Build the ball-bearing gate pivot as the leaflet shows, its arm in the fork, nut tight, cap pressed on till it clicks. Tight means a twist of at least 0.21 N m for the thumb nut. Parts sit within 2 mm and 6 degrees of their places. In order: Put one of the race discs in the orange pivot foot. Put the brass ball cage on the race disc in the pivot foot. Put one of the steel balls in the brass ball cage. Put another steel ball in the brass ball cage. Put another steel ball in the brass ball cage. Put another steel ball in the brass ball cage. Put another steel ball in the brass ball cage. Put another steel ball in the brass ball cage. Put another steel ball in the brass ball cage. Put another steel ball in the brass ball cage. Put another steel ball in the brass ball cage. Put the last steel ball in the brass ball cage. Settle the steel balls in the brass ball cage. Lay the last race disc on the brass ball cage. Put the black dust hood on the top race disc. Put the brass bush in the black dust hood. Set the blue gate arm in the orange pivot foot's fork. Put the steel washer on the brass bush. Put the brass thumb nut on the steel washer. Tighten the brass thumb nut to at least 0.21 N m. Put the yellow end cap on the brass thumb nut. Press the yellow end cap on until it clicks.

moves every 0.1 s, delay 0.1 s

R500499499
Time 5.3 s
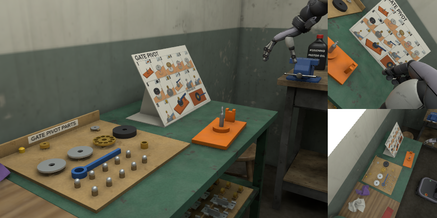C518 R599538513500600500420500559081t513490603i518589604m503589605r489590602e659475440

R500497499
R500490499e500491500
R500481499e500482500
R500471499e500474499
R500467499e500472499
R499467499e500472499
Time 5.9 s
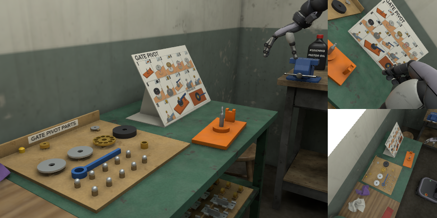C518 R599532513500600500420500559081t513490603i518589604m503589605r489590602e659469440

R499470499e500472500
R499471499e500472500
R500474499e500472501
R500479499e500473502
hold
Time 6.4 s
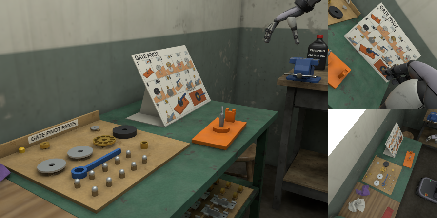C518 R599520513500600500420500559081t513490603i518589604m503589605r489590602e659457440

hold
hold
hold
hold
B502502503
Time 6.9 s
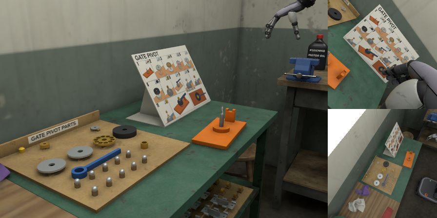C518 R599519513500600500420500559081t513490603i518589604m503589605r489590602e659455441

B508505511
B515510522
B523516533
B529521542
B535526551
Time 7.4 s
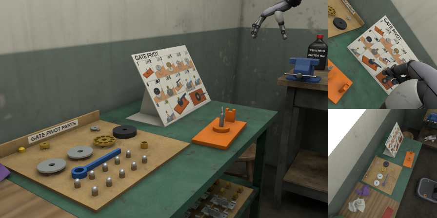C518 R577518506500600500414500552081t513490603i518589604m503589605r489590602e643455439

B540530559
B545534566
B548536571
B551539576
B553541579
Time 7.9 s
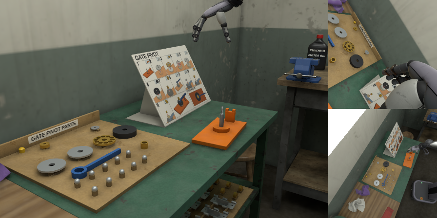C518 R522518477500600500404500529081t513490603i518589604m503589605r489590602e603455428

B554542581
B553542581
B553542580
B552540578
B549537574
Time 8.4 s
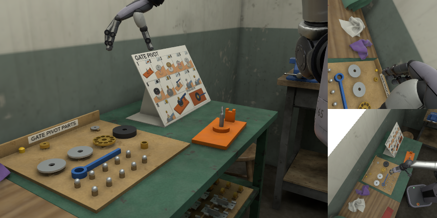C518 R469519424500600500400500499081t513490603i518589604m503589605r489590602e560455402

B545535568
B541531561
B536527554
B531522545
B525518536
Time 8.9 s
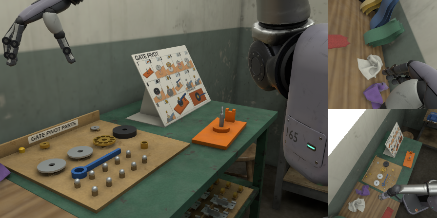C518 R441519377500600500403500478081t513490603i518589604m503589605r489590602e535455376

B518513526
B510507516
hold
hold
hold
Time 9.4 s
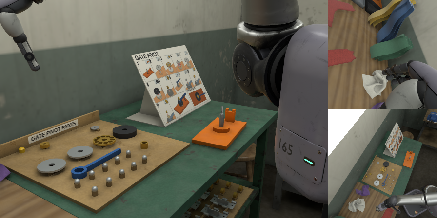C518 R436518366500600500404500473081t513490603i518589604m503589605r489590602e530455369

hold
hold
hold
hold
hold
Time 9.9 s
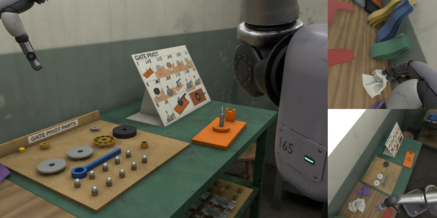C518 R436518366500600500404500473081t513490603i518589604m503589605r489590602e530455369

R501499513500498500500e499499506
R501499527500497500500e497498513
R501500546500495500500e493498524
R501504559500494500500e491498534
R501511566500493500500e488500543
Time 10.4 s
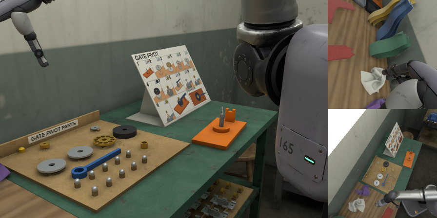C518 R436519377500600500405500468081t513490603i518589604m503589605r489590602e528455375

R501519568500492500500e486502548
R501529565501492500500e481506544
R501538561501493500500e476510536
R501545555501494500500e472514529
R501548552501494500500e472517533
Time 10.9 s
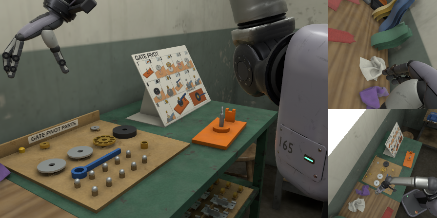C518 R436530403500600500409500459081t513490603i518589604m503589605r489590602e521457392

R501550550500494500500e474520541
R501551550500495500500e477524547
R501553550500495500500e479528549
R501553549501495500500
R501552548501494501500
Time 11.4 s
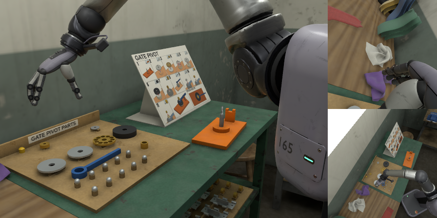C518 R436551423500600500412500452081t513490603i518589604m503589605r489590602e511467409

R501552547501494501500
R501553547501495501500
R501553547500495500500
R501553548500495500500
R501551547500495500500
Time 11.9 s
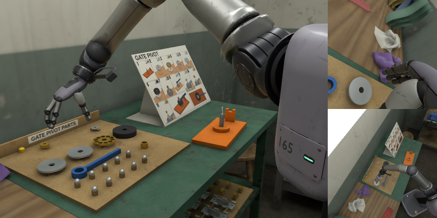C518 R435572442500600499417500445081t513490603i518589604m503589605r489590602e504485426

R501544540501496500500
R502533531501497501500
R502520519
hold
hold
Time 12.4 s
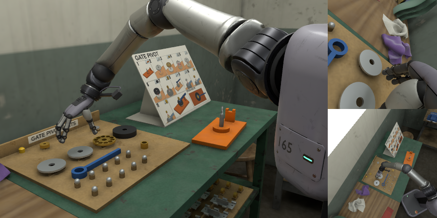C518 R436585454500600500419500441081t513490603i518589604m503589605r489590602e502499434

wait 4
R501498499
R501498498
hold
hold
hold
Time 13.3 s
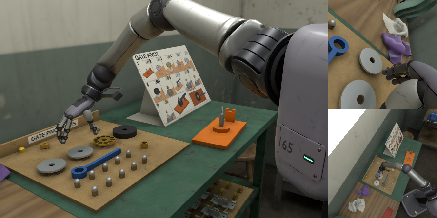C518 R436585454499600500419499441081t513490603i518589604m503589605r489590602e502499434

hold
Rr500499500
Ri501500500m501500500r500483501
Ri502500500r501456489
Rm502500500r502448464
Rr502465456
Rr501488467
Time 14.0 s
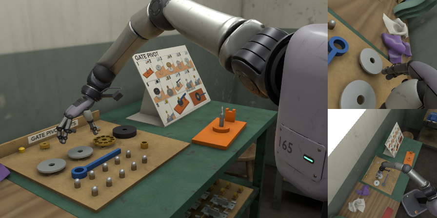C518 R436585454499600500419499441081t513490603i520589604m505589605r491535571e502499434

hold
Rr500500495
R501500499
R500508500
R500517500
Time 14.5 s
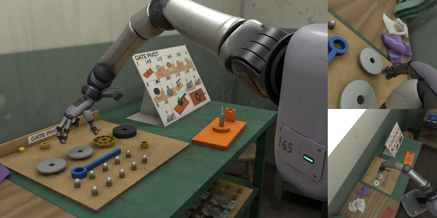C518 R436586454499600500419499441081t513489603i520589604m505589605r491534556e502500434

R500523501
R500525501500500499500
R500523500
R501520499
R501513499
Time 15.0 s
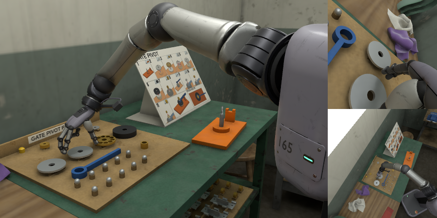C518 R436595454500600500419500441081t513489603i520589604m505589605r491534556e501507435

hold
hold
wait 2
Rt500505501i500492501m500495500
hold
Rt500505501i500494500m500495500
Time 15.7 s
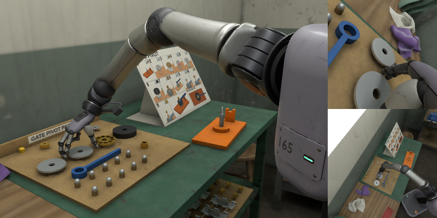C518 R436597455500600500419500441081t513492604i520584605m505587605r491534556e501509436

Rt500506500i500495500m500495500
Rt500506500i501500500m500495500
Rt500505500i500501500m500495500
Rt500499500m500495500
Rt500506501i500496501m500497500r500500499
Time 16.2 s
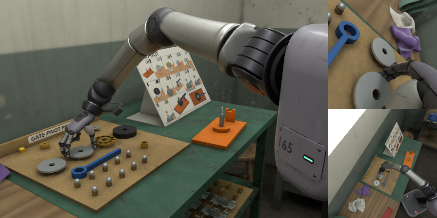C518 R436597455500600500419500441070t513498604i520581605m505581605r491534556e501509436

Rt500516501i500491501m500493500r500500498
Rt501526500i499487501m500490500r500500497
Rt501526499m500489499
Ri499488500r500500498
Rm500488499r500500498
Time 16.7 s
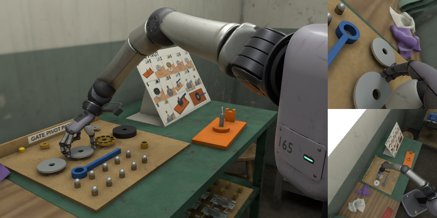C518 R436597455500600500419500441066t513501605i520579605m505580605r491534552e501509436

Rr500500498
R501495499r500500498
R501489499
R501482499r500501498
R501478499
R501480499
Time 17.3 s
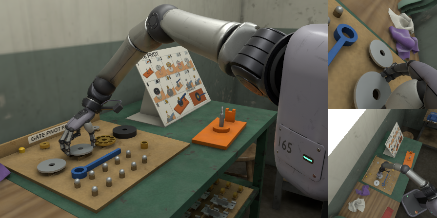C518 R436593455500600500419500441066t513501605i520579605m505580605r491535549e501506435

R501486499r500501498
hold
hold
hold
hold
R511491503500504500500
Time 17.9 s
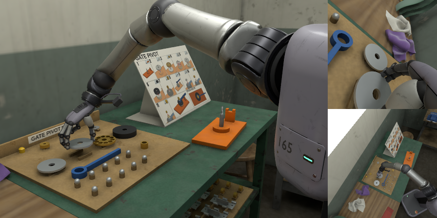C518 R436590455500600500419500441066t513501605i520579605m505580605r491536547e502503435

R522485508500508500500
R539481515500515501500e524466503
R553482521501520500500e525461499
R562483525500524500500e522460493
R566484527500525499500e515464488
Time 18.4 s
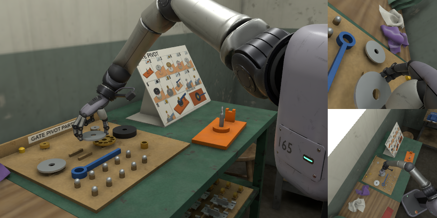C518 R450584461500600500409500458066t513501605i520579605m506580605r491536547e510491435

R567484527500526499500e508469484
R568484528501526499500e501475481
R567484528501526500500e494482481
R567484528501526500500e488490482
R566483527501526500500e484497485
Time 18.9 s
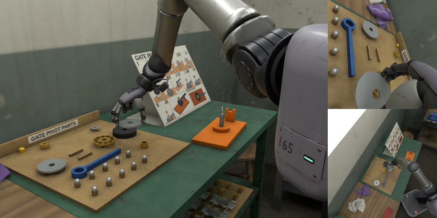C518 R477579473500600500400500492066t513501605i520579605m506580605r491536547e511481428

R566483528501526500500e490500492
R565484528501526500500
R565485527501526500500
R565488527501526499500e502508508
R566489526500526499500e501512511
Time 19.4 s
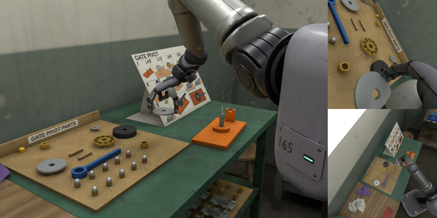C518 R503573485500600501404500528066t513501605i520579605m506580605r491536547e510481428

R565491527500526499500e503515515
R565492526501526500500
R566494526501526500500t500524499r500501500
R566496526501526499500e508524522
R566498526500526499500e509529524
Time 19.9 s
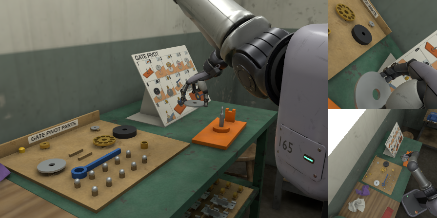C518 R530570496501600501420500560066t513501605i520579605m506580605r491536547e513487435

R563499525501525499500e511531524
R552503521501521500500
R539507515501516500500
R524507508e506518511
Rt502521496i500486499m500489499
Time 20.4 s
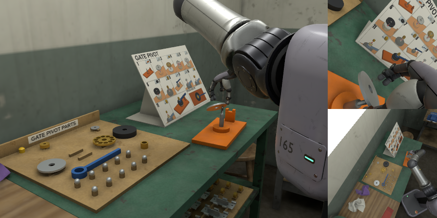C518 R550572504501600501439500579036t513520604i519568606m505569604r491536547e517497442

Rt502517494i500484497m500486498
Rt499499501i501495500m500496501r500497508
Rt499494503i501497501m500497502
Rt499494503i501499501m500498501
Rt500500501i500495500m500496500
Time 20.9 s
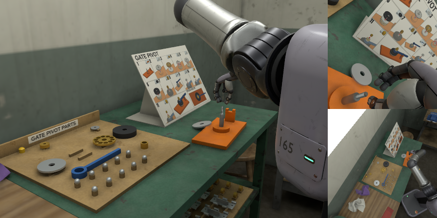C518 R551573505501600501440500580020t513526604i520557605m505559605r491533555e517499443

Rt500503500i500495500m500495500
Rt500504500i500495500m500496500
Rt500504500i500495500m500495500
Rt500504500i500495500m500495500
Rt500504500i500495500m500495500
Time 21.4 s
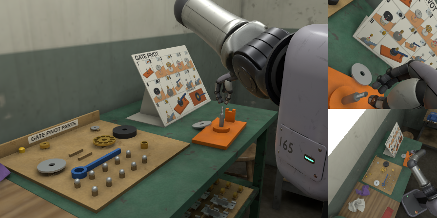C518 R551573505501600501440500580008t513531604i520549605m505552605r491533555e517499443

Rt500504500i500494500m500495500
Rt500504500i500494500m500495500
R499499500500501499500t500498500i500501500m500502500
R495499503500507498500t499485500i499514499m500512500
R491498507500513497500t499477500i500521500m500520500
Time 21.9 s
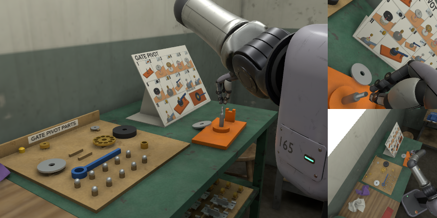C518 R551573505502600501442500581007t513530605i520547607m506551605r491533555e516498443

R487498510501519496500t500472500i500529499m500525500
R486498512501523495500t500472500i500529499m500526500
R485498513501524495500t500476498i499524498m500523500
R484498513501525494500
R484498513501525494500i500506498
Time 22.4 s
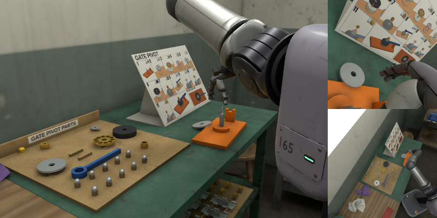C518 R547573510508600500468503595081t512492604i520588605m506587606r491533555e511494438

R484498513501525494500
R485500513501525495500
R486504513501525495500
R487508512502525494500
R487513511502525494500
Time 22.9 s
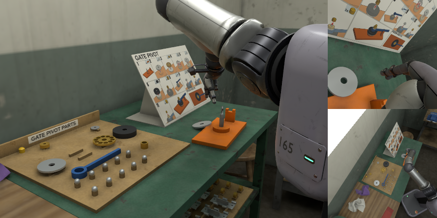C518 R542574515515599496502504600081t512490603i520585605m506589606r491533555e505496434

R487519510502525494500
R489526509501525495500
R491531508501525495500
R493534507501525495500
R495532507501524495500
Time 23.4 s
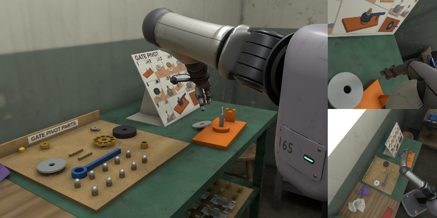C518 R537584518521597491535501594081t512490603i520585605m506589606r491533555e497514434

R496529505502522495500
R499520503502516497500
R500511501
hold
hold
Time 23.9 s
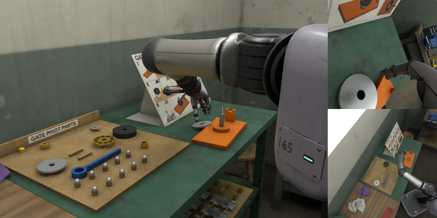C518 R536592520523597488553498585081t512490603i520585605m506589606r491533555e497526434

hold
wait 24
R500500499
R499507499
R499514498
R499519498499500499500
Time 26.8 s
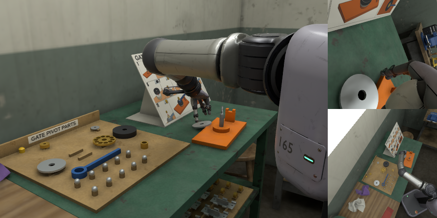C518 R536593520523597488553498585081t512490603i520585605m506589606r491533555e498527435

R499520498
R499514498
R500508498
hold
hold
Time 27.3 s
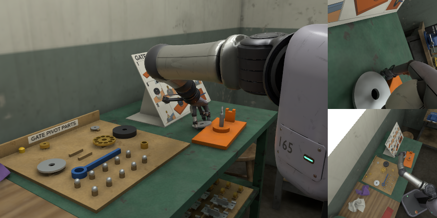C518 R536599519524596487553498585081t512490603i520585605m506589606r491533555e499530435

R500499499
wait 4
Rt500510502i500497500m500495500
Ri500497500
Rt500508501i500499500
Rt500502500i500506498m500496500
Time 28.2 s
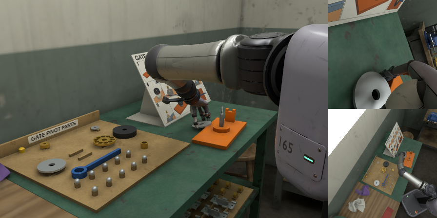C518 R536599519524596487553498585073t512497605i520581607m506585606r491533555e499530435

Rt500499500m500496500
Rm500496500
Rm500496500
Rm500495500
Rm500501500
Rt500509501i500499500m500497500
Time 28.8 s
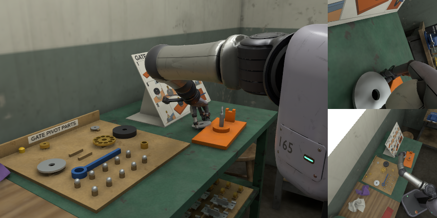C518 R536599519524596487553498585073t512496605i519584606m505579606r491533555e499530435

R500495498t501519501i500495501m500493499r500500498
R500487499t501525500i500492501m500488499
R500480499r500500497
R500475499t500523500i500493501m499487499
R500478498r500500498
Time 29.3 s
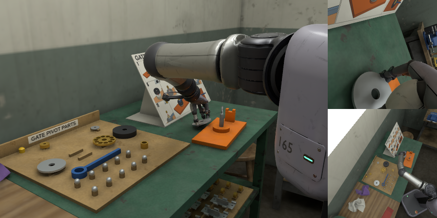C518 R536595519524596487553498585067t513500605i520580607m505579605r491533552e498527435

R501484498i500494501r500500498
Rm500488499r500500498
hold
R500498499r500501498
hold
hold
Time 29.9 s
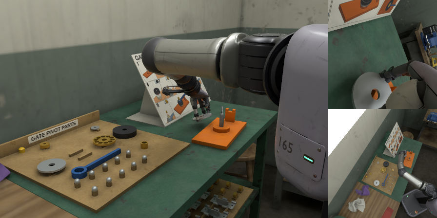C518 R536591519524596487553498585067t512500605i520579607m505579605r491535548e497526434

Rr500501499
R500496499500500501500
R502486497501496504500
R504474494503490508500r500501499e497468497
R506462492504485512500
R509455489505483514500
R515456485505482514500
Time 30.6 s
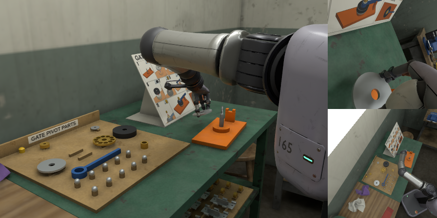C518 R536584518516598492544501590067t512500605i520579607m505578605r491536547e497512433

R522462480505482514500e527434500
R532476470505482514500e526453502
R539488463505482514500e521474505
R537498464505485512500
R529503471505488509500
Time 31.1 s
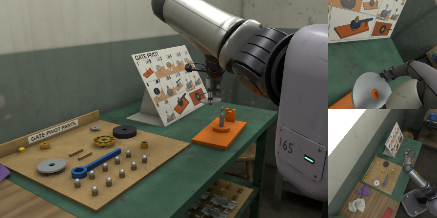C518 R546573509496600499521502598067t512500605i520579607m505579605r491536547e506494434

R517504482504492505500
hold
R503500495
R501499497
hold
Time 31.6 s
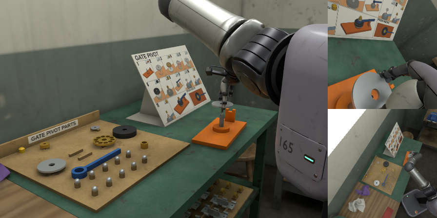C518 R552575503490599502512499599067t512500605i520579607m505579605r491536547e507495436

hold
R500507499
R500516498500500501500
R500521498
R500521498t502523499i499495500
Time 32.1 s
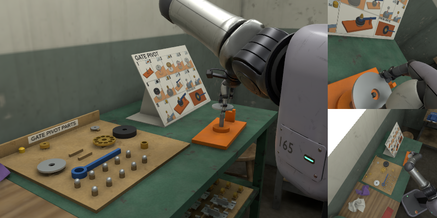C518 R552579503489599502512499599067t512500605i520579607m505579605r491536547e508497437

R500517498
R500512499
hold
hold
R500500499
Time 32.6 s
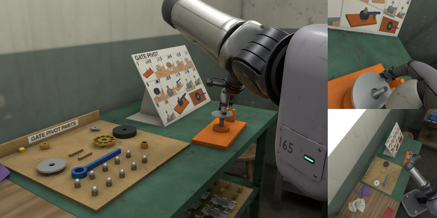C518 R552584503489599502512499599067t514500605i519579607m505578605r491536547e509499439

hold
hold
R500507499t499523500
R500516499
R500523499501500500500
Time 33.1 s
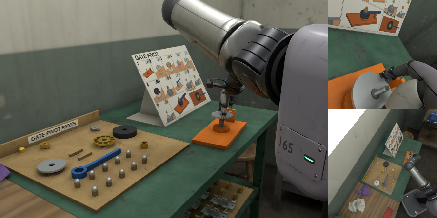C518 R552586503489599502512499599067t513500605i519579607m505578605r491536547e510500440

R500525499
R500520499
R500515498
hold
R500504499
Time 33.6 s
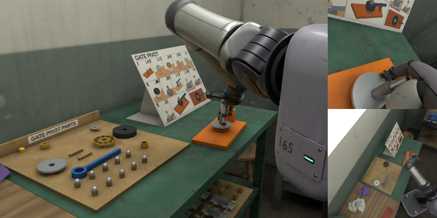C518 R552594503489599503512499599067t513500605i519579607m505578605r491536547e512504442

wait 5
R499499499
hold
hold
Rt500512501i500498501m500494500
Rt501500500i500501500m500499500
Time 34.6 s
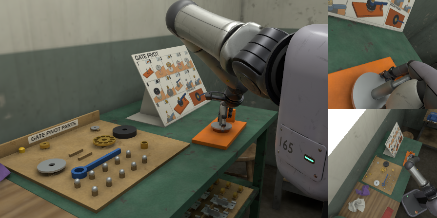C518 R552594503489599503512498599067t512499605i519579607m505578605r491536547e512504442

Rt500499500i500502500m500501500
Rt500497500m500503500
Rt500497500m500504500
Rt500497500
hold
Rm500501500
hold
hold
Ri500502499
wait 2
R500497499
R500490498
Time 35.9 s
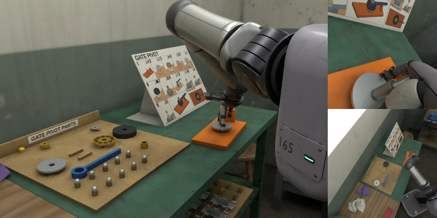C518 R552594503489599503512498599075t512494605i519580607m505584606r491536547e512504442

R500479498i500503499
R500464498e493481489
R500449498t500498500i501506499m500504500r500499503e491474484
R491445497500498500500i501508498r500499504
R476451492500493499500i501506498r500499504
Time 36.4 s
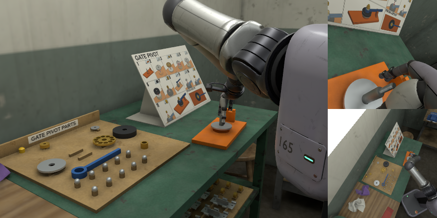C518 R552583503489599503512498599078t512493604i519581607m505586606r491535549e509497437

R458465488500488499500t500499500i501504499r500499505
R444479484501483498500r500499504
R436491482501481498500i500502500r500499503
R432499482501479498500
R431503482500479498500r500500501
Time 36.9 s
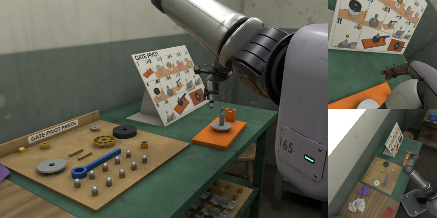C518 R533572498491600502493497600081t512492604i520586605m505587606r491534555e500488425

R430507481500479498500
R431510481500479498500
R431513481501479498500
R432515482501479498500
R432516482501480498500e489504486
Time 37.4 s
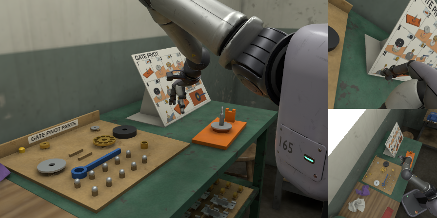C518 R506575492494600500465497594081t512492604i520586606m505587606r491534555e494488416

R432516482500480498500e490506489
R432516482500480498500e490508490
R433516482500479498500e489511492
R433517481501479498500e490513494
R433517482501480498500
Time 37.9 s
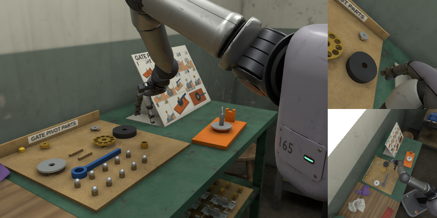C518 R478582485497600499440499580081t512492604i520586606m505587606r491534555e489491412

R434516482501480498500
R441514484501482499500
R452511487500485499500
R467508491500490500500
R482504494
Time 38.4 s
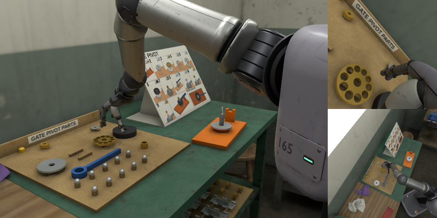C518 R454588479500600500422500563081t512492604i520586606m505587606r491534555e486497411

R492501497
R498499498500499500500
hold
hold
hold
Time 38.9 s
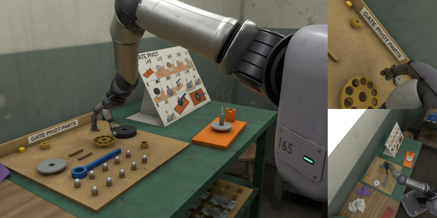C518 R451589478500600500420500560081t512492604i520586606m505587606r491534555e486497411

R500507497t500498500i500504499m500502500
R500514495
R500520495
R500520497
R501515498
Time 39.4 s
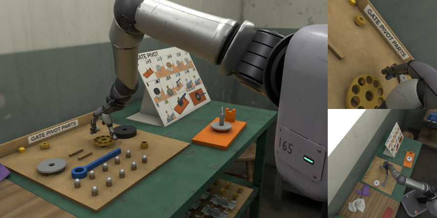C518 R450594477500600500420500560081t512490603i520589604m505589606r491534555e485501412

R501508499
hold
hold
hold
Rt500506501i500492501m500495499
hold
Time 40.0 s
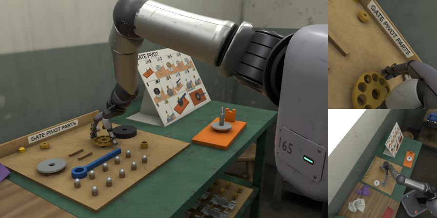C518 R450597477500600500420500560081t512491603i520587605m505588605r491534555e485502412

Ri500494500m500495500
Ri500495500m500494501
Ri500495500m500494500
Rt500498500i500499500m500495500
Rt500496499m500495500
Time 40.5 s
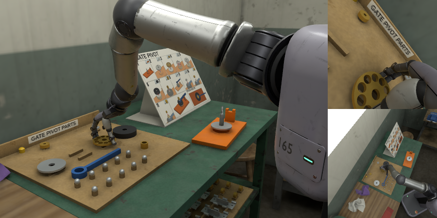C518 R450597477500600500420500560072t512495605i520579605m505579605r491534555e485502412

Rt500502500i500497500m500499500
Rt500511503i500493501m500496500r500500498
Rt501520503i500489500m500492499
R501496499t501521502i500490500m500491499r500500497
R500490499t501521502i499489500m500490499
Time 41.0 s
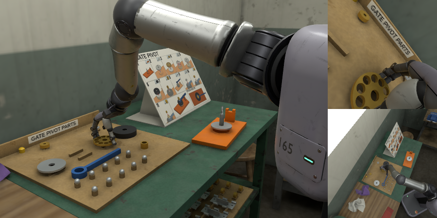C518 R451596477500600500420500560068t513496605i520576605m505577605r491534553e485502412

R500483499r500500498
R501478499r500500498
R501480499r500500498
hold
Rt500520501r500501498
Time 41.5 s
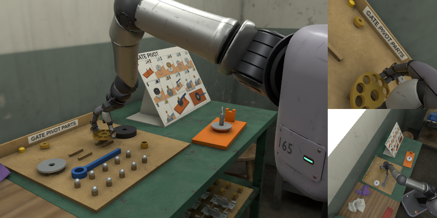C518 R450590477500600500420500560068t513497605i520576605m505577605r491534550e486498411

hold
R501498499
Rr500501498
hold
R506495500
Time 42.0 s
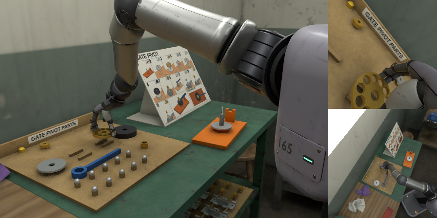C518 R450590477500600500420500560068t512497605i520576605m505577605r491536547e486497411

R516488503500502500500
R532483508500505500500
R549481512500508500500
R562481515500510500500
R568482517500510500500
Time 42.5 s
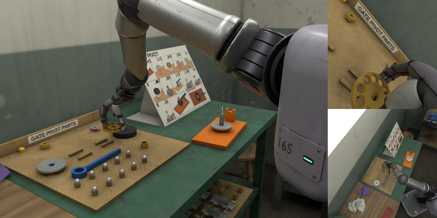C518 R463584481500600500424500565068t512497605i520576605m505577605r491536547e489492411

R570483518500511500500
R570483518500511500500
R570483518499511500500
R570482517499511500500
R571482517499511500500
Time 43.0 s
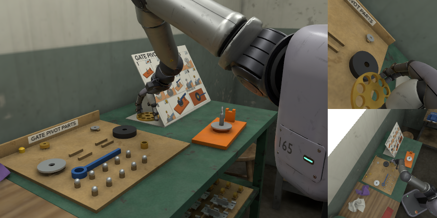C518 R491578488500600499435500576068t512497605i520576605m505577605r491536547e494488416

R571483517500511500500
R571485518500511500500
R570487518500511500500
R571489518499511499500
R571492518499511499500
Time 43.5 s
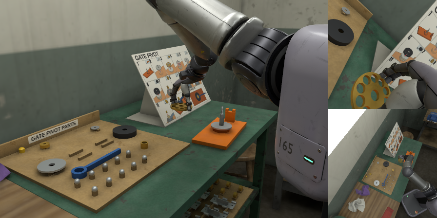C518 R519572496499600499447501585068t512497605i520576605m505577605r491536547e501488426

R572495518500511499500e520520532
R571499518500511500500
R563502516500510500500
R550507512500508500500
R534507507
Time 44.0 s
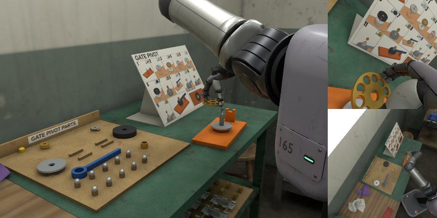C518 R546572503499600498459502591068t512497605i520576605m505577605r491536547e509497438

R518505503
hold
hold
hold
hold
R500508498t500519502r500501500
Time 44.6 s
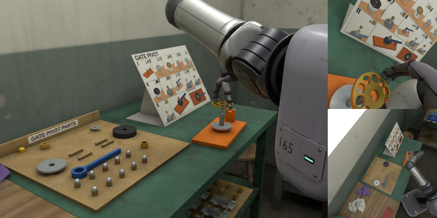C518 R551574504499600498461501592068t512497605i520576605m505577605r491536547e512499440

R500516498
R500522498
R500521499
R500517499
R499512499
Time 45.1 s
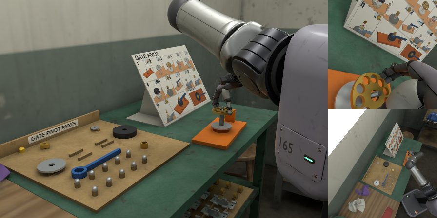C518 R551581504499600498461502592068t512496605i519576605m505577605r491537547e513502442

R499507498
hold
hold
hold
hold
R500507499500501500500
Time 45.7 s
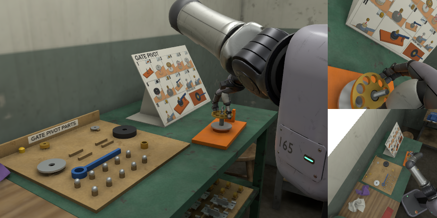C518 R551584504499600498461501592068t512496605i519576605m505577605r491537547e514502443

R500515499
R500521499499501500500
R500522499
R499518499
R499513499
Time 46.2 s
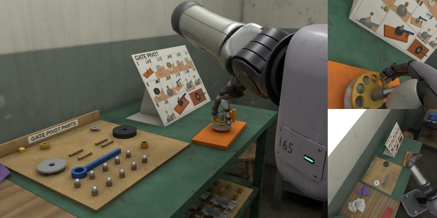C518 R551591504499600497462502593068t512496605i519576605m505577605r491537547e516506445

R500507499
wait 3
Rt501509501i500495500m500495500
Rt500501500i500499500m500499500
Rt500499500i500502500m500502500
Rt500498500i500503500m500503500
Rt500498499i500504500m500504500
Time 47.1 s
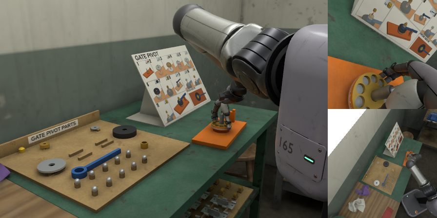C518 R551593504499600497462502593072t512494604i520578605m505579605r491537547e516507445

Rt500497499i500509500m500509500r500499502
Ri500506500r500499504
Ri500505500r500499504
Rt501500500r500499504
Rt500501500r500499504
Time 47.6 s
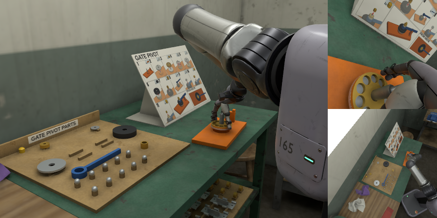C518 R551593504499600497462502593081t512491604i520587605m505587605r491535551e516507445

Rr500499504
hold
Rt500499500
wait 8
R500497499
R500490499
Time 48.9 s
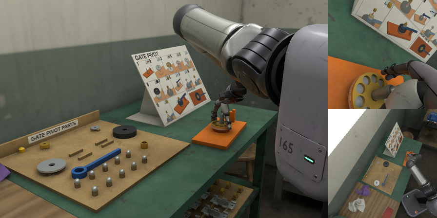C518 R551593504499600497462502593081t512491604i520587605m505587605r491534555e516507445

R500478499
R499461499
R499445498
R490443490500497500500
R475455476500492500500
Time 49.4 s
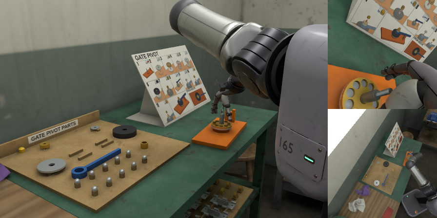C518 R551581504499600497462502593081t513491604i520587605m505587605r491534555e512501441

R460473463500487500500
R450488454501484500500
R446499450501483500500
R444506449501483500500
R445512449500483500500
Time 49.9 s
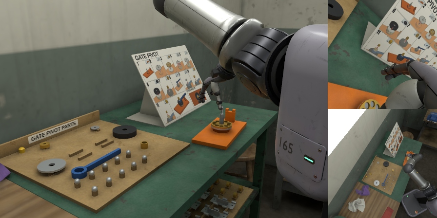C518 R534572489500600499446501584081t513491604i520587605m505587605r491534555e501490427

R445516450500483500500
R446520450500483500500
R447521451500483500500
R446522451500483500500e488493474
R446523451500483500500
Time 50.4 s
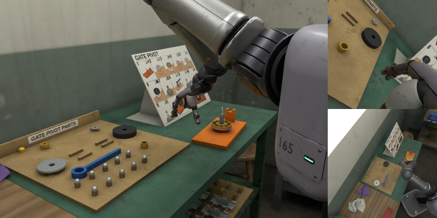C518 R512579470500600499428501570081t513491604i520587605m505587605r491534555e495485415

R446523450500483500500
R447522451500483500500
R451519455500484501500
R460516463500487501500
R473512474500491501500
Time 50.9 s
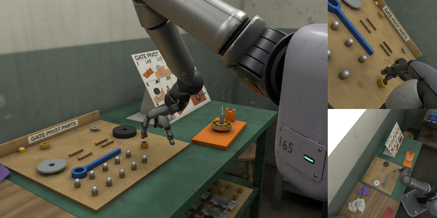C518 R490588452500600500414500552081t513491604i520587605m505587605r491534555e489486404

R485507485
hold
R498500497
hold
hold
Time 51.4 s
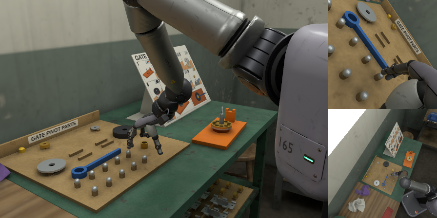C518 R485591447500600500412500547081t513491604i520587605m505587605r491534555e488486402

hold
Ri499500500m500495500
Ri497501500m499473495
Rt500499500i494501500m499455477
Ri494501499m500459462
Rm502478468
Rm501493483
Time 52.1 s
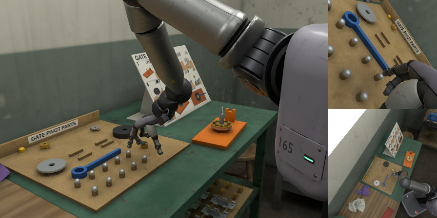C518 R485591447500600500412500547062t512490603i514588604m505540576r491534555e488486402

Rm500498494
Rm500499495
Rm500500496
hold
hold
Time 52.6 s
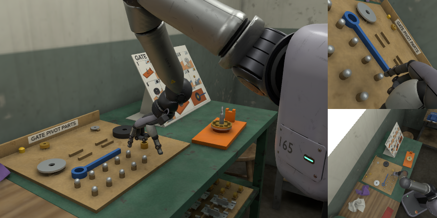C518 R485591447500600500412500547060t512490603i513589604m505536562r491534555e488486402

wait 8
R500505497t500512501i500486502
R500510495t500516501i500483502e497507504
R500515495i500485501e496511507
R500516497t500511500i500489500e496512508
R500512498t500513500i500489500e497510507
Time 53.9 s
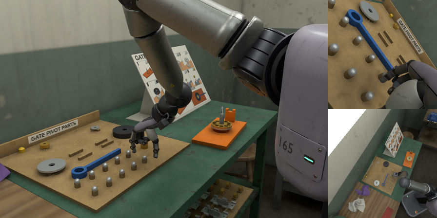C518 R485595446500600500412500547035t513506605i513570606m505536562r491534555e487489404

Rt500513500i500489500
Rt500510500i500495500
Rt500502500i500495500
Rt500502500
Rt501506498i501491498r500500499
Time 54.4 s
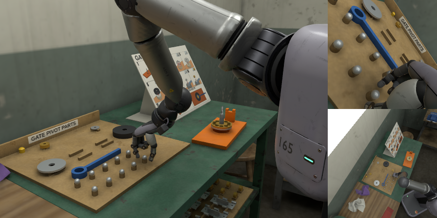C518 R485596445500600500412500547017t513518605i513559606m505536562r491534555e487491405

Rt500504500i500495500r500499500
Rt500504500i500495500
Rr500500501
Rt500504500i500495500
Rt500504500i500495500
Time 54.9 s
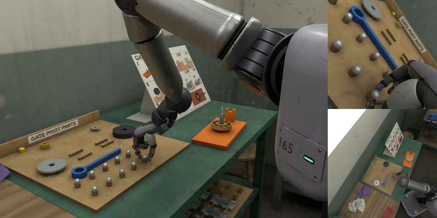C518 R485596445500600500412500547008t513524604i513552605m505536562r491534556e487491405

Rt500504500i501495500
Rt500504500i500499500
Rt500503499i501495498r500500499
Rt500507498i501490497m500500498r500500497
Rt500508497m500500497
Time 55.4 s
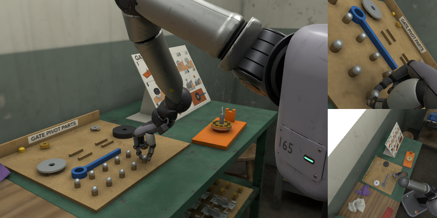C518 R485596445500600500412500547004t513526605i513549605m505536562r491534555e487491405

Rt501509497
R501496499m500500497r500500498
R501492499r500500498
R501484500t501508498i502491497m500500497r500500498
R504478503501502500500
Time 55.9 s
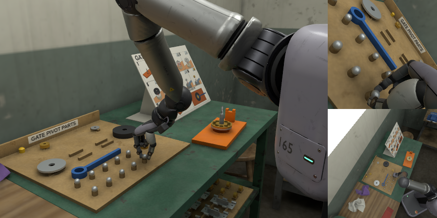C518 R485594445500600500412500547003t513527604i513549606m505537558r491534551e487489404

R514473514501506499500m500500497r500500498
R527472526502512498500e513482503
R538473538502516497500
R545475545503519497500m500501498r500501498
R549477549503521496500
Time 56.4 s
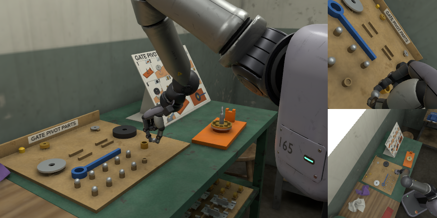C518 R495584456502600502420501560004t513527604i514549606m505537554r491534549e492483405

R550477551503522496500
R550477551503522496500e513497522
R551477551503522496500t502509498m500500499r500501499
R551479551503522496500
R552481551503522496500
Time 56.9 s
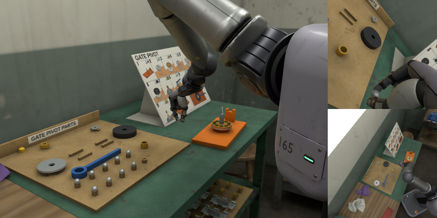C518 R515575477508600504441502581004t513527604i514549606m505538553r491536547e497482413

R552484552503522496500
R552487553504522496500
R552492553504522496500
R550498551504522496500
R542509542503518497500
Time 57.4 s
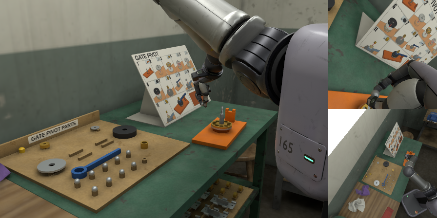C518 R536571498514599504468501595004t514527605i514549606m505538552r491536547e502487426

R531521531502514498500
R518534518
R508542508501504499500
R502543502
R500538499
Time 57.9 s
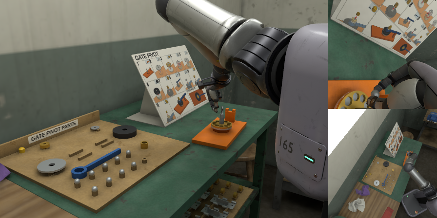C518 R545584506517599503480500598004t514527605i514549606m505538552r491536547e506497436

R500525499e507512510
R500513498
hold
hold
hold
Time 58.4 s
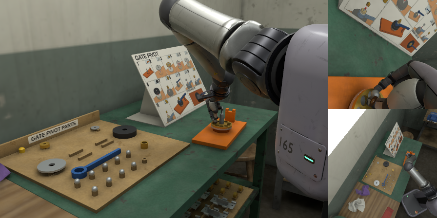C518 R545590506517598504480500598004t514527605i514549606m505538552r491536547e508500438

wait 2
R500500499t501506498i500493498
Rt500502499i500498499
Rt500499500i500501500
Rt500498500i500502500
Rt500497500i500504500
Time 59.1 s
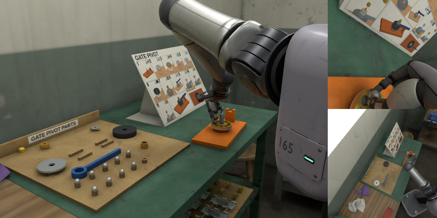C518 R545590506517598504480500598006t513525605i514549606m505538552r491536547e508500438

Rt500496500i500505500
Ri500505500
Rt501500500i500504500
Rt500501500i500503500m500500501r500500501
R500497499i500501500
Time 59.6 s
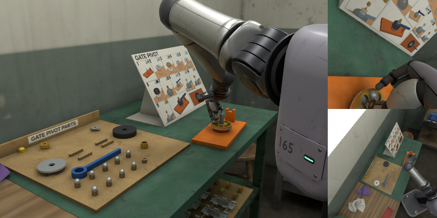C518 R545590506517598504480500598012t514522605i514556606m505538553r491536547e508500438

R500494499
R500484499m500499503r500499502
R499472499i499500500m500500505r500499504
R497455497m500500505r500499505
R493444493500498500500i499499500m500500505r500499505
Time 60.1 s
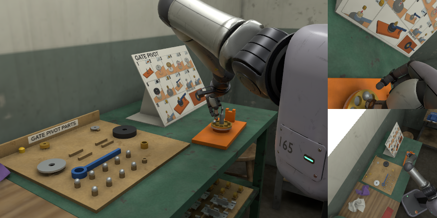C518 R545583506517598504480500598012t513523605i513556606m505537558r491535551e507496436

R478453482499494501500t499500500m500499503
R462470470499489502500m500499503
R449488460498485503500m500500502r500500501
R442498456498483504500e485479465
R441506455497483504500
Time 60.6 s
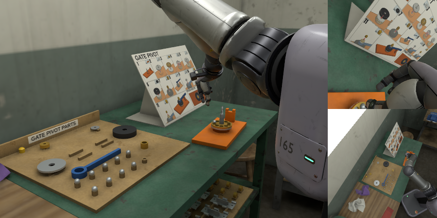C518 R530572496514599505466500594011t513523605i513555606m505536562r491534555e500486422

R441510455497483504500
R441515456497483504500
R441517457497483504500
R441520458497484504500
R442521458498484503500e486503478
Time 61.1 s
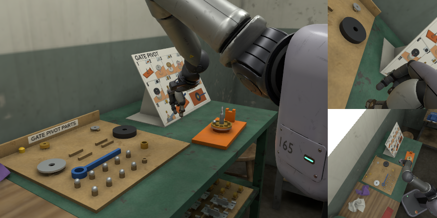C518 R506577479508600504445501584011t513523605i513555606m505537562r491534555e494483411

R443521458498484503500
R444521457498484504500
R444521457497484504500
R445521458497484504500
R452518464498486503500e490509485
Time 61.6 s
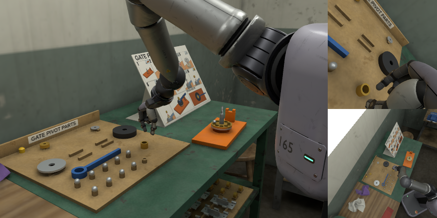C518 R483586463503600502428501570011t513523605i513555606m505537562r491534555e488486401

R463514471498489503500
R478509482499493502500
hold
R497501496
hold
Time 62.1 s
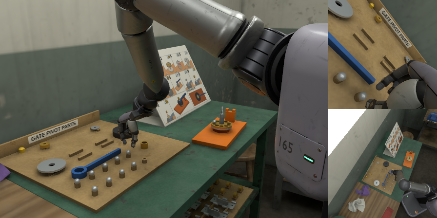C518 R473590455500600500422500562011t513523605i513555606m505537562r491534555e486488399

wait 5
R501499500
hold
hold
hold
R501505496t500497500i500503500
R501511494
R500516494t500498500
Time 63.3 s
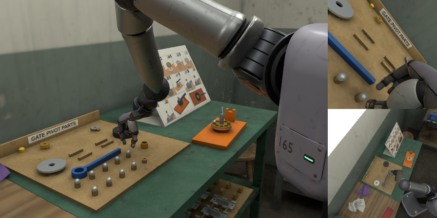C518 R473591455500600500422500562013t513521605i513557606m505537562r491534555e485489398

R500517497
hold
R501506499
hold
hold
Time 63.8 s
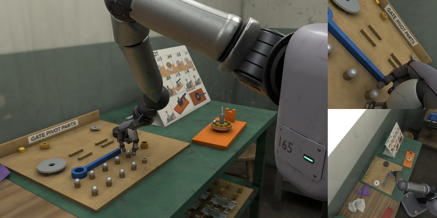C518 R473596454500600500422500562015t512520605i513558606m505537562r491534555e483493399

R500500499
hold
Rt500505500i500495500
Rt500506500i500494500
Rt500506500i500494500
Rt500505500i500494500
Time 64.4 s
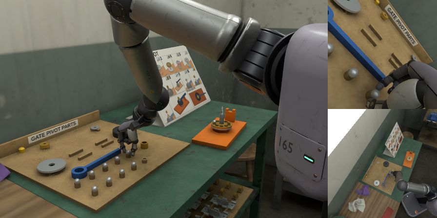C518 R473596454500600500422500562007t513525605i513553606m505537562r491534555e483494399

Rt500505500i501494500
Rt500501500i501493500
Rt500503499i501495498
Rt501508497i501491496m500500498r500500498
R501499499t501510497i501491496m500500497
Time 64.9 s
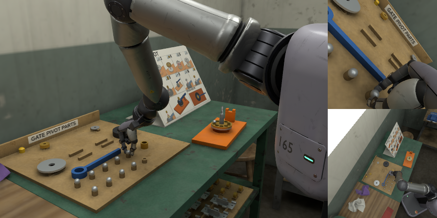C518 R473596454500600500422500562004t513527605i513549606m505537562r491534555e483494399

R501496499t501511497i502491497r500500498
R501491499m500500497r500500498
R501484500t501510497r500500498
R504478502500499500500i501490497m500500497r500500498
R517474511500497500500e514479510
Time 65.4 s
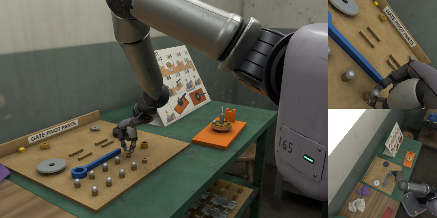C518 R473592454500600500422500562003t513528604i514550606m505537557r491534551e485490398

R531473521500494500500m500500497r500500498e518481522
R544475531500492500500
R552478537500490500500
R556480539500489500500m500501498r500501498
R558480540500489500500
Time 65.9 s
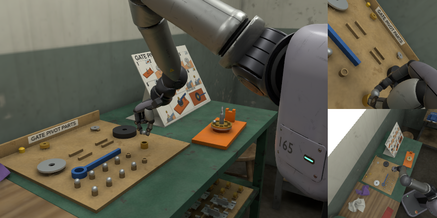C518 R488583466500600500415499553003t513528604i513549606m505537554r491534549e492486409

R558480540500489500500
R559480541500489499500
R558481541500489499500r500501499
R558482541500488499500
R558484541500488500500
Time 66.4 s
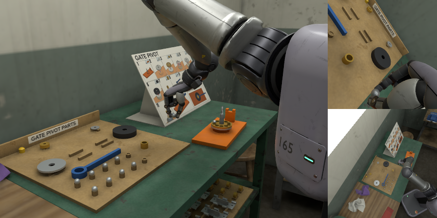C518 R511575483500600500408500539003t513528604i513549606m505538553r491536547e500490426

R558486542500488500500
R558489542500489500500
R558492541500489500500
R558496541500489500500
R556500539501489500500
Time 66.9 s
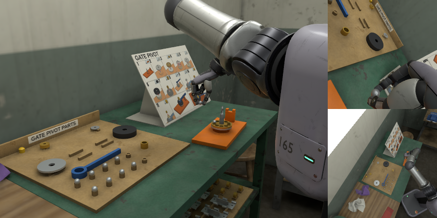C518 R534571500499600500403499524003t513528604i513549606m505538553r491536547e514503443

R544512530500490499500
R531525520500493499500
R517537510
R508543504501498500500
R502542501
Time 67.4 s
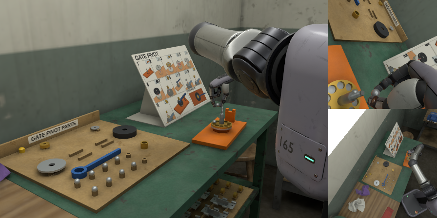C518 R546581509500600500401500515003t513528604i513549606m505538553r491536547e528519451

R500537500
R499524499
R499513499
hold
hold
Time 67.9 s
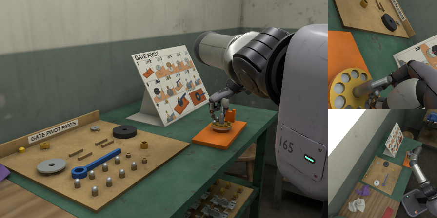C518 R546590509500600500401500515003t513528604i513549606m505538553r491536547e530523452

hold
Rt501507498i501493497
Rt500502499i500498499
Rt500499500i500501500
Rt500498500i500503500
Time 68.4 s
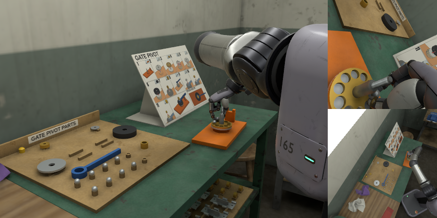C518 R546591509500600500401500515005t512526605i513549605m505538553r491536547e530523452

Rt500498500i499504500
Rt500497500i499505501
Rt500497500i499508501m500498503r500499504
Rm500499503r500498505
Rt501500500i499508500m500499506r500498506
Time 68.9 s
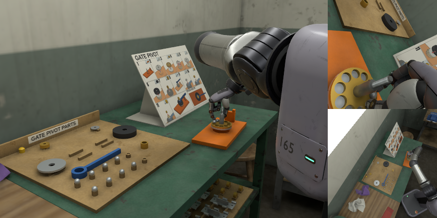C518 R547591509500600500401500515010t512522605i513553605m506537555r492535550e530524452

Rt500501500i499507500m500500504r500499504
Rt500501500r500500503
R499498499i499505501m500500502r500500502
R500494499i500500501
R500483498i500497500m500500502
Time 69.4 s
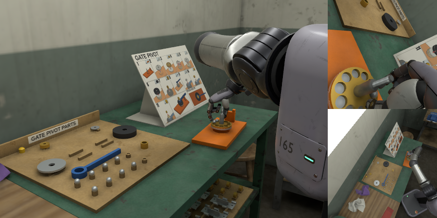C518 R546591509500600500401500515013t513523605i512560606m506536560r492534555e530523452

R500471498i501496500m500500502
R498454496
R493445491i500498500
R480452478
R466469463
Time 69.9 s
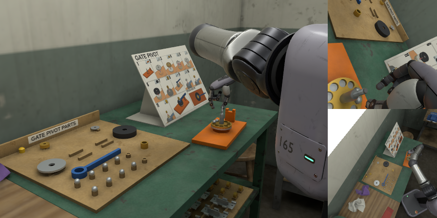C518 R545575507500600501401500515011t513523605i513556606m506536562r492534555e524515450

R455486452
R449496445
R447503443
R447507442
R447511443
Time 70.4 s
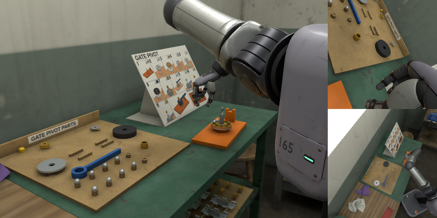C518 R526572488500600501401500515011t513523605i513556606m506536562r492534555e507497437

R448514444
R449517445
R450518445
R451519445
R451519445
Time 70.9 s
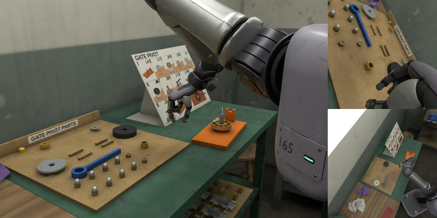C518 R506579466500600501401500515011t513523605i513556606m506536562r492534555e498487421

R451519445
R451519445
R452519446
R454519448
R461516455
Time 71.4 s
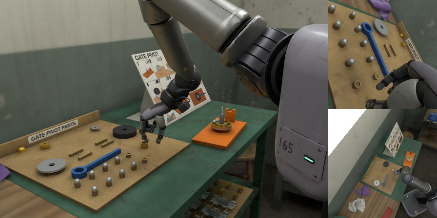C518 R486587445500600501401500515011t513523605i513556606m506536562r492534555e493483408

R469512465
R481507478
hold
R497501495
hold
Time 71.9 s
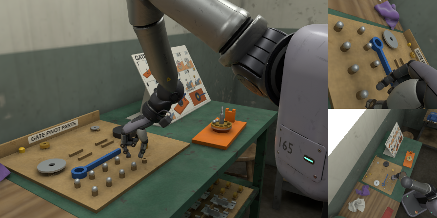C518 R478590436500600500401500515011t513523605i513556606m506536562r492534555e490483402

hold
hold
R499505498t500497500i500503500
R499510496
R499515496
R500516497
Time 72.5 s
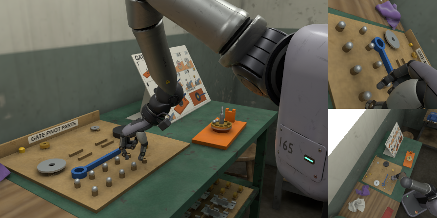C518 R477593435500600500401500515015t512520605i513558606m506536562r492534555e489485403

R500512498
hold
hold
hold
hold
Rt500506500i500494500
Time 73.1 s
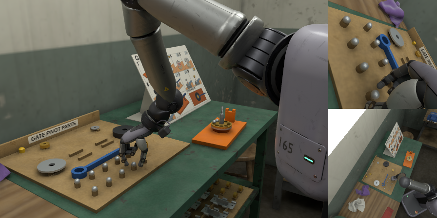C518 R477596435500600500401500515015t512520605i513558606m506536562r492534555e488488404

hold
Rt500506500i500494500
Rt500505500i501494500
Rt500505500i501494500
Rt500500499i501494500
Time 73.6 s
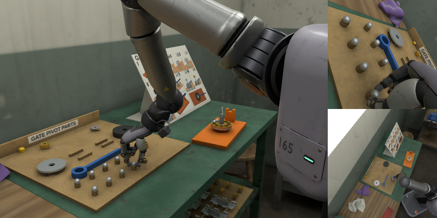C518 R477596435500600500401500515004t512527605i513550606m506536562r492534555e488488404

Rt501504499i501496499
Rt501509497i501492496m500500498r500500498
Rt501511497i501491496m500500497
Rt501511497r500500497
R501498499m500500497
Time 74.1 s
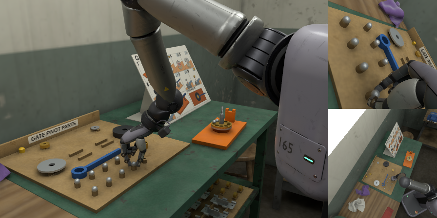C518 R477596435500600500401500515003t512527604i513549605m506536559r492534553e488488404

R501495499r500500498
R501488500m500500497r500500498
R502481500
R509477507500502500500m500500497r500500498
R520475519500506500500
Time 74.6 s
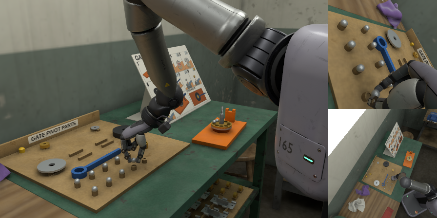C518 R478592436500600500401500515003t513528604i513549605m506537556r492534550e490484402

R532476531500509500500m500500498r500501498
R541477541500511500500
R547480546500513500500
R549481549500514500500m500501499r500501499
R550482549500514500500
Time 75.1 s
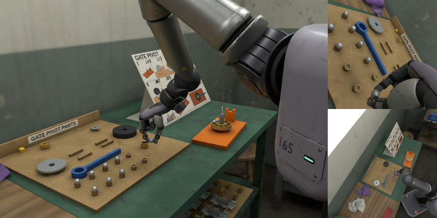C518 R493583451500600500404500530003t513528604i513549605m506537554r492535548e495481409

R550482549500514500500
R551482549500513500500
R551482549500513500500
R551482549501513499500
R551483550501514499500
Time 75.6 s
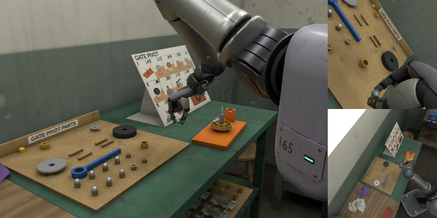C518 R513576472500600500411500547004t513528604i513549605m506538553r491536548e500484421

R551485550501514499500
R551488550500514500500
R551491550500514500500
R551494550500514500500
R551496550501514500500
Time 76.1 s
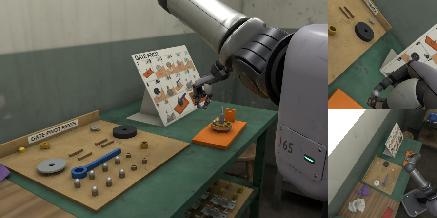C518 R534572492500600499422500563004t513528604i513549605m506538553r491536548e509492435

R550498550501514500500
R544506544501513499500
R533518533501510499500
R521530521
R510540510501503500500
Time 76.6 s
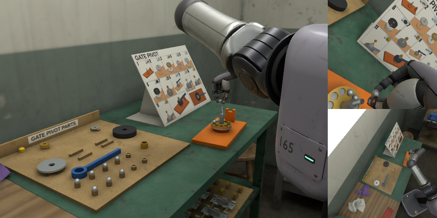C518 R550576509500600499433501574004t513528604i513549605m506538553r491536548e519505446

R504542503
R501540500
R500530499
R500518499
hold
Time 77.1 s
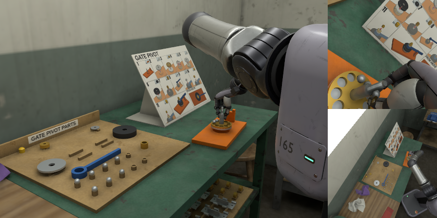C518 R552590510500600500434500575004t513528604i513549605m506538553r491536548e523512449

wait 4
R499500498
R498500498
hold
hold
hold
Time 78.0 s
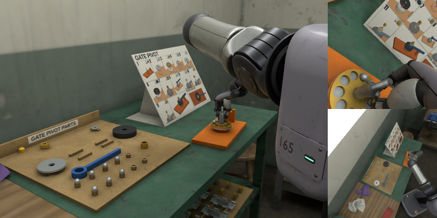C518 R551590510500600500434500575004t512528604i513549605m506538553r491536548e523512449

Rt501507498i501493498
Rt500502499i500498499
Rt500499500i500501500
Rt500498500i500502500
Rt500497500i499504500
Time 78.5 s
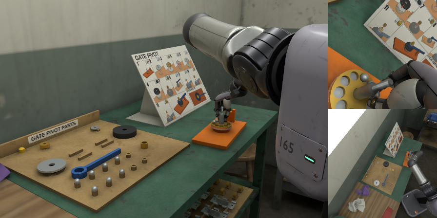C518 R551591510500600500434500575006t512526605i513550605m506538553r491536548e523512449

Rt500497500i499505500
Rt501497500
Ri500504501
Ri500504501
R499498499
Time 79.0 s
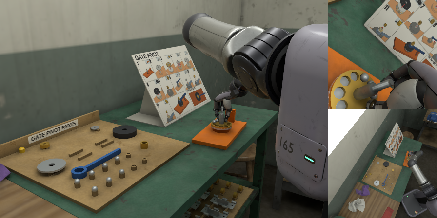C518 R551591510500600500434500575011t512522605i513553605m506538553r491536548e523512449

R499496499i499504501
R499486499t501500500
R500473498t500501500m500499503r500499503
R498455497i500499499r500499504
R494445494m500499506r500498505
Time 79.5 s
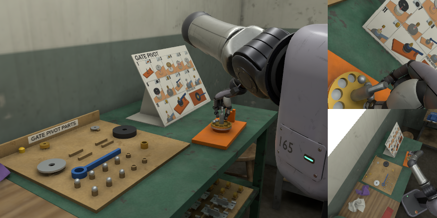C518 R551586510500600500434500575012t513522605i512557606m506537555r492535549e521509448

R479452484500498500500r500499505
R463468473500496500500
R451484463500494500500m499500502
R445494457500493500500m499500502r500500501
R443500455499493500500
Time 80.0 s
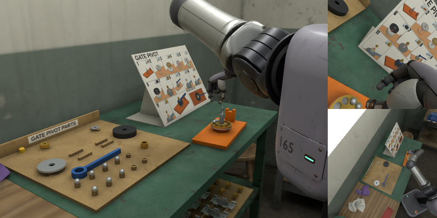C518 R540572502500600501431499572011t513523605i513556605m505536560r492534555e510495438

R442504454499493500500m500500502
R442508455499493500500
R442510455500493500500m500501501
R443513456500493500500
R443515455500493500500
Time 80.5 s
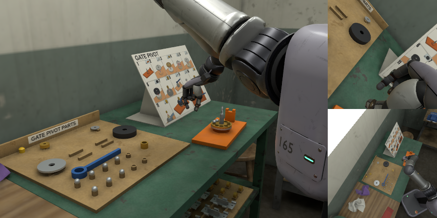C518 R517574484500600501424499565011t513523605i513556605m505536562r492533555e501485423

R444516456499493500500
R445517456499493500500
R445517456499493500500
R445517456500493500500
R445517455500493500500
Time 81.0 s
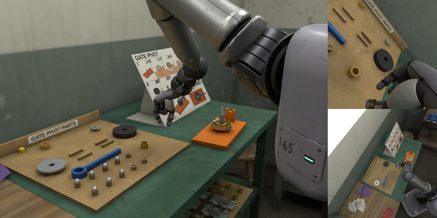C518 R494581467500600500419500558011t513523605i513556605m505537562r492533555e494482410

R445517455500493500500
R445518456500493500500e486505472
R447517458500494500500
R455515464500495500500
R466511471500496500500
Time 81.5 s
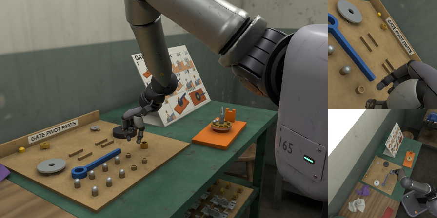C518 R472588451501600501414500550011t513523605i513556605m505537562r492533555e488484398

R479507481
hold
hold
hold
hold
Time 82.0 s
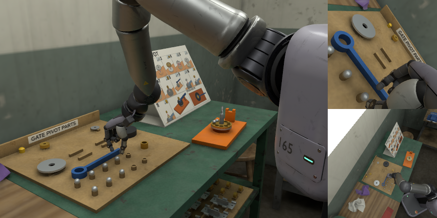C518 R465591445501600501412500548011t513523605i513556605m505537562r492533555e487486395

hold
hold
R501498500
hold
R502498500
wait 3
R500506498t500497500i500503500
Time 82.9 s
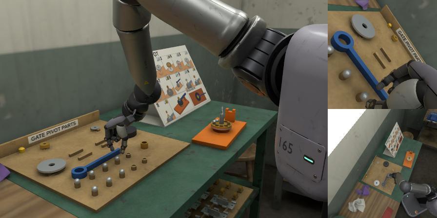C518 R466590445501600500412500548011t513523605i513556605m505537562r492533555e487486395

R500512497
R500516496
R500516497
R501511498
R501506499
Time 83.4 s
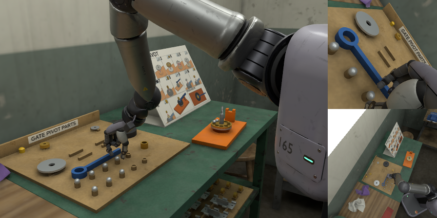C518 R465595444501600501412500548016t512520605i513559605m505537562r492533555e484491395

hold
hold
hold
Rt500506500i500497500
Ri500496500
Rt500506500i500496500
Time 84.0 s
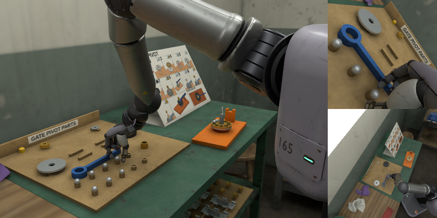C518 R466596444501600500412500548012t513522605i513557605m505537562r492533555e484491395

Rt500505500i500496500
Rt500505500i500496500
Rt500500499i500496500
Rt500499499i500495500
Rt500499500i500495500
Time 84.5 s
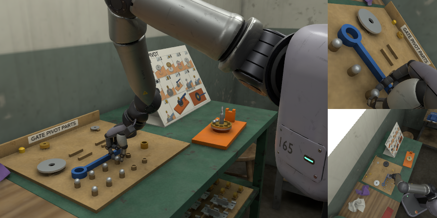C518 R466596444501600501412500548005t512527604i513552605m505537562r492533555e484491395

hold
R500496499t501505499i501497499
R501491499t501506498m500500497r500500498e505491503
R502484499t501507498i501496498
R505478502500501501500r500500497
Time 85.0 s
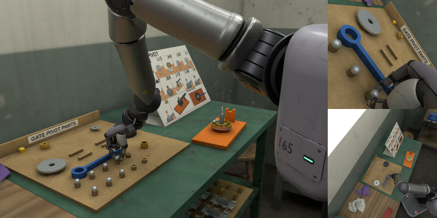C518 R465595444500600501412500548004t513527604i514550606m505537561r492534554e485489395

R518475511500505500500i500495499m500500498
R533474523500509500500t500505499m500500498r500501498
R546477532500513500500e517483520
R554480538500515500500e518487526
R559482540500516500500i501494498m500500499
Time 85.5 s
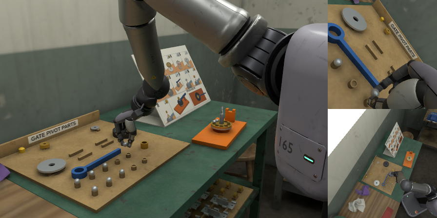C518 R476586452500600501417500556003t513528604i513550606m505537558r492534551e491482400

R561482541500516500500
R561481540500517500500t501506499i501493498m500500499r500500499
R560482540500517500500t501507498m500500499e518495529
R560482541500517500500t501508498i501493498m500500498r500501498
R560483542500517500500t501509497i501492497m500500498
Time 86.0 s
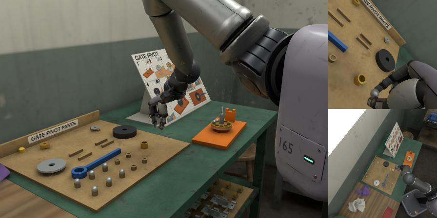C518 R500579468500600500432500574003t513527604i513549606m505537557r492535550e498479411

R561484542500517499500i502491497m500500498r500501498
R561485542500517499500m500500498r500501498
R561486542500517499500
R561488542501517500500i501491497m500501498
R562491541501518500500
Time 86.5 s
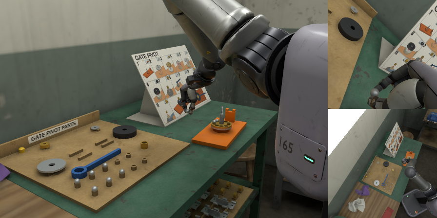C518 R524573486500600500451500587003t513528604i514549606m505537554r491536547e504482424

R562494542501517500500
R562497542500517499500
R559500541500517499500
R549510534500514499500
R536522526501511499500
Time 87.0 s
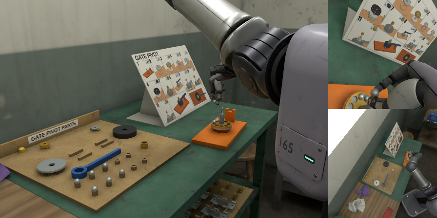C518 R549572503500600499473501596003t513528604i514549606m505538553r491536547e512492437

R521535515
R510542507e510528517
R503543501e508527514
R501537499
R500525498
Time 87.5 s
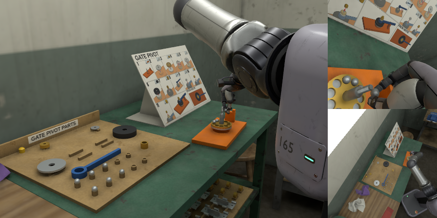C518 R556586508500600500480500598003t513528604i514549605m505538553r491536547e517502445

hold
hold
hold
hold
hold
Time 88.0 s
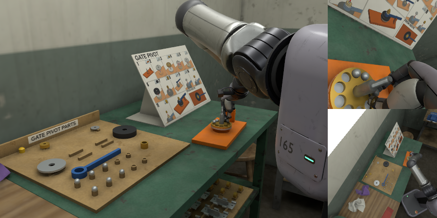C518 R556590508500600500480500598003t513528604i513549605m505538553r491536547e518504445

hold
hold
hold
hold
hold
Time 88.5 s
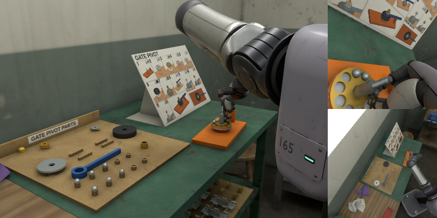C518 R556590508501600500480500598003t513528604i513549605m505538553r491536547e518504445

Rt501508498i501492497
Rt500503499i500496499
Rt500499500i500501500
Rt500498500i500502500
Rt500498500i500503500
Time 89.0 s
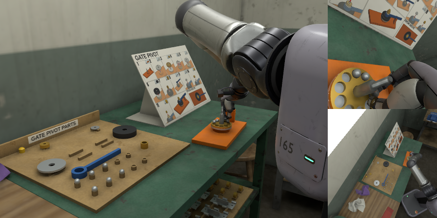C518 R556590508501600500480500598005t512526604i513549605m505538553r491536547e518504445

Rt500497500i499504500
Ri499504500
Rt500499500i499505501
Rt500501500
R500499500
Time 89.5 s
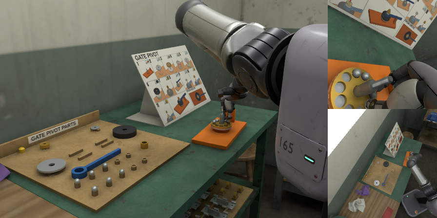C518 R556590508501600500480500598010t512523604i513553605m505538552r491536547e518504445

R500498500i500503500
R500489500
R500478499i500503500m500500501
R499461498t500499500i500501500m500500502r500499504
R498447497i500499500m500498506
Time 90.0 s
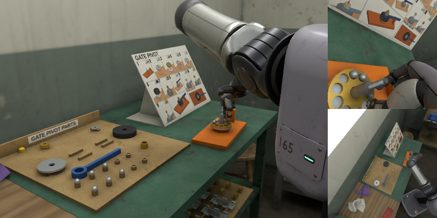C518 R556587508501600500480500598011t512524604i513557606m505538553r491536547e516502444

R487449487500496501500m500499504r500499504
R472463473500491501500m500499506r500499504
R459479460500486500500r500499504
R452490453500483500500m500500504r500499503
R449497450500481500500
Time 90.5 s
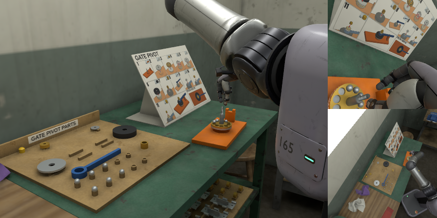C518 R548572500500600501471499596010t512524604i513556606m505536560r492534554e508490434

R448501448499481500500
R449505447499481500500
R449507447499481500500
R450510448499481500500
R450512448500481500500
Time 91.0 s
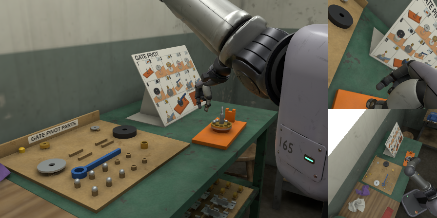C518 R527573480500600500447500585010t512524604i513555606m505536562r492534555e500482420

R450514449500482500500e488489470
R450515449500482500500
R451516450499482500500
R451516450499482500500
R451516451499482500500
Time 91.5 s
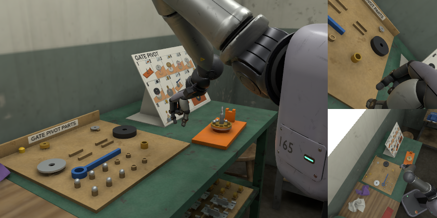C518 R507579460500600501428500569010t512524604i513555606m505536562r492534555e495480407

R451516451500482500500
R451516451500482501500e489503471
R451516451500482501500e489504471
R452516451500482501500e490505472
R453516452500482500500
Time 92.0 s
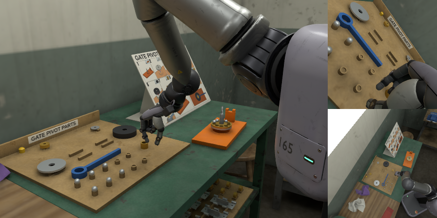C518 R486585441500600501413500549010t512524604i513555606m505536562r492534555e490481395

R459514457499484500500
R468511465499487500500
R479507476
hold
hold
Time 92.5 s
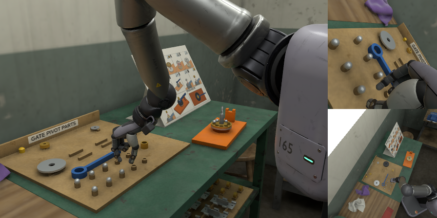C518 R472590427500600500406500533010t512524604i513555606m505536562r492534555e487483387

R499499498500499500500
hold
hold
R500505498t500498500i500501500
R499511496t500496500i500503500
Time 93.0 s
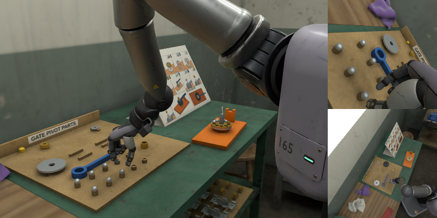C518 R471590426500600500405500532010t512524604i513555606m505536562r492534555e487483386

R499516496
R499516497e491516505
R500512499e494511505
Re497507504
hold
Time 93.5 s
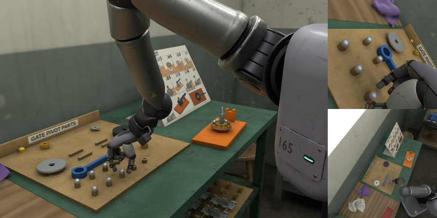C518 R471596425500600500405500532015t512520604i513558606m505537562r492534555e484488387

hold
hold
Rt500505500i500494500
hold
Rt500505500i500494500
Rt500504500i500494500
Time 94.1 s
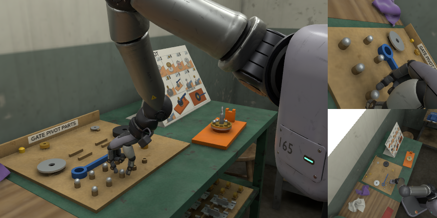C518 R471596426500600500405500532009t512524604i513553606m505537562r492534555e484489387

Rt500503500i500494500
Rt500504500i501493500
Rt501501500i501496499
Rt501505498i501493497m500500499r500500499
Rt501509497i502490496m500500497r500500497
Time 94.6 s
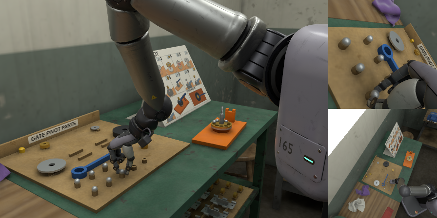C518 R471596426500600500405500532005t512525605i513549606m505537562r492534555e484489387

hold
R501497499t501509498m500500497
R501494499m500500497r500500498
R501488499r500500498
R502481500500501501500t500506499i500493498m500500497r500500498
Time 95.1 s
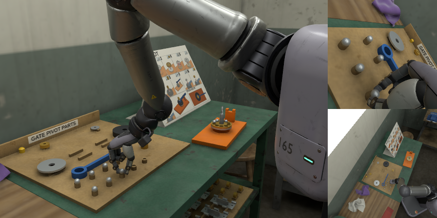C518 R471596426500600500405500532003t513527604i514548606m505537557r492534552e485487387

R508476506500504501500t500504499i500495498r500501498
R520475517500511501500m500500499r500501499e515478509
R532477528499517502500t501505499m500500501
R541481536499521502500i501496499r500500501
R546483541498523503500
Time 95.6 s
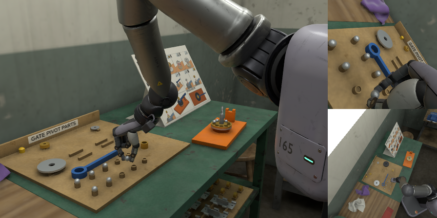C518 R477587431499600500410499543004t512526605i513548605m506537556r492535550e490480391

R548484542499524503500e513492531
R550485542499525503500e514493532
R550485542499526502500e515494531
R550486542499525502500t501506498i501493498e515495530
R550486542499525502500t501507498i501492498r500500499e516496529
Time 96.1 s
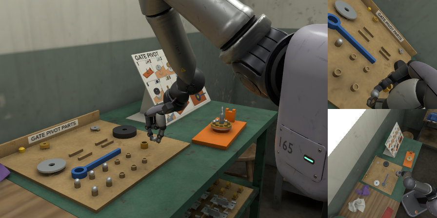C518 R497581449494600499429497570004t513526605i514549606m505537556r492535550e495477403

R549486542499525503500t501508498m500500499r500501499
R549485543499525503500t501509498i501491497m500501498r500501498
R549486543499525502500t501508498i501492497
R548486543499525502500t501505499i501495498m500500499e517500525
R548487543499525502500m500499501r500500501e518501526
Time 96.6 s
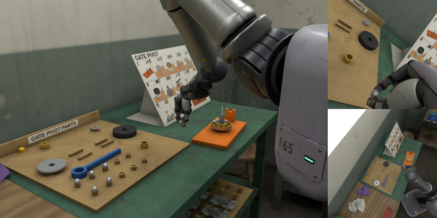C518 R517576466490600499457497590004t513527605i514548606m505538555r492536549e502477414

R548489542499526502500i500495499e518502526
R548491542499526502500m500500502r500499502
R548493541499526502500i501493498m500500501r500499501
R548495541499525502500t500507498i501492497e512515527
R547496542499525503500t500508498i501492497m500500499r500501499e509521527
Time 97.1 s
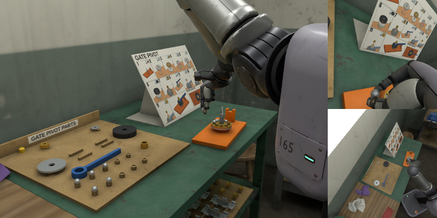C518 R536572483487599501491498600004t513526605i513548606m506537556r492535550e509478424

R547498543499525503500t500509497i501492497m500500498r500501498
R546499543499525502500t501509497i502491497e509526528
R542505538499523502500m500500498r500501498e508530528
R534515530500518501500m500501498
R523528519500512501500
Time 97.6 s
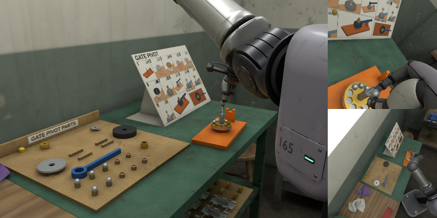C518 R554573500484599503524501597003t513527604i514548606m506537554r492536548e512489435

R512538509501507500500
R505542503
R501540500t501506499i500494498
R500531498t501504499i500495498m500499502r500499501
R500518498500500500500r500499502
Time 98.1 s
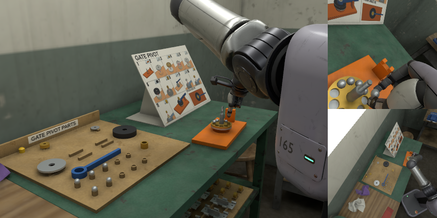C518 R559587503484599505532500595004t513527604i514548606m506538553r492536547e515499442

Rm500499503
Ri500496499r500499502
hold
hold
hold
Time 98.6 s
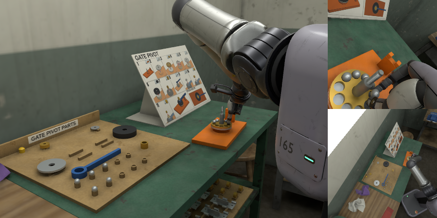C518 R559591503484599505532501595004t513526604i513549606m506537556r492535550e515500443

R499499499
hold
R498499499
hold
hold
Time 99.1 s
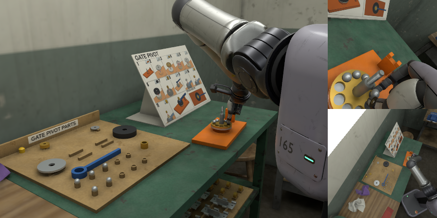C518 R559591503484599505532501595004t513526604i513549606m506537556r492535550e515500443

hold
Rt500503499i501496499m500500501
Rt500501500i500499500m500500501
Rt500499500i500501500m500500499
Rt500498500i500502500m500500499
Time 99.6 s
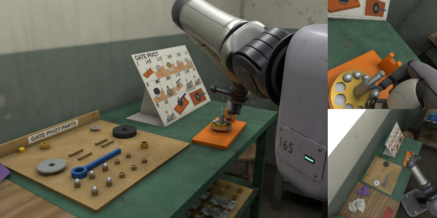C518 R558591503484599505532501595005t513526604i513549606m506537557r492535550e515500443

Rt500497500i499503500
Rt500496500i499504500
Ri499504500
Rt500501500
hold
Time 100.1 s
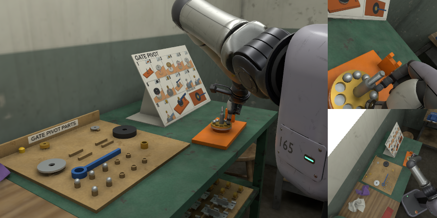C518 R558591503484599505532501595011t513522604i513554606m506537556r492535550e515500443

hold
hold
R500498499
R500495499
R500485499
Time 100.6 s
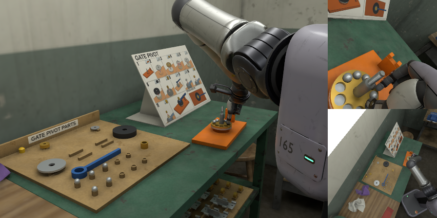C518 R559590503484599505532501595009t513524604i512554606m506537556r492535550e515500443

R499472499i500502500m500500502r500499502
R498456498500499500500t500499500m500500504r500499504e494474485
R494446495500497500500m500500504e492467479
R479453484501491499500i500500499m500500504r500500503
R462469472501485498500m500500502
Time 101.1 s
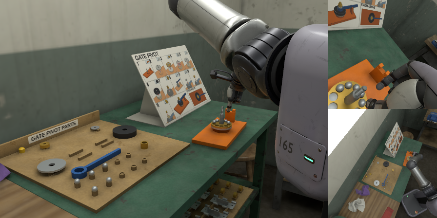C518 R557575502484599505529500596011t513523604i513556606m506536560r492534554e512491437

R449485462501480497500m499500502
R442494458501477497500
R441499457501476497500
R441502457501475497500
R441505457501475497500e479490465
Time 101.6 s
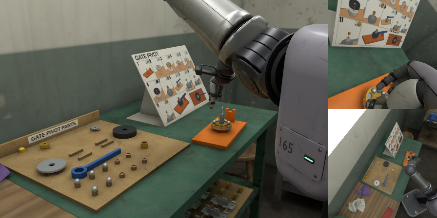C518 R535572487487599502499498600011t513523604i513556605m505536562r492534555e502483422

R440508457501475497500e481492466
R441511457501476497500
R442513457501476497500
R442515457501476497500
R442515458500476498500e483504467
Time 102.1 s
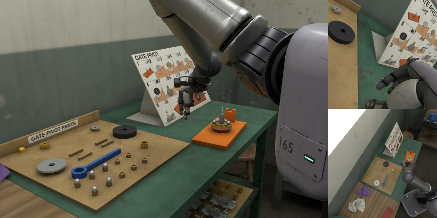C518 R511576471491600501466496594011t513523604i513556605m505536562r492534555e494481408

R442515458500476498500e485504467
R442515458501476498500e486505466
R442515457501476497500e486507465
R442516457501476497500e487508465
R442516457501476497500e489509467
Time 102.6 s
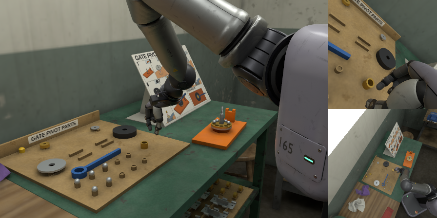C518 R487582455495600499437497578011t513523604i513556605m505536562r492534555e488484394

R443516457501476497500e491510469
R444515458501477498500e492510471
R446514459501478498500e493510474
R454512466501481498500
R464510473501485498500
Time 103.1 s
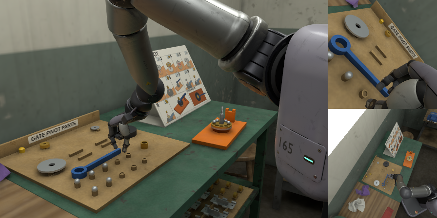C518 R464588439499600500417499555011t513523604i513556605m505536562r492534555e484488382

R478506483500490499500
R489503491
hold
hold
hold
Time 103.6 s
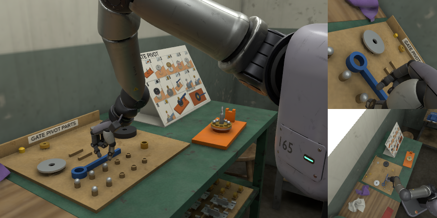C518 R459590435500600500412500548011t513523604i513556605m505536562r492534555e484489380

hold
hold
hold
R502499500
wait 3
R501505497t500497500i500503500
R501511496
R500516495
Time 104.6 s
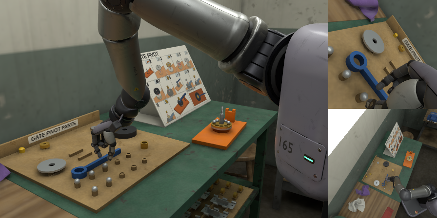C518 R459591435500600500412500548013t513522604i513557605m505536562r492534555e483490380

R500516496
R501512498
hold
hold
hold
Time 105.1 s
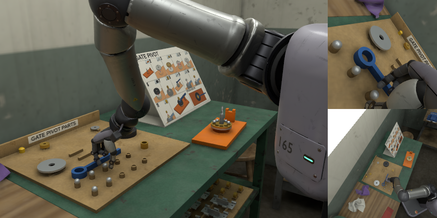C518 R459596434500600500412500548015t513520604i513558605m505537562r492534555e481495379

hold
Rt500505500i500497500
Rt500506500i500496500
hold
Rt500504500i500496500
Rt500504500i500496500
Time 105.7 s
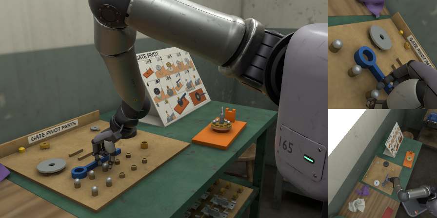C518 R459596434500600500412500548008t513525604i513555605m505536562r492534555e481495379

Rt500504500i500496500
Rt500499500i500496500
Ri501496500
Rt500505499i500498499
Rt501510498i501494498m500500498r500500498
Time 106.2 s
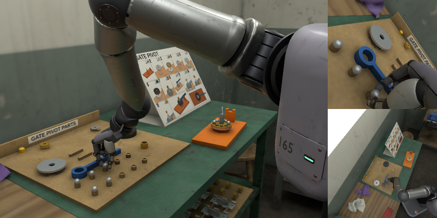C518 R459596434500600500412500548005t513526605i513551606m505536562r492534555e481495379

Rt501511497i501493497m501500497
R500496499i501492497r500500497
R500492499m500500497
R502484500t500508498m500500497r500500498
R506477502501500500500i501492498r500500498e510480501
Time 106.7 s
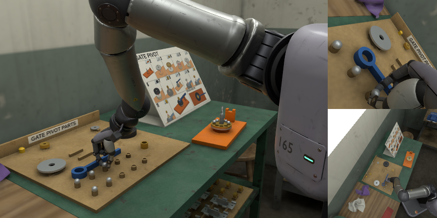C518 R459595434500600500412500548003t513529604i513551605m505537559r492534552e482493379

R518474511502500499500m500500497r500500498e511477506
R533474521503500498500e510480512
R546477531504500498500m500500498r500501498e507486519
R555480537505500497500m500500498e505492524
R558482540506500497500e503497528
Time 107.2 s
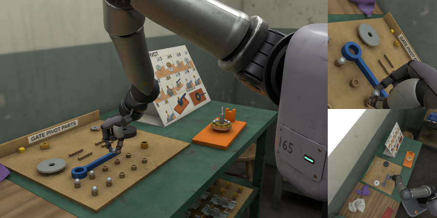C518 R469586441502600504412500548003t512529605i513551605m506537555r492534549e485486384

R560482540506500497500m500501498r500501498e503499530
R560482539506500497500e503502533
R561483539506500497500e504503537
R561483540506501497500
R561482541506501496500
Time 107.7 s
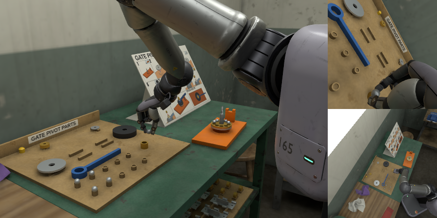C518 R493579457505599512412499547003t512529605i513551605m506538553r492536547e487487397

R561482541506500496500
R561483540507500496500
R561486540507500497500
R561489541507500497500
R561493541506500497500
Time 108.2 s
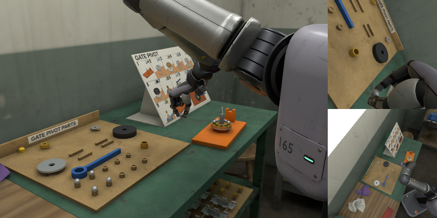C518 R517572474510597520412499548003t512529605i513551605m506538553r492536547e491491416

R562496541506500496500
R562498541506500496500
R560501539507500496500
R550510532
R537522523504501498500
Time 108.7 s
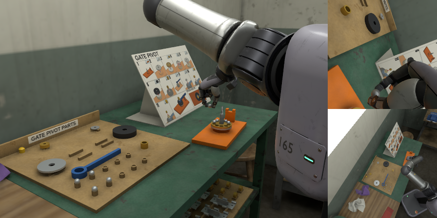C518 R541571491514595528412499547003t512529605i513551605m506538553r492536547e503501435

R522534514503501499500
R510542506
R503543501
R500538499
R500525498
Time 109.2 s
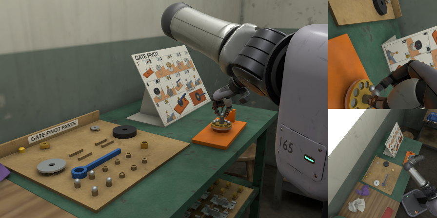C518 R548586496515594530412499548003t512529605i513551605m506538553r492536547e510508442

R500513499
hold
hold
hold
hold
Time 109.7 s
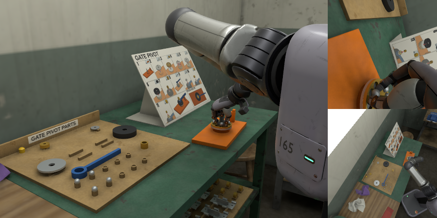C518 R548590496516594531412499548003t512529605i513551605m506538553r492536547e512509443

hold
hold
R499499498
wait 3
Rt501507498i501494498
Rt500502499i500498499
Rt500499500i500501500
Rt500498500i500502500
Rt500497500i500503500
Rt500496500i500503500
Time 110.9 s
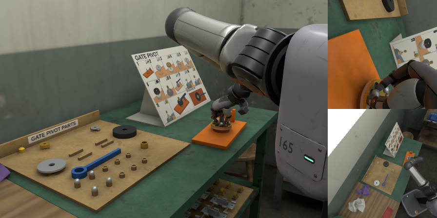C518 R548590496516594531412499548006t512527605i513553605m506538553r492536547e511509443

Rt500496500
Ri500501500
Rt501496500
R500498499
R500495498
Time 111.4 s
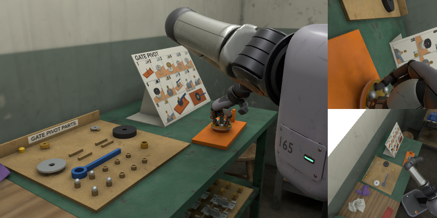C518 R548590496516594531412499548010t512524604i513555605m506538553r492536547e511509443

R500485498t501497501
R500473498m500500501r500500501
R498456499t500501500m500499505r500499504
R495446496500498500500m500498506r500498506
R482452484498495500500m500499505r500498505
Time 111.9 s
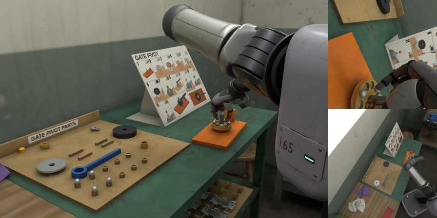C518 R548581496516594531412499548012t513522605i513555605m506537556r492535549e507505440

R469467469496491500500m500501503r500499504
R457483458494487500500m500501503r500500503
R452493452494485500500
R449498450493485500500
R449501449493485501500m500500501
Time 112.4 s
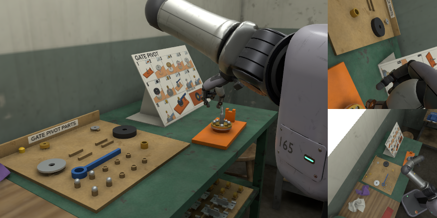C518 R534571483512595527406501535011t513523604i513555605m506537561r492534555e497497427

R449504450493485501500
R450507451493484501500
R451510451494484500500
R451512451494485500500
R452514451494485500500
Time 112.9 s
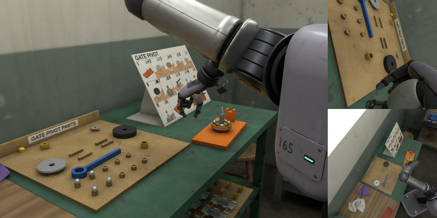C518 R514574464506598521401503515011t513523604i513555605m506537562r492534555e489491411

R452515451493485501500
R452515451493485501500
R452515451493485500500
R451515452493485500500
R451515452494485500500
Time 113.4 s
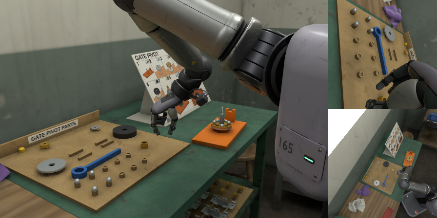C518 R494580444503599513400504494011t513523604i513555605m506537562r492534555e485488396

R451515453494485501500
R451516452494485501500
R452516452494485501500
R454515454494486501500e496506476
R461513460495488500500
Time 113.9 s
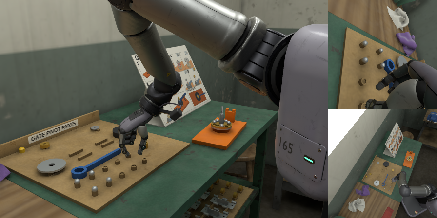C518 R474587425501600505404502473011t513523604i513555605m506537562r492534555e484488384

R470510469496491500500
R481506480497494500500
hold
hold
hold
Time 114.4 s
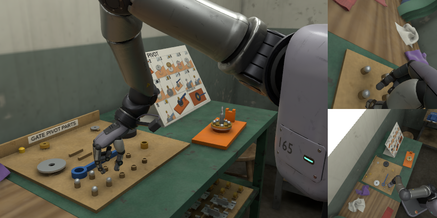C518 R464590415500600500407500463011t513523604i513555605m506537562r492534555e483490380

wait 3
R501499500
hold
hold
R501506499t500497500i500503500
R500512497
R500516497t500498500
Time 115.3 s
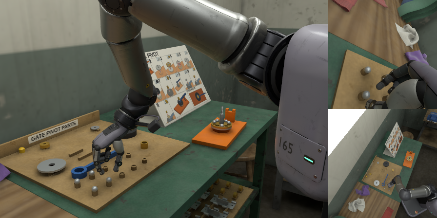C518 R464592415500600500407500463014t512521604i513557605m506537562r492534555e483491381

R500517497
R501512498
hold
hold
hold
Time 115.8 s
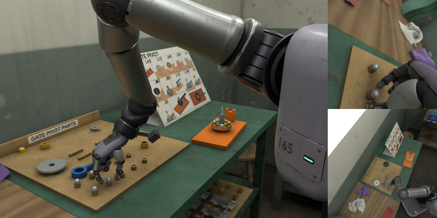C518 R464596414500600500407500463015t512520604i513558605m506537562r492534555e481494382

hold
Rt500505500i500495500
hold
Rt500505500i500495500
Rt500504500i500495500
Rt500504500i500495500
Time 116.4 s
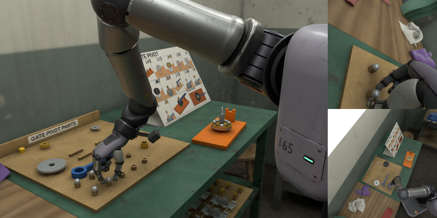C518 R464596414500600500407500463007t513526604i513553606m506537562r492534555e481494382

Rt500504500i500495500
Rt500504500i500500499
Rt500503499i501495498
Rt501507498i502490497m500500498r500500498
Rt501508497m500500497
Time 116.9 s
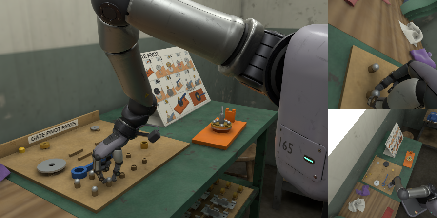C518 R464596414500600500407500463004t513528605i513550605m506537561r492534555e481494382

R500498499r500500497
R500495499m500500497
R501489500r500500498
R502481500500501501500m500500497r500500498
R507477505500505501500
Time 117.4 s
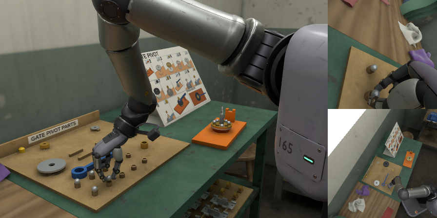C518 R464594414500600500407500463003t513528604i514550606m506537557r492534551e482492382

R515476513499512501500m500500498r500500498
R524480521499518501500m500500498r500500498
R530484526499522501500
R532487528499524502500m500500498r500501498
R533489528498525502500
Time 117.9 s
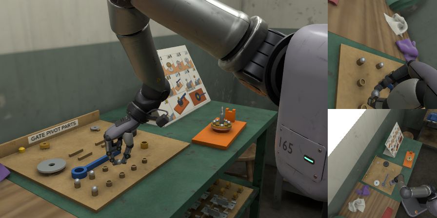C518 R472586423498600499401498485003t513528604i514550606m506537554r492534548e485486385

R533490528498526502500
R533491528498526501500
R532491529499525501500m500501499r500501499
R532490529499525501500
R533490529499525502500
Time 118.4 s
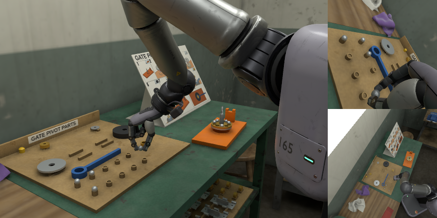C518 R485582435495600498402496520004t513528604i514550606m506538553r492535547e488484394

R533490528499525502500
R533491528499525502500
R532491528499525502500
R532491528498525501500
R532490528498525501500
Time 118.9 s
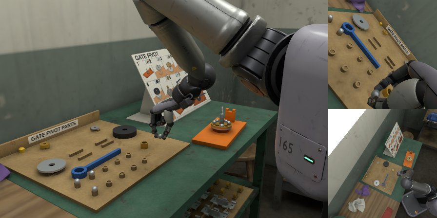C518 R499579447492600498415494553004t513528604i514550606m506538552r492536547e490483402

R532490528499525501500
R533490528499526502500t502509497r500501500
R532490529499526502500
R533490529499525502500
R532491529499525501500
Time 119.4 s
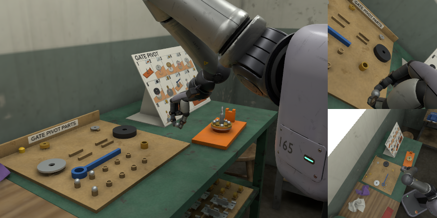C518 R512575459489599499439494579004t513528604i514550606m506538552r492537547e493483409

R533491528499525501500
R532492528499525501500
R532493528499525502500
R532494528499525502500
R532495528499525502500
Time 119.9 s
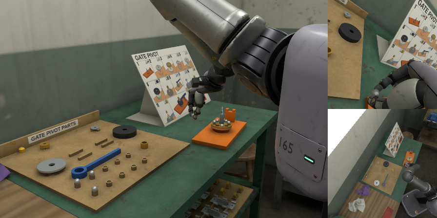C518 R525573470486599501469495595004t513528604i514550606m506538552r492537547e496483415

R532496527498526501500
R532496528499526501500
R532497528499525501500
R532498528499525502500
R532498528499525502500e513502518
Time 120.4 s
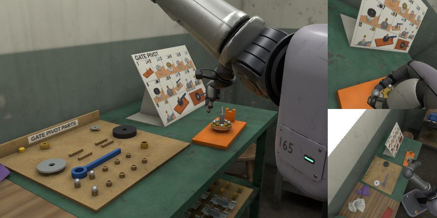C518 R538571482485599504503497600004t514528604i514550606m506538552r492537547e499485421

R531499528499525501500
R531499528499525501500
R531500529499525501500
R529506526499523501500
R524516521499519501500
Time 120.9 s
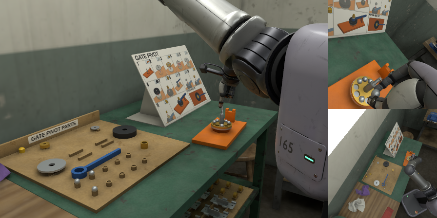C518 R551572493484599506537500593004t514528604i514550606m506538552r492537547e505486428

R516529514500514501500
R509539507
R504542502
R501540499
R501530499
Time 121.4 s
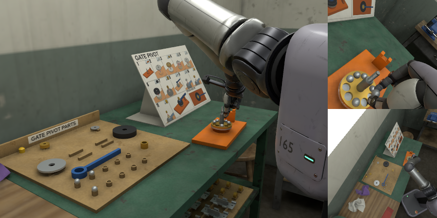C518 R555586497484598508548500588004t514528604i514550606m506538552r492537547e507496436

R501518498
R500508499500500500500
Rt501508498i501491497
hold
hold
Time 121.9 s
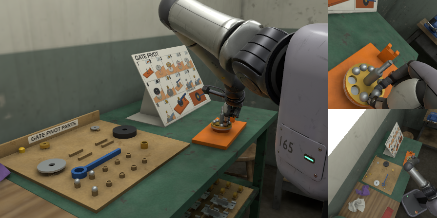C518 R555591497484598508548500588004t514528604i514550606m506538552r492537547e507500438

hold
hold
Rt501506499i501493498
Rt500502499i500498499
Rt500499500i500501500
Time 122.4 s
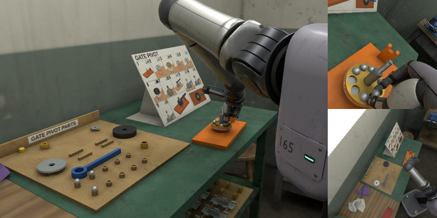C518 R555591497484598508548500588004t514528604i513550606m506538552r492537547e508500438

Rt500498500i500502500
Rt500497500i500503500
Rt500496500i500503500
Ri500503500
Rt500497500
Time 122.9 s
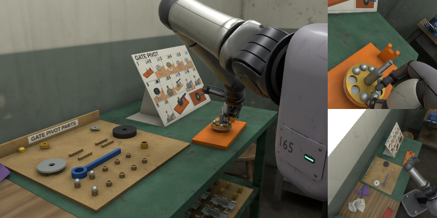C518 R555591497484598508548501588010t513524604i513553605m506538552r492537547e508500438

R500499499t500499500i499503500
R500498499t500501500
R500494499e502494499
R500483499m500500501r500500501e501487495
R500470498m500499504r500499504e499479489
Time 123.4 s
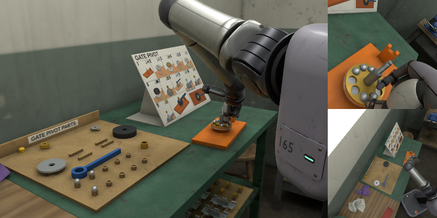C518 R555589497484598508548501588011t513524604i513556605m506538553r492537547e508498438

R498454497500499500500t499499500i500499500m500498506r500497505e498469482
R495446495500496499500m500499506r500498506e497464476
R486454488501490499500e493469474
R476471480501483499500m499500504r500500503
R468486475501478499500m499500502r500500502
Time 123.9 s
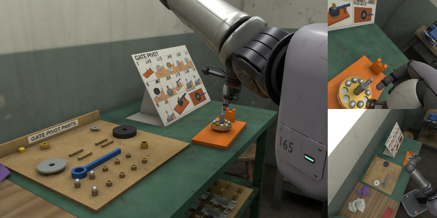C518 R552573494485599507540500592011t513523604i513556605m506536560r492534554e505487429

R464494473502475498500m500500502
R463497473502474498500
R462498472502474498500m500500501
R462499472501474498500
R462500471501474499500e490495481
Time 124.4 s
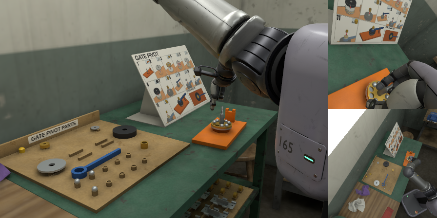C518 R537571484486599504506497600011t513523604i513555605m505536562r492534555e499485420

R463502471501473499500e492495483
R463503471502473499500e492496483
R463504471502473498500e492497484
R463505472502474498500
R463506472501474498500
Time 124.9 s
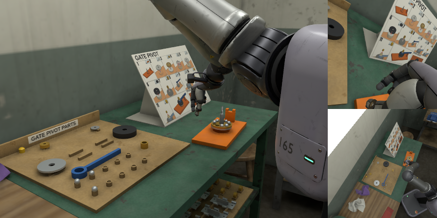C518 R522573473487599502470495595010t513523604i513555605m505536562r492534555e495483413

R462507472501474499500
R463508472501474499500
R463508472501474499500
R463509472501474499500
R462509472502474498500
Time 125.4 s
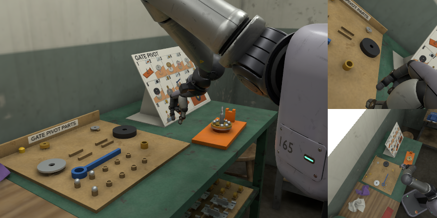C518 R506576462489599499438494578010t513523604i513555605m505536562r492534555e492484407

R463509472502474498500
R463509472502474498500
R463509471501474499500
R463510471501474499500
R463509471501473499500
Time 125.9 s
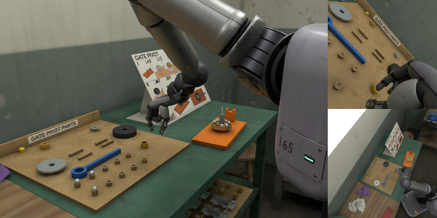C518 R490580451492600498415495552010t513523604i513555605m505536562r492534555e488485400

R463509472502473498500
R462509472502474498500
R462509471502474498500
R462510471501474499500
R463510471501474499500
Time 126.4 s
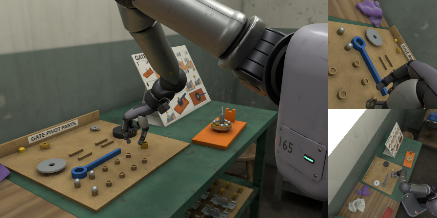C518 R475584440496600498402496517010t513523604i513555605m505536562r492534555e485487393

R463510472501474499500
R463510472502474498500
R462509472502474498500
R463510472502474499500
R466509474501476499500
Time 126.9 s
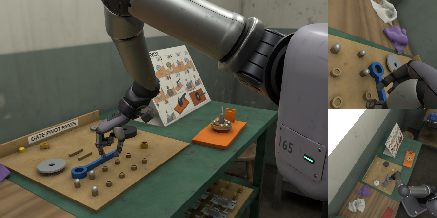C518 R459588429499600499402499481010t513523604i513555605m505536562r492534555e483491387

R472508478501480499500
R481504485501486499500
hold
R497500496
hold
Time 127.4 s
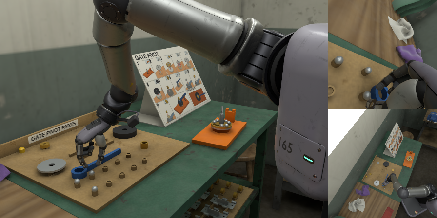C518 R452590423500600500407500463010t513523604i513555605m505536562r492534555e481494385

hold
hold
R500505499t500497500i500503500
R500511499
R499516499
R499516499
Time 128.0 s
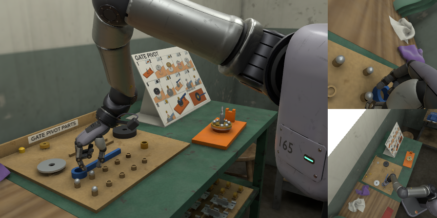C518 R451593423500600500407500463014t512520604i513558605m505536562r492534555e481495386

R500511499
hold
hold
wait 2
Rt500505500i500495500
hold
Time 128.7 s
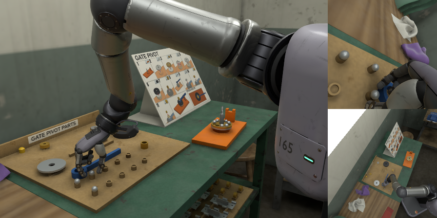C518 R451596423500600500407500463015t512520604i513558605m505536562r492534555e480498387

Rt500505500i500495500
Rt500504500i500494500
Rt500503500i500494500
Rt500504500i501494500
Rt500501500i500497499
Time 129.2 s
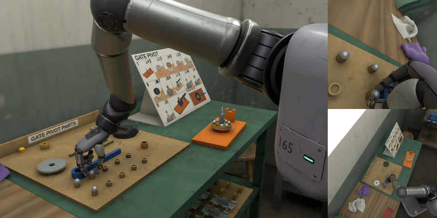C518 R451596423500600500407500463005t513526604i513550606m505536562r492534555e480497387

Rt500505499i501494498m500500499r500500499
Rt501509497i502491496m500500497r500500497
hold
R501498500t501510497i501491497m500500497
R501494500m500500497r500500498
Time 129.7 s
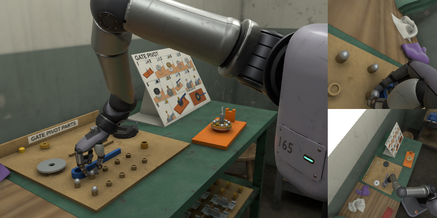C518 R451596423500600500407500463003t513527604i514549605m505536559r492534552e480497387

R501488500r500500498
R502481500500501501500m500500497r500500498
R510476506500505501500
R524475515499511502500m500500498r500500498
R537477526499517503500m500500498e510482512
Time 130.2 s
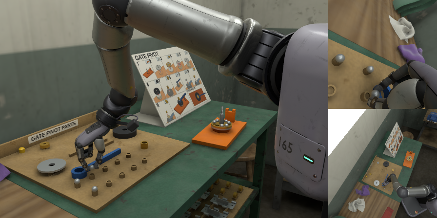C518 R452591424499600500406500466003t513527604i513549605m505537556r492534550e482492386

R547481533499521503500e509486519
R551484536499524503500m500501498r500501498e509489524
R553486537499525504500e509491528
R553487538499525504500e509494531
R554487538499525504500e510496532
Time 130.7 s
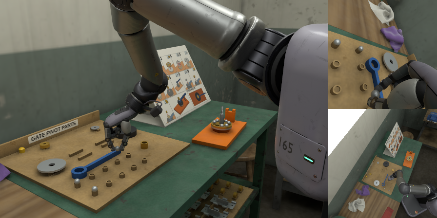C518 R471583438495600500400495495004t513527604i513549605m505538553r492535547e486487395

R554487538499525504500e511498533
R555487537499525504500
R555487537499525503500
R554486537499525503500
R554486537498525504500
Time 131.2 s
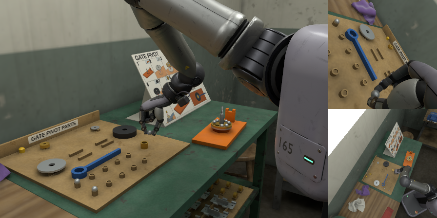C518 R492578454489599501405489529004t513527604i513549605m505538553r492535547e491487409

R553487537499525504500
R554488537499525504500
R553489537499525503500
R554490537499525503500
R553491537499525503500
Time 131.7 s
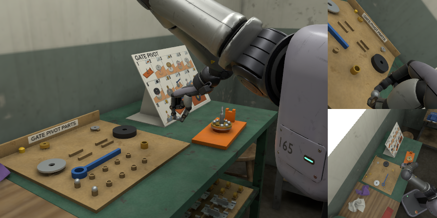C518 R514574469484599503421486560004t513527604i513549605m505538553r492535547e497489422

R553492537499525504500
R553494537499525504500
R553495536499525504500
R553497536499525503500
R553499536500526503500
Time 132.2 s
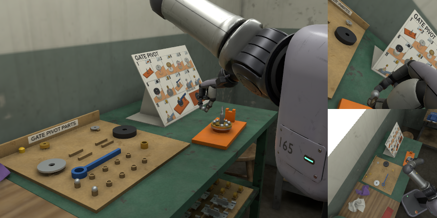C518 R536571485481598507447484583004t513527604i513549605m505538553r492535547e505495434

R553500537500526503500
R548506534500523503500
R539515528500519503500
R527527519500513502500
R515538510500508501500
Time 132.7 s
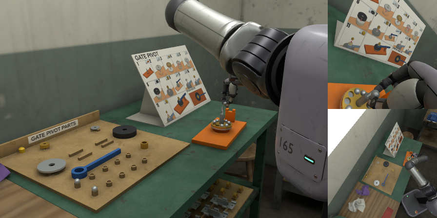C518 R555574498479597512476483596004t513527604i513549605m505538553r492535547e514504443

R506542503
R502540500
R500531499
R499518499
hold
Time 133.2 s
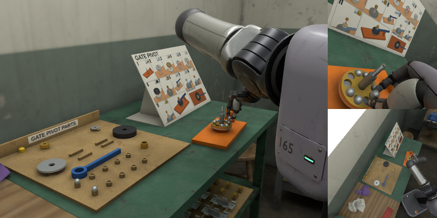C518 R558589500479597513480483597004t513527604i513549605m505538553r492535547e519510447

hold
hold
R500500499
R500500499t502509498i501492498r500501500
hold
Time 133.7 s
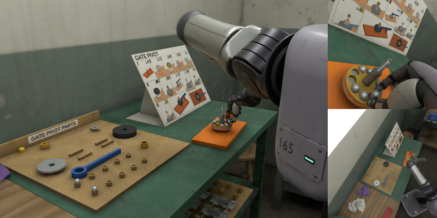C518 R558590500479597513480483597004t513527604i513549605m505538553r492535547e519511447

hold
hold
hold
hold
hold
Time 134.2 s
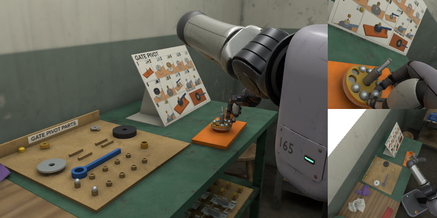C518 R558590500479597513480483597004t513527605i513549606m505538553r492536547e519511447

hold
hold
hold
hold
hold
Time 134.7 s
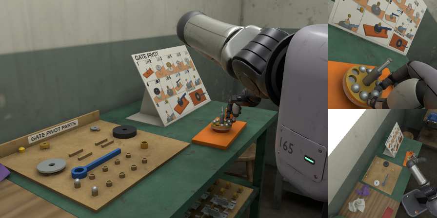C518 R558590500479597513480483597004t513527605i513549606m505538553r492536547e519511447

hold
hold
hold
hold
hold
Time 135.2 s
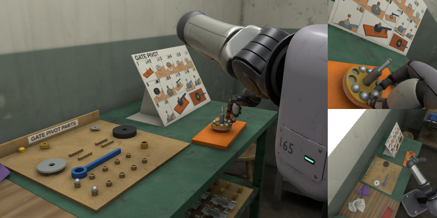C518 R558590500479597513480483597004t513527605i513549606m505538553r492536547e519511447

hold
Rt501507498i501494498
Rt500502500i500498500
Rt500499500i500501500
Rt500498500i500503500
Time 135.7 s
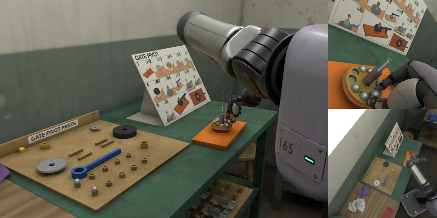C518 R558590500479597513480483597005t513526605i513549606m505538553r492536547e519511447

Rt500497500i499504500
Rt500496500i499506500
Ri499508500m500500503r500499504
Ri499508500m500499504
Rt500501500i499507500m500499507r500499504
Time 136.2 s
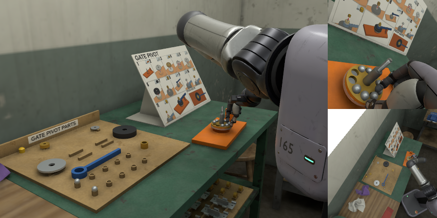C518 R558590500479597513480483597012t513521605i513553605m505537554r492535549e519511447

Rr500499504
Rm500501503r500499504
R500498499m500500502
R500494499m500500502r500500502
R500483499i500501500
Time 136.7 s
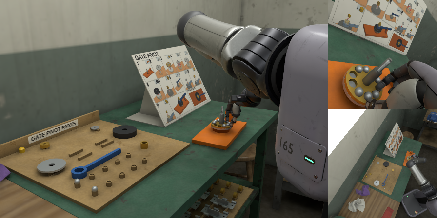C518 R558590500479597513480483597013t513522605i512558605m506537561r492534555e519511447

R499469499i500498500
R496453497500499500500i501497500
R488445492500496499500i500497500
R471456482501490498500i500498500e477470478
R454473472501483497500
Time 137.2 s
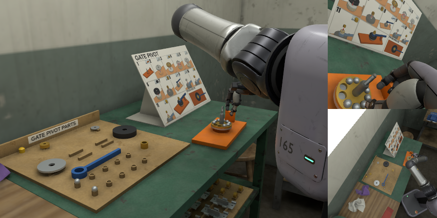C518 R556576499480597513478483596012t513523605i513557605m506537562r492534555e512503442

R443488464501479497500
R438495460500476496500
R438499458500476496500
R438501456500475496500
R440504454501475496500
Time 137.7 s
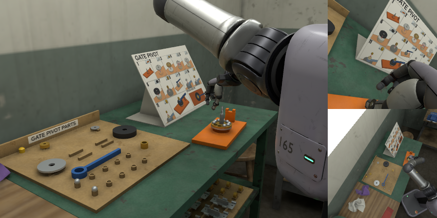C518 R533571485482598508451484586011t513523605i513556605m506537562r492534555e501492429

R442506451501475496500
R445508448501475496500
R448510446500475496500
R450512444500476496500
R451513444500476496500
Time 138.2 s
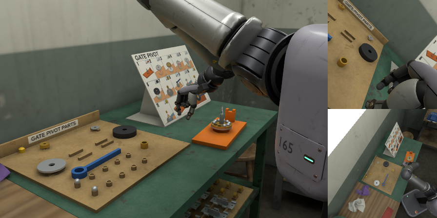C518 R510574466486599504424486564011t513523605i513556605m506537562r492534555e493487414

R452513444501476496500
R452514444501476496500
R452514444501476496500
R452514444500475496500
R452514444500475496500e494497459
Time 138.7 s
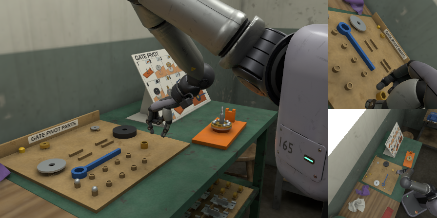C518 R490580444490600501407491536011t513523605i513556605m506537562r492534555e488485397

R452514443500476496500e496498459
R452515443501476496500
R453515442501476496500
R453515443501476496500
R455514445501477497500
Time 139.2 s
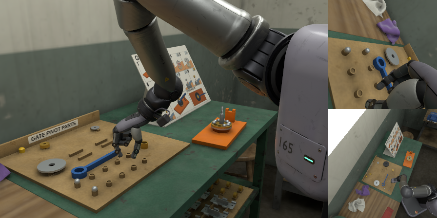C518 R471586421496600500400496503011t513523605i513556605m506537562r492534555e486485380

R462511454500481497500
R471508464500485498500
R483504478
hold
R498500495
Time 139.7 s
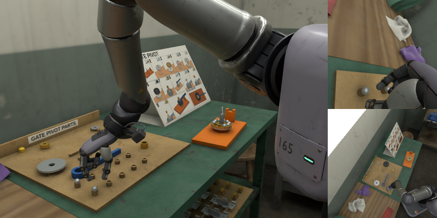C518 R458590406500600500402500481011t513523605i513556605m506537562r492534555e486487372

hold
hold
R501500499
R500505499t500497499i500503500
R500511499
R500515499t500498500i500502500
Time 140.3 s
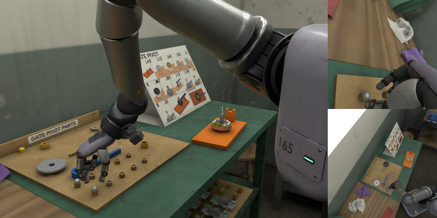C518 R457591405500600500402500480013t513521604i513557605m506537562r492534555e485488372

R500516498
R501512498
hold
hold
hold
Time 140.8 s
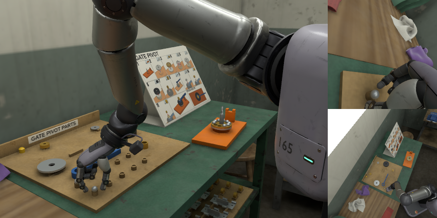C518 R457596405500600500402500480015t513520605i513558605m506537562r492534555e483492372

hold
R500499500t500506500i500495500
hold
Rt500506500i500495500
Rt500505500i501495500
R501499499t500505500i501495500
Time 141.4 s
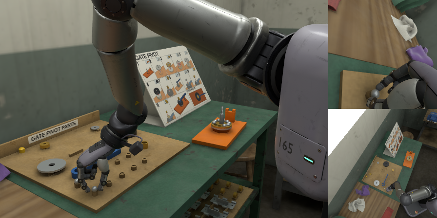C518 R457596405500600500402500480006t513526605i513553605m506537562r492534555e483492372

Rt500500499i501495500
Rt500502499i500499500
Rt500507498i500495498r500500499
Rt501511497i501492497m500500497r500500497
hold
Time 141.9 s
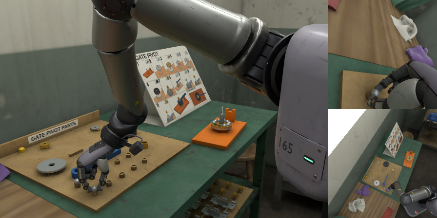C518 R457596405500600500402500480003t512528604i513550605m506537561r492534554e483492372

R501497499
R500494499m500500497r500500498
R501488500i501492497r500500498
R502481501
R509477508501502500500m500500497r500500498
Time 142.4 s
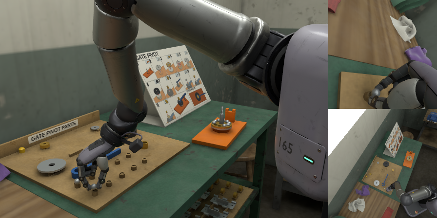C518 R457594405500600500402500481003t513529604i513550605m506537557r492534551e485490372

R520475520501506500500
R532476534502511499500
R541480544502514499500m500500498r500501498
R545483549503516499500
R547485551503517499500
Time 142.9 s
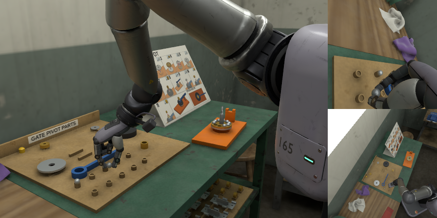C518 R469585418501600502400501494003t513529604i513550605m506537554r492535548e487483377

R547486552503517499500
R547486552503517499500m500501499r500501499
R547486552503516499500
R549485552503517499500
R549485552503517499500
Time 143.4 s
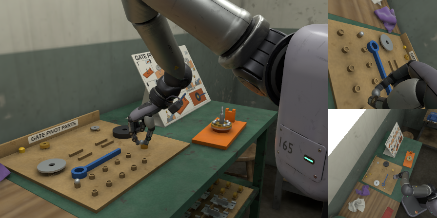C518 R487579440503600506401502517003t513529604i513550605m506538552r492536547e488483391

R550485552503517499500
R549486552503517498500
R549486553503517498500
R548486553503517498500
R548487553503517499500
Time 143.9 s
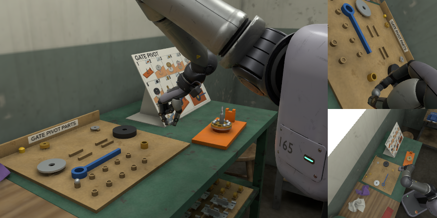C518 R507574461506599508408502540003t513529604i513550605m506538552r492536547e491484407

R548490552504517499500
R548492553504517499500
R548495553504517499500
R549497553503517499500
R549499553503517499500
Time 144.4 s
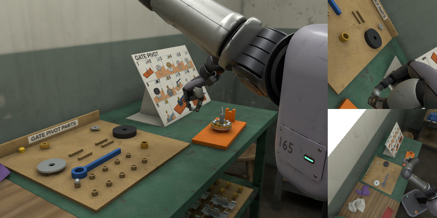C518 R526571483509599510420501560003t513529604i513550605m506538552r492536547e498490423

R549500553503517498500
R543506547503515499500
R533517537503512499500
R521529523
R511540511502504499500
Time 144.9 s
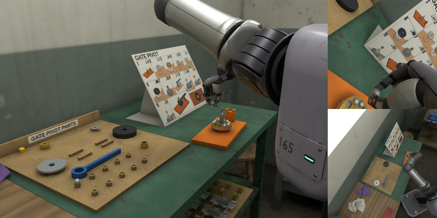C518 R542575501512599511433500574003t513529604i513550605m506538552r492536547e506499437

R504543503
R501540500
R500530499
R499518499
hold
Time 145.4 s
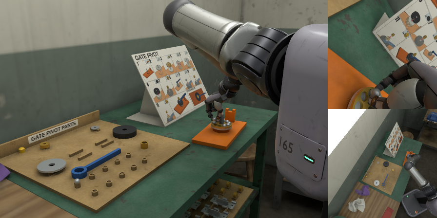C518 R544590502513598512434500575003t513529604i513550605m506538552r492536547e510504442

hold
hold
hold
hold
Rt501505499i501494499
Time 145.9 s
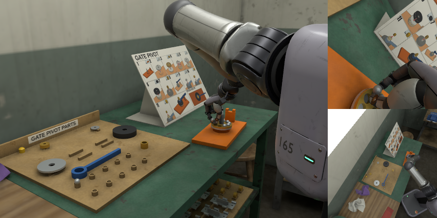C518 R543590502513598512433499575000t513535602i514548604m506538552r492536547e511504442

R502500497t500501500i501496499m500500501r500500501
Rm500499502
hold
hold
Rr500499501
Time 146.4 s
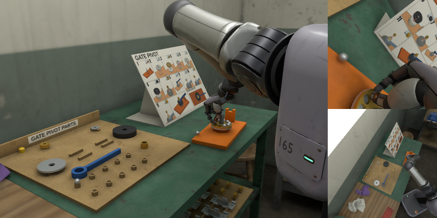C518 R543590502513598512433499575000t514535603i514548605m506537554r492536548e511504442

Rm500500501
hold
hold
hold
hold
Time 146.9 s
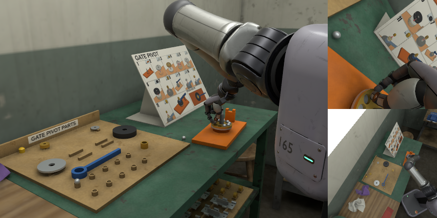C518 R543590502513598512433499575000t514535603i514548605m506537555r492535549e511504442

hold
hold
hold
hold
hold
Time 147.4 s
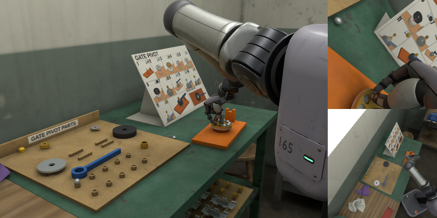C518 R543590502513598512433499575000t514535603i514548605m506537555r492535549e511504442

hold
hold
hold
hold
hold
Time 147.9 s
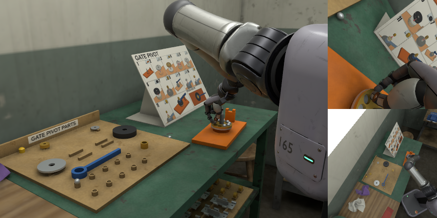C518 R543590502513598512433499575000t514535603i514548605m506537555r492535549e511504442

hold
hold
hold
R502499498t500499500i500497499
R502496498t499494501i499502500m500500502r500499503
R502486498t499488502i499508501m499500504r500499505
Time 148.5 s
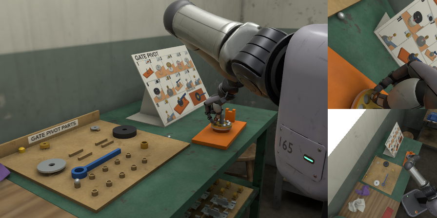C518 R543590502513598512433499575000t514535603i514548605m506537555r492535549e510504442

R501474499t499486502i499510501
R500458499m500500502r500500504
R495448498500500501500m500500502
R479455495498499502500t500498500
R462472493496497504500m500500502
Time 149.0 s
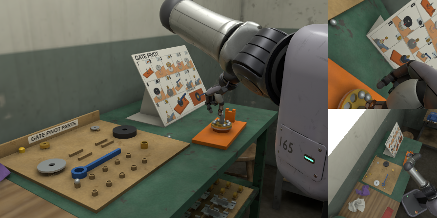C518 R543577502513598512434499575015t512520605i513559606m505537560r492534555e506499437

R449496492495496505500m500500502
R444516492495496505500
R443530492495496505500
R445538491495496505500m500500501
R447541491495496505500
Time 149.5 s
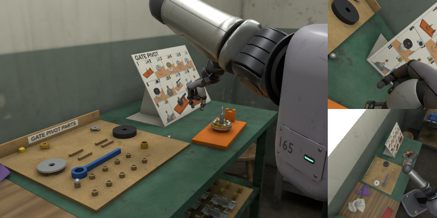C518 R523579499506600506430500571015t512520605i513559606m505537562r492534555e502496432

R450541491495496505500
R458535493496497504500
R468526494
R480516496499498502500
hold
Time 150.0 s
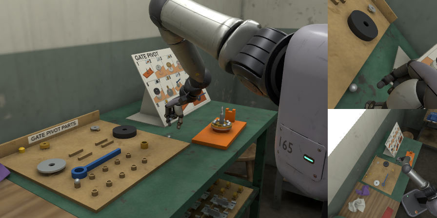C518 R506594497501600500427500568015t512520605i513559606m505537562r492534555e502499434

hold
R499500499500500500500
hold
hold
R500500494500495500500
R499501489500490500500
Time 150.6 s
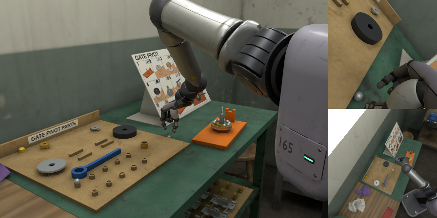C518 R504595496500600500426500568015t512520605i513559606m505537562r492534555e502500434

R499506487500488500500
R499511489500490500500
R499515493
R500515496
R500511498
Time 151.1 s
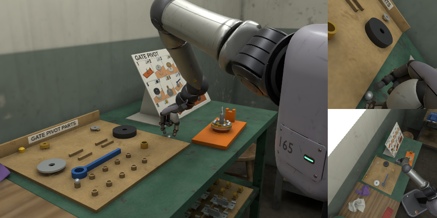C518 R503599493500600500419500558015t512520605i513559606m505537562r492534555e503502436

hold
hold
hold
Rt500505500i500495500
Rt500506500i500494500
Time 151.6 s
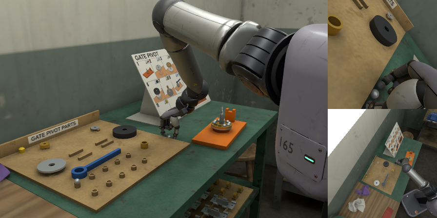C518 R503601493500600500418500558014t512521605i513559606m505537562r492534555e504503436

R500500499i500493500
R500497499t500505500i501492500
R500493499t500505500i501492500
R500485499t500505500i501492500
R501475499t500502499i500495498
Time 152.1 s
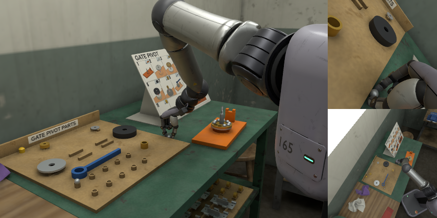C518 R503599493500600500418500558004t512528605i513551607m505537562r492534555e503502436

R506466499502501499500t501506498i502491497m500500499r500500499
R513459499503503497500t501510497i502490496m500500497r500500497e492478482
R527458501507507493500t501511497
R541461502510512489500t501512497i501491497m500500497
R552464503513514486500t501511497m500500497r500500498
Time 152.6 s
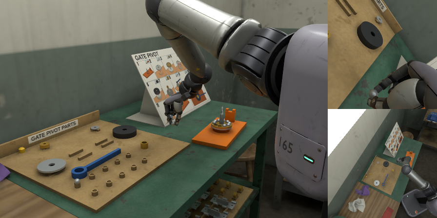C518 R510585493506600506422501563003t512528605i514549606m505537559r492534553e500494428

R557465503514516485500t501510497i501490497r500500498
R558468504515516485500
R559472504515516485500m500500497r500500498
R558481504515516485500
R556491504514515485500
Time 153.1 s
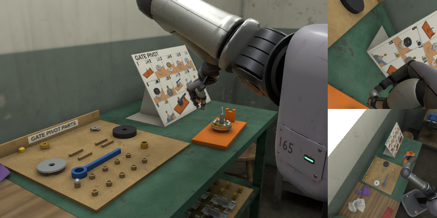C518 R534573496529593522438501578003t512528605i513549606m505537555r492534550e495493423

R544511503511512488500m500500498r500501498
R530529502508509491500
R517538500e503526517
R508537499e506520516
R503526498m500501499r500501499
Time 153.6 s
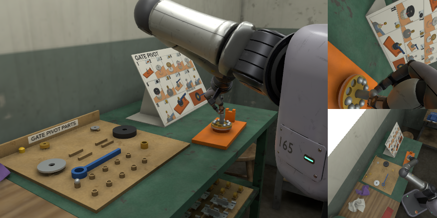C518 R546582497542587527448499585003t512528605i513549606m505537553r492535548e495503428

hold
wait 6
R499499499
hold
hold
R500505499
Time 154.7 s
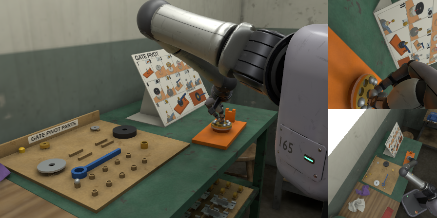C518 R546585497542586527448499585003t512528605i513549606m505538553r492536547e495504429

R500511499
R500514499
R500513499e500511504
R500509499e499508502
Re499506501
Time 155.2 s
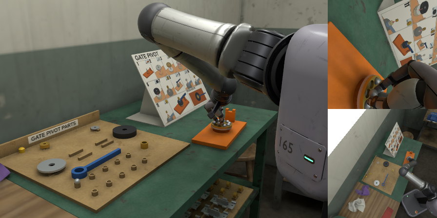C518 R546590497542586527448499585003t512528605i513549606m505538553r492536547e496507431

hold
hold
Rt502507498i501493498m500500501
Rt503506498i501494498m500499502r500499501
Rt503507498i501493498r500499502
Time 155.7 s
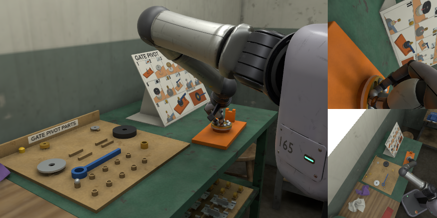C518 R546590497542586527448499585003t512528605i513549606m506538553r492536547e495508430

Rt503508498i501492497
Rt503509498i502491497
Rt503510497i502490496m500500499r500501499
Rm500501499
Ri501490497
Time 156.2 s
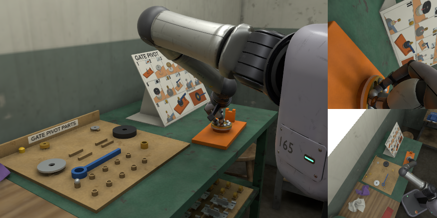C518 R546590497543586527448499585003t512528605i514549606m506537554r492536548e495508431

Rm500500499r500500499
hold
hold
R500500500
R501500501
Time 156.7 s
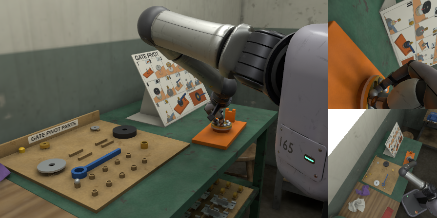C518 R546590497543586527448499585003t512528604i513549606m506537553r492536547e495508431

hold
hold
hold
R501500500
hold
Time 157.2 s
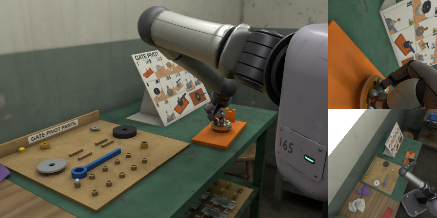C518 R546590497543586527448499585003t513528604i513549606m506537553r492536547e496508431

Rt502508498i501493498
Rt500503499i500498499
Rt500499500i500501500
Rt500498500i500502500
Rt500496500i500503500
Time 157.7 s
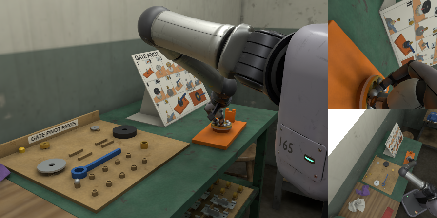C518 R546590497542586527448499585004t513527604i513551606m506537553r492536547e496508431

Rt500495500i499504500
Rt500494500i499506499m500501503r500499504
Rt500494500i499506499m500499504
Rt501498500m500499507r500499505
Rt500501500r500499504
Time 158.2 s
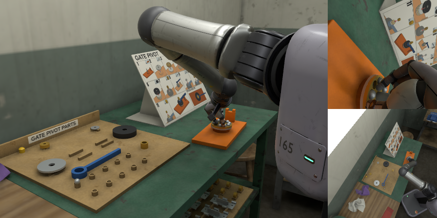C518 R547590497542586527448499585014t512521604i512556605m506537556r492535551e496508431

Rt500503500m500501503r500499504
R500498499t500502500m500500502
R500495499
R500485499i500499500
R500472499i500498500m499500501
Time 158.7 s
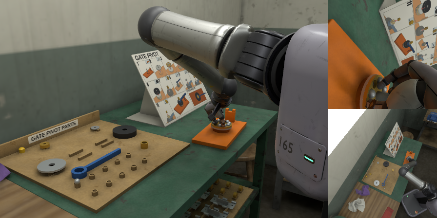C518 R547590497542586527448499585012t513523604i512558605m506536561r492534555e495508430

R499455498
R495445495499499501500i500498500e492472478
R481453483498496502500e489469470
R466469470496493503500
R454484460494491504500
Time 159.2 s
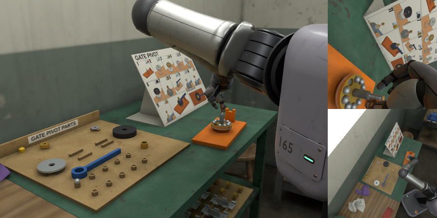C518 R544573495541587527446499584011t513523604i512556605m505536562r492534555e491498421

R448493455493490505500
R446498453493489505500e489477453
R446500453493489505500e492478453
R445503453493489505500e495479453
R445504453493489506500e497482455
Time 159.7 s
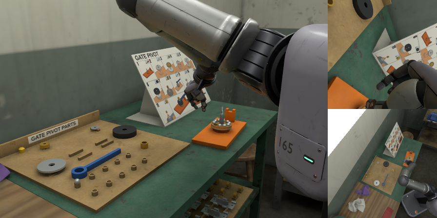C518 R523571477531592524434503575011t513523604i512556605m505536562r492534555e486489402

R446507453493489506500e499485457
R446509453493489506500e501488460
R447512453493489505500e502491462
R447513453493489505500e502493465
R447513453493489505500e503495467
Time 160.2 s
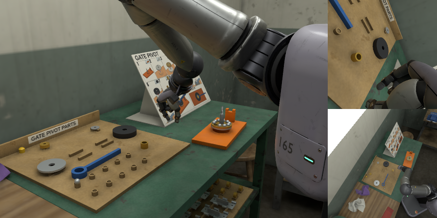C518 R500575459521596520424504564011t513523604i512556605m505536562r492534555e486485385

R447513454493490505500e503496470
R447514454493490505500e503498473
R447514454493489505500e503500476
R447514454493489506500e502502479
R446514455493489506500e501503482
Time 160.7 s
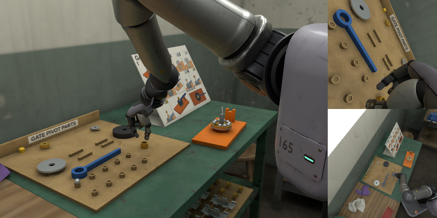C518 R479581441513598513415504552011t513523604i512556605m505536562r492534555e487484374

R446514455493489506500e500504485
R446514455493489505500e499506488
R446514455493489505500e498508489
R448513456493490505500e497508492
R456511462494492505500e497508494
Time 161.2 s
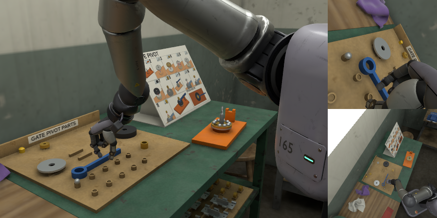C518 R456587423504600505408502539011t513523604i512556605m505536562r492534555e487486368

R466508470496493504500e497506497
R480505481e498504498
Re499502499
R497500496499499501500
hold
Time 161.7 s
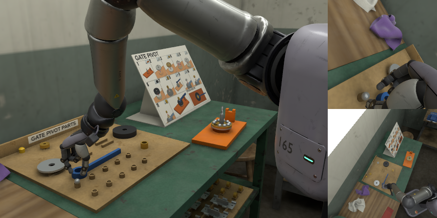C518 R445590414500600501405500532011t513523604i512556605m505536562r492534555e486488367

hold
hold
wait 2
R502498500
hold
hold
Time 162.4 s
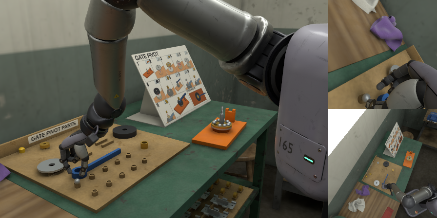C518 R445590414500600500405500532011t513523604i512556605m505536562r492534555e486488368

hold
hold
R501506499t500497500i500503500
R501512499
R501517499
R501517499
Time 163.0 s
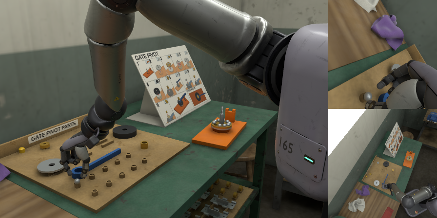C518 R445593414500600500405500532015t513520604i513558605m505536562r492534555e485491367

R501512499
hold
hold
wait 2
Rt500505500i500496500
hold
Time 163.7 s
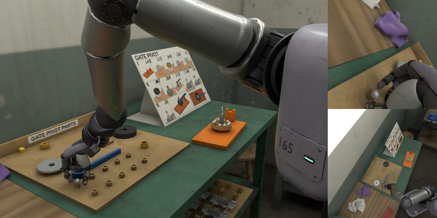C518 R445596414500600500405500532015t513520604i513559605m505536562r492534555e483494367

Rt500505500i500496500
Rt500504500i500496500
Rt500504500i500496500
Rt500504500i500496500
Rt500504500i501495500
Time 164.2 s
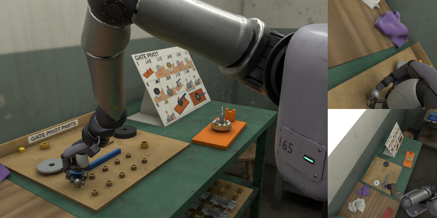C518 R445596414500600500405500532005t513527604i513553605m505536562r492534555e483494367

Rt500499500i501495500
R501497499t500504499i500497499
R501494499t501508497i501493497m500500498r500500498
R501488499t501510497i501493497m501500497
R502481500t501510497i501492497r500500497
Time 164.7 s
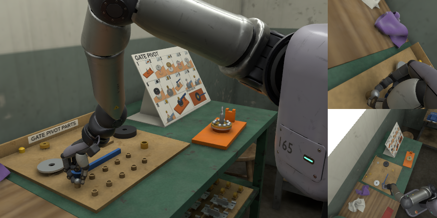C518 R445595414500600500405500532003t513528604i513550605m505537561r492534554e484493367

R510477507m500500497
R523475519501500499500r500500498
R538476531501500498500i501492498m500500497r500500498e509477521
R548480540502500497500e507480529
R554483545502500496500m500500497r500500498
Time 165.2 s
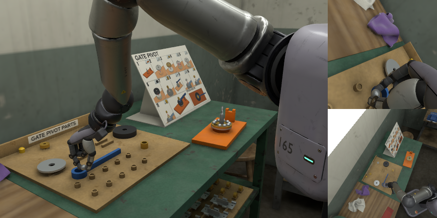C518 R453587420501600501405501531003t513529604i513551605m505537557r492534551e487484372

R556485547502500496500
R556486547502500496500m500500498r500501498
R556486546502500496500
R556486546502500496500
R556485546502500496500m500501499r500501499
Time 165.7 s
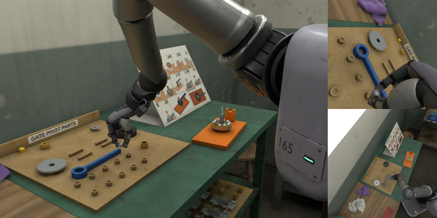C518 R474581439506600504405505531003t513529604i513551605m506537554r492535548e489481386

R556485547502500496500
R555485547502500496500
R555485546502500496500
R555486546502500496500
R555487546502500496500
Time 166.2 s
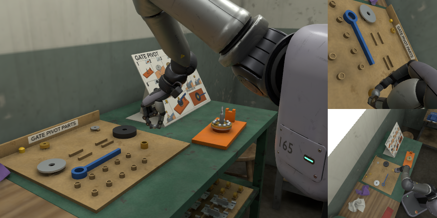C518 R496575458511599506405508531003t513529604i513551605m506538553r492536547e492482403

R556489547502500496500
R556491548502500496500
R557493549502500496500
R557495549502500496500
R557497549502500496500
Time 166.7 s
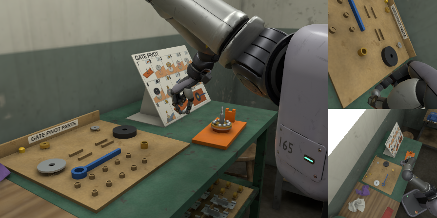C518 R518572478516598508406512531003t513529604i513551605m506538553r492536547e499487422

R557499548502499496500
R556500547502499496500
R549509539502500496500
R535524528502500497500
R521535516
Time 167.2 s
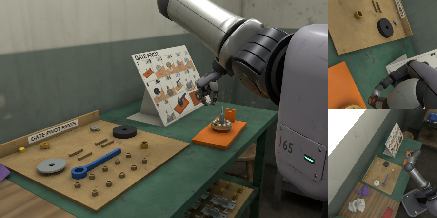C518 R540573497521597510406516531003t513529604i513551605m506538553r492536547e510497439

R509538507
R502531502
R500519499
hold
hold
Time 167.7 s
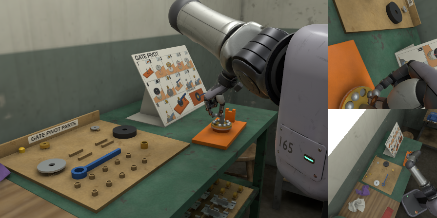C518 R543585500522597511407517531003t513529604i513551605m506538553r492536547e514503443

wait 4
R499499499
R498499499
hold
hold
hold
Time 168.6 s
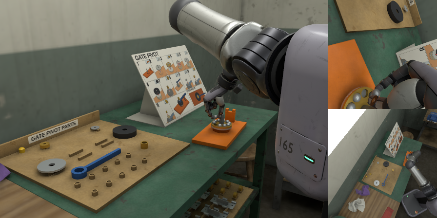C518 R543585500522597511407517531003t513529604i513551605m506538553r492536547e514503443

R500505499
R499510499
R499513499
R499513499
R500509498
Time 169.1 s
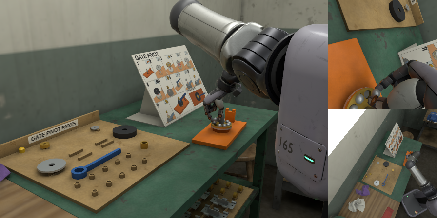C518 R543589500522597511407517531003t513529604i513551605m506538553r492536547e514504444

hold
hold
hold
hold
hold
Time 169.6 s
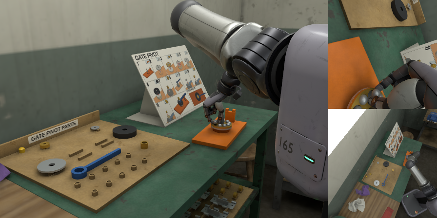C518 R543590500522597512407517531003t512529604i513551605m506538553r492536547e515504444

R500500499
hold
Rt502508498i502491497r499501499
hold
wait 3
Rt501506498i500494498
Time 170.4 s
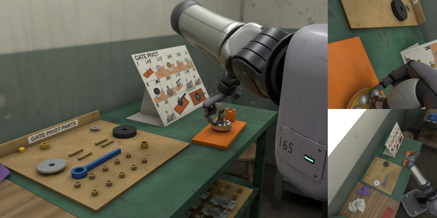C518 R543590500522597512407517531003t512528604i514550605m506538553r491537546e515504444

Rt500502499i500498499
Rt500499500i500501500
R500500499t500498500i500502500
Rt500497500i500503500
Rt501497500i500504500
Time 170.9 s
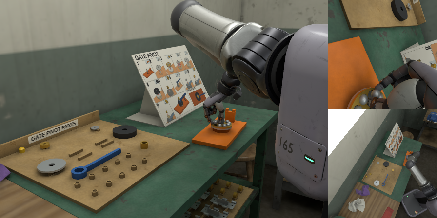C518 R543590499522597512407517531006t512526604i514552605m506538553r491537546e515505444

hold
Ri500503500
Rt500499500i500503500
R500498499i500501500
R500495499
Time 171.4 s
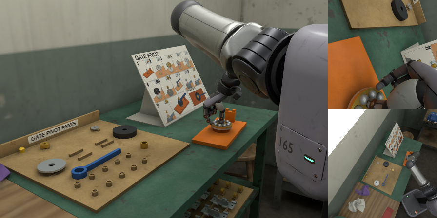C518 R543590500522597511407517531011t512524604i514556605m506538553r491537546e515505444

R500486499i500499500
R500475499m500499503r500499502
R499462499i499500500m500499506r500499504
R499454499500502501500m500499506r500499504
R499459501500508503500m500500505r501499505
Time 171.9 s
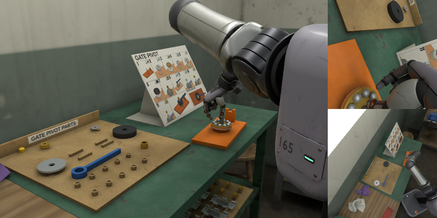C518 R543582500522597512407517531010t512523604i513555605m506537557r491535549e512501442

R499471503499514505500m500500504r501499504
R498484505499519507500m500500502r500499504
R498492506499521508500m500500502
R498495506499522508500
R499496506499522508500r500500501
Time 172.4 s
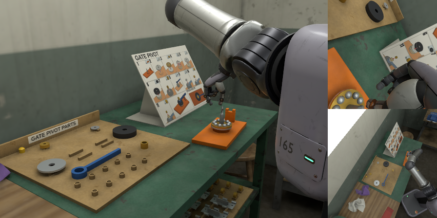C518 R542573502516599507414511550010t512523604i513556605m506536562r491534555e512498440

R499497506499522507500
R499497506499522507500
R498498505499522507500
R498498505499522508500
R498498505500520507500
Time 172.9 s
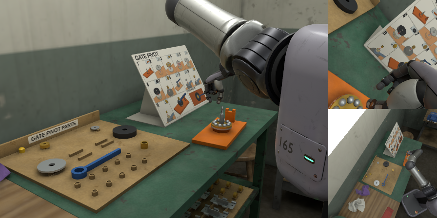C518 R542572504507600501432504574010t512523604i513556605m506536563r491534556e511497439

R498498504500518506500
R499498503500512504500
hold
hold
hold
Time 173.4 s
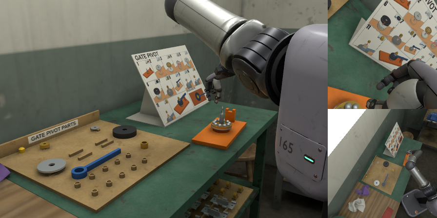C518 R542572506500600500447500585010t512523604i513556605m506536563r491534556e511496439

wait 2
Rt500496501i500505501m499500503
Rt500486502i500516502m499503517
Rt500475501i502524501m498519535
Rt500472498i505525499m500546537
Rt501479497i505518497m500545524
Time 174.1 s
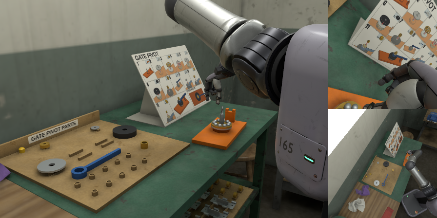C518 R542572506500600500448500585043t512505606i514576607m504545591r491534556e511496439

Ri505510498m502534507
Rt500495499i503504499m501516500
hold
R501499498500501500500
R506499496500507500500
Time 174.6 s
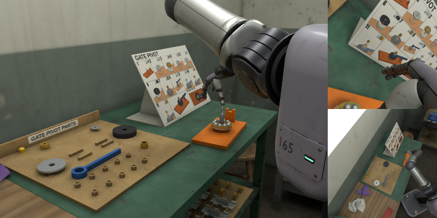C518 R542572506500600500448500585081t513490603i520589604m505589605r491534556e511496439

R511499494500513500500
R517499492500518500500
R519500492500520500500
R518509493500518500500
R514520494500514500500
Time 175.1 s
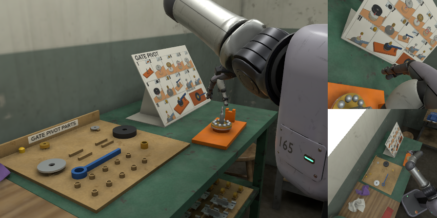C518 R548572504500600500465500594081t512489603i520589604m505590605r491534556e510495438

R509535496500509500500
R504543497
R501544498
R500538498
R500529499
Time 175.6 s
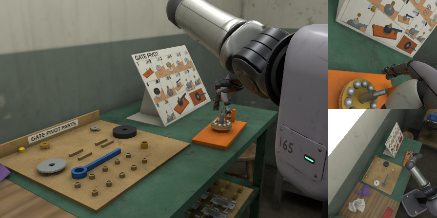C518 R551586503500600500475500597081t512489603i520589604m505590605r491534556e513501442

R500519499
R500511499
hold
hold
hold
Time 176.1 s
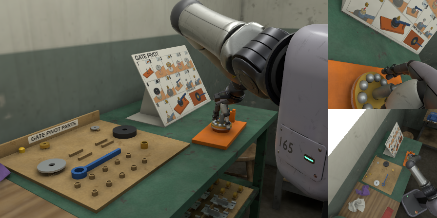C518 R551593503500600500475500597081t512489603i520589604m505590605r491534556e515504444

hold
Rt500510501i500495501m500495500
hold
Rt500508501i500494501m500495500
Rt500506500i500495500m500495500
Rt500501500i500495500m500495500
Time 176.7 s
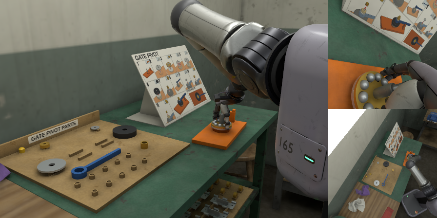C518 R551593503500600500475500597072t513499604i520582605m505584605r491534556e515504444

Ri500501500m500495500
Rm500495500
Rt500504500i500498500m501500500
Rt500509501i500495500m500498500r500500499
Rt500511501i500495500m500497500r500500497
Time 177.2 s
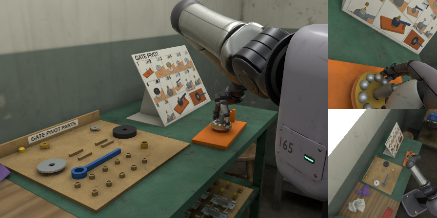C518 R551593503500600500475500597070t513499604i520581605m505581605r491534555e515504444

Rm500495500
R499499498i500495501
R499499498500496500500r500500498
R499499498500490500500r500500498
R500499499500484500500
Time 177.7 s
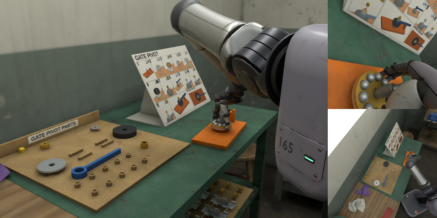C518 R551593503500600500471500596069t512500604i520581605m505581605r491534552e515504444

R500499499500481500500t501509501r500500498
R500499499500483500500
R500499498500488500500
Rr500501498
hold
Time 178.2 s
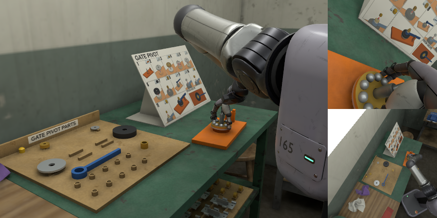C518 R551593503500600500453500588069t513500605i520581605m505581605r491534549e517507446

hold
hold
hold
hold
hold
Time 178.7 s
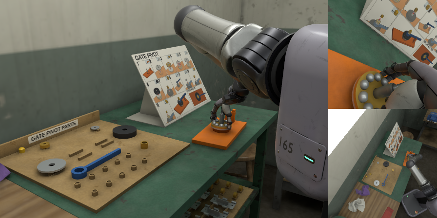C518 R551593503500600500452500588069t513500605i520581605m505581605r491535548e517507446

hold
hold
hold
hold
hold
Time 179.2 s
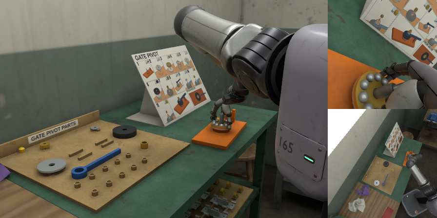C518 R551593503500600500452500588069t513500605i520581605m505581605r491535548e517507446

hold
hold
hold
Rt501507500m500496500
R499499499t500503500i500498500m500498500
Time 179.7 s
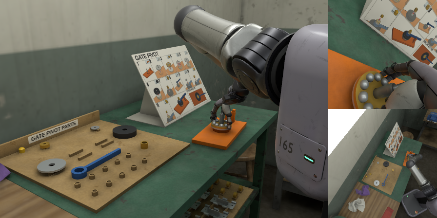C518 R551593503500600500452500588069t513500605i520581605m505581605r491535548e517507446

Rt500499500i500501500m500501500
Rt500498500i500502500m500502500
Rt500497500i500503500m500503500
Rt500496500i500504500m500504500
Rt500494500i500504500m500505500r500499502
Rr500499504
Rr500499505
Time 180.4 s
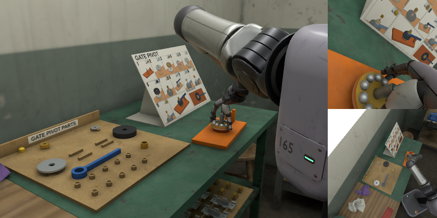C518 R550593503500600500452500588081t512492604i520588605m505587605r491534550e517507446

Rr500500505
hold
R500499499r500500502
R500498499
R500489499
R500475499
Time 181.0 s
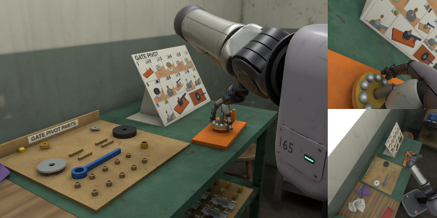C518 R550593503500600500452500588081t512492604i520587605m505588605r491534555e517507446

R500457499
R499443498
R486445492501498500500
R469457483500494500500
R452474474500491500500
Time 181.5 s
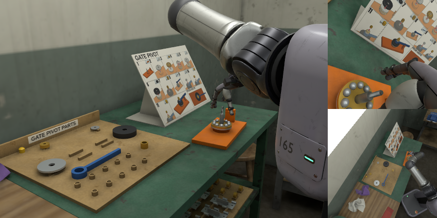C518 R549576502500600500451500587081t512492604i520587605m505588605r491534555e510499439

R441487468500488500500
R436494465500487500500
R434497464500487500500
R434500464500487500500
R434502464500487500500
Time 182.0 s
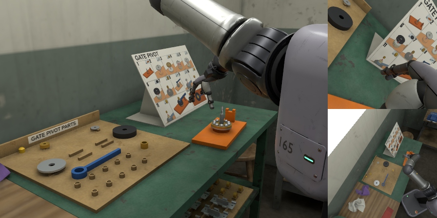C518 R525571490500600501438500579081t512492604i520587605m505588605r491534555e499488424

R435504464499487500500
R435506464499487500500
R436508464499487500500
R436511463500487500500
R436512463500487500500
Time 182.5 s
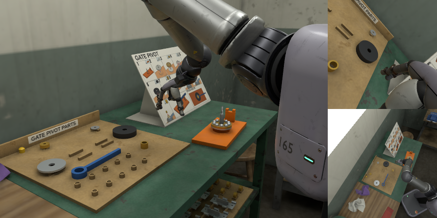C518 R499573476501600500425500567081t512492604i520587605m505588605r491534555e492484409

R436513464500487500500
R436513464500487501500
R436513464500487501500
R436513464500487501500
R436512464500487500500
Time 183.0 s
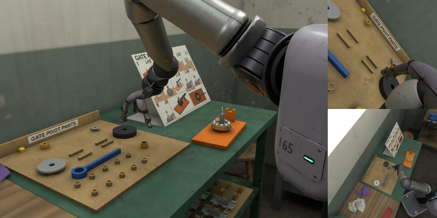C518 R473579462500600500415500552081t512492604i520587605m505588605r491534555e488485398

R437512465500488500500
R437512465500488500500
R437513465500487501500
R437513464500487501500
R437513465500487501500
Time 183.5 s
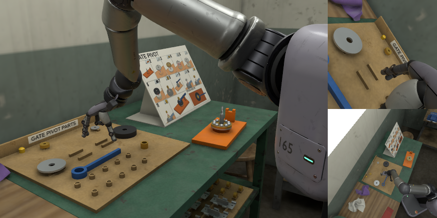C518 R447584449500600500407500537081t512492604i520587605m505588605r491534555e484490390

R437512465500488500500
R445511469500489500500
R456508475500491500500
R472505483500494501500
R485502491
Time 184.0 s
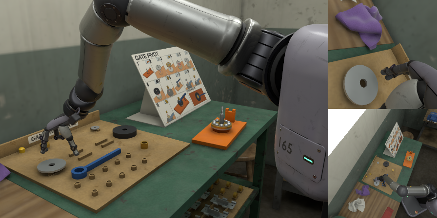C518 R425589436501600500402501522081t512492604i520587605m505588605r491534555e480497388

hold
hold
hold
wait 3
R502498500
hold
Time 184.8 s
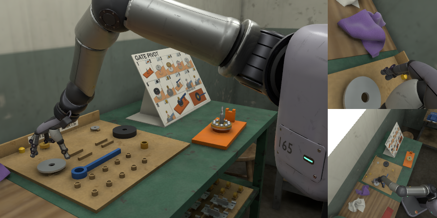C518 R422590435500600500402500520081t512492604i520587605m505588605r491534555e480497388

hold
hold
R501506499t500499500
R501514498t500498499i500502499m500502500
R500520498
R500520499
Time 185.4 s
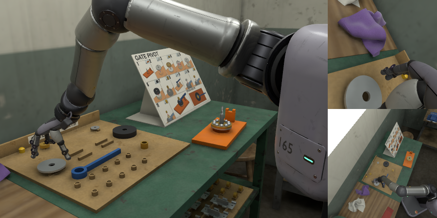C518 R422592435500600500402500520081t512490603i520587605m505589605r491534555e479499389

R500514499
R501507499
hold
hold
hold
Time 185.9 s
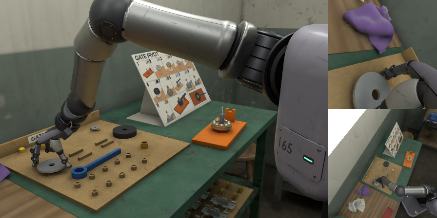C518 R422597435500600500402500520081t512490603i520586605m505589605r491534555e479502389

hold
Rt500506502i500497500m500495500
Ri500497500
Ri500498499m500495500
Ri500506498m500495500
Rm500495500
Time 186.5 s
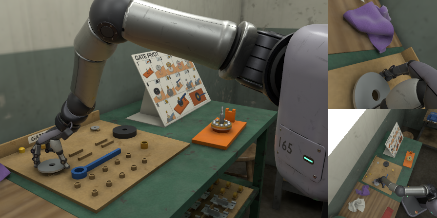C518 R422597435500600500402500520075t512495605i520582606m505583605r491534555e479502389

Rt500502500m500495500
Rt500502499m500495500
Rt500503499m500495500
Rt500502500i500496501m500498500
Rt500512502i500491502m500494500r500500499
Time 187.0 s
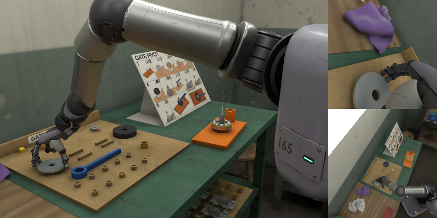C518 R422597435500600500402500520073t513497604i520586605m505578605r491534555e479502389

Rt500521502i500487502m500490499r500500497
Rt500523501i499489502m500488499
Rt500523500i499491501m500486499
Rr500500498
Rr500500498
Rr500500498
R501496500
R501489500r500501498
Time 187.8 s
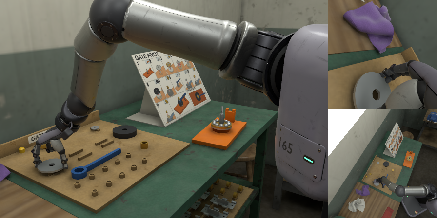C518 R422597435500600500402500520066t513500605i520579607m505578605r491534550e479502389

R501482499
R501477499
R502479499r500501498
hold
hold
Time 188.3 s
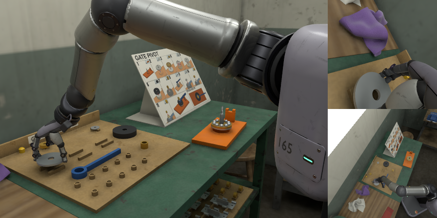C518 R422591435500600500402500520066t513500605i520579607m505578605r491535548e480497389

hold
hold
R509491503500502500500
R520485509500504500500
R536482517500508500500e508482499
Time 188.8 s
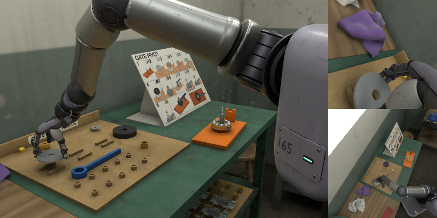C518 R424588436500600500402500522066t513500605i520579607m505578605r491536547e481495389

R550484524500510500500
R558486529500513500500
R562487531500514500500
R563487532500514500500
R564487532500514500500
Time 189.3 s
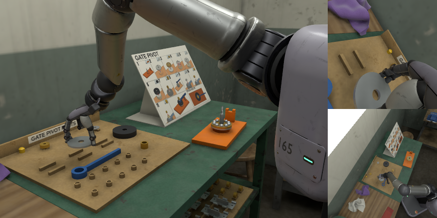C518 R446583447500600500407500538066t513500605i520579607m505578605r491536547e485488390

R564487532500514500500
R564488532500514500500
R563488532500514500500
R564489532500514499500
R563488532500514499500
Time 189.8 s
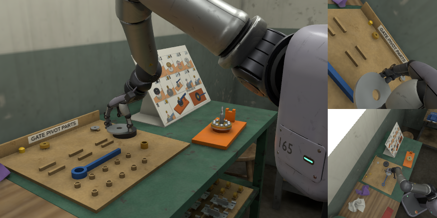C518 R471578461499600500416500555066t513500605i520579607m505578605r491536547e489484397

R563489532500514499500
R563488532500514500500
R562488533500514500500
R563489533500514500500
R563490533500514500500
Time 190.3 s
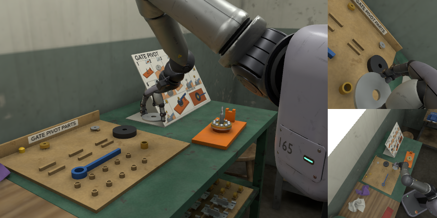C518 R496574474500600500428500570066t513500605i520579607m505578605r491536547e493483408

R563491532500514500500
R563492531500514500500t499522500r500501500
R563494531500514499500
R563495531500514499500
R563497531500514499500
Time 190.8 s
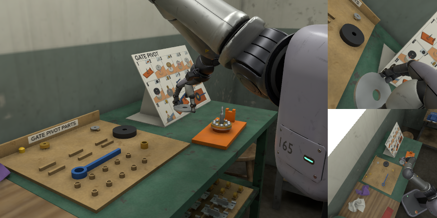C518 R521572488500600499443500582066t512500605i520579607m505578605r491537547e499486422

R563498531501514500500
R563500531501514500500
R560502531501514500500
R549505525500512499500
R536508518500509499500
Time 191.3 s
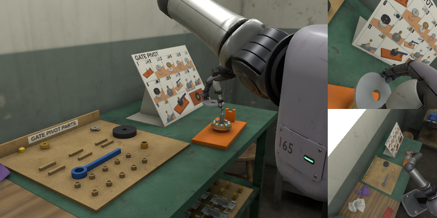C518 R545572500499600499459500591066t512500605i520579607m505578605r491537547e509495436

R521507510
hold
hold
hold
hold
Rt501522500
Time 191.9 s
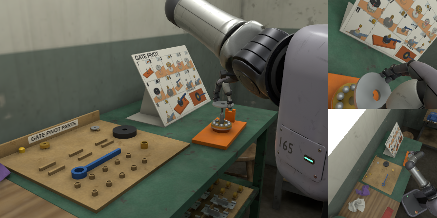C518 R551574503500600499463501593066t512500605i520579607m505578605r491537547e511498440

hold
R499498498
R498498498
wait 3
R499507499
R499516499
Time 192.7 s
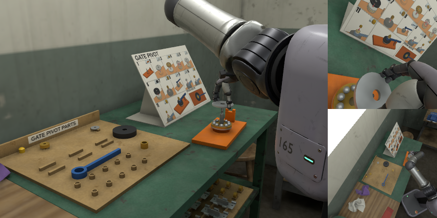C518 R550575503500600499463501593066t512500605i520579607m505578605r491537547e511498439

R499521499
R500521499501500500500
R499517499
R500512499
hold
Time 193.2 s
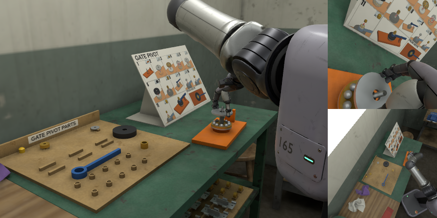C518 R550582503500600500464500593066t512500605i520579607m505578605r491537547e513501442

R499502499
hold
Rt502522500
hold
hold
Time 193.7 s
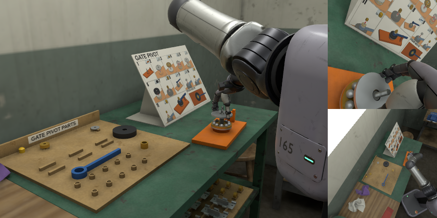C518 R550583503500600500463500593066t513500605i520579607m505578605r491537547e513501442

R500507498
R500514498
R500518498
R500515499
R500509499
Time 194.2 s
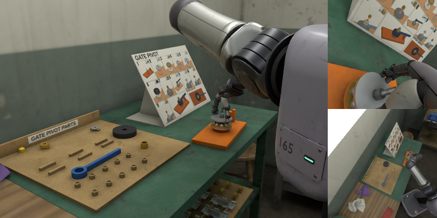C518 R550588503500600500463500593066t513500605i520579607m505578605r491537547e514503443

hold
hold
hold
hold
Rt499517500i499495500m501490499
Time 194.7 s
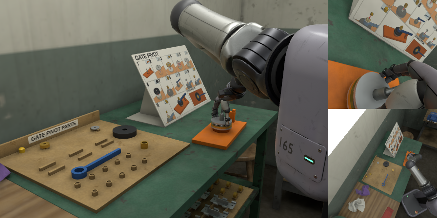C518 R550589503500600500463500593066t514500605i520579607m505578605r491537547e515504444

Rt500506501i500498500m500496500
Rt500499500i500501500m500501500
Rt500498500i500502500m500502500
Rt500498500i500503500m500503500
Rt500497500i500504500m500504500
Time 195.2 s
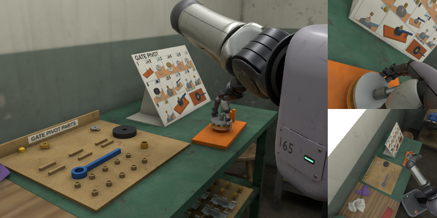C518 R550589503500600500463500593072t513497605i520582606m505581605r491537547e515504444

Ri500502500
Rt500497500i500501500m500506500r500499503
Rt500497499i500502499r500497505
Rr500498506
Ri500503499r500499505
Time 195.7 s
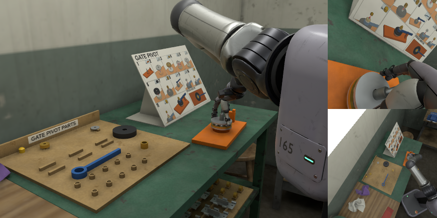C518 R550589503500600500463500593081t513493604i520583606m505587605r491534552e515504444

R500498498t499499500
R500495498r500500502
R500484498i500503499
R499472498
R495456499500499500500
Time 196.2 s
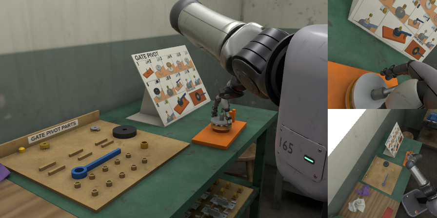C518 R551586503500600500463500593081t512492604i520586606m505588605r491534555e514502443

R488447499500498500500
R471456498500495500500
R453472496500492500500
R438489495499489500500
R431499495500488500500
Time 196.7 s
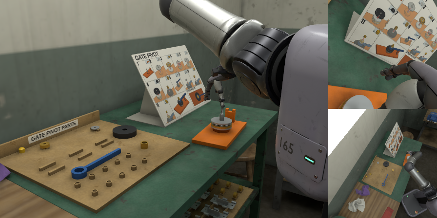C518 R538572502500600500457500590081t512492604i520586605m505588605r491534555e506494434

R428505495500487500500
R427509495500487500500
R428513495500487500500
R429517495500487500500
R430519495500488500500
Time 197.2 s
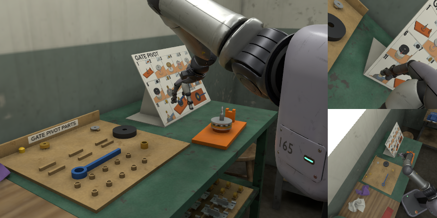C518 R509576501500600500441500581081t512492604i520586605m505588605r491534555e500491427

R431521496500488501500
R431521496500488501500
R431521496500488501500
R431521495501488500500
R433520495501488500500
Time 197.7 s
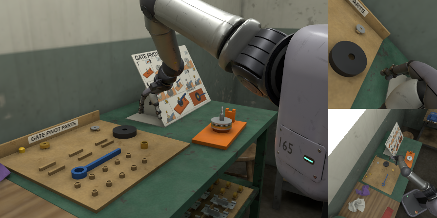C518 R482585500500600500429501570081t512492604i520586605m505588605r491534555e497495426

R443517496501490500500
R456512497500492501500
R473507498
hold
hold
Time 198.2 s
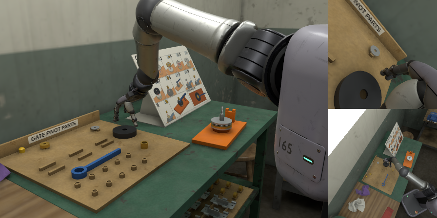C518 R465590499500600500422500563081t512492604i520586605m505588605r491534555e495501428

hold
hold
R500507497t500498499i500504499m500502500
R500515495
R500520495
R501520496
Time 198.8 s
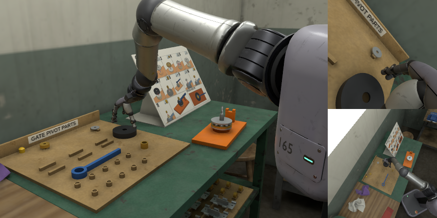C518 R464593498500600500422500562081t512490603i520589604m505589605r491534555e496503429

R501514497
R501508498
hold
hold
hold
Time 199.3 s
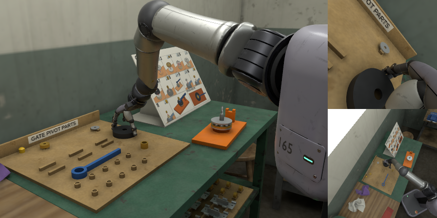C518 R464597498500600500422500563081t512490603i520589604m505590605r491534555e496505430

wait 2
Rt500503501i500497501m500498500
Rt500510502i500492501m500495500
hold
Rt500503501i500499500m500495500
Rt500508501i500496501m500497500
Rt501519502i499491502m500493500r500500498
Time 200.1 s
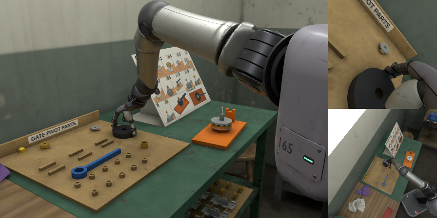C518 R464597498500600500422500563080t512494604i520585605m505586605r491534555e496505430

Rt501529502i499486503m500488501
Rt501528501i499485502m500487500r500500498
Ri499484502m500486500r500500498
Rr500500498
Rt501528500r500500498
R501494499
R501487499r500500498
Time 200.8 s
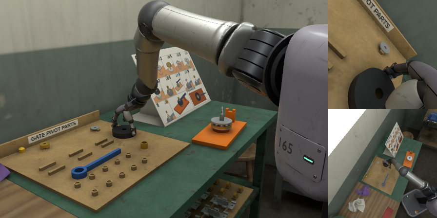C518 R464597498500600500422500563077t513496604i520585605m505586605r491534551e496505430

R500481499
R500478499
R500482499r500501498
R500488499
hold
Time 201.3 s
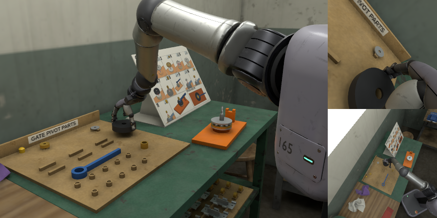C518 R464591498500600500422500562077t512496604i520585605m505586605r491535549e495501428

hold
Rr500501499
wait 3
R501499499
hold
hold
R510491500500501500500
R520483500500503500500
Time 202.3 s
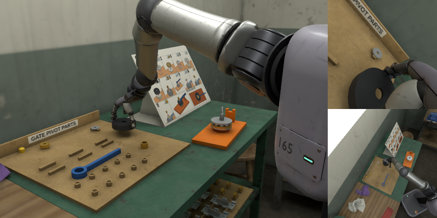C518 R465590498500600500422500563077t512496604i520585605m505586605r491536547e495500427

R537478500500506500500e502482493
R552477501500509500500e504480493
R563478502500511500500
R568478503501512499500
R569479504500512499500
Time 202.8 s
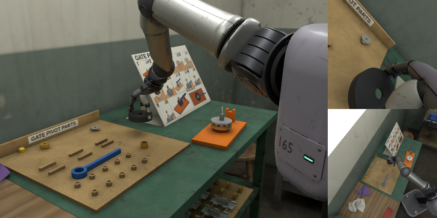C518 R484582499500600500430500571077t512496604i520585605m505586605r491536547e497493425

R568479503500512499500
R568479503500512500500
R569479503500512500500
R570481503500512500500
R570483503500512499500
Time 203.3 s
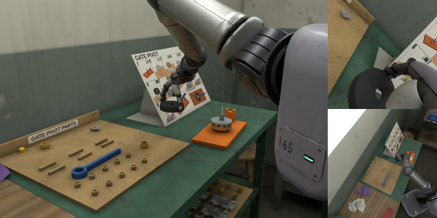C518 R512574501500600500442500582077t512496604i520585605m505586605r491536547e502489427

R570486503500513499500
R571490503500513499500
R570494503500513500500
R568498503500512500500
R556504503500510500500
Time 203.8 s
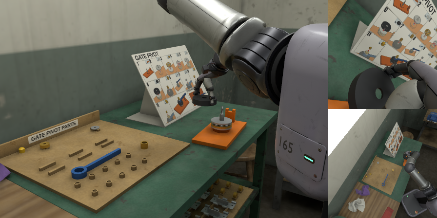C518 R540570502501600500458500591077t512496604i520585605m505586605r491536547e508491434

R541508502500507499500
R524507500
hold
hold
hold
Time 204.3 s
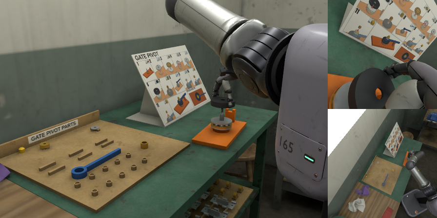C518 R551572503501600500463501593077t512496604i520585605m505586605r491536547e512495439

Rt501527501i498484502m501485501
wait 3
R499499499
hold
R498499499
hold
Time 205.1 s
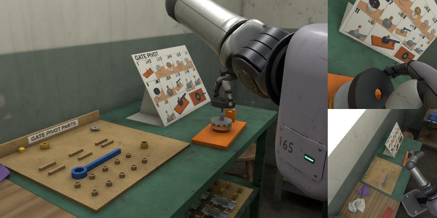C518 R551572503501600500463501593077t512495604i520584605m506585606r491536547e512495439

R499499499
hold
hold
R500508498501500498500
R499518498502500497500
R499527498
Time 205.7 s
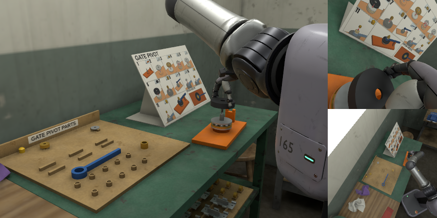C518 R551575503503600500463501593077t512495604i520584605m506585606r491536547e512496439

R499530499
R499526499i499485502m499486500
R500520499
R500511498
hold
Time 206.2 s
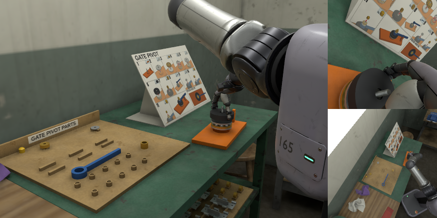C518 R550584503504600501463500593077t512495604i520584605m505585606r491536547e513500442

hold
hold
hold
R500506499
R500511499
R500514499
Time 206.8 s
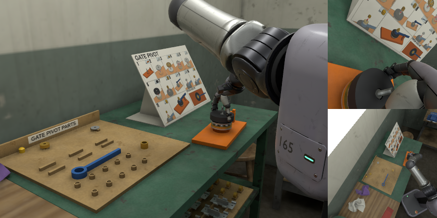C518 R551586503504600501463500593077t513495604i520584605m505585606r491536547e514501442

R500512499
hold
hold
hold
hold
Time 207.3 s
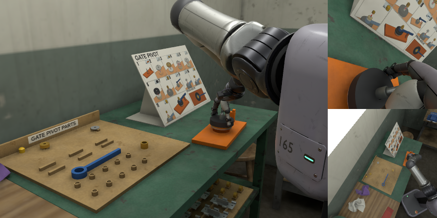C518 R551590503504600501463500593077t513495604i520584605m505585606r491536547e515502443

Rt500521501i499488502m501490500
Rt500507501i500496501m500497500
Rt500499500i500501500m500501500
Rt500498500i500502500m500502500
Rt500497500i500503500m500502500
Rt500497499i500503499
hold
Rt500499500
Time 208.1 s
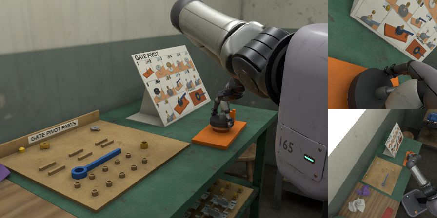C518 R551590503504600501463500593081t512491603i520588605m505588606r491536547e515502443

hold
hold
hold
Ri499503499
hold
R500498499
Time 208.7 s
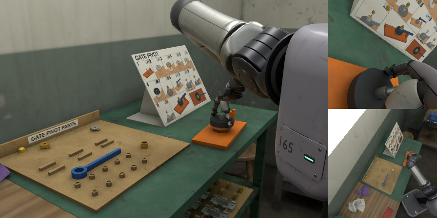C518 R551590503504600501463500593081t512490603i519589604m505588606r491536547e515502443

R500495499t500499500i500501500r500499502
R500485499m500501500r500499504
R499472499i501499500r500499504
R497456497r500499505
R491446494r500499504
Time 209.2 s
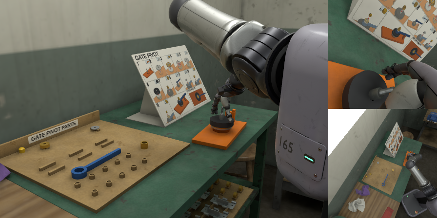C518 R551583503504600501463500593081t512489603i520589604m505589606r491535552e513499441

R474454486500498501500r500499503
R456471478499497501500r500500502
R442489471499496501500
R437501467499495501500r500500501
R436509467499495501500
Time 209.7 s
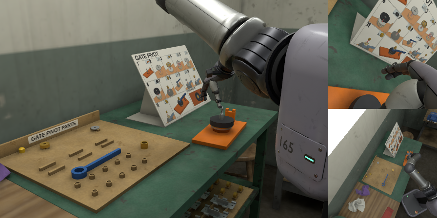C518 R534572495503600501460500592081t512489603i520589604m505589606r491534555e503488428

R437515468499495501500
R438519469499495501500
R438522469500495501500
R438524469500495501500
R438526468500495501500
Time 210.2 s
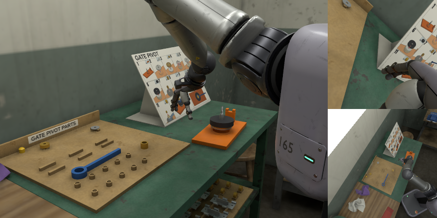C518 R509579483502600501454500589081t512489603i520589604m505589606r491534556e495486416

R438526469499495501500e482508477
R441525470499495501500e483510478
R450521474499496501500e486510482
R462516479e488509485
R476510486500498501500
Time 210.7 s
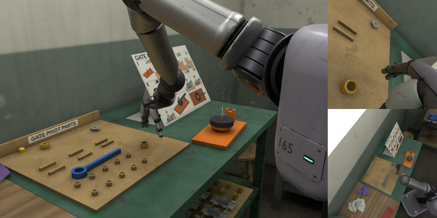C518 R487589473501600500449500586081t512489603i520589604m505589606r491534556e488489407

R488504493
hold
hold
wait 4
R502499500
hold
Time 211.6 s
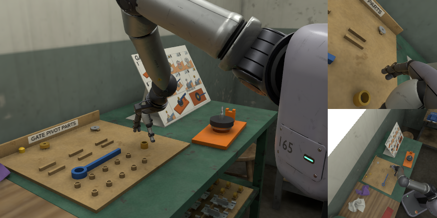C518 R484590471500600500448500585081t512489603i520589604m505589606r491534556e487490406

hold
hold
hold
R499504497t500508501i500487501m500492499
R499509495t500512501i500483501m500489499
R499514495t500513501i500485501m500489500
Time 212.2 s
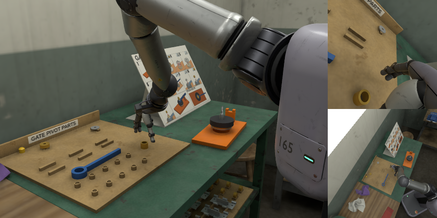C518 R484591471500600500448500585072t512496604i520578605m505582605r491534556e486491406

R500515496t500513500i500487500m500487500
R500515497t500512500i500494500m500488500
R500514498t500510500i500495500m500489500
R500509499t500504500i500497500m500495500
Rt500499500i500499500m501500500
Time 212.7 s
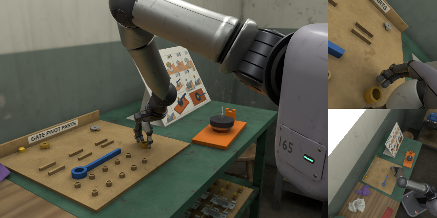C518 R484597470500600500448500585041t512512604i520566605m505566605r491534556e484497406

Rt501509499i499495499m500496499r500500499
R501500499t500502500i500499500m500499500r501500500
Rt500509499i500495500m500495499r500500499
Rt500498501i500502501m500501501r500500501
Rt500502500i500497500m500497500
Rt500503500i500495500m500496501
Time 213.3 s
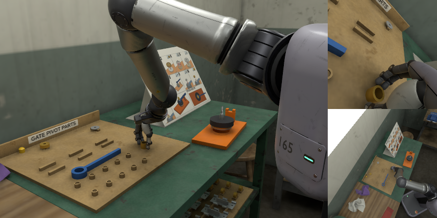C518 R484598470500600500448500585034t513517604i520563605m505563605r492534555e484497406

Rt500505500
Rt500504500i500495500m500495500
Rt500504500i500495500m500494500
Rt500504500i500495500m500495500
Rt500504500i500495500m500495500
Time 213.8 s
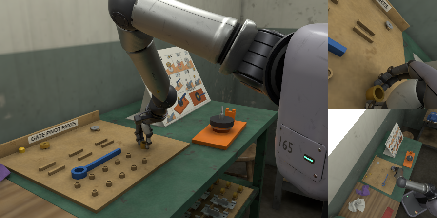C518 R484598470500600500448500585021t513522604i520555605m505555605r492534556e484497406

Rt500499500i500499500m500494500
Rt500504499i499497499m500498499r500500499
Rt501512497i499495498m500496498r500500498
Rt501514496i499495498r500500497
Rm500496498
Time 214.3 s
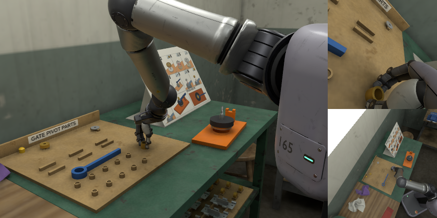C518 R484598470500600500448500585017t513523604i520553605m505553605r492534554e484497406

Rt501513496i499493498m500494497r500500498
Rt501512497i499492498r500500498
R500498499r500500498
R500492499t501513497r500500498
R501485499t501514496r500500498
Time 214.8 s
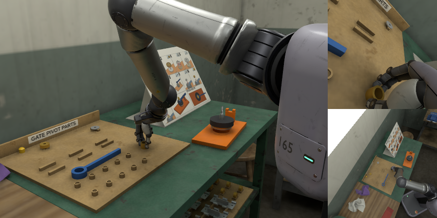C518 R484597470500600500448500585017t513524604i520553605m506553605r492534551e484497406

R501480499r500500498e508481498
R501479499m499493498r500501498
R501484499t501515496i498492498r500501498
hold
Rt502515495m500493497r500501499
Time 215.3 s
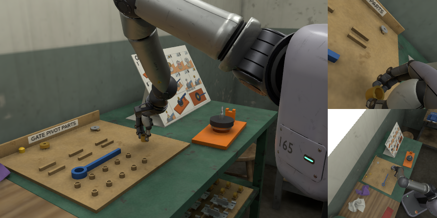C518 R484591470500600500448500585016t513524604i520553606m505553605r492535548e486491405

Ri499491497
Rt502516495r500501499
Rt501516495m500492497
R501498500i498491497
R507490503500501500500
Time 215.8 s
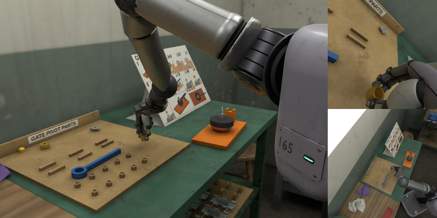C518 R484590470500600500448500585016t513524604i521552605m505553605r492536547e487491405

R517482508
R532477515500503501500
R547475522500503501500e520484522
R557476526500504501500e523486528
R562476528500505501500
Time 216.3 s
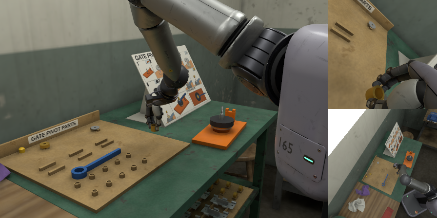C518 R497582476499600500450499587016t513524604i521552605m505553605r492536547e492485410

R563476529500505501500
R562476529500505501500
R562477529500505501500
R563480529500505501500
R563482530500505501500
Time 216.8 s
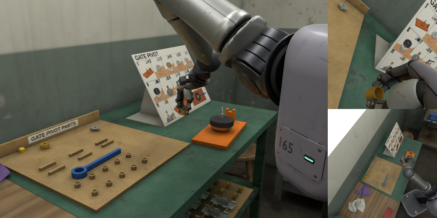C518 R521574488497600500456499590016t513524604i521552605m505553605r492536547e501484422

R564485530500505501500
R564490530500505501500
R561496528
R551503523501503500500
R537508517501503500500
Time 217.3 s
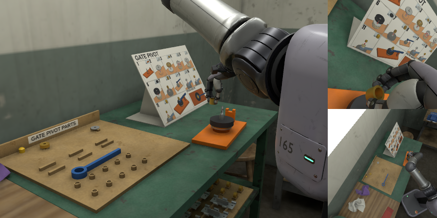C518 R546570500496600500462498592016t513524604i521552605m505553605r492536547e511492436

R522507509
R510504504
hold
hold
hold
hold
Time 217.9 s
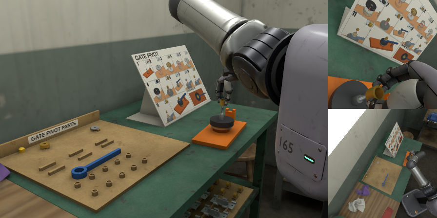C518 R551573503496600501464498593016t513524604i521552605m505553605r492536547e514496440

hold
hold
R499499498
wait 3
R498508499500500499500
R498516499501500499500
R498522499
R499523499501500499500
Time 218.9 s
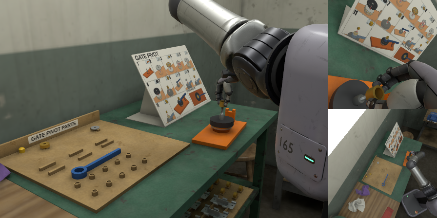C518 R551576503496600501464498593016t513524604i521552605m505553605r492536547e514497441

R499519499
R499513499
R499507498
hold
hold
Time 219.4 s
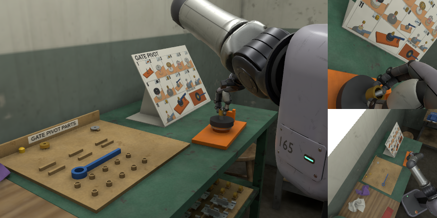C518 R551582503497600502464497593016t513524604i521552605m505553605r492536547e515499442

R500500499
hold
hold
R500503499t503516495i498490496m500492496
R500507499
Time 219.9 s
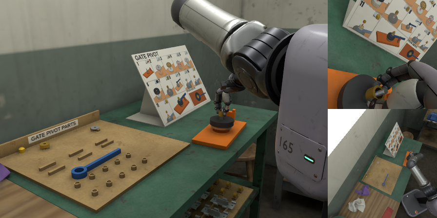C518 R551582503497600502464497593016t513524604i521552605m505553605r492536547e515499442

R500509499
R500508499
R500505499
hold
hold
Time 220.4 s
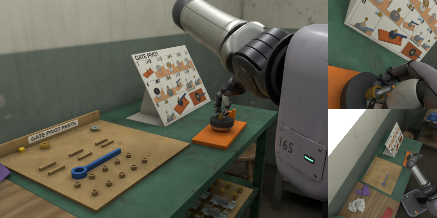C518 R551585503497600502464497593016t514524604i521552605m505552605r492536547e516501443

hold
Rt500513497i498493498m500495498
Rt500504499i499498499m500498499
Rt500499500i500501500m500501500
Rt500498500i500502500m500502500
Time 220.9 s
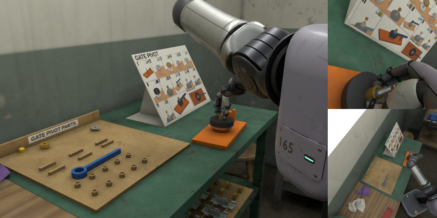C518 R551586503497600502464497593018t514523605i521553605m505553605r492536547e516501443

Rt500497500i500503500m500503500
Rt500496500i500504500m500504500
Rt500493500i500508500m500508500r500499504
Rt500496500r500498505
Ri499504500r500498506
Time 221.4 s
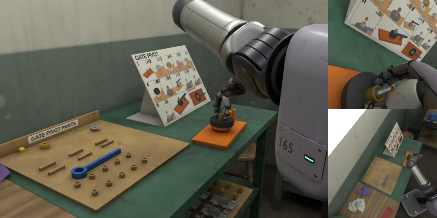C518 R551586503497600502464497593032t513517605i521561605m505561605r492535550e516501443

Rt499499500r500499505
hold
R499498498r500500502
R499495498
R499485499
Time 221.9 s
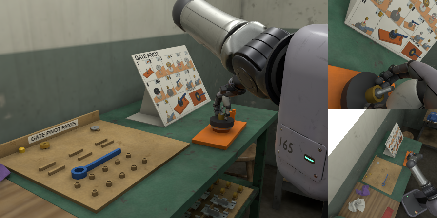C518 R551585503497600502464497593034t513516605i520562605m505563605r492534555e516501443

R498473498
R490463493500498499500e489477484
R478459485500495499500
R463468475499492499500
R451480468499489499500
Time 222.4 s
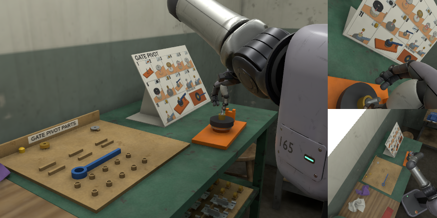C518 R545573500498600502460497592034t513516605i520562605m505563605r492534555e511492436

R442492463498487499500
R438498460499486498500
R437502459499486498500
R436505458499486498500
R437508459498486499500
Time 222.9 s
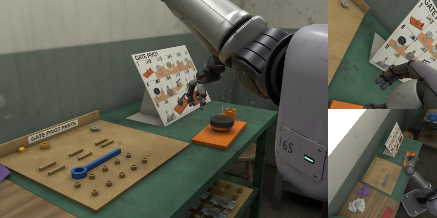C518 R521572485500600501444500583034t513516605i520562605m505563605r492534555e501483421

R437512459498485499500
R438514460498486499500
R438515460499486499500
R439516460499486499500
R439517459499486499500
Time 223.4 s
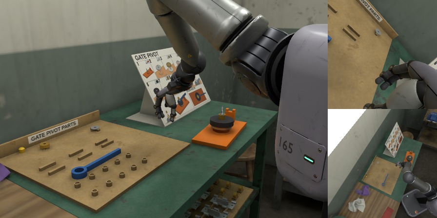C518 R496577470502600499429502570034t513516605i520562605m505563605r492534555e494480408

R439518459498486499500
R439518459499486499500e487505475
R439518459499486499500
R439518459499487499500
R439518459499487499500
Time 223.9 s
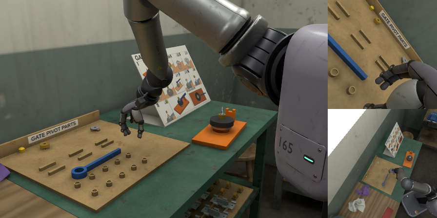C518 R471585454504600498417505556034t513516605i520562605m505563605r492534555e489483397

R442517460499487498500
R450514466499489499500
R461510474499491499500e495506494
R477505484
R489502491
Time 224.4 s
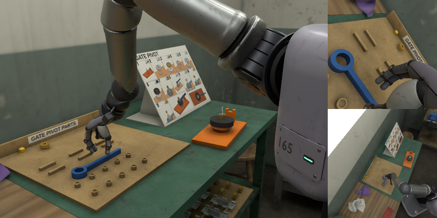C518 R452591441507600498410507543034t513516605i520562605m505563605r492534555e486487392

hold
R499499498
hold
hold
hold
hold
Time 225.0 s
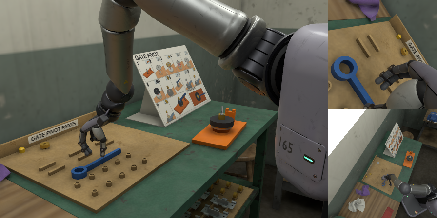C518 R451591440507600497410507543034t513516605i520562605m505563605r492534555e485487392

R502499500
hold
R502499500
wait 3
R501507498t500506500i500495500m500495500
R501515496500501500500
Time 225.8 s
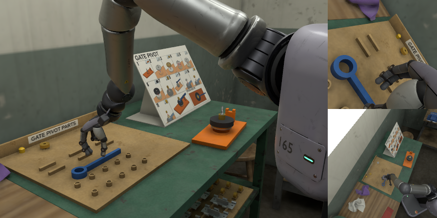C518 R451591441507600497410507543034t513516605i520562605m505562605r492534555e485487392

R501520496500502500500i500495500m500495500
R501520497t500506498i500497499m500497499
R501515498t500501500i500499500m500499500
Rt501507498i500496499m500497499r500500499
Rt501513497i499494499m500494498r500500497
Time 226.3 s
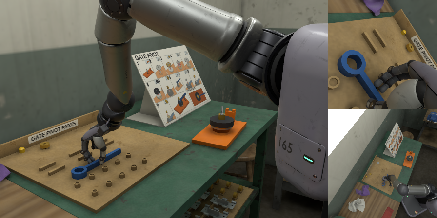C518 R451598440507600497411507544021t513523604i520556605m505557605r492534555e482493391

Rt500498501i500501501m500501501r500500501
Rm500503501
Rt499491502r500500502
Rt500505500i498501500m498495500
Rt502515498i498497500m498490496
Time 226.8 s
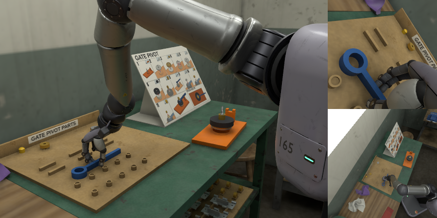C518 R452598440507600497411507544020t513523605i520554605m505556605r492534556e482494391

Rt502516497i499490497m499490496
Rt502513497i500490497m500491495
Rt503518494m501491495
Rt502520492
hold
Ri499492497
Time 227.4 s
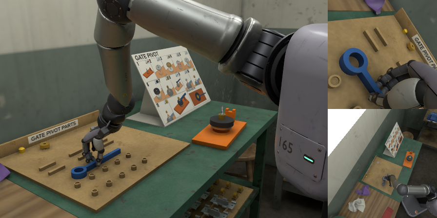C518 R452598440507600497411507544005t515533604i519551605m504549603r492534556e482494391

hold
hold
hold
hold
R500499498
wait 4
R500493499
R500486499
R501479500
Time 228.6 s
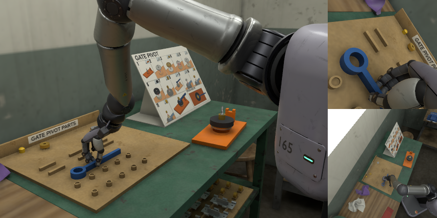C518 R451597440507600497411507544005t515533604i519552605m504549603r492534556e482492390

R502477500
R502482500
R501489499
hold
hold
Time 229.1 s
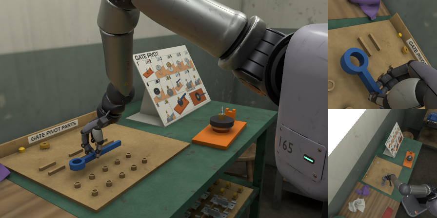C518 R451591440507600497411507544005t515533604i519552605m504549603r492534556e485487390

hold
R505486502e508488506
R512476507e515479509
R528472519500499501500e519476517
R544476529500498500500e518481523
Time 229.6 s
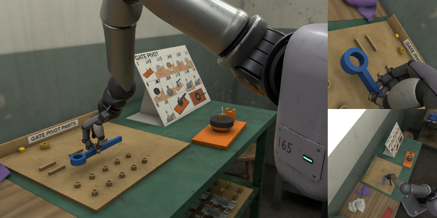C518 R454586442507600497410507544005t515533604i519552605m504549603r492534556e488483392

R555481537e518486530
R559484540499498500500e517490533
R560485542
R560486542499498500500
R561487543
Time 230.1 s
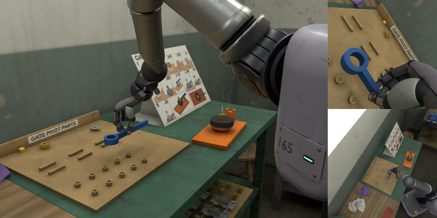C518 R476580458506600497409507542005t515533604i519552605m504549603r492534556e495478405

R561487543500498500500
R561487543500498500500
R562487542
R561487542500498499500
R562487541
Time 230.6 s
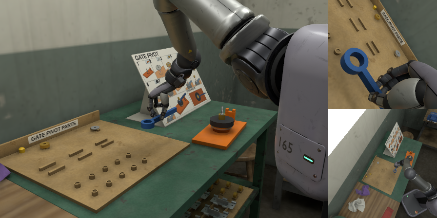C518 R500575476506600496408507539005t515533604i519552605m504549603r492534556e502480419

R561487541500498499500e519519538
R561488541e521523539
R561490541500498500500e524527540
R560492542
R560494542500498500500
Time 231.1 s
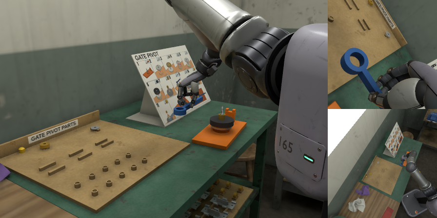C518 R524571493506600496407507537005t515533604i519552605m504549602r492534556e511489435

R560496542e528549539
R560498542500498499500e529563538
R559499542500498499500e536574536
R554501539e545574531
R548504532500498500500
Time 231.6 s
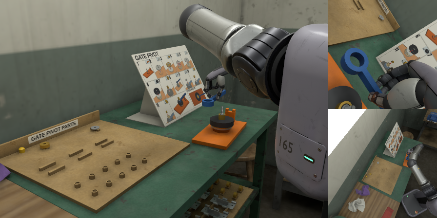C518 R548570511507600496407508535005t515533604i519552605m504549602r492534556e524513450

R534512520500498500500
R521520510
R509525503
R503525501e509508502
R500517499
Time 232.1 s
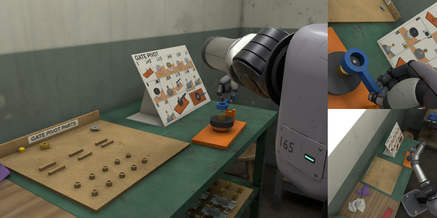C518 R557578517507600495406508533005t515533604i519552605m504549602r492534556e536527453

hold
R499502498
hold
hold
hold
hold
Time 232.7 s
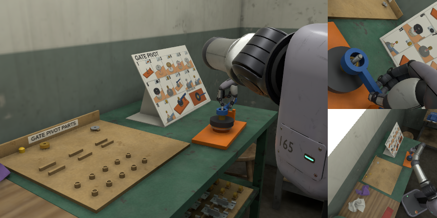C518 R557581517507600496406508533005t515533604i519552605m504549602r492534556e536526453

hold
hold
R499497498
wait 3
R499500498500499501500
R499502498499499502500
R499503498
R499503498
R499502498
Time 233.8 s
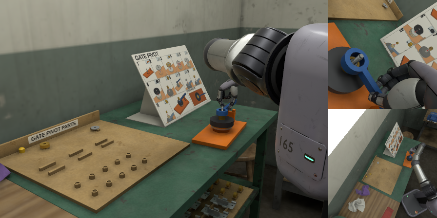C518 R557582516505600495406507532005t515533604i519552605m504549602r492534556e537527453

hold
hold
hold
hold
R500497498
hold
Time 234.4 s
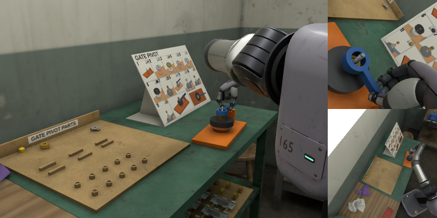C518 R557583516505600495406507532005t515533604i519552605m504549602r492534556e537528453

hold
hold
R500498499
R500499499
hold
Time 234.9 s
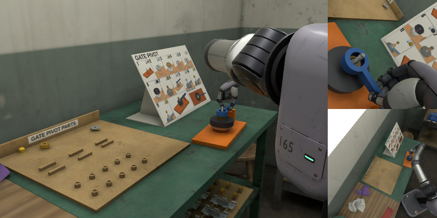C518 R557583516505600495406507532005t515533604i519552605m504549602r492534556e537528453

R499500498
hold
hold
hold
R499502499
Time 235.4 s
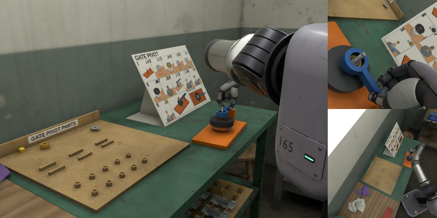C518 R557583516505600495406507532005t515533604i519552605m504549602r492534556e537528453

R499506499
R499508499500499501500
R499508498
R499505498
hold
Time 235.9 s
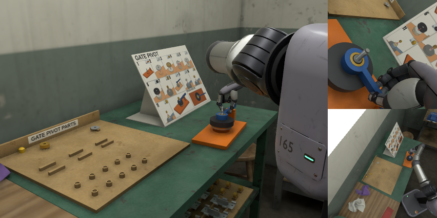C518 R557586516504600495405506532005t515533604i519552605m504549602r492534556e539529453

hold
hold
hold
hold
hold
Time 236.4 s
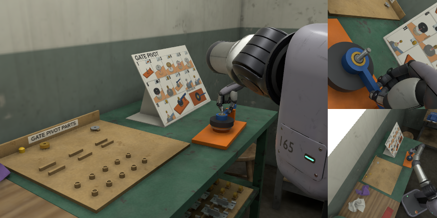C518 R557586516504600495405506532001t516536604i519550604m504549602r492534556e539529453

R499500499t500512495i500495498m500494497
Rt500505498i500498499m500498499
Rt500500499i499500500m500501500
Rt500499500i500501500m500502500
Rt499499499i500502500m500503500
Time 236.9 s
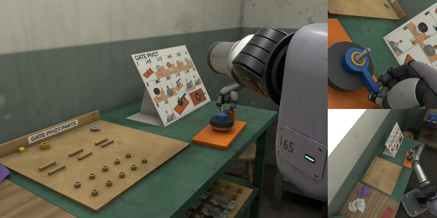C518 R557586516504600495405506532007t516532604i518552604m504550602r492534556e539529453

Rt499498500i500503500m500504501
Rt498490500i501507501m500508502
Rt497488500i501508501m500506502
Rt497492500i501503500m501503501
Ri501498500m501500501
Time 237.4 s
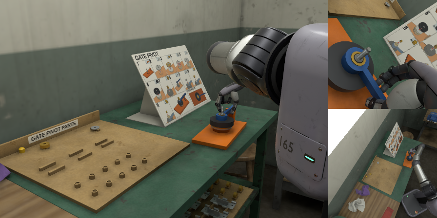C518 R557587516504600495405506532025t514521604i519560605m505557604r492534556e539529453

hold
Ri500499500
hold
R499498498m500501500
R499495498
R499489498
R499481499
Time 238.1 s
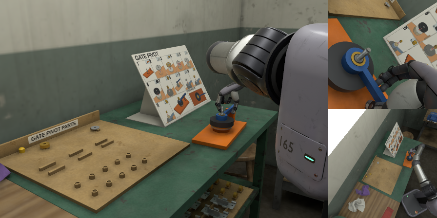C518 R557586516504600495405506532025t513521604i520558605m505558605r492534556e538529453

R500469499
R500461499
R500461499
R498468499
R498480498
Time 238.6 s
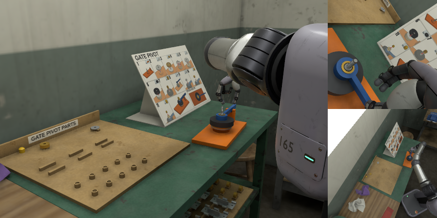C518 R557574517504600495405506532025t513521604i520558605m505558605r492534556e537526453

R499489498
hold
hold
hold
R499499499
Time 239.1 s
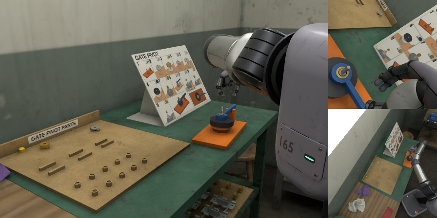C518 R557570517504600495405506532025t513521604i520558605m505558605r492534556e537525453

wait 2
B499498506
B496495518
B494492531
B492489542
B490486552
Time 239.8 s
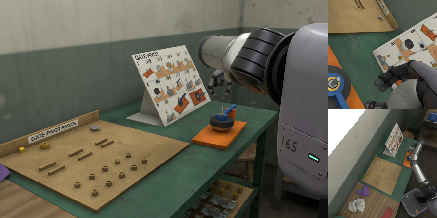C518 R545570518505600495403506524025t513521604i520558605m505558605r492534556e530525453

B488483562
B487481569
B487479574
B487479577
B486479579
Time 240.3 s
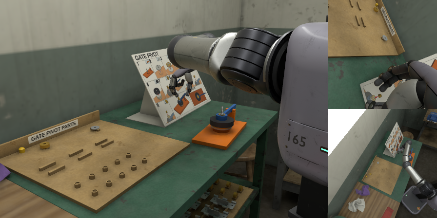C518 R505570517506600496400506498025t513521604i520558605m505558605r492534556e508525450

B486479577
B487480573
B488481567
B489484560
B490486551
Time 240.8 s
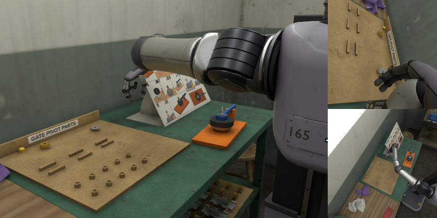C518 R467570506507600498404506472025t513521604i520558605m505558605r492534556e487525442

B492490540
B495493528
R501499498 B498496515
hold
hold
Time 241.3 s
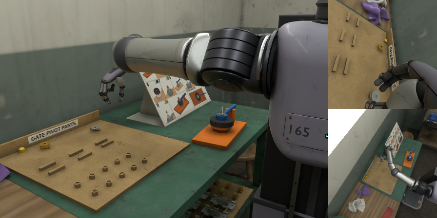C518 R455570499507600499407506464025t513521604i520558605m505558605r492534556e480525437

hold
hold
hold
hold
R498501499500507500500t500491500i500509500m500509500
R496503500501515500500t500489500i500511500m500511500
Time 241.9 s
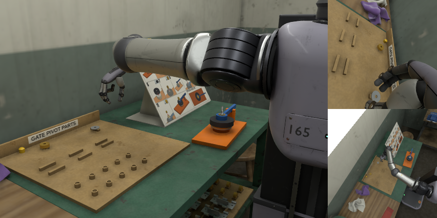C518 R455570499507600499407506464025t513521604i520558605m506558605r492534556e480525437

R494505501501521500500
R493506501501524500500
R493507501501525500500
R493507502501526500500
R493506502501526500500
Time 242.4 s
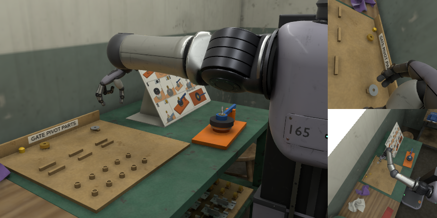C518 R453573501506600498400506492046t513510604i520569605m506569605r492534556e475521432

R492506501501526500500
R492506501502526500500
R492507502502526500500
R493507502502526500500
R493507502501526500500
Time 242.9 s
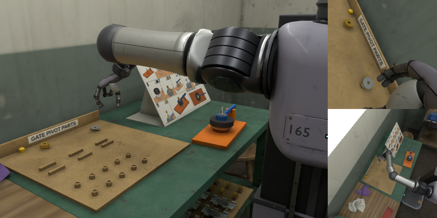C518 R450576502505600497404506528047t513510604i520569605m506569605r492534556e472516426

R492506501501526500500
R492506502501526500500
R492507502502526500500
R492507502502526500500
R492507502502526500500
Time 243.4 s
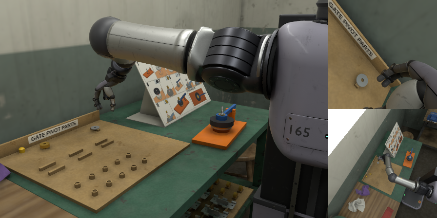C518 R447579504504600497420505560047t513510604i520569605m506569605r492534556e469513421

R492506502501526501500
R492506502501526501500
R493507502501526501500
R493507502502526500500
R493507502502526500500
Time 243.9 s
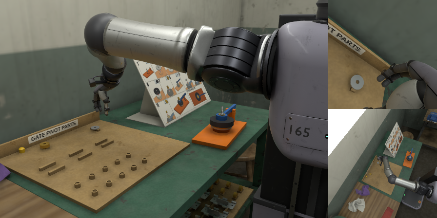C518 R445582505502600497447504585047t513510604i520569605m506569605r492534556e468512418

R492506502502526500500
R492506502502526500500
R492506503501526500500
R492507502501526501500
R493507503501527501500
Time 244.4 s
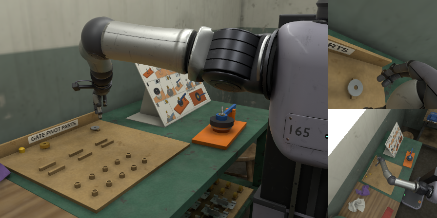C518 R442585506502600498480503598047t513510604i520569605m506569605r492534556e467516416

R493507502502527501500
R493507503502527500500
R493507503502526500500
R494506502501525500500
R495504502501522501500
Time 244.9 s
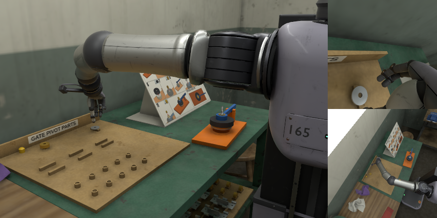C518 R439589507501600499515501599047t513510604i520569605m506569605r492534556e468523419

R497501501501516501500
hold
hold
hold
R501499499
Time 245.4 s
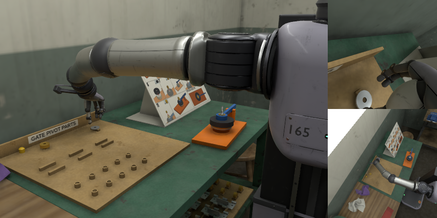C518 R438590507500600499532501595047t513510604i520569605m506569605r492534556e470525423

hold
hold
R502506496
R502514494501500500500
R502519494
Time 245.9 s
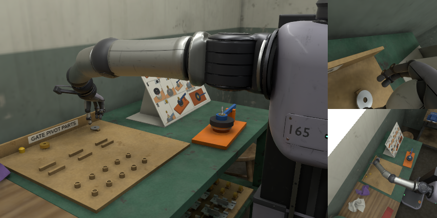C518 R438592507500600499532500595047t513510604i520569605m506569605r492534556e470525423

R501520496
R501514498
hold
hold
hold
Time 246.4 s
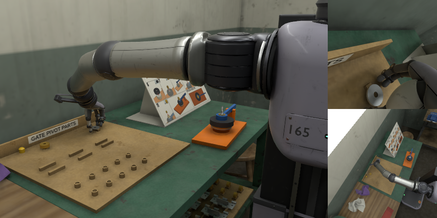C518 R438598507500600500532500595047t513510604i520569605m506569605r492534556e471527425

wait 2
Rt500506500i500495500m500495500
hold
Ri500495500m500495500
Rt500504500i500495500m500495500
Rt500503500i500496500m500495500
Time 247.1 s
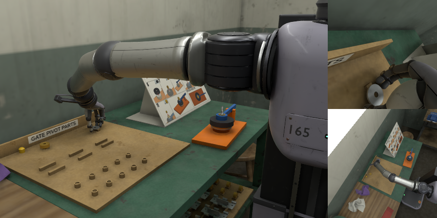C518 R438598507500600500532500595036t513515604i520563605m505564605r492534556e471527425

Rt500503500i500496500m500495500
Rt500503500i500496500m500495500
Rt500503500i500496500m500495500
Rt500499500i500496500m500501500
Ri500496500m500501500
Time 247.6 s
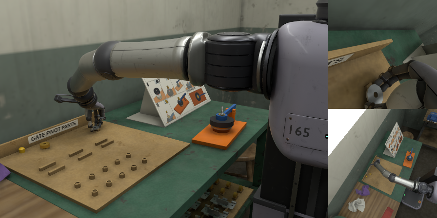C518 R438598507500600500532500595027t513518604i520557605m505557605r492534556e471527425

Rt500504500i500499500m500498500
Rt501510499i500499500m500495499r500500498
Rt501508499m500496499
Rt500505499r500500497
Rt500505499i499497499
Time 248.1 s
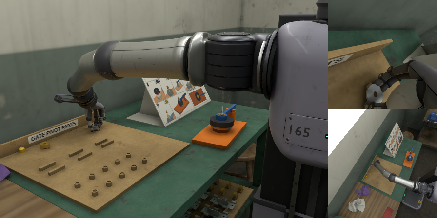C518 R438598507500600500532500595026t513519604i520557606m506557605r492534553e471527425

Rt500506499r500500498
Rr500500498
Rm500497499r500500498
Rt501507499r500500498
R501497498i500497499r500501498
R501496498t501509499i500495499m500495499
R501495498r500501498
R501495499t500509498
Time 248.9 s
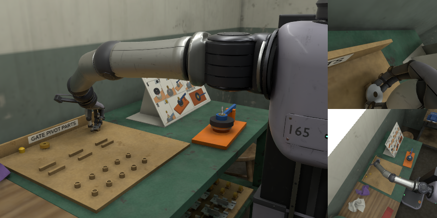C518 R438597506500600500532500595025t513519605i520557605m506556605r492535549e471527424

R501494499r500501499
R501493499r500501499
R501492498t501509498
R501490498m499495498
R501489498t501510498
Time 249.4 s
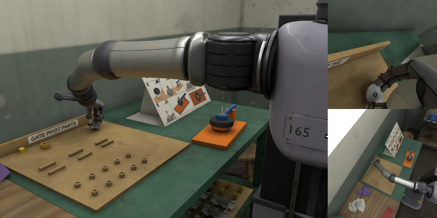C518 R438595507500600500532500595025t513519605i520557605m506556606r492536547e470526423

R501487498
R502485499i499495499
R502487499
hold
R501496499t502510498
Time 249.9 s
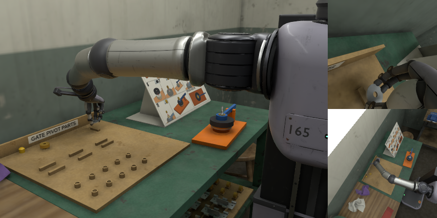C518 R438591507500600500532500595025t513519605i520557605m505556605r492536547e469525421

hold
hold
hold
R511491496500499500500
R522484494500497500500
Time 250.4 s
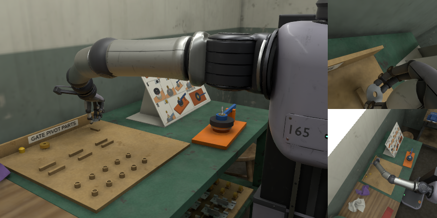C518 R438590507500600500532500595025t514519605i520557605m505556605r492536547e468525421

R540479492500494500500
R555478491500492500500t500510498i499494499
R567479490501490500500
R573481490501490500500
R576482490501490500500e502466491
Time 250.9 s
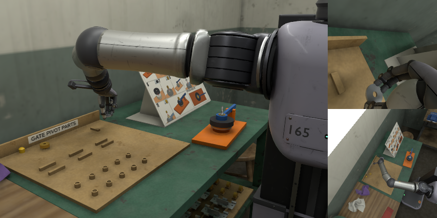C518 R456584504500600500523500597024t513519605i520557606m505556605r492536547e465514410

R576483489501490500500
R576484489500490499500
R575484488500490499500
R575484488500490499500
R574484488501489500500
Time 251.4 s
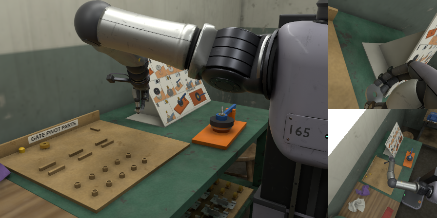C518 R485578500499600499510501600024t513519605i520557606m505555605r492536547e466505410

R573484490501489500500
R573485492501488500500
R573487496501488500500
R573489499501489500500
R574492504500489500500
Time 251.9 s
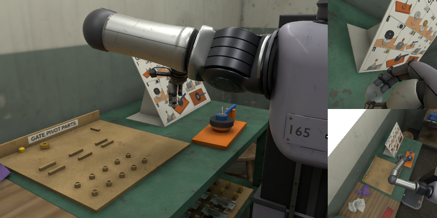C518 R514572497499600500494500600024t513519605i520557606m505555605r492536547e470513423

R574494508500489501500
R574497511500489501500
R571499512500490501500
R559503510501492500500
R544507507501494500500t500510498i499494498m501497499
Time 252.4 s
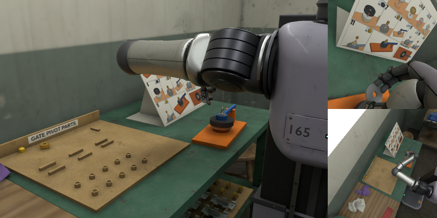C518 R542571502499600500480500598024t513519605i520557606m505555605r492536547e488531444

R526507503
R513504501
hold
hold
hold
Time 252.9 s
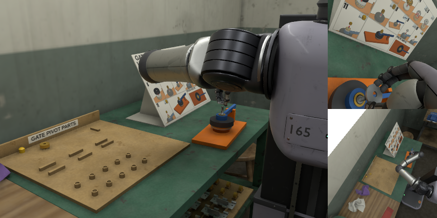C518 R551573504499600500476499597024t512519604i520556605m506556605r492536547e494534448

hold
hold
R500500499
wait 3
R500503498t502510497
R500506497501500500500
R500509497
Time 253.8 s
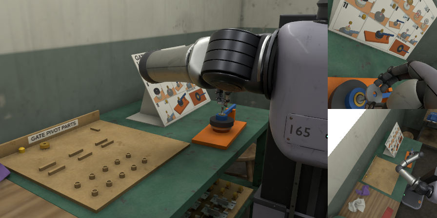C518 R551574504499600500476499597024t513520604i520556605m506556605r492536547e494535448

R500508497
hold
R500502498
hold
hold
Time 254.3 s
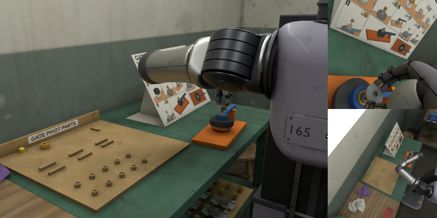C518 R551576503499600501476499597024t513520604i520557605m506556605r492536547e494535448

R500501498
R501501498
hold
hold
hold
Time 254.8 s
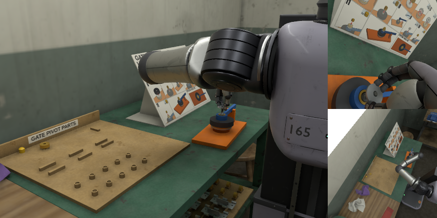C518 R551577503499600501476499597024t513520604i520557605m506556605r492536547e494535448

hold
R501505498501500501500e502506500
R501510498502500502500
R501513498502500503500
R501512498
R500508498
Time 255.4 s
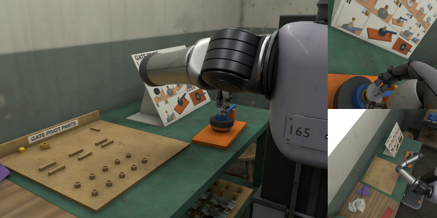C518 R551580503497600503476497597024t513520604i520557605m506556605r492536547e495537448

hold
Rt502509499i499492498
hold
hold
Rt501505499i499496499m500498499
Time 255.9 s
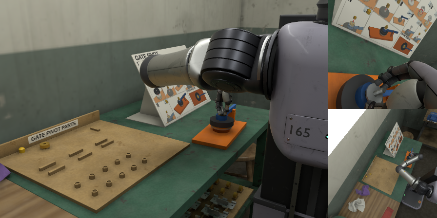C518 R551582503496600503476496597024t513520604i520557605m506556605r492536547e495538448

Rt500500499i499500500m500499500
Rt500499500i500502500m500501500
Rt500497500i500503500m500503500
R501499499t500496500i500504500m500504500
Rt500493500i500507500m500509500r500499502
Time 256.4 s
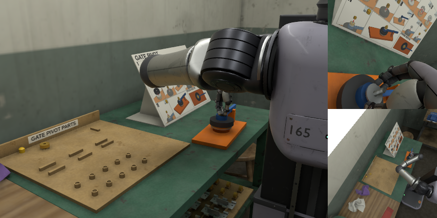C518 R551582503496600503476496597029t513518604i520560605m506559605r492536547e495538448

Rt500496500i500506500r500499504
Rr500498505
Rr500499505
Rt500499501r500499504
Rr500500503
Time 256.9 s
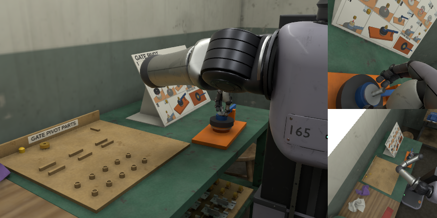C518 R552582503496600503476496597042t513513604i520566606m506567606r492534553e495538448

R500499498
R500498498
R500497498
R500490498
R500479499
R491472497500497500500
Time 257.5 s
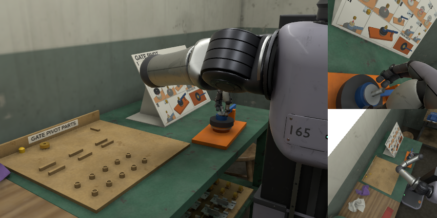C518 R552580503496600503476496597042t513512605i520566606m506567606r492534555e495537448

R473471493500491500500
R454477489500486500500
R440485486500481499500
R432491484500479499500
R429496483500478499500
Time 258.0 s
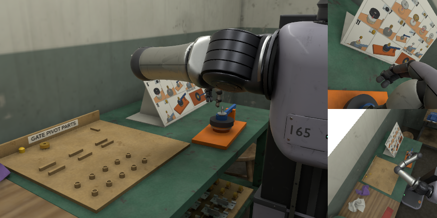C518 R537571500496600502462496592042t513512605i520566606m506567606r492534555e484529441

R428499482500478500500
R429500482500478500500
R429501482500478499500e474469463
R429502483500478499500e479467464
R429504483500477499500e482469465
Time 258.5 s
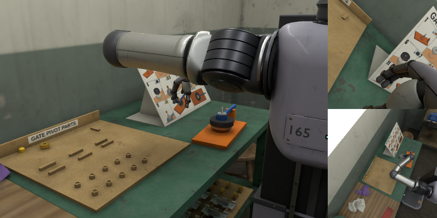C518 R508572494497600501436497577042t513512605i520566606m506567606r492534555e472517427

R429504483500477500500
R429505483500478500500
R429507483500478500500
R429508483500478500500
R428508483501478499500
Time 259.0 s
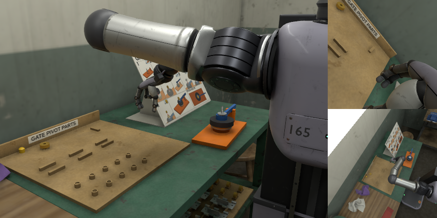C518 R479574488498600500416498553042t513512605i520566606m506567606r492534555e467508415

R428509484501478499500
R428509483501478499500
R429509483500478500500
R429508483500478500500
R430507483500478500500
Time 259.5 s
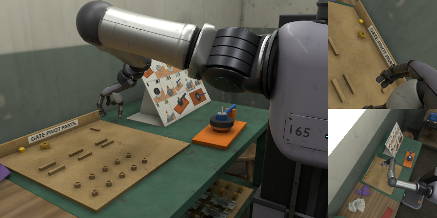C518 R450578481499600500403499525042t513512605i520566606m506567606r492534555e466506410

R431507484500478500500
R431507484501478500500
R430507484501478500500
R431509484501478500500
R431511483500479500500
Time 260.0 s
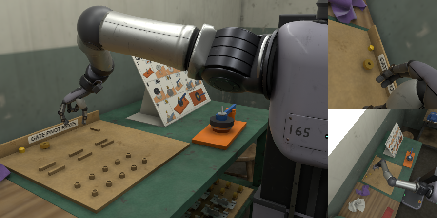C518 R422582475500600500400500495042t513512605i520566606m506567606r492534555e467511415

R443516486500482500500
R463521491
R482520496
R494513498501498501500
hold
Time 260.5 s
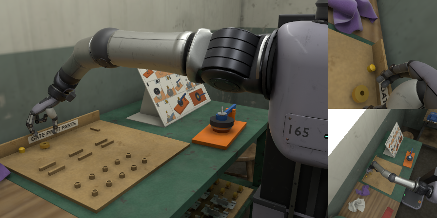C518 R404589471501600500403501476042t513512605i520566606m506567606r492534555e471521425

hold
hold
hold
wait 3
R502498499
hold
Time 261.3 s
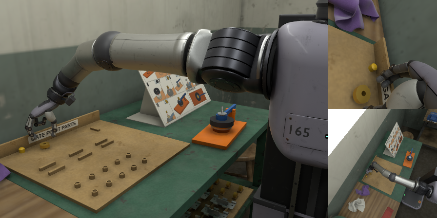C518 R403590471500600501403501476042t513512605i520566606m506567606r492534555e471521425

hold
R502499498
hold
hold
hold
R501503496
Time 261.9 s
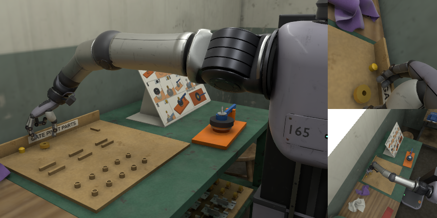C518 R404590470500600501403501476042t513512605i520566606m506567606r492534555e471521425

R502508493
R502512493
R502514494500500501500
R501514496
R501513498
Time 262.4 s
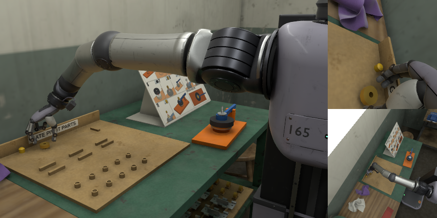C518 R404595469500600500403500476042t513512605i520566606m506567606r492534555e471522425

R501508499
hold
hold
hold
Rt500504500i500496500m500495500
Rt500505500i500495500
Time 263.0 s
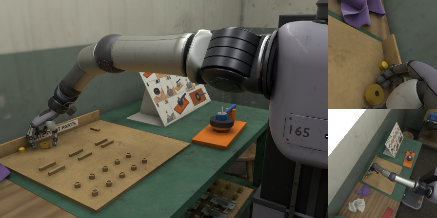C518 R404597469500600500403500476041t513513605i520566606m506566606r492534555e471523426

Rt500506500i500495500m500494500
Rt500506500i500494500m500494500
Rt500506500i500494500m500494500
Rt500506500i500494500m500494500
Rt500502500i500494500m500494500
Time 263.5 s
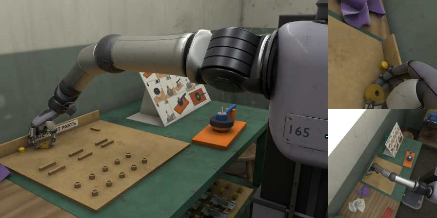C518 R404597469500600500403500476025t513520605i520557606m506557606r492534555e471523426

Rt500506498i500497499m499498499
Rt501513496i499495498m499496497r500500498
Rt502520494i499493498m499494497
Ri499492498m500492497r500500497
Ri499490497
R501499498r500500498
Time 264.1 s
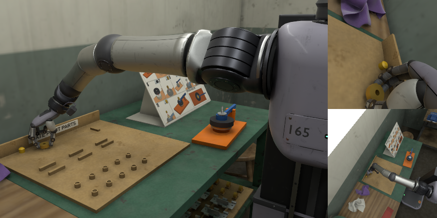C518 R404597469500600500403500476022t513523604i520557606m505556605r492534553e471523426

Rt501517495i498490497r500500498
R502498498r500500498
R502492499
R501486499r500500498
R501480499
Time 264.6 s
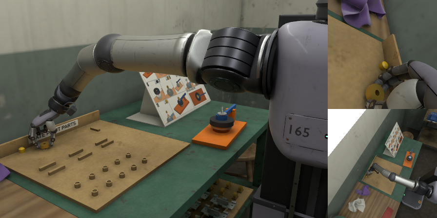C518 R404597469500600500403500476022t513522604i520557605m505556605r492534550e471522425

R501479498
R501484499r500501499
R501490499
hold
Rr500501499
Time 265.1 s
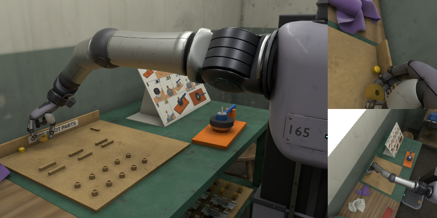C518 R404591469500600500403500476022t513522604i520557605m505556605r492535548e470519423

hold
hold
R511491500500503500500
R522484503500506500500
R540480507500512500500
R555480512500517500500
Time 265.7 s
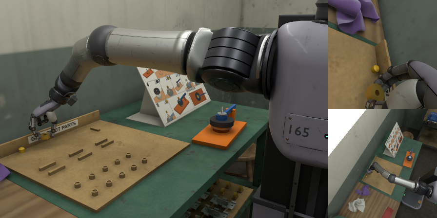C518 R407588469500600500402500479022t513522604i520557605m505556605r492536547e468515418

R565483515500520500500
R570484516500522500500
R572486516500522500500
R572486515500522500500
R572486515500522500500
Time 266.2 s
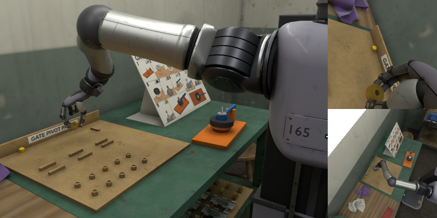C518 R433582476499600500400499507022t513522604i520557605m505556605r492536547e466506411

R572485515500522500500
R573486516500522500500
R572487516500522500500
R572487515500522500500
R572487515500522500500
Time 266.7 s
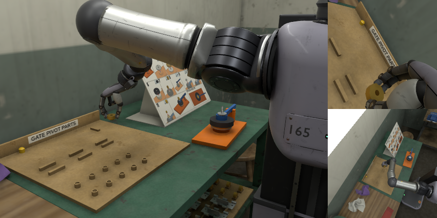C518 R462577483499600500407499536022t513522604i520557605m505556605r492536547e467506412

R572487514499522500500
R572487514499522500500
R572487514500522500500
R572487514500523500500
R572489514500523500500
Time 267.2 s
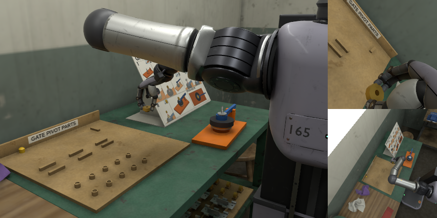C518 R491572489498600500422499563022t513522604i520557605m505556605r492536547e469512421

R572491515500522500500
R573494515500522500500
R574496515500522500500
R574498514500522500500
R573499514500522500500
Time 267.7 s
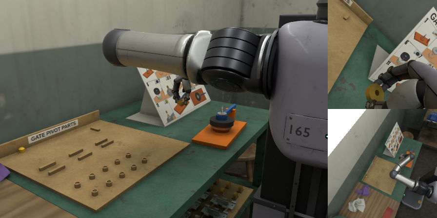C518 R520570496498600500445499584022t513522604i520557605m505556605r492536547e478524436

R572500514500523500500
R569501514501522500500
R557505511501518500500
R543508508501513500500
R525507504500508500500
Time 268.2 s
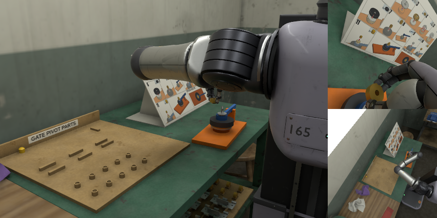C518 R547571502498600500471499596022t513522604i520557605m505556605r492536547e493533447

hold
hold
hold
hold
hold
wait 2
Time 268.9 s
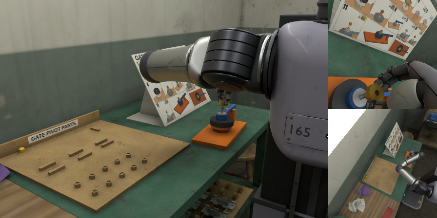C518 R552572503498600500476499597022t513522604i520557605m505556605r492536547e495534448

R499499498
hold
hold
R500499499
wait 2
R501502500
R501505500501500501500i498489497
R500507500
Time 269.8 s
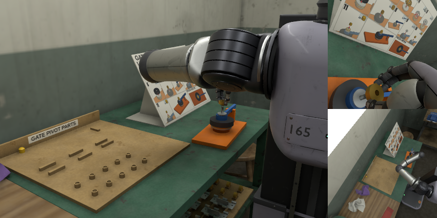C518 R552573503498600500476499597022t513522604i520557605m505556605r492536547e494534448

R500507500
R500505499
hold
hold
hold
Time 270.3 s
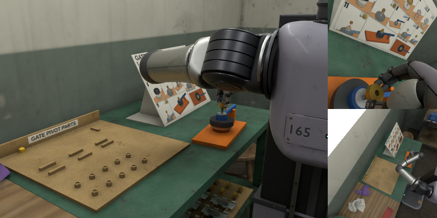C518 R551575503497600501476498597022t513522604i519557605m505556605r492536547e495535448

hold
R500504499500500499500
R500508499
R500510499
R501508499
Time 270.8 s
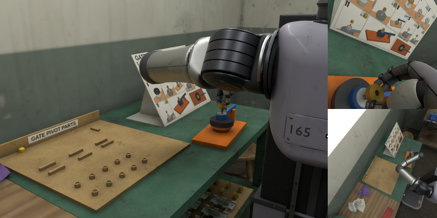C518 R551577503498600501476499597022t513522604i519557605m505556605r492536547e494535448

R501505498
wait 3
Rt501513497i499492498m500495498
Rt500504499i500497499m500498499
Rt500499500i500501500m500501500
Rt500498500i500502500m500502500
Rt500497500i499503500m500503500
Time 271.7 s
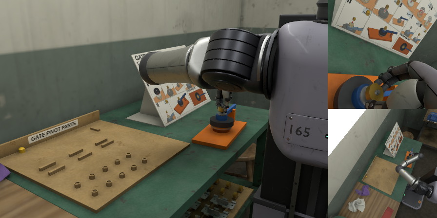C518 R552579503498600501476499597025t513521605i520558605m505557605r492536547e494536448

Rt500496500i499504500m500504500
Rt500496500i500504500m500504500r500499504
Ri501502500m500503500r500498505
Rm500502500r500498505
Rr500499504
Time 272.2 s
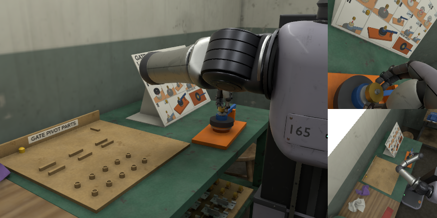C518 R552579503498600501476499597034t513516605i520563606m505562605r492534551e494536448

R498499499r500500503
R489499496500500499500
R480499492499500498500
R483499483r500500501
R492499477
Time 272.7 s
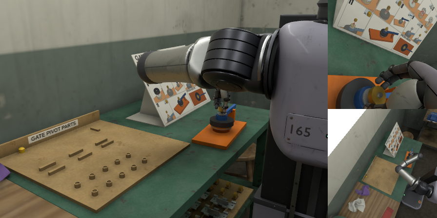C518 R548579502499600500476499597034t513516605i520563606m505563605r492534555e490533445

R500499483500500499500
R503499494
R505499503
R507499507m499496500
R512499507m499496500
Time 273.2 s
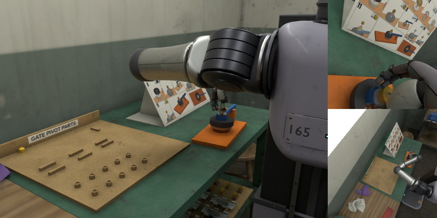C518 R547579498500600500475500597035t513516605i520563606m506565605r492534555e489533445

R518500507m499496499e514511508
R522500506
R524500503m499494499
R521499500m499494499
R518499496
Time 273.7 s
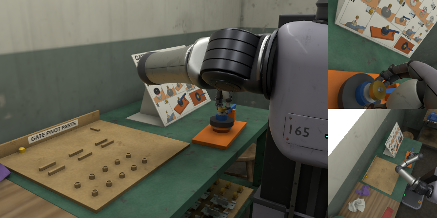C518 R553579502500600500475500597036t513516605i521566606m505562605r492534556e495536448

R514499493i498495499m500501500
R509499494i498493499
R498499512i499492499m500502500
R488498530i499492499m500502500
R486498528i500493499
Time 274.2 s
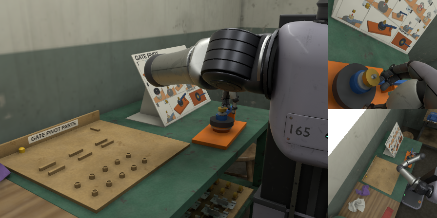C518 R557579503500600500476500597034t513516605i519562605m505562605r492534556e498537449

R489499513i501500500
R492500497i501503501
R491499490
R488499490t502502500
R486499492
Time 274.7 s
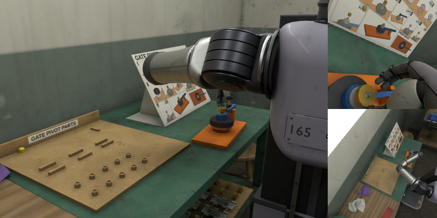C518 R553579506500600500476500597036t510514604i520562606m505563605r492534556e495535448

R484500496t504503500
R484500500t505504500
R485499505t506506500
R489499505t505508500
R496499486
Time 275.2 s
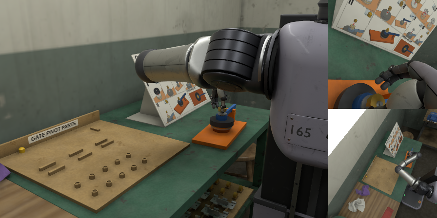C518 R547579506500600500476500597038t513512605i520562606m505563605r492534556e491533446

R502499465t501508499e489499492
R505499465t499504499
R504498481t498499500
R504499498t498496500
R507500506m500496500
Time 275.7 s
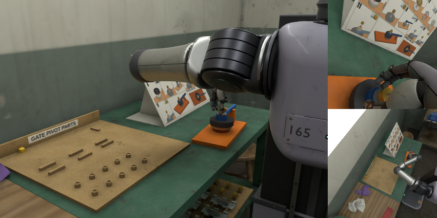C518 R547579498500600501475499597033t514519604i520562606m505566606r492534556e489533444

R512499507t499498500
R518499506m500497500
R522499505m499496499
R524500503
R521499500m499494499
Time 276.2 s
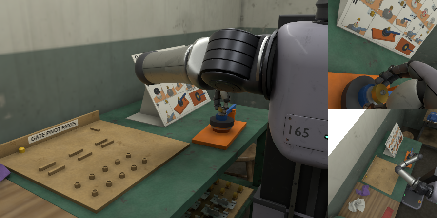C518 R552579501500600500475500597036t513516604i521564606m506565606r492534556e494536448

R517499496m500496499
R513499492i498495499m500501500
R508499494i498493499
R498499513i499492499
R488499531i499492499
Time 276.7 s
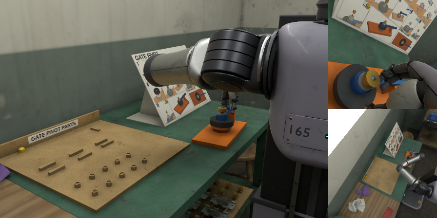C518 R557579501500600500476500597036t513516604i520567606m505562605r492534556e498537449

R486499528i500493499
R489500513i501500500
R492499497i501503500
R491499490
R488499490
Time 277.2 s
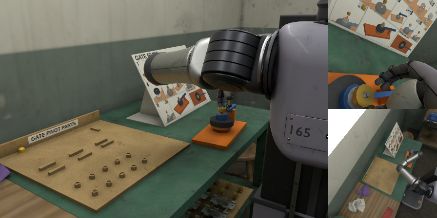C518 R553579507500600500476500597035t511514604i520561605m505562605r492534556e496536449

R486499492t503502500
R484499496t505503500
R483499499
R485499505t506506500
R489500505t505508500i500500501
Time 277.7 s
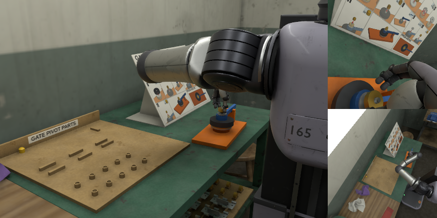C518 R548579505500600500475500597039t512511605i520562605m505562605r492534556e491534446

R496500485e492500494
R502500465t501509499
R505499465t499505499
R504499481t498499500
R504499497t497496500
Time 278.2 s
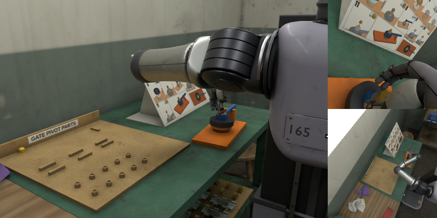C518 R547579498500600501475499597031t515520604i520562606m505565606r492534556e488533444

R507500505
R512499507
R518499507m499496499
R522499506
R524499504
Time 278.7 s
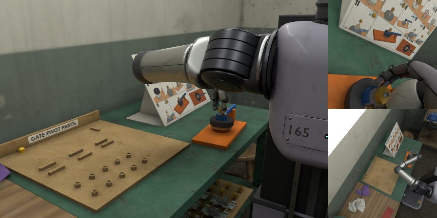C518 R550579501500600500475500597036t513516604i520562606m506566606r492534556e493535447

R521499500m499494499
R517499496
R513499492i498495499m500500501
R509499494m501502501
R499499512i499492498
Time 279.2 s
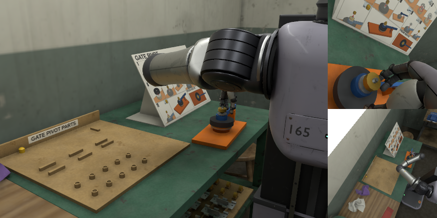C518 R557579501500600500475500597036t513516604i520568606m505561605r492534556e497537449

R490499530i499491499e503502501
R488499532i500493499m500501500
R491500521i500500501
R496499509i501503501
hold
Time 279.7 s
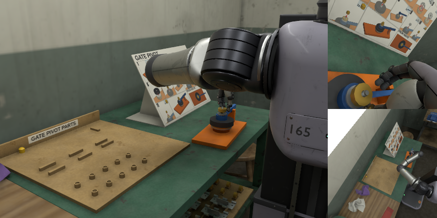C518 R554579509500600500476500597034t511515604i519560605m505563606r492534556e498537450

hold
Rt502502501
R499499498
R499499494
R498499490t503502500
R496500487
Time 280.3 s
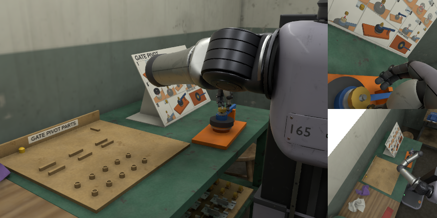C518 R554579509500600500475500597034t511516605i520562606m505563606r492534556e498537449

R493500486t504500500
R489500487t505499500
R486499491t506500500
R484499496t507501500
R483499501
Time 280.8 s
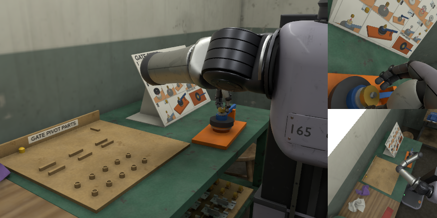C518 R551579505500600500475500597036t511514605i520562606m505563606r492534556e493535447

R485499506t506504499
R489499505t504506499
R497499485t501506499
R503499464t498503500
R505499465t496500500
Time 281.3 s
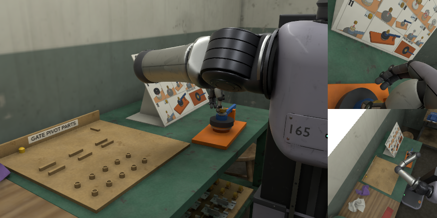C518 R546579505500600500475500597033t517517604i520562606m505563606r492534556e490533445

R504499480t496498501
R504500497t497498500
R506501505m500495499
R512500507
R517500507m499495499
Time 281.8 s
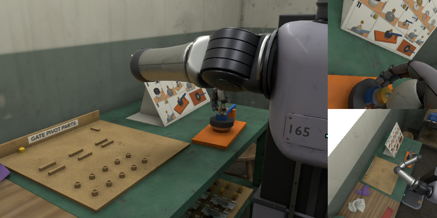C518 R548579499500600500475500597035t513516604i520562606m506565606r492534556e490533445

R522499506m499495499e518512510
R524499504m498494498
R522499499m499493498
R518499496
R514499492m500501500
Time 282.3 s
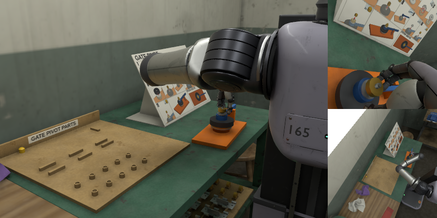C518 R555579502500600500475500597035t512516604i521567606m505560604r492534556e497537449

R509499494i498493499m500503501
R498499512
R488499530i499492498
R486499528i500493499
R489499513i501500500
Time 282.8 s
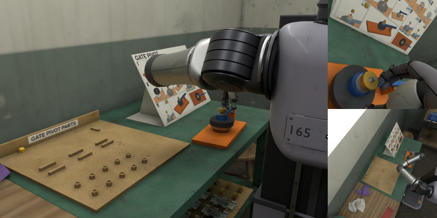C518 R555579506500600500475500597033t512516604i519560604m505562605r492534556e498537450

R492500497i501503501
R492499490
R489499490t502502500
R487499492
R485499496t504502500
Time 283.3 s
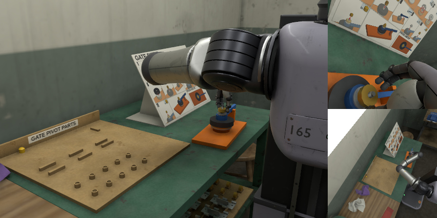C518 R552579506500600500476500597035t509514604i520562605m505562605r492534556e494535448

R483499500t506503500
R485499505t506505500
R488499505t506507500
R496499486t503508500
R502499466t501508500
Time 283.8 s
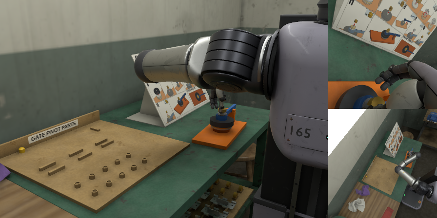C518 R546580506500600500476500597036t515514605i520562605m505562605r492534556e491533446

R505499466t499503500e491501493
R504499480t497499500e497502497
R504499496t497497500m500499500
R508499505
R513499507m500496499
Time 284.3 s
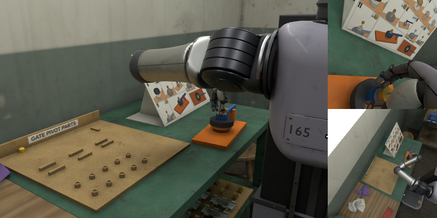C518 R547580498500600500475500597034t513517605i520562605m506565606r492534556e489534445

R518499507
R523500506m499496499
R524500504m499494499
R522499500m499493499
R518499496i499497500
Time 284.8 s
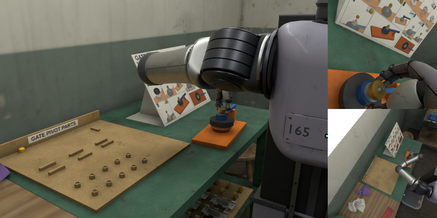C518 R553580502500600500475500597035t513516605i521566606m505562605r492534556e496537448

R514499493i498495499m500501500
Ri498493499
R498499512i499492499
R488499530i499492499m500501500e502501501
R486499528i500493499
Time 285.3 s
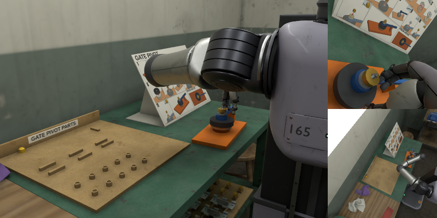C518 R557580502500600500476500597033t513516605i519562605m505562605r492534556e498537449

R489500513i501500500
R492499497i501503501
R491499490
R488499490
R486500492t503502500
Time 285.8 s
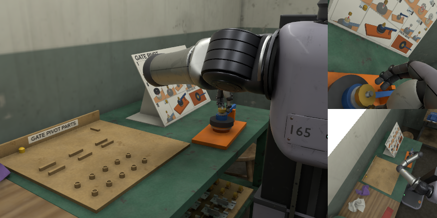C518 R553580506500600500476500597035t510515605i520562605m505562605r492534556e495536448

R485500496
R484499500t506503500
R485499505t506505500
R489499505
R496499485t503507499
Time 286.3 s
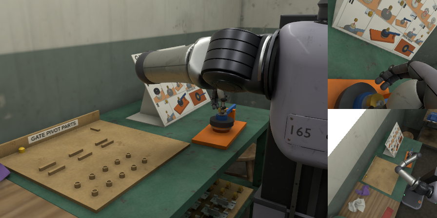C518 R547580506500600500476500597038t514512605i520562605m505562605r492534556e491534446

R503499465t501508499
R505499465t499503500
R504499480t497499500
R504500497t497497500m500499500
R507500505
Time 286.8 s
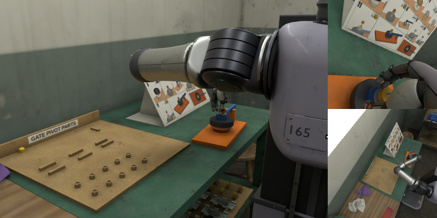C518 R547580498500600501475499597034t514518604i520562605m506566605r492534556e489533444

R513500507m500496500
R519499507m499496500
R523499506e519512510
R524500505m498494499
R518500502m498493499
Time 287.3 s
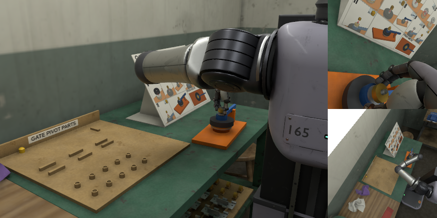C518 R552580501500600500475500597036t513516604i521564606m506565606r492534556e494536448

hold
R506499498i498495499m500501500
Ri498494499
Ri498493499m501503500
Ri499493499
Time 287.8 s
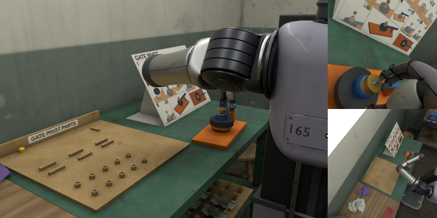C518 R555580502500600500475500597035t513516604i520566606m505562605r492534556e496537449

Ri499492499
hold
Ri500491499
R502498498
R505499496i500491499
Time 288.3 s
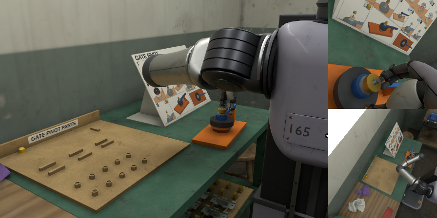C518 R555580502500600500476500597035t513516604i520565605m505563605r492534556e496537449

R507499493
R509499491i499490498
R505499498
R494499519i500489498
R486499532
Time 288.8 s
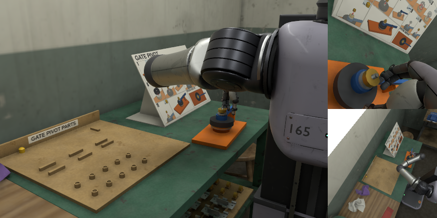C518 R557580501500600500476500597034t513516604i519562605m505563605r492534556e498538449

R486498525
R491499508i500502501
R493499494i500507501
R491499489i500507501
R488499490t503501501
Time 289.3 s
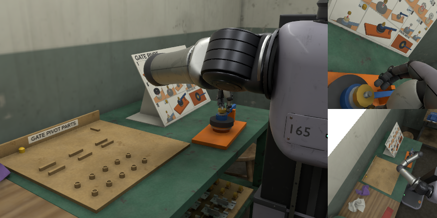C518 R553580507500600500476500597033t510516604i520559605m505563605r492534556e496536449

R485499493
R483499497t505502500
R483500502t506503500
R485500507t507505500
R490500500t505507499
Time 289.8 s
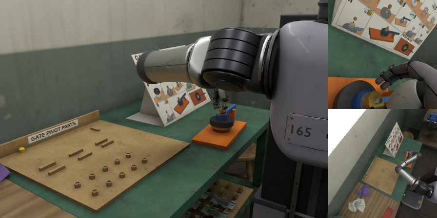C518 R548580505500600500476500597039t512511605i520562605m505563605r492534556e492534446

R497500478t503509499e490499493
R503500463t500508499
R505499469t498501500
R504498486t497498500
R505499501
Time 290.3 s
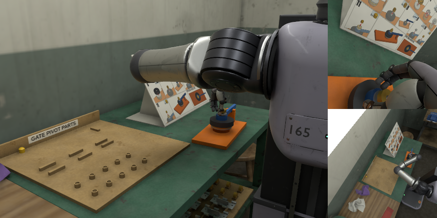C518 R547580498500600501475499597032t515519604i520562605m505565606r492534556e488534444

R508499506t498498500m500497499
R514499507m499496499
R519499507
R523499506
R523499503m499494499
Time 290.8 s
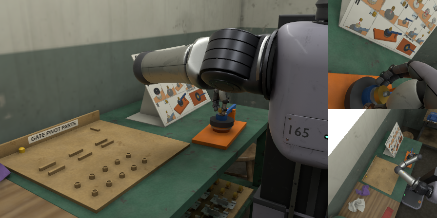C518 R550580501500600500475500597035t513516604i520562605m506566606r492534556e493536447

R521499499
R517499495i499497500
R512499491i499495500m500501500
R505499498m500502501
R493499519i500494500
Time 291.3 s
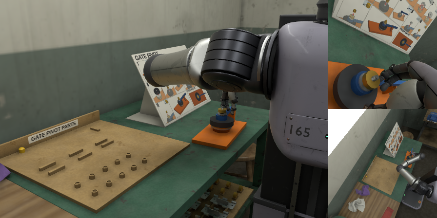C518 R557580501500600500476500597035t513516604i520566606m505561605r492534556e498537449

R486499532i500493499e502500501
R487499525i500496500e499501499
R491499508i500501500
R493499493i500503500
R491499489
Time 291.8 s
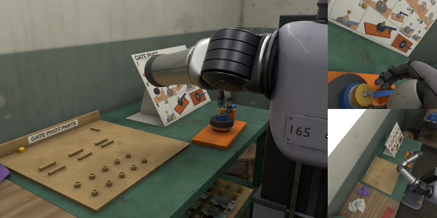C518 R554580508500600500476500597035t511515604i520561605m505562606r492534556e497537449

R488499490t503502500
R486499493
R484499498t505503500
R483499502
R485499507t507506500
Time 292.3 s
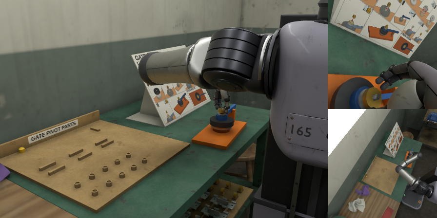C518 R549580505500600500476500597038t511512604i520563605m505562606r492534556e492535446

R490499504t505508500
R498499493t503509500
R506499483t500507500
R514499485t498505499
R517499492t497499500
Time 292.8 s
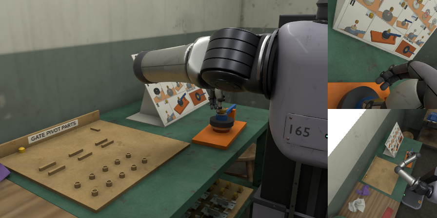C518 R547580504500600500476500597031t516519605i520563605m505562606r492534556e491534446

R514499498t497497500
Rt497496500
hold
hold
hold
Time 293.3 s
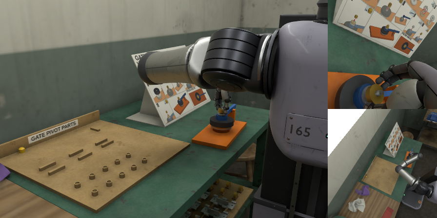C518 R551580503500600500476500597034t512516604i520563605m505562606r492534556e493535447

R501499498500495500500
R500499499500490500500
R500499499500490500500
hold
hold
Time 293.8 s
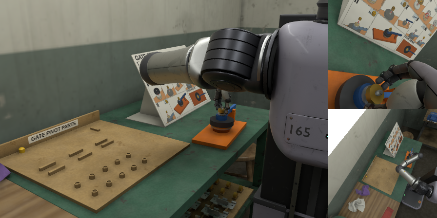C518 R551580503500600500468500595034t512516604i520563605m505562606r492534556e495536448

hold
hold
Rt500505500i500496500m500494500
hold
Rt500505500i500496500m500494499
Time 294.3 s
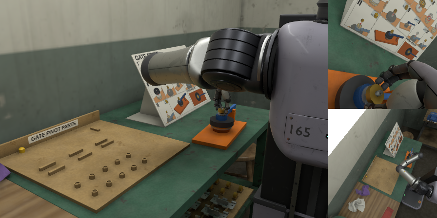C518 R551580503500600500466500594027t512519604i520560605m505558606r492534556e495536448

Rt500501500i500496500m500494499
Rt500499500i500496500m500499500
Ri500496500
Rt501511498i500497499m500495498r500500499
Rt502521494i499492497m500490496r500500497
Rt502521494i499492497m500490496
Ri499491497m500489496
Rr500500498
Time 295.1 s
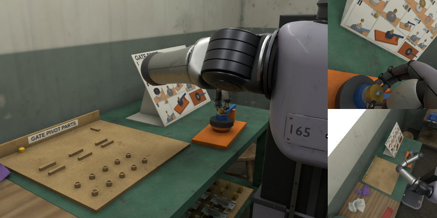C518 R551580503500600500466500594022t513521604i520556605m506556605r492534552e495536448

Rr500500498
Rr500500498
hold
Rt501519494r500500498
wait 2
R501499498500506500500i498492498r500501498
R501499498500513500500e492499495
R501499498500518500500
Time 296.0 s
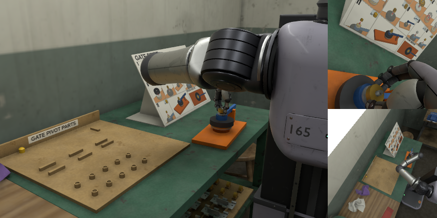C518 R551580503500600500471500596022t513522604i520556605m506556605r492535548e494536448

R501499499500520500500t502520493i499490497m499488495r500501499
R501499499500521500500t503523492i499489497m499487494
R501499499500522500500t504525491i498488497m499485494r499501500
R501499498500522500500t505527490m499485493
R501499498501521500500r500501500
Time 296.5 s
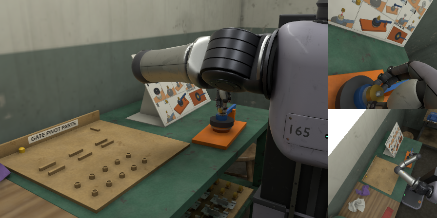C518 R551580503500600500499500600021t510522604i520555605m506556605r491536547e489533444

R502499498500515500500t506527490i498489496
hold
hold
hold
Rt508527489
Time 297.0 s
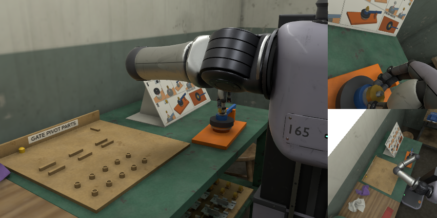C518 R551580503500600500512500599021t510522604i521554605m506556605r492536547e487532443

hold
hold
R501499498500507500500
R501499498500514500500
R501499498500519499500
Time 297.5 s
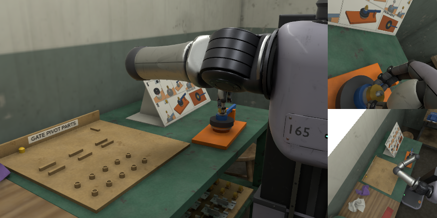C518 R551580503500600500517500599021t511522604i521555605m506557605r492536547e486531442

R501499498500521499500t508527490m499484493
R501499498501522500500
R502499498501522500500
R502499498500522500500
R502499498500521500500t511527490i497488496m498483493
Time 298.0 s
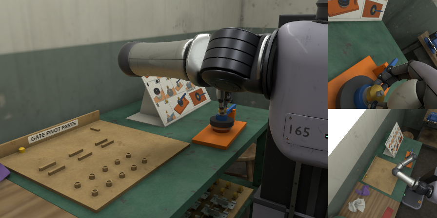C518 R552580502500600500544500590021t509522604i521555605m506556605r492536547e482528439

R501499499500515500500
Ri497486496m499487495
hold
hold
R499499500500501500500t512527489i497486495m500489495
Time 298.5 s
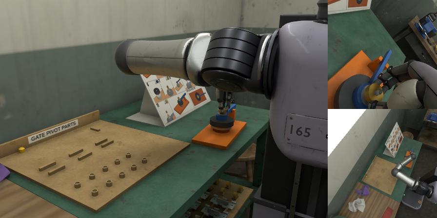C518 R552580502500600500556500583019t510523604i521555605m504553605r492536547e480527438

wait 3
Rt510521493i498490496m500492496
Rt504507499i499496499m500497499
Rt500499500i500501500m500501500
R499499499t500498500i500502500m500502500
Rt501497500i500503500m500503500
Rt501497500i500504500m500504500
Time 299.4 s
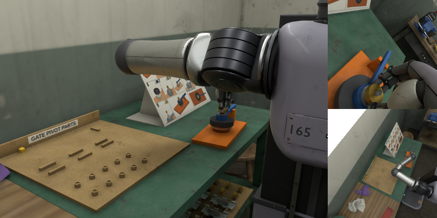C518 R552580502500600500556500583024t509520604i521557605m504555605r492536547e480527438

Rt503493500i500507500m500509500r500499504
Rt503495500i499505500m501507500r500498505
Rt502497500r500498506
Rr500499504
Rt501500500r500499503
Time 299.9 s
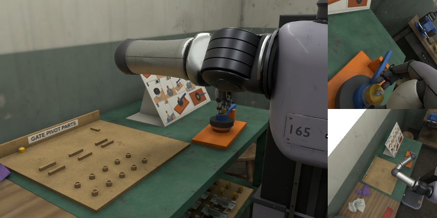C518 R552580502500600500556500583037t512514604i520564605m505564605r492534553e480527438

hold
Rr500500501
R500499499500502500500r500500501
R500499499500504500500
hold
hold
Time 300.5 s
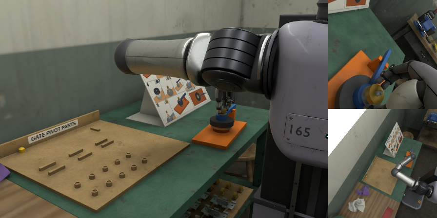C518 R552580502500600500558500581037t513514604i520564605m505564605r492534555e480526437

hold
hold
Rt500504500i500497500m500496500
Rt500505500i500496500
Ri500496500m500495500
Rt500504500i500496500m500495500
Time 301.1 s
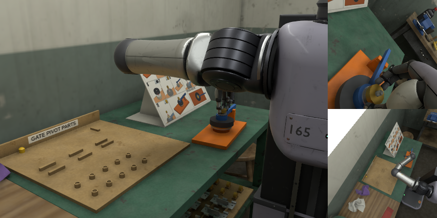C518 R552580502500600500559500581030t513518604i520560605m505560605r492534555e480526437

Rt500503500i500496500m500496500
Rt500499500i500496500m500495500
Ri500496500m500495500
Rt500505499i500499499m500498499
Rt501516496i499494498m500494497r500500498
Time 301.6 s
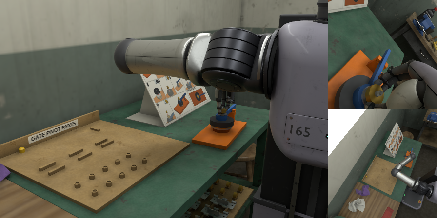C518 R552580502500600500559500581025t513518604i520556605m505555605r492534555e480526437

Rt502526492i499490497m499490495
Rt503527491i498488497m499488495r500500497
Ri498487496m499487494
Ri498486496r500500498
Rr500500498
Rr500500498
hold
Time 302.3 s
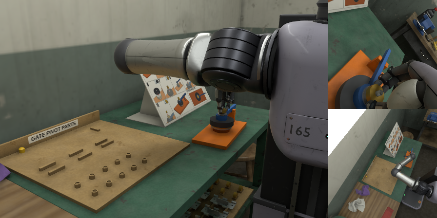C518 R552580502500600500559500581021t511522604i520555605m504555604r492534550e480526437

Rt505526490m501488495r500500498
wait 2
R500499499500507500500m499487495r500501498
R500499499500514500500
R500499499501519500500
R500499499501521500500
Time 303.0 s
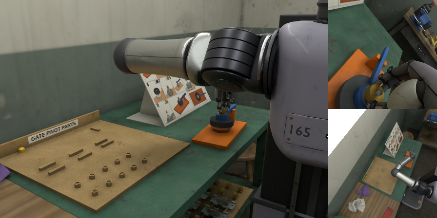C518 R552580502500600500567500574021t510522604i520555605m505555605r492535547e479526437

R500499499501521500500r500501500
R501499498500522500500
R501499498500522500500t510526491
R501499498500521500500
R501499497500515500500t514526490r500501499
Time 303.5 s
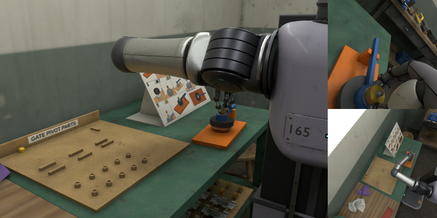C518 R552580502500600500585500552021t506522603i520554605m505556605r492536547e479525436

R501499497500509500500
Rm499484493
R502499496
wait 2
Rt505514496i499494498m500492497
Rt499500500i500500501m500499500
Rt500499500i500502500m500501500
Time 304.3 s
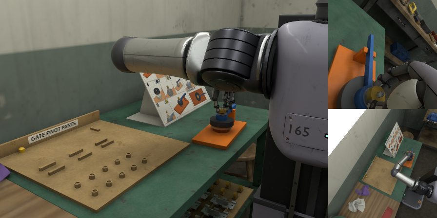C518 R552580502500600500589500546021t511522604i521553605m505557606r492536546e479525436

Rt500498500i500503500m500502500
Rt500497500i499503500m500503500
Rt501494500i499507500m500507500r500499502
Ri499508499m500505499r500499504
Rt501497500r500499505
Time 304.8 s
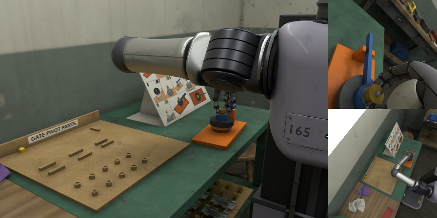C518 R552580501500600500589500545033t511516604i520561605m505563606r492536547e479525436

Ri500502500r500499505
Rt501500500r500499504
Rr500499504
hold
R500499499500502500500
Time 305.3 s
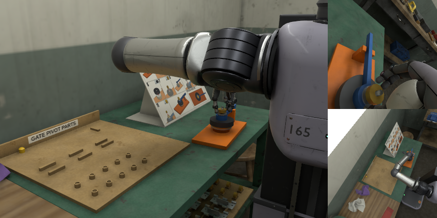C518 R552580501500600500589500545038t512514604i520564605m505564605r492534555e479525436

R500499499500505500500
R501499499500507500500
hold
hold
hold
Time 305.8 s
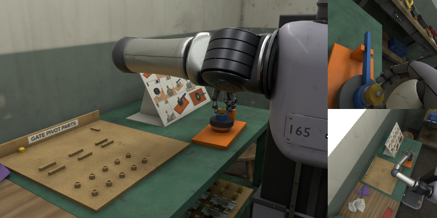C518 R552580501500600500592500540037t513514604i520564605m505564605r492534555e479525436

hold
hold
Rt500504500i500495500m500496500
hold
Rt500504500i500495500m500496500
Rt500503500i500495500m500496500
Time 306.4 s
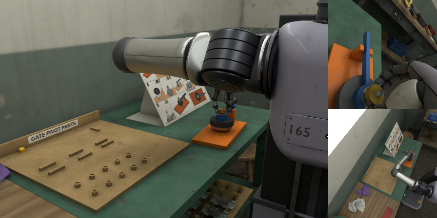C518 R552580501500600500592500539030t513518604i520559605m505560605r492534555e479525437

Rt500503500i500495500m500496500
Rt500503500i500495500m500496500
Rt500499500i499500500m500496500
Rt500501500i500498500m500501500
Rt501511498i499494499m500496499r500500499
Rt502520495i499489497m500492497r500500497
Rt501513497i499493498m500495498
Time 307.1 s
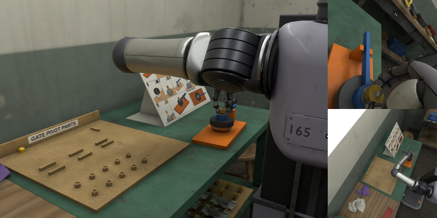C518 R552580501500600500592500539023t513521604i520556606m505556605r492534554e479525436

Rt501514496i499491497m500494498
Rt501517495i499490497m499493497r500500498
Rt501518495i498489497r500500498
Rr500500498
Rr500500498
Rr500500498
hold
Rr500501498
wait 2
R500499498500506500500
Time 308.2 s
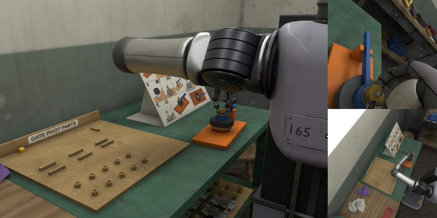C518 R552580501500600500592500539022t513521604i519556606m504555604r492535548e479525436

R500499498500513500500r500501499
R500499498500518500500
R500499498500521500500
R500499498500521500500
R501499498500522500500
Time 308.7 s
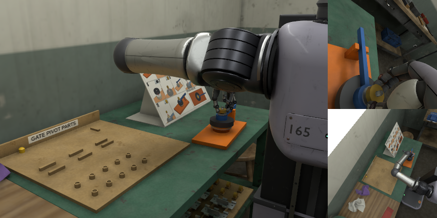C518 R552580501500600500598500521021t510522604i520555606m504555604r492536547e480526438

R501499498500521500500t506520494i499488496m500492497
R501499498500521500500t508523492i498487495m500490496e509510507
R501499498500515500500t509525491i498486495m500489496
Rt510525491i497487495
Rt512525491
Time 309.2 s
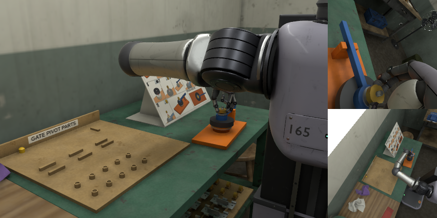C518 R552580501500600500600500495020t506523603i521554605m505555604r492536547e483529440

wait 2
Rt510519494i498490497m500492497
Rt504507499i499497499m500497499
Rt500499500i500501500m500501500
Rt500498500i500502500m500502500
Rt500497500i500503500m500503500
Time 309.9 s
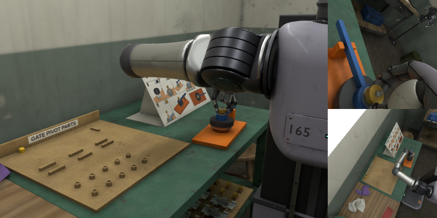C518 R552580500500600499600500494023t506520604i521555605m505556605r492536547e483529440

Rt500496500i500504500m500504500
Rt504493500i499508500m500506500r500499504
Rt505495500r500498505
Rm500504500r500498506
Rt503500501r500499505
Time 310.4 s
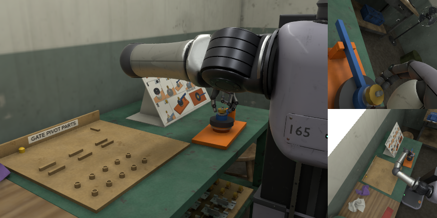C518 R552580500500600499600500494037t510514604i520564605m505563605r492534552e483529440

hold
hold
Rr500500501
R500498499500502500500t501500500
R500498499500504500500
R500498499501504500500
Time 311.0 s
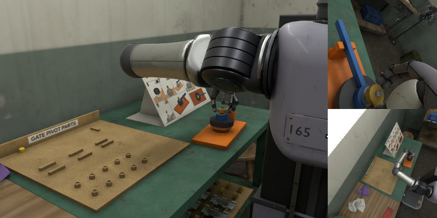C518 R552580500500600499600500492038t512514605i520564605m505564605r492534555e483529440

R500499498501503500500
hold
hold
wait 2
Rt500505500i500495500m500496501
hold
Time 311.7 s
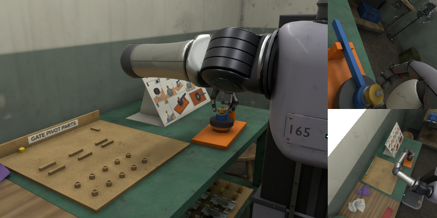C518 R551580500500600500599500489038t513514605i520564605m505564605r492534555e483529440

Rt500505500i500495500m500495500
Rt500505500i499495500m500494500
Rt500505500i500495500m500494500
Rt500499500i500495500m500495500
Rt500508498i499497499m500496498
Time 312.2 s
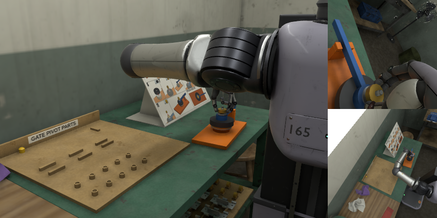C518 R551580500500600500599500489025t513519605i520557606m505556606r492534555e483529440

Rt502525491i498489496m499489495r500500498
R500499499t505539481i497482493m499483491
Rt505542477i497480492m499481490r500500497
Rt505541478i497479492m499480490
Rr500500498
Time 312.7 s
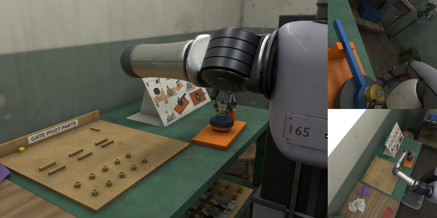C518 R551580501500600500599500490020t513523604i518556605m503555605r492534552e483529440

Rr500500498
Ri499478491r500500498
hold
Rt504539478r500500498
hold
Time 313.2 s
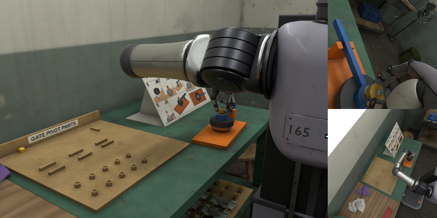C518 R551580500500600500599500489017t514524604i523555605m499551604r492534549e483529440

hold
R502498499500507500500i493478490r500501499
R502498499500514500500
R502499499500520500500
R502499497500522500500t504538479m505482490r500501499
R502499496500523500500
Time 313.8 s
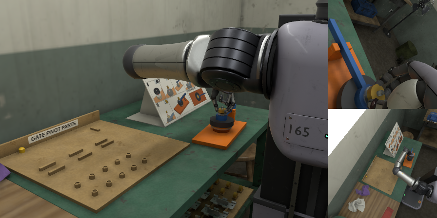C518 R551580501500600500597500476018t510524604i518556605m499553604r492535548e486531443

R502499496500524500500
R501498498500524500500t506537481i500478491m501484492r499501499
R502498500500522500500t506538480
R501498499500516500500t508539479i501477491m500483492
Rt510539479m501482491
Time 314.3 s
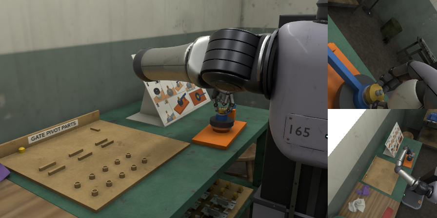C518 R551580500500600500585500447018t506524603i518556605m503554604r491536547e492533447

R501498499t511539479
Rt512539479i491479491m499483492
Ri489479490
hold
Rt516536480
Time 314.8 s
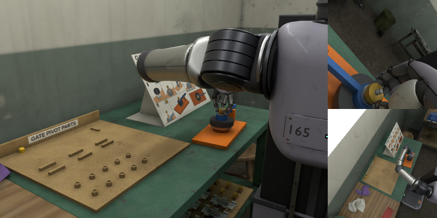C518 R550580499500600500582500442015t504526603i519556605m503551604r491536547e493533447

hold
Rt512529488i497480492m501488494
Rt504511497i499493498m501496498
Rt499499500i500501500m500501500
Rt500499500i500502500m500502500
Rt500498500i499503500m500503500
Rt501497500i499504500m500504500
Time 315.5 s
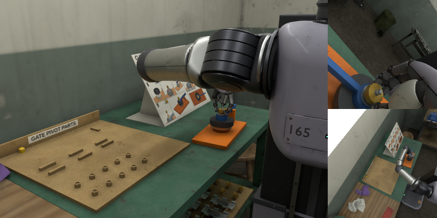C518 R550580499500600500582500442020t504523603i521558606m502553604r491536547e493533447

Rt505487501i499511500m500514501r500499504
Rt508486501i500508500m501515501r501497505
R500499499t508490501i500504500m503510501r501498506
Rt504498500m503502500r500499505
hold
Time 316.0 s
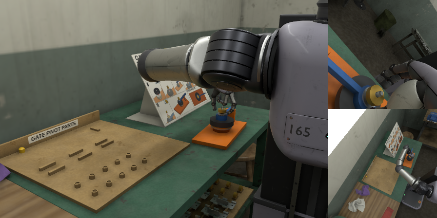C518 R551580500500600500582500443046t512510604i520567606m504568605r492534552e493533448

Rt500502500r500500502
hold
R500498499
R500495499
R499484499
R496475497501499500500
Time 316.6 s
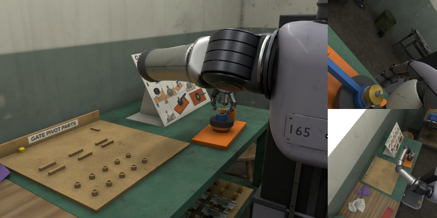C518 R551579500500600500582500443043t512512604i520567606m505567605r492534555e493533448

R478474492503494500500
R459479485505488501500
R442487480507483501500
R434493477508481501500
R431496477508480501500
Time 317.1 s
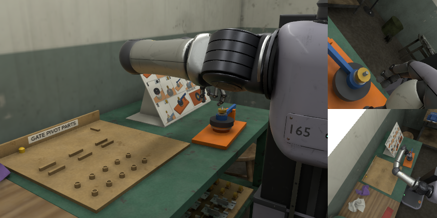C518 R535571496498600507590504456043t512512604i520567606m505567605r492534555e478524436

R431497477508479501500e464456443
R430499478508479502500e472456442
R430500477508479502500
R429501478508480502500
R429502478508480501500
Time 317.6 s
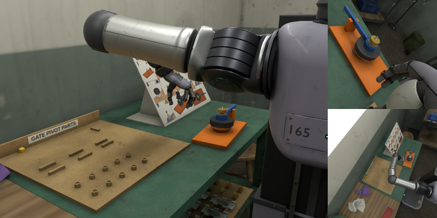C518 R508572488493598517598510484043t512512604i520567606m505567605r492534555e467508413

R430504478509480501500
R430505477509479502500
R430506477509479502500
R430507478508479502500
R431507479508479502500
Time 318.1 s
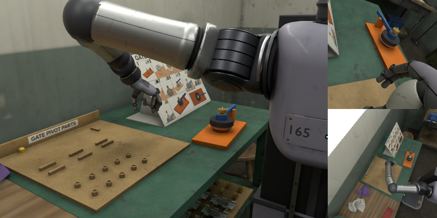C518 R480574480485596525598512514043t512512604i520567606m505567605r492534555e464503395

R431508479508479502500
R431507479508480502500
R431508478508480502500
R431509478509479502500
R431510478509479502500
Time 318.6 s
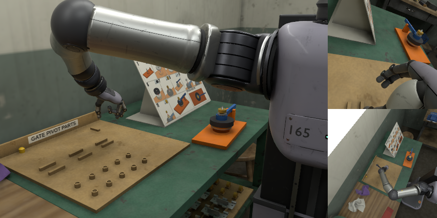C518 R452577472475592531590510542043t512512604i520567606m505567605r492534555e463507383

R431510478509479502500
R431510478508479502500
R431509479508479502500
R431509480508479502500
R432508480508479502500
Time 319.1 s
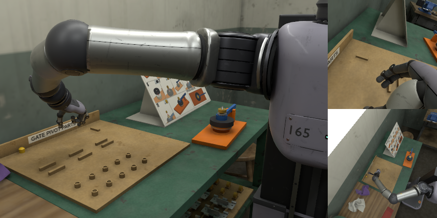C518 R424581465464588532574505567043t512512604i520567606m505567605r492534555e463517377

R433509480508480502500
R436512481508481502500
R442518483508482501500
R459524488505487501500
R478527494
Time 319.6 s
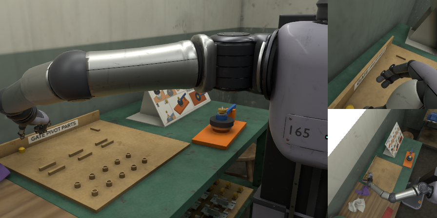C518 R399587458455584531555498583043t512512604i520567606m505567605r492534555e462530381

R493520498
R499511499
hold
hold
hold
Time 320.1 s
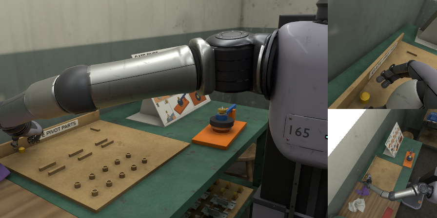C518 R396593458454583531553498585043t512512604i520567606m505567605r492534555e462534383

hold
hold
hold
R502499500
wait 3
Ri500501500m500499500
Rt501495501i499507501m499492497
Rt500487501i496515500m499476482
Rt500481499i495519498m500472466
Rt500483498i494515497m501481464
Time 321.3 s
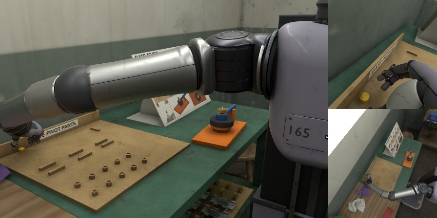C518 R397593458454583531553498585048t512503605i517578606m504549594r492534555e462534383

Rm501493479
Rm500498492
Rm500500496
hold
R500501501t500508502i500486502
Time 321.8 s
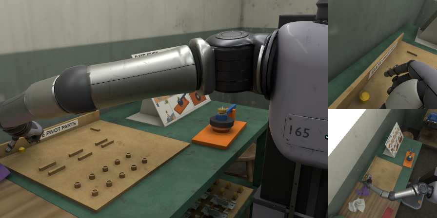C518 R397593458454583531553498585061t512489603i512589604m505537563r492534555e462534383

R497506503t500512502i500483502
R495510505t500514501i500485501
R494512505t500511500i500489500
R495512505t500508499i500489500
R495510504t500510500i500490500
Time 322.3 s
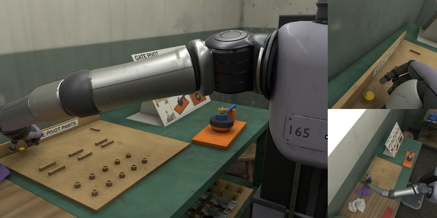C518 R394597459454583531553498585034t513506605i512567606m505537563r492534555e463538389

R497507503t500510500i500495500
R498504501t500502500
Rt501509498i502487497m500500499
Rt502524494i504473491m500500497r500500498
Rt504537486i506464482
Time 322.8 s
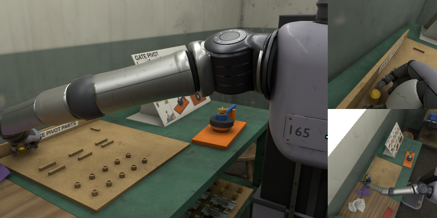C518 R393599460454583531553498585009t513522603i515549603m505537561r492534555e464540393

Rt499496502i498512503m500500501r500500501
Rt499493502i497517504
Rt499492502i497518503
Ri499508501
Rt500507500i500494500
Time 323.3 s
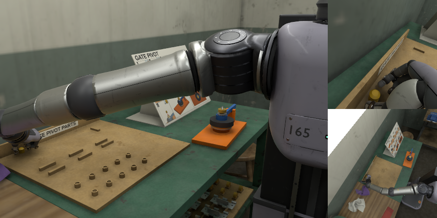C518 R393599460454583531553498585020t513518605i512564606m505537562r492534555e464540393

Ri500494500
Ri500492499
R502499500t499506500i500493500
Rt499505500i501494500
Rt499505500i501494500
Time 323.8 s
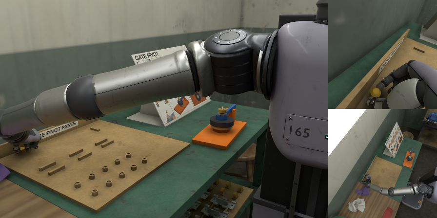C518 R393599460454583530553498585006t514527605i513554606m505537562r492534555e464540393

Rt499502499i500497499
Rt500507498i501493498m500500499r500500499
Rt500512496i502488496m500500497r500500497
Rt500510497i502491497
Rt500506498i501494498m500500497
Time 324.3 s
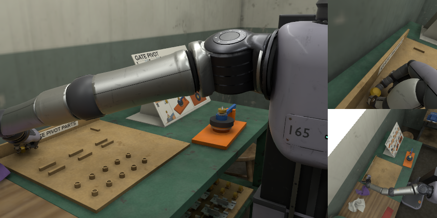C518 R393599460454583530553498585004t514528605i513552605m505537560r492534553e464540393

Rm500500497r500500498
R501495499r500500498
R501488499m500500498r500500498
R501482499
R502478499
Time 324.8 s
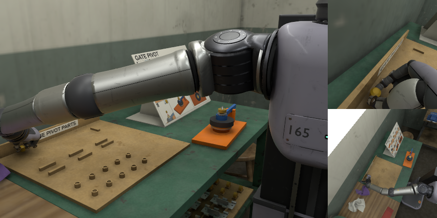C518 R393597460454583530553498585004t513528605i513552605m505537556r492534551e463538392

R502481500m500500499r500501499
R502487500
hold
hold
hold
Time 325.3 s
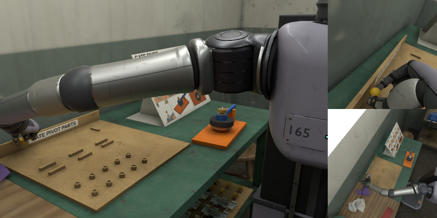C518 R393592460454583531553498585004t513528605i513552605m505537556r492535550e462535389

hold
R501487499
R501474499
R501457499
R502448500
R502450501
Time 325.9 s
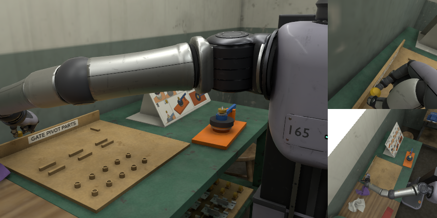C518 R393582460454583530553498585004t513528605i513552605m505537556r492535550e461528386

R502459501501500500500
R501474501
R501486500
Rt501507498i500495499
hold
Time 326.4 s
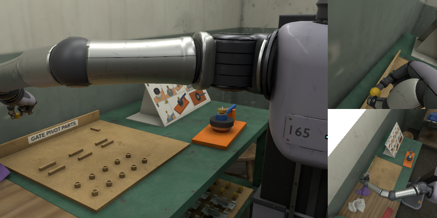C518 R393571460454583531553498585004t514528605i513552605m505537556r492535550e461521384

hold
hold
hold
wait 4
Re501524497
Re505551496
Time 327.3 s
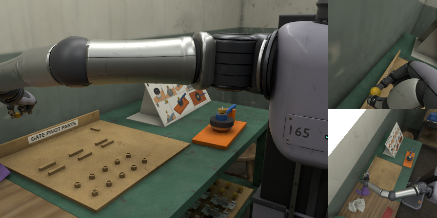C518 R393571460454583531553498585004t514528604i513553606m505537555r492535550e461523384

Re506553499
hold
Rt501505499i501493498
hold
hold
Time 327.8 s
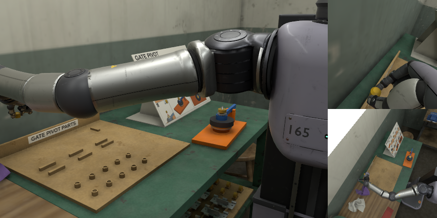C518 R393571460454583531553497585004t514528605i513553606m505537555r492535550e463536383

Rt500506498
hold
hold
R514499503500498500500
R529498507500496500500e504503475
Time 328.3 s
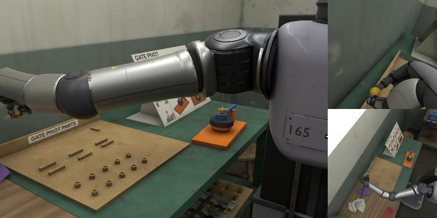C518 R393571460454583531553498585004t515528604i513552605m505537555r492535550e463536382

R548499512500494500500e506498463
R561498515500492500500e506490462
R570498517500492500500t500508498i501492498m500500499r500501499e505479466
R574498519500491500500t500509497i502491497e503468475
R576499519501492499500t500510497i502490497m500501498r500501498e501462485
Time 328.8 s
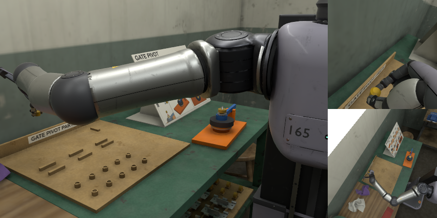C518 R413571466450583525544499590004t515528604i513552605m505537555r492535549e465531368

R578500519501492499500t500511496i502488496
R578501518501492498500t500513496i501487496
R578500518501491498500m500500499
R575500518501491499500e498530512
R573498519501490500500e496535520
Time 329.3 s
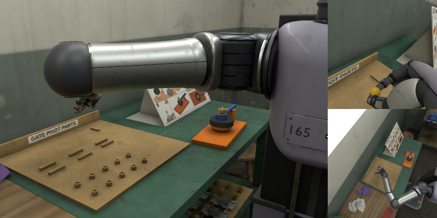C518 R443571473449584519533499594004t514529604i513552605m505538553r492536547e464525369

R571497519501490500500e496534532
R572497519501490500500e495524542
R572497519501490500500
R572498519501490500500
R571499519501490500500
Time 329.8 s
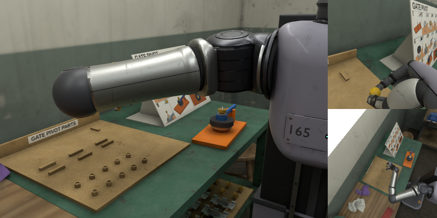C518 R471571481447584513521498598004t514529604i513552606m505538553r492536547e462535385

R571500519501490500500
R572500519500490500500
R573500518500491500500
R572499518500491500500
R572499517500491500500
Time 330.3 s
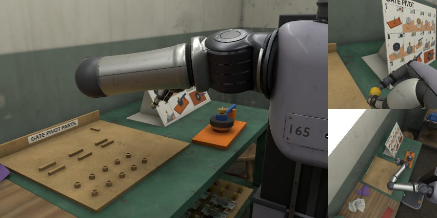C518 R499572489445584506508498600004t514529604i513552606m505538553r492536547e468530418

R572499517500490500500
R573499518501490500500
R573499519501490500500
R573499518501491500500
R573499518500491499500e576485544
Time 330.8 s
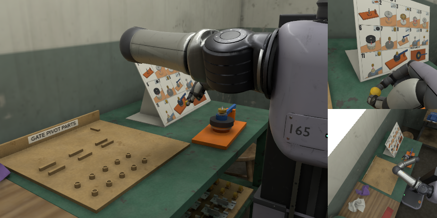C518 R527572497445583499494497600004t514529604i513552606m505538553r492536547e492516448

R570500516500492499500
R559504513500493499500
R544508508500495499500
R526507504
hold
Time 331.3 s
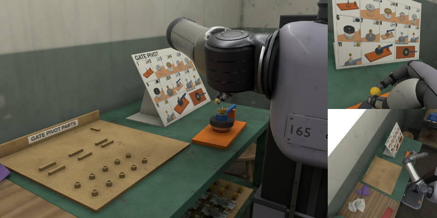C518 R551574503445583493484498599004t514529604i513552606m505538553r492536547e516515458

Rt500510497i502489496r500500499
Rt499506498i501493497
Rt499505499i501494498m500500501r500500501
Rm500500502
hold
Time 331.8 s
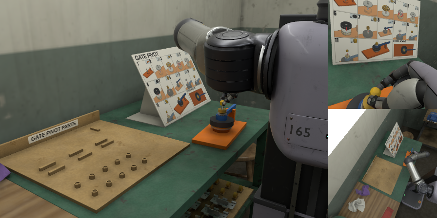C518 R553574504446584493483498599005t513528605i513552605m505538553r492536547e517515458

Rt501506498r500499501
hold
R499499498
hold
hold
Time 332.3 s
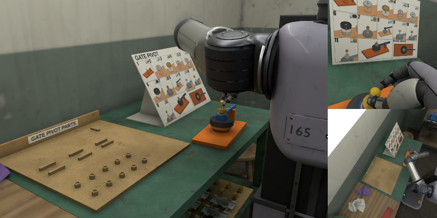C518 R552574504446584493483498599005t514528604i513552605m505538554r492535549e517515458

hold
hold
R501501497501500502500
R502504496502500503500
R503506496
R502506498
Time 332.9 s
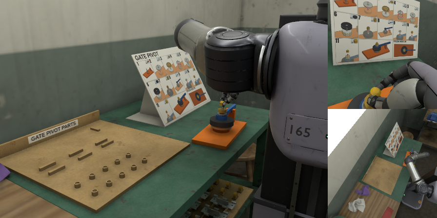C518 R553575503444583494483496599005t514528604i513552605m505538554r492535549e518516458

hold
R500502499
hold
hold
hold
R501501498
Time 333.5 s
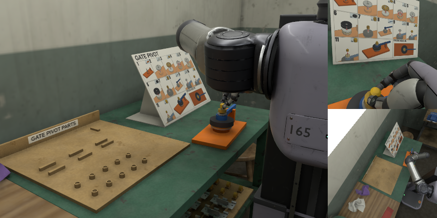C518 R553577503444582494483496599005t514528604i513552605m505538554r492535549e519516458

R501502498
R501502498
hold
hold
hold
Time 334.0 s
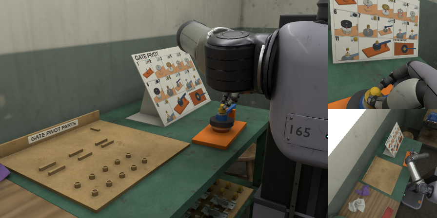C518 R553578503444583494483496599005t514528604i513552605m505538554r492535549e519516459

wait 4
R501499498
hold
hold
Rt500503499i500497499
Rt500499500i500499500
Rt500498500i500501500
Rt500497500i500502500
Rt500496500i500504500
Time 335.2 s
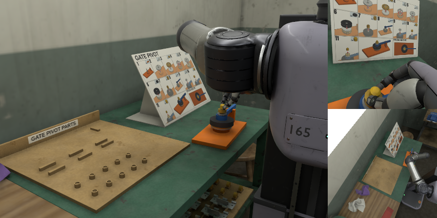C518 R553578503444583494483496599007t514527604i513554605m505538555r492535549e519516459

Rt500492500i500507500m500500502r500500502
Rt499493500i500505500m500501503r500499504
Rm500499506r500499505
Rt499498500r500499504
Rm500499504r500500503
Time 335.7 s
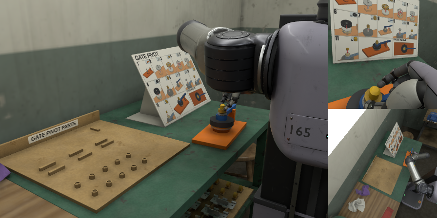C518 R553578503444583494483496599018t514519604i513560605m505537559r492534553e519516459

hold
R500497499
R500493499500500499500
R500486499500500496500
R499484499501500490500
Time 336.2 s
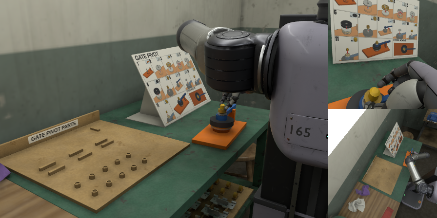C518 R553576503445583494483496599018t513518604i513561605m506537562r492534555e518516458

R498486499502500483500
R497490499502500478500
R496492499502501475500
R496493498503501474500
R496494498503501474500
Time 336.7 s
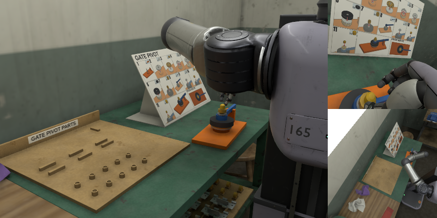C518 R552572503470595497483498599018t513518604i513561605m506537562r492534555e505514454

R496495498503500475500
R497495499502500477500
R497495499502500482500
hold
hold
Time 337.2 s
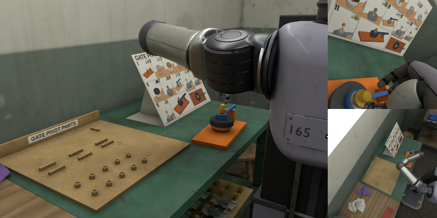C518 R552570503498600500483500599018t513518604i513561605m506537562r492534555e493516448

R500499498500500498500
hold
hold
hold
hold
Ri500501500
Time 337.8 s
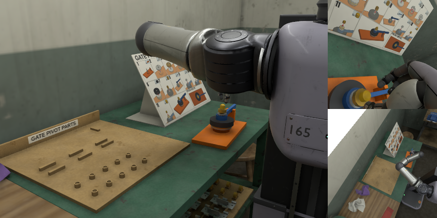C518 R552570503500600500483500599018t513518604i513561605m506537562r492534555e492517448

Rt512504500i500510500m500500504r500500501
Rt533522494i500529496m498509527r500499513
Rt542539481i505545487m497545543r497521540
R501499499t530551467i507544480m498582524r494564539
Rt502552462i507528482m500581495r494582514
Rt490533475i506514488r497564489
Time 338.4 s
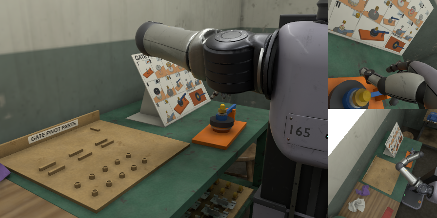C518 R552570503500600500483500599029t560562581i518610591m502597605r487573602e493517448

Rt491513490i503504497m501511493
Rt499499502i499492508m500495504r500510492
Rt498488508i493467521m500463517r500486509
Rt489477511i492441521m500427501r503440512
Rt479467506i496435510m502424469r506419484
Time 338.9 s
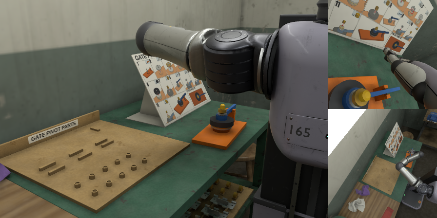C518 R552570503500600500483500599009t549578570i517598600m503601603r486609593e493517448

Rt473464496i499457501m502452461r506438461
Rr503475460
Rt488487496i501492498
Rt496495498m500499495r500500493
R500500499t497497499i501496499m500500496
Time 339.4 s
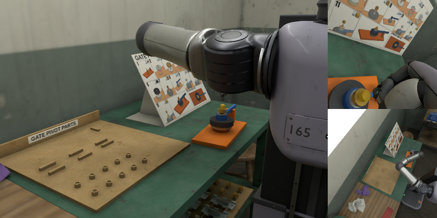C518 R552570503500600500483500599000t520540569i514542605m505536567r491534557e493517448

R500505498t498498499i500499500
R500510498
R500511498m500500499
R500510499
R500508499
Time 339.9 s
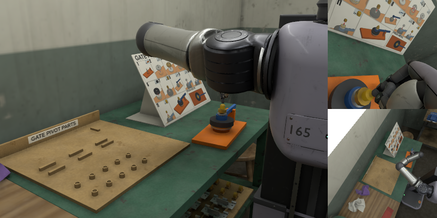C518 R552573503500600500483500599000t518538568i515541605m505536563r492534556e493517448

R500509499
hold
R500508498
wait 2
R500500497i499503501
R500492497
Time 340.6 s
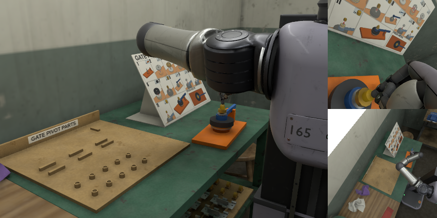C518 R552573504500600501483499599000t518537568i515538604m505536562r492534556e493517448

R500485497i499503501
R500480498
R501483498i500499500
hold
hold
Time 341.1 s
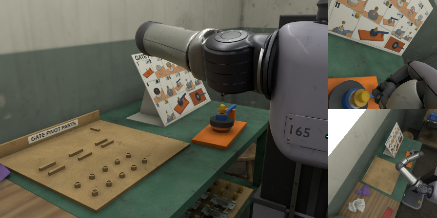C518 R552569503500600500483500599000t518537568i514541605m505536562r492534556e492516448

R500498499
hold
hold
hold
R508490501500506500500
R516482503500512500500
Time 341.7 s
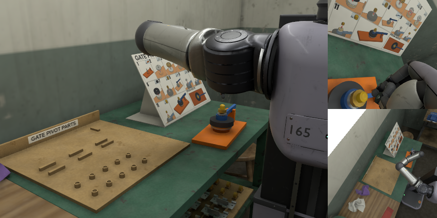C518 R552568503500600500484500599000t518537568i514540605m505536562r492534556e492516448

R525476506501518500500
R529475507501522500500
R530477507501522500500
R527480506500521500500
R519486504
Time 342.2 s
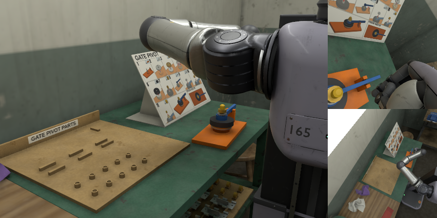C518 R563559506500600500511500599000t518537568i514540605m505536562r492534556e496513450

R511491502500508499500
hold
hold
hold
hold
Rt500500502i500503501m500500501
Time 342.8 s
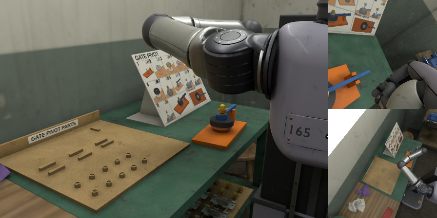C518 R565557507501600500518500598000t518537568i514540605m505536562r492534556e497512450

Rt499498515i499515504m500501510r500499504
Rt497484532i500530504m499509527r500499520
Rt496464533i502538500m498533539r498521541
Rt496456520i504535497m499550531r496551540
Rm500537515r497550524
Rt499484498m500522501r500536505
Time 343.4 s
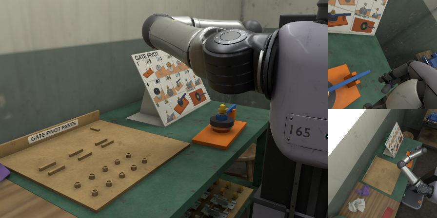C518 R565557507501600500518500598066t513500605i516582606m503574606r489565602e497512450

Rt500494498m500510499r501515499
Rt500497499i500503499r501507499
hold
hold
hold
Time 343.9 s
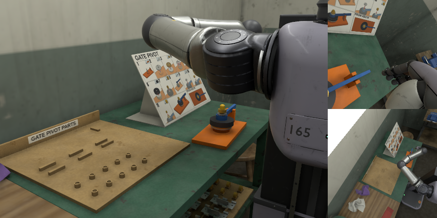C518 R565557507501600500518500598081t513489603i518589604m503589605r489590602e497512450

hold
hold
hold
hold
hold
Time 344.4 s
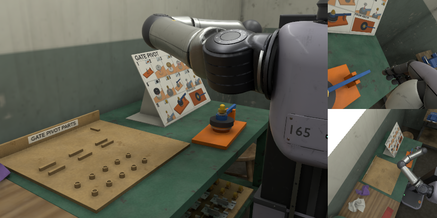C518 R565557507501600500518500598081t513489603i518589604m503590605r489590602e497512450

hold
hold
hold
hold
hold
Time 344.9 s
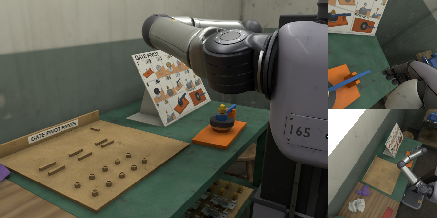C518 R565557507501600500518500598081t513489603i518589604m503590605r489590602e497512450

done
